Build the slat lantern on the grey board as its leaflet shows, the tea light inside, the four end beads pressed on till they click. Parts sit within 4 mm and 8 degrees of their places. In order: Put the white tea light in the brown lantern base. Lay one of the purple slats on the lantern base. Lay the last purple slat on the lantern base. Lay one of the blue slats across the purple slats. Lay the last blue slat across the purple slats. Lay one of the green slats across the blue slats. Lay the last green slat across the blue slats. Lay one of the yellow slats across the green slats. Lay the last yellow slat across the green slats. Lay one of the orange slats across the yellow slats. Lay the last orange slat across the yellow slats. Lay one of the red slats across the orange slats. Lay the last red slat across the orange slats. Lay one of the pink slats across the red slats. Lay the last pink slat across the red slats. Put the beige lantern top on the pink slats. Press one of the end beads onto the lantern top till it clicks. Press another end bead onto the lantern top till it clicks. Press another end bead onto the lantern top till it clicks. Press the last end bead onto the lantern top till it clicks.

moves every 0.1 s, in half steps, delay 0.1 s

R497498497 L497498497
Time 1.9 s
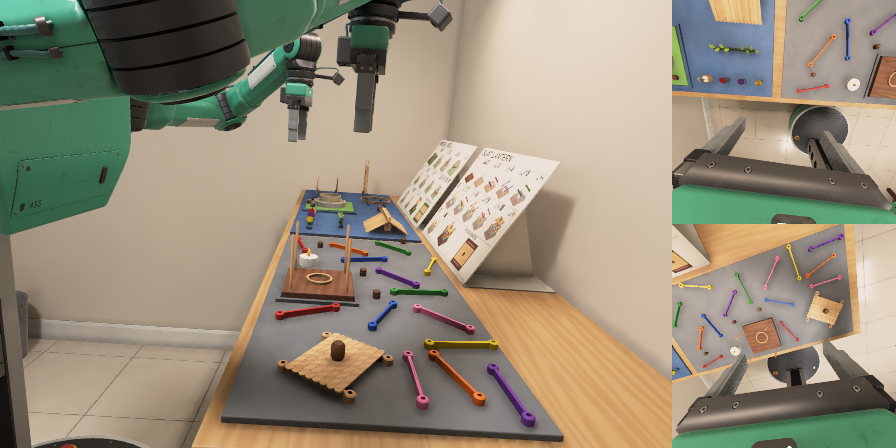C513 R510505415500600500489500401110e466486341 L477516528500600500489500401110e418501588

B503503506
B510510521
L500500503 B517517535
B520519539
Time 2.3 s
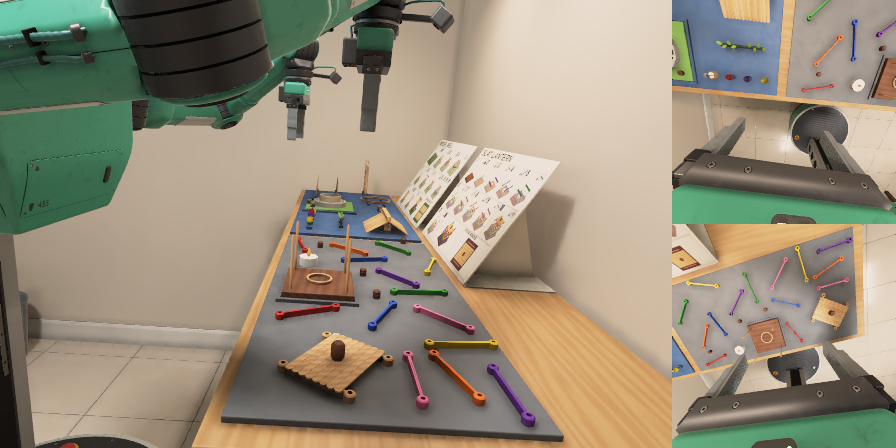C513 R513505422500600500493500400110e471486345 L475516535500600500493500400110e415501591

B516516532
B508508516
hold
hold
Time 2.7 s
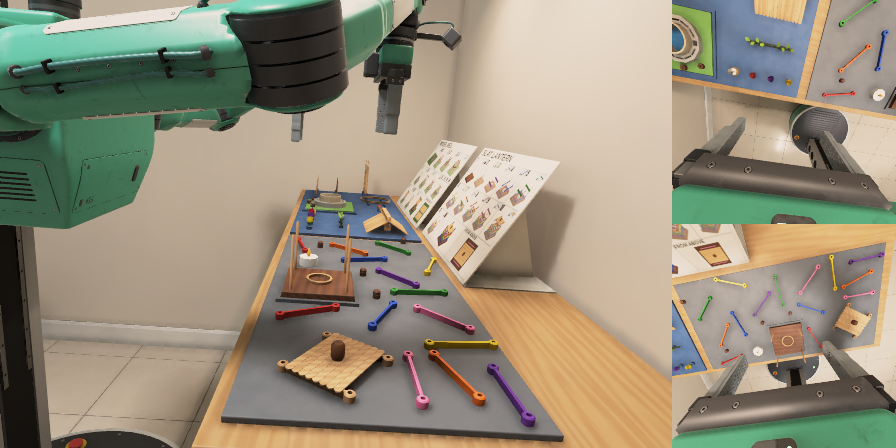C513 R520506441500600499501499400110e485486361 L475517550499600499501499400110e408501601

hold
hold
hold
R497498500
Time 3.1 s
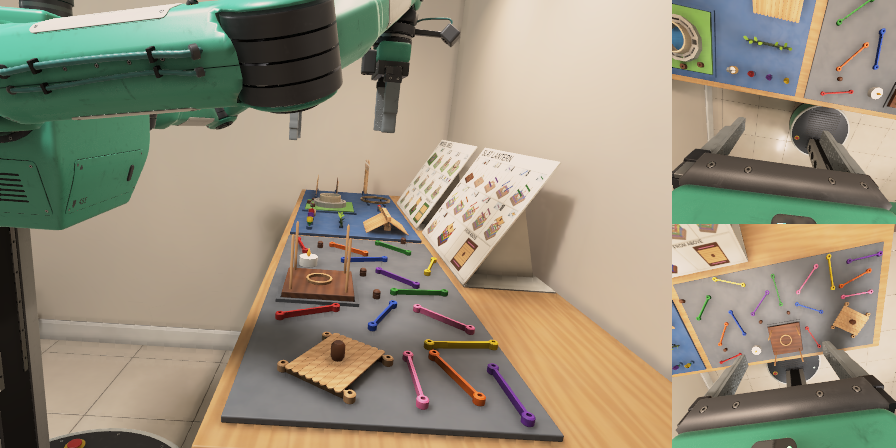C513 R520505440500600500501500400110e485486361 L474517549500600500501500400110e408501601

hold
hold
hold
R508510485e498496489 L502508482
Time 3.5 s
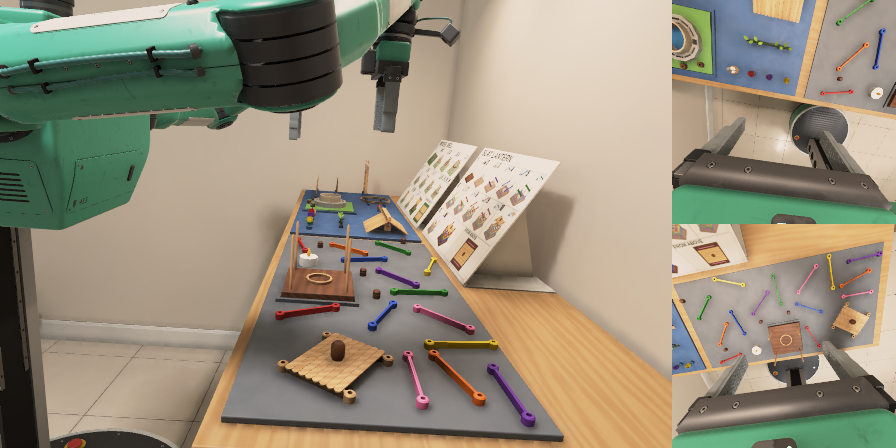C513 R520505439500600500501500400110e485486361 L474516549500600500501500400110e408501601

R515524467500504500500e493490469 L507518461500504500500
R525540447501516499500e486480450 L512530437501514499500
R531552433501528499500e481472441 L513538420501526499500
R537556425500540500500e482492443 L515544413500536500500e566512480
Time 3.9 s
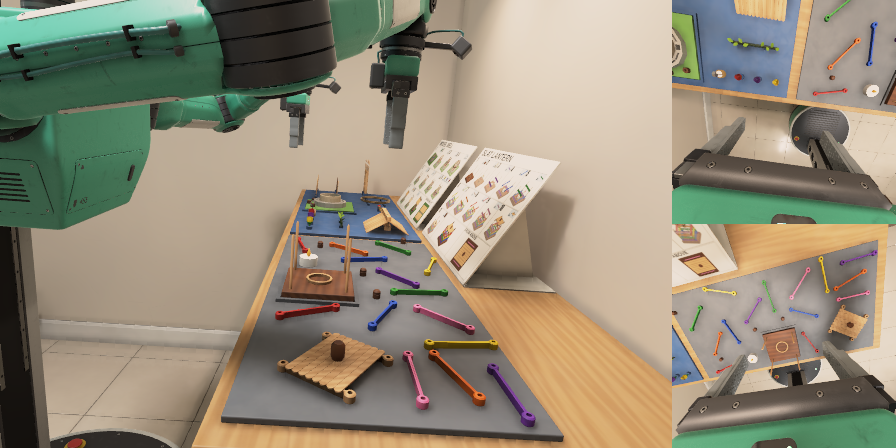C513 R524512432500600500492500400110e483484354 L476522539500600500493500400110e414503599

R538558424500546500500 L516544414500542500494e566508474
R538558424500550500500 L517546413500544500500e572506469
R535556423500552500475 L517548410500544500478e573506465
R535556421501552499500 L517548410499546499500
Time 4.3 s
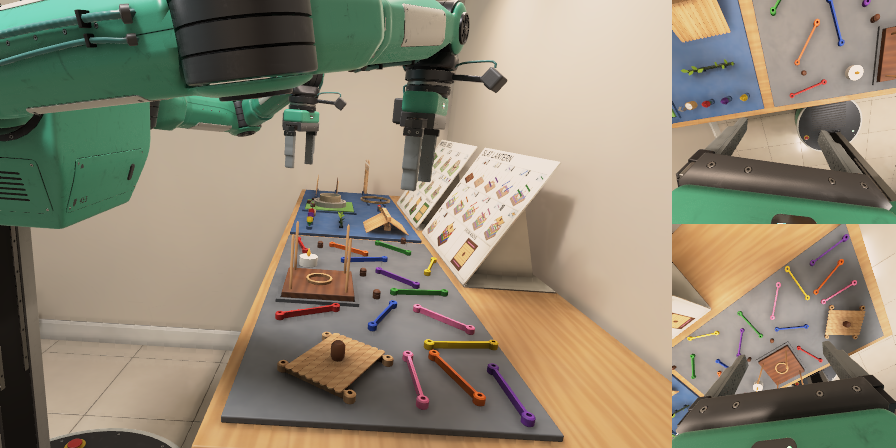C513 R533526415500600499458499409110e480485342 L480533520500600501462501407094e429505594

R533556423501552499460 L516548411499546499485
R530562423500552500472 L516550414500544500500
R531564425500550500468 L517550416500544500485
R532564426499550499500 L516552414497544500500
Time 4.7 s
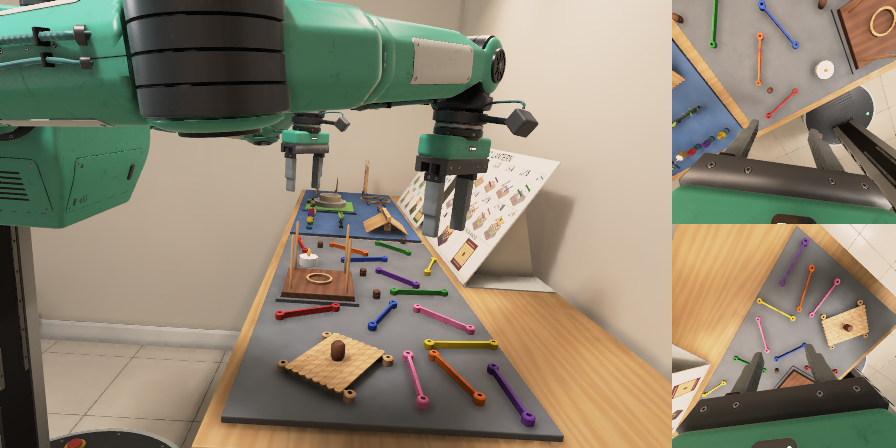C513 R541539398499600500426500433050e476492332 L484544501500600501433501426062e445510584

R531564430499552499484 L516556411499544499500
R531564430500552500500 L517558413500544500500e562530432
R531566425500550500500 L519558417500540500500
R534566425499548499500 L515550434499526499500
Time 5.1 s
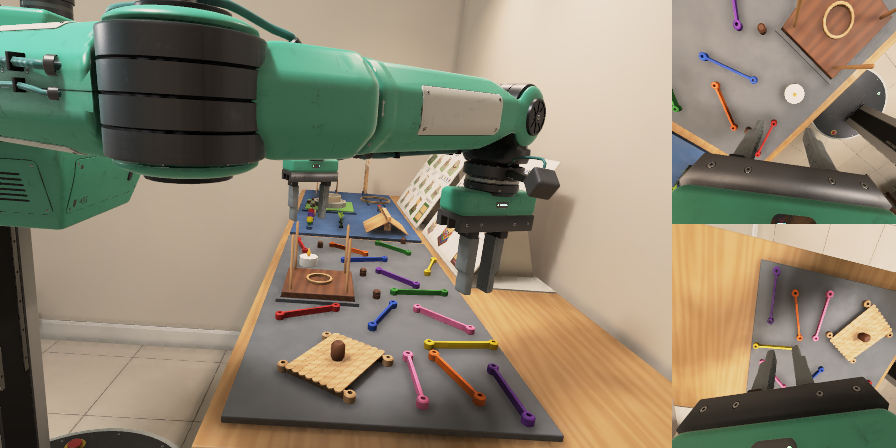C513 R548554382499600500405499467023e474499327 L489557481499600501412500453058e459518570

R532562432499544499500 L507540455499514499500
R525554447499530499500 L501528477
R520544465500516497500 L499518493
R510532485 L496510498
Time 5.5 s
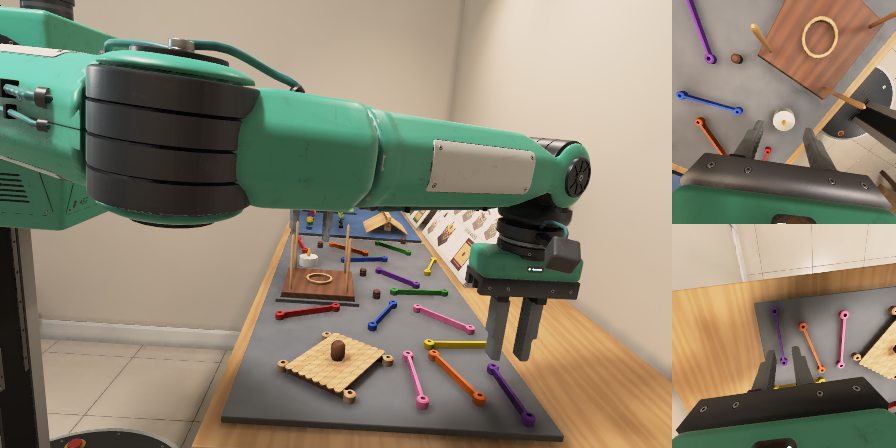C513 R555567369499600500400499494023e472506325 L491565473500600501408500461058e465523561

R503520497 L497504500
R499510501 L499500501
R499502501
hold
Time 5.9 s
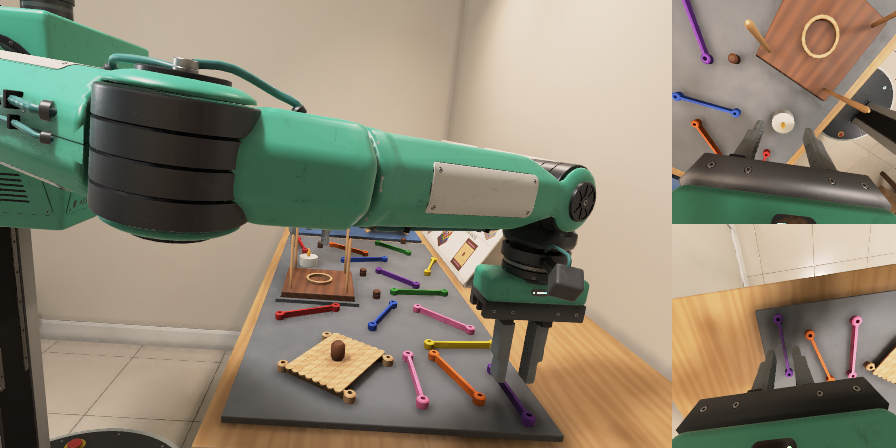C513 R556572367500600500400500496023e472508326 L490566473500600500408500461058e465524561

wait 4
R497494503 L496498501
hold
hold
L499498501
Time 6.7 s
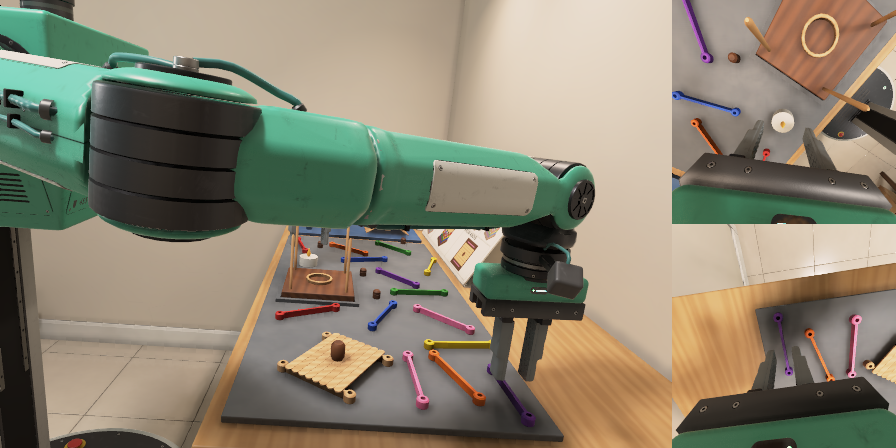C513 R556571368500600500400500496023e473508326 L490566473500600500408500461058e464524561

hold
L499500501
L499510501
L499522501
L500530503
L500532503
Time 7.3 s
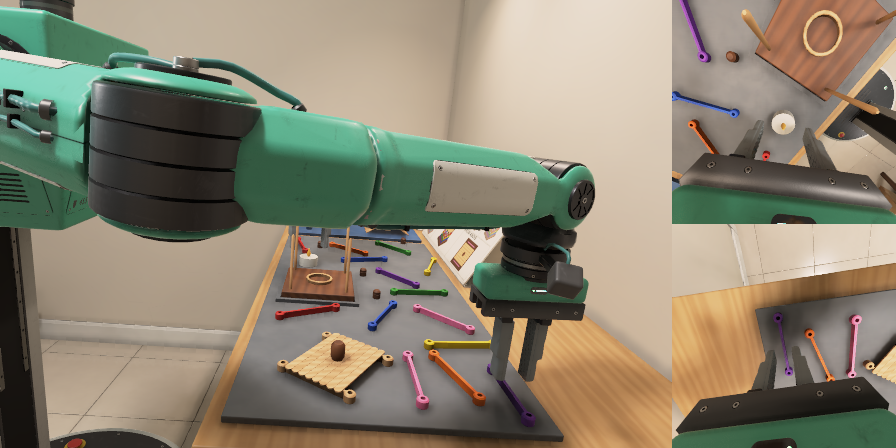C513 R556571368500600500400500496023e473508326 L490569473500600500408500461058e464525561

L499526501
L497516500
L497506500
hold
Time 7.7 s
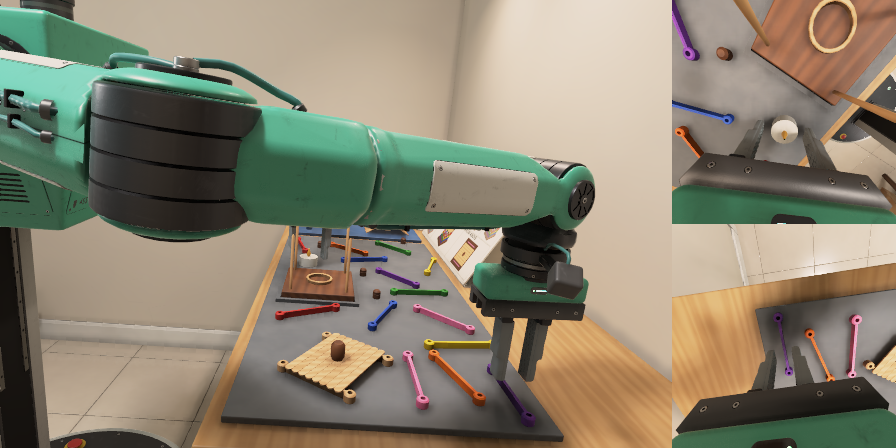C513 R556571368500600500400500496023e473508326 L490575473500600500408500461058e463528562

L497498500500500500460
L499498501500500500460
L499498501500500500460
L499498501500500500463
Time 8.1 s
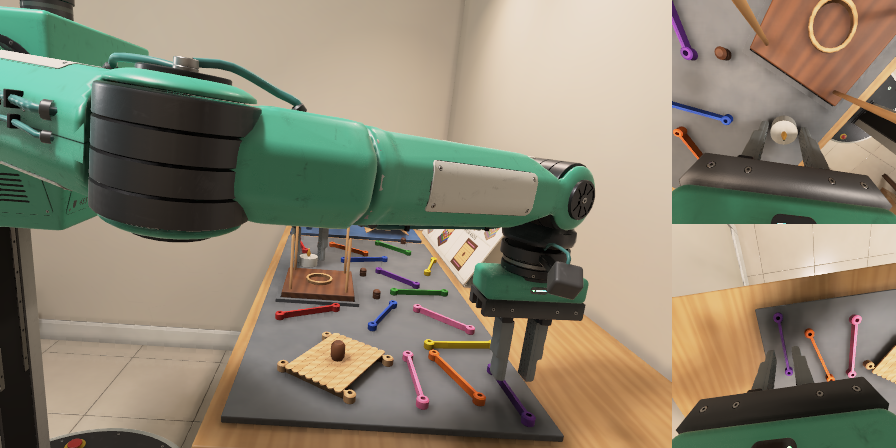C513 R556571368500600500400500496023e473508326 L490575473500600500408500461037e463528562

hold
hold
L499480499
L499460496500502500500
L500438489500506500500
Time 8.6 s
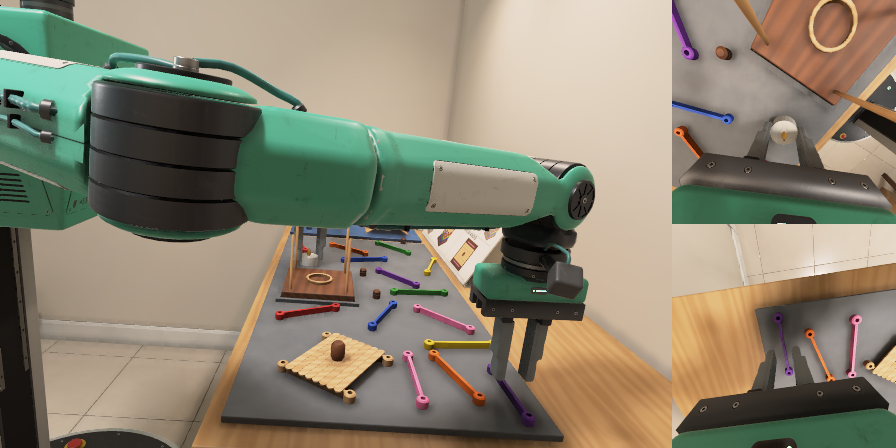C513 R556571368500600500400500496023e473508326 L490573473500600500408500461036e463527562

L501422480500512500500
L503416468500514500500e535450470
L506418456500516500500e541428462
L510422447500518500500e541428453
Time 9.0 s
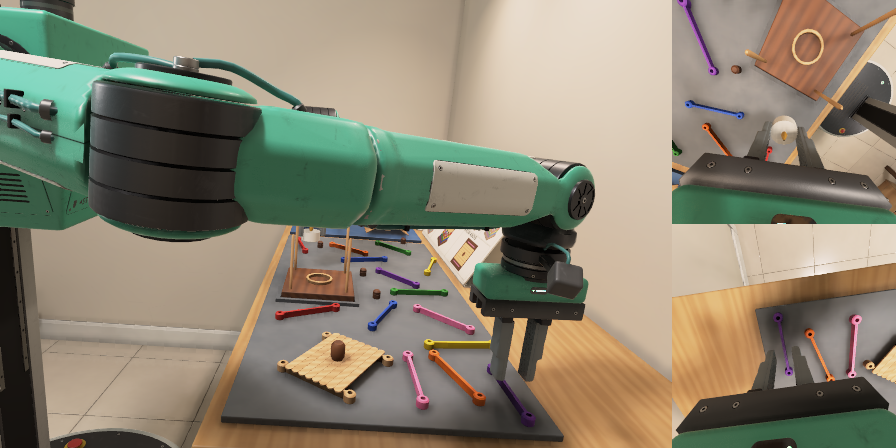C513 R556571368500600500400500496023e473508326 L491558469500600500405500468036e468519557

L512428437500518500500e540424446
L513448425500516500500e539440434
L516474420499516499500e535472426
L514516430499518499500
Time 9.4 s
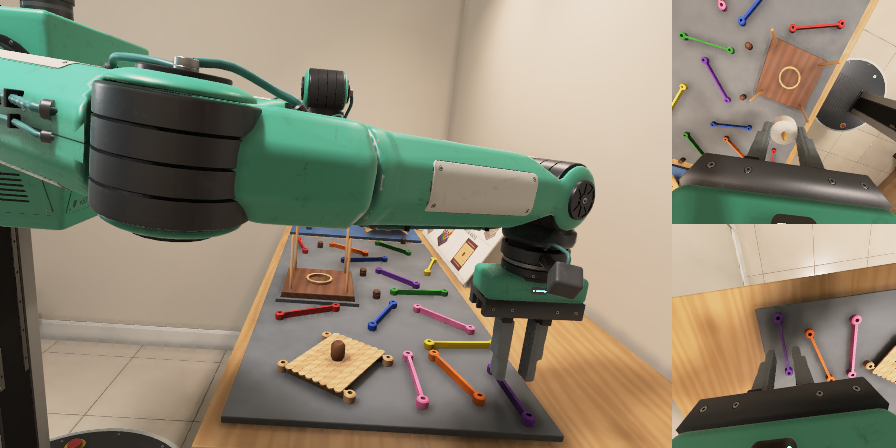C513 R556571368500600500400500496023e473508326 L494543455500600501402500481036e477503545

L511552444500518500500
L504576463500516500500
L501584480499514499500
L499572493499510499500
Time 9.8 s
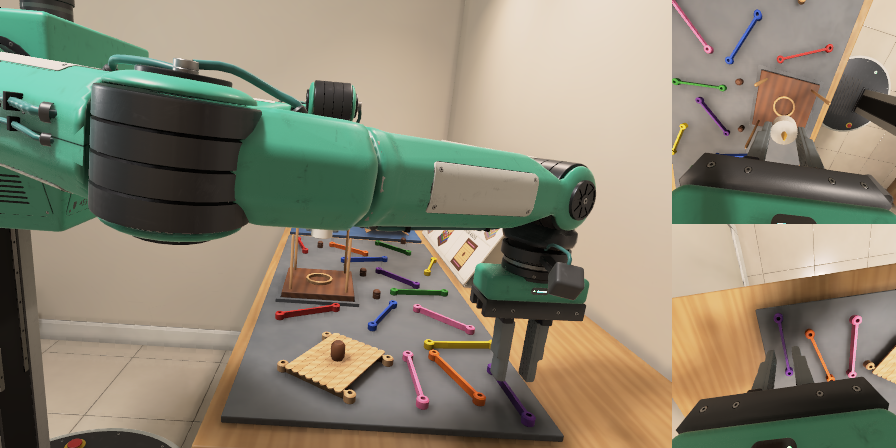C513 R556572368500600500400500496023e473508326 L497553442499600501400499494036e482508533

L499554501499506499500
L500534503
L500518503
L499508501
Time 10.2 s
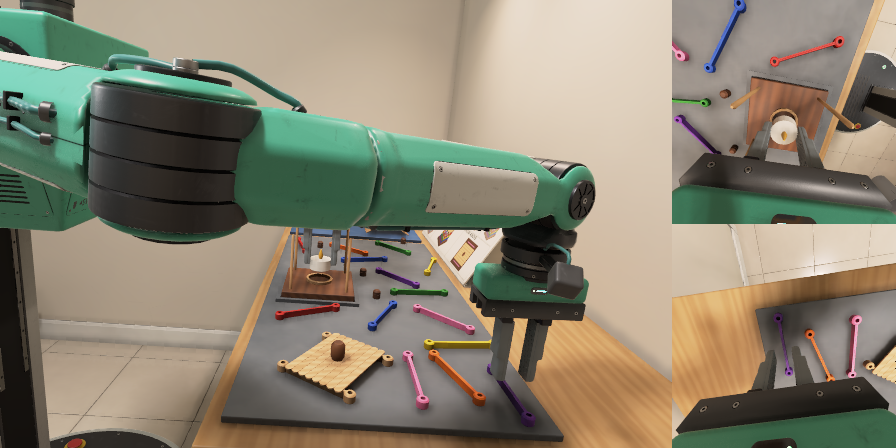C513 R556571368500600500400500496023e473508326 L497566441500600500400500500036e481515532

hold
hold
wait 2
L497506503
L497514503
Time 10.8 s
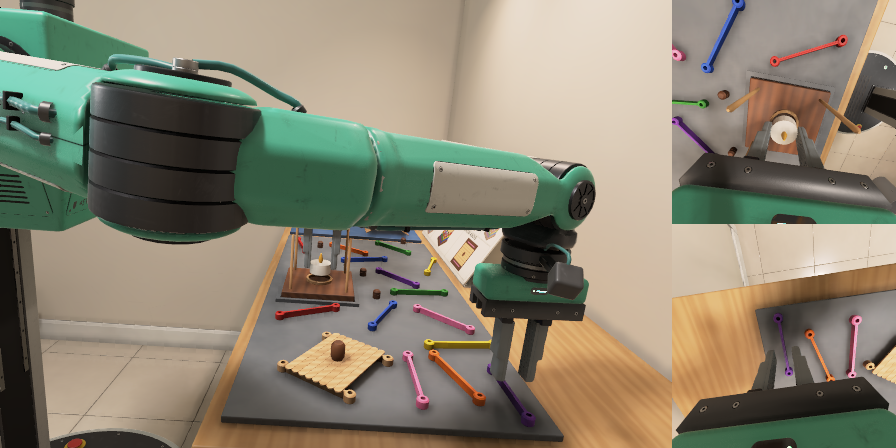C513 R556571368500600500400500496023e473508326 L497567441500600500400500500036e481516532

L497516503
L497512503
L497508503
L497506500500500500515
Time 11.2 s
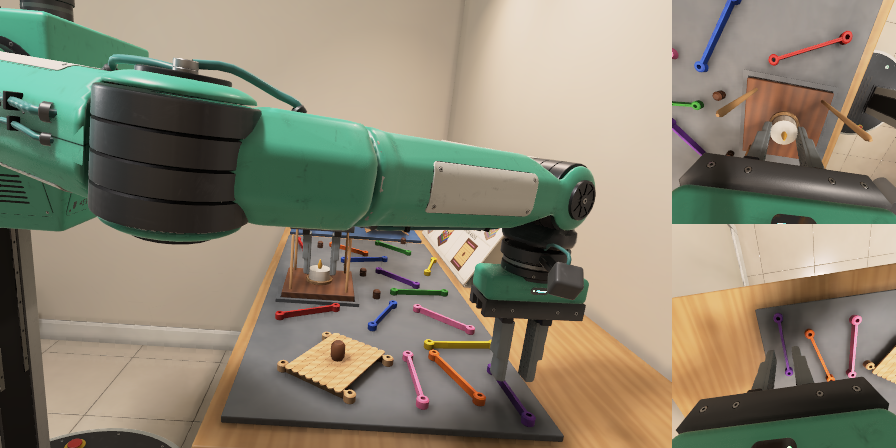C513 R556572368500600500400500496023e473508326 L497570441500600500400500499036e481517533

L497502500500500500514
hold
L499498501
hold
hold
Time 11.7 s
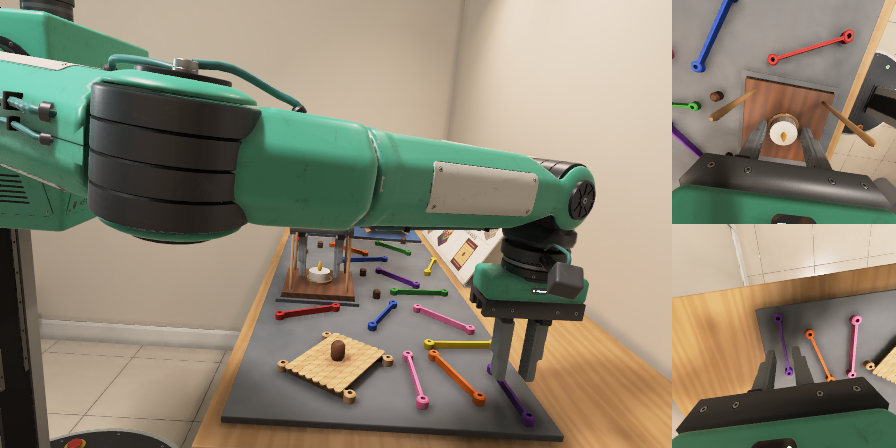C513 R556571368500600500400500496023e473508326 L497571441500600500400500499050e481518533

L500478503e503484497
L503456503500496500500e504472502
L512436508500486500500
L522422512500474500500
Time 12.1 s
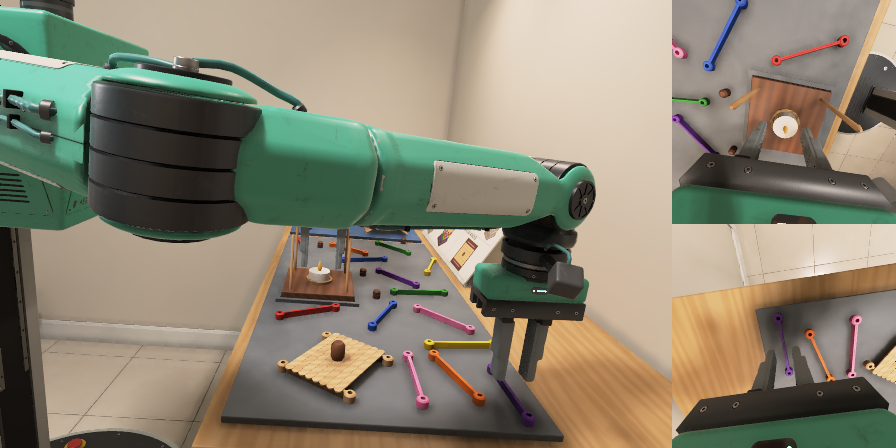C513 R556571368500600500400500496023e473508326 L498565442500600500400500497050e481515533

L539418521500466500500
L551424529500464500474
L565436538500462500500
L573452541500460500500
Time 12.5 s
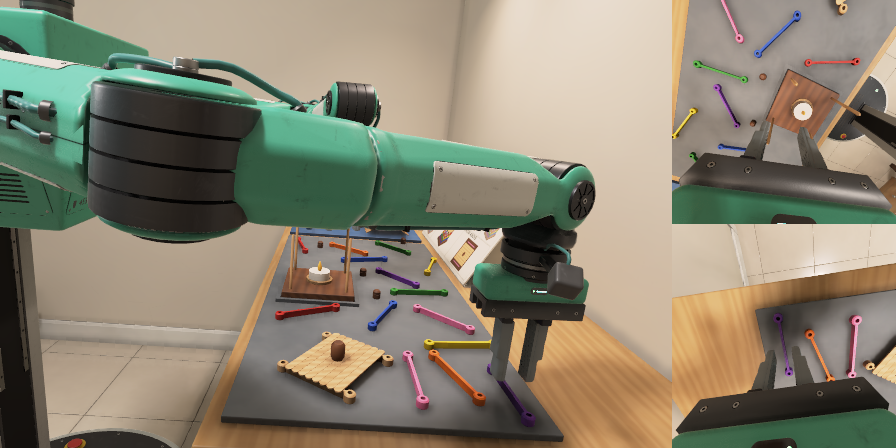C513 R556572368500600500400500496023e473508326 L508548446500600500404500472031e481507534

L583476543500460500500e500482503
L585502541500460500500e500494500
L574534535500462497500e500516497
L560562529500466497500e502528493
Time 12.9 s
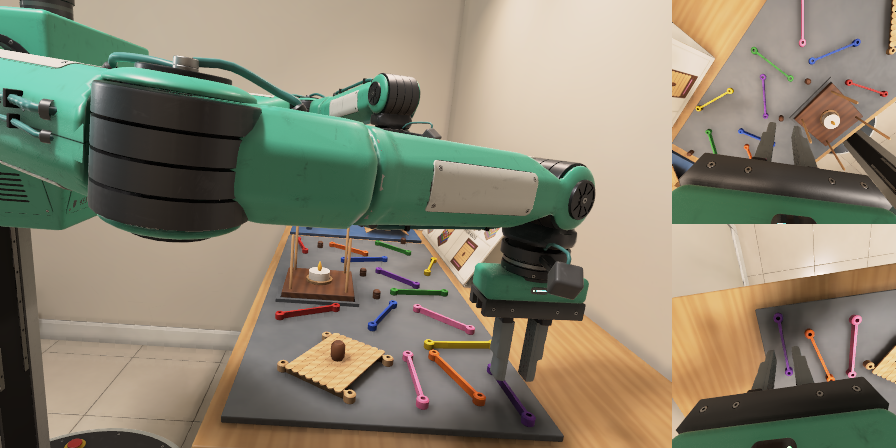C513 R556571368500600500400500496023e473508326 L526545455499600500417499444024e481503536

L540584523500478500500
L523590516501490499500
L507576507500496497500
L500558503
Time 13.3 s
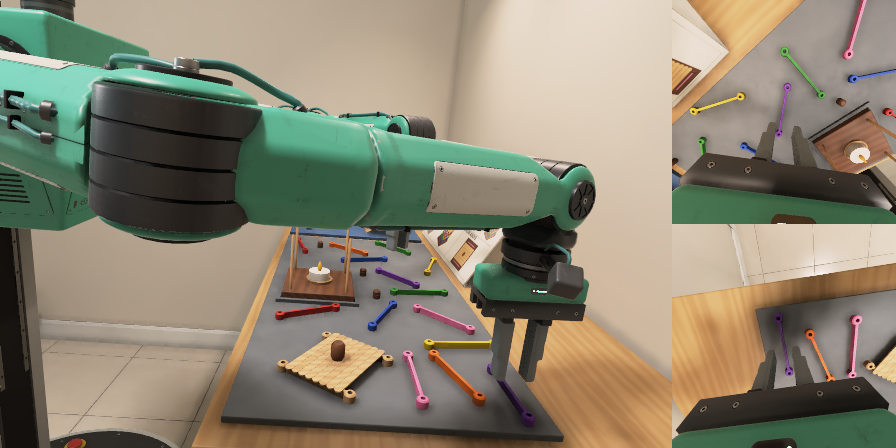C513 R556572368500600500400500496023e472508326 L534563459499600501426500432024e481510535

L499538501
L497522500
L497508500
L497502500
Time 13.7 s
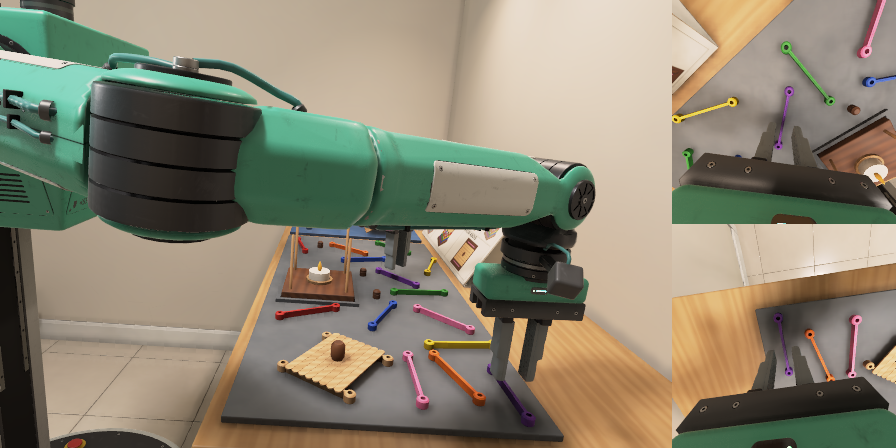C513 R556571368500600500400500496023e472508326 L534571459500600500427500432024e480515535

hold
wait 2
L501512501
L503524503
L501524501
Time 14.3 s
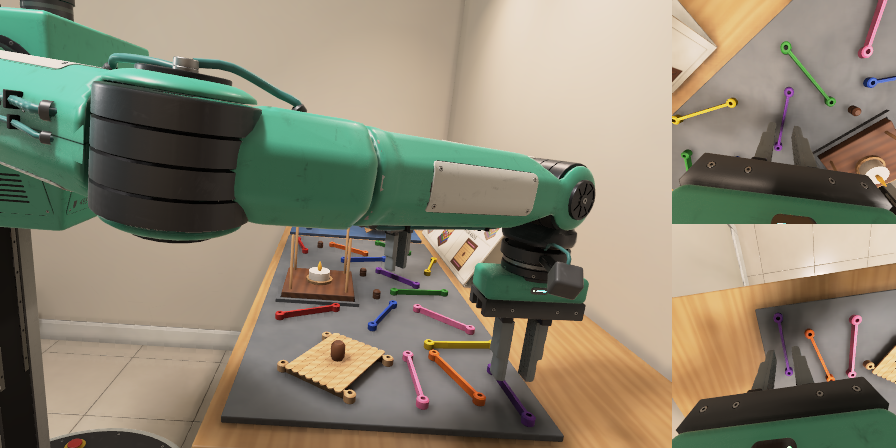C513 R556571368500600500400500496023e472508326 L534572459500600500427500432024e480516535

L499516501
hold
L499502501
L499498501500500500476
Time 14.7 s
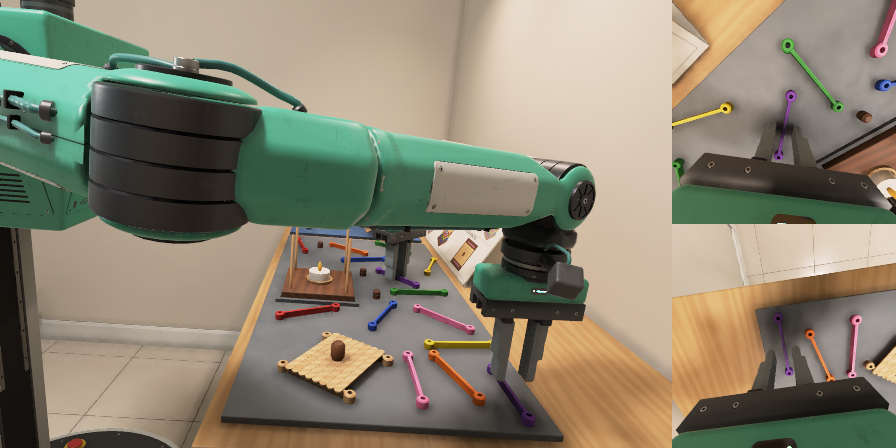C513 R556572368500600500400500496023e472508326 L535577459500600500427500432024e480518535

hold
hold
hold
hold
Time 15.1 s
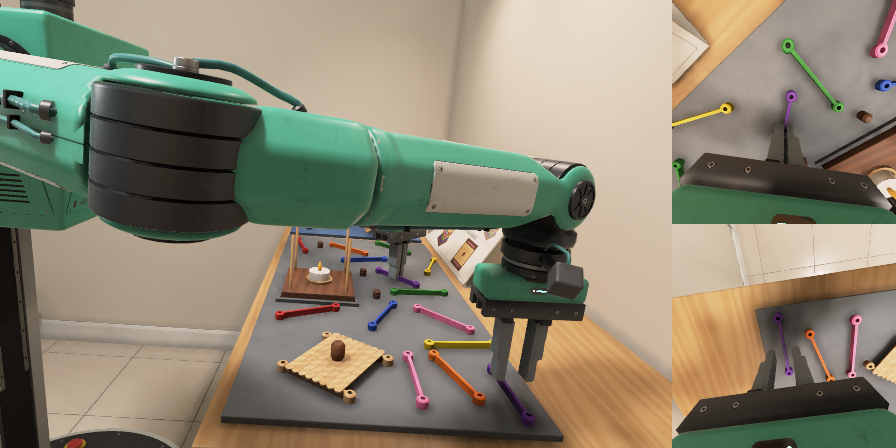C513 R556571368500600500400500496023e472508326 L535577459500600500427500432003e480518535

hold
L497480503
L497460503500504500500e503474503
L489438500500512500500
L478424494500520500500
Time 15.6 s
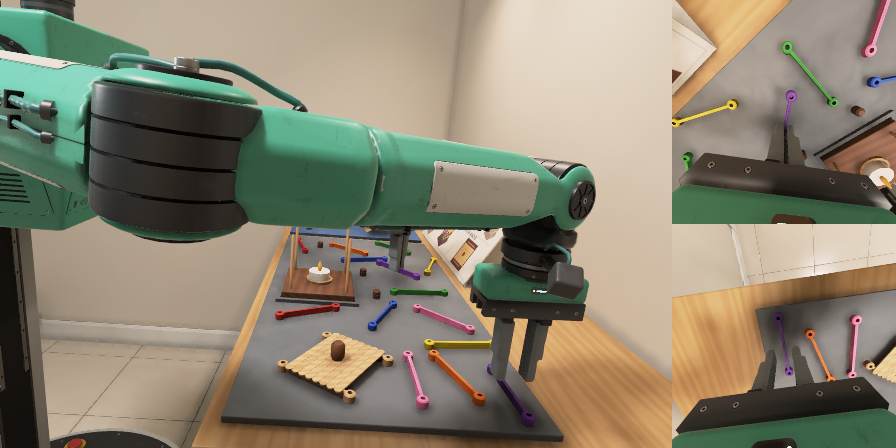C513 R556571368500600500400500496023e472508326 L535571460500600500425500434003e480516535

L465418489500526500500
L454420483500530500500
L440428479499532501500
L429436479501532501500
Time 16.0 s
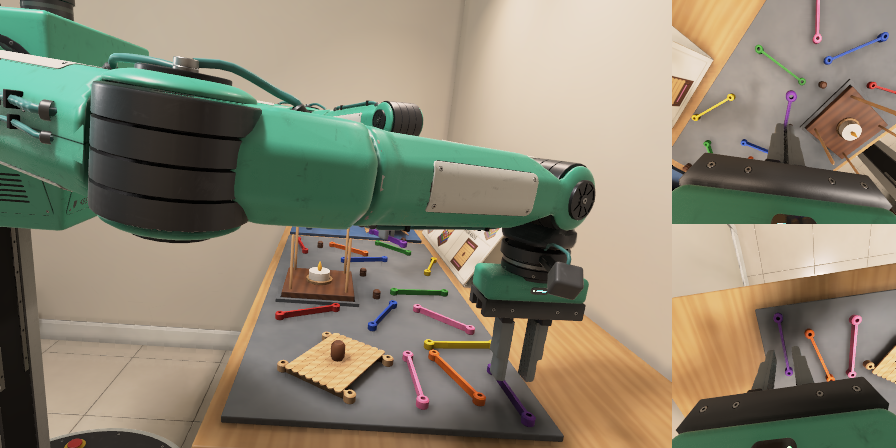C513 R556571368500600500400500496023e472508326 L526554457501600500413501451003e480508537

L420448476501532501500e500476503
L418456473499532501500e501478499
L413466471499532501500
L411478468501534501500
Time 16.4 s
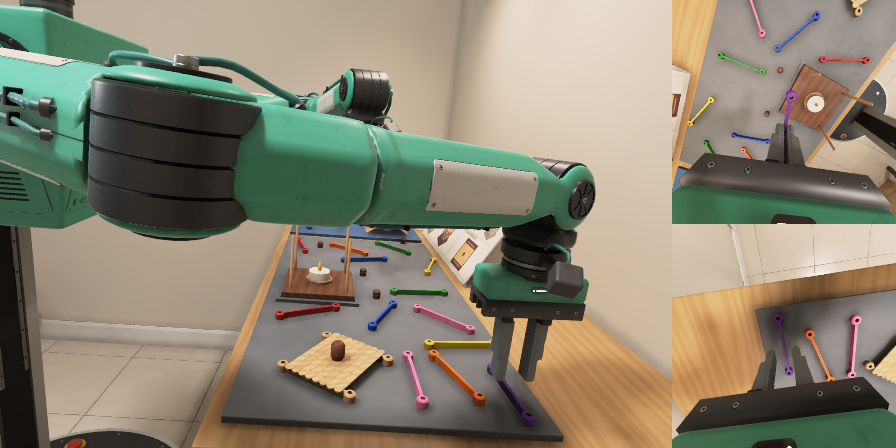C513 R556572368500600500400500496023e473508326 L509543451500600500404500474003e480502538

L411490468501532501500
L413502471499530501500
L429514476499520501500
L448522483500510500500
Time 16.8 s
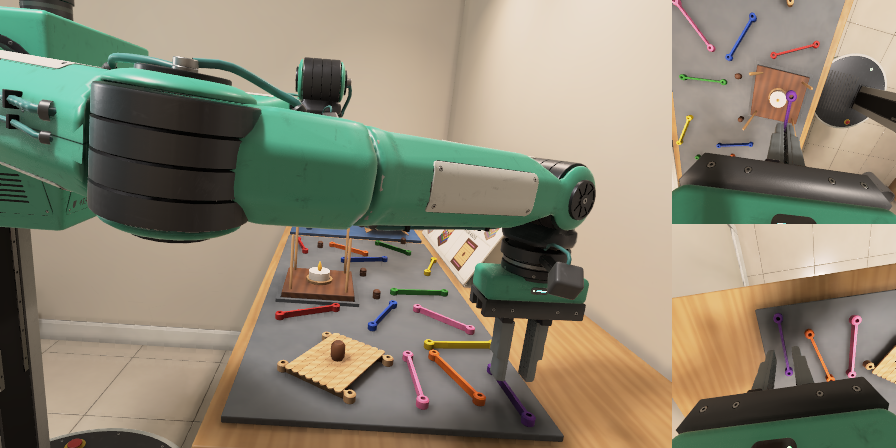C513 R556571368500600500400500496023e473508326 L490542444500600500400500497003e481502536

L471520492
L487516498499502501500
L494508500
L497502500500500500500
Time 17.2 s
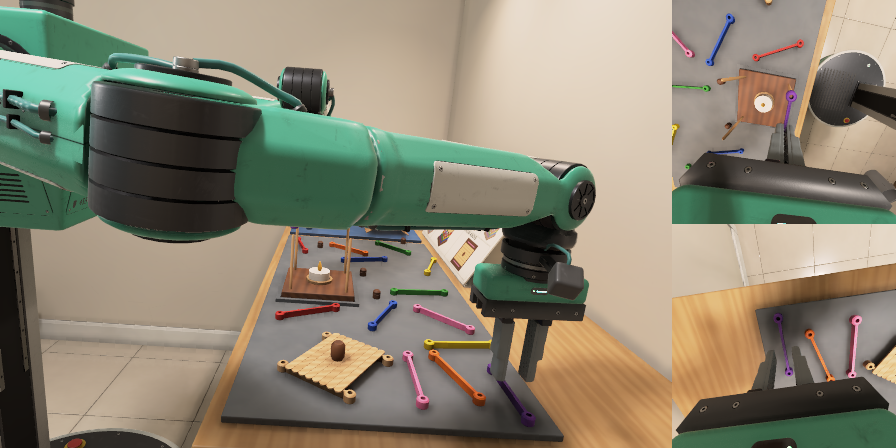C513 R556572368500600500400500496023e473508326 L485546442500600500400500500003e482505534

hold
hold
hold
R497500503 L499504501
R497502503 L497510500
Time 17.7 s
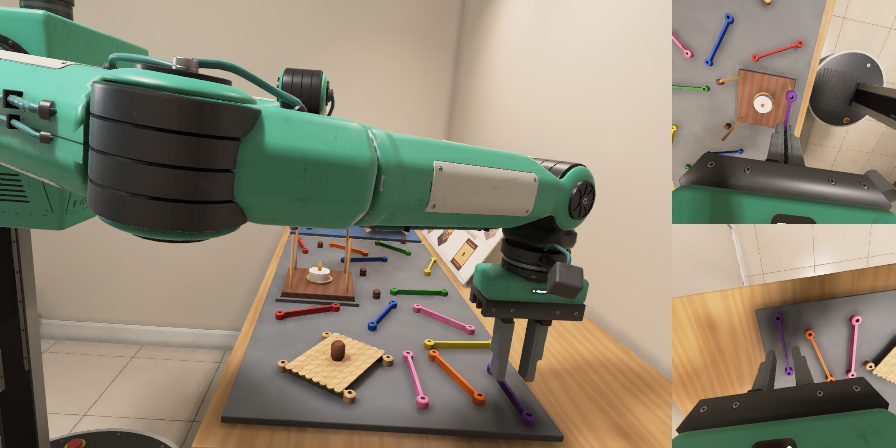C513 R556572368500600500400500496023e473508326 L485546442500600500400500500003e482505534

R497504503 L497512500
R497504503 L499510501
R497506503 L497510503
R498506504 L497514503
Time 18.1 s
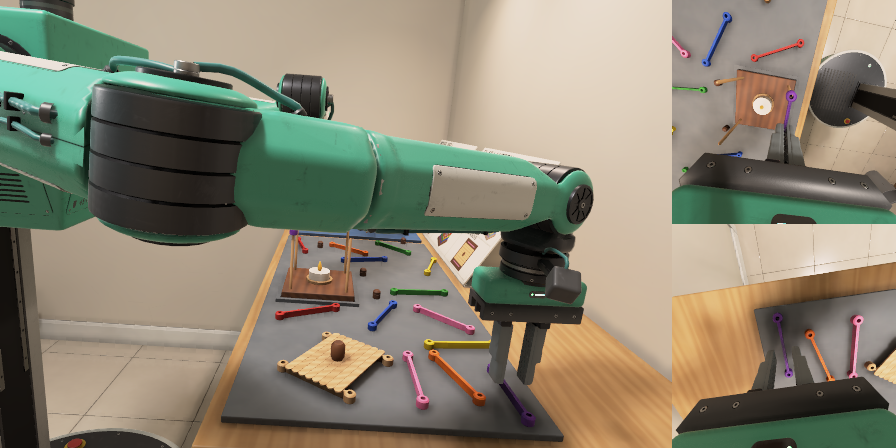C513 R556573368500600500400500496023e473509326 L485549442500600500400500500003e482507534

R498506504 L497528503e499508501
R497508503 L497542503e497518503
R497508503 L497558503
R497506503 L497568503
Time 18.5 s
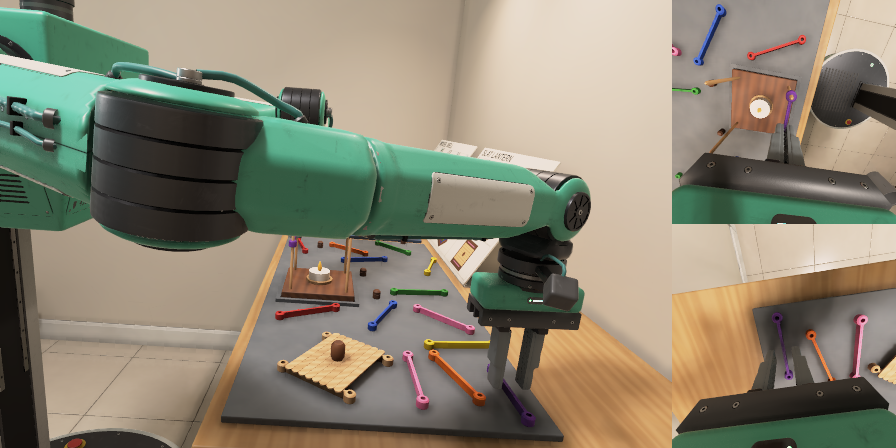C513 R556575368500600500400500496023e473510326 L485555442500600500400500500003e481509534

R496504501 L498570504
R496504501 L500560503
R499502501 L500540503
R499500501 L499522501
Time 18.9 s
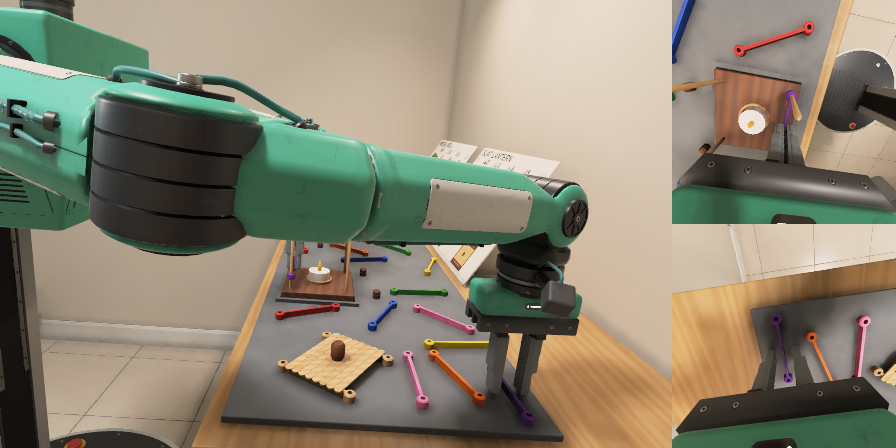C513 R556577368500600500400500496023e473511326 L485570442500600500400500500003e480518535

R499498501 L499508501
hold
R499498501500500500476 L499500501500500500515
hold
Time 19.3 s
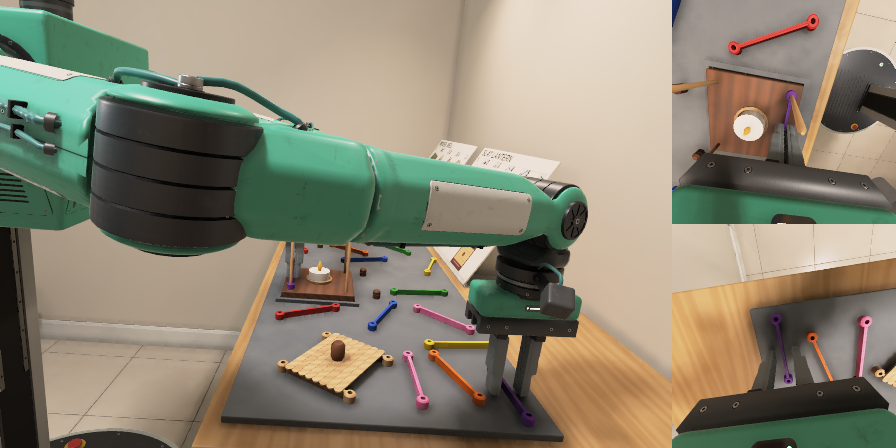C513 R556577368500600500400500496023e473511327 L485573442500600500400500500003e479519535

hold
hold
hold
hold
R494482508 L499476501500498500500
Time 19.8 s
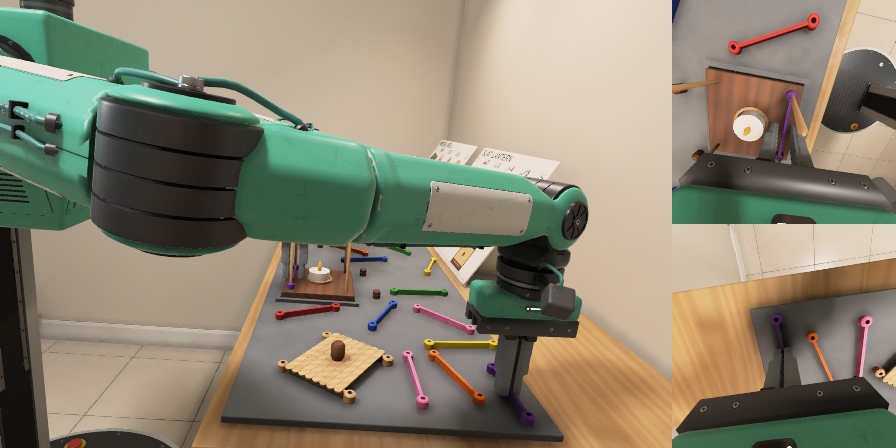C513 R556577369500600500400500496003e473511327 L485573442500600500400500500018e479519535

R487466518 L499452501500494500500
R475454537 L499428501500482500500
R464452555 L499412501500466500500e509452497
R456454568e507478507 L503404509500452500500
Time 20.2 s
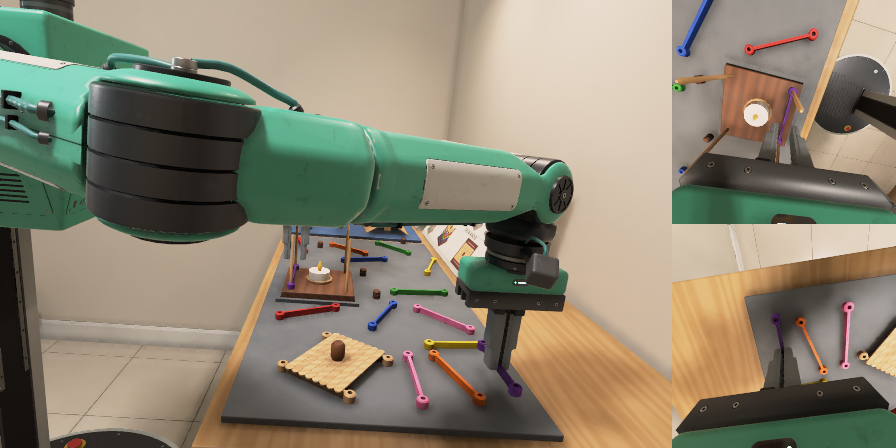C513 R552570374500600500400500496003e472508326 L485561442500600500401500489018e480515535

R450460576500502503500 L512408522500444500506
R449458580 L529428546500440500500
R449460580500502500500 L544456568500440500500
R450460579 L554480578500438500500
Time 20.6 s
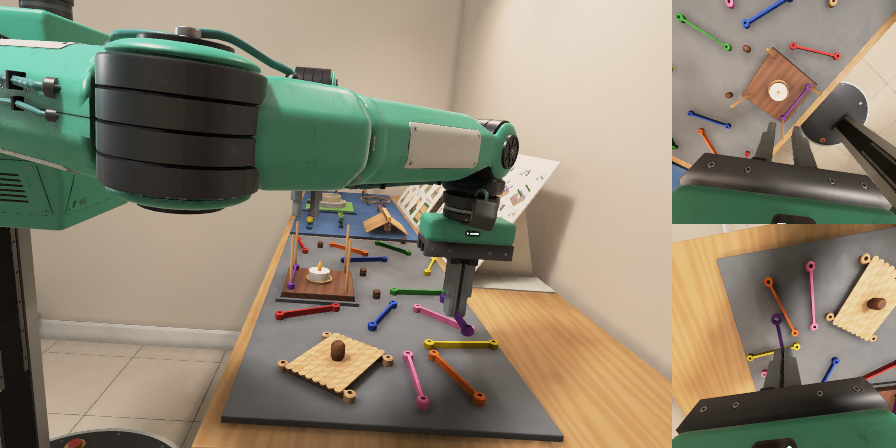C513 R542561391500600500400500497003e473504327 L490544449500600500414500449024e480504539

R449462577 L556500581500438500500
R449466577 L559510584500440500500
R450468579501502501500 L558512583500440500500
R452468577 L558516583501440499500
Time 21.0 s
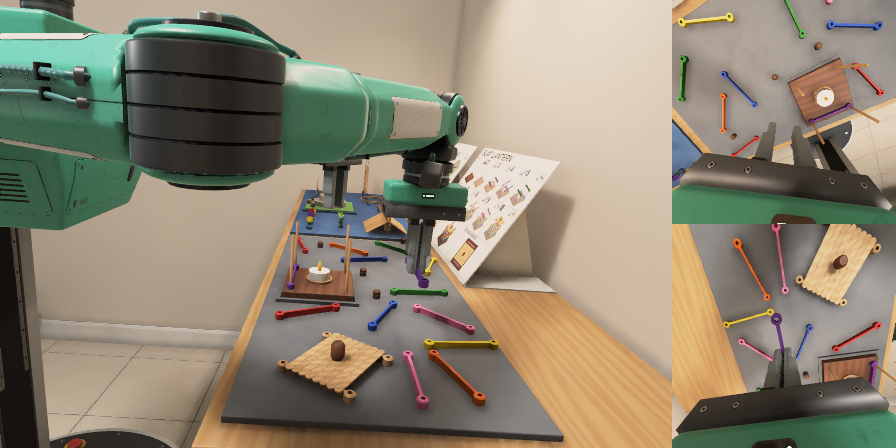C513 R531553408500600500400500498003e476501331 L503544467500600500447500415024e474504552

R450470576 L558520580501440499500
R448472576 L555524580500440500500
R446474577500502500500 L554526578500440500500e476504533
R448474579e521482555 L555528577501442499500e479504528
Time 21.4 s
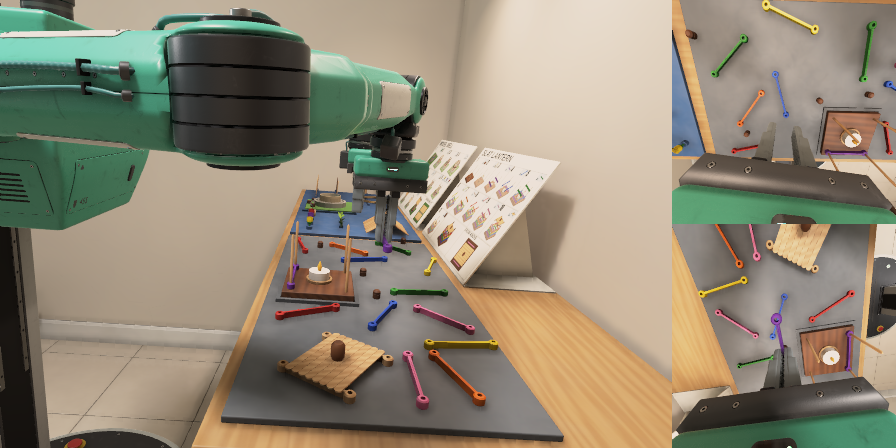C513 R520547425500600500400500498003e480498340 L516549485499600500491500400024e467507562

R452476575 L552528574501446499500
R457488562 L544526562501462499500
R466502545 L534520548501480499500
R481508523 L522512529
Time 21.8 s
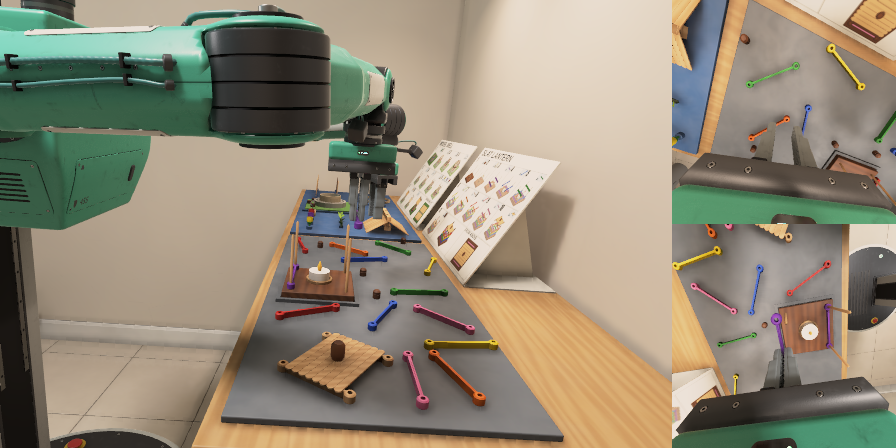C513 R511544440500600500400500499003e484495350 L527556500499600500525500403024e463508567

R491512505 L512506516
R496508498 L505502506
R497504497
hold
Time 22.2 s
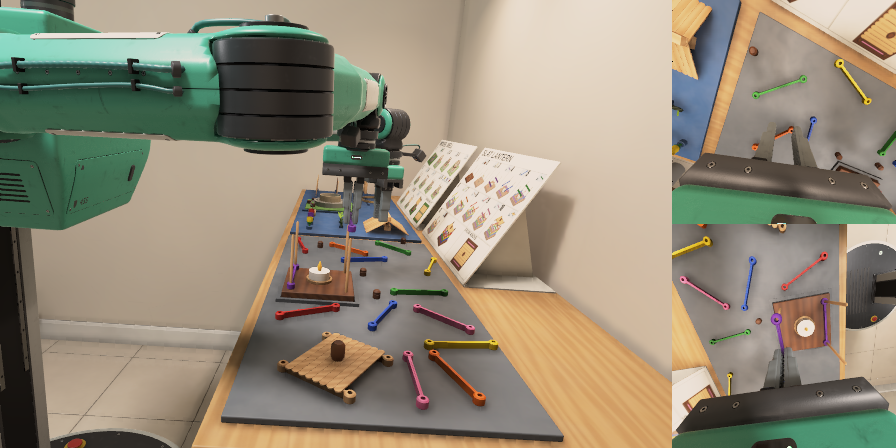C513 R509546442500600500400500499003e484496353 L530557504500600500526500404024e462509568

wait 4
R497498497
L497496497
R497500497
hold
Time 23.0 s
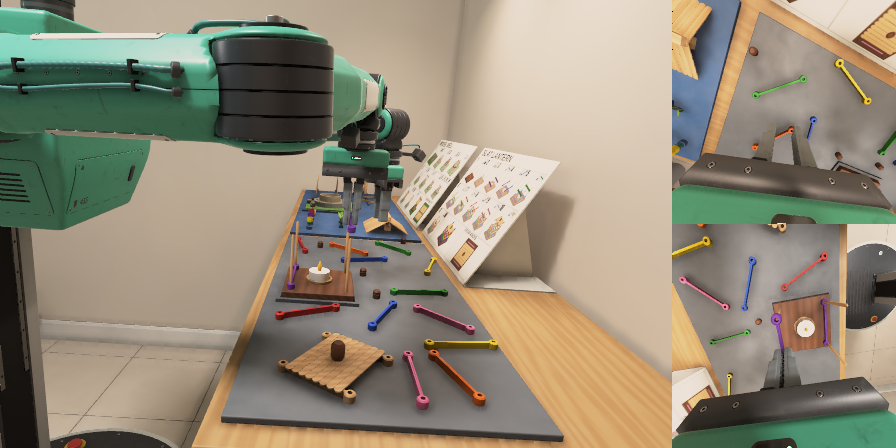C513 R509546442500600500400500499003e484496352 L530557504500600500526500403024e462509568

R497498497
hold
R499502499500502500500
R499508501
R499512501
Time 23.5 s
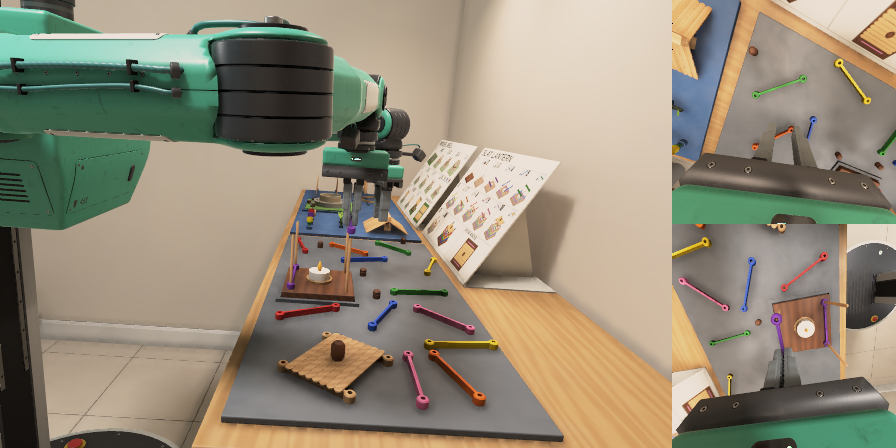C513 R509547442500600500400500500003e484496352 L530557504500600500526500403024e463509568

R499512499
R499512499
R497514500
R497526500
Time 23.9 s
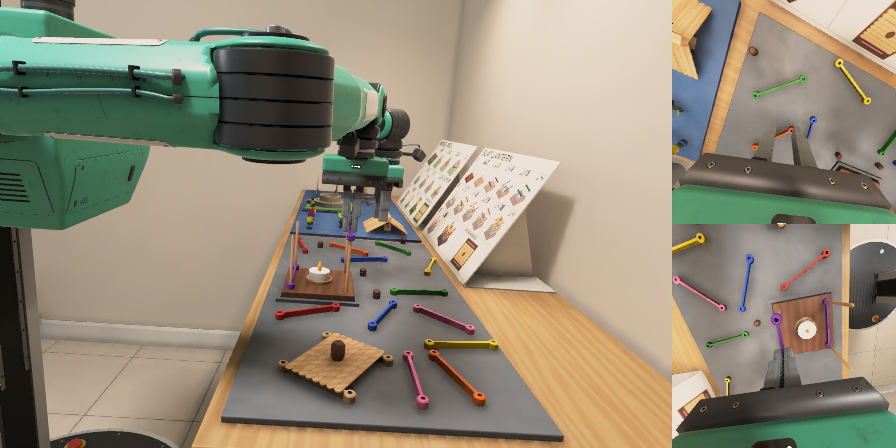C513 R509550442500600500400500500003e484498353 L530557504500600500526500403024e463509568

R497542500
R499560499
R500572497
R497568497
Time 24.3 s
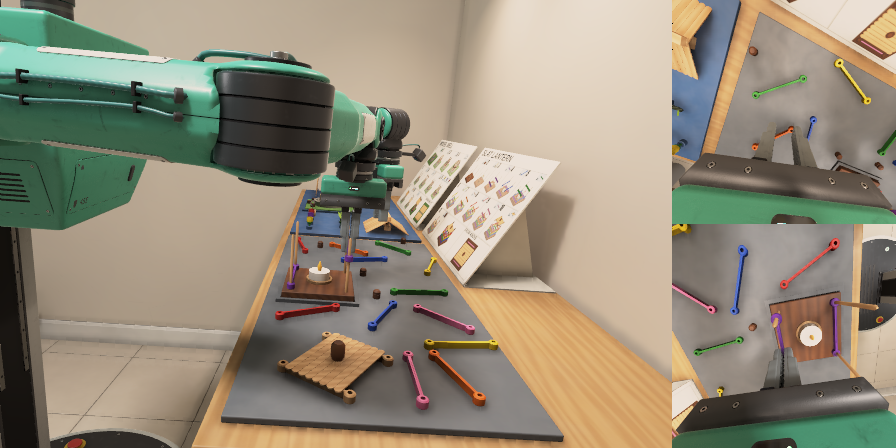C513 R509561443500600500400500500003e484503353 L530557504500600500526500403024e463509568

R497558497
R497538497 L499498499
R496520498500500500515
R499506499
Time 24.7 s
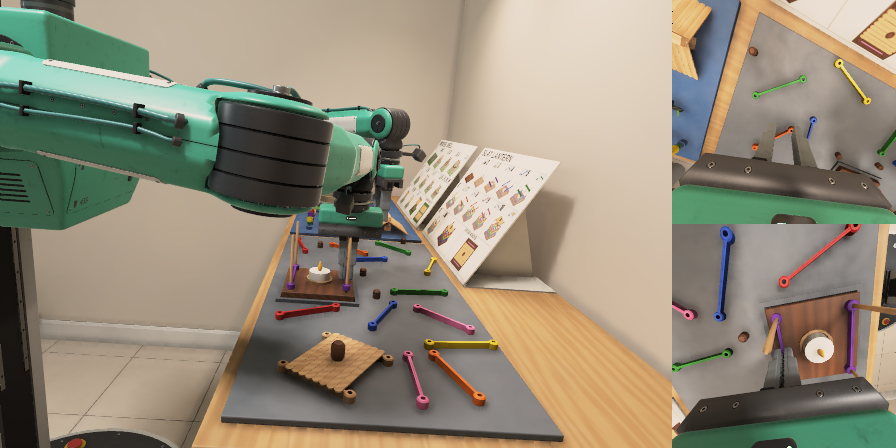C513 R509573442500600500400500500003e484510353 L530557504500600500526500403024e463509568

R499500499
hold
L497498497
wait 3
R499478499
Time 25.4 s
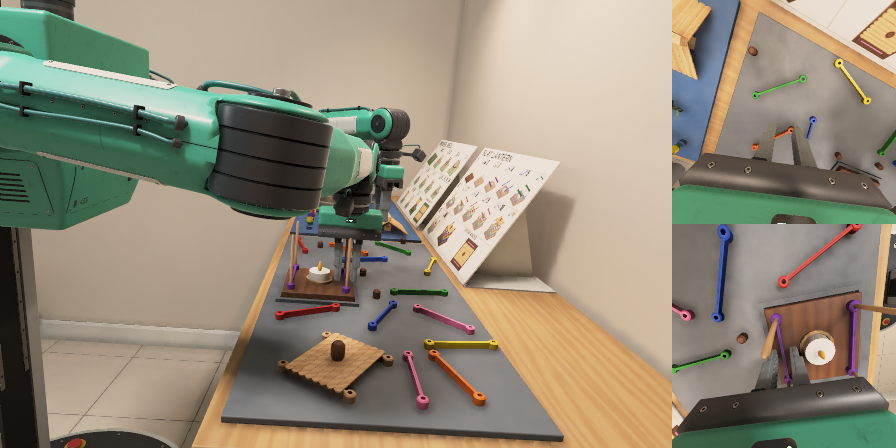C513 R509573442500600500400500500018e484510353 L530557503500600500526500403024e463509568

R499454499500502500500
R499428499500510500500
R500412494500520500506
R511404476500524500500
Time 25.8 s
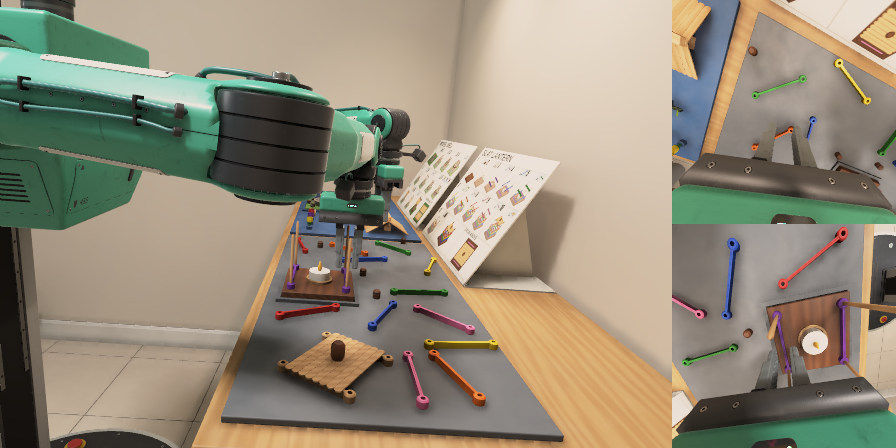C513 R509564442500600500400500503018e484506353 L530557503500600500526500403024e463509568

R523412454500526500500
R538438432500526500500
R548472420500526500500
R547516418500528500500
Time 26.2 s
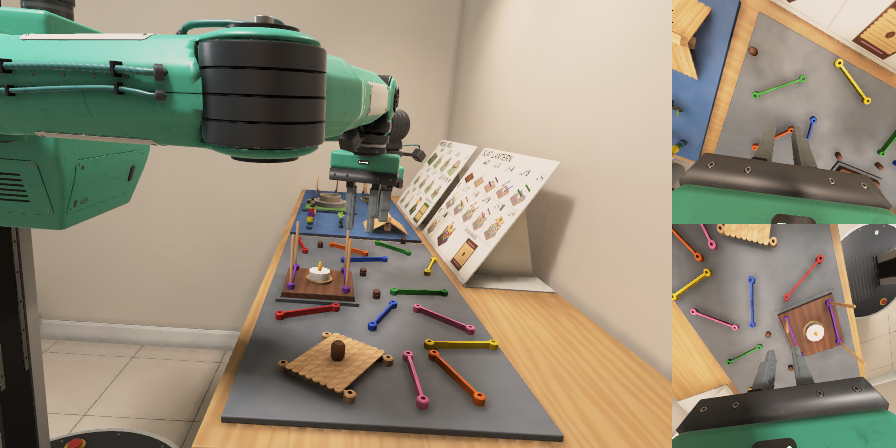C513 R514546433500600500403500522024e482497346 L530557504500600500526500403024e463509568

R539552428500526500500
R528578444500522500500
R516588461500516500500e491538481
R506578478499508499500
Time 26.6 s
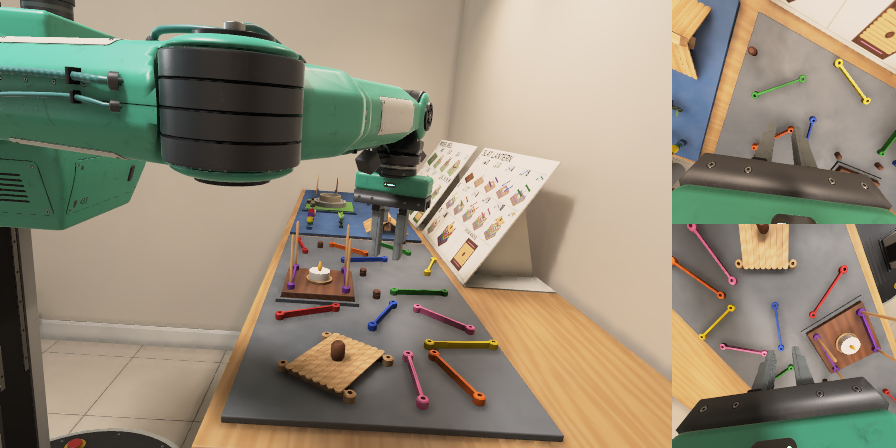C513 R524556418499600500409499541024e478502336 L530557503500600500526500403024e463509568

R500560489
R499540496
R499524499
R500510500
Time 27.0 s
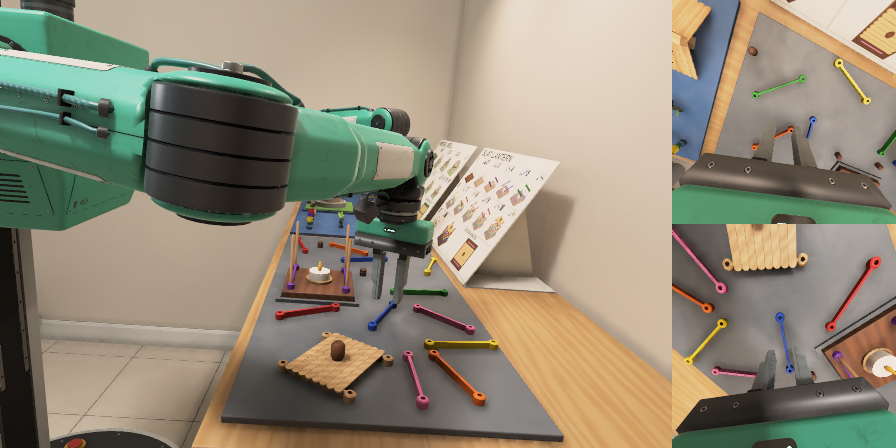C513 R525570415499600500410500544024e477508335 L530557503500600500526500403024e463509568

R499504501
hold
hold
hold
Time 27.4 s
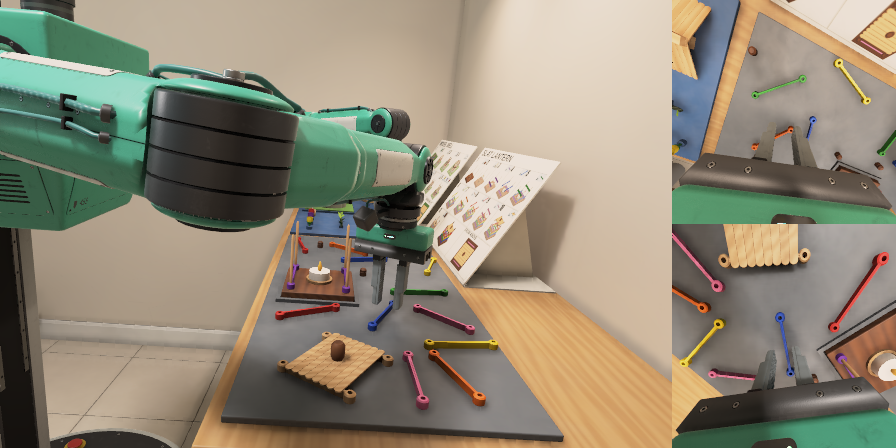C513 R525572415500600500410500544024e477509335 L530557503500600500526500403024e463509568

R497510503
R495524507500502500500
R497524506
R499516501
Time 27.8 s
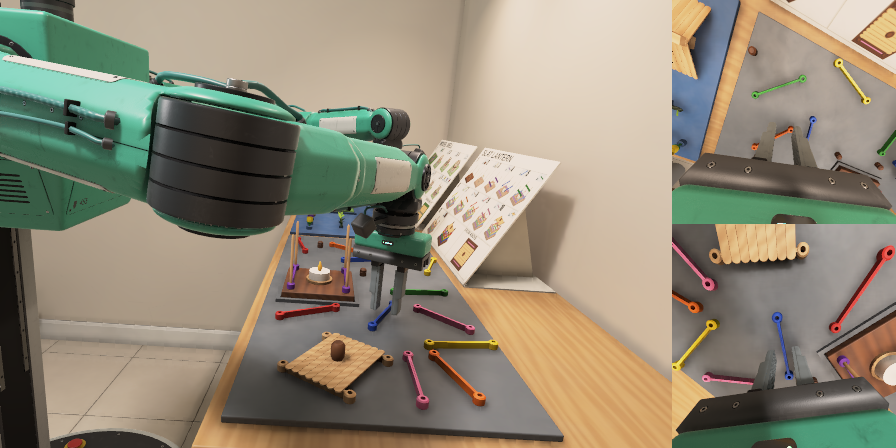C513 R525576416499600500411500545024e478510336 L530557503500600500526500403024e463509568

R496508498
hold
hold
R499498499500500500476
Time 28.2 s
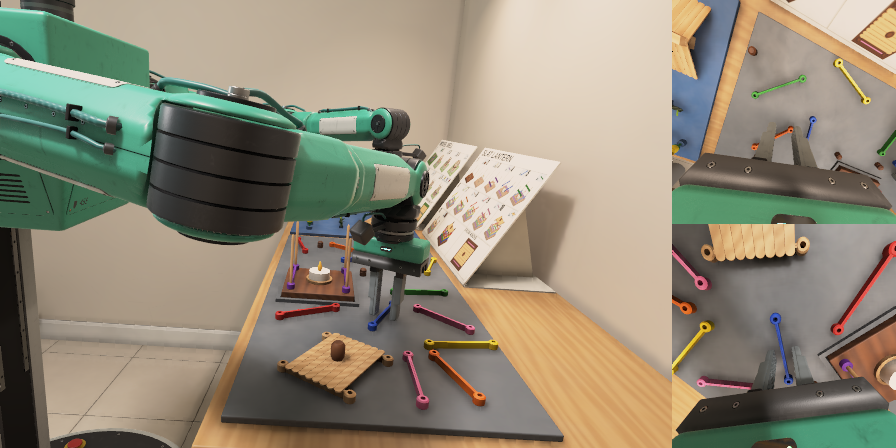C513 R524577416500600500411500545024e478511336 L530557503500600500526500403024e463509568

hold
hold
hold
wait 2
R497478500 L492502486
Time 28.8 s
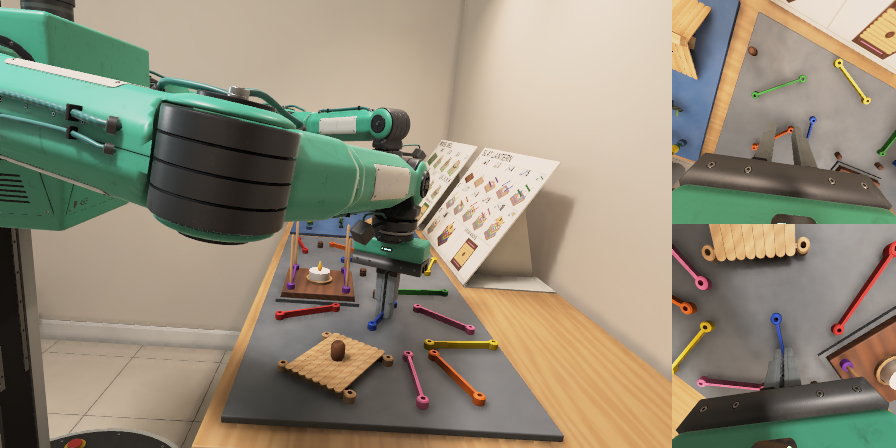C513 R524577416499600500411500545003e478511336 L530557503500600500526500403024e463509568

R497458500501506499500 L484510471
R499440499501522499500 L476518454
R497426500500540500500 L470526441
R490420504499550501500 L467534435e518518472
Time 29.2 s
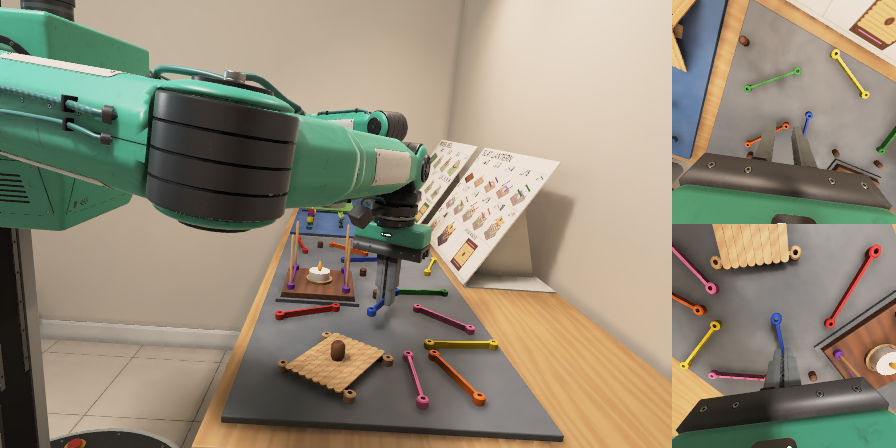C513 R524570416500600500414500552003e478508335 L528560498500600500526500404024e464511566

R480424508500552500500 L470536438e517516474
R467432514500554500500 L476536454
R455442520500554500500 L481534471
R445450526500554500500 L491522487
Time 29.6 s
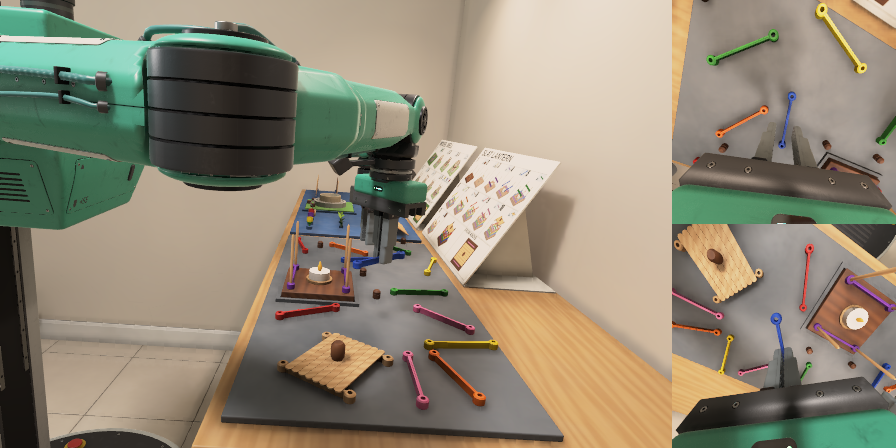C513 R520553418500600500441500581003e478500335 L521568485500600501526501403024e467515561

R438460530501554501500 L496512498
R432470530499554501500 L497506500
R434480529499552501500 L497502500
R442494526500540500500
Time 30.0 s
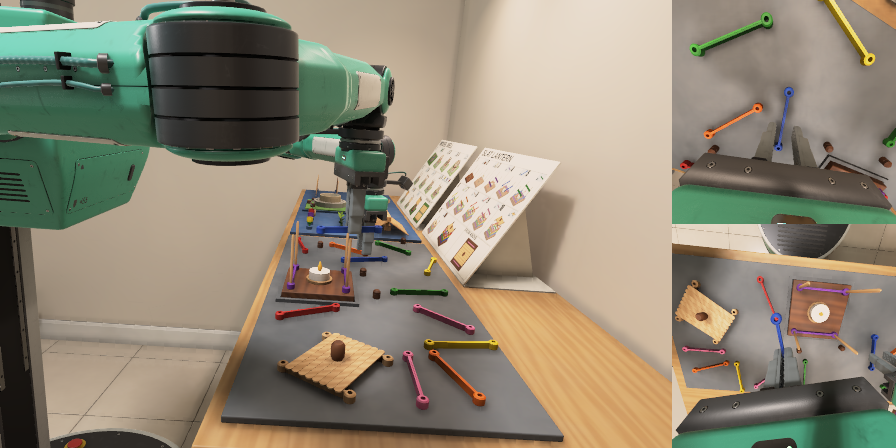C513 R508545424500600500478500598003e478496336 L520572484500600500526500403024e467517560

R458508520501524501500
R476514512501512501500e503502506 L499498499
R490514504
R497508500
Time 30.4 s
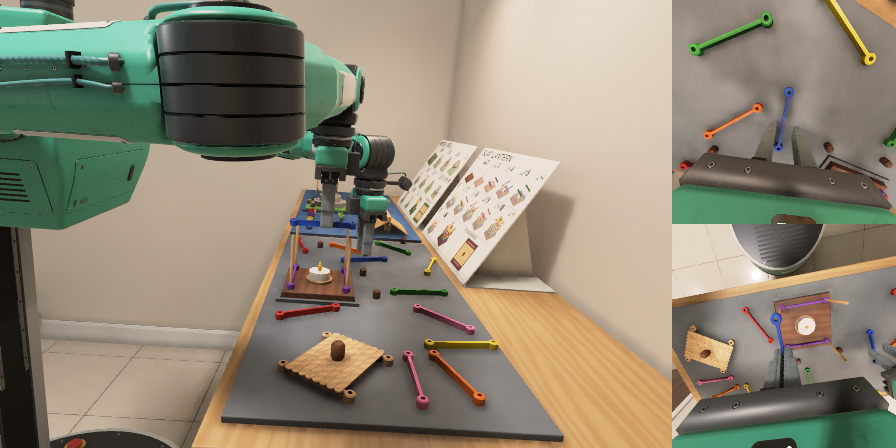C513 R499545429500600500500500600003e479496338 L520572484500600500526500403024e467517560

R499504499500500500500
hold
hold
hold
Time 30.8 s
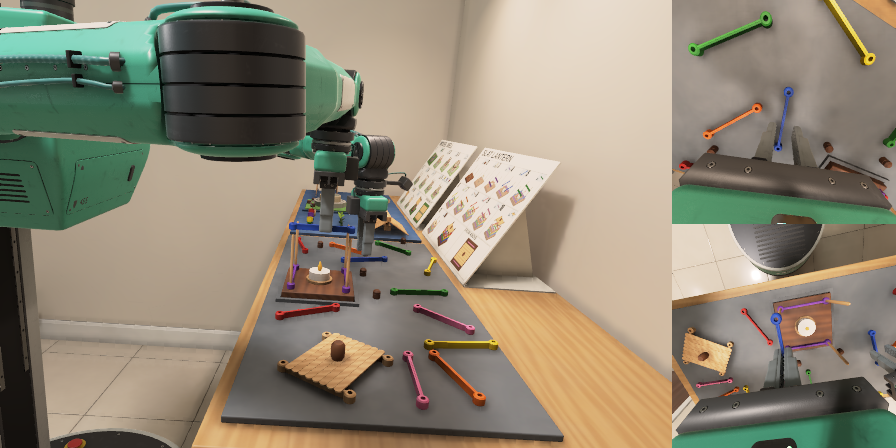C513 R498547429500600500500500600003e479496338 L520572484500600500526500403024e467517560

hold
hold
L499498501
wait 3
R499502501 L497500500
R498506504 L497502500
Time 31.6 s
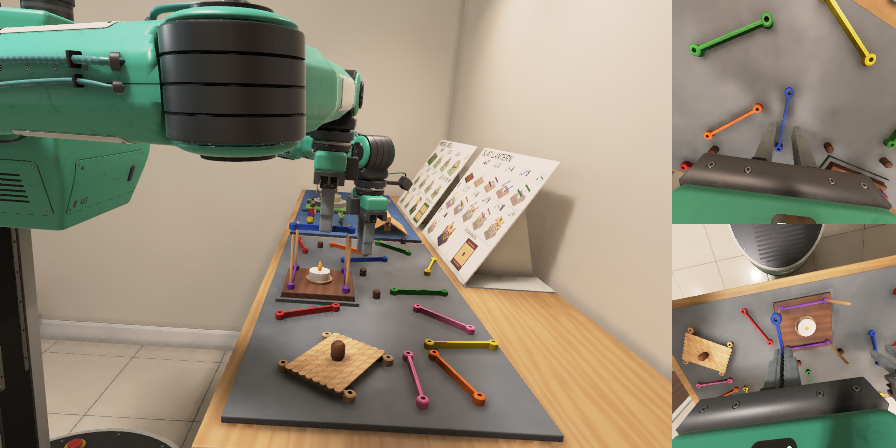C513 R499547429500600500500500600003e479496338 L520572484500600500526500403024e467517560

R500510503 L497504500
R499510501 L499504501
R497510500 L499504501
R499512499 L499506501500498500500
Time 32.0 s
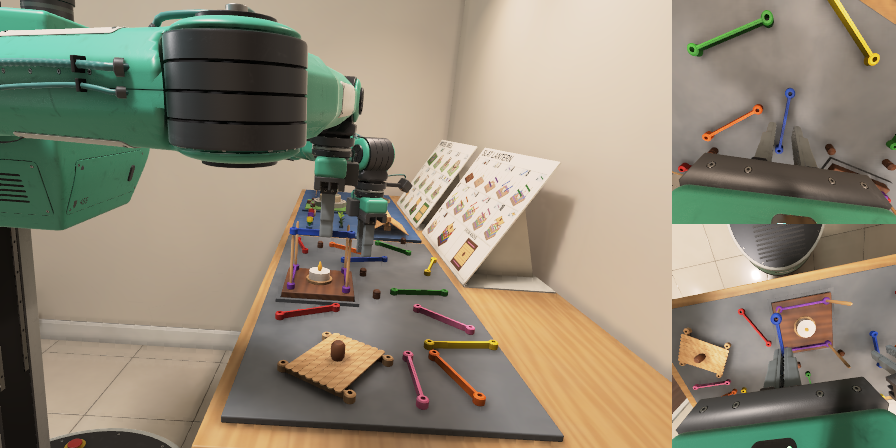C513 R499549429500600500500500600003e479498338 L520573484500600500526500403024e467518560

R500524497 L497508503
R499538499 L497508503
R499552499 L497508500
R499562499 L499506499
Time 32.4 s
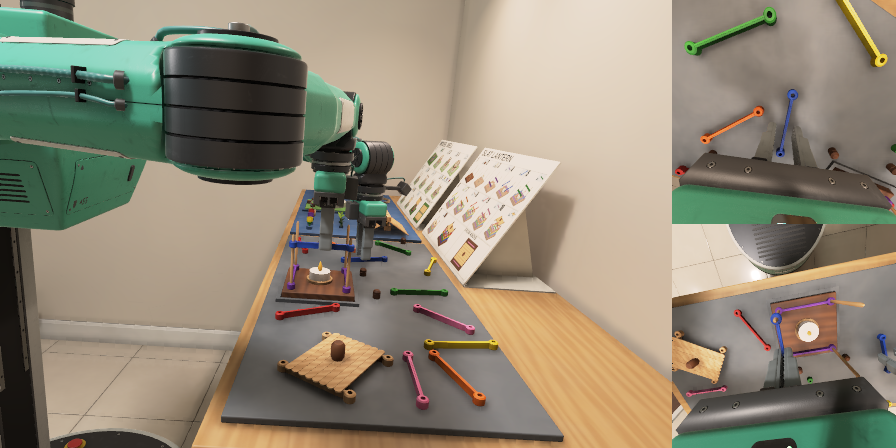C513 R499556429499600500500500600003e479501338 L520575485500600500527500404024e466519561

R497560500 L499504499
R497552500 L497504500
R497534500 L497502500
R497518500 L499500499
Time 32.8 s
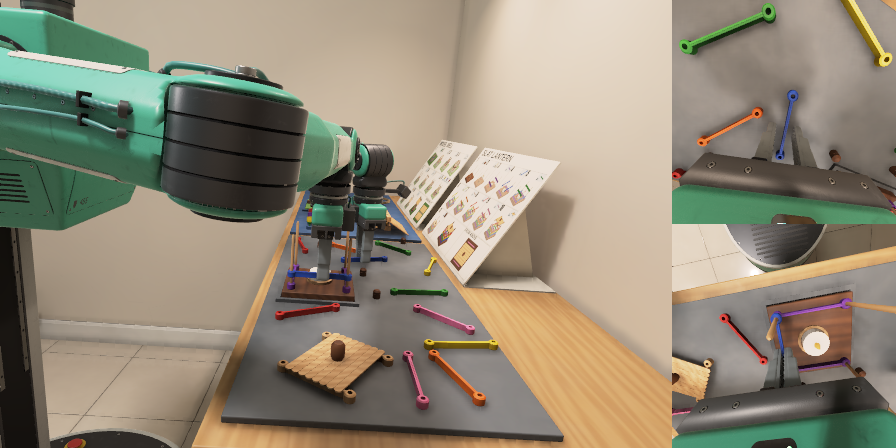C513 R499569429499600500500500600003e479508339 L520577485500600500527500404024e466519561

L497500497
R500500500
hold
R499498499500500500515 L499496501499500499476
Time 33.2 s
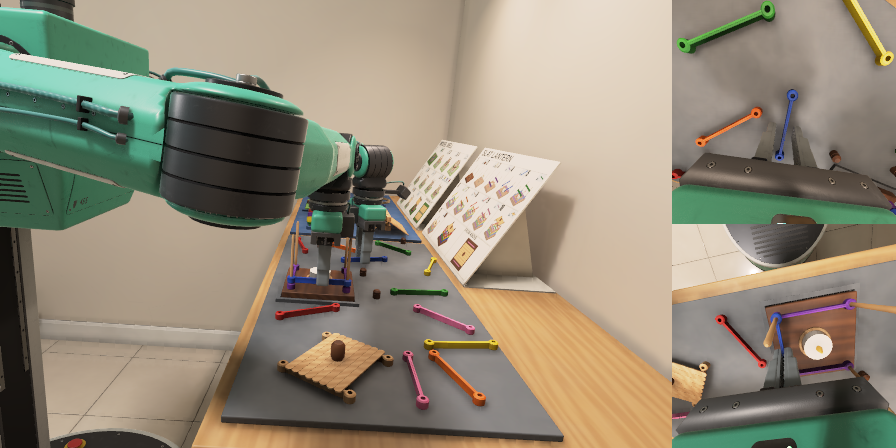C513 R499570429500600500500500600003e479509339 L520577484500600500527500404024e466520560

hold
L499498499500500500500
hold
hold
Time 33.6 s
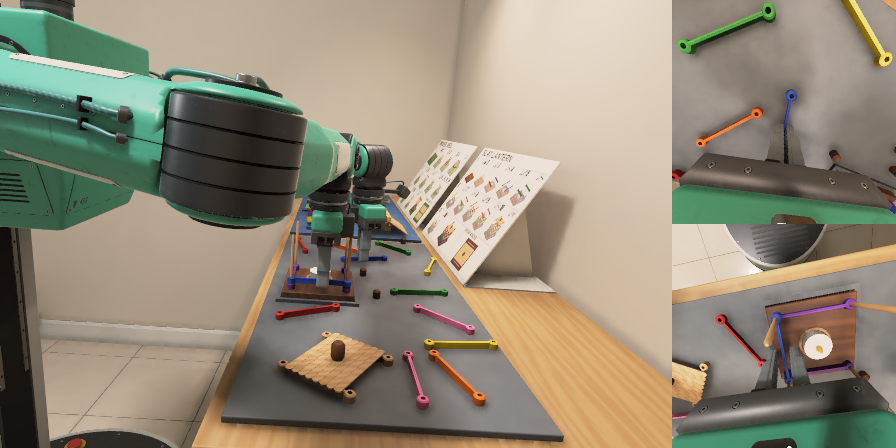C513 R499570429500600500500500600018e479509339 L520577484500600500527500404003e466520561

hold
R497476500 L494480497
R497452500 L488460490500502500500
R502434493500496500500 L478444474500506500500e512474492
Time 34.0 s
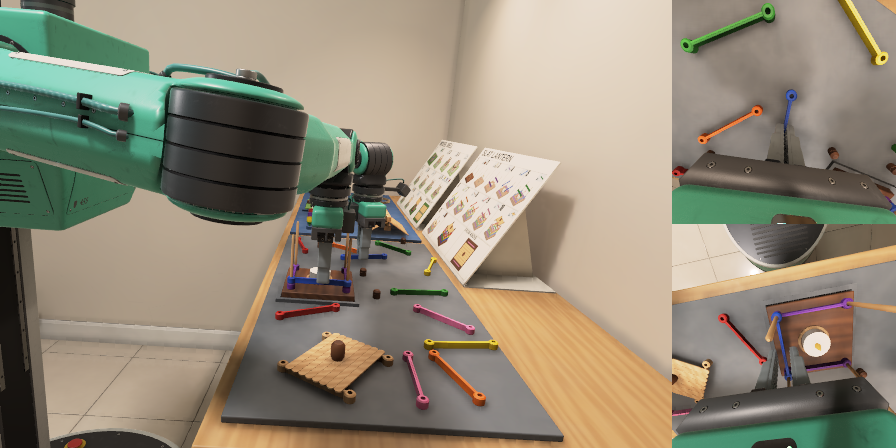C513 R499567429500600500500500600018e479508338 L520574484500600500527500404003e466519561

R509424478500494500506 L466436458500512500500
R524436450500494500500 L459432448500516500500
R541458424500492500500 L454430442500516500500
R549490411500492500500 L451434439501516501500
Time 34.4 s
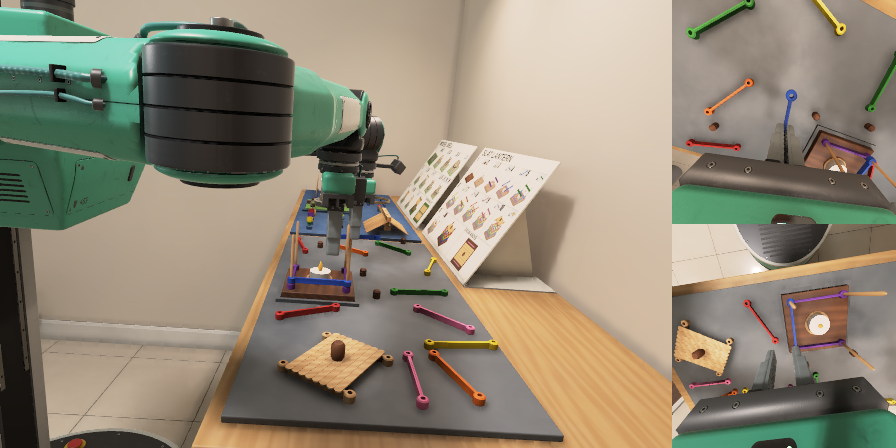C513 R503553422500600500495500600024e477501334 L512560475500600500517499402003e469513558

R548512414500492500500 L451438439501516501500
R539522428500494500500e476508462 L449442436500518500500
R527520447499496499500 L449450436500516500500
R517514468499498499500 L455466443499512501500
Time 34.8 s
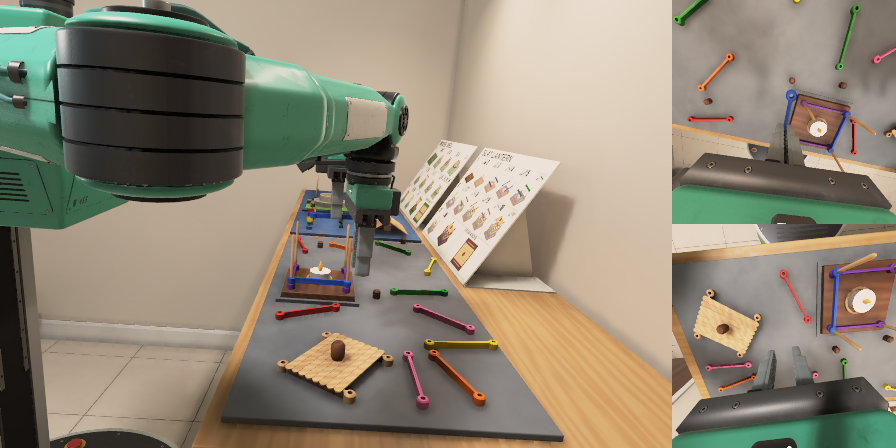C513 R513556405499600500490500600024e471501323 L502547461500600500505500400003e474508550

R506510483 L468486456499508501500
R502502493 L482502478
R500498497 L492510494
L496508501
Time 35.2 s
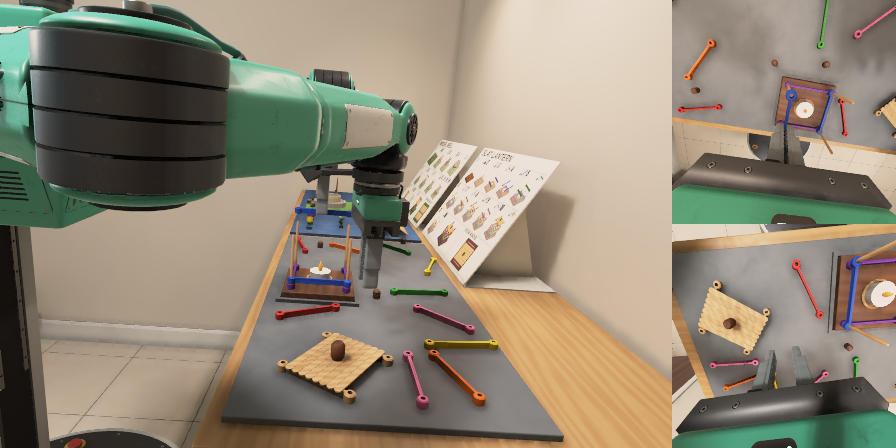C513 R515558401500600500489500599024e469502320 L496545453500600500500500400003e478506543

L499504501
hold
hold
hold
hold
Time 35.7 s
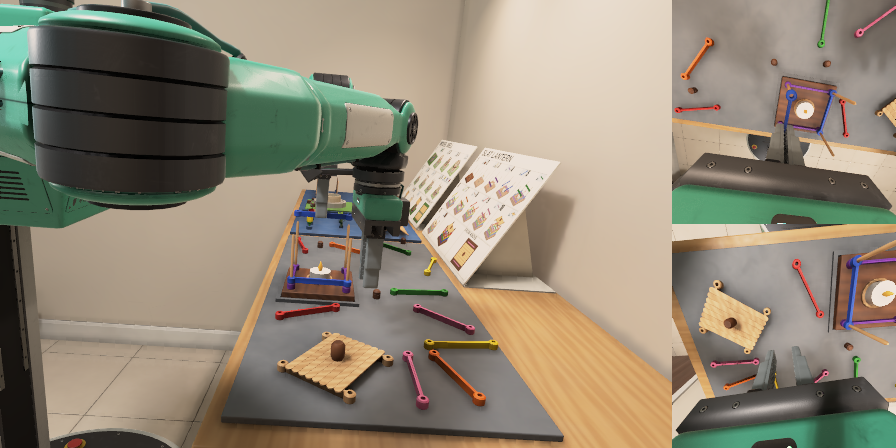C513 R515558401500600500489500599024e469502320 L496546453500600500500500400003e478507543

hold
R498498504
hold
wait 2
L499504501
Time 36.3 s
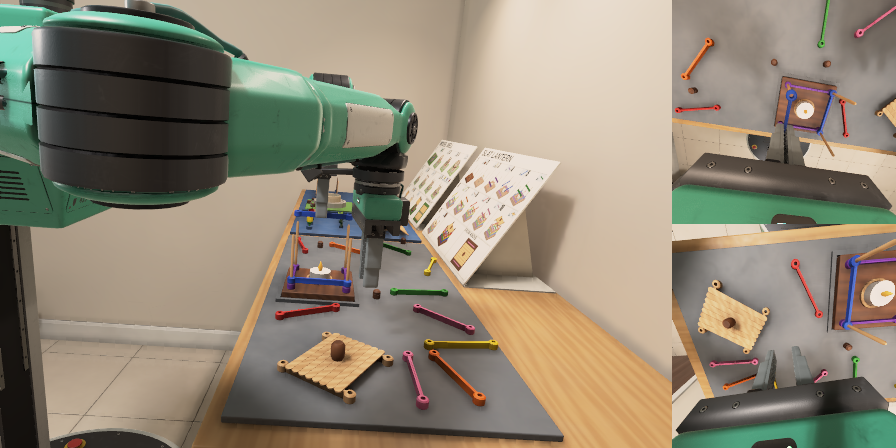C513 R515558401500600500489500599024e469502320 L496546453500600500500500400003e478507543

L499510501500498500500
L499510501
L496510501
L496510501
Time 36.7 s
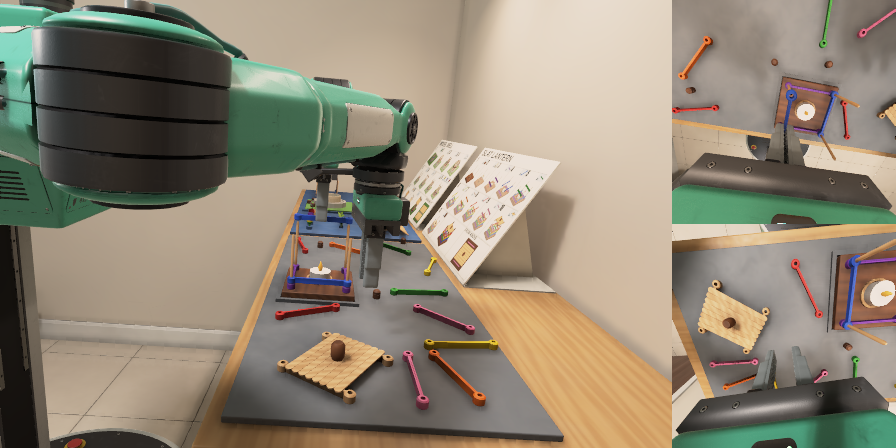C513 R515558401500600500489500599024e469502320 L496548453500600500501500400003e478508543

L499514501
L499524501
L497538500
L499554501e497524500
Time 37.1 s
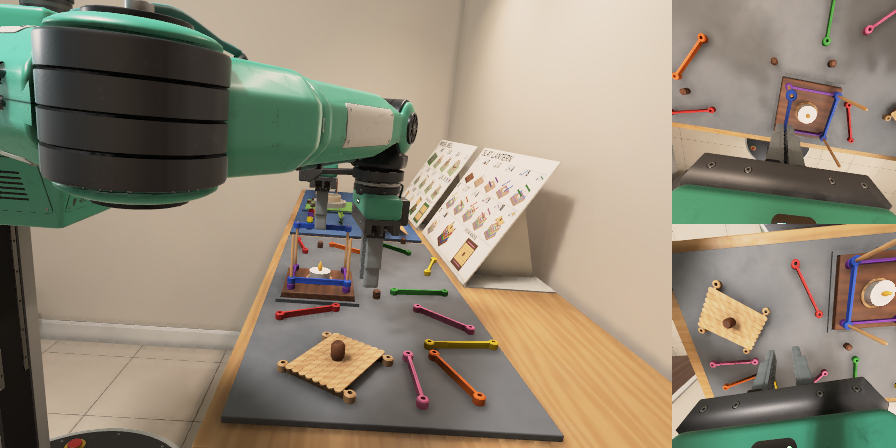C513 R515558401500600500489500599024e469502320 L496553453500600500501500400003e478510543

L499564501e496528501
L499560501
L499550501
L499534501
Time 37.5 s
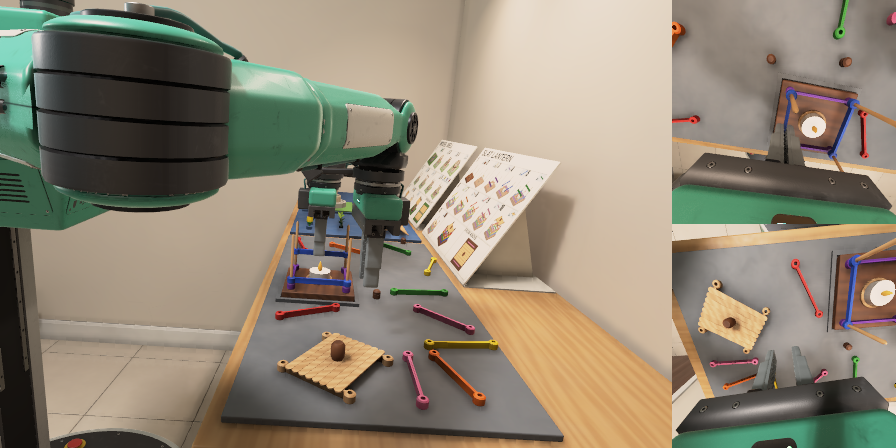C513 R515558401500600500489500599024e469502320 L496567453499600500501500400003e477516544

L499516501501500499515
L497506500
hold
hold
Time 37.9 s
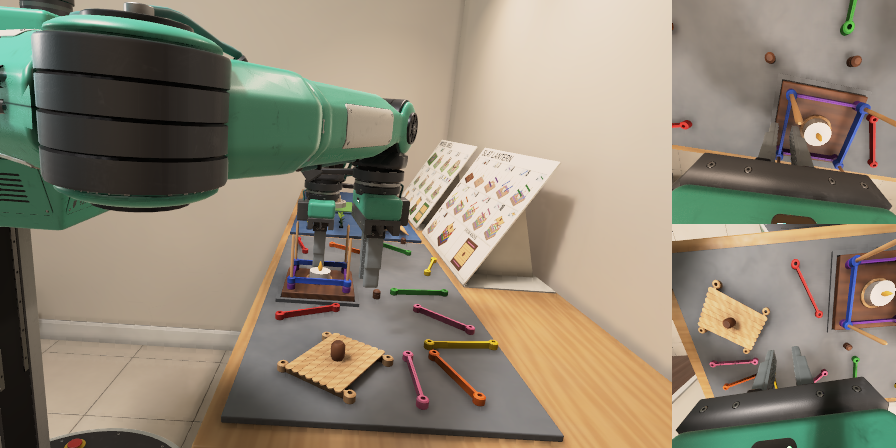C513 R515558401500600500489500599024e469502320 L496570453500600501501501400018e476519544

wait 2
R508500514 L499478501
R521502532 L501460507499504499500
R538502552 L521458532499512499500
R547504565 L543468561500522500500
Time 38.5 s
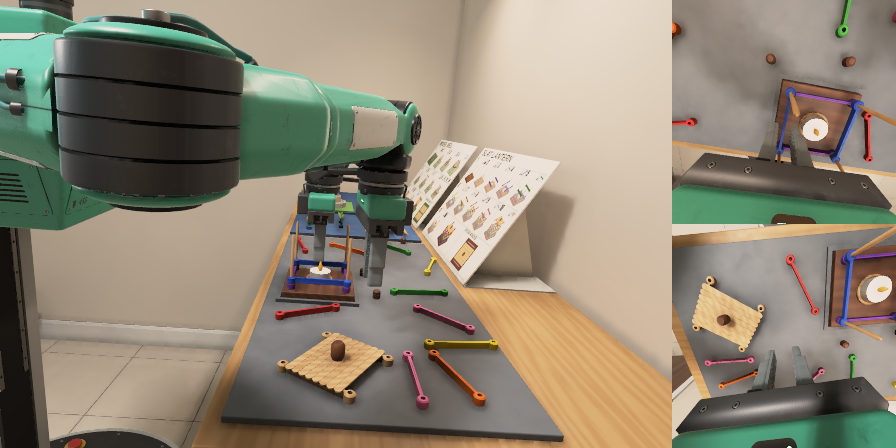C513 R518558404500600500489500599024e471503324 L496566453500600500500500400018e476517544

R552508574e541502579 L555480577500530503500
R554512576e539504586 L559490584500534500506
R554514576e536508592 L559496584500534500500
R552516574e531508592 L559500584500534500500
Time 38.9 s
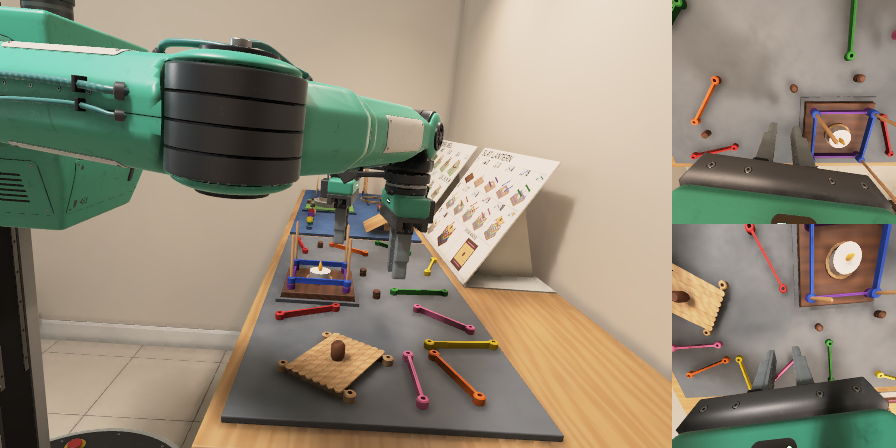C513 R529560419499600500489500599024e480503340 L508562469500600500479500402024e471513554

R551520573 L561504583501534499500
R548524570 L563506583501536499500e482488528
R538530555 L562510579500536500500
R527532538 L559512579500536500500
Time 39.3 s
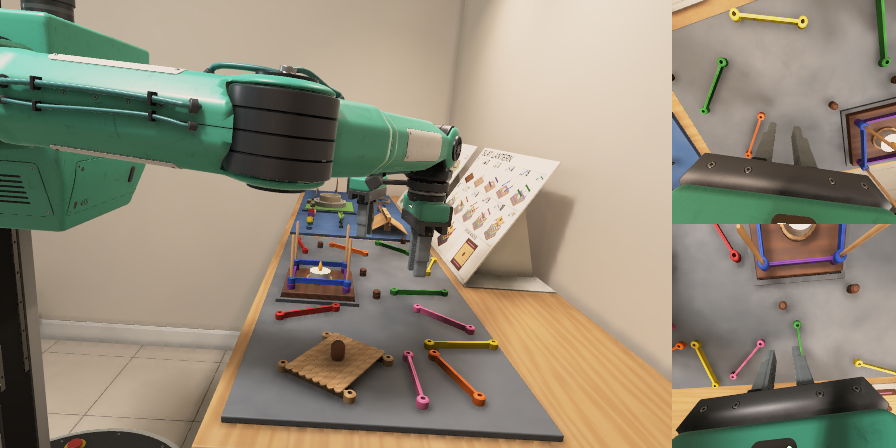C513 R541565436499600500489500599024e486505360 L522563487499600500454500411024e466511562

R514526517 L557516579500534497500
R504516504 L555520577500532497500
R499508499 L543522564501524499500
L531522545501514499500
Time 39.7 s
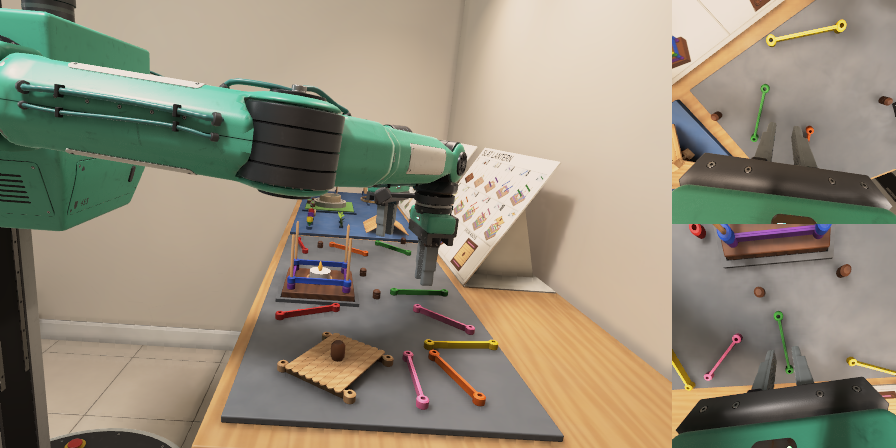C513 R545571441499600500490500599024e487508368 L535567505500600499433499426024e464511566

L516520523
L504516507
L499508499
hold
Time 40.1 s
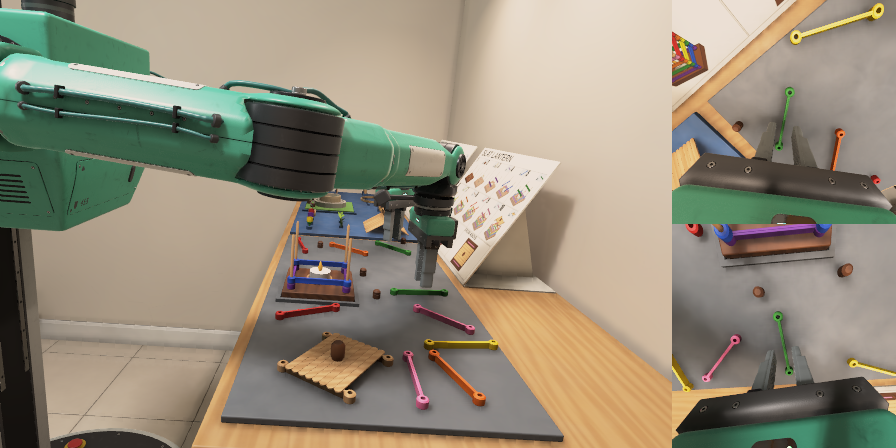C513 R545572441500600500489500599024e487509368 L539572512500600500428500431024e463513566

hold
hold
L499498499
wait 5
R499500496 L497496497
hold
R497498497
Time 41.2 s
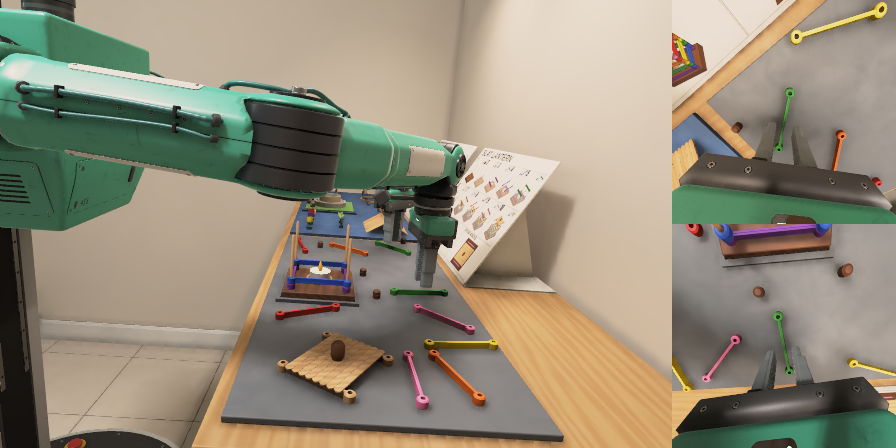C513 R545572441500600500489500599024e487509368 L539572512500600500428500430024e463513566

hold
hold
R497510500
R497522500500498500500
R497524500
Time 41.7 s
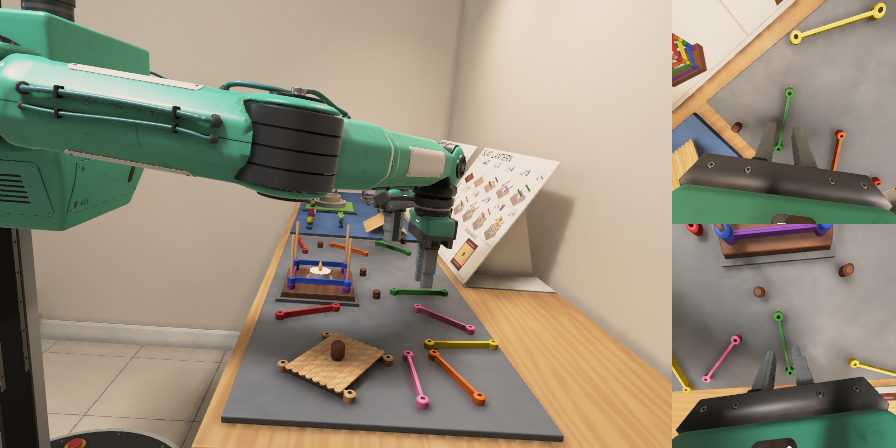C513 R545573441500600500490500599024e487509368 L539572512500600500428500430024e463513566

R497516500
R499508499
L497498497
R497498497
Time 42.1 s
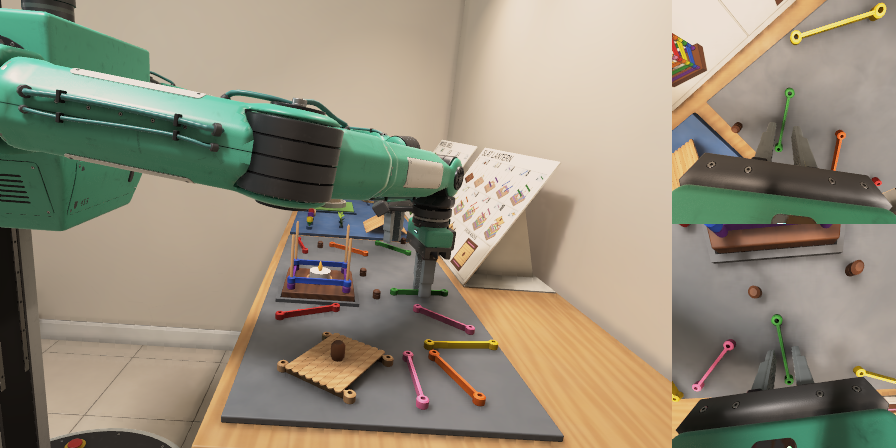C513 R545577441500600500489500599024e487511369 L539572512500600500428500430024e463513566

R497498497501500499476
hold
R497498497500500500500
hold
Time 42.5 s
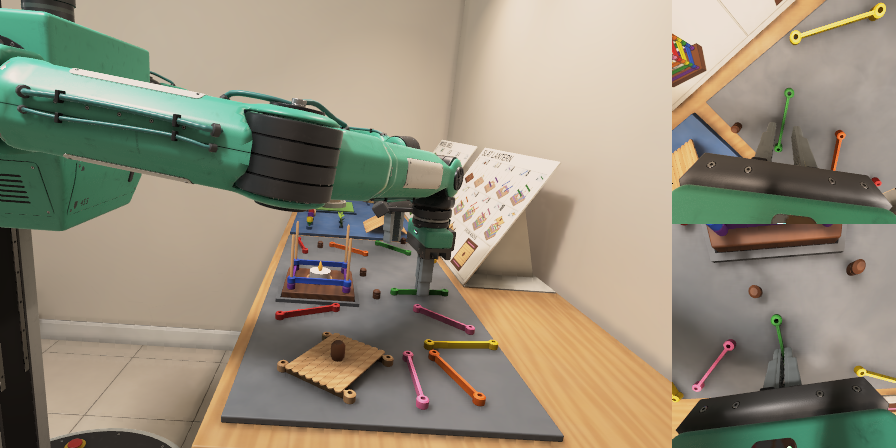C513 R545577441500600500489500599003e486511368 L539572512500600500428500430024e463513566

hold
hold
R497478500
R497458500500496500500
R492436500500482500500
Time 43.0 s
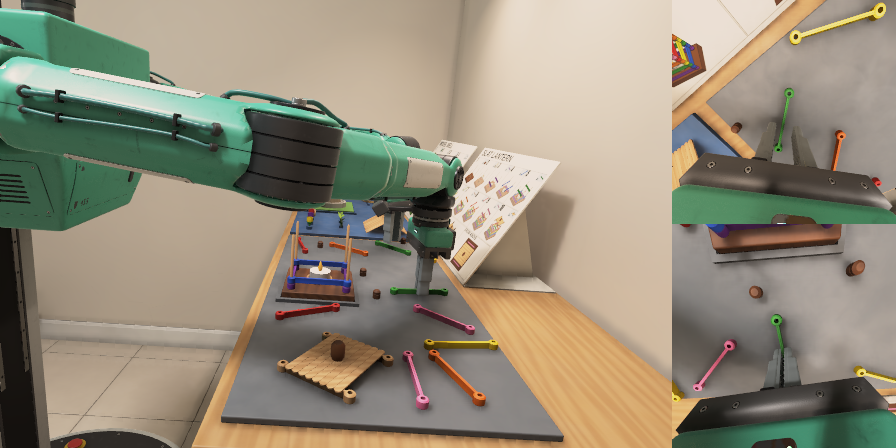C513 R545576441500600500489500599003e487511368 L539572512500600500428500430024e463513566

R484420501500468500500
R472414499500456500500
R458418498500448500500
R442426499501446501500
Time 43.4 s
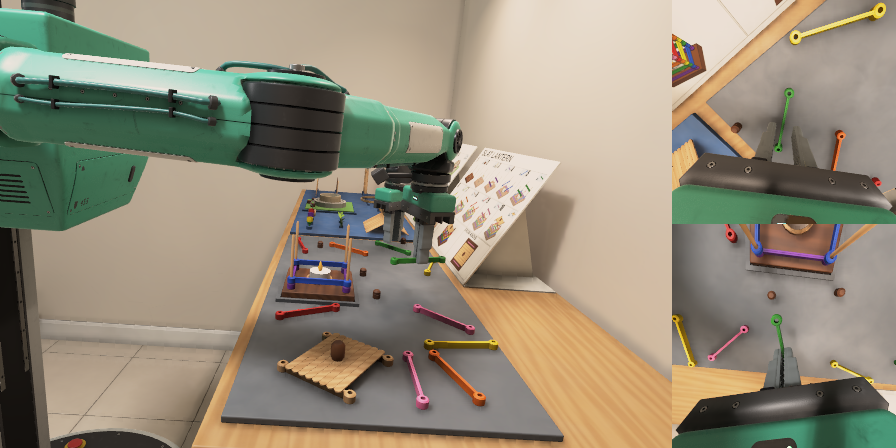C513 R541560442500600500467500594003e487502365 L539572512500600500428500430024e463513566

R429436497501444501500
R421448497499444501500
R415456497499446501500
R409468499500444503500
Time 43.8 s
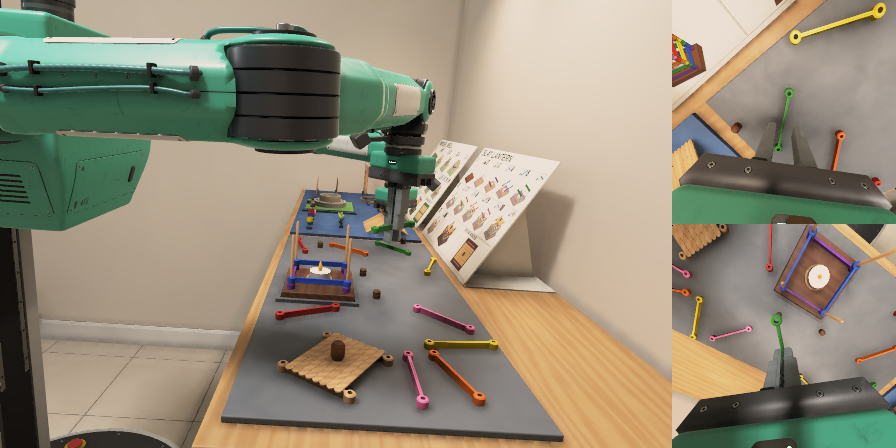C513 R527546442501600500431501572003e485495358 L539572512500600500428500430024e463513566

R405478501501444501500
R405488501501446501500
R404494502499446501500
R404504502499446501500
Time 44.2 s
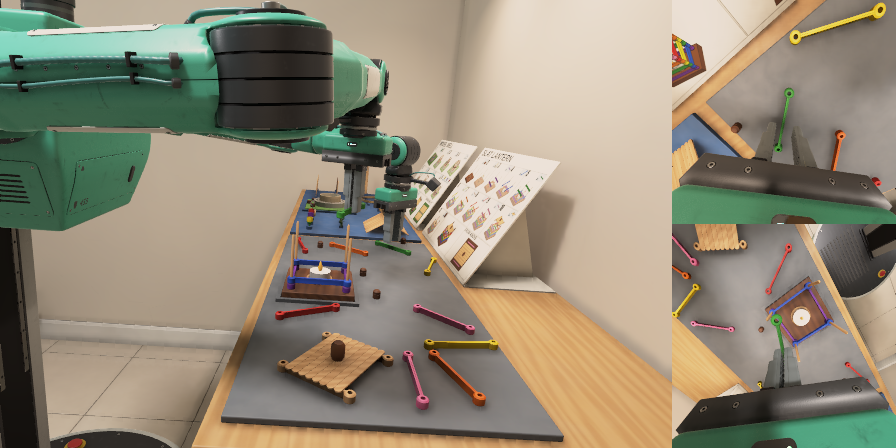C513 R507540442501600500407500537003e484493352 L539572512500600500428500430024e463513566

R407512499500450503500
R424518497500464503500
R446522498501480501500
R472520499
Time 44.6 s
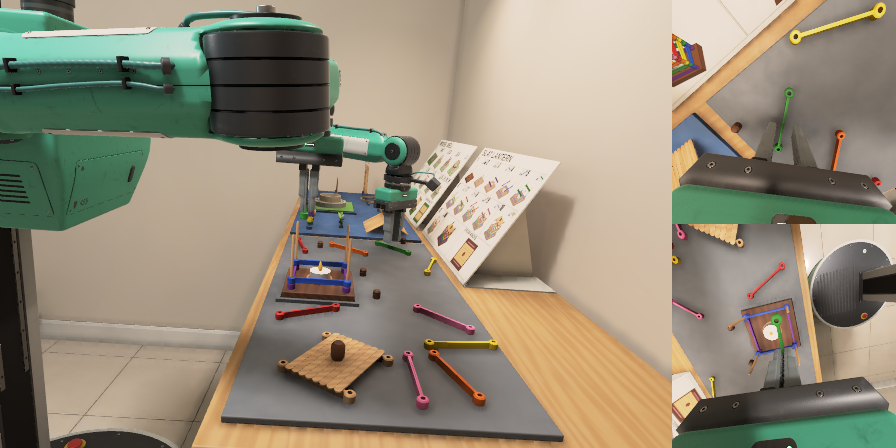C513 R488543442500600500400500503003e483495350 L539572512500600500428500430024e463513566

R490516498
R499510499
R499504499
hold
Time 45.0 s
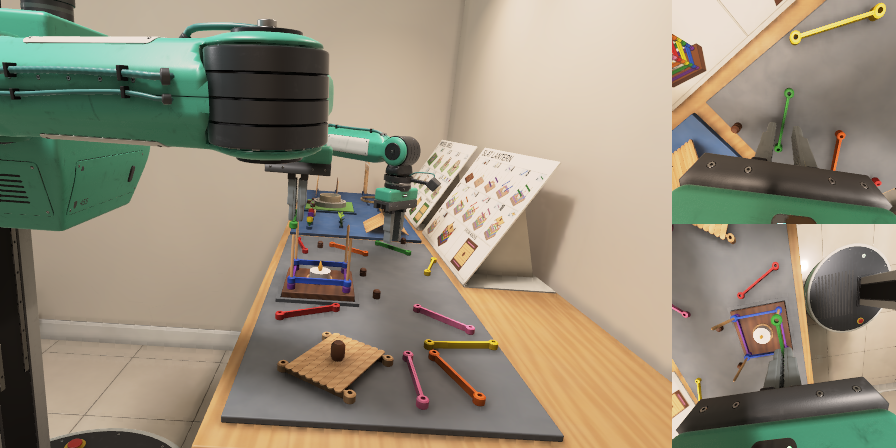C513 R485546442499600500400499500003e483498349 L539572512500600500428500430024e463513566

hold
hold
R500504497 L499498499
R500508497 L499500499
R500510497 L499502499
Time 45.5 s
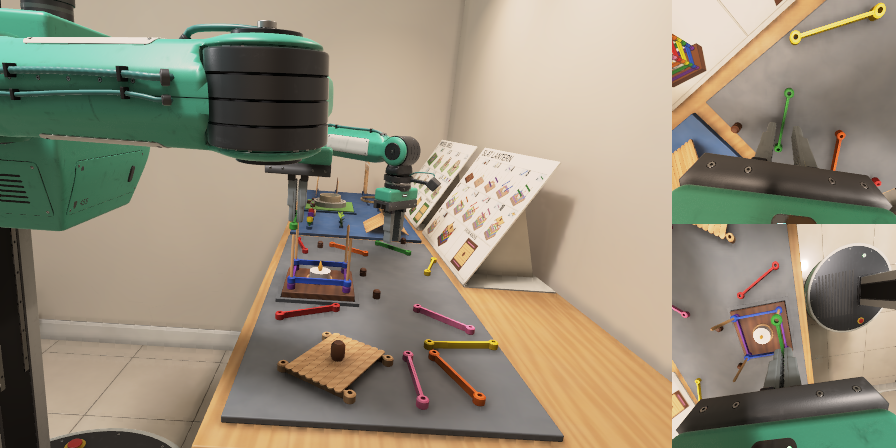C513 R485547442500600500400500500003e483498349 L539572512500600500428500430024e463513566

R499512499 L499504499
R499512499 L500506500
R497512497 L500506500
R497522497 L499506501
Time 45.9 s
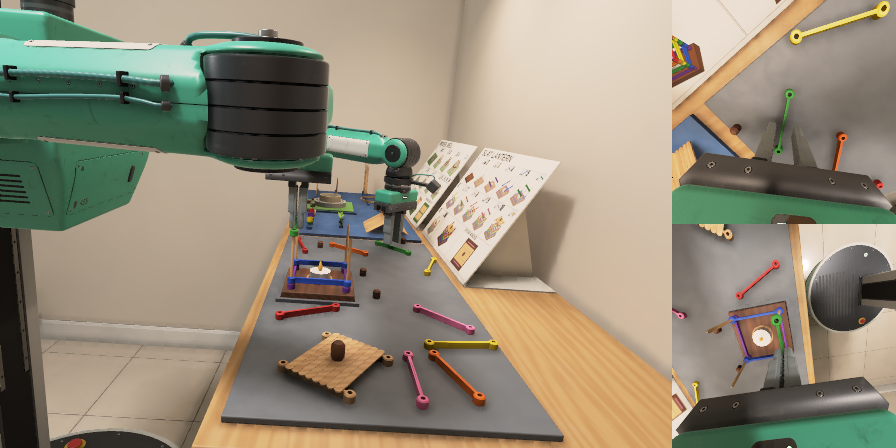C513 R485550442500600500400500500003e483500349 L540573512500600500428500430024e463514566

R499534496 L499508501
R500546497 L499508499
R497554497 L497506497
R497552497 L497504497e506494495
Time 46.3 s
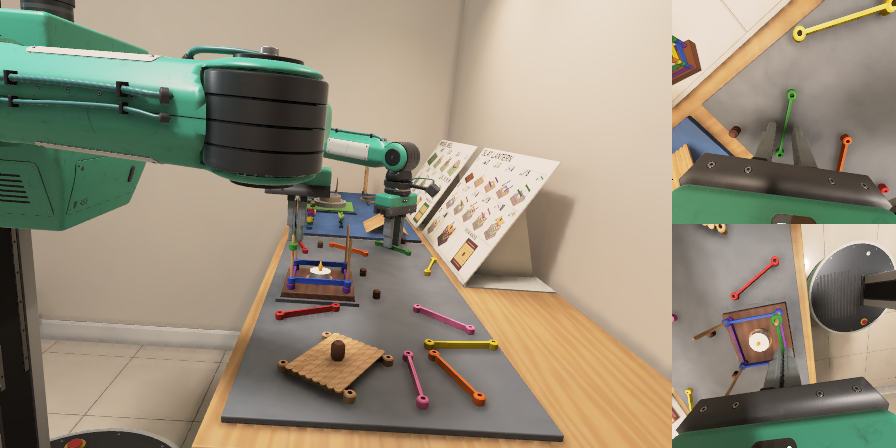C513 R485557442500600500400500500003e483504349 L540576512500600500428500430024e463515566

R497544500 Le506494495
R497530500499500499500 L499498499
R496514498
R499504499
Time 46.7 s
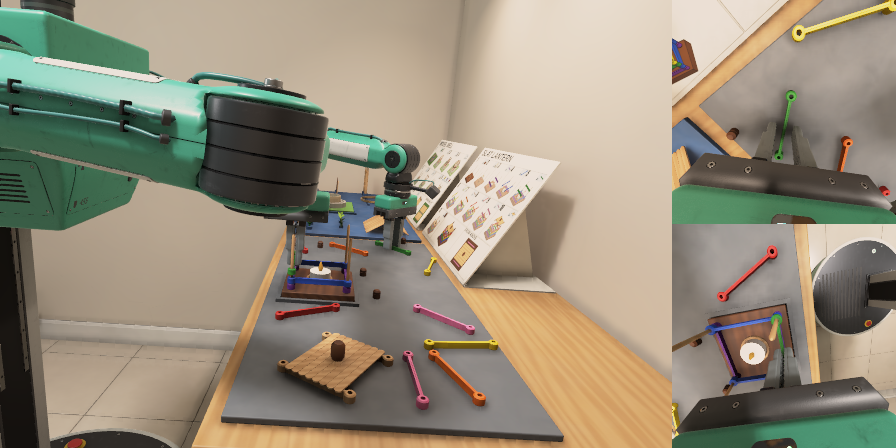C513 R485567442500600500400500500003e483509349 L540577512500600500428500430024e463514566

R499500499
hold
R497498497500500500515 L499498499500500500476
hold
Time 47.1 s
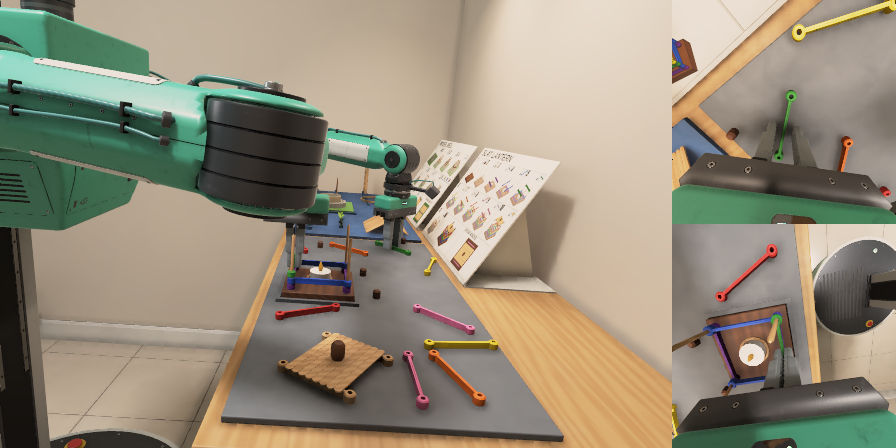C513 R485568442500600500400500500003e483509349 L540577512500600500428500430024e463514566

hold
hold
hold
hold
R499480501500498500500 L495480491
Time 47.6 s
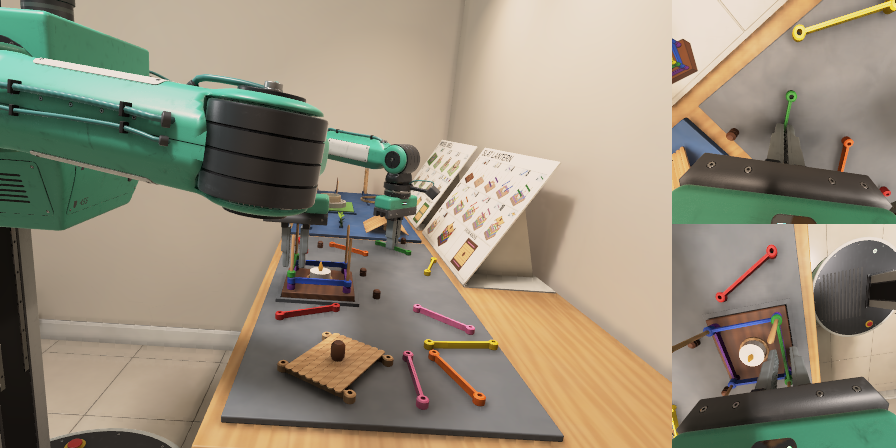C513 R485568442500600500400500500018e483509349 L540577512500600500428500430003e463514566

R500456500500494500500 L491464481500502500500
R507432493500484500500 L480454461500508500500
R516418482500472500500 L471452439500516500500
R537424469500458500500 L466450425500524500500
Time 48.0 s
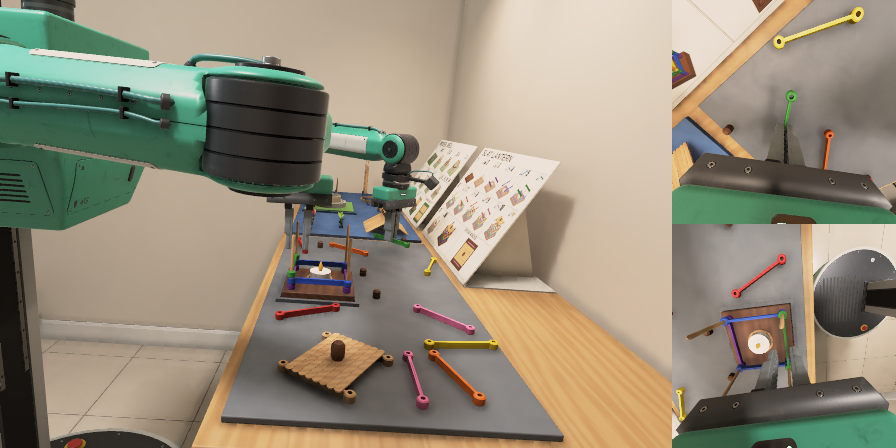C513 R487557441500600500400500491018e483504349 L537569506500600500425500434003e464512565

R555436454500448500506 L461450419501528501500
R570458443500444500500 L461456416501528501500
R576480438500442500500 L465460418500528500500e527482464
R580494436500442500500 L463460417500530500500e528480460
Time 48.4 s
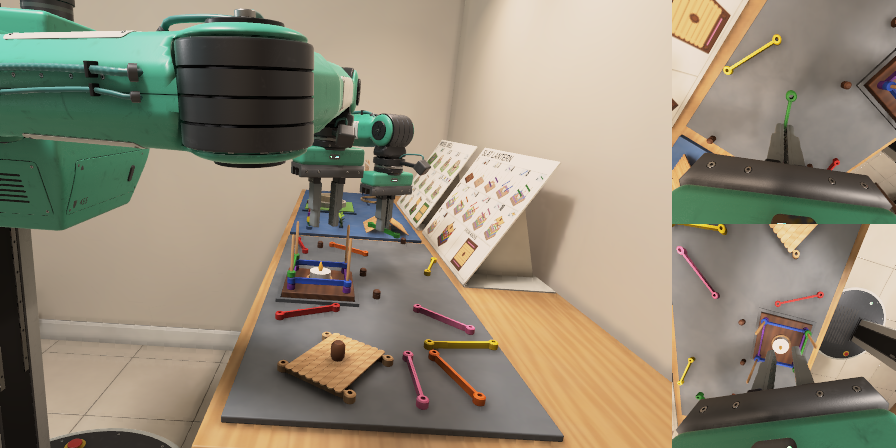C513 R500545431500600500412500453024e481498341 L529560489500600500413500450003e468509560

R580504436500444500500 L461460416500530500500e527486459
R579514438499444499500 L462464415500528500500e527486456
R579522438499442499500 L464466414499528501500
R577528439500442500500 L464466414499530501500
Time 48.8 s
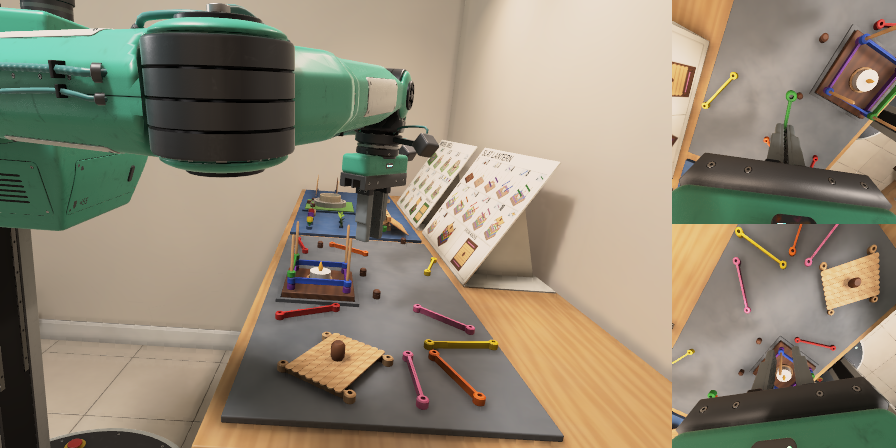C513 R518547417500600500440500420024e478499334 L521552470500600500404500471003e474505552

R579532441501444499500e497512494 L462468415500530500500
R576538443500442497500e500514500 L459470415500528500500
R570544446500442497500e503518506 L461474416500526500500
R566554450499446499500 L467486429500518500500
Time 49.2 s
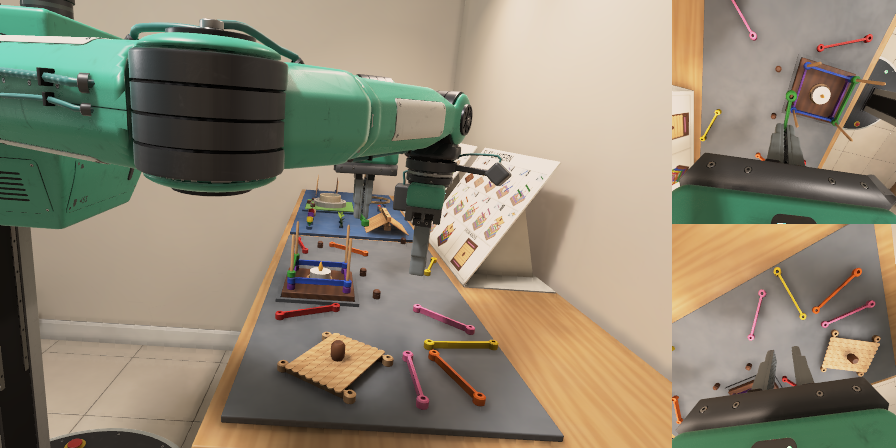C513 R535555404500600500479500402024e476501332 L513545452500600501400500493003e480501539

R563558453499450499500 L475498447500508500500
R545558466499466499500 L485508473497504500500
R528548483500482497500 L493510493
R512534495 L496506501
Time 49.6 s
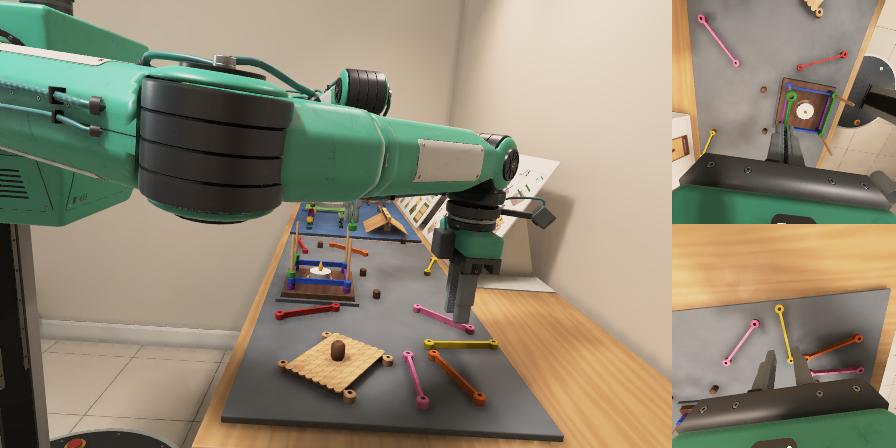C513 R547568395499600500510500400024e477506334 L509545442500600500400500500003e483501530

R501518499
R497508500
R497504500500500500500
hold
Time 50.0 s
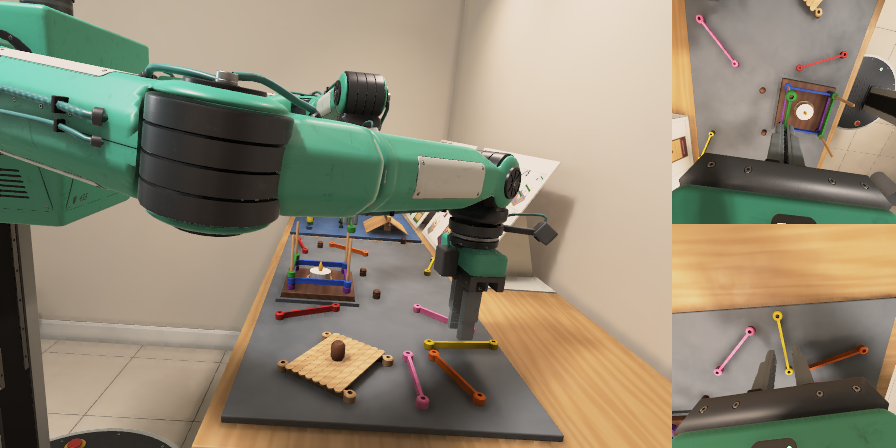C513 R548572394500600500511500401024e477509334 L509546442500600500400500500003e483502531

hold
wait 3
R497496503 L497500503
R498496504
hold
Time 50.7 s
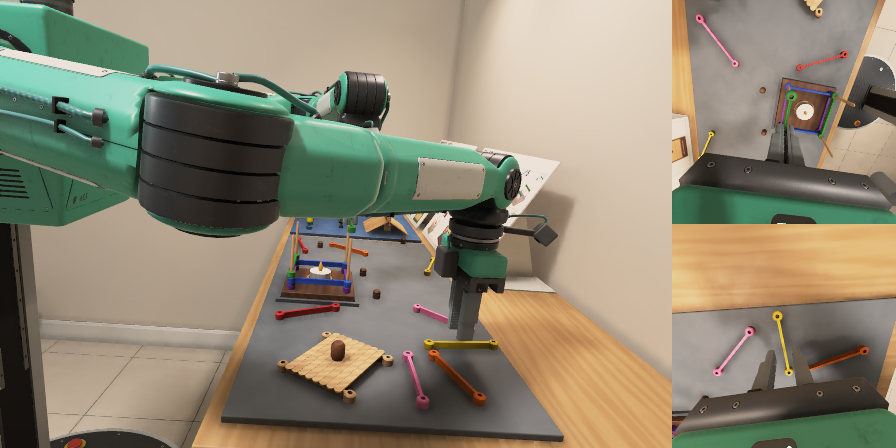C513 R548572394500600500511500401024e477509334 L509546442500600500400500500003e483502531

L499498501
hold
L499498501
R497500500 L499502501
R499502501 L497508503
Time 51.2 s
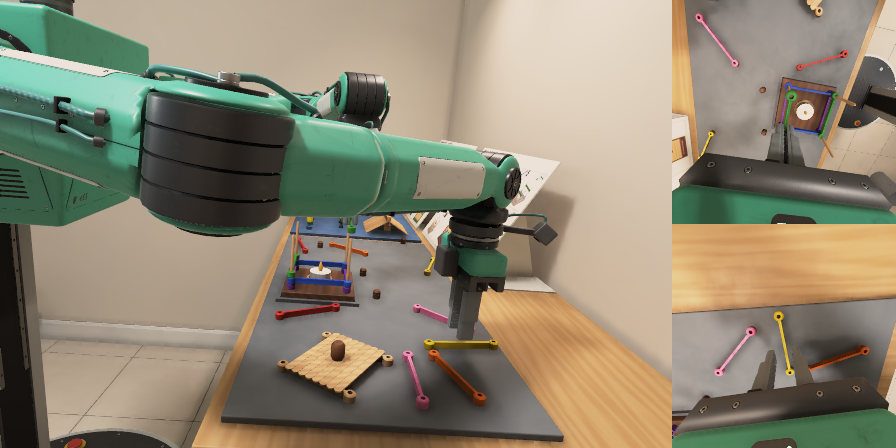C513 R548572394500600500511500401024e477509334 L509546442500600500400500500003e483502531

R500504500 L497512503
R500504500 L499512501
R500506500 L500512503
R500506500 L500514503
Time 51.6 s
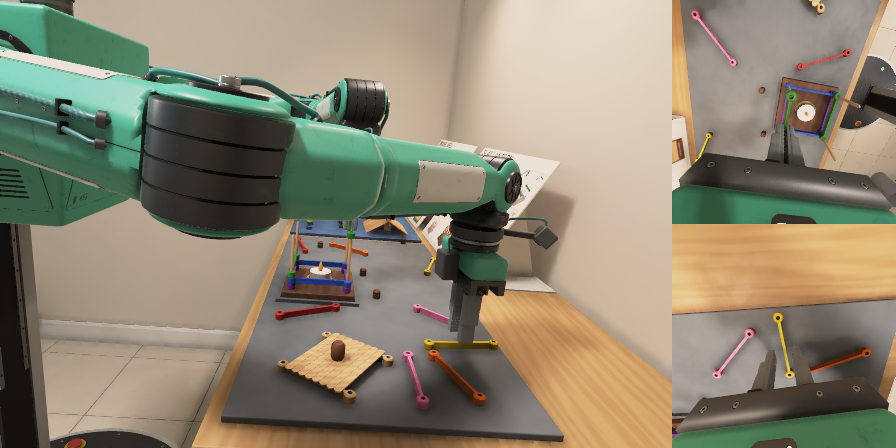C513 R549573394500600500511500401024e477510335 L509549442500600500400500500003e483503531

R499506499 L499520501
R499506499500498500500 L497532503
R500506500 L497544503
R499506501 L497554503
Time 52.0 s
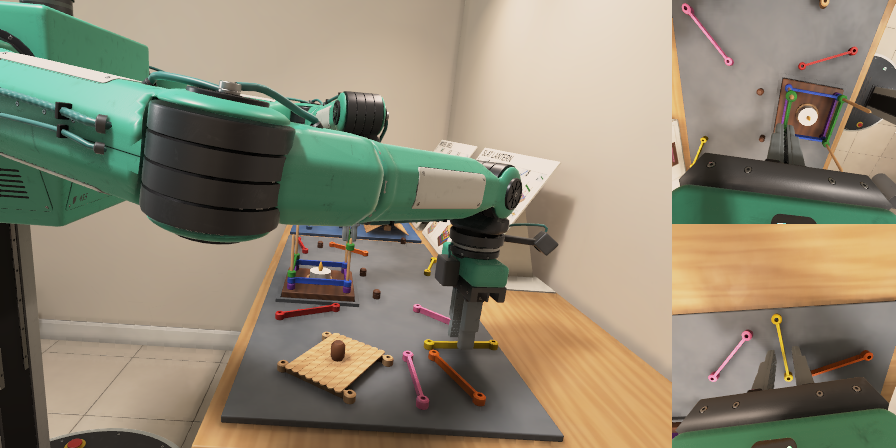C513 R549575394500600500512500401024e477511335 L509555442500600500400500500003e482506531

R497506503 L497554503
R497504503 L497546503
L498528504
L498516504
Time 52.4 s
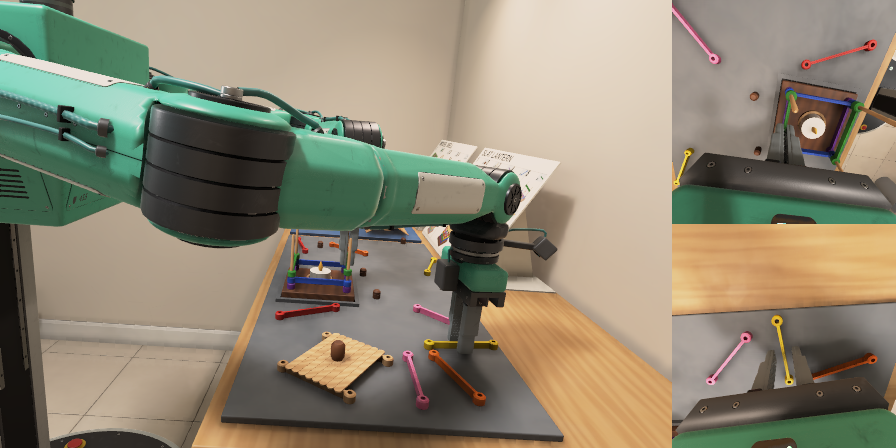C513 R549577394500600500512500401024e477511335 L509566442500600500400500500003e482512532

R497498500
hold
R499498501499500499476 L500498503503500500515
hold
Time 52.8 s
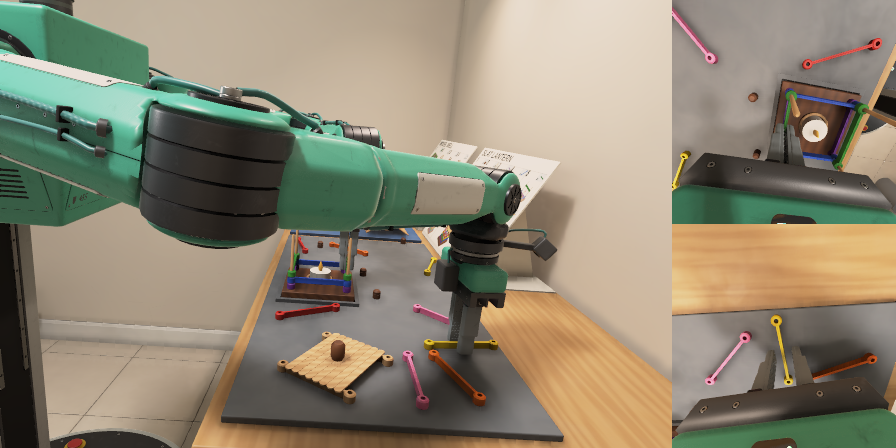C513 R549577394500600500512500401024e477511335 L509567442500600500400500500003e481513532

R499498501500500500500 L499498501500500500500
hold
hold
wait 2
R493482504 L497478500
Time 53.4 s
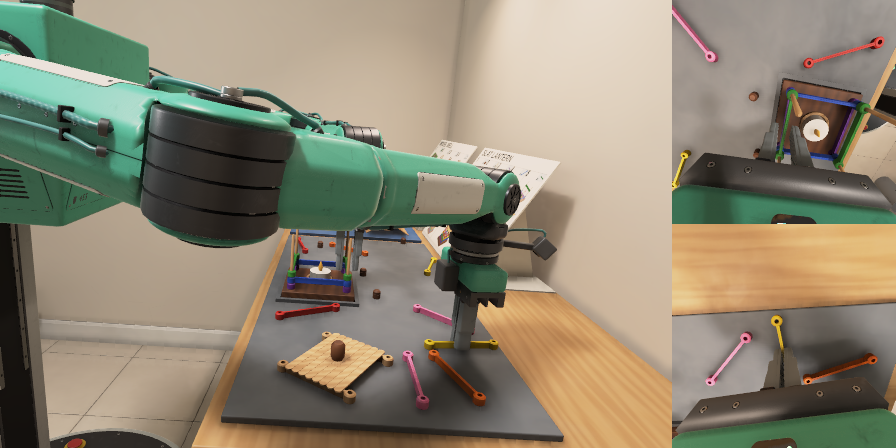C513 R549577394500600500512500401003e477511335 L509568443500600500400500499018e481513531

R484468506 L497454500
R470456517500502500500 L497430500500504500500
R455452528 L500414503500508500500
R445452535500504500500 L516414518500512500500
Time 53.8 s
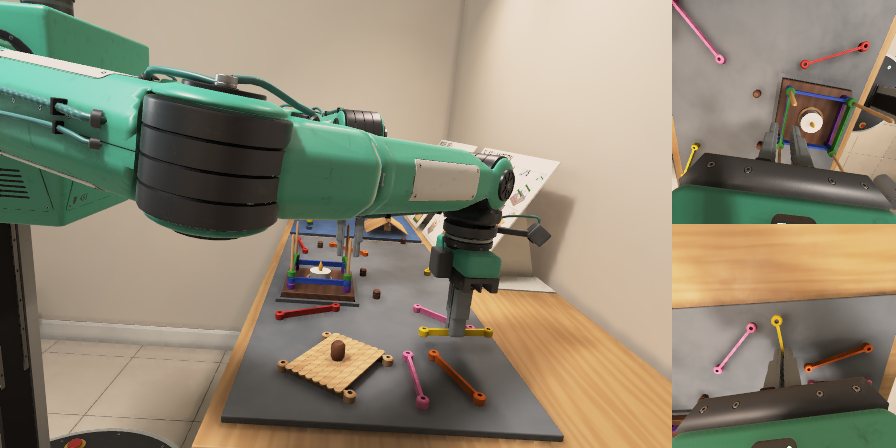C513 R546571396500600500512500401003e476509333 L509559442500600500400500501018e482509531

R441454539 L536428532500512500506
R439454543499504501500 L556456552500512500500
R438456542500506503500 L570486563500514500500
R436458543 L575510566500514500500
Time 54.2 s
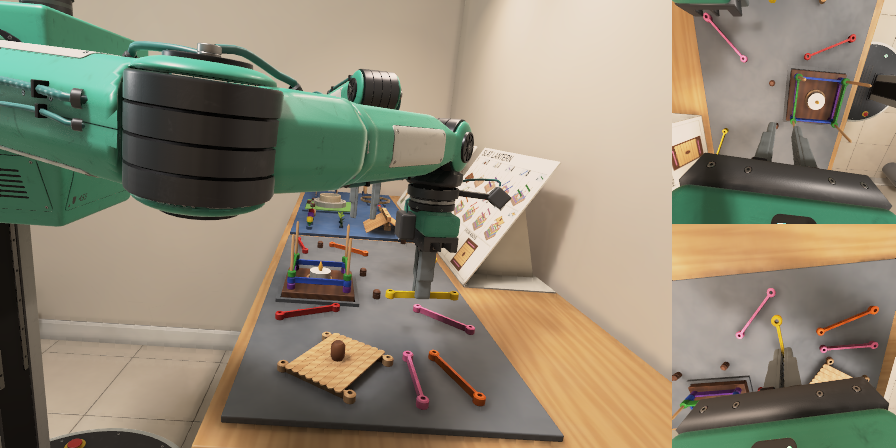C513 R533561404501600500509500400003e476505331 L517544449500600500400500510024e482502534

R436458543500504500500 L574526562500514500500
R436460543500504500500 L571534559500514497500
R435462544501504501500 L570540561500514497500
R435466544501504501500 L569546559501514499500
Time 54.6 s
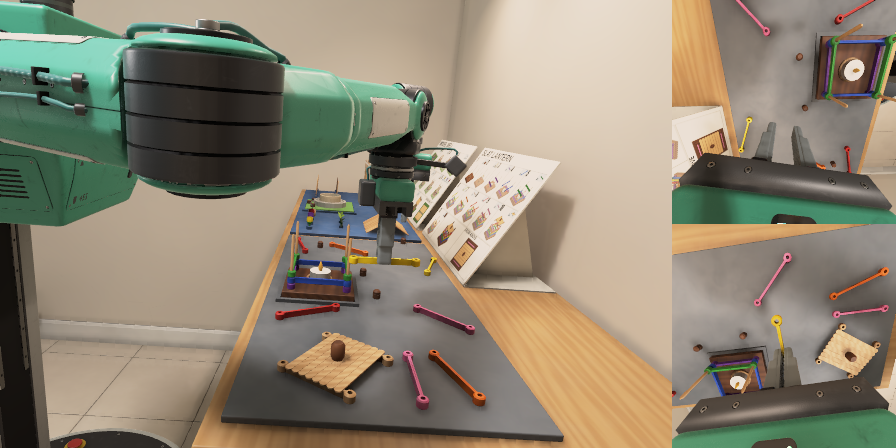C513 R520552413501600500505500400003e476501331 L534549463500600500402500521024e480504538

R433470546500504500500 L566552556501512499500
R432474547500504500500 L564558555500512497500
R432478544499504501500 L562558552499512499500
R443486536 L549554541500508500500
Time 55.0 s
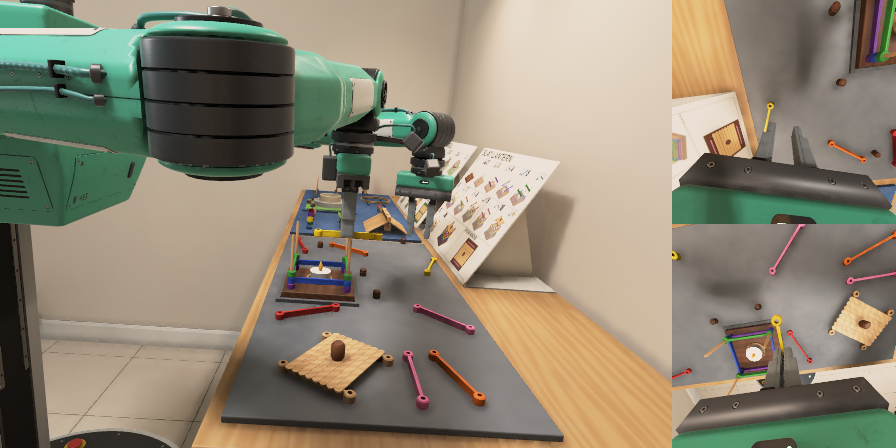C513 R505546423501600500502500400003e478499335 L549560476500600500405500530024e480508538

R459498527501502501500 L533544527501504499500e506514480
R477508513 L515530510e505508487
R491510503 L506518500
L500508497
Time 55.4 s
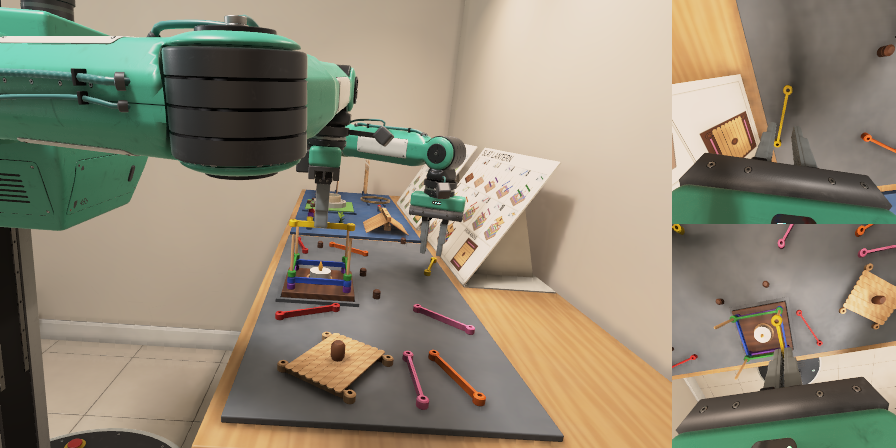C513 R496546429500600500500500400003e479500339 L557570483499600500406499534024e481512535

R499504499
L497500500
hold
hold
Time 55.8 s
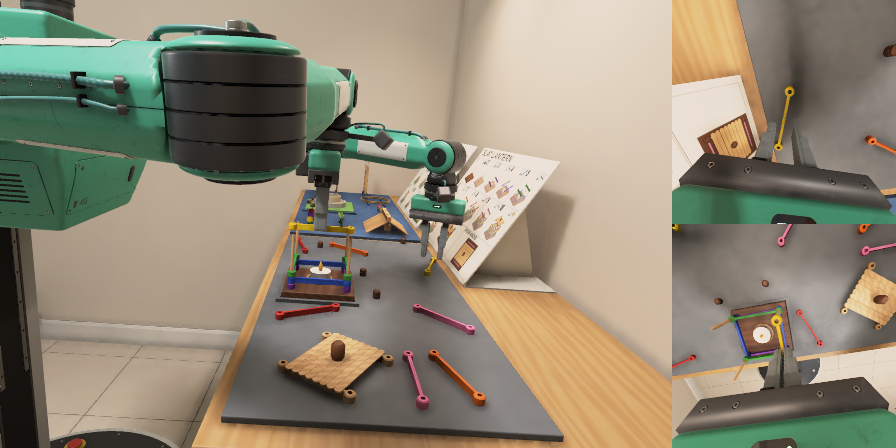C513 R496547429500600500500500400003e479500338 L557572482500600500406500534024e481512535

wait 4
R499498499
hold
hold
hold
R499504501 L499498499
R501510501 L499500499
R500510500 L499504499
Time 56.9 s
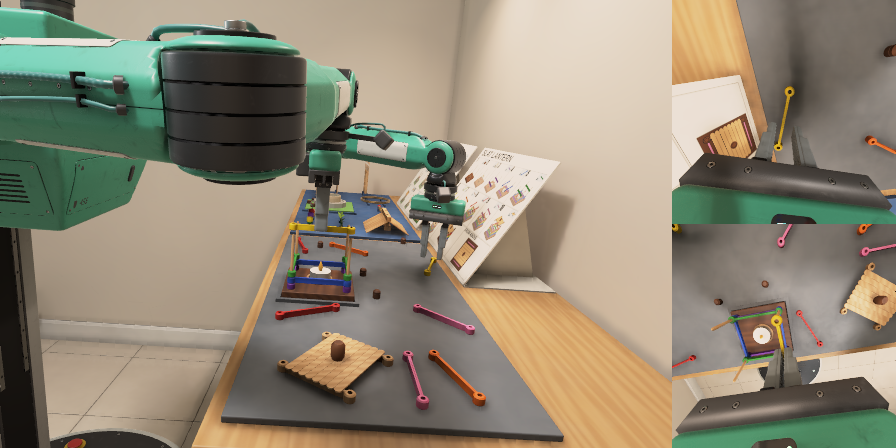C513 R496547429500600500500500400003e479500338 L557572482500600500406500534024e481512535

R500510500 L499506499
R499510499e500498500 L499506499
R497512500 L499506499
R497518500 L499506499
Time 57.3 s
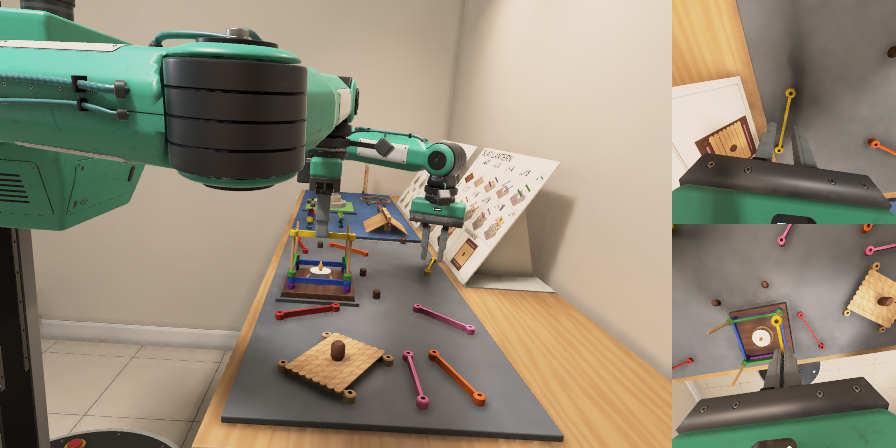C513 R497550429500600500501500400003e479501338 L558573482500600500406500534024e481513534

R497526500 L499508499
R497538500 L496508498
R496546498 L496508498
R497542497 L497506500
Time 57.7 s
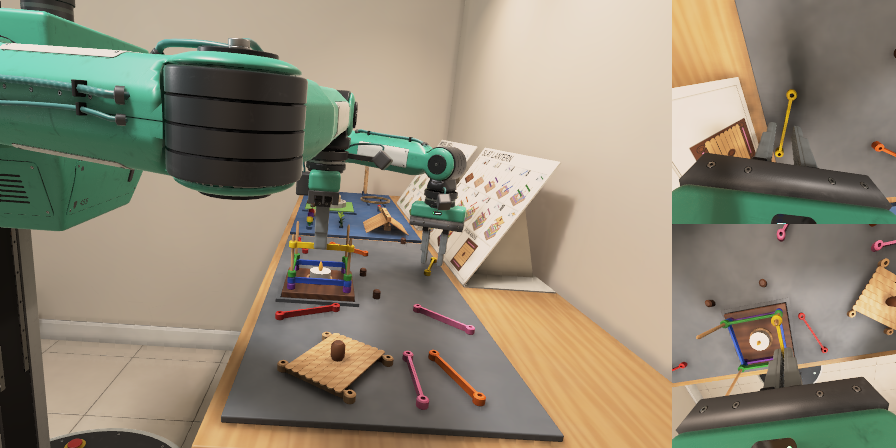C513 R497556429500600500500500400003e479504338 L558575481500600500406500534024e481514534

R499536499 L499504501
R499524499
R499512499
R497504500
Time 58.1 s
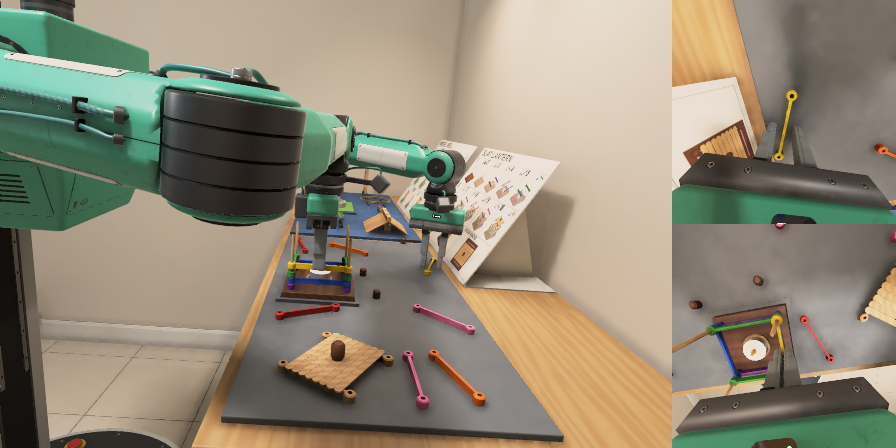C513 R497564429500600500501500400003e479508338 L558577482500600500406500534024e481515534

hold
hold
R497500500500500500515 L499498499499502499476
hold
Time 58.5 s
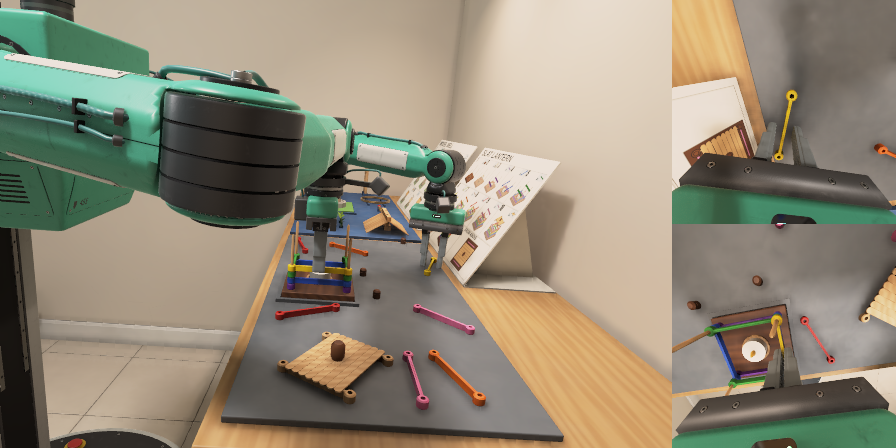C513 R497565429500600500500500400003e479509338 L558577482500600500406500534024e481515534

L497498500500500500500
hold
L497498500
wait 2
R500480500 L493478498500498500500
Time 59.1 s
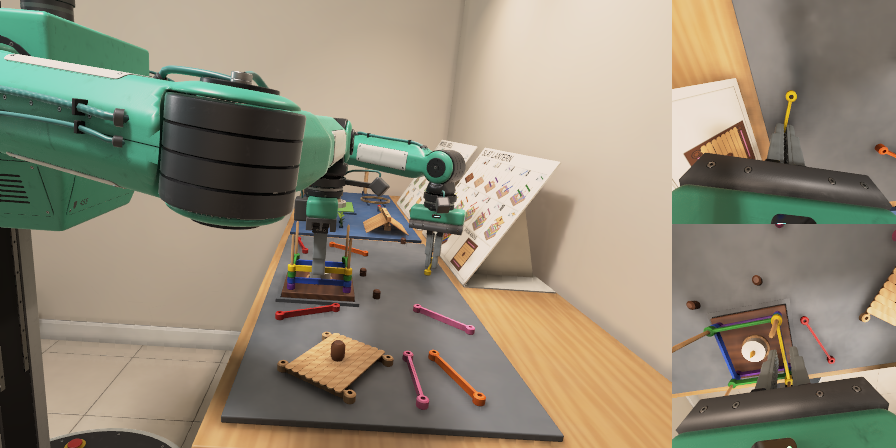C513 R497565429500600500500500400018e479509338 L558577481500600500406500535003e481515534

R503460497 L487456495500492500500
R513450482 L471444489500476500500
R530448464500502500500 L455444481500458500500
R544460445500516500500 L447446475500446500500e495476521
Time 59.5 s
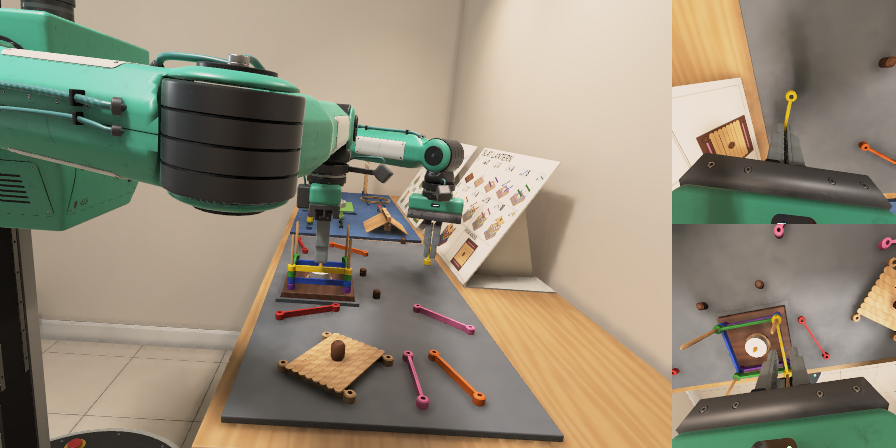C513 R498558427500600500500500400018e478505337 L555569480500600500404500526003e480512537

R552478433500530500506 L442454472500440500500e495480518
R559490426500544500500 L437458471500438503500
R561498424499552499500 L436462472500438503500
R561506427499554499500 L437466474499440501500
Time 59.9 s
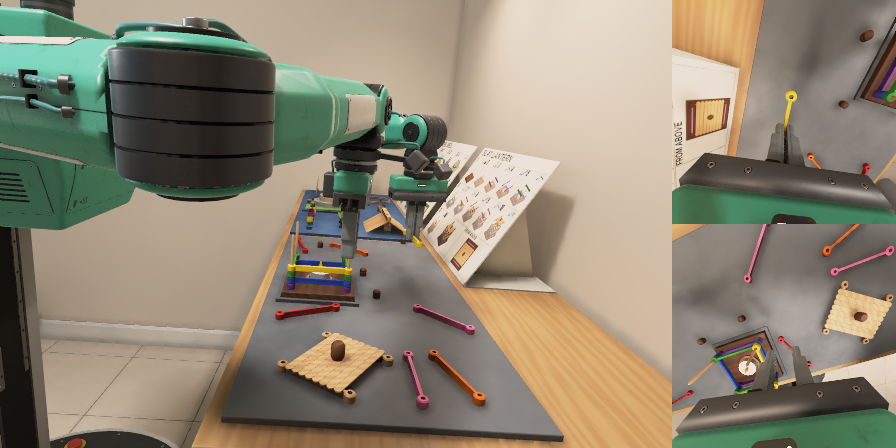C513 R510552414500600500479500402024e474502328 L543559474501600500402501483003e478508542

R562510429500554500500 L437468474500440500500
R562514429500554500500 L436470472501438501500
R559518426499556499500 L433470469499438501500e500490503
R554524428499554499500 L433472469499440501500
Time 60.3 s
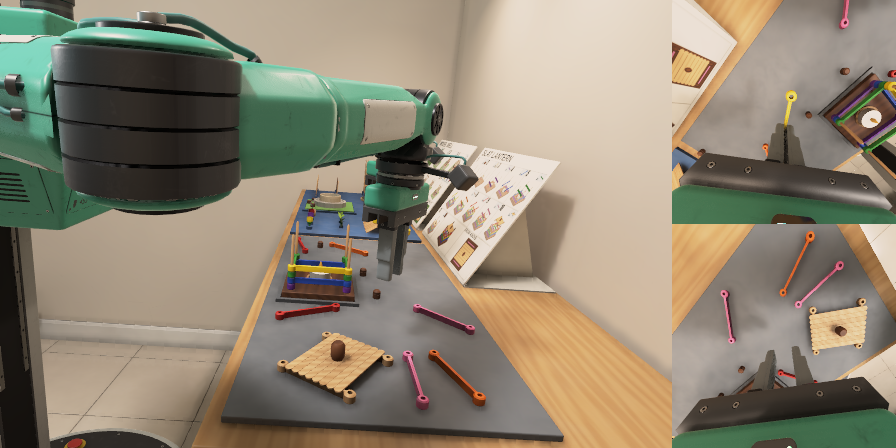C513 R524555397499600500441500419024e470503322 L529552468501600501420501440003e477507545

R552528430499554499500 L433472469499440501500
R553536434499554499500 L435474468499440501500
R552542441500550500500 L432478468499438501500
R538544459501534499500 L432482468500438500500
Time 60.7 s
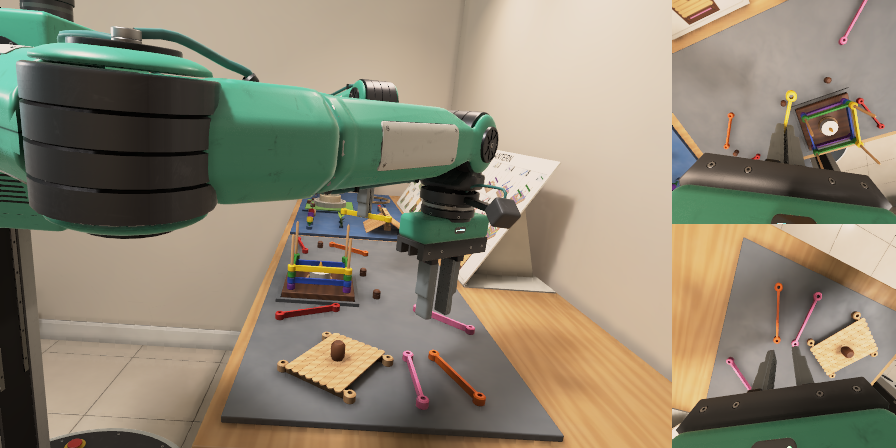C513 R536562382499600500413499450024e468506319 L515546461500600500455500411003e477506546

R521542475500518497500 L432486468500442500500
R506528489499508499500 L436494472499458501500
R497518497 L444502478500474503500
L466510487500486503500
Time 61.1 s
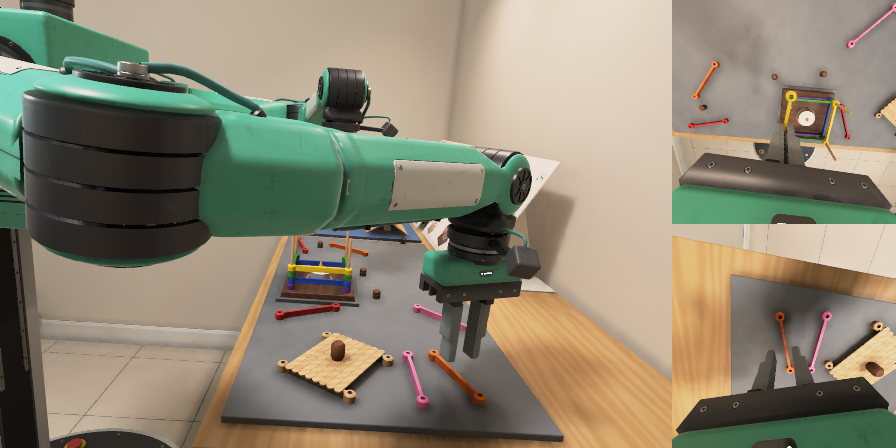C513 R542571375499600500406499467024e468510319 L501544454501600500494500400003e478506543

R497502503 L486514497e500500500
L496510501e498500504
hold
L499500501
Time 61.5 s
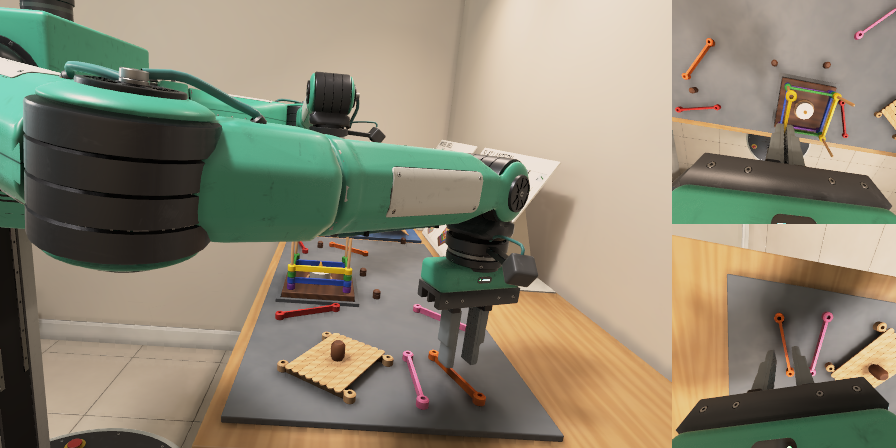C513 R542572375499600500406499467024e468511319 L496546453499600500501500400003e478506543

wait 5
R497496503
hold
hold
hold
R497500500 L497502503
R497502500 L496508504
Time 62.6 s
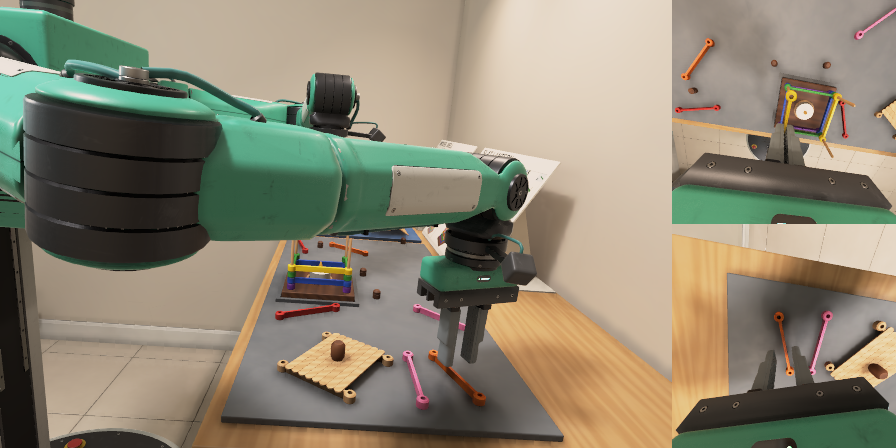C513 R542572375500600500406500467024e468511319 L497546453499600500501500400003e478507543

R496504501 L497512503
R497504503 L497512503
R496506501 L497510503
R496506501 L497512503
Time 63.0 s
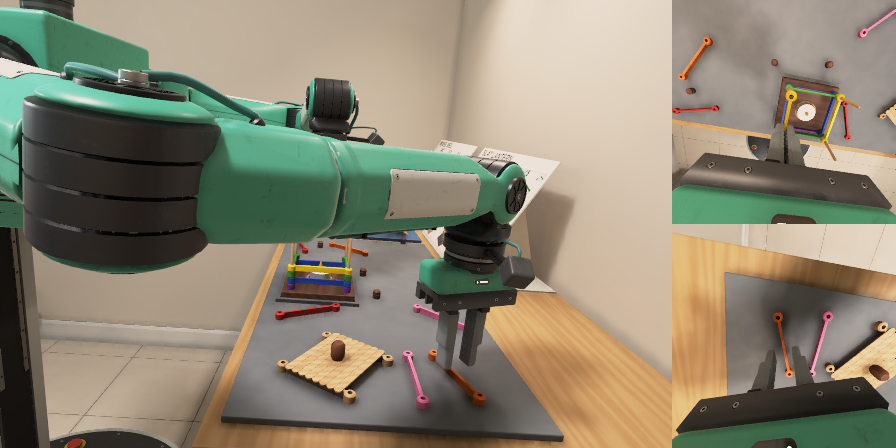C513 R542573375500600500406500467024e467511319 L496549453499600500501500400003e478508543

R496506501 L499518501
R496506501 L497528503
R496508501 L497538503
R497506500 L499544501
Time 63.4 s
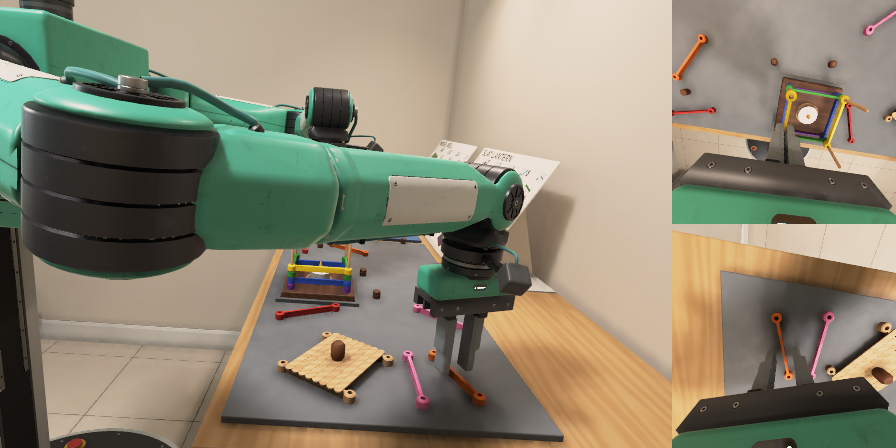C513 R541575375500600500406500467024e467512319 L496553453499600500501500400003e478510544

R499504501 L499542501500500497500
R500502500 L499536501
R499502501 L499524501
L499512501
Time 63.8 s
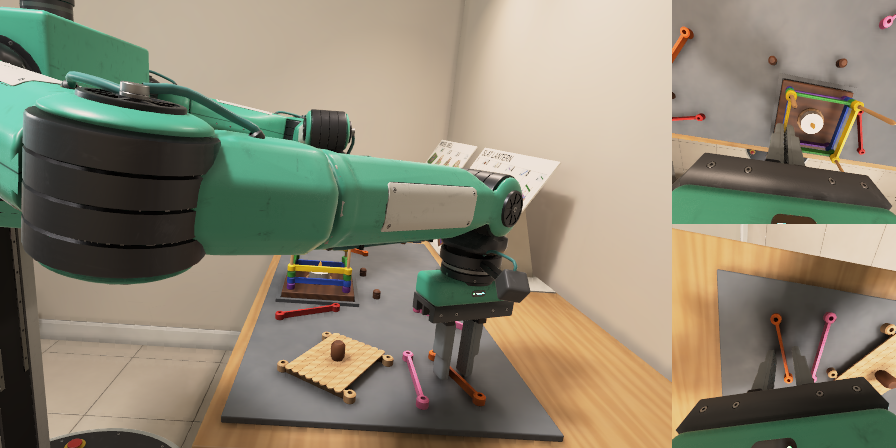C513 R541576375499600500406499467024e467513319 L496563453500600500501500400003e477515544

L499504501
hold
R499498501499500499476 L499498501500500500515
hold
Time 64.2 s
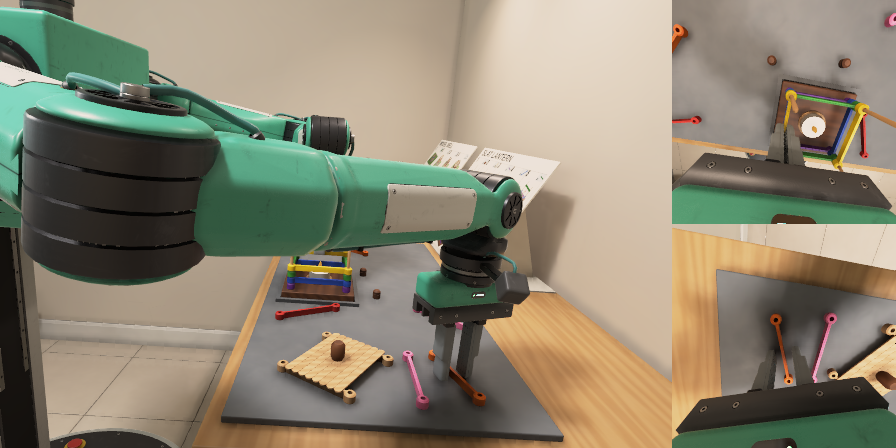C513 R541577375499600500406499467024e467513319 L496564453500600500501500400003e476517544

hold
hold
hold
hold
R493480507 L497482500
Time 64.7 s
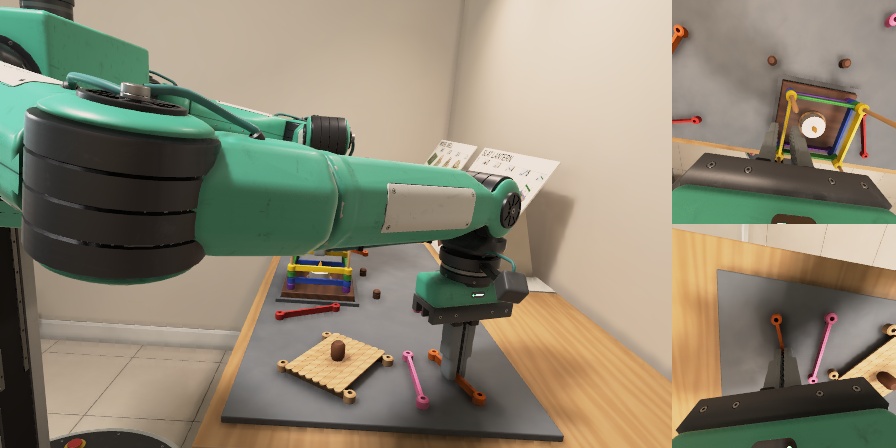C513 R541577375500600499406500467003e467513319 L496564453500600500501500400018e476516544

R484462515 L498466504500502500500
R468448533500502500500 L506462530500512500500
R453444549500506500500 L513470559500522500506
R445442562500510500500e507472505 L518482579500528500500
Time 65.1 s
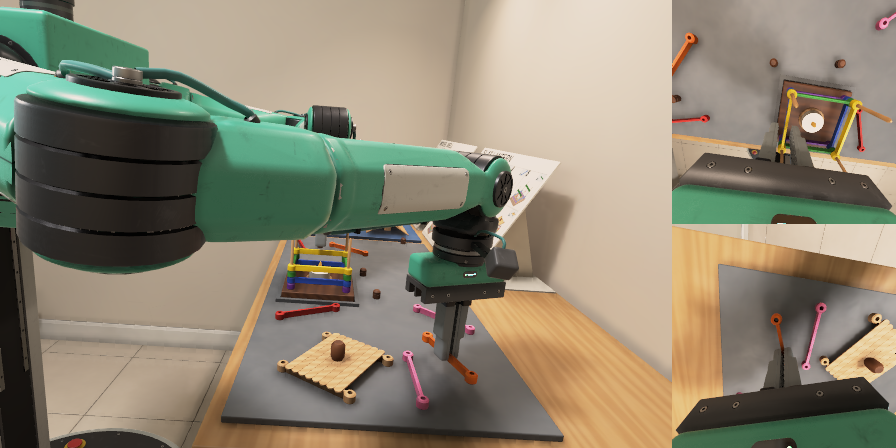C513 R538570379500600500405500467003e467510318 L497559456500600500497500400018e476514546

R442442570501510501500e511474512 L521496587500530500500e464486567
R441442571501510501500 L522508589500532500500
R441444571500512500500 L526518587500532500500
R439450573499512501500 L528522586500532500500
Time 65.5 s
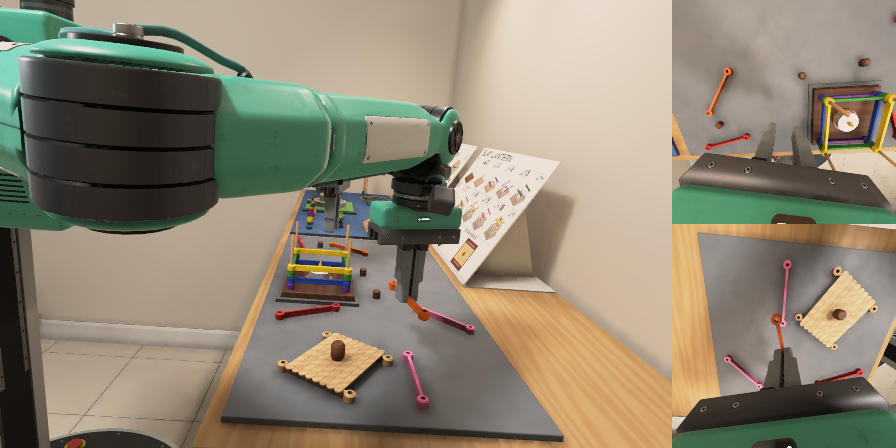C513 R526558393501600500403501475003e468505319 L502558474500600500474500403024e468511560

R439452573500512503500 L529524587500532500500
R441454574501510501500 L529526587501532499500
R442458573500510500500 L525528580501532499500
R438462574500512500500 L518532560500522500500
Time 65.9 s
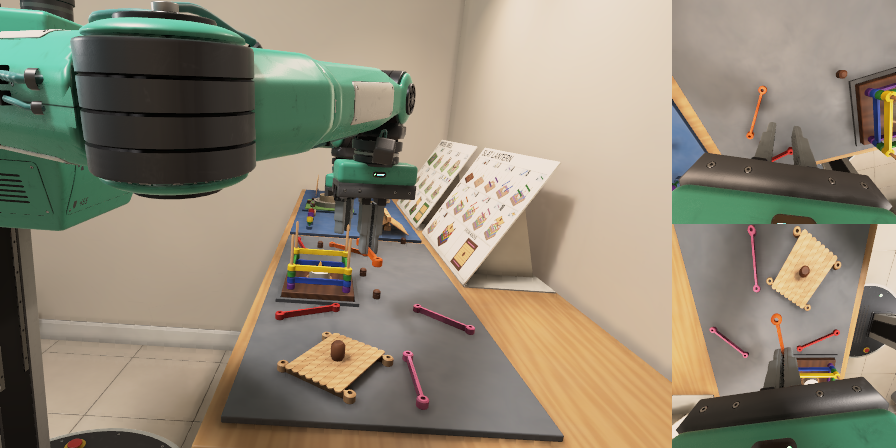C513 R513547409500600500401500483003e473501326 L509564493500600500451500413024e458513572

R434466575500512500500 L511532541500512500500
R434470575501510501500 L503524521
R432474577501510501500 L500514506
R432488577500510500500 L499506499501500499500
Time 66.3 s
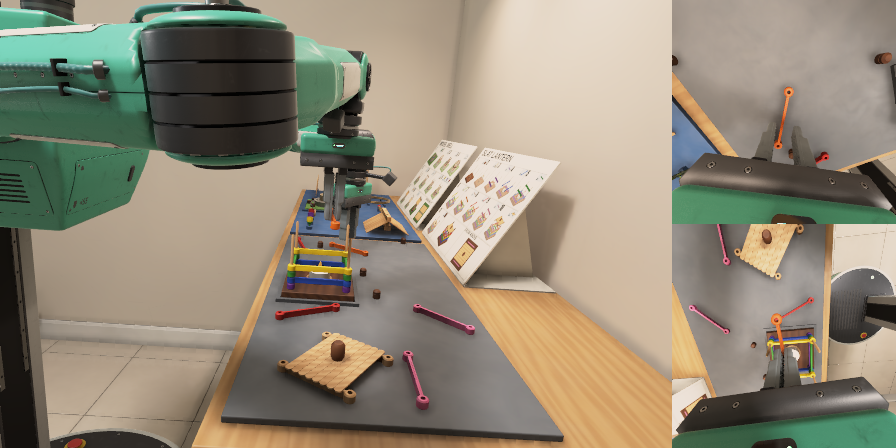C513 R499540426500600499400500492003e478497336 L512570503500600499442499419024e453515576

R436504573500510500500 L499502499e506496495
R454522551
R474534527503504500500
R487532509
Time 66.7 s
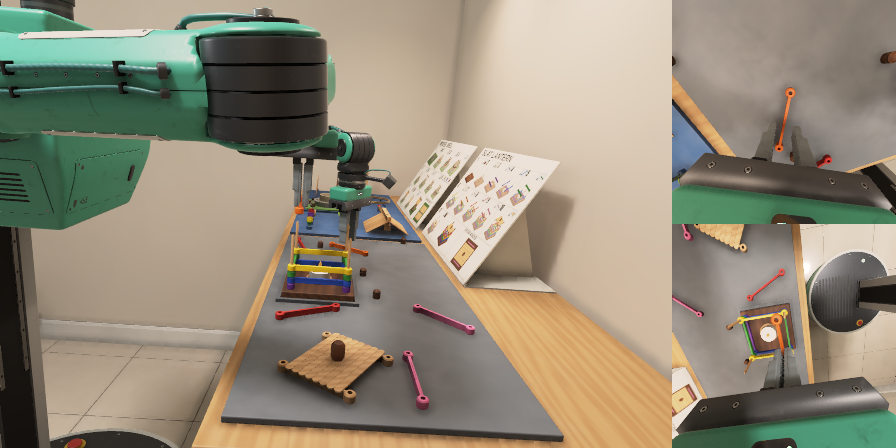C513 R486541441500600499400500498003e483496350 L512572503500600500441500419024e454514576

R494520500
R497510497
R497504497
hold
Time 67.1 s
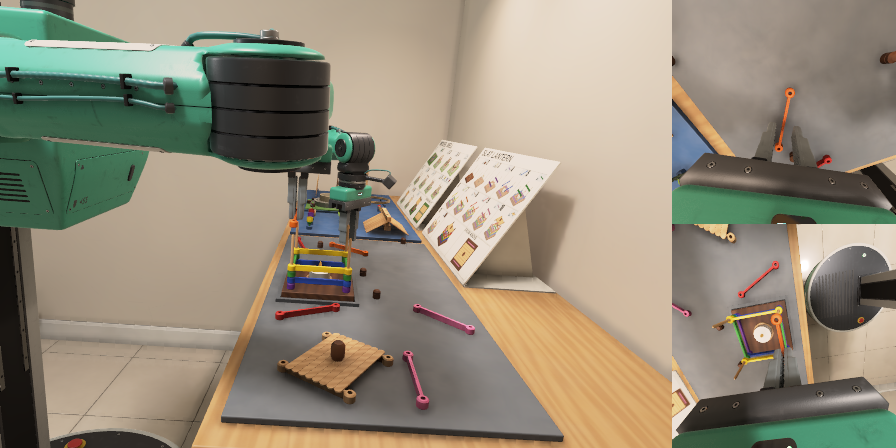C513 R485546443500600500400500500003e484499350 L512572503500600500441500419024e454514576

hold
R499498499
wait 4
R497500497 L497498497
R499500496 L499498496
hold
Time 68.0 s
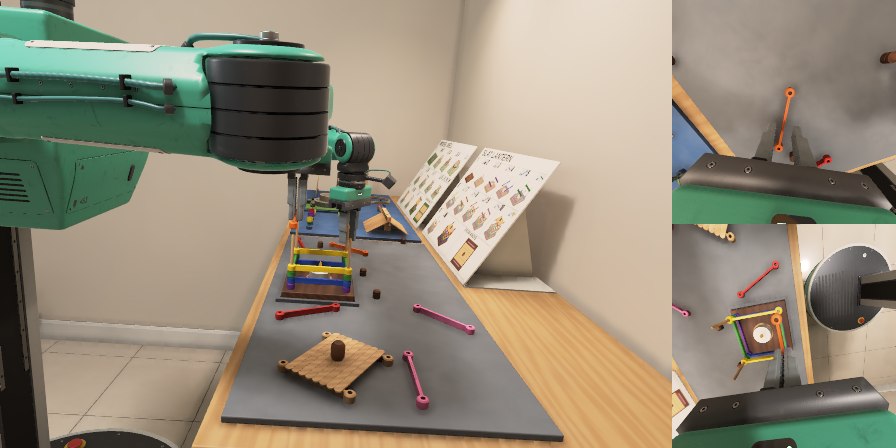C513 R485546443500600500400500500003e484500350 L512572503500600500442500419024e454514576

R497498497 L497498497
hold
hold
R499504499 L499500499
R499510496 L500502500
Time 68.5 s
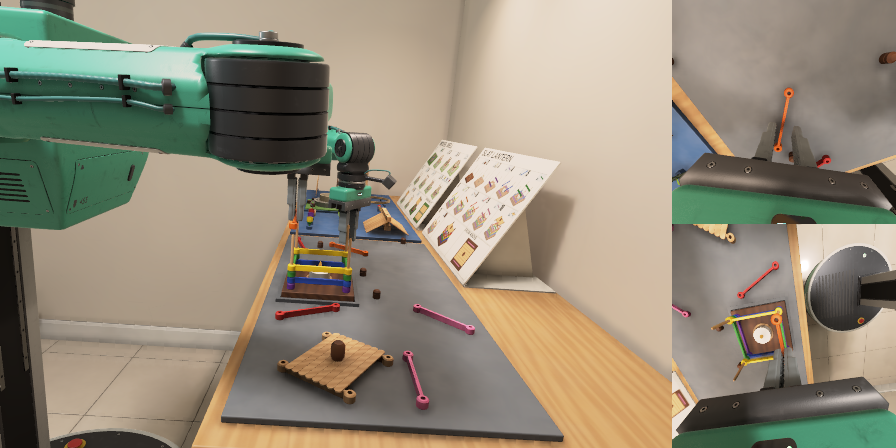C513 R485546442500600500400500500003e484500350 L512572503500600500442500419024e454514576

R499514496 L499504501
R499512496 L497506500
R500512497 L499508499
R500514497 L499508499
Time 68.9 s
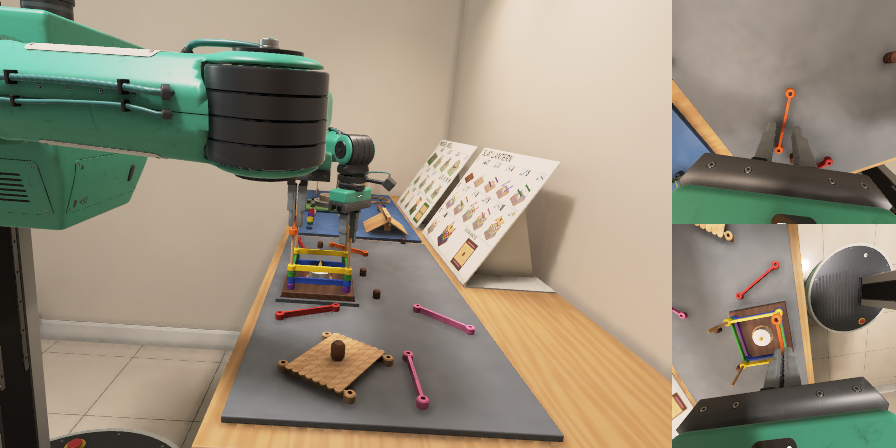C513 R485549442500600500400500500003e483501349 L512573503500600500442500419024e453515576

R499524496 L500510500
R499538496 L501510499
R499544496e499516499 L500508497
R499544496e499520501 L497504497
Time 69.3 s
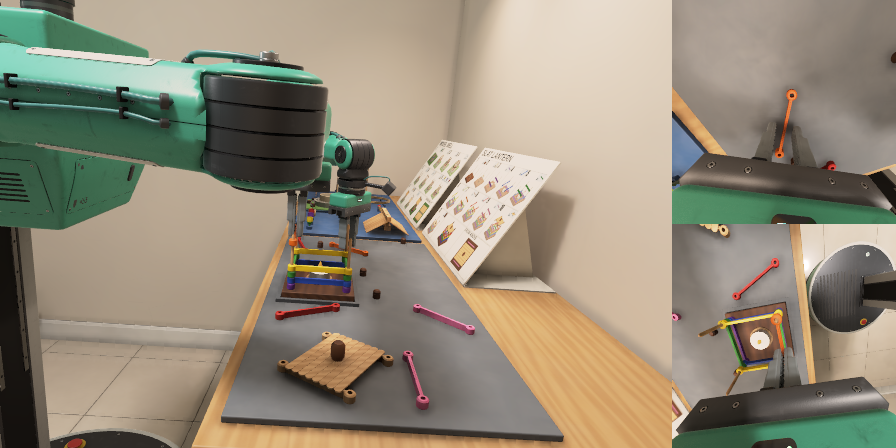C513 R485555442500600500400500500003e483504349 L512576503500600500442500419024e453516576

R499532496e499520501 L496502498
R499520496e499514499
R499508496e500504503 L499498499
hold
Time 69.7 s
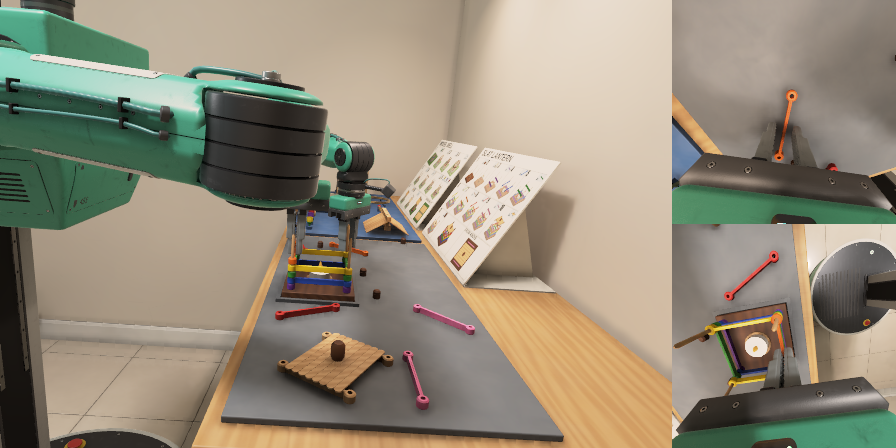C513 R485562442500600500400500500003e483508349 L512577503500600500442500419024e453517576

hold
R499502496500500500515 L499498499500500500476
hold
R497498497
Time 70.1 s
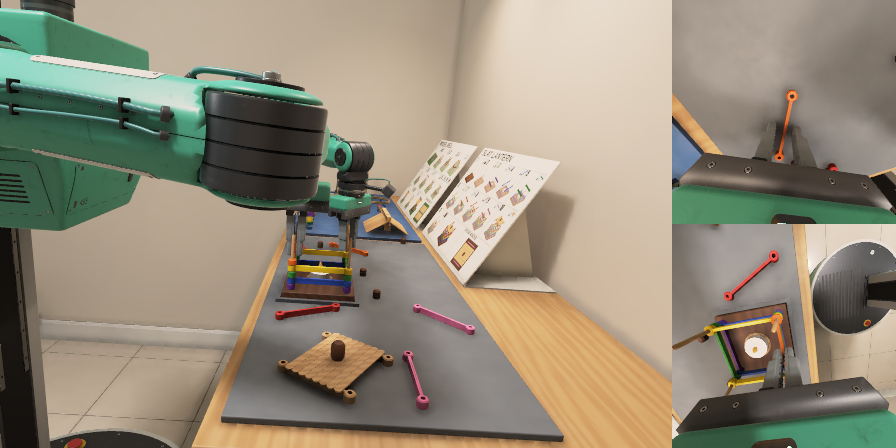C513 R485562442500600500400500500015e483508349 L512577503500600500442500419022e453517576

hold
hold
hold
R499480499 L497478497
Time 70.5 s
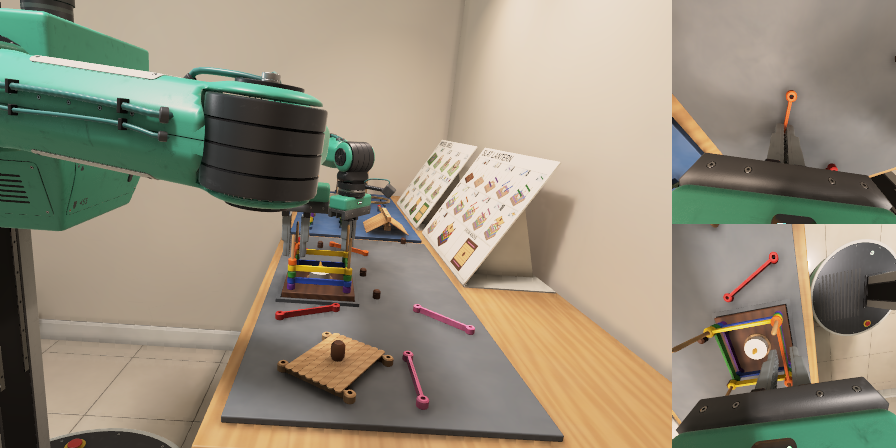C513 R485562441500600500400500500018e483508349 L512577503500600500442500419003e453517576

R500458497500506500500 L497456491500504500500
R499436487500522500500 L497436476500514500500
R501428475500538500506 L497426459500526500500e529466478
R505432452500548500500 L497426440501534499500e539468466
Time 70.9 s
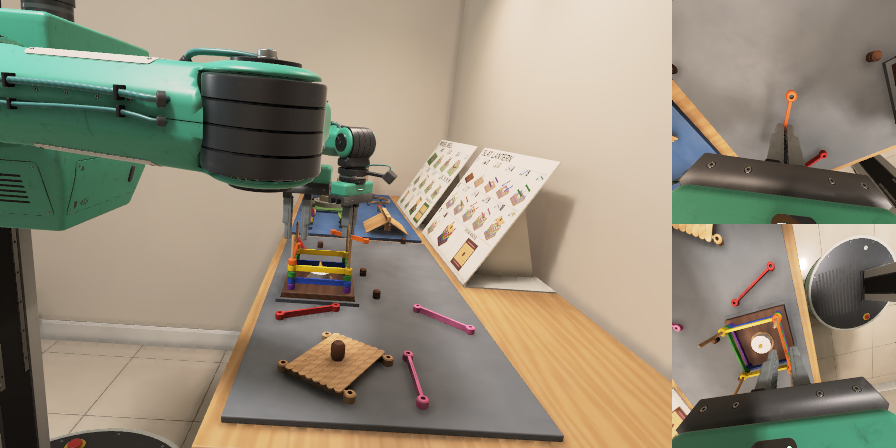C513 R486552440500600500401500511018e483503348 L512567500500600499436500424003e455514575

R507446431500554500500 L494432426503538500500e546476455
R507476417500556500500 L492444418501540501500e549480447
R509502413500556500500 L495452415500540500500e549480441
R507520414500556500500 L495456409500540500500
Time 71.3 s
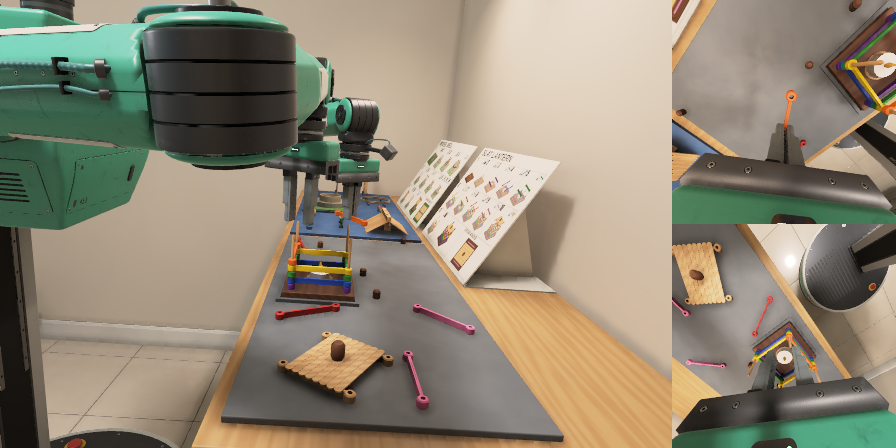C513 R488544425500600500413500550024e478497335 L511553484500600500416500446003e464507566

R504530417500556500500 L494458405500542500500
R504538419499556501500 L491466405500542500500
R507540422499554501500 L491472405500540500500
R507536437499540499500 L492480403499540499500
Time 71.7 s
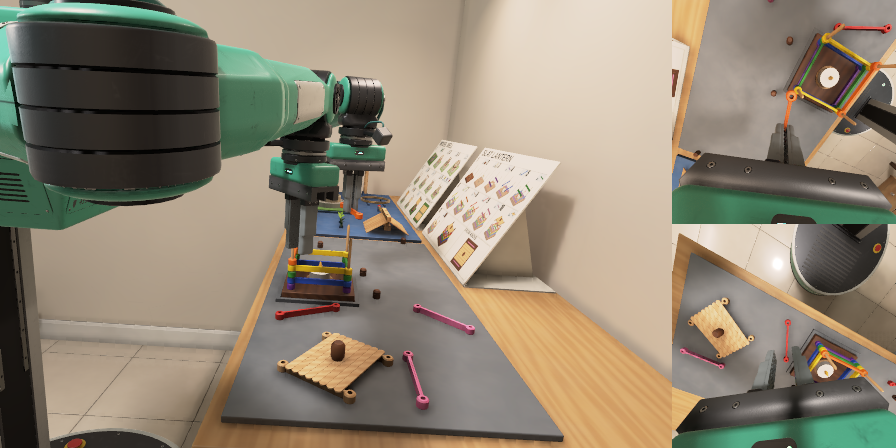C513 R489551407499600500442500582024e468501318 L510545464500600501403500474003e474504551

R503528451499524499500 L495486404499538499500e534488419
R501518469 L496498422500526500500
R499510484500502500500 L495508445500514500500
R500502494 L497514473
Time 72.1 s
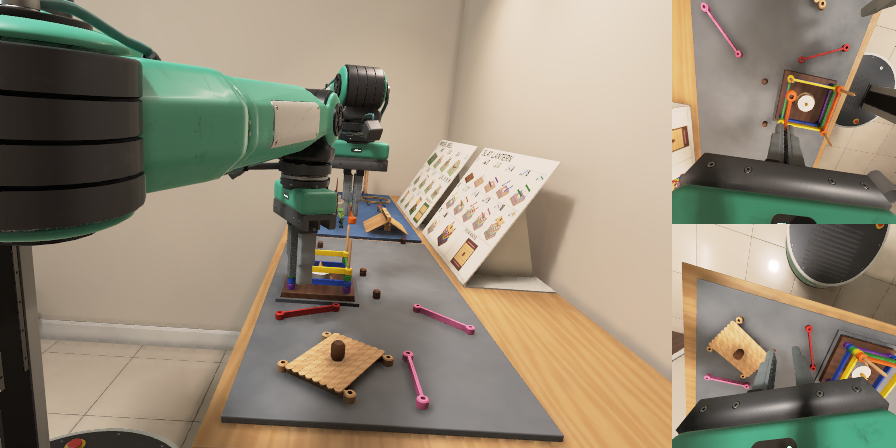C513 R490557397500600500456500590024e460505310 L509543444500600501400500498003e482501534

R500500500 L499514493
L499510501497500500500
R499498501
hold
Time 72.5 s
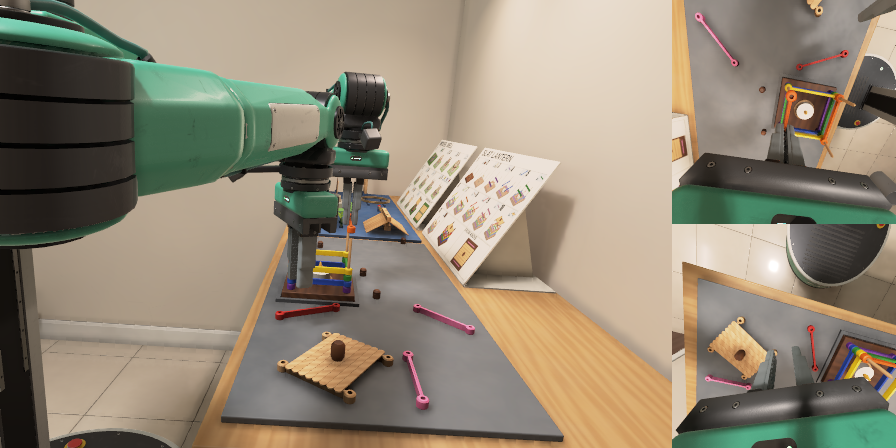C513 R491557396500600500456500590024e460505309 L509546442500600500400500499003e483503530

hold
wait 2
L497498503
R498498504 L497498506
hold
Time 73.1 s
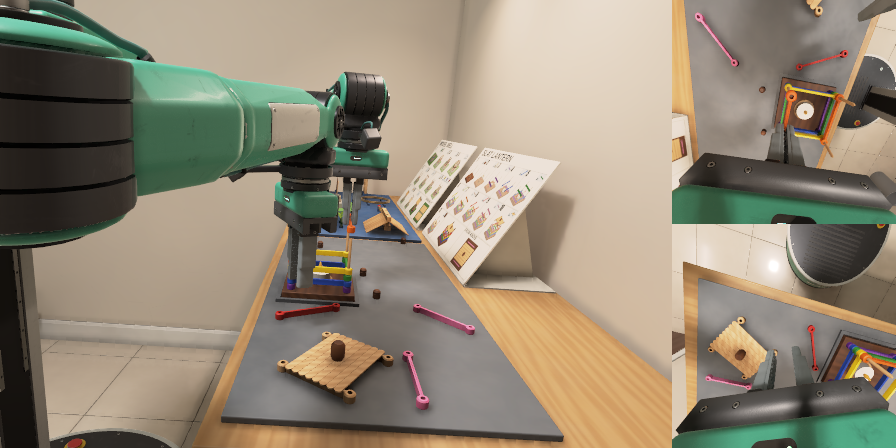C513 R491557396500600500456500590024e459505309 L509546442500600500400500499003e483503531

R498498504
hold
hold
L500506500
L501512499
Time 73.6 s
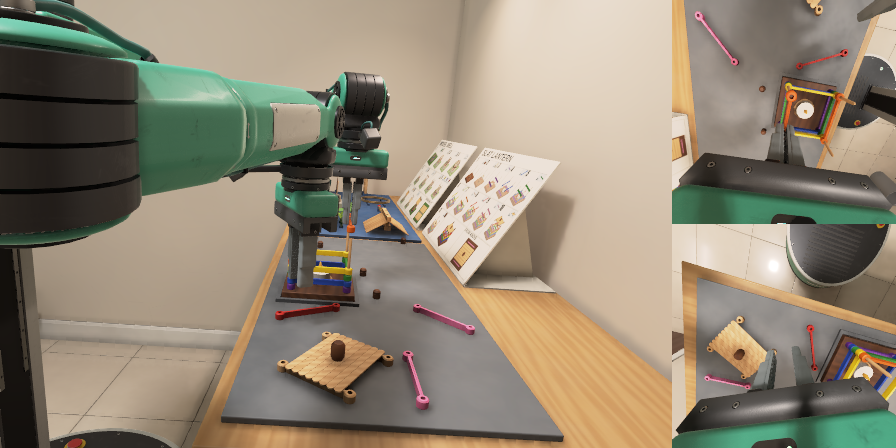C513 R491557396500600500456500590024e460505309 L509546442500600500400500499003e483503531

L500512500
L499510501
L499510501
L497512500
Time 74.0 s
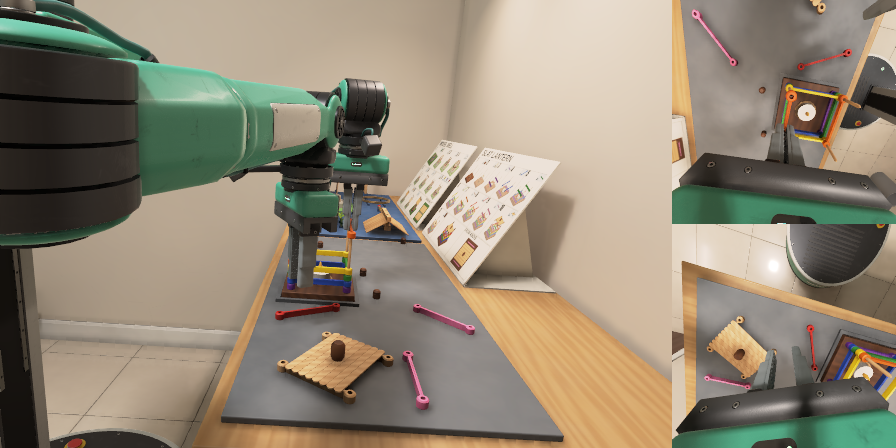C513 R491557396500600500456500590024e460505309 L509549442500600500400500499003e483505531

L497522500
L499534501
L499542501
L499542501
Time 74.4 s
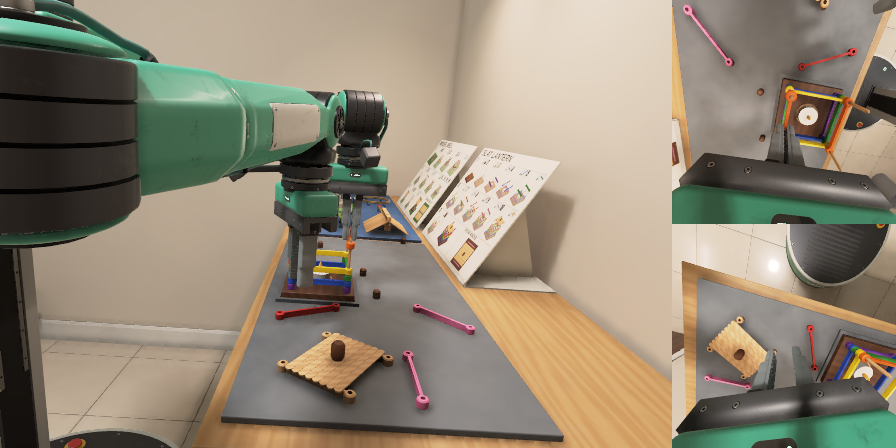C513 R491557396500600500456500590024e460505309 L509554442500600500400500499003e482508531

L497532503
L498520504500500500515
hold
L499500501
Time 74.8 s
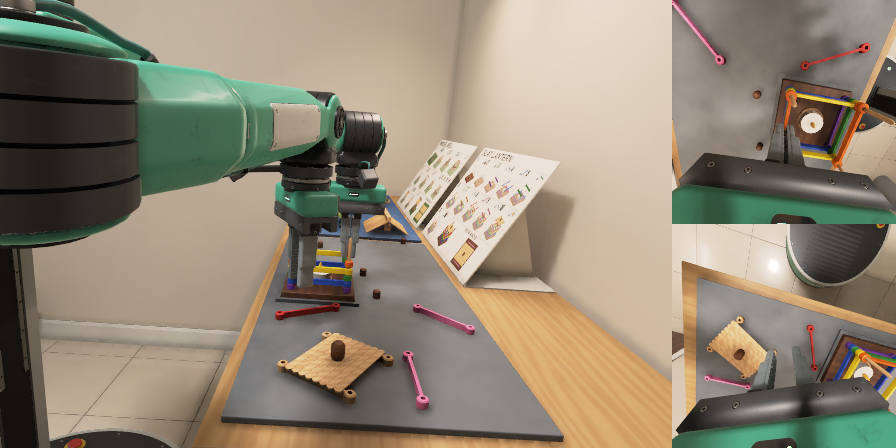C513 R491557396500600500456500590024e460505309 L509562442500600500400500499009e482512531

hold
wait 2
R497500506 L499478501e503482497
R498504510 L497456503
R498508513 L495434507
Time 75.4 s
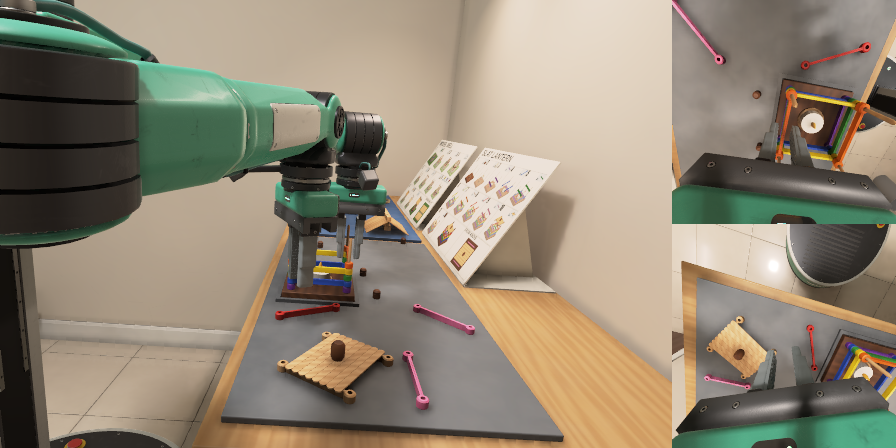C513 R491558397500600500456500590024e460505309 L509561442500600500400500499018e482511531

R497510517 L492422515
R496512520 L481432545500498500500
R498512521 L469456575500496500506
R499512523 L461484593500494500500
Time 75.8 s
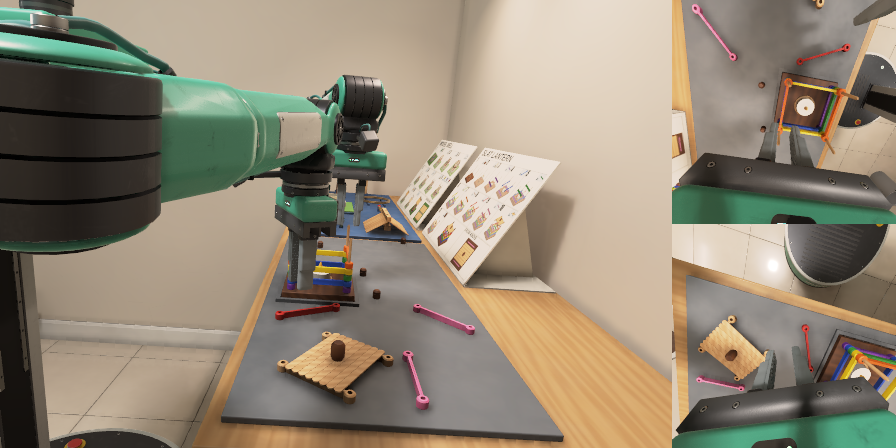C513 R491560400500600500456500590024e462506312 L507546447500600500400500499018e481503535

R499512523 L458508596500490500500e457504592
R499512520e514504517 L460524595500488500500
R498512518e512502516 L461530593501490501500
R498512518 L461536593501490501500
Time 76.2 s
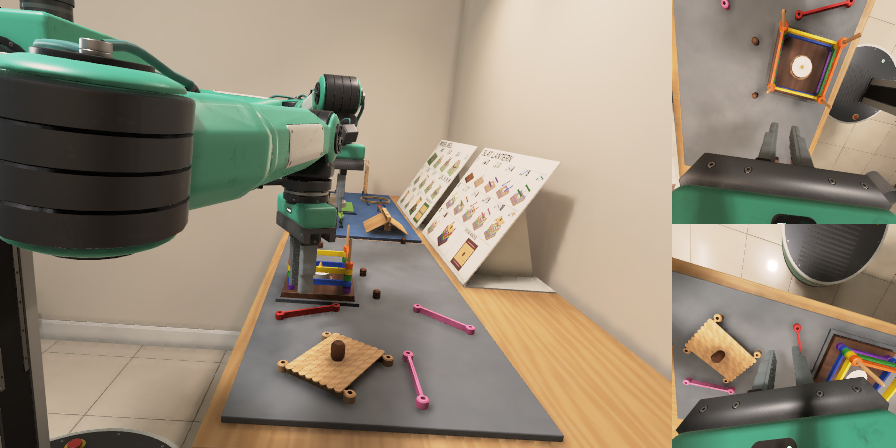C513 R491563405500600500456500590024e465508315 L499546467501600500400501492024e472504555

R498514518 L463540592501488501500
R498516518 L463544589500488500500
R498516515 L464546585500490500500
R497518514 L464550582501490501500
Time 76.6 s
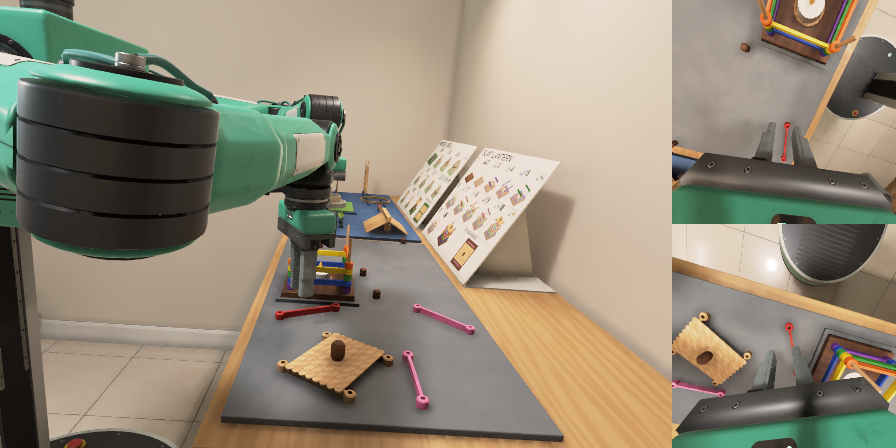C513 R491567409500600500456500590024e468509319 L491555487501600500401501484024e457508573

R498516513 L469552575501490501500
R500514508 L475548559500492500500
R500512503 L483540540
R497510500 L488530519500498500500
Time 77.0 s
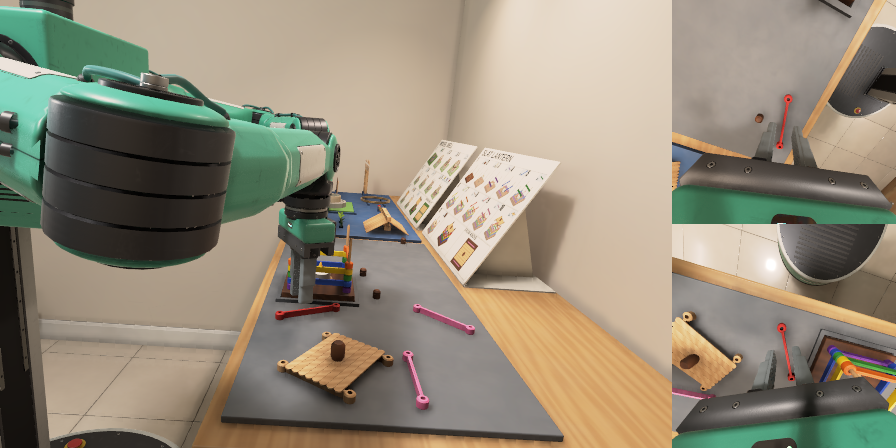C513 R491570411500600500456500590024e469512321 L485567503500600500403500477024e442512586

L494518505
R499502499 L497508500
R499500499
L499498499
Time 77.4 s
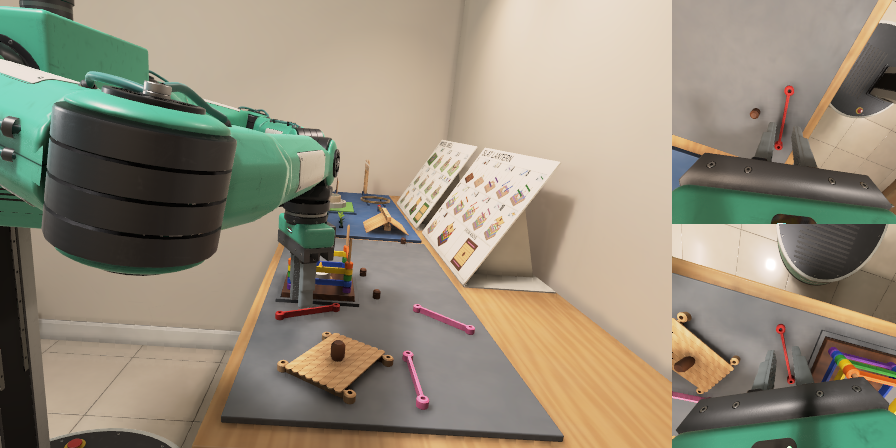C513 R491572412500600500456500590024e469513321 L484572506500600500403500476024e439513588

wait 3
L499498499
R499498496 L499498496
hold
hold
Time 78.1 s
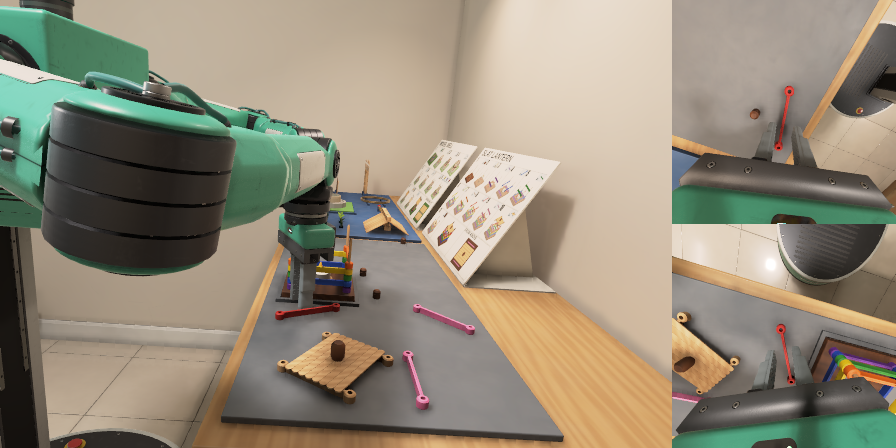C513 R491572411500600500456500590024e469513321 L484572506500600500403500476024e439513587

L499498499
hold
R497502500
R496512501
R496522504
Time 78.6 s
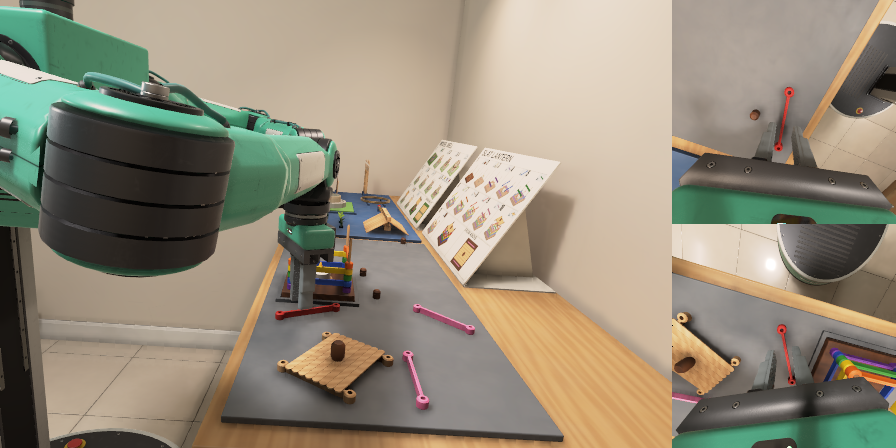C513 R491573411500600500456500590024e469513321 L484572506500600500403500476024e439513587

R497520503
R499514499
R499508499
hold
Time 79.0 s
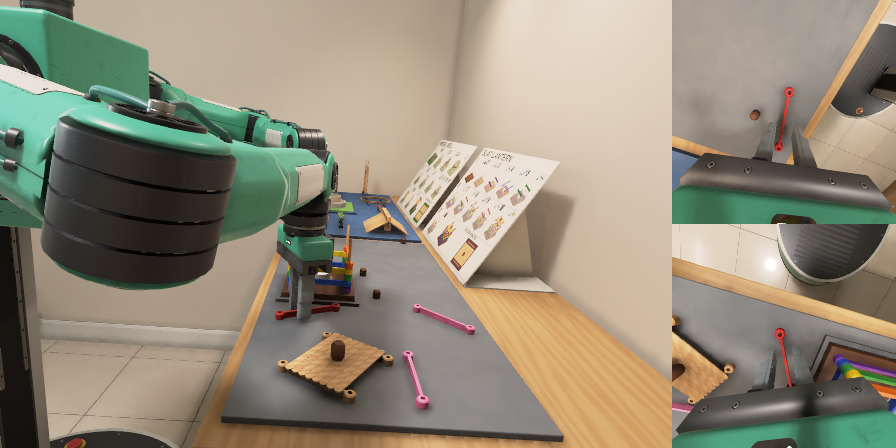C513 R491577412500600500456500590024e469515322 L484572506500600500403500476024e439513587

hold
R499498499500500500476
hold
hold
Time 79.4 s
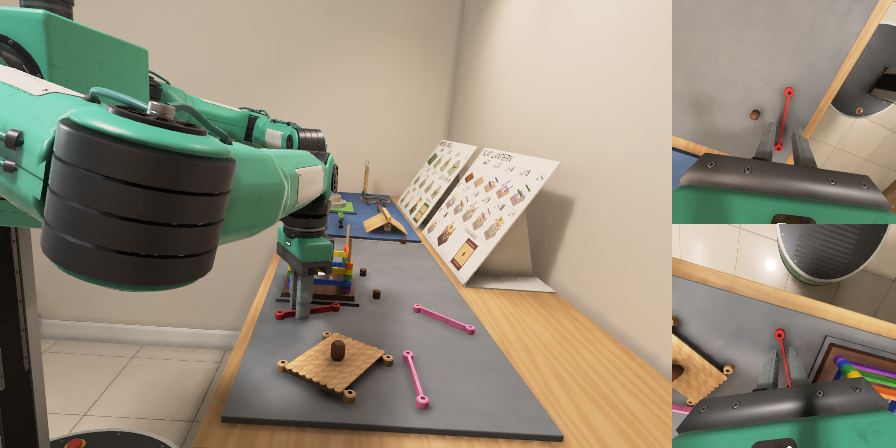C513 R491577412500600500456500590005e469515322 L484572506500600500403500476024e439513587

hold
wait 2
R499480501
R499458501500506500500
R498436504500520500500
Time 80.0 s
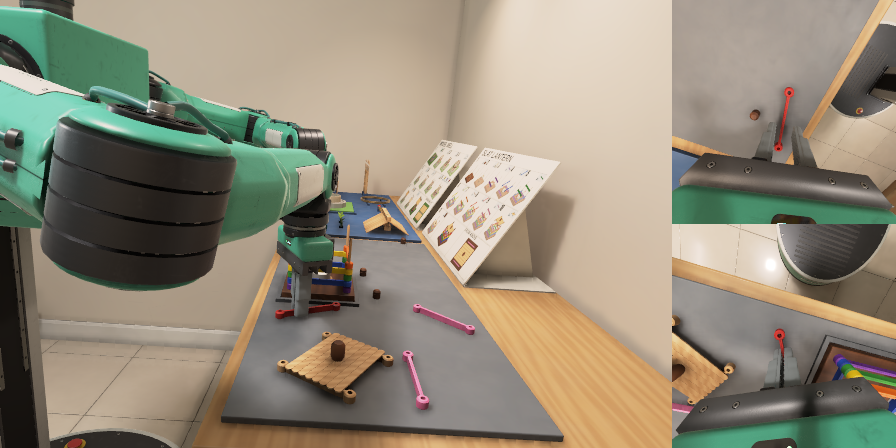C513 R491576412500600500456500590003e469515322 L484572506500600500403500476024e439513587

R498422510500534500500
R501414521500542500500e519456521
R502416534500544500500
R504424548500536500500
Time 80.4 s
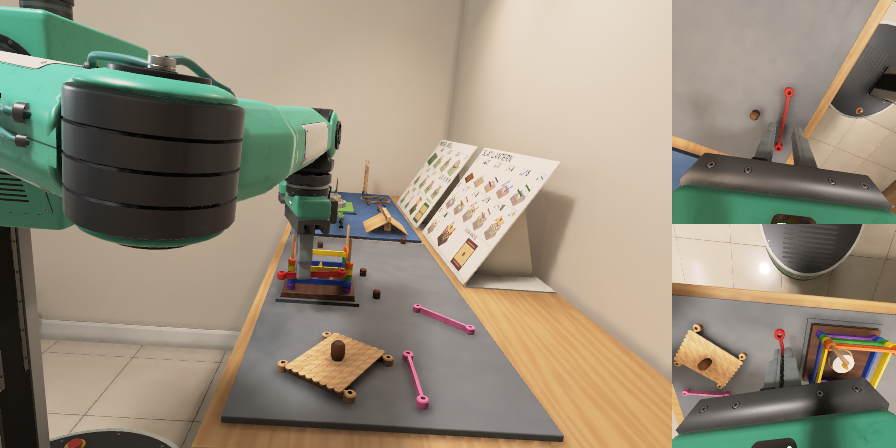C513 R491560414500600500478500598003e471507324 L484572506500600500403500476024e439514587

R505434555500528500500
R506456554500516500500
R507478546
R503498524
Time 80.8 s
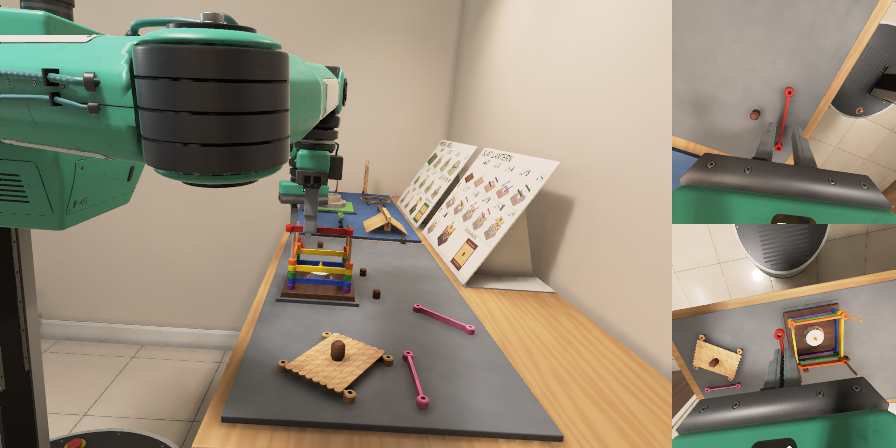C513 R492546426500600500499500600003e478500335 L484572506500600500403500476024e439514587

R500508506
R499508499
hold
R499500499
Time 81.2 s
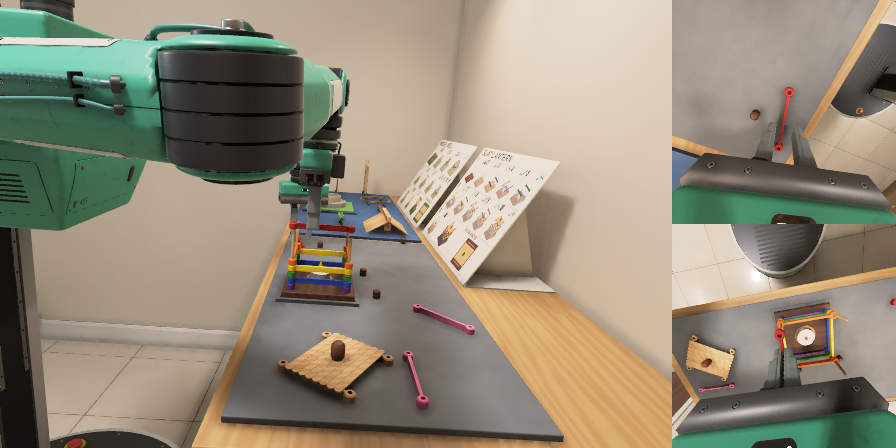C513 R493547429500600500499500600003e479500338 L484572506500600500403500476024e439514587

hold
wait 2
R500502497 L499500499
R500508497 L499502499
R500510497 L499506499
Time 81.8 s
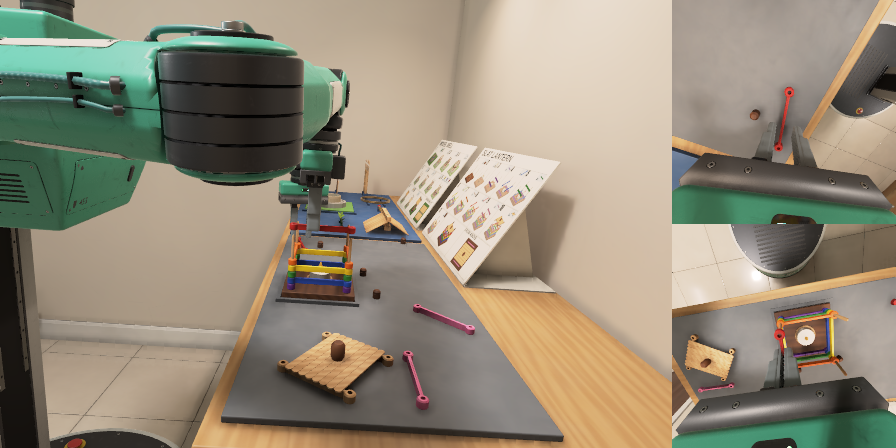C513 R493547429500600500499500600003e479501338 L484572506500600500403500476024e439514587

R500510497 L500508500
R500512497 L501508499
R497514497 L500508497
R499520499 L499510499
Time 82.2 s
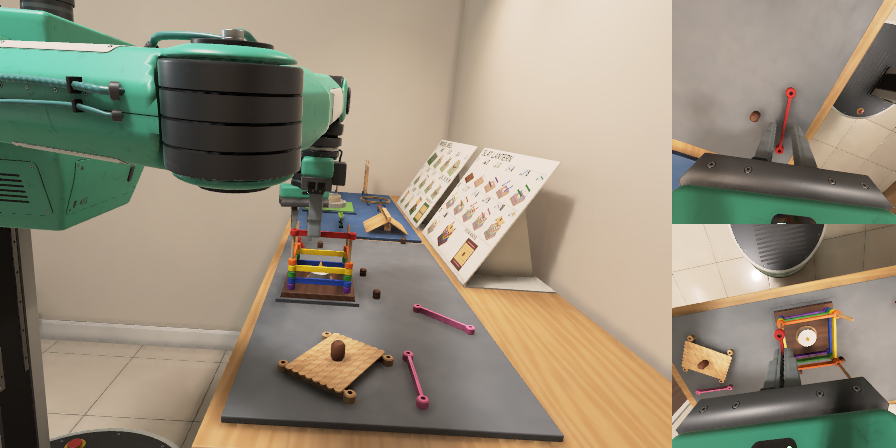C513 R494550429500600500499500600003e479502338 L484574506500600500403500476024e439514587

R500530497 L500510500
R500532497 L500508500
R500532497 L499506499
R500526497
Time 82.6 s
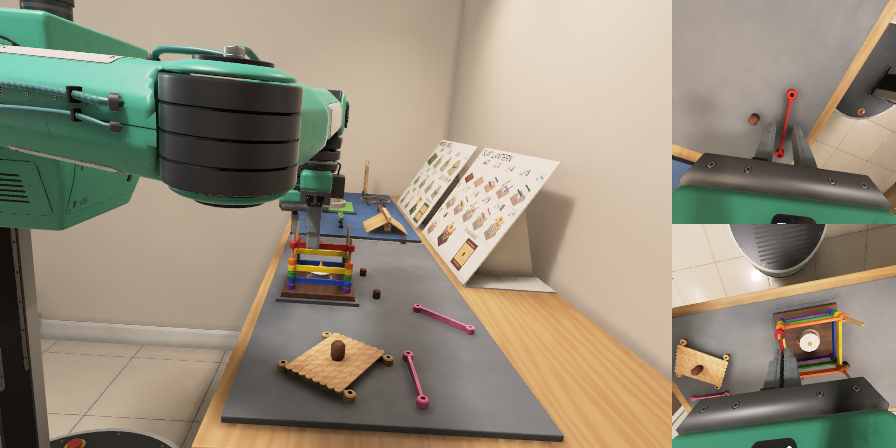C513 R494555429500600500499500600003e479505337 L484576506500600500403500476024e439515587

R500516497 L500502497
hold
R500502497500500500515 L499498499501498499476
Le504492499
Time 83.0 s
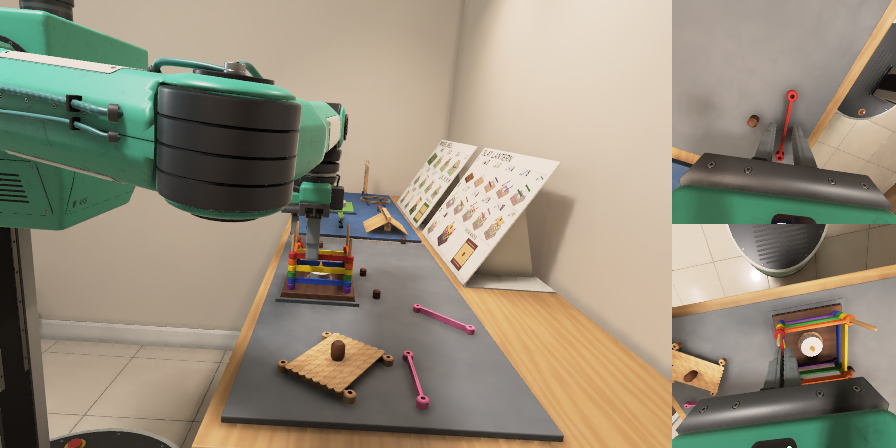C513 R494559429500600500499500600003e479507337 L485577506500600500403500476024e439516587

L499498499500500500500
hold
hold
hold
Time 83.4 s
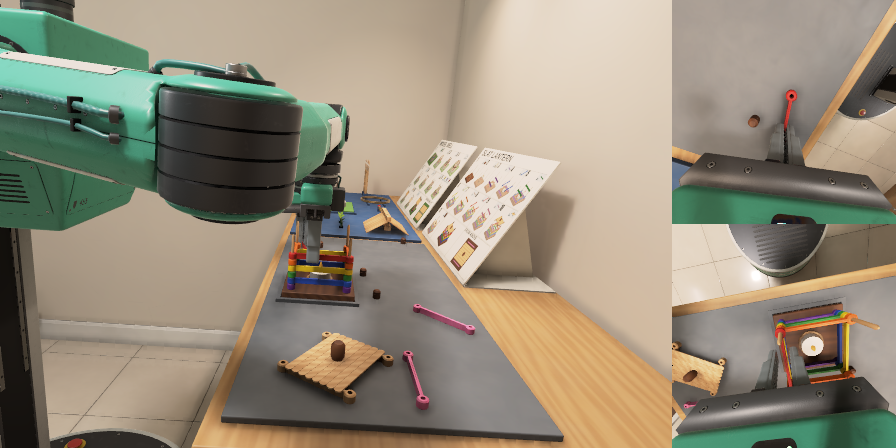C513 R494560429499600500499500600018e479508337 L485577506500600500403500475003e439515587

hold
R499478499 L500482492
R502460496500494500500 L502462482500494500500
R515460472500478500500 L506450465500478500500
R532470446500462500500 L510446449501462501500
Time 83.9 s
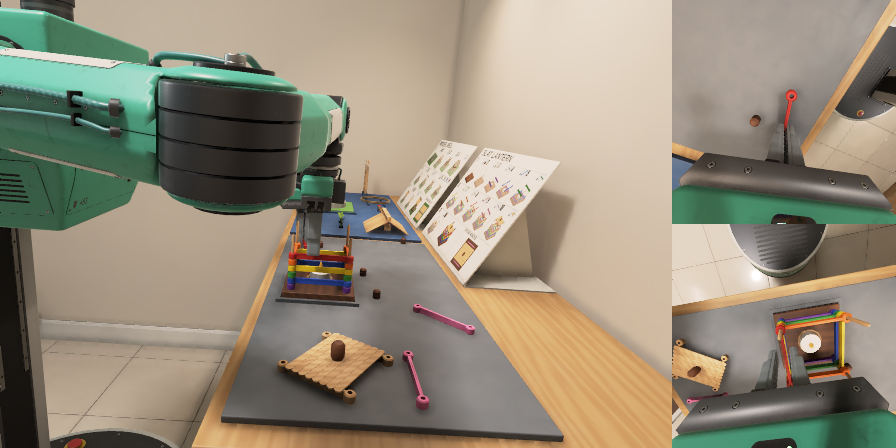C513 R494555429500600500497500600018e479505337 L485573504500600500404500473003e441514586

R541484429501452499500 L515444437501452501500
R541496424501446499506 L517446436500446500500
R541504424500442500500 L514452435500444500500
R544508427500442500500e473500459 L512456431500444500500
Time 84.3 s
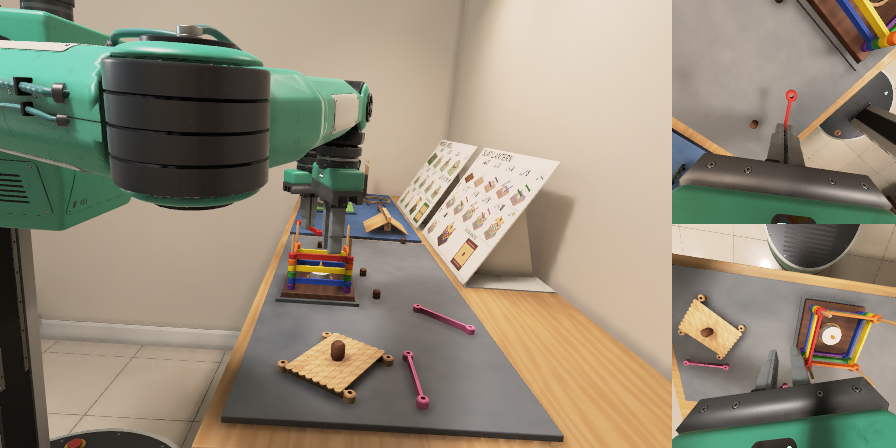C513 R502552415500600500464500593023e473503327 L488562492500600500418500442003e453512577

R544512429499442499500e476500465 L513460428500444500500
R544514429499442499500e476500465 L513460428499444499500
R542516428500442500500 L513462428499444499500e552482435
R544514429500442500500 L513462428500444500500e549476432
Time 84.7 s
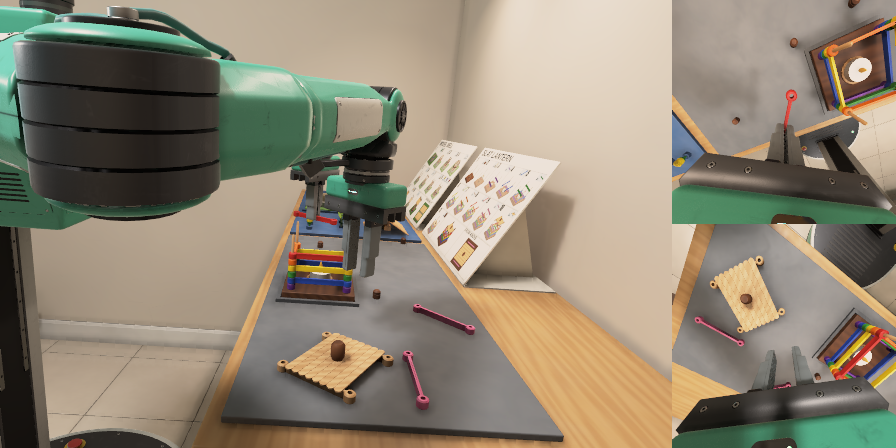C513 R512555399500600500427500569024e467503318 L492553476500600500450500413003e465510565

R544520429500442500500 L513464425500444500500
R542528431500442500500 L511470427499448499500
R541534435499442499500 L511480435499460499500
R538538441499444499500 L508494449500476500500
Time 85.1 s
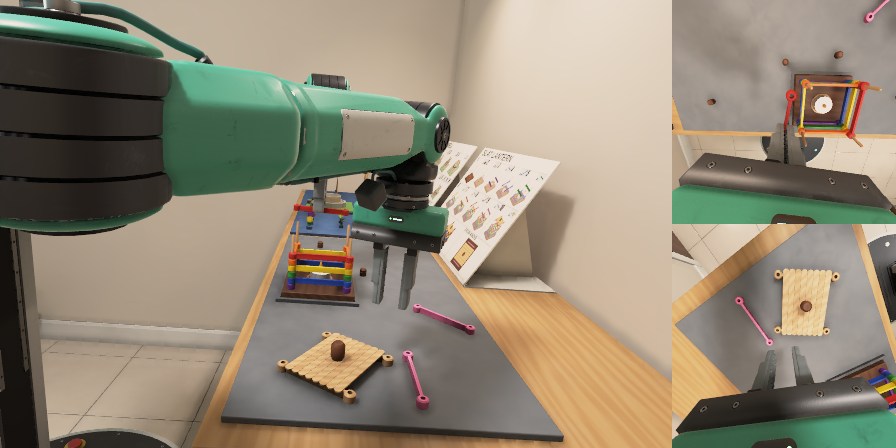C513 R522560383499600500405499531024e463505312 L495545460500600500489500401003e475505550

R527540456500460500500 L504506472500490500500
R517540471501478499500 L500510492
R506530486500490497500 L499508501
R500518497
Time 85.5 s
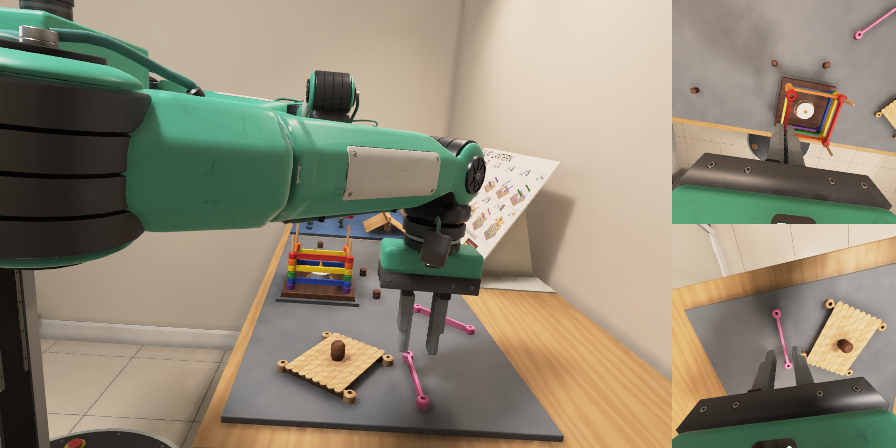C513 R529569373499600500400499501024e460508310 L496546453500600500500500400003e478506543

R499508501
R499502501
hold
hold
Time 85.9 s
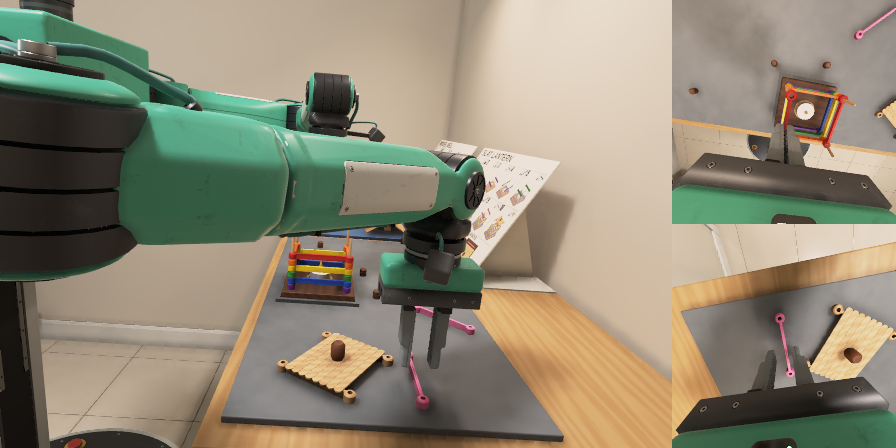C513 R529572372500600500400500499024e460509310 L496546453500600500500500400003e478506543

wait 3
R498496504 L498500504
hold
R498498504
L497498503
hold
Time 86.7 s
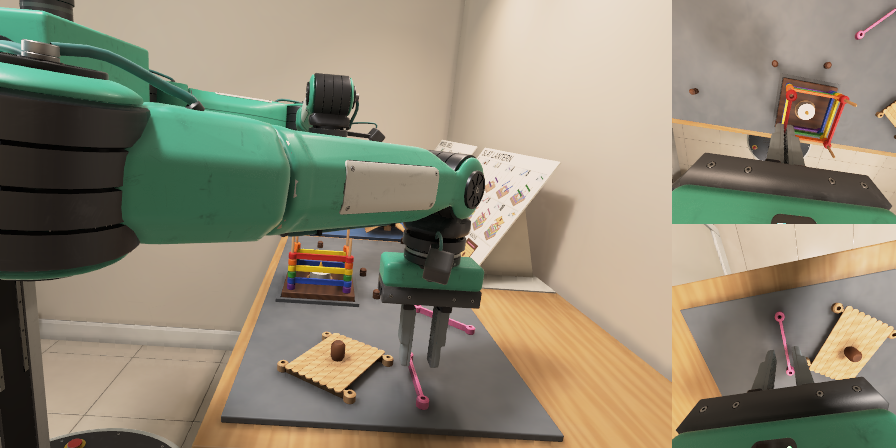C513 R530572373500600500400500499024e460509310 L496547453500600500500500400003e478506543

hold
R497500500 L497504500
R496502501 L496508501500498500500
R496504501 L496510501
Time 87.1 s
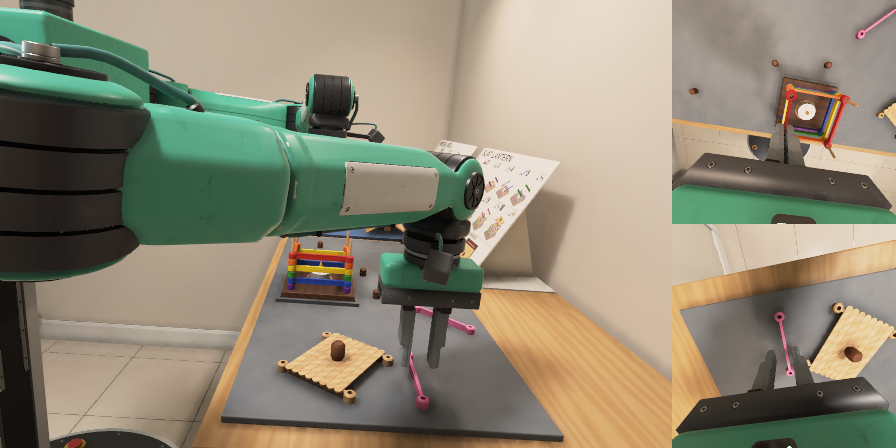C513 R529572373500600500400500499024e460509310 L496547453500600500500500400003e478506543

R494506503 L497510500
R494508503 L497512500
R496508504 L499512501
R497508503 L499518501
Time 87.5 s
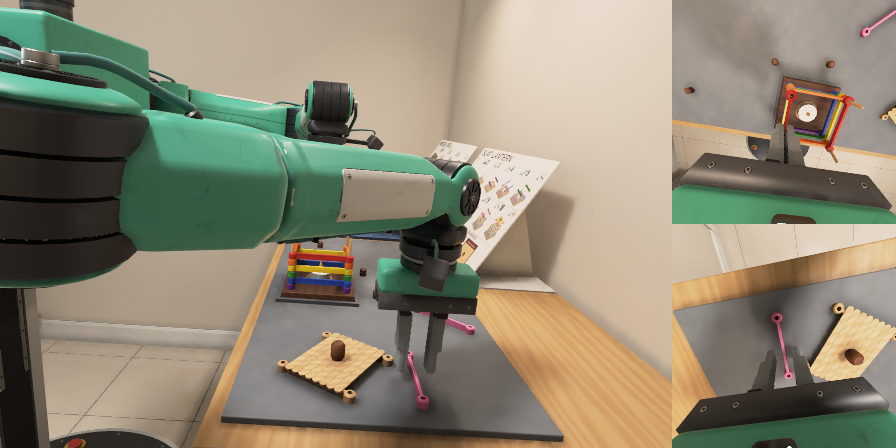C513 R529574373500600500400500499024e460510310 L496550453500600500501500400003e478508543

R497508503 L497528503
R497508500 L497532503
R497506500 L500532503
R499504501 L499524501
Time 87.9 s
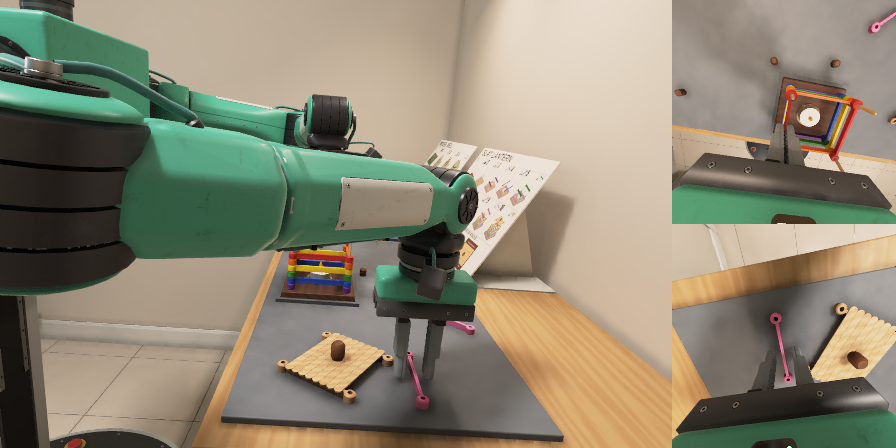C513 R528576373500600500400500499024e460511310 L496556453500600500501500400003e477511544

L497514503
L497506503
hold
hold
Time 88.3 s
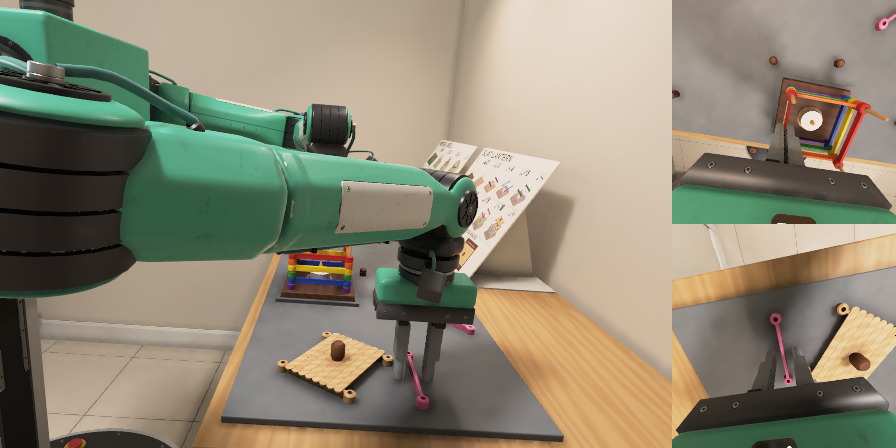C513 R529577373500600500400500499024e460512310 L496559453500600500501500400003e477513544

R499498501500500500476 L499498501500500500515
hold
hold
R497498500
hold
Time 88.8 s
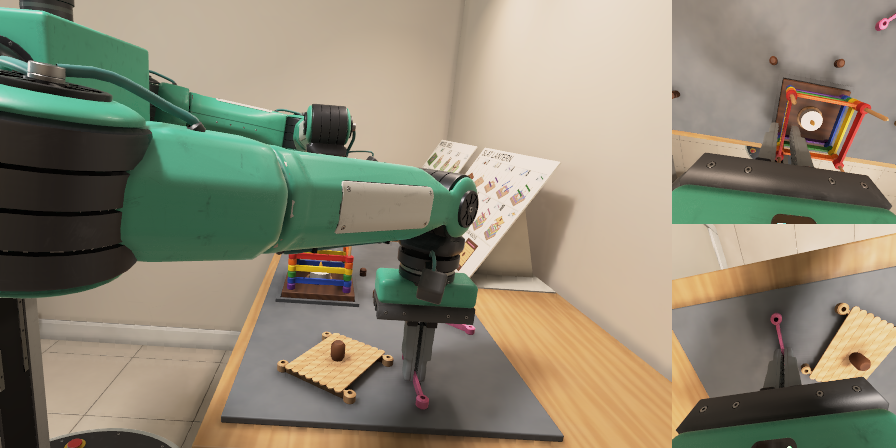C513 R529577373500600500400500499003e460512310 L496559453500600500501500400018e477513544

hold
hold
R495478507 L499480501
R494456517 L500464506500504500500
R489440538 L497464532499516499500
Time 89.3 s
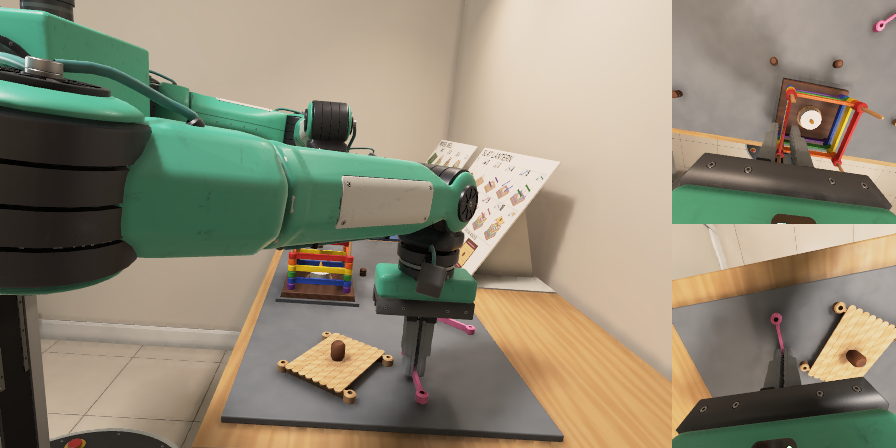C513 R528574374500600500400500499003e460511310 L496557453500600500500500400018e477513544

R481434559 L495474562500526500514e475480556
R476436577 L495490586500534500500
R474444587 L496508596500538500500
R474452592 L498518598500540500500
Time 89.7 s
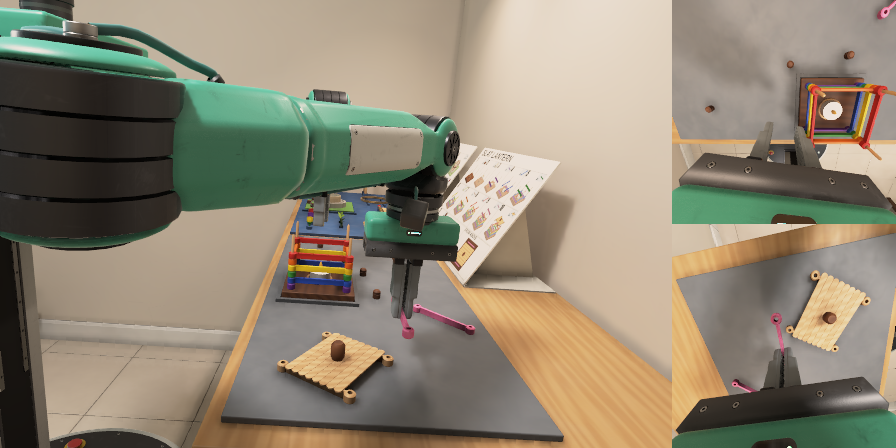C513 R524561387500600500400500499003e464506314 L496553468500600500479500402032e472509554

R475454597 L501520595500540500500
R474458601e543480564 L501524595500540500500
R472462602e543476570 L499530593500540500500
R471464601e540480569 L498536592503542500500
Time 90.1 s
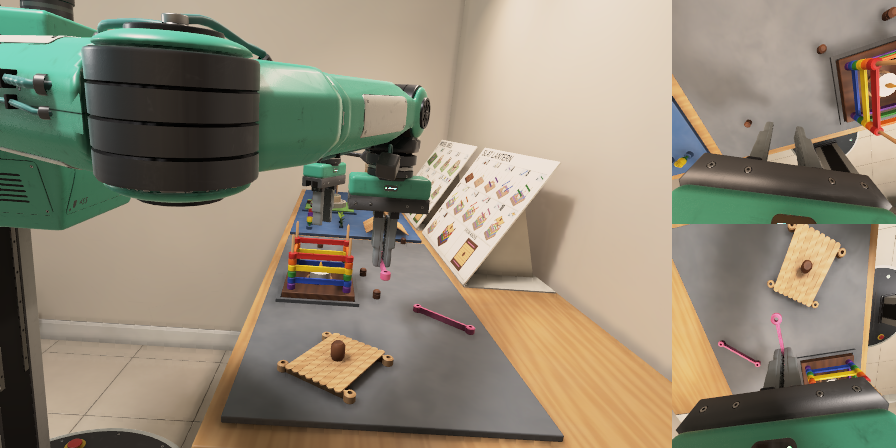C513 R519551409500600500400500499003e473502326 L496558489500600499450500413032e459510572

R471468598e537486575 L497540588503540500500
R469472599e534488578 L497540568500528500500
R469478599e532494585 L497534544500514500500
R476486583e523494569 L498524518501506499500
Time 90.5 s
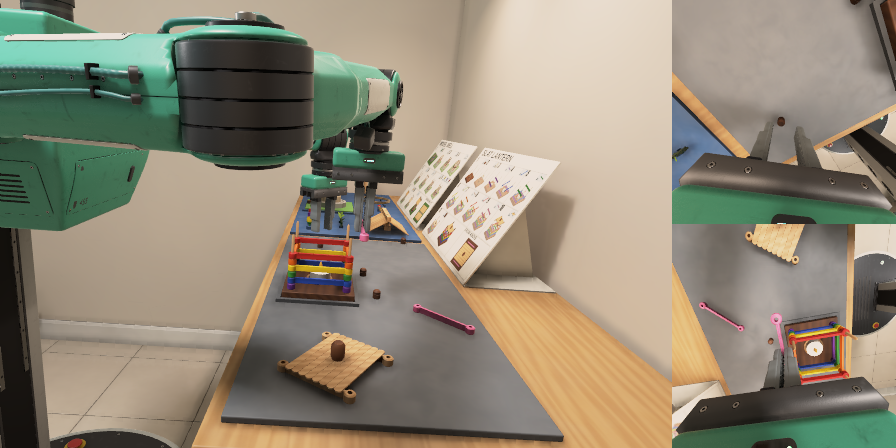C513 R513545431500600500400500499003e481498342 L496567506500600500431500428032e446512583

R481498559e516500553 L500516503e500500500
R489508529 L497508497e503498497
R494510508 L497502497500500500500
R497510500
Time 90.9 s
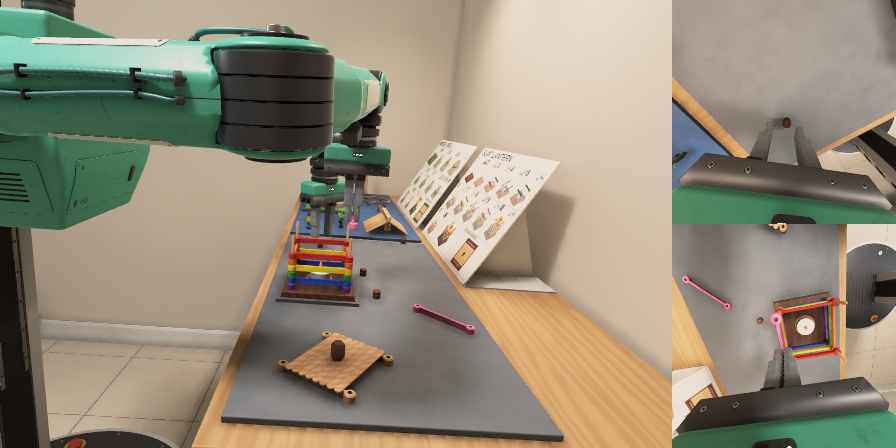C513 R510545443500600500400500500003e484498353 L496571507500600500429500429032e444513584

R497504500
hold
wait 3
R499498496
R497498494 L500496494
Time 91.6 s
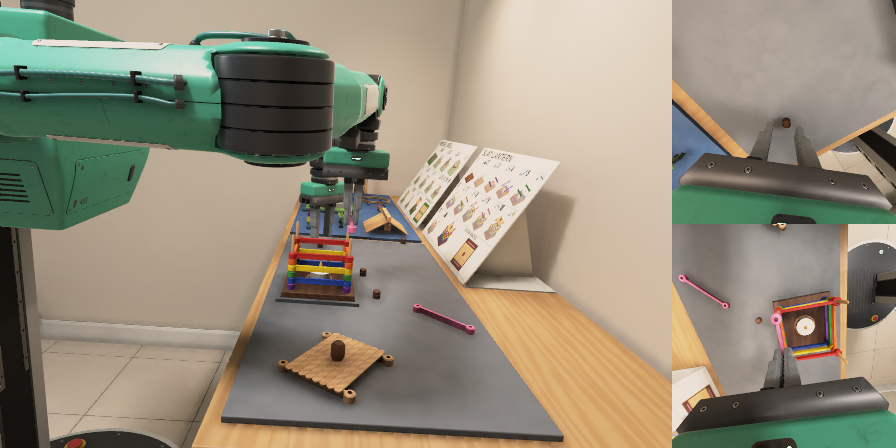C513 R509547443500600500400500499003e485499353 L496571507500600500429500429032e444513584

R497498494 L499496493
hold
hold
hold
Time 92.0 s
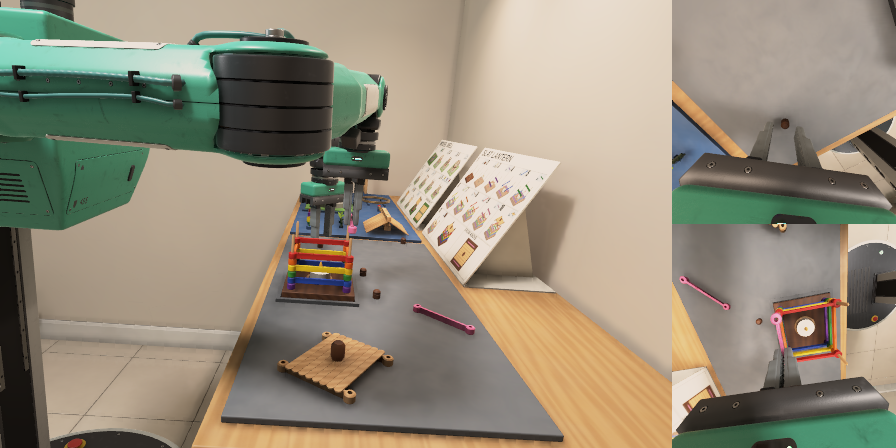C513 R509546442500600500400500499003e484499353 L496571507500600500429500429032e444513584

R496506498
R496512498
R497512497
R497510497
R496510498
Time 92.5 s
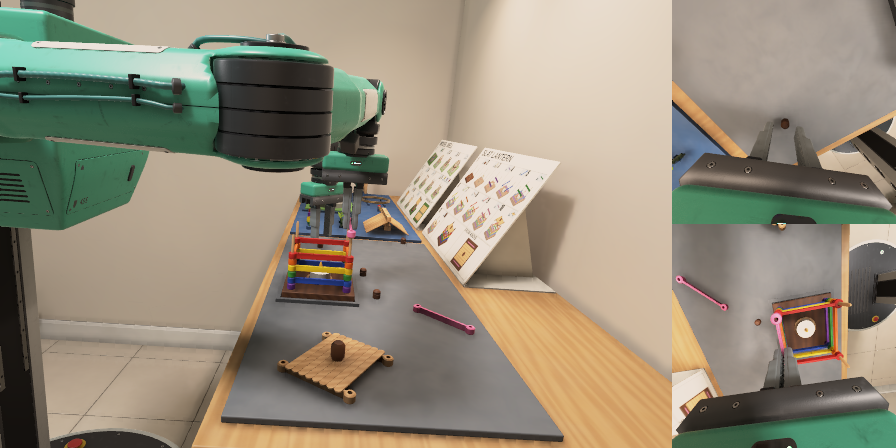C513 R509549442500600500400500499003e484500353 L496571507500600500429500429032e444513584

R496512498
R499516496
R499522496
R500522497 L499498499
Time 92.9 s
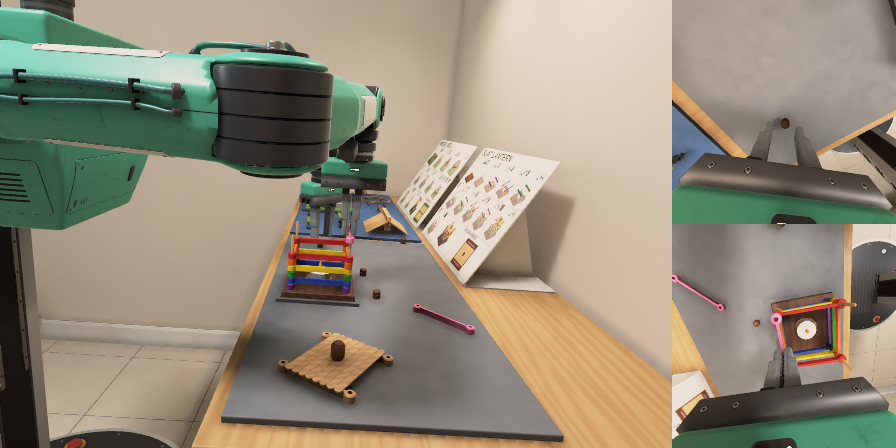C513 R509552442500600500400500499003e484501352 L496571507500600500429500429032e444513584

R499522499
R497516497
R497508497500500500515
R499502496
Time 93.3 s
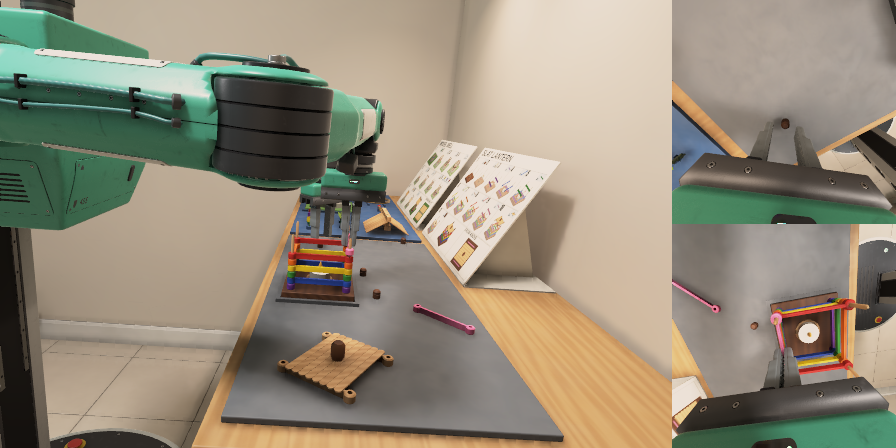C513 R509556442500600500400500499003e484504352 L496571507500600500429500429032e444513584

hold
R499498499
hold
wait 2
R499480499500498500500
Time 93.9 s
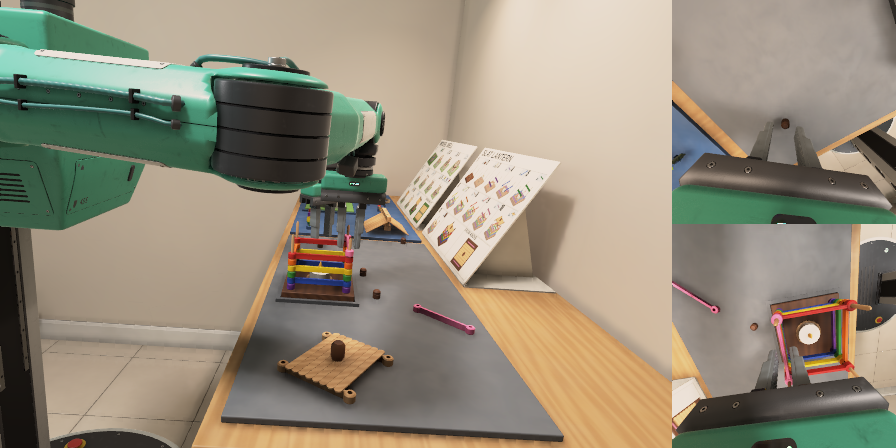C513 R509557442500600500400500499018e484504352 L496571507500600500429500429032e444513584

R500462497500496500500
R516454485500486500500
R538458470500474500506
R560480455500466500500
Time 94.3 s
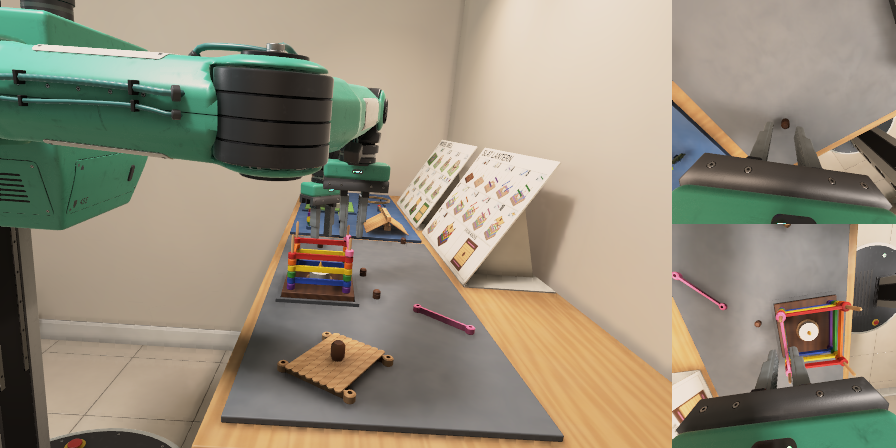C513 R511551441500600500400500494018e484501352 L496571507500600500429500429032e444513584

R571508447500462500500
R571528445500460500500
R567534446500460500500
R566540450500460500500
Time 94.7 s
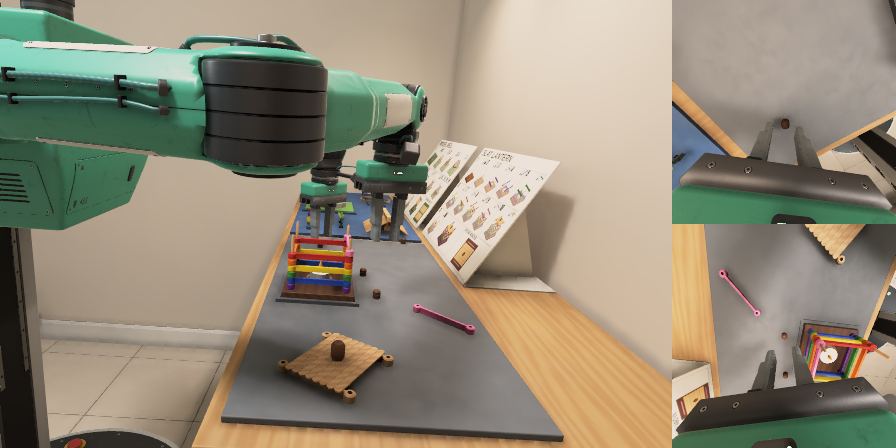C513 R526551431499600500406499467024e483501348 L496571507500600500429500429032e444513584

R565546453500458497500
R562552456500458497500
R557552458500462500500
R544548468500474500500
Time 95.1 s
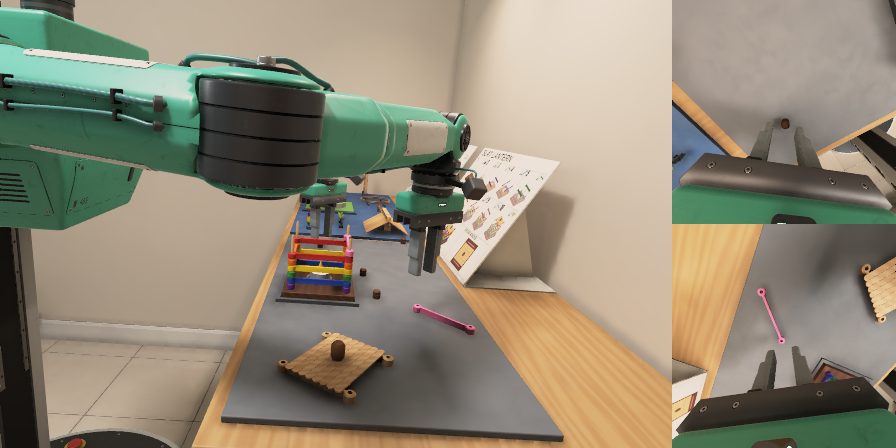C513 R540561420500600500421500439024e483505347 L496571507500600500429500429032e444513584

R528540480500486497500
R513528491500492497500
R502518496
R499508499
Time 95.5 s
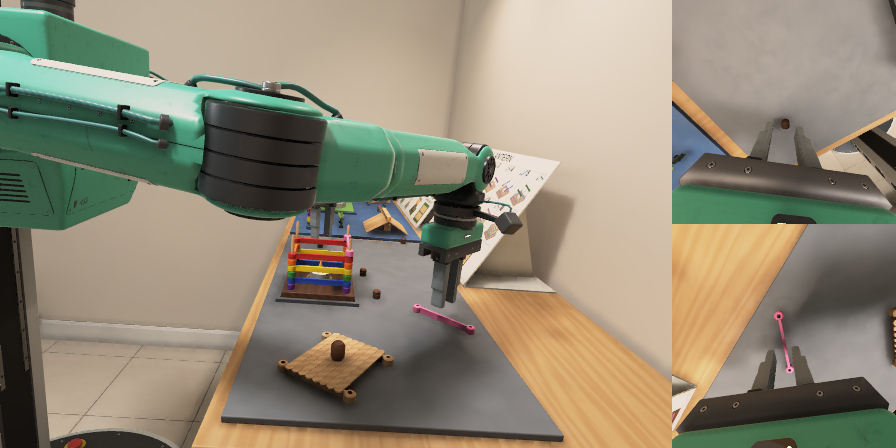C513 R548571416500600500430499429024e483510349 L496571507500600500429500429032e444513584

hold
hold
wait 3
R494510497
R492522497
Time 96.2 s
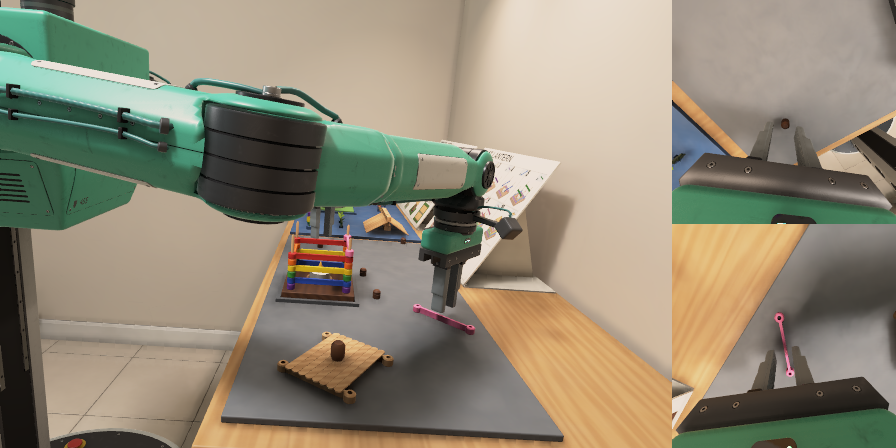C513 R548572416500600500430500428024e483510349 L496571507500600500429500429032e444513584

R492524497500502500500
R496516498
R499508499
hold
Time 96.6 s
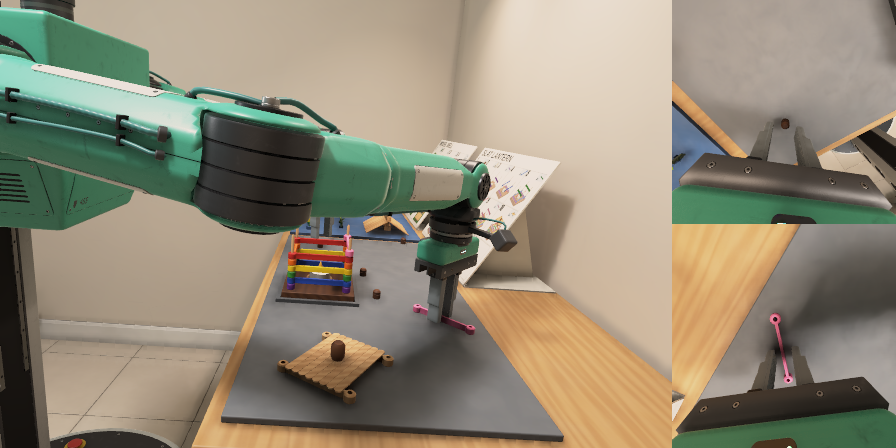C513 R547577415500600500430500429024e482513348 L496571507500600500429500429032e444513584

hold
R496498498500500500476
hold
R499498499
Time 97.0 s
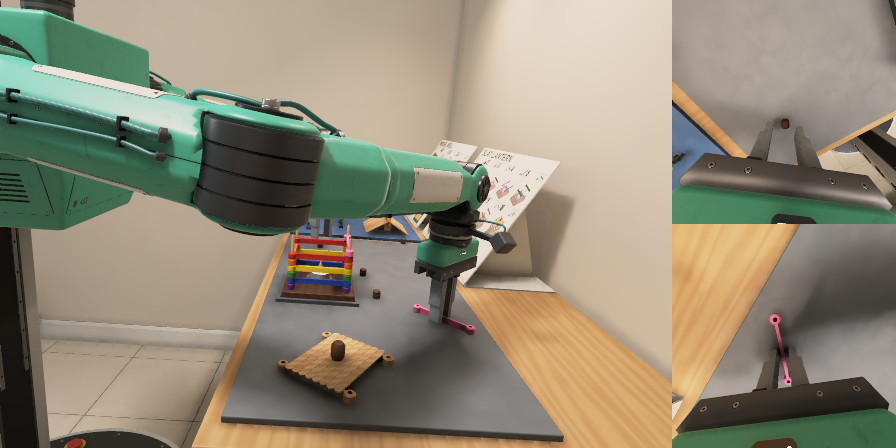C513 R547577415500600499430500429005e482513348 L496571507500600500429500429032e444513584

hold
hold
hold
R497478500
R496458501500502500500
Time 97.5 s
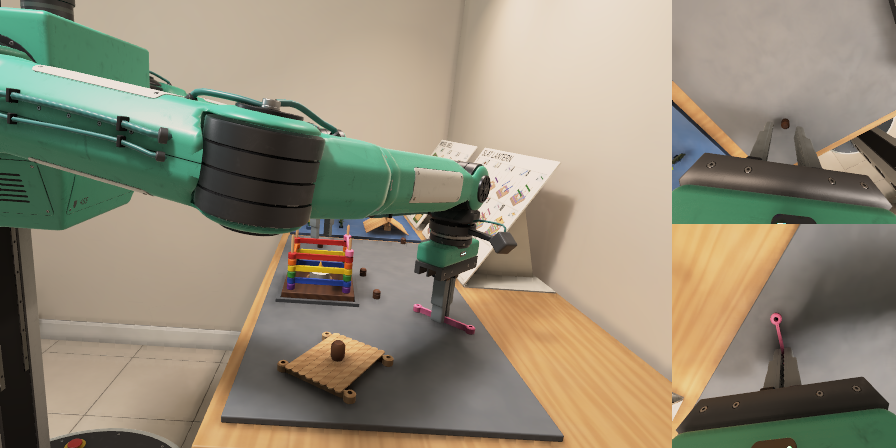C513 R547577415500600499430499429003e482513348 L496571507500600500429500429032e444513584

R487438504500508500500
R476426509500516500500
R460422518500524500500
R442430526500528500500
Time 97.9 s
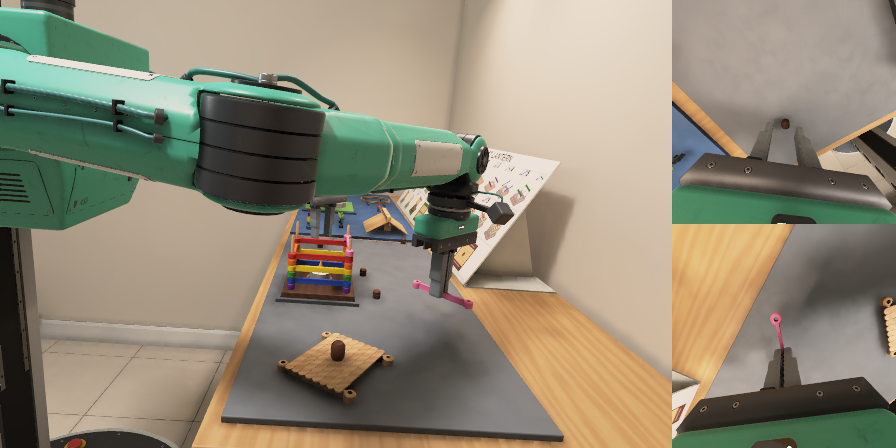C513 R544565417500600499425500434003e482507347 L496571507500600500429500429032e444513584

R430440530501530501500
R424450530501530501500
R418458532500530500500
R414464534500530500500
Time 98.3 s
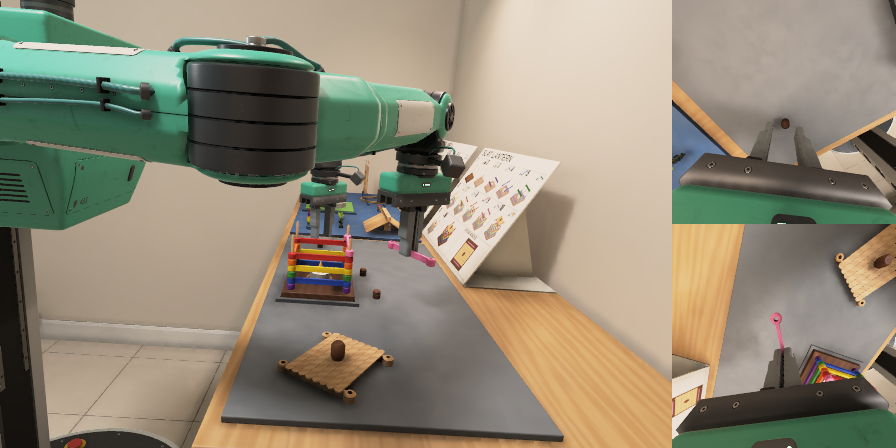C513 R530552423501600500412500452003e481501344 L496571507500600500429500429032e444513584

R412468535501530501500
R412472535500530503500
R411480536500530503500e505488514
R409484538501528501500e505490514
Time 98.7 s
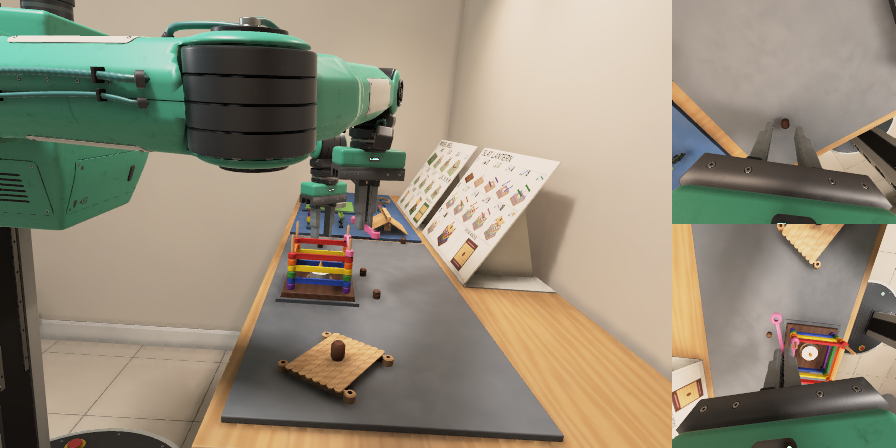C513 R512544431500600500404500473003e481498343 L496571507500600500429500429032e444513584

R407490538500528500500e506490519
R410498535500528500500
R430506527501520501500
R450512519
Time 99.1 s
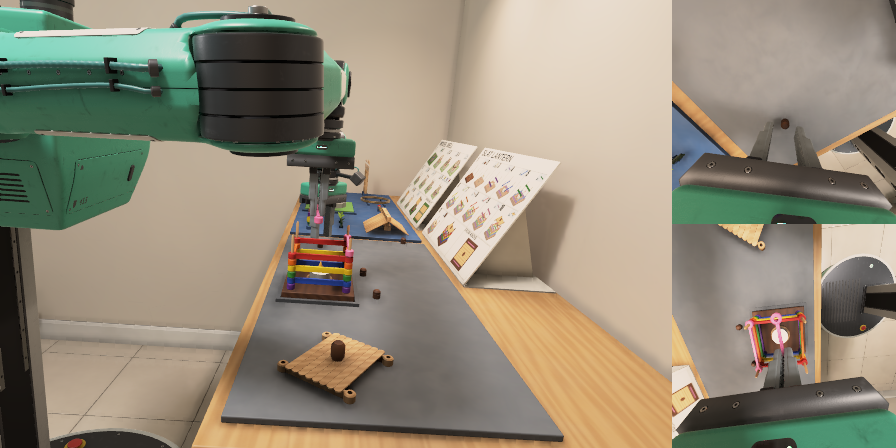C513 R492543439501600499400501495003e483496347 L496571507500600500429500429032e444513584

R471516507500502500500
R487516501500502500500
R496510498
hold
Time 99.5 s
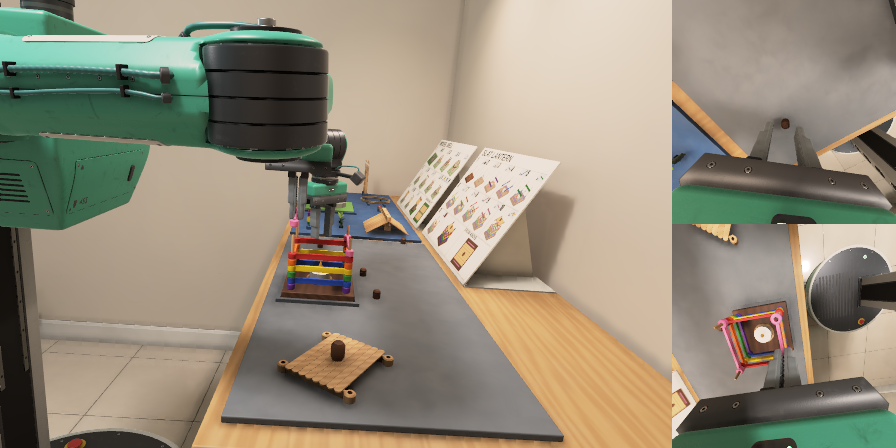C513 R485546442500600500400500499003e483498349 L496571507500600500429500429032e444513584

hold
R499498499
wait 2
R497504500
R499510501
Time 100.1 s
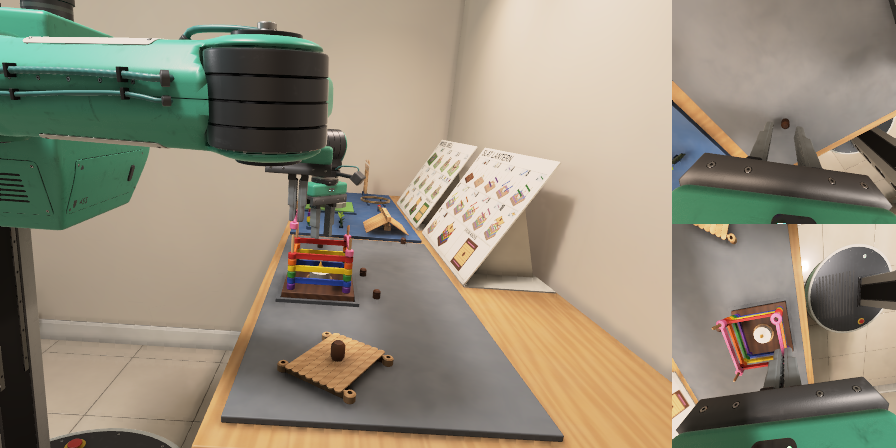C513 R485547442500600500400500499003e483498349 L496571507500600500429500429032e444513584

R500512500
R499512499
R497512497
R497512497
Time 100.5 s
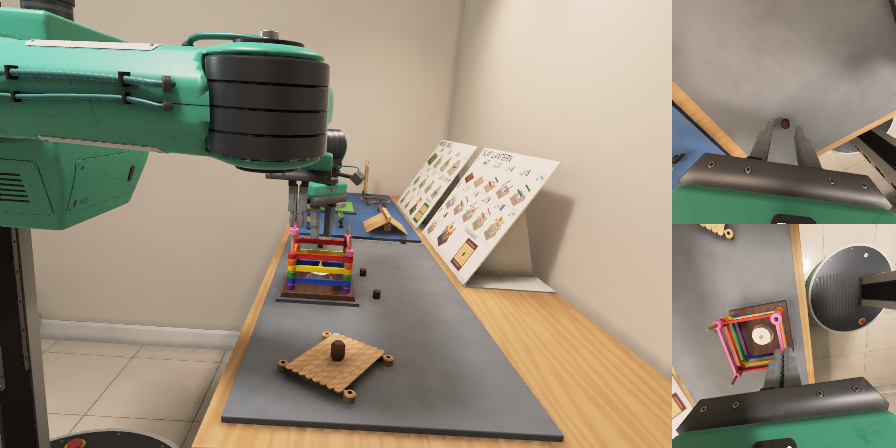C513 R485550442500600500400500499003e484500350 L496571507500600500429500429032e444513584

R499514499
R499518499
R499522499
R499524499
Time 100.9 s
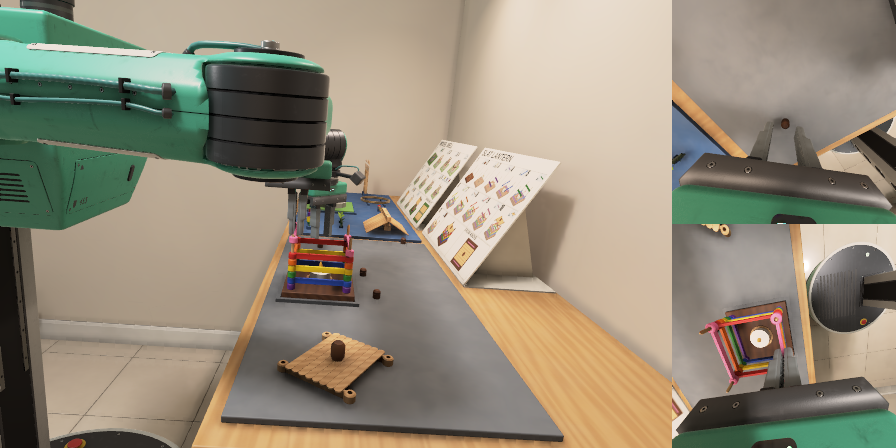C513 R485553442500600500400500499003e483502350 L496571507500600500429500429032e444513584

R499516499
R497508497500500500515
R497504497
hold
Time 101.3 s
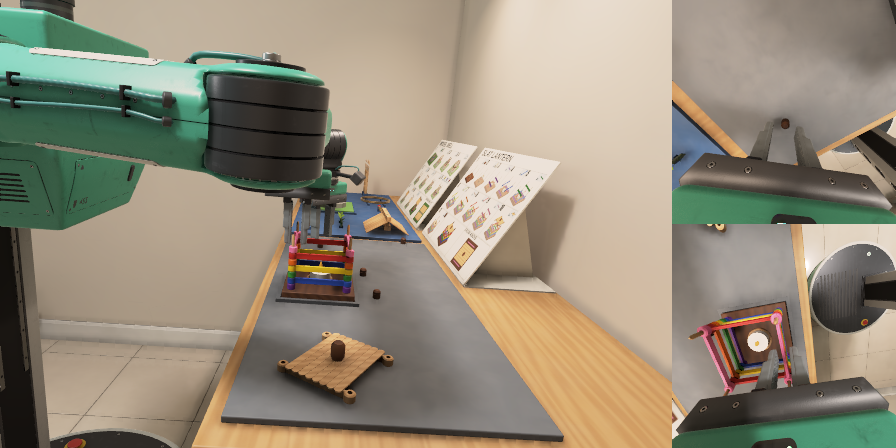C513 R485557442500600500400500500018e483504350 L496571507500600500429500429032e444513584

hold
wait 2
R499480499
R500458497500498500500
R503440483500488500500
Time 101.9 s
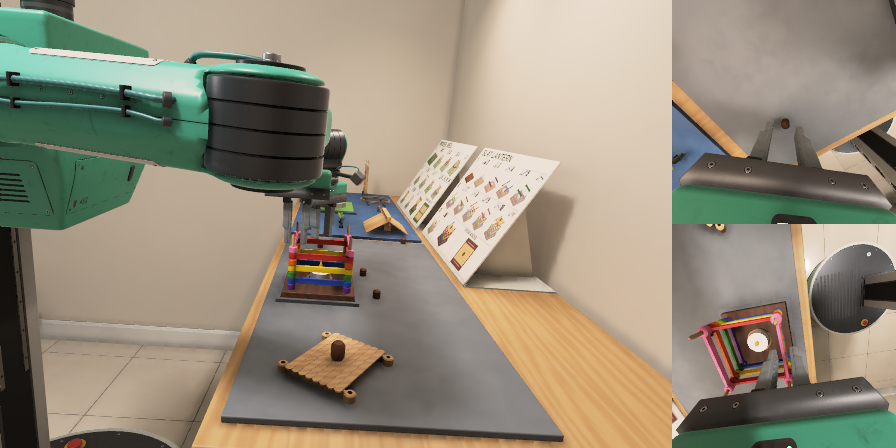C513 R485556442500600500400500499018e483503350 L496571507500600500429500429032e444513584

R508434465500478500500
R515448440501470499500
R519472420500466500518
R523492407500464500500
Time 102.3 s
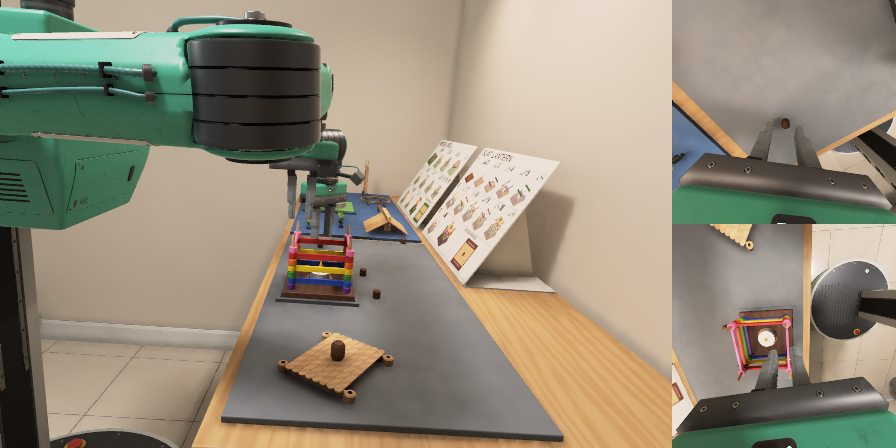C513 R488543435500600500401500484018e481497343 L496571507500600500429500429032e444513584

R525506406500462500500
R526516408500462500500
R525522409499462501500
R525528409499462501500
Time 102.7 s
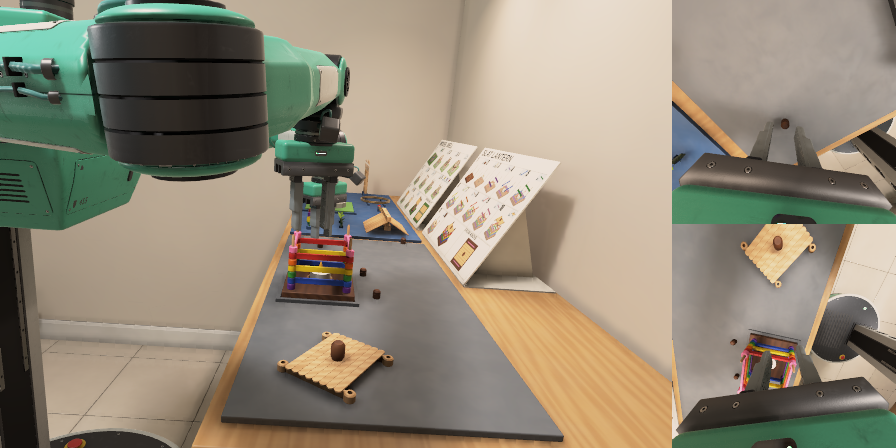C513 R493544415500600500410500457036e472499325 L496571507500600500429500429032e444513584

R527532412500464500500e454512442
R527536415500464500500
R527542415499462499500
R524546417499464499500
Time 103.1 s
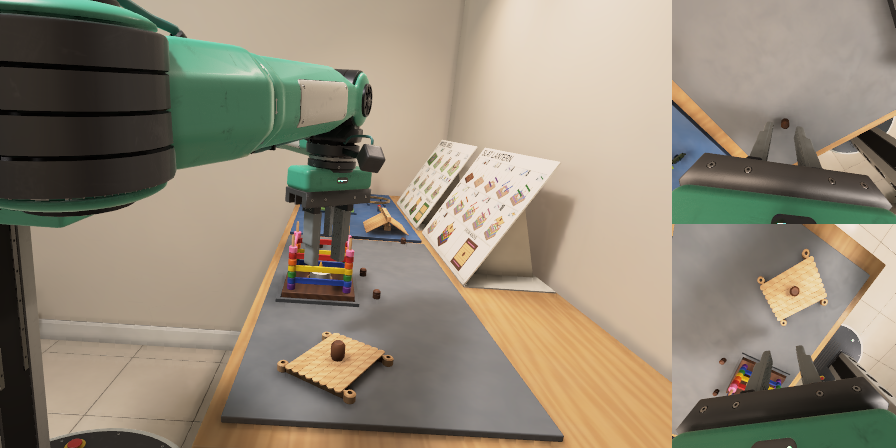C513 R500551396499600500425500434036e462502311 L496571507500600500429500429032e444512584

R521546423499466499500
R515542440500476500500
R509534459500488500500
R505526479
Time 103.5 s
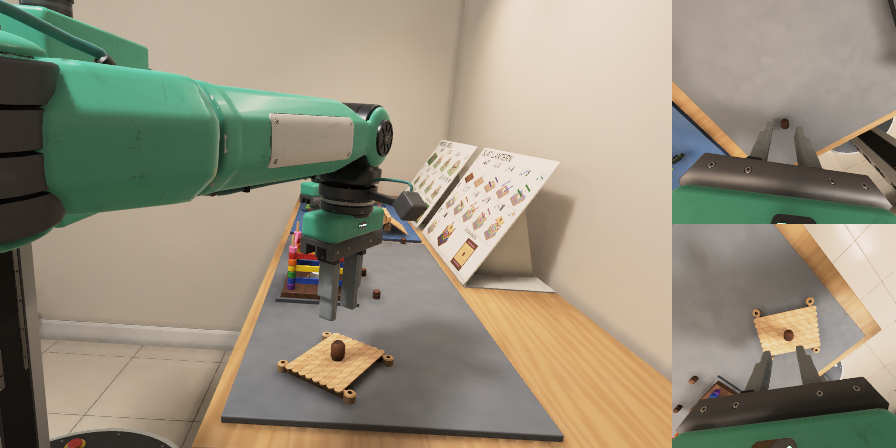C513 R505562379500600500443500418036e452506302 L496571506500600500429500429032e444512584

R500518492
R497508500
R496502501
hold
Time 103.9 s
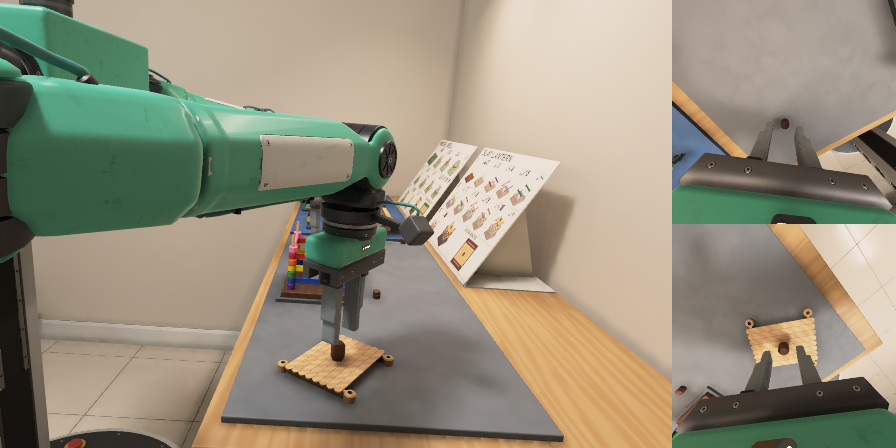C513 R505566376500600500445500417036e451508301 L496571507500600500429500429032e444512584

hold
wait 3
R499498501
R500498503
hold
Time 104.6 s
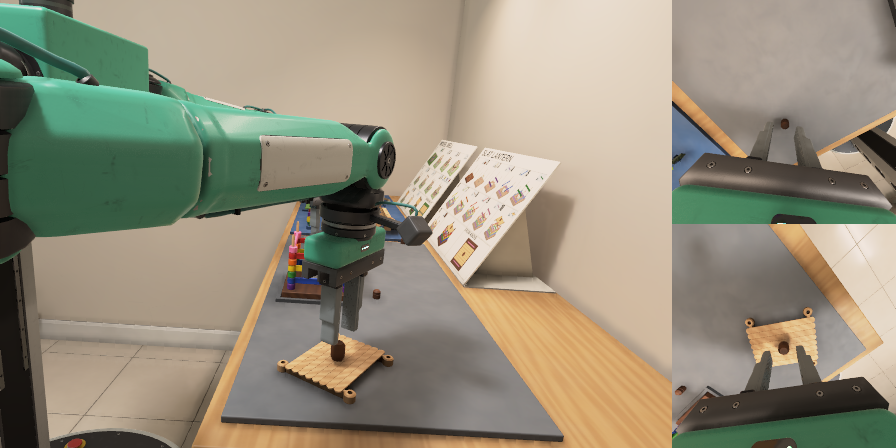C513 R505566377500600500445500417036e451508301 L496571507500600500429500429032e444512584

hold
R497498500
R497500500
R497508500
R496518498
R496524501
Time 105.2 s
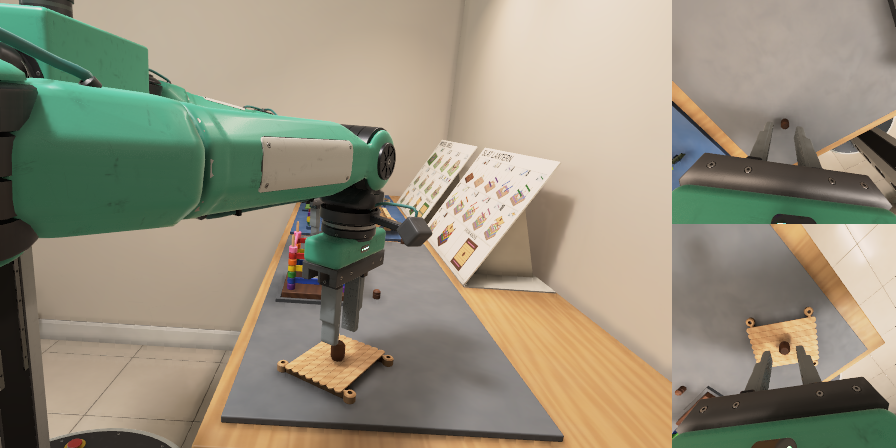C513 R505567377500600500445500417036e451508301 L496571507500600500429500429032e444512584

R496526501
R497520500
R499514499
hold
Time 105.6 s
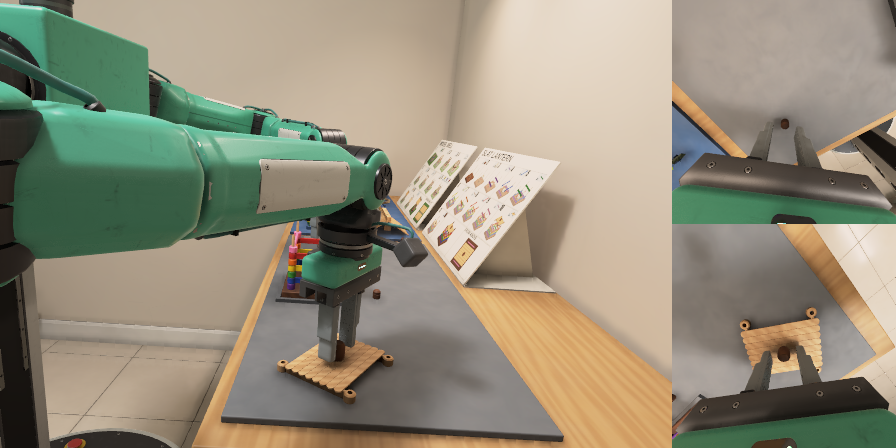C513 R505573377500600500445500417036e451511301 L496571507500600500429500429032e444512584

hold
R499498501500498500464
hold
R497498500
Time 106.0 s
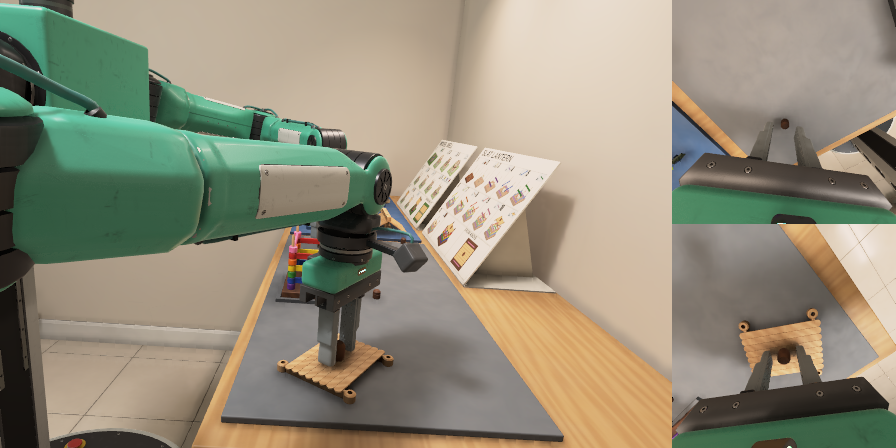C513 R505574377500600500445500416032e451511302 L496571507500600500429500429032e444512584

hold
hold
hold
R499476501
R498452504500498500500
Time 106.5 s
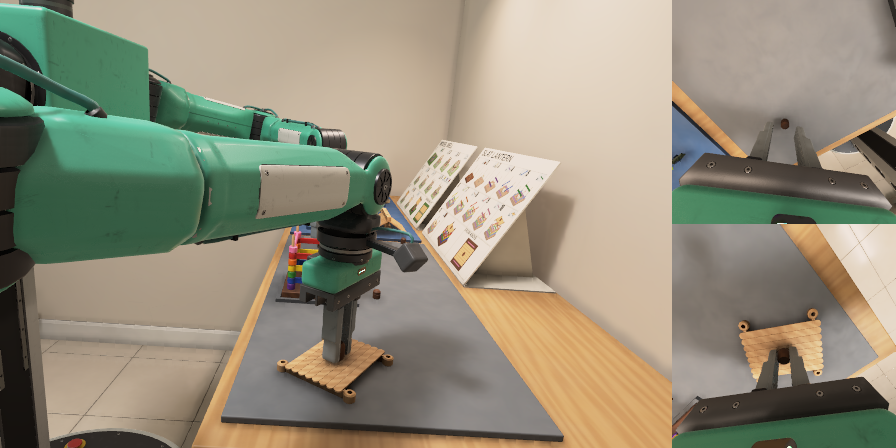C513 R505574377500600500446500416016e451511302 L496571507500600500429500429032e444512584

R497430514500492500500
R493418528500484500500e523464516
R492418551500478500500
R490426572500476500500
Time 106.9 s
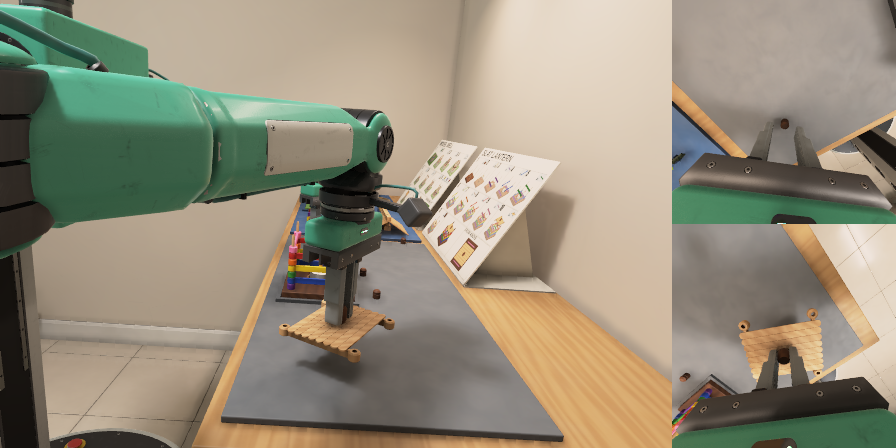C513 R504560380500600500451500413016e453505303 L496571506500600500429500429032e444513584

R488438587500476500500
R485448593500474500500
R487456597500474500500
R486462600500474500500
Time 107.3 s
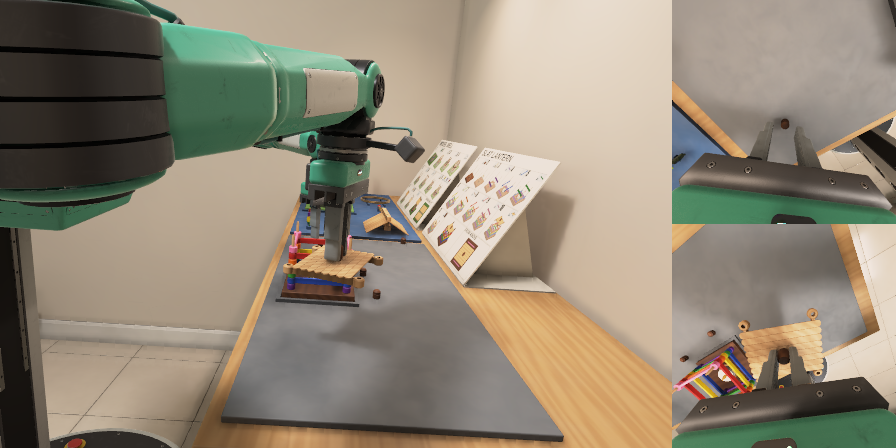C513 R502546398500600499468500405016e464500314 L496571507500600500429500429032e444513584

R485470601500476500500e554482581
R485476604501476499500e549482585
R483484606501474499500e545486589
R483492603501476501500
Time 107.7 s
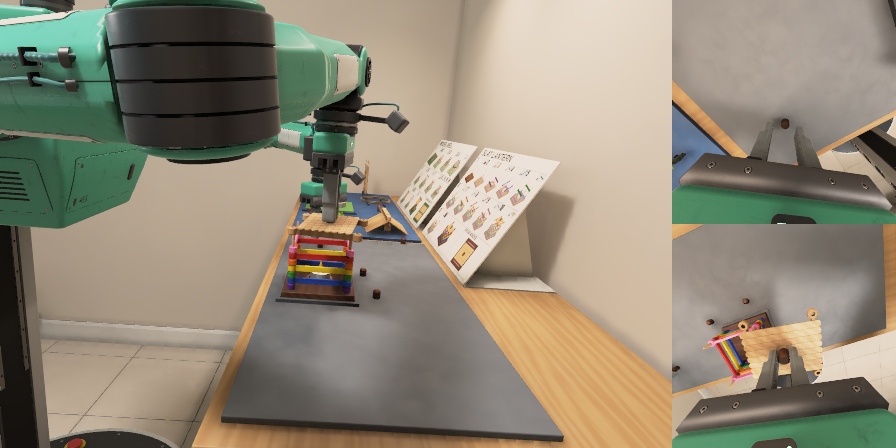C513 R499539421500600499487499401016e476496332 L496571507500600500429500429032e444513584

R487502586501484501500
R492510562501492499500
R496516531501496499500
R497514508
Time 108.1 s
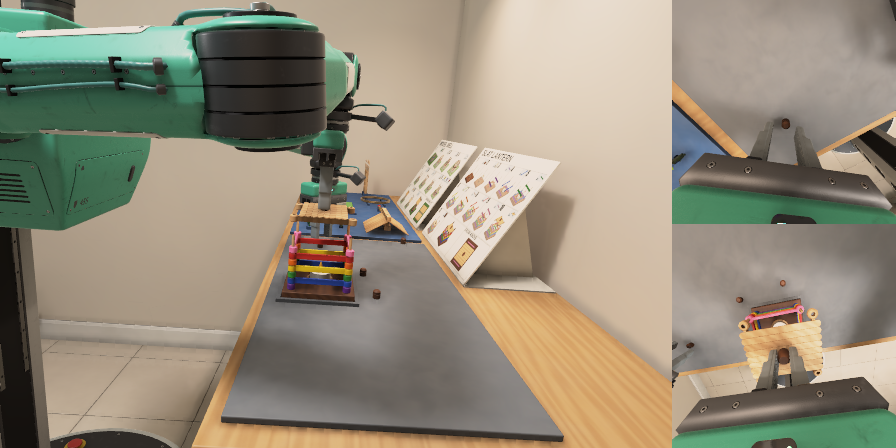C513 R497540440500600499500499400016e483495349 L496571507500600500429500429032e444513584

R499510499
R499504496
hold
R499498499
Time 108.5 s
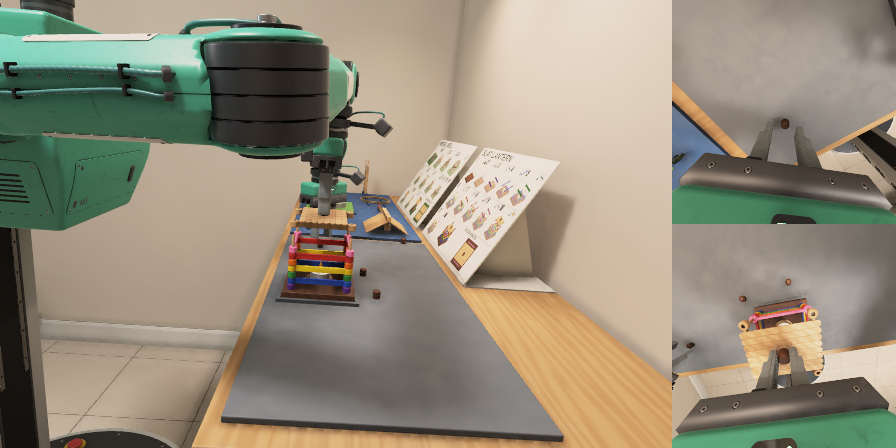C513 R497542441500600500501500400016e484497350 L496571507500600500429500429032e444513584

hold
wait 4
R499498496
R497498494
hold
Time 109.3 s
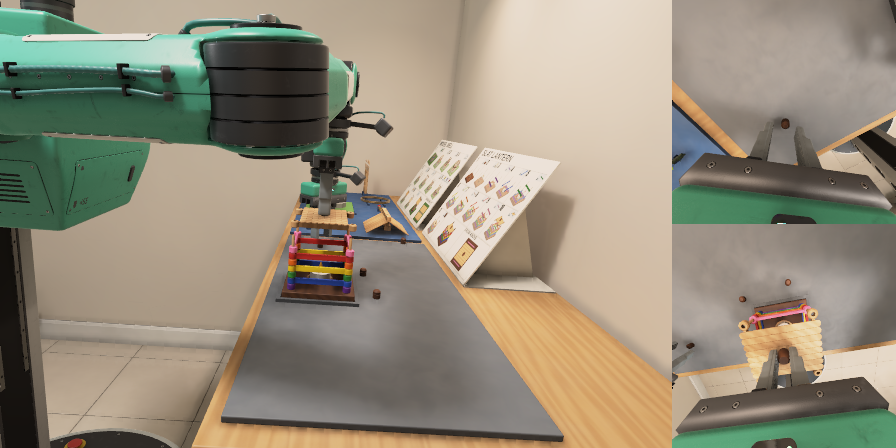C513 R497542441500600500501500400016e483497350 L496571507500600500429500429032e444513584

hold
hold
R497508497 L497502497
R496516496 L499504496
R496516496 L500508494
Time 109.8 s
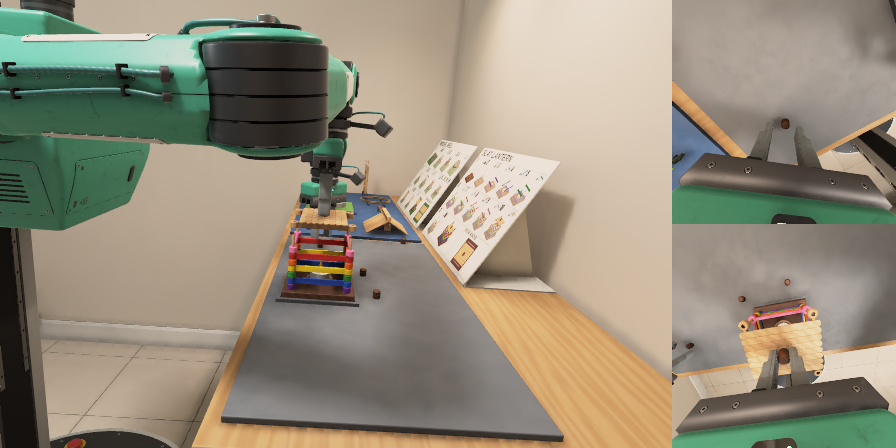C513 R497543441500600500501500400016e483497349 L496571507500600500429500429032e444513584

R497512497 L499510496
R499512499 L497512497
R499512499 L497512497
R499516499 L499512496
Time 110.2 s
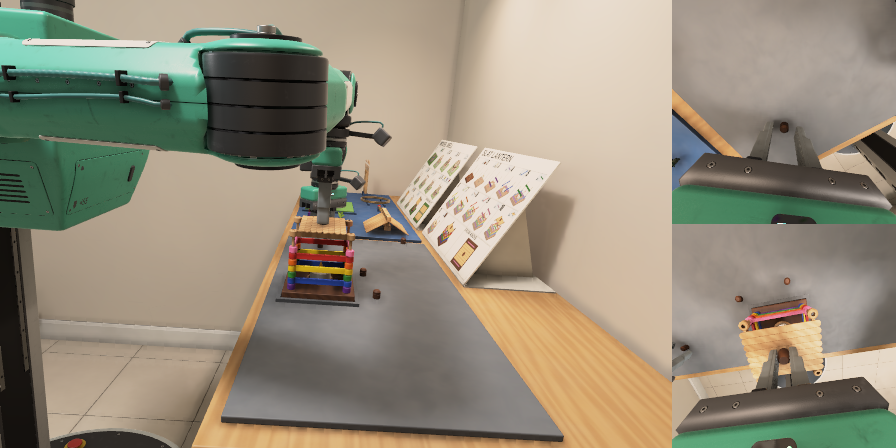C513 R497546441500600500501500400016e483499349 L496574506500600500429500429032e444514584

R500518497 L499510496
R499514499 L497506497
R497508500
R497504500
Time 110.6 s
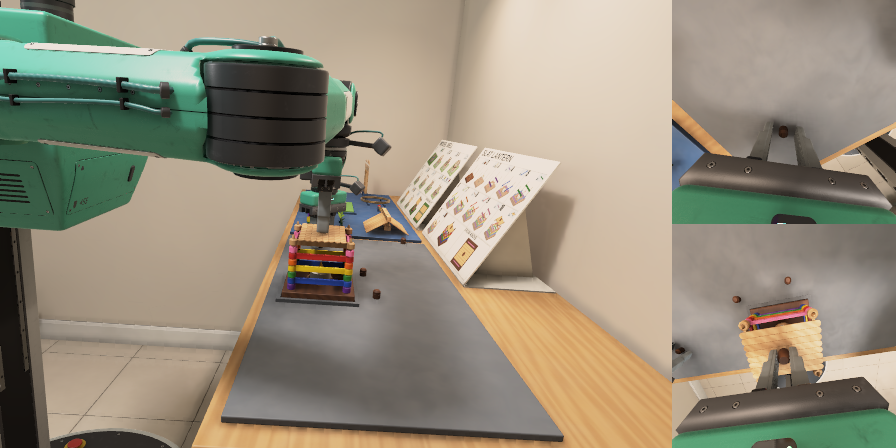C513 R497550441500600500501500400016e483501349 L496576506500600500429500429032e445515583

hold
R499500499500500500514 L499498499500500500468
hold
hold
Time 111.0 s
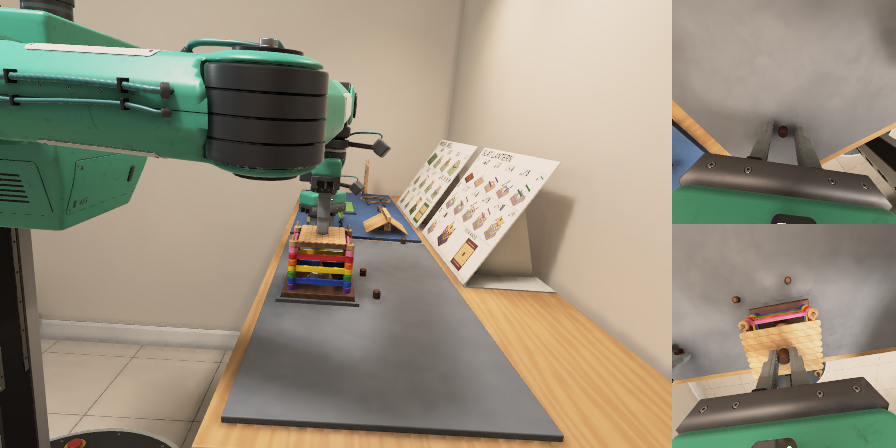C513 R497550441500600499501499400018e483501349 L496576506500600500429500429026e445515583

R496500498
R496498498
L497498500
hold
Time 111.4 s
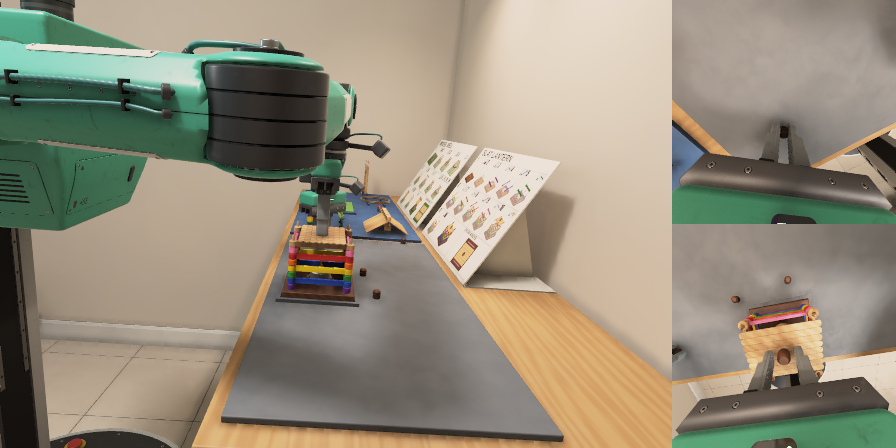C513 R497551441500600499501499400030e483501349 L496576506500600500429500429012e445516583

hold
hold
R499480496 L498480489
R500458494 L495462477500498500500
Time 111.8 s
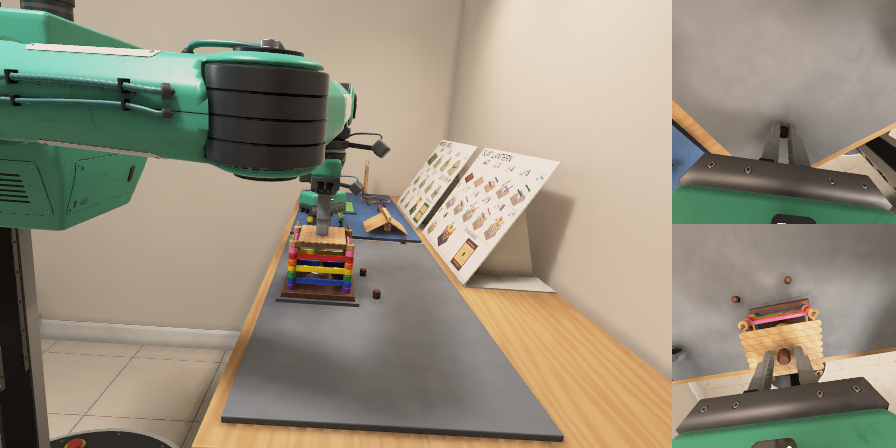C513 R497550441500600499501499400030e483501349 L496576506500600500429500429012e444515583

R505438490501506499500 L493448454500490500500
R515432481500510500500 L491442432500482500500
R542454461500514500500 L488442416501476501500
R569488445500518500505 L485444410500472500500e564482440
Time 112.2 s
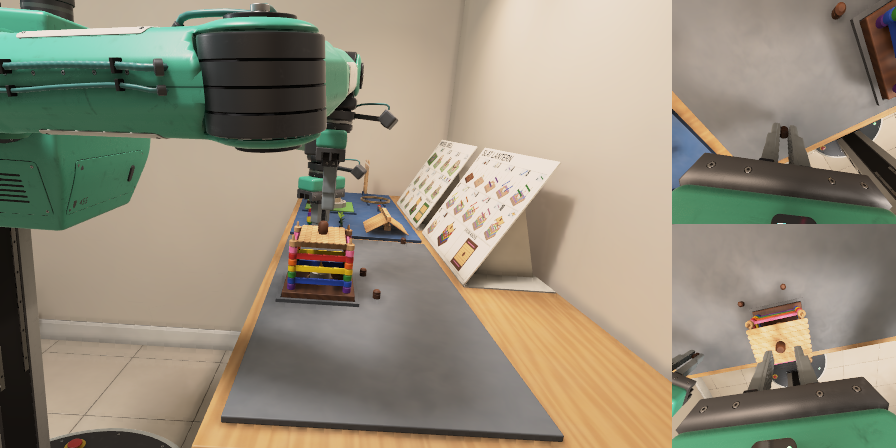C513 R500538438500600500496500400030e483495348 L494565495500600500437500423012e451513579

R577512439500518500500 L485448407500470500500
R576526441500518500500 L486452406500470500500
R573534443500516500497 L486454409500472500500
R573536443500516500500 L486452409500472500500
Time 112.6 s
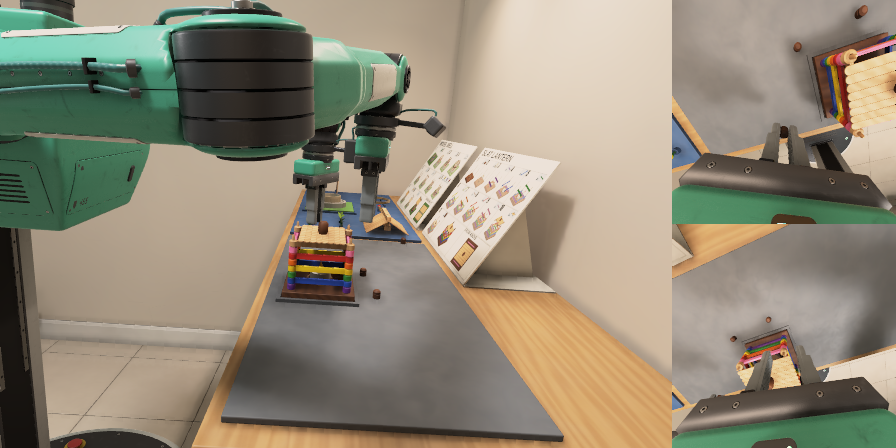C513 R517541425499600500482500402035e481496341 L492554474500600501456500410012e465510565

R570536446500518497500 L486454409500470500500
R570536446500518497500 L485458410500470500500
R570540443499518499500 L482460407499470499500e543476414
R567540443499516499500e500514500 L482464405497470500500e537474411
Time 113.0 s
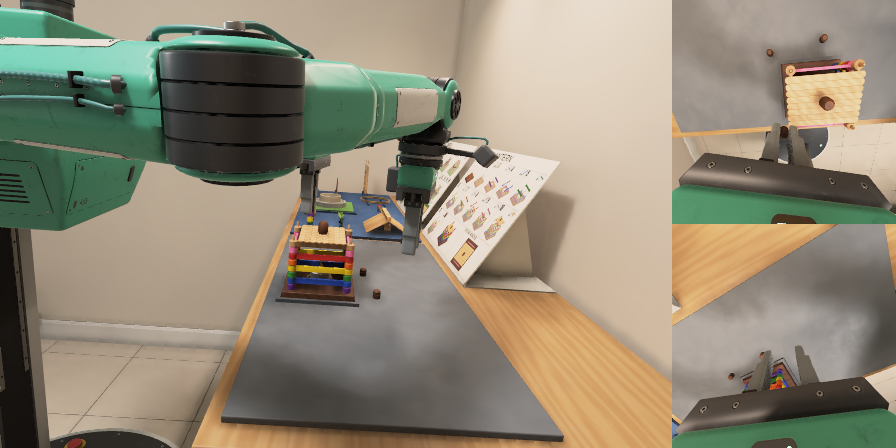C513 R533550413499600500469500405032e479500338 L489544454500600501477501403012e476506547

R555532454500510497500 L484470400497472500500e533460409
R544522468500506497500 L484476403499474499500e526448410
R526516481 L486498426500482500500e517472430
R513506491 L491516449500490500500e510500452
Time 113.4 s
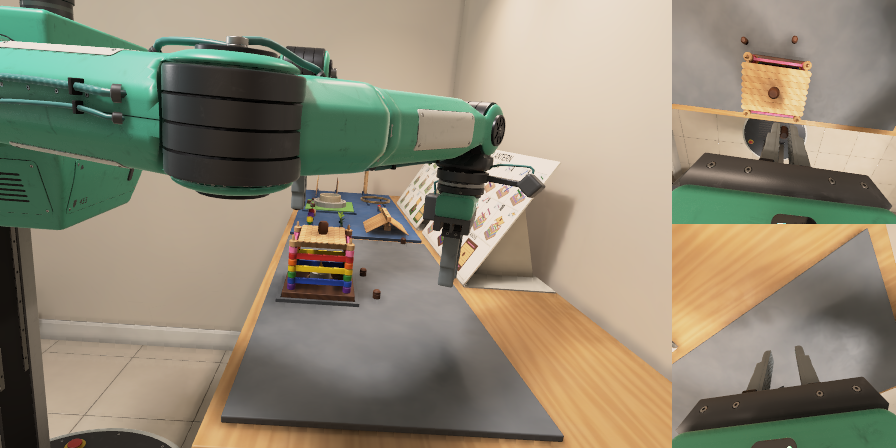C513 R545557404500600500462500408032e479503338 L486539433500600501497501400012e484497527

R506500497 L495520477e505514479
R501498501500500500500 L496516496
L497510503
hold
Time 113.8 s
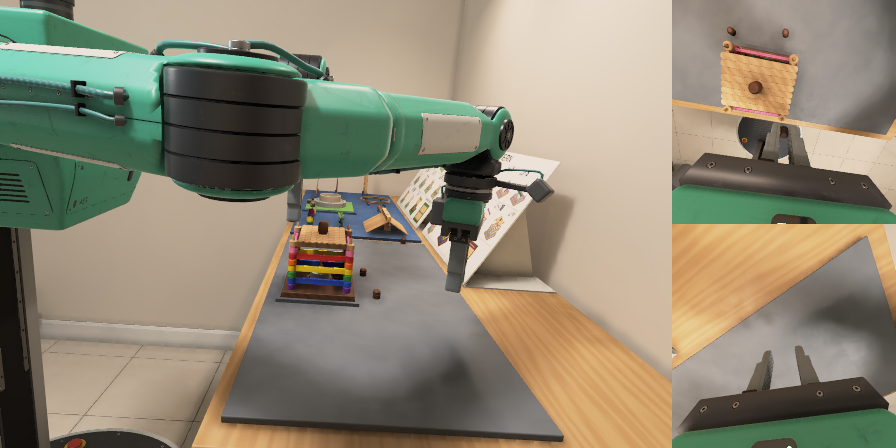C513 R547558403500600500462500408032e479503338 L485543428500600501500501400012e485497520

hold
hold
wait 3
R498496504 L497500506
hold
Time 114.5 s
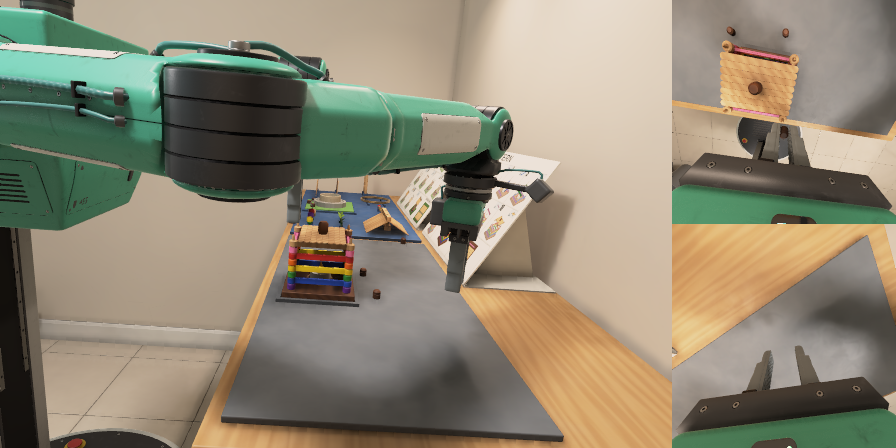C513 R547558403500600500462500408032e479503338 L485543428500600501500501400012e485498520

hold
hold
hold
L500506503
L503516503
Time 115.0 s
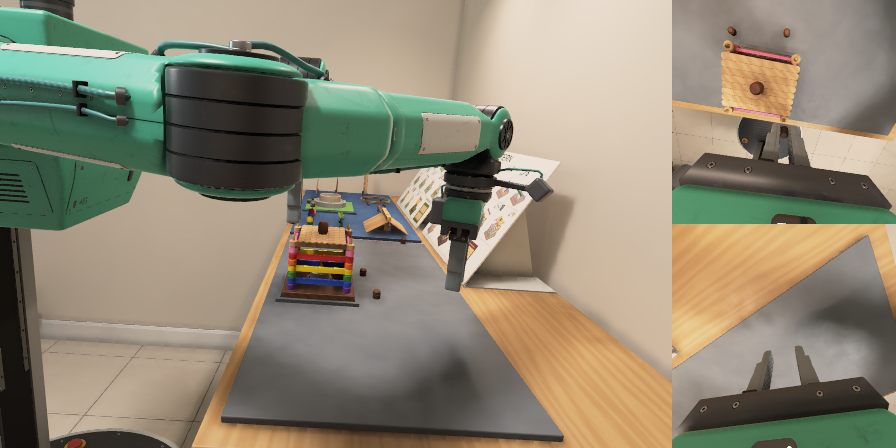C513 R547557403500600500462500408032e479503338 L485544429500600501500501400012e485498521

L503518503
L500514503
L500512503
L499512501
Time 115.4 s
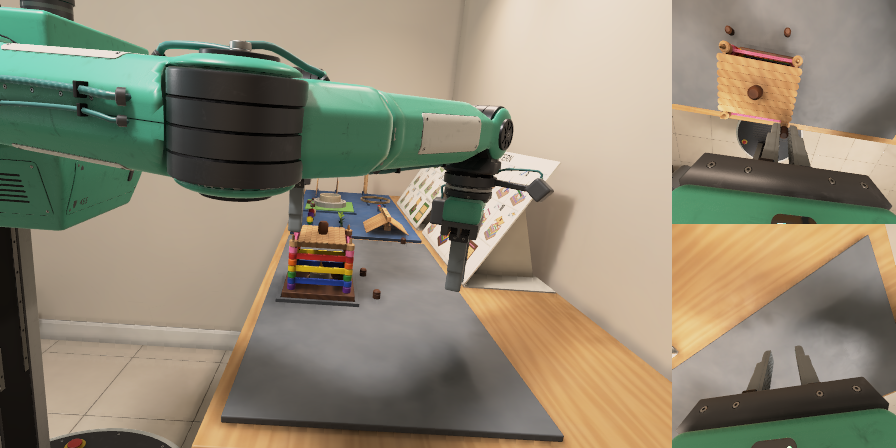C513 R547557403500600500462500408032e479503338 L486548429500600501500501400012e485500521

L499512501
L497512500
L497512503
L497514503
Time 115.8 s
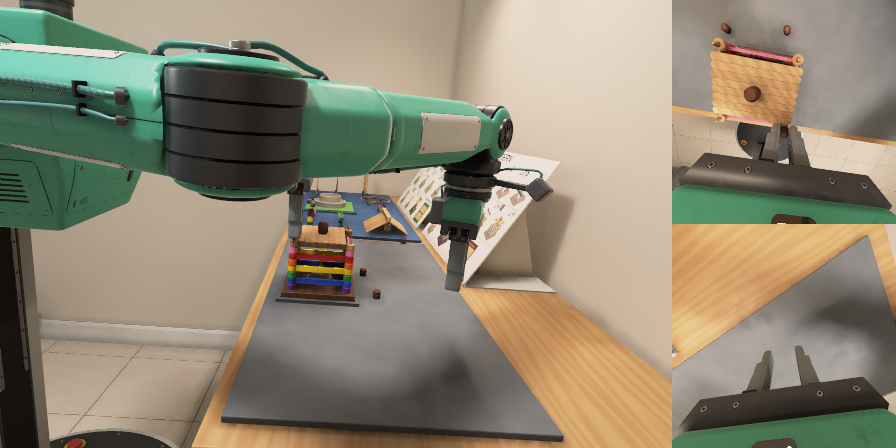C513 R547557403500600500462500408032e479503338 L486550429500600501500501400012e485502521

hold
hold
L500506503
L500502503
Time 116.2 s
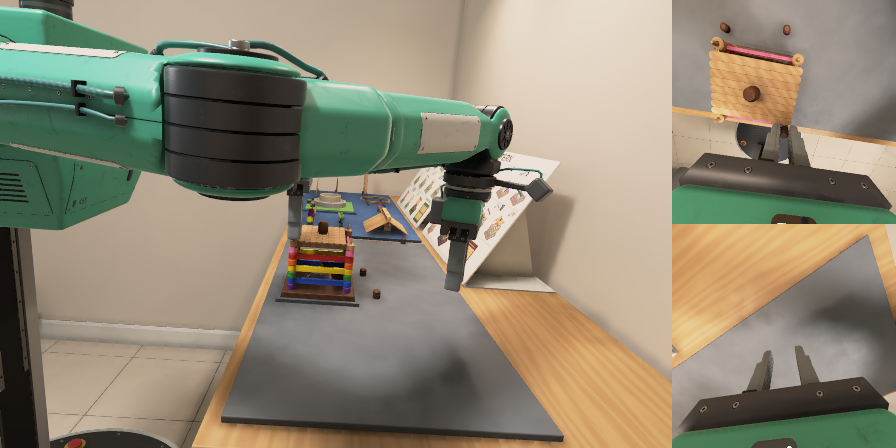C513 R547557403500600500462500408032e479503339 L486550429500600500500500400012e485502522

hold
L500500503
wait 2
L500498503
L500494503
hold
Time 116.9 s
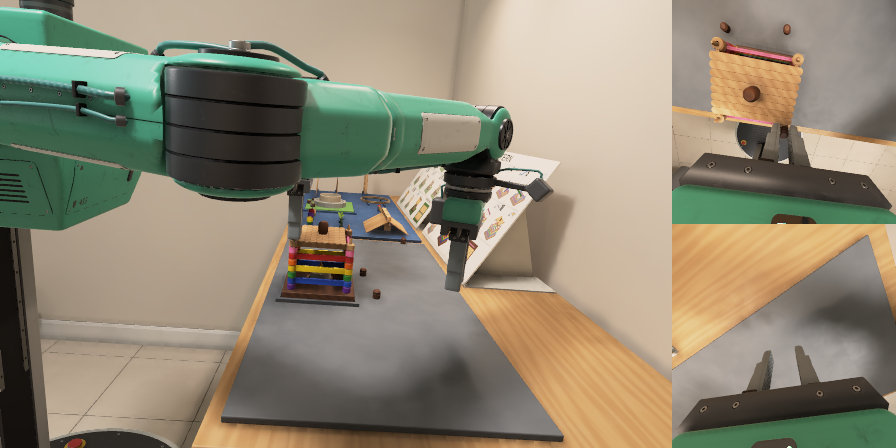C513 R547557403500600500462500408032e479503339 L486550429500600500500500400012e485502521

hold
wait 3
L497500503
L497502503500500500514
hold
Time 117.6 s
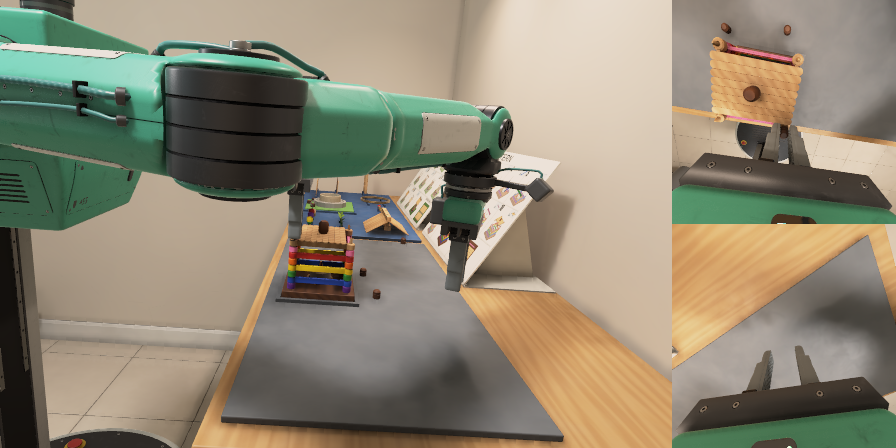C513 R547557403500600500462500408032e479503338 L486550429500600500500500400013e485502522

hold
hold
L499496501
L497480500
L500462506
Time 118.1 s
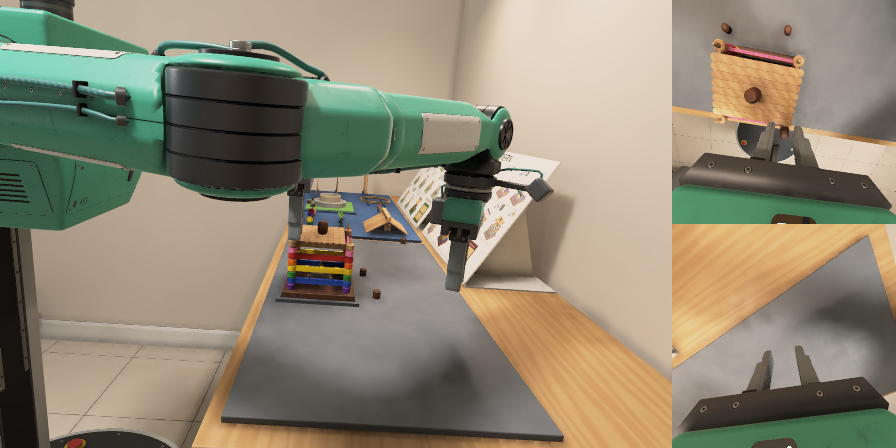C513 R547557403500600500462500408032e479503338 L486550429500600501500501400026e485502522

L517454525
L541456547
R497498503 L557470562
L564484569500500500506
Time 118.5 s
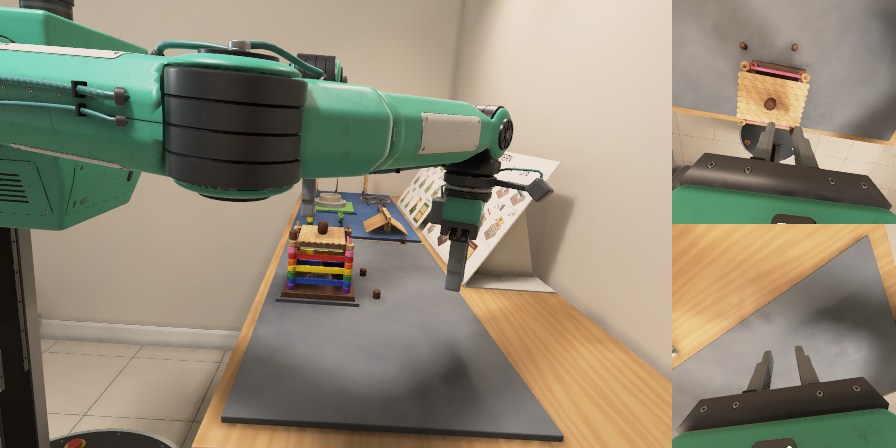C513 R547557403500600500462500408032e479503338 L492541436500600500500500400026e484498526

L567494569e484498553
L568502568e484502548
L568512568e484506542
L567526566
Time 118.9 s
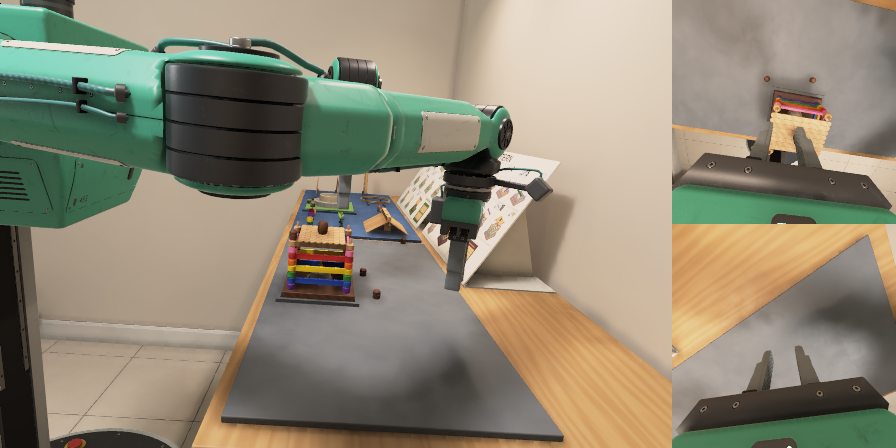C513 R547557403500600500462500408032e479503338 L507541451499600500500500400032e481497538

L556546554
L538566541
L519584521
L505592506
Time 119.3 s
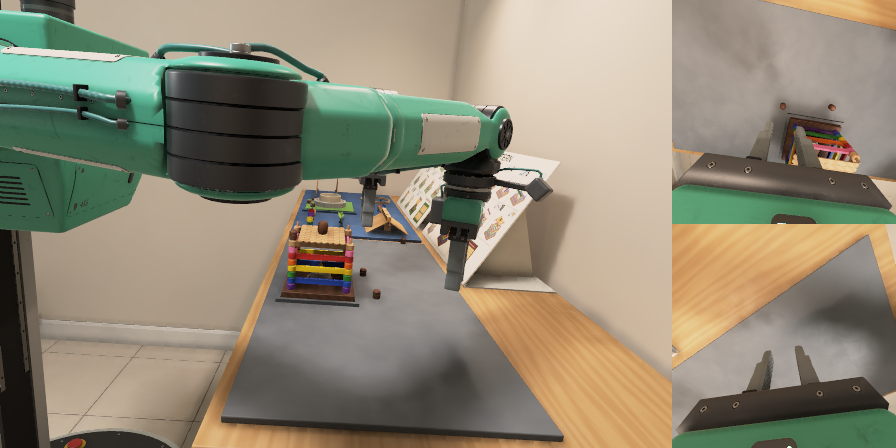C513 R547557403500600500462500408032e479504338 L519553462499600500500500400032e478503545

L499580499e496536501
L496558498
L494536500
L496522501
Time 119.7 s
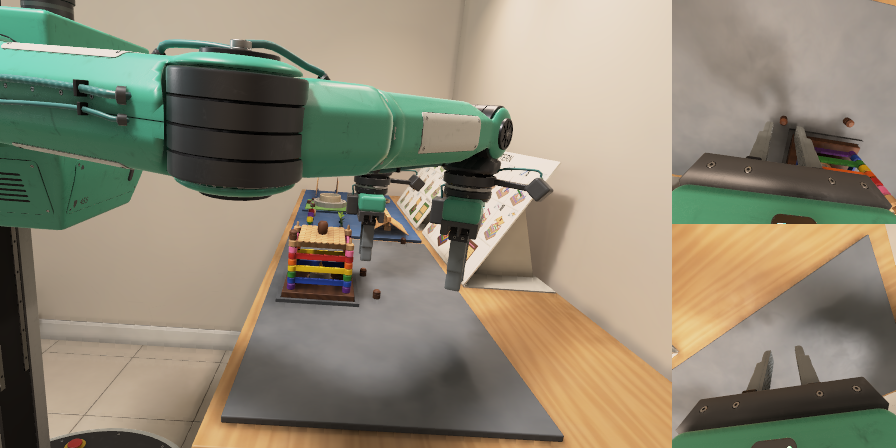C513 R547557403500600500462500408032e479503338 L519569462500600501500501400032e477510545

L499508501
hold
L499498501
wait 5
L499498499
hold
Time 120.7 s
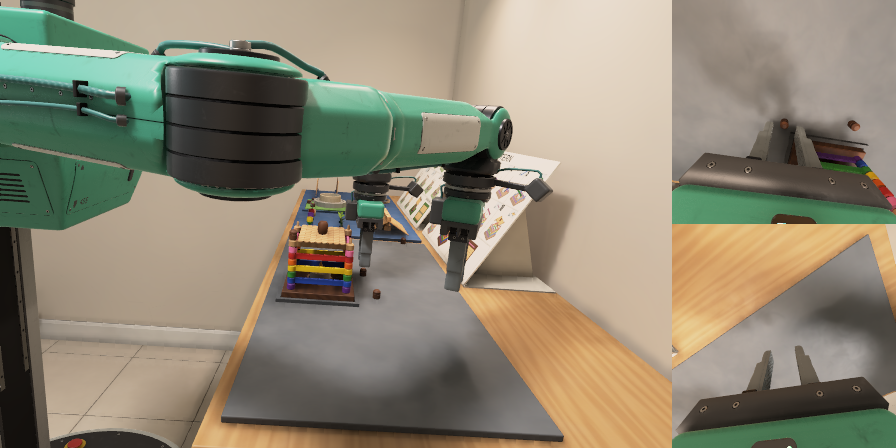C513 R547557403500600500462500408032e479503338 L519571462500600501500501400032e477512545

hold
hold
L497512500
L500524500
L499526501
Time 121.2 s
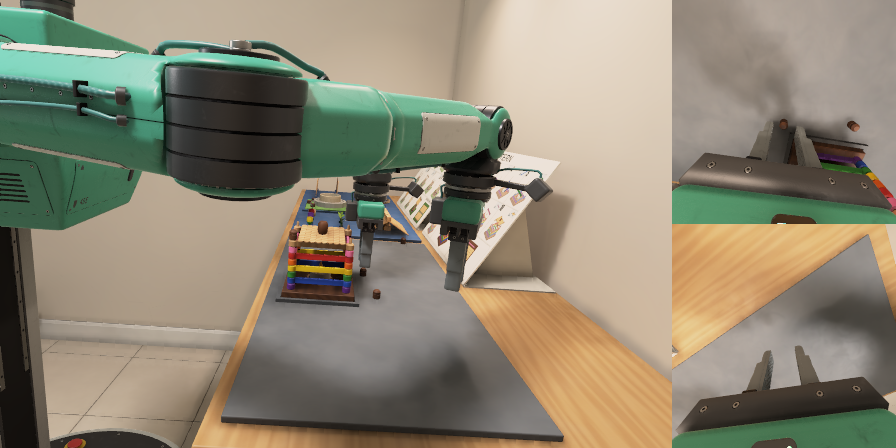C513 R547557403500600500462500408032e479503338 L519572462500600501500501400032e477513545

L499518501
L499508501499498499500
hold
L499498501500500500500
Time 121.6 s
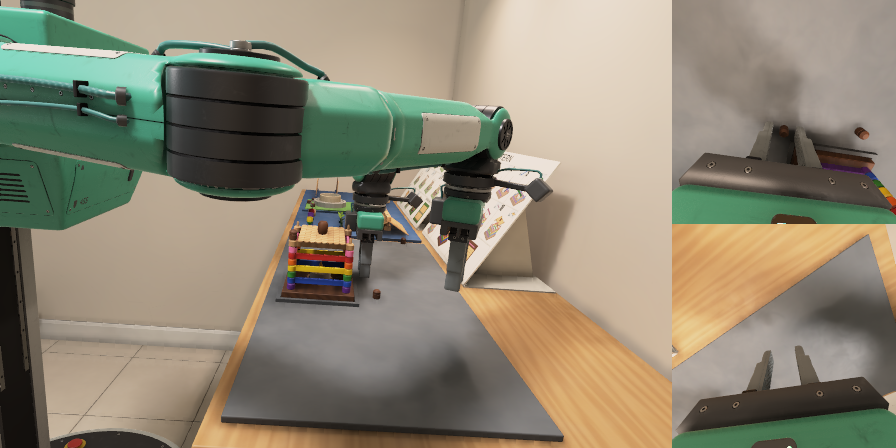C513 R547557403500600500462500408032e479503338 L519576462500600500500500400032e476515545

L499498501500500500468
hold
L497498500
hold
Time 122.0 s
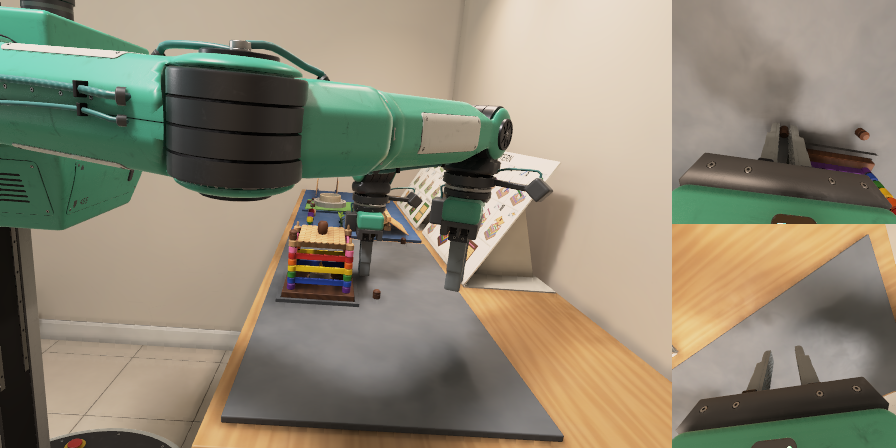C513 R547557403500600500462500408032e479503338 L519576462500600500501500400012e476515545

hold
hold
L499480501
L499458501
L499434501
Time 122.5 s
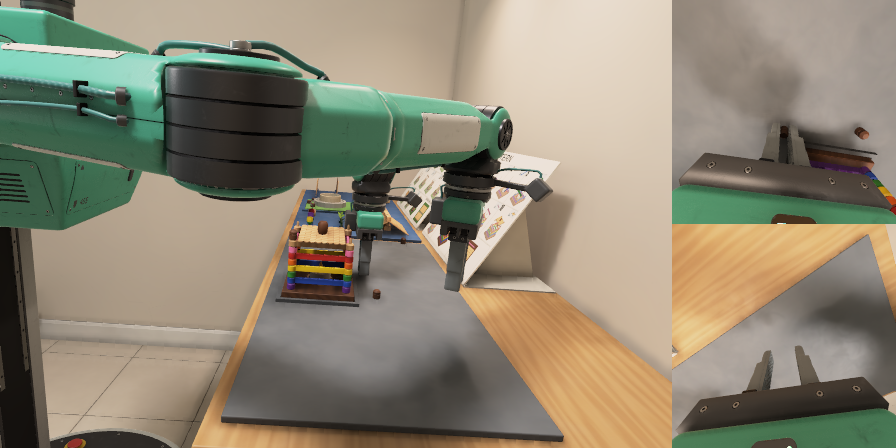C513 R547557403500600500462500408032e479503338 L519575462500600500501500400012e476515545

L499418499e507458496
L496408496e506454497
L489404491e507456490
Re501502504 L474412478e509458483
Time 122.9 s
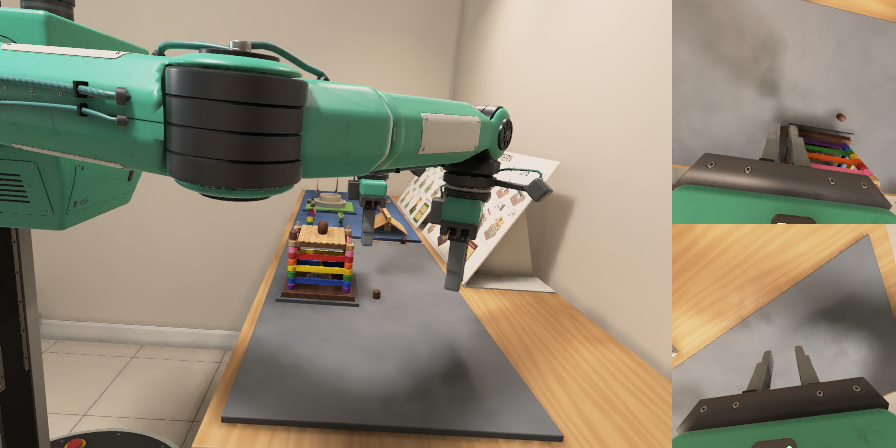C513 R547557403500600500462500408032e479503338 L519558462500600500501500400012e477506546

L462426465
L459450462
L462476467
L474498481
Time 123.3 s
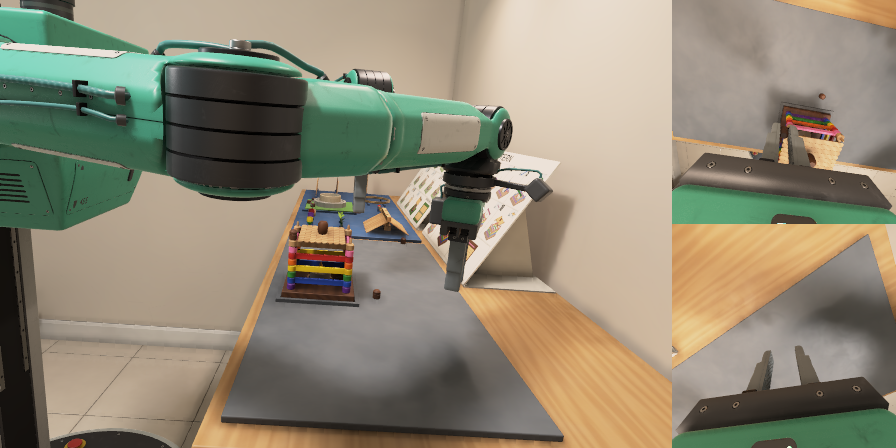C513 R547557403500600500462500408032e479503338 L512542455500600500501500400012e479498542

L489508494
L496508501
L499504501
hold
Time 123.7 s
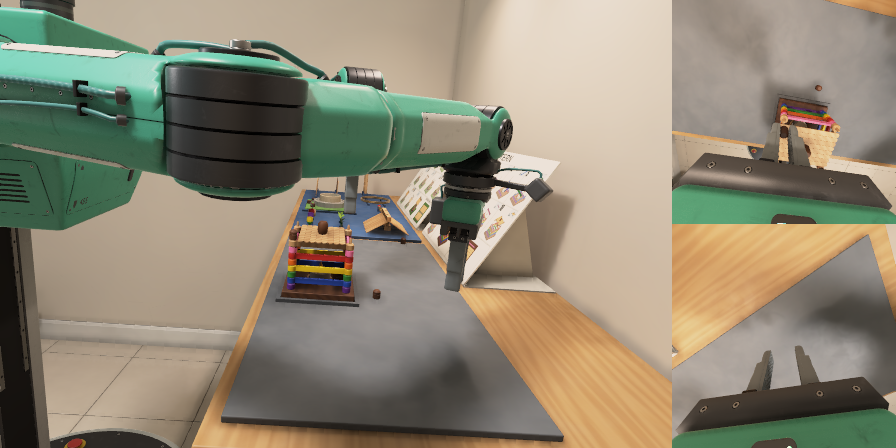C513 R547557403500600500462500408032e479503338 L509543453500600500501500400012e479499541

hold
hold
L499508501
L500518503
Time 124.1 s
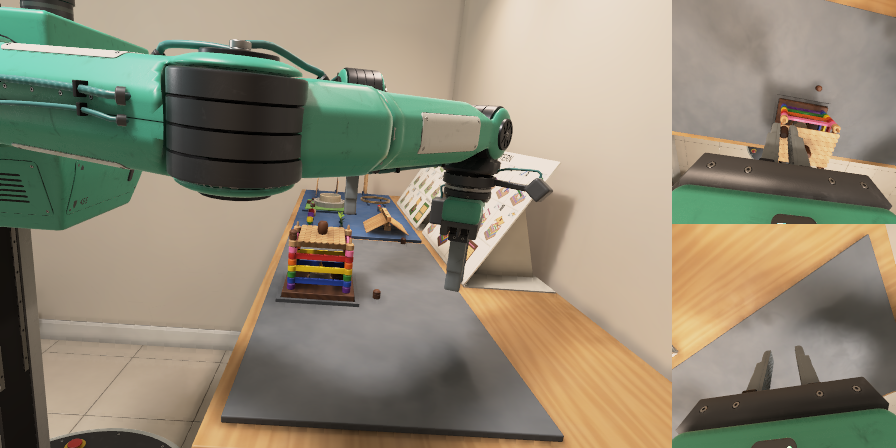C513 R547557403500600500462500408032e479503338 L509544453500600500501500400012e479499541

L501518501
L500514500
L497512500
L497510500
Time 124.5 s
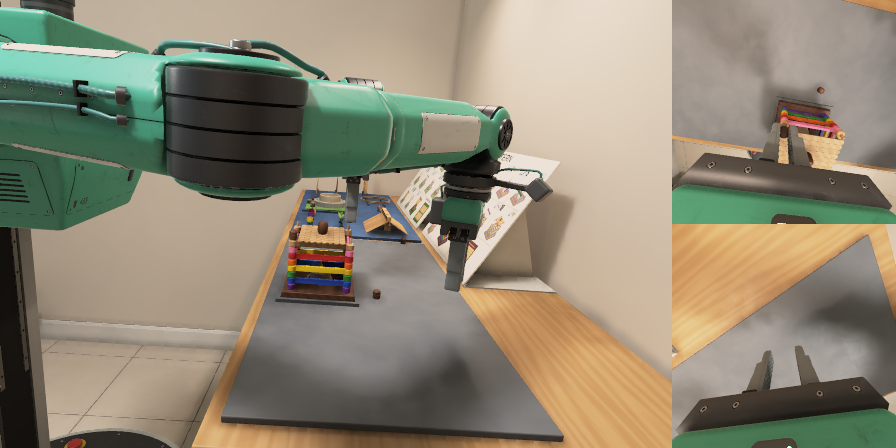C513 R547557403500600500462500408032e479503338 L510548453500600500501500400012e479501541

L497510500
L497510500
L497510500
L497510500
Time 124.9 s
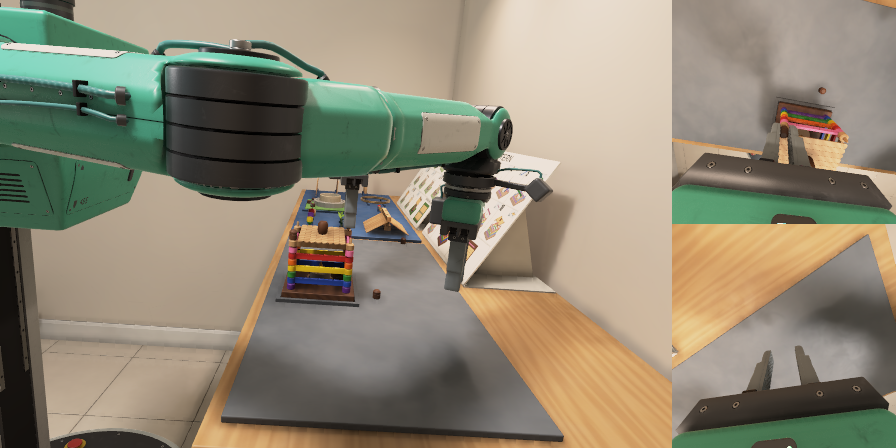C513 R547557403500600500462500408032e479503338 L509550453500600500501500400012e479503541

L497508500
hold
L499504501
L499500501
hold
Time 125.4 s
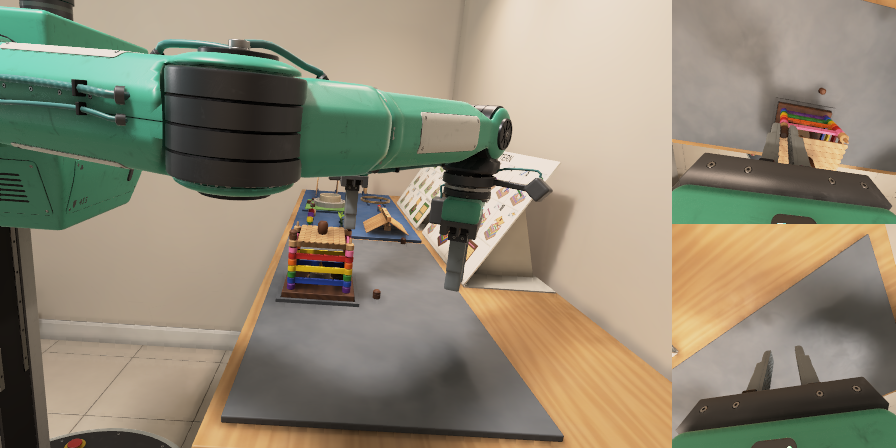C513 R547557403500600500462500408032e479503338 L510551453500600500501500400012e479503541

hold
L499496501
L499492501
hold
L499492501
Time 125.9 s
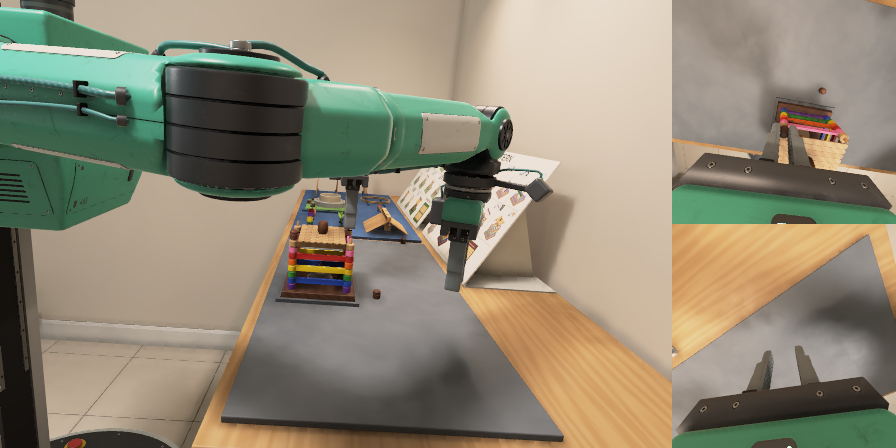C513 R547557403500600500462500408032e479503338 L510550453500600500501500400012e479503541

hold
hold
hold
L499500501
L499502501500502500514
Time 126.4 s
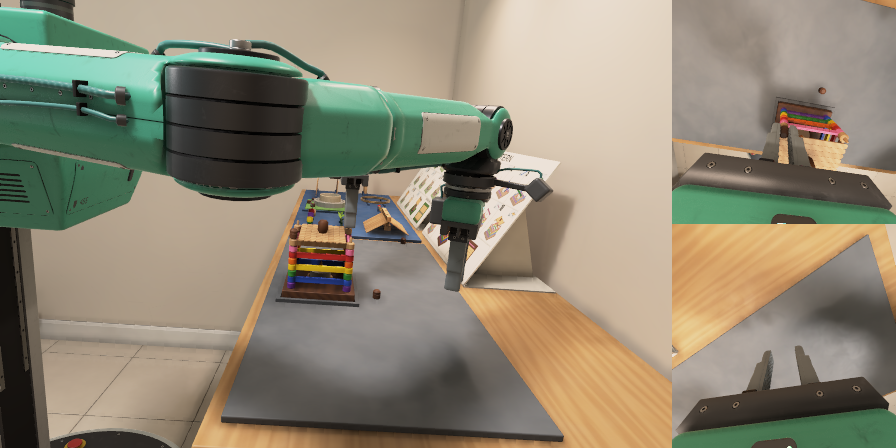C513 R547557403500600500462500408032e479503338 L510550453500600500501500400012e479503541

hold
L497500500500500500500
hold
L497496500
R493498507 L497480500
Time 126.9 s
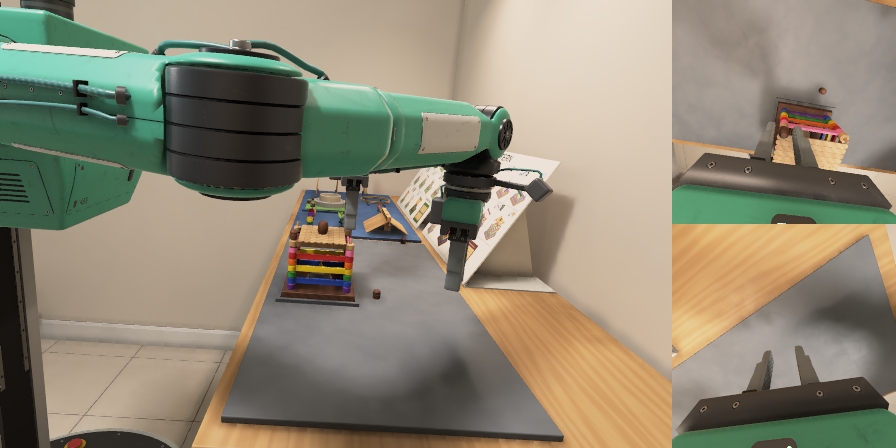C513 R547557403500600500462500408032e479503338 L510551453500600500500500400026e479503541

R490498515 L500462503e501476499
R484500523 L513456526
R479502528 L526462552
R478502532 L537478572
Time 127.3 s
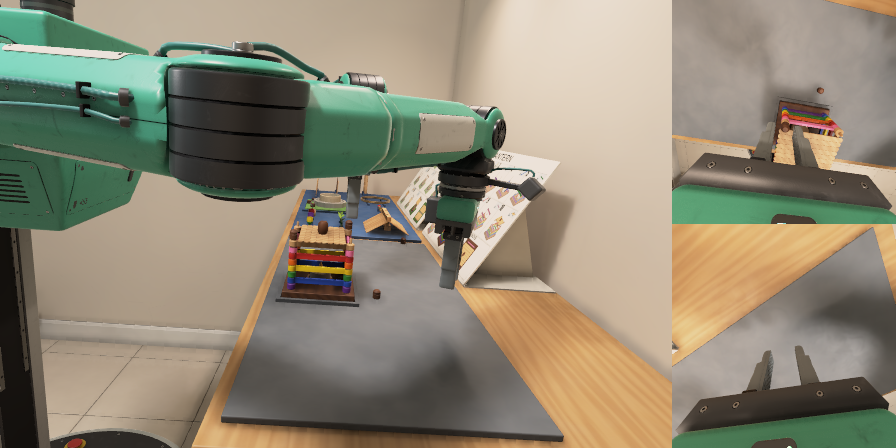C513 R545558406500600500462500407032e480504339 L511544455500600500500500400026e479499542

R476502533 L544498582500500500506
R475502532 L544512585
R475502532 L545520584
R476502533 L542524584e479506536
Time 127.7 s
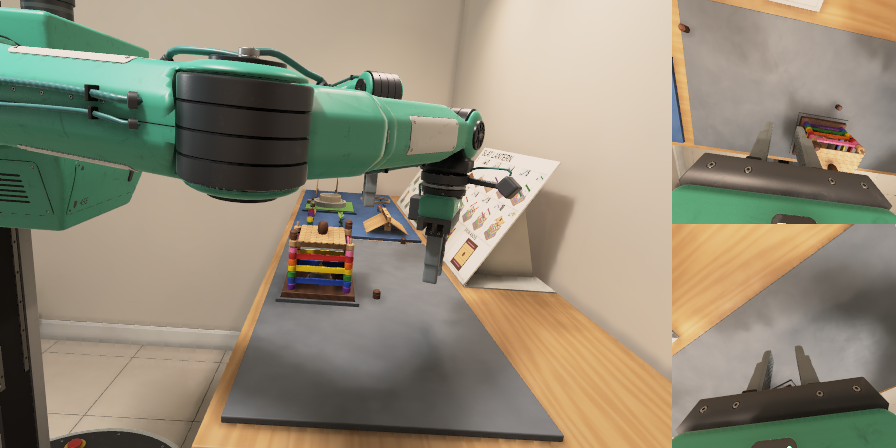C513 R540558413500600500462500408032e480504341 L520543472500600500500500400032e474500552

R475504534 L541526585
R475506534 L541526585
R476508533 L542530584
R476508533 L544532582
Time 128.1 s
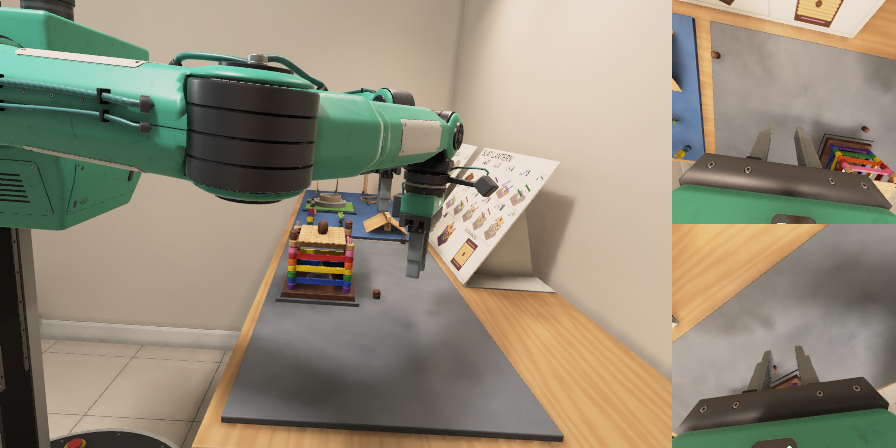C513 R535560420500600500462500408032e481505344 L530549491499600500500500400032e468502561

R478508532 L542532581
R478510529 L542534581
R475512529 L541536579e493512507
R476516527 L541538577e500508500
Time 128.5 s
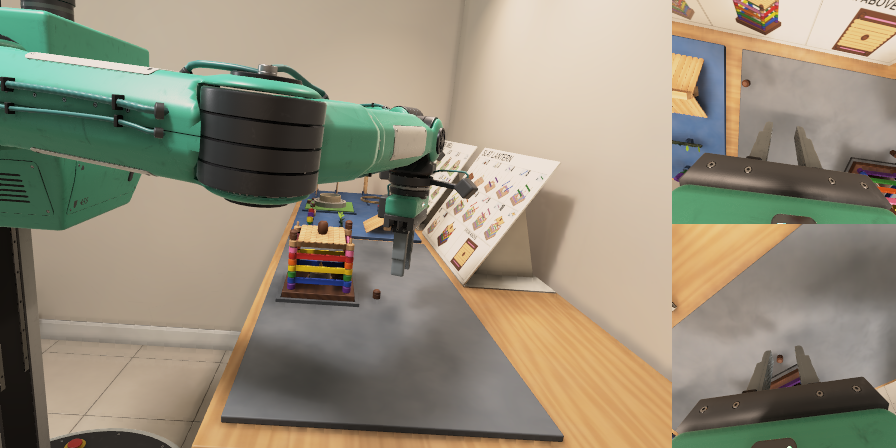C513 R530562428500600500462500408032e483506348 L540557509499600500500500400032e465505565

R481518523 L540542572
R487522515 L532542558
R493518507 L523536542
R496514501 L509526522
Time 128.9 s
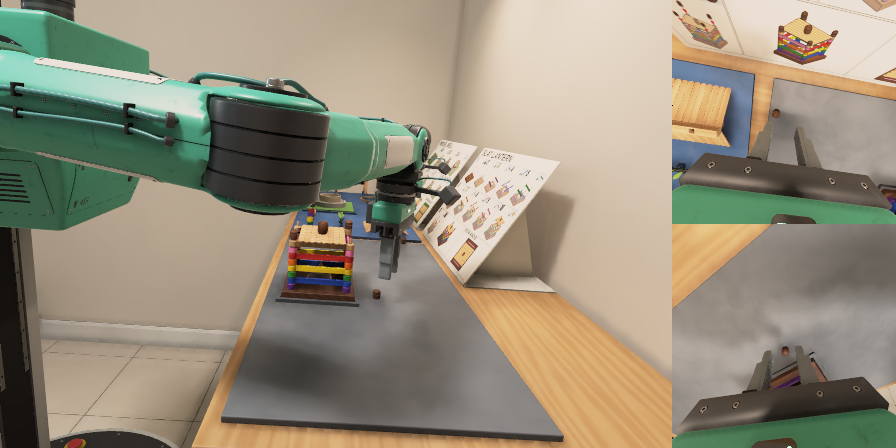C513 R527566433500600500462500408032e483509350 L549566525499600499500499400032e464508566

R497506500 L500516506
L496506498
hold
hold
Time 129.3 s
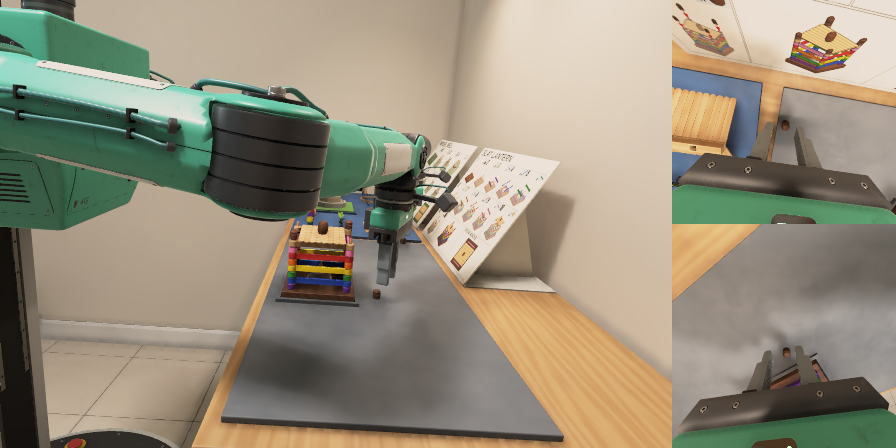C513 R526569434500600500462500408032e483510351 L550571528500600500500500400032e464510565

L499498499
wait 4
R497500497
R497500494 L496496496
hold
hold
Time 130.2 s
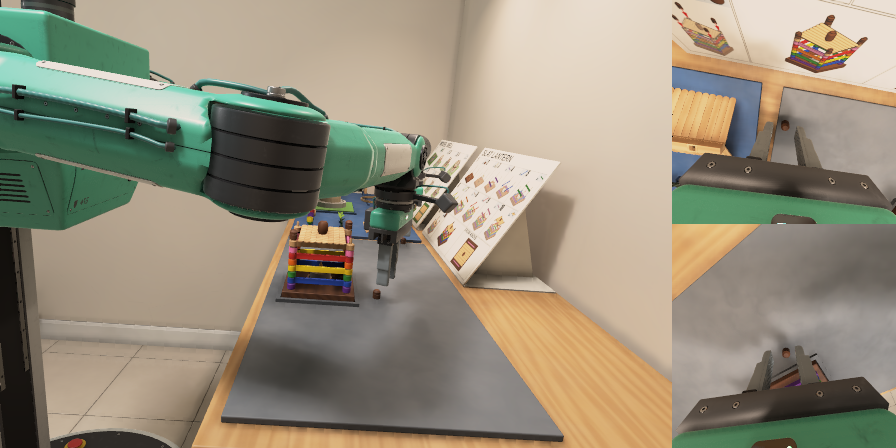C513 R526569433500600500462500408032e483510351 L550571528500600500500500400032e464510565

R499498499
hold
R497500500
R490508501
R483518502
R483524502
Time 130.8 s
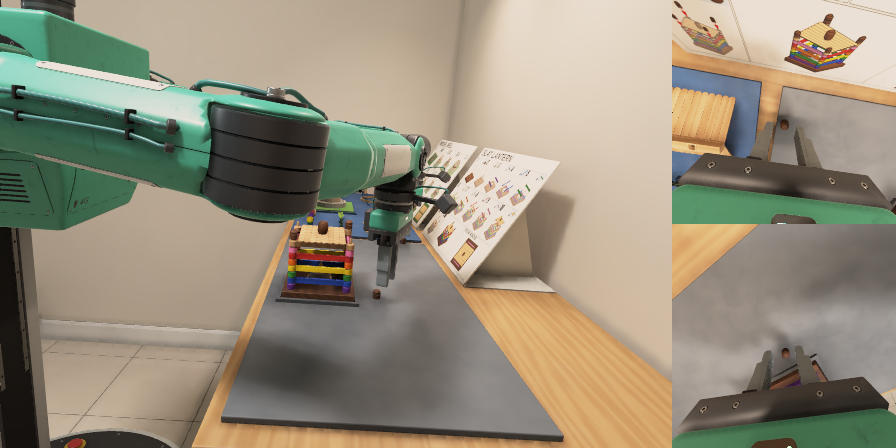C513 R526570433500600500462500408032e483511350 L550571528500600500500500400032e464510566

R487526501
R493522501
R497514500
hold
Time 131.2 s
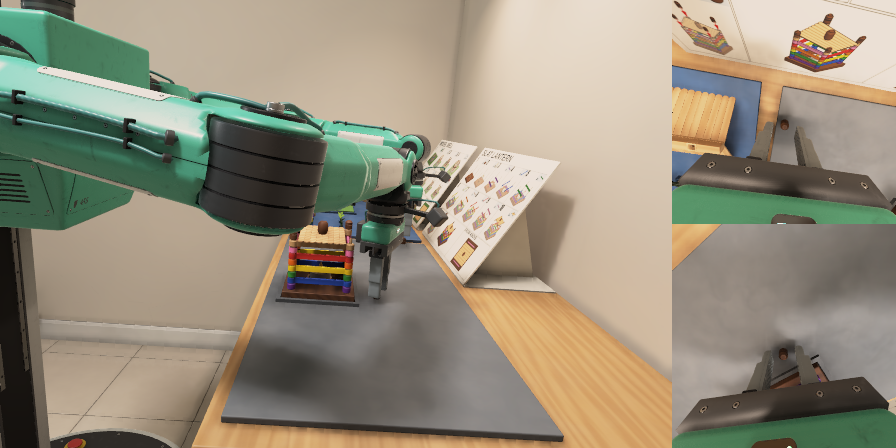C513 R523575434500600500462500408032e483513350 L550571528500600500500500400032e464510566

hold
R499498499500500500468
hold
hold
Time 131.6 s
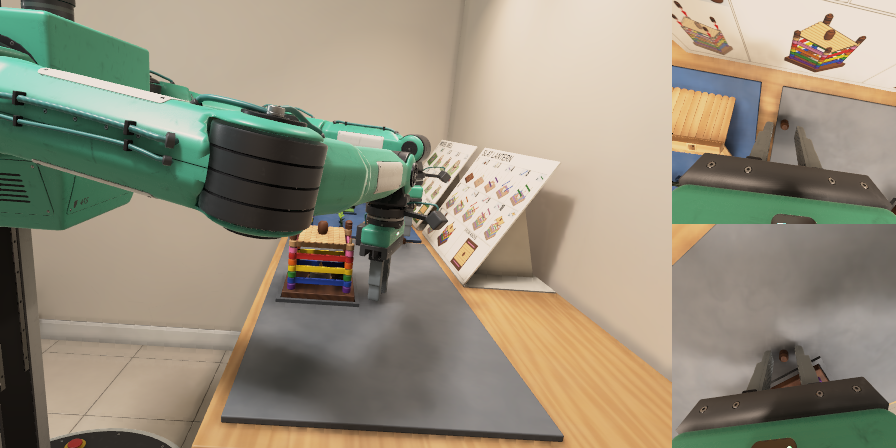C513 R523576434500600500462500408024e483514351 L550571528500600500500500400032e464510566

hold
hold
hold
R496480498
R496458498500496500500
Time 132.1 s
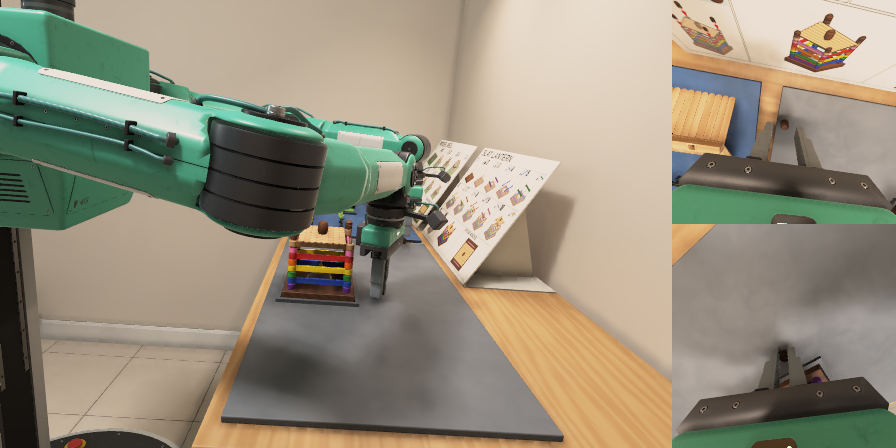C513 R523576434500600500462500408012e483514351 L550571528500600500500500400032e464510566

R497434500500486500500
R496418501500478500500
R487410495500472500500
R474412489500470500500
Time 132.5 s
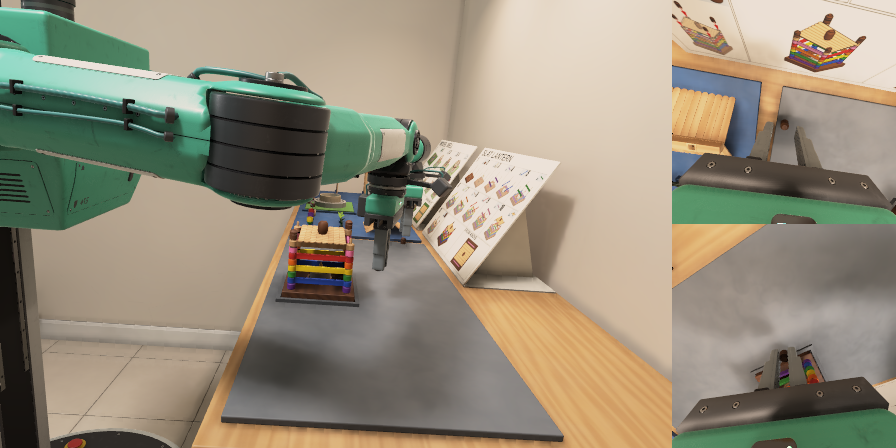C513 R523561434500600500473500404012e483507350 L550571528500600500500500400032e464510566

R458418484500470500500
R447426481500470500500
R447448481500476500500
R454470483499486501500
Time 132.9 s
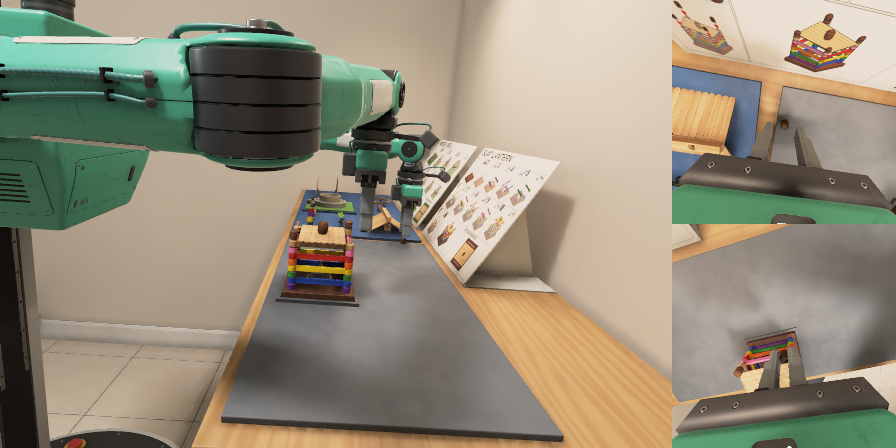C513 R514544431501600500496500400012e482499345 L550571528500600500500500400032e464510566

R474492489500494503500
R490506493
R499508496
R499504499
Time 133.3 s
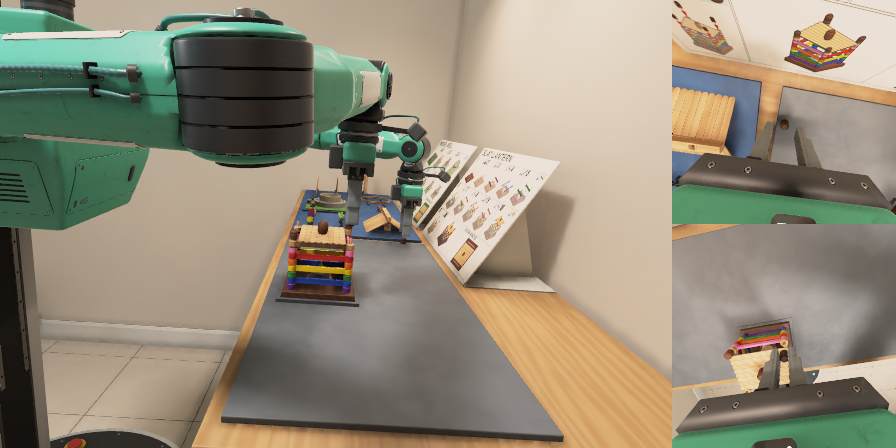C513 R509543429500600500500500400012e481498341 L550571528500600500500500400032e464510565

hold
hold
R499498499
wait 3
R499506499 L499498499
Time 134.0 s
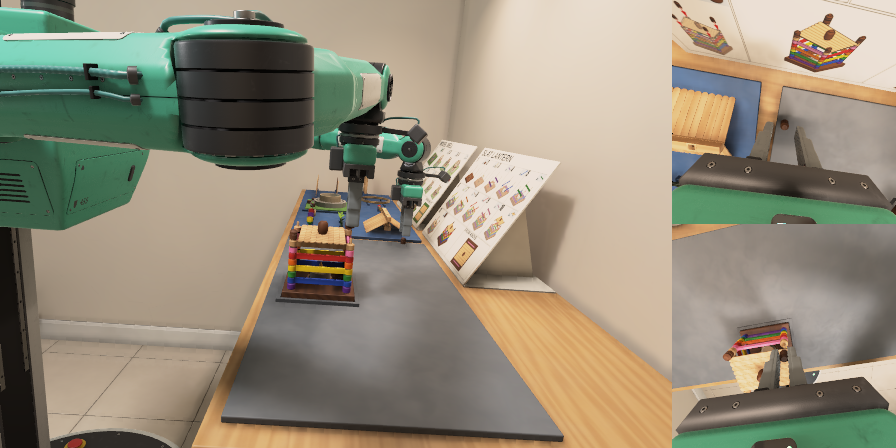C513 R509544429500600500500500400012e481498341 L550571528500600500500500400032e464510565

R500512500 L499500499
R500514500 L497504497
R500514500 L497506497
R499512499 L497506497
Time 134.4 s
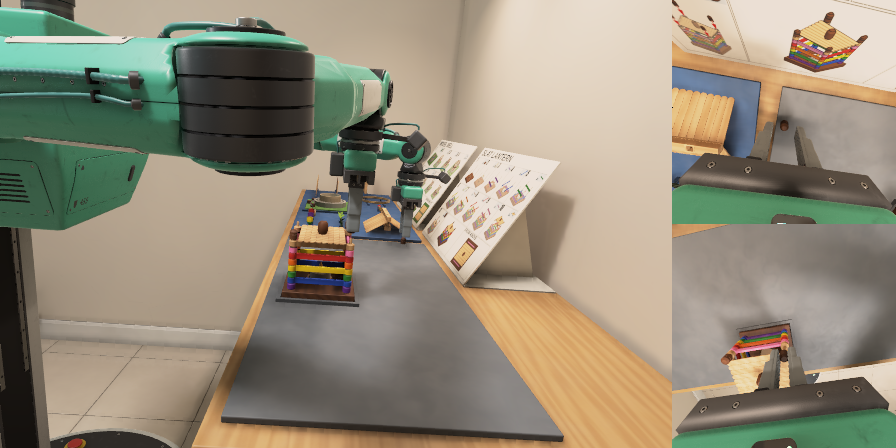C513 R510546429500600500500500400012e481499341 L550572528500600500500500400032e464511565

R499512499 L497506497
R497512497 L496508498
R497510497 L496510498
R497510497 L499508499
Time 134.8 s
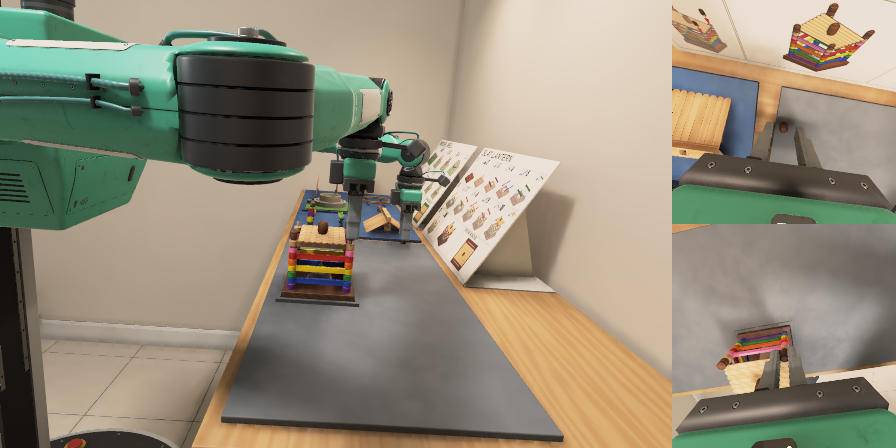C513 R510549429500600500500500400012e481501341 L550574528500600500500500400032e464512565

R499510499 L499506499
R499506499 L499504499
L499502499
R497502500 L499502499
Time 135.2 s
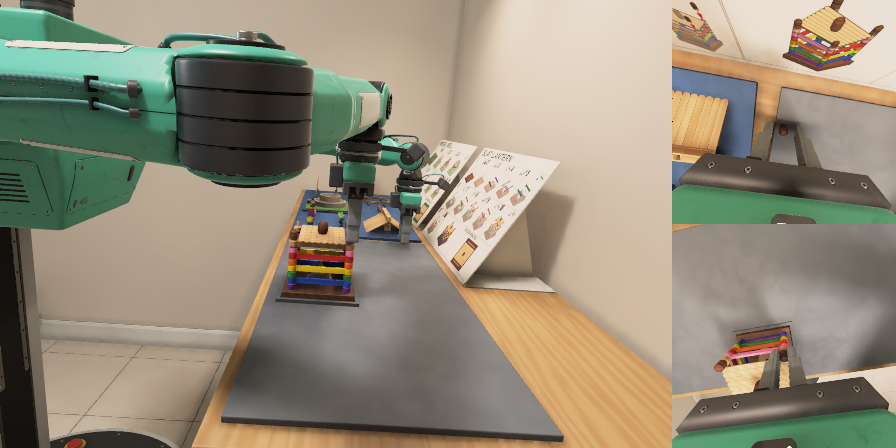C513 R510550429500600500500500400012e481501341 L550576527500600500500500400032e464513565

R497498500
L499498499500500500468
hold
hold
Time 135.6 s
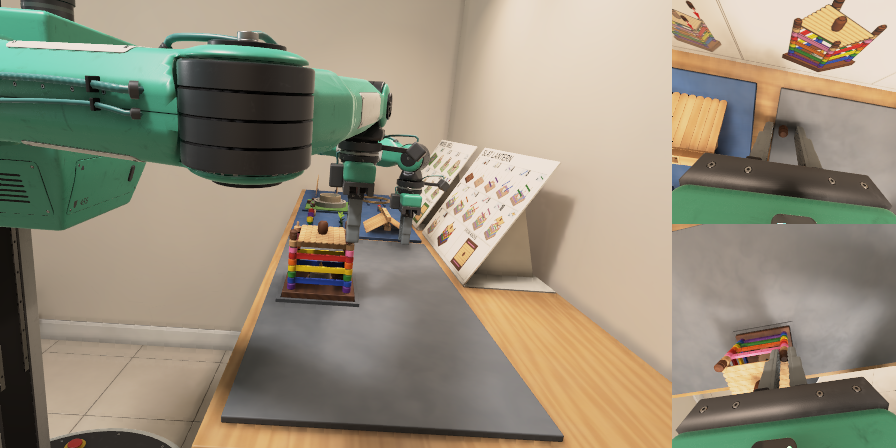C513 R510550429500600500500500400012e481501341 L550576527500600500500500400022e464513565

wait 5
R499496499
R499492499
hold
hold
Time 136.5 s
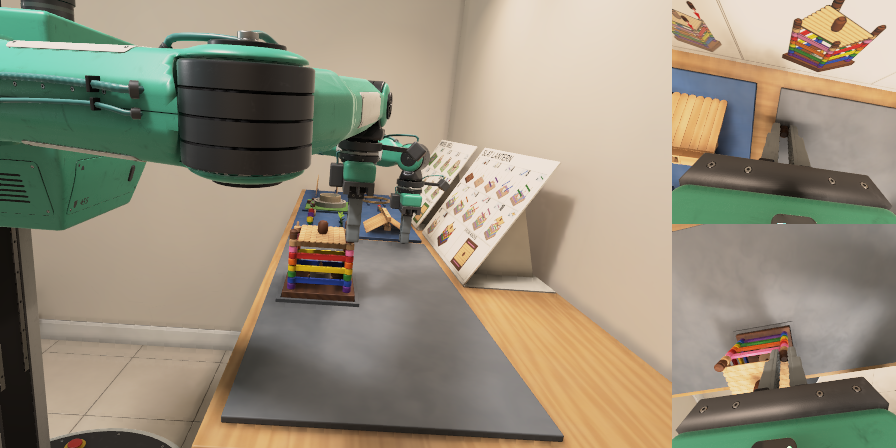C513 R510550429500600500500500400012e481501341 L550576527500600500500500400012e464513565

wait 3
R499500499
R499502499501500499515
R499502499501500499514
hold
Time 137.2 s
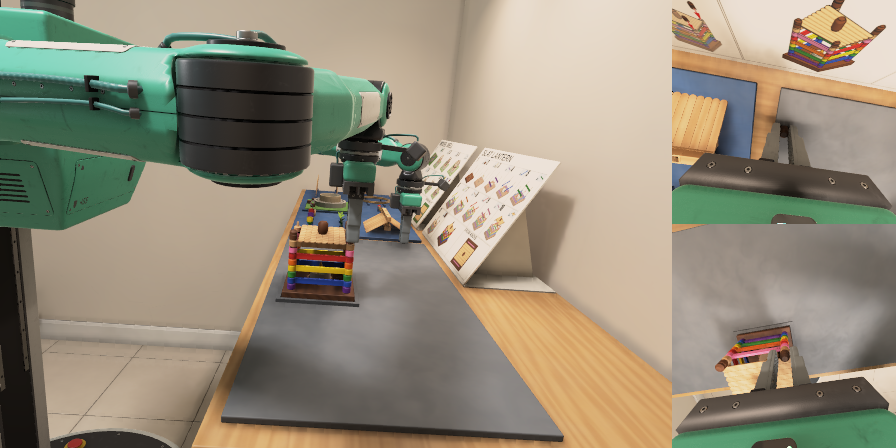C513 R510550429500600500500500400027e481501341 L550576527500600500500500400012e464513565

hold
R497496497 L496494498
R496480498 L489480491
R495462494 L481464482
R490450474 L466454461e494480508
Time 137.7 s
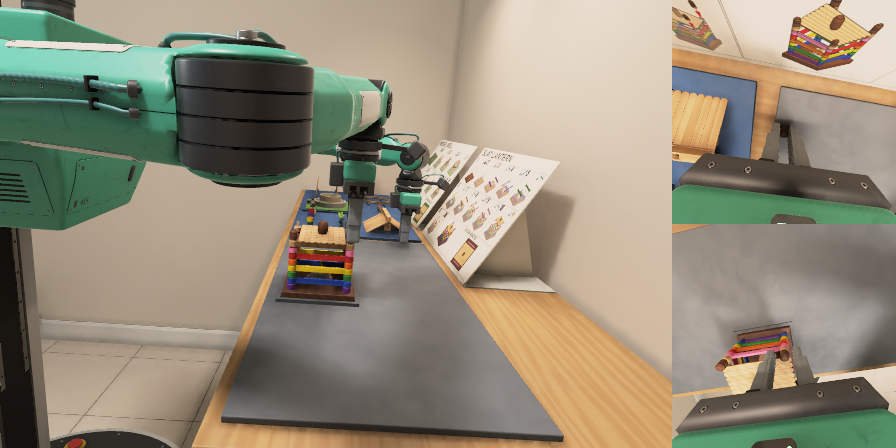C513 R510549429500600500500500400026e480501341 L549575527500600500500500400012e464512565

R485448448500500500524 L450452440e498476507
R480456426 L436452428
R478466414 L432454424
R478468411 L432454421
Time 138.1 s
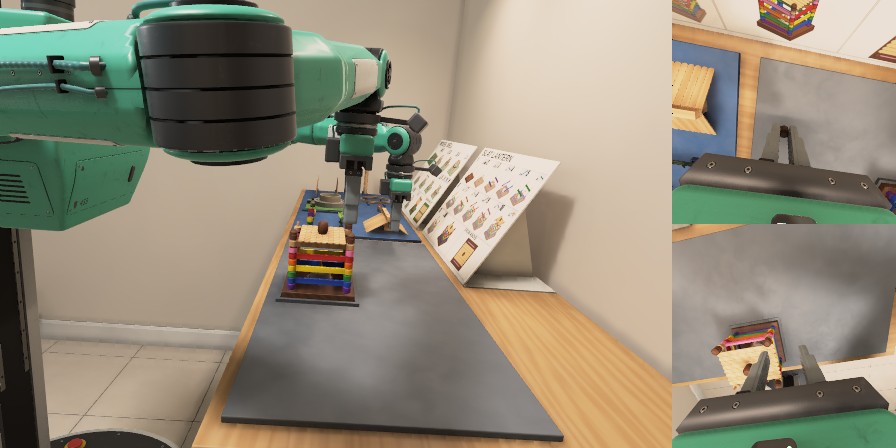C513 R507539419500600500500500400050e476496332 L539565516500600500500500400012e462508569

R479472410e453486429 L432458421
R479474410 L432462421
R478474409 L432462421
R478478409 L431462422
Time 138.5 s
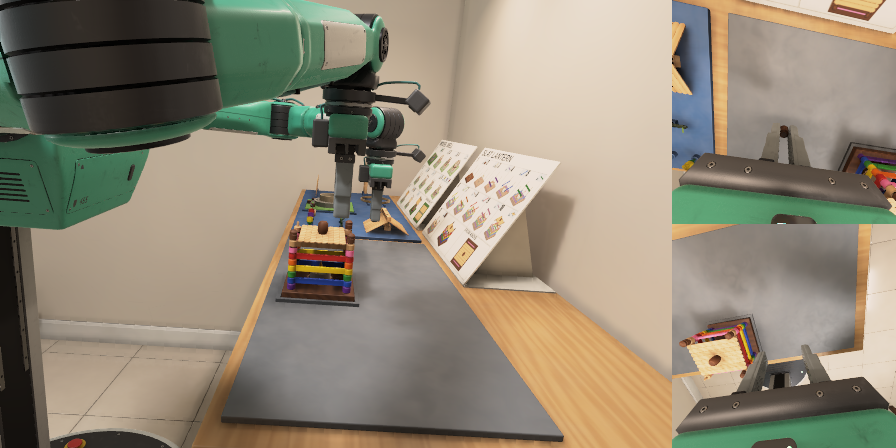C513 R503532400501600501500501400050e466494316 L525556499500600500500500400012e462505568

R479480413 L431462422
R483484429 L432462421
R485486446 L431462420e530480461
R490492466e475498479 L429466421
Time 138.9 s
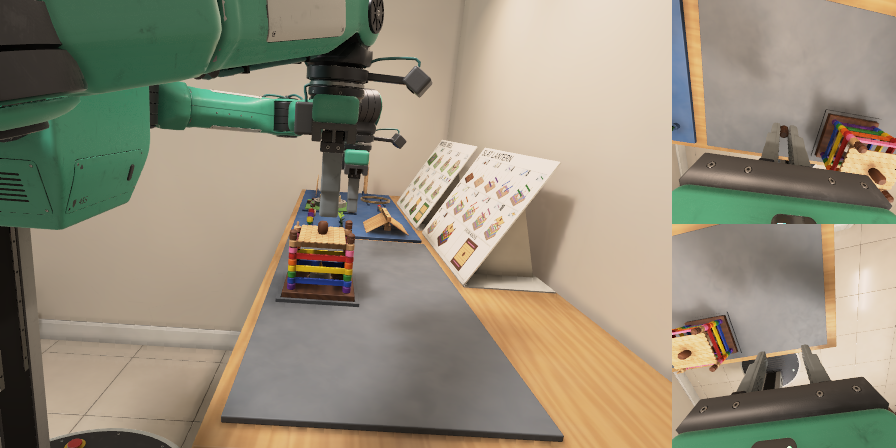C513 R499528381500600501500501400050e453494303 L510548481500600500500500400012e466503564

R495496480 L429472421
R497496491 L431476422
L432482424
L441488437
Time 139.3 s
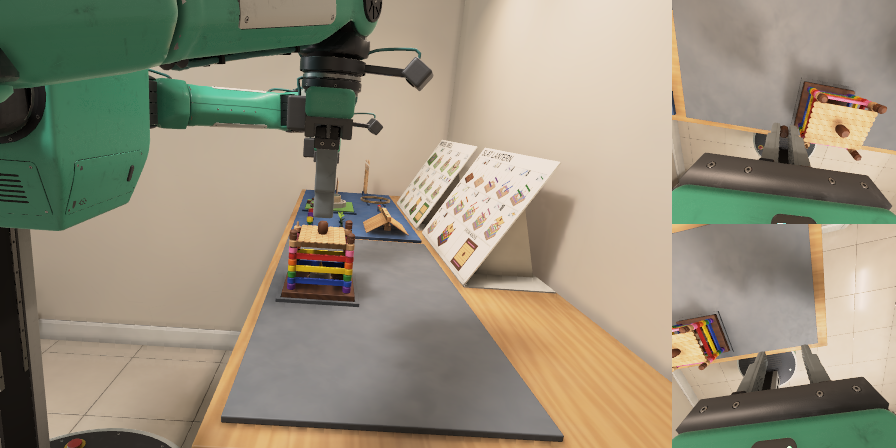C513 R498527376500600500500500400050e449494299 L495542464500600500500500400012e473498554

L456496453
L475506474
L489514491
L497512500
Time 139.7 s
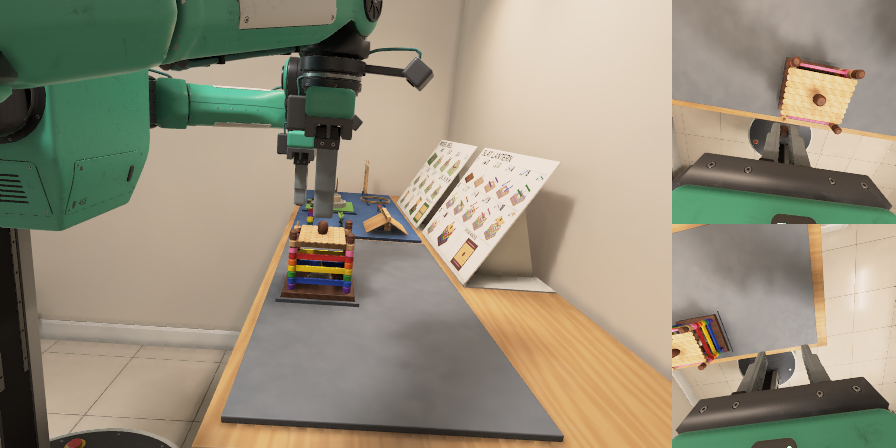C513 R498527375500600500500500400050e449493299 L485541453500600500500500400012e478498545

L499506501
hold
hold
hold
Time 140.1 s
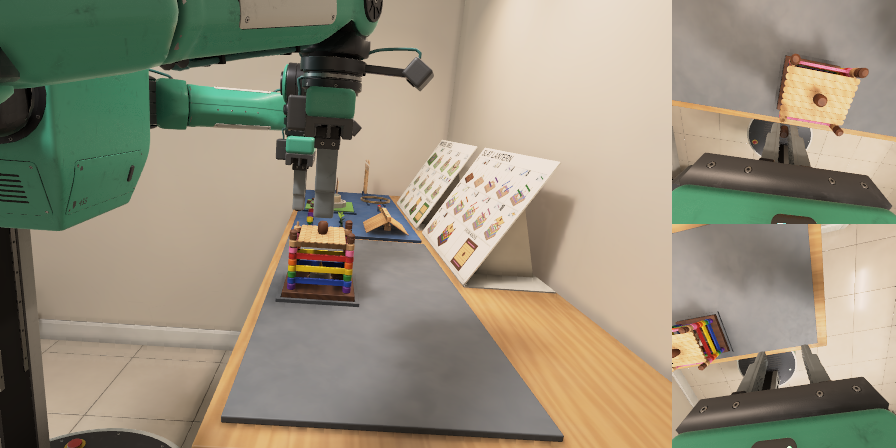C513 R498527376500600500500500400050e449493299 L485543452500600500500500400012e478499545

hold
hold
R498498504 L500500506
R497498506
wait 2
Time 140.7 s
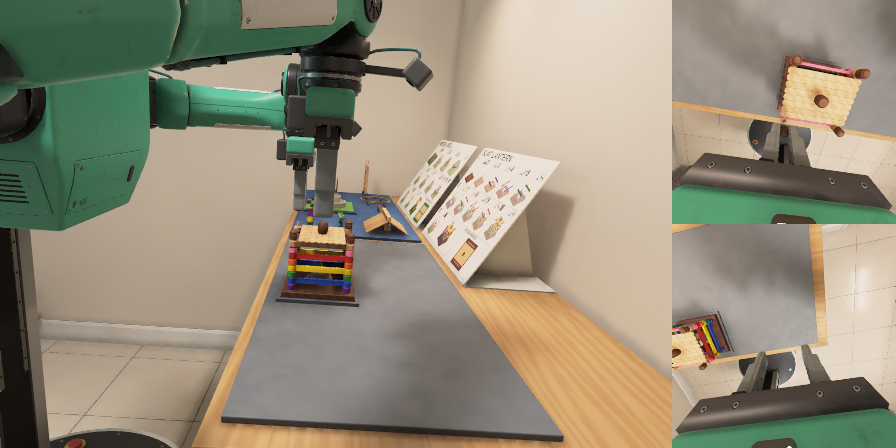C513 R498527376500600500500500400050e449493299 L485543453500600500500500400012e477499545

hold
L497508503
L497516503
R499498501 L499516501
L499514501
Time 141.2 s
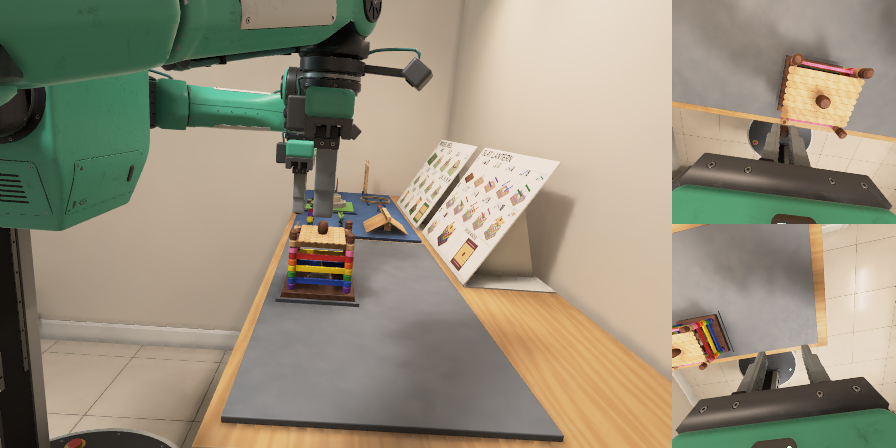C513 R497527376500600500500500400050e449493299 L485545453500600500500500400012e477500545

L497512500
L496512501
L497512503
L499512501
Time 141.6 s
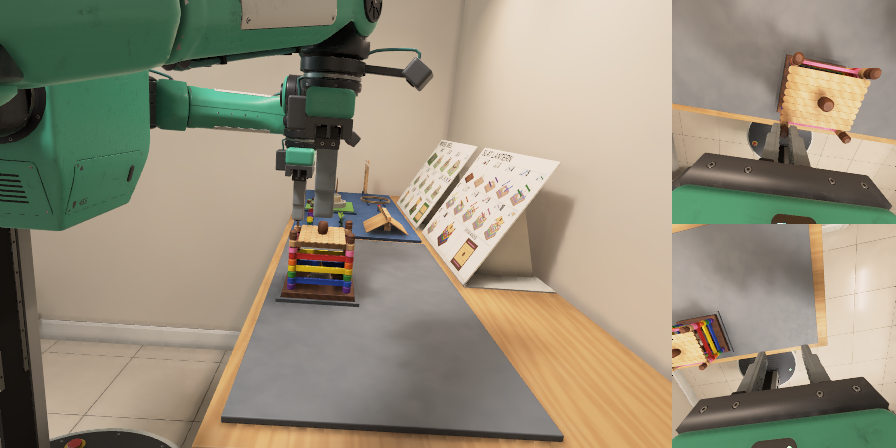C513 R498527376500600500500500400050e449493299 L485548453500600500500500400012e477502545

L499512501
L496512501
L496510501
L496508501
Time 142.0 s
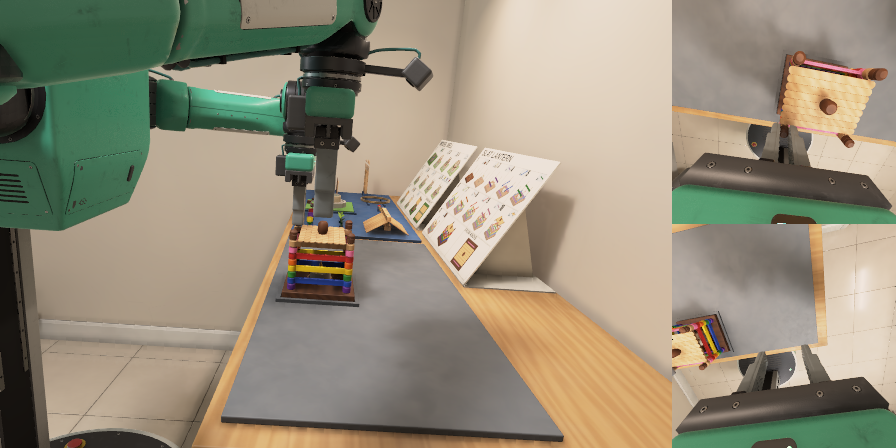C513 R498527376500600500500500400050e449493299 L485550453500600500500500400012e477503545

L496504501
L496500501
hold
hold
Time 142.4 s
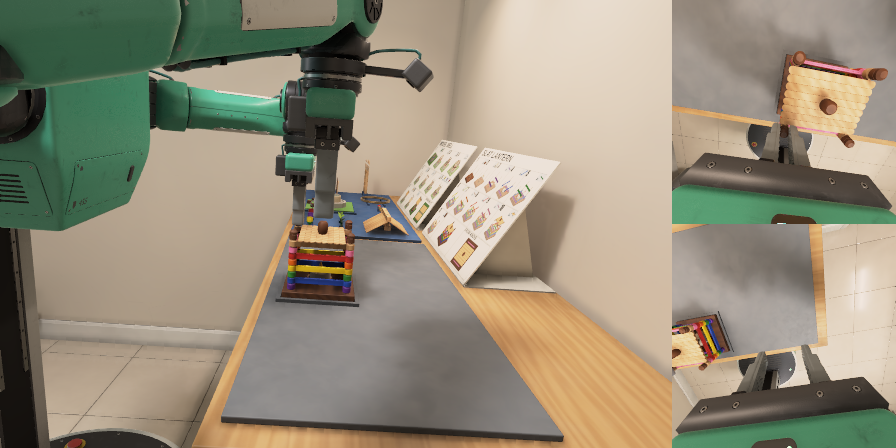C513 R498528376500600500500500400050e449494299 L485550453500600500500500400012e477503545

L497496503
L497494503
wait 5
L499498501
L499502501500500500515
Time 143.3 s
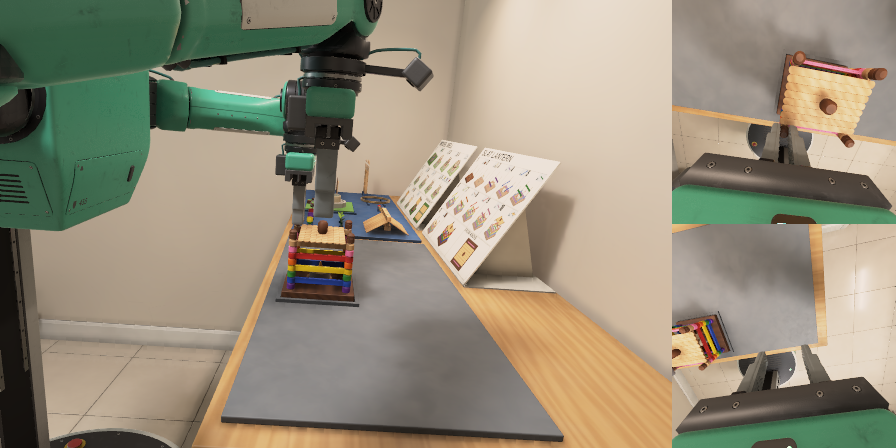C513 R498527376500600500500500400050e449493299 L485550453500600500500500400012e477503545

L499502501500500500514
hold
hold
L497496500
L497482500
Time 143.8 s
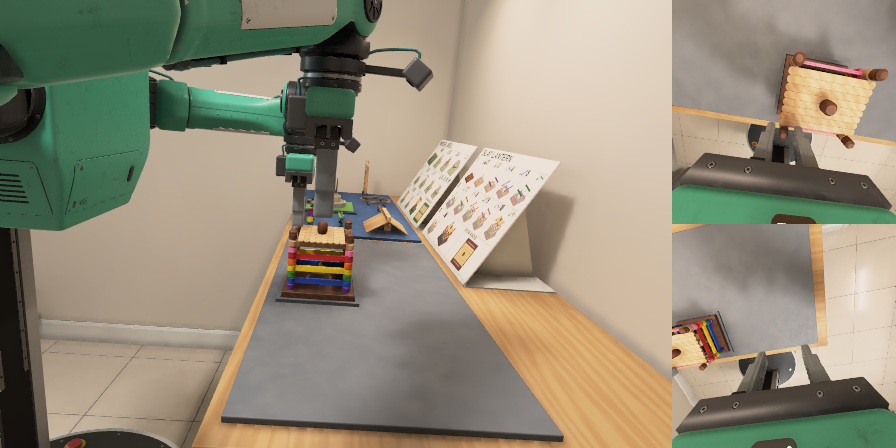C513 R498527376500600500500500400050e449493299 L485551453500600500500500400026e477504545

L498466504500500500524
L498454521
L496450542e482468536
L496454564
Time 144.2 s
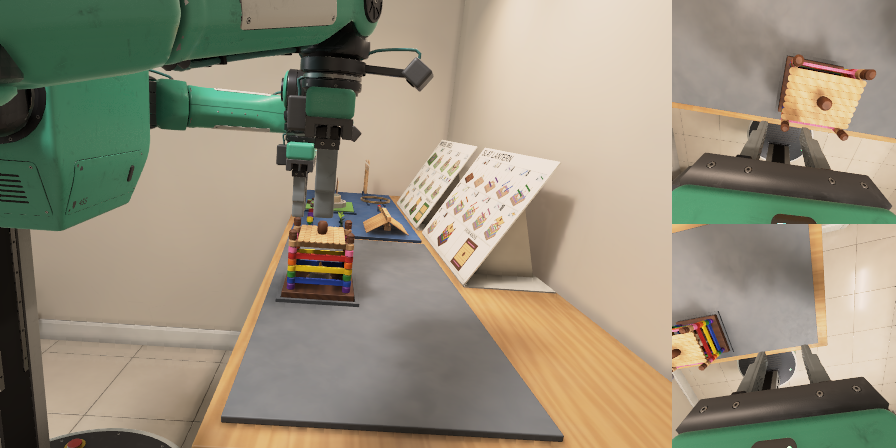C513 R498527376500600500500500400050e449493299 L485544454499600500500500400050e477500547

L496462578
L497470582
L497476579
L496482566
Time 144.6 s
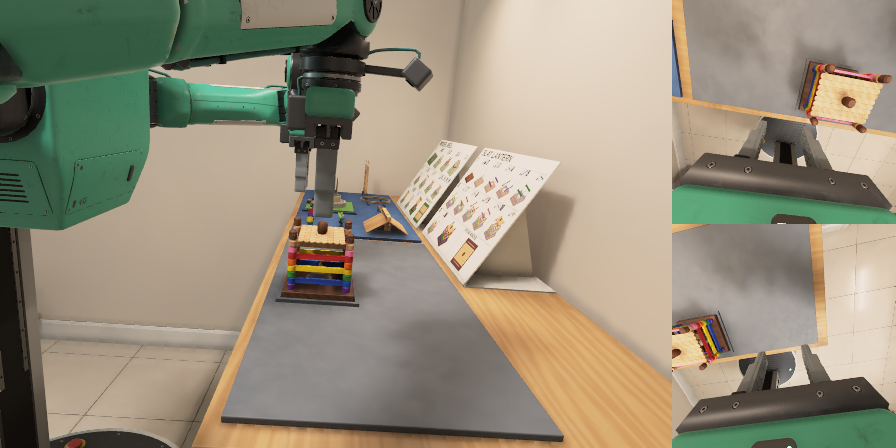C513 R498527376500600500500500400050e449493299 L485536470500600500500500400050e469496560

L495486554
L497490538
L498494527
hold
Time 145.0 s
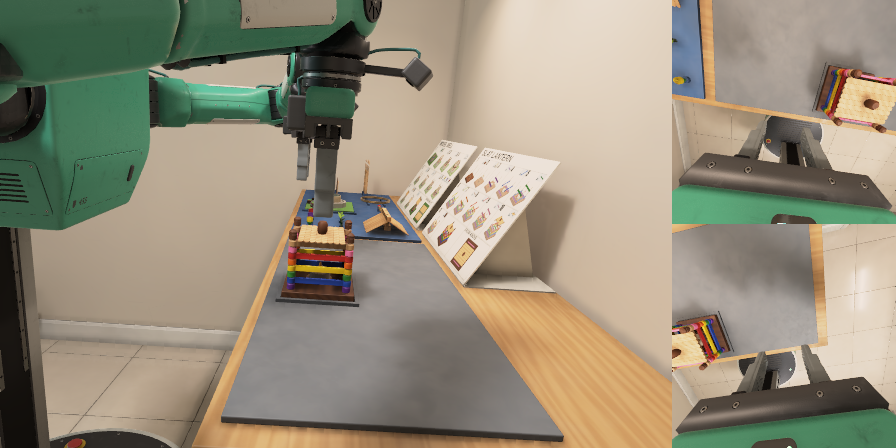C513 R498527376500600500500500400050e449493299 L485533482500600500500500400050e461496570

L497498503
hold
hold
hold
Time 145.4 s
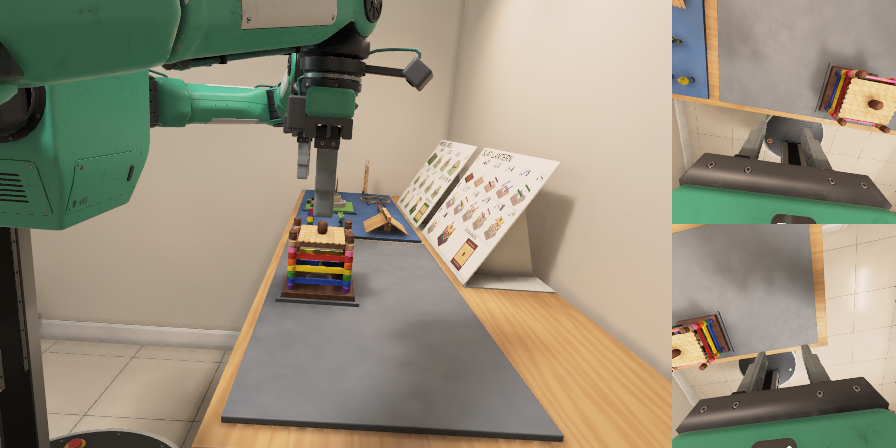C513 R498527376500600500500500400050e449493299 L485533484499600500500500400050e460496571

hold
hold
hold
hold
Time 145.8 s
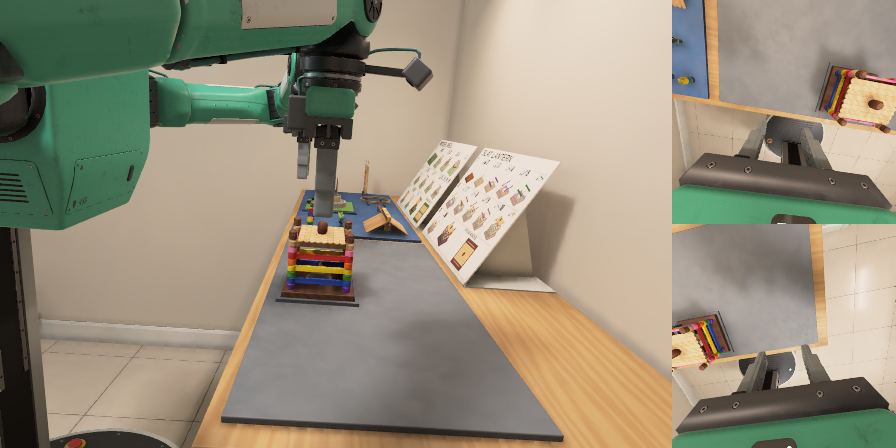C513 R498527376500600500500500400050e449493299 L484533484499600500500500400050e460496571

hold
hold
hold
hold
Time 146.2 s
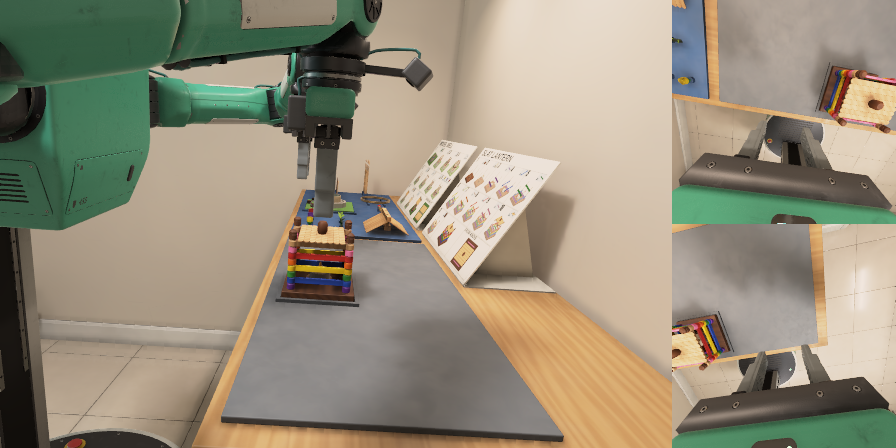C513 R498527376500600500500500400050e449493299 L484533484499600500500500400050e460496571

done
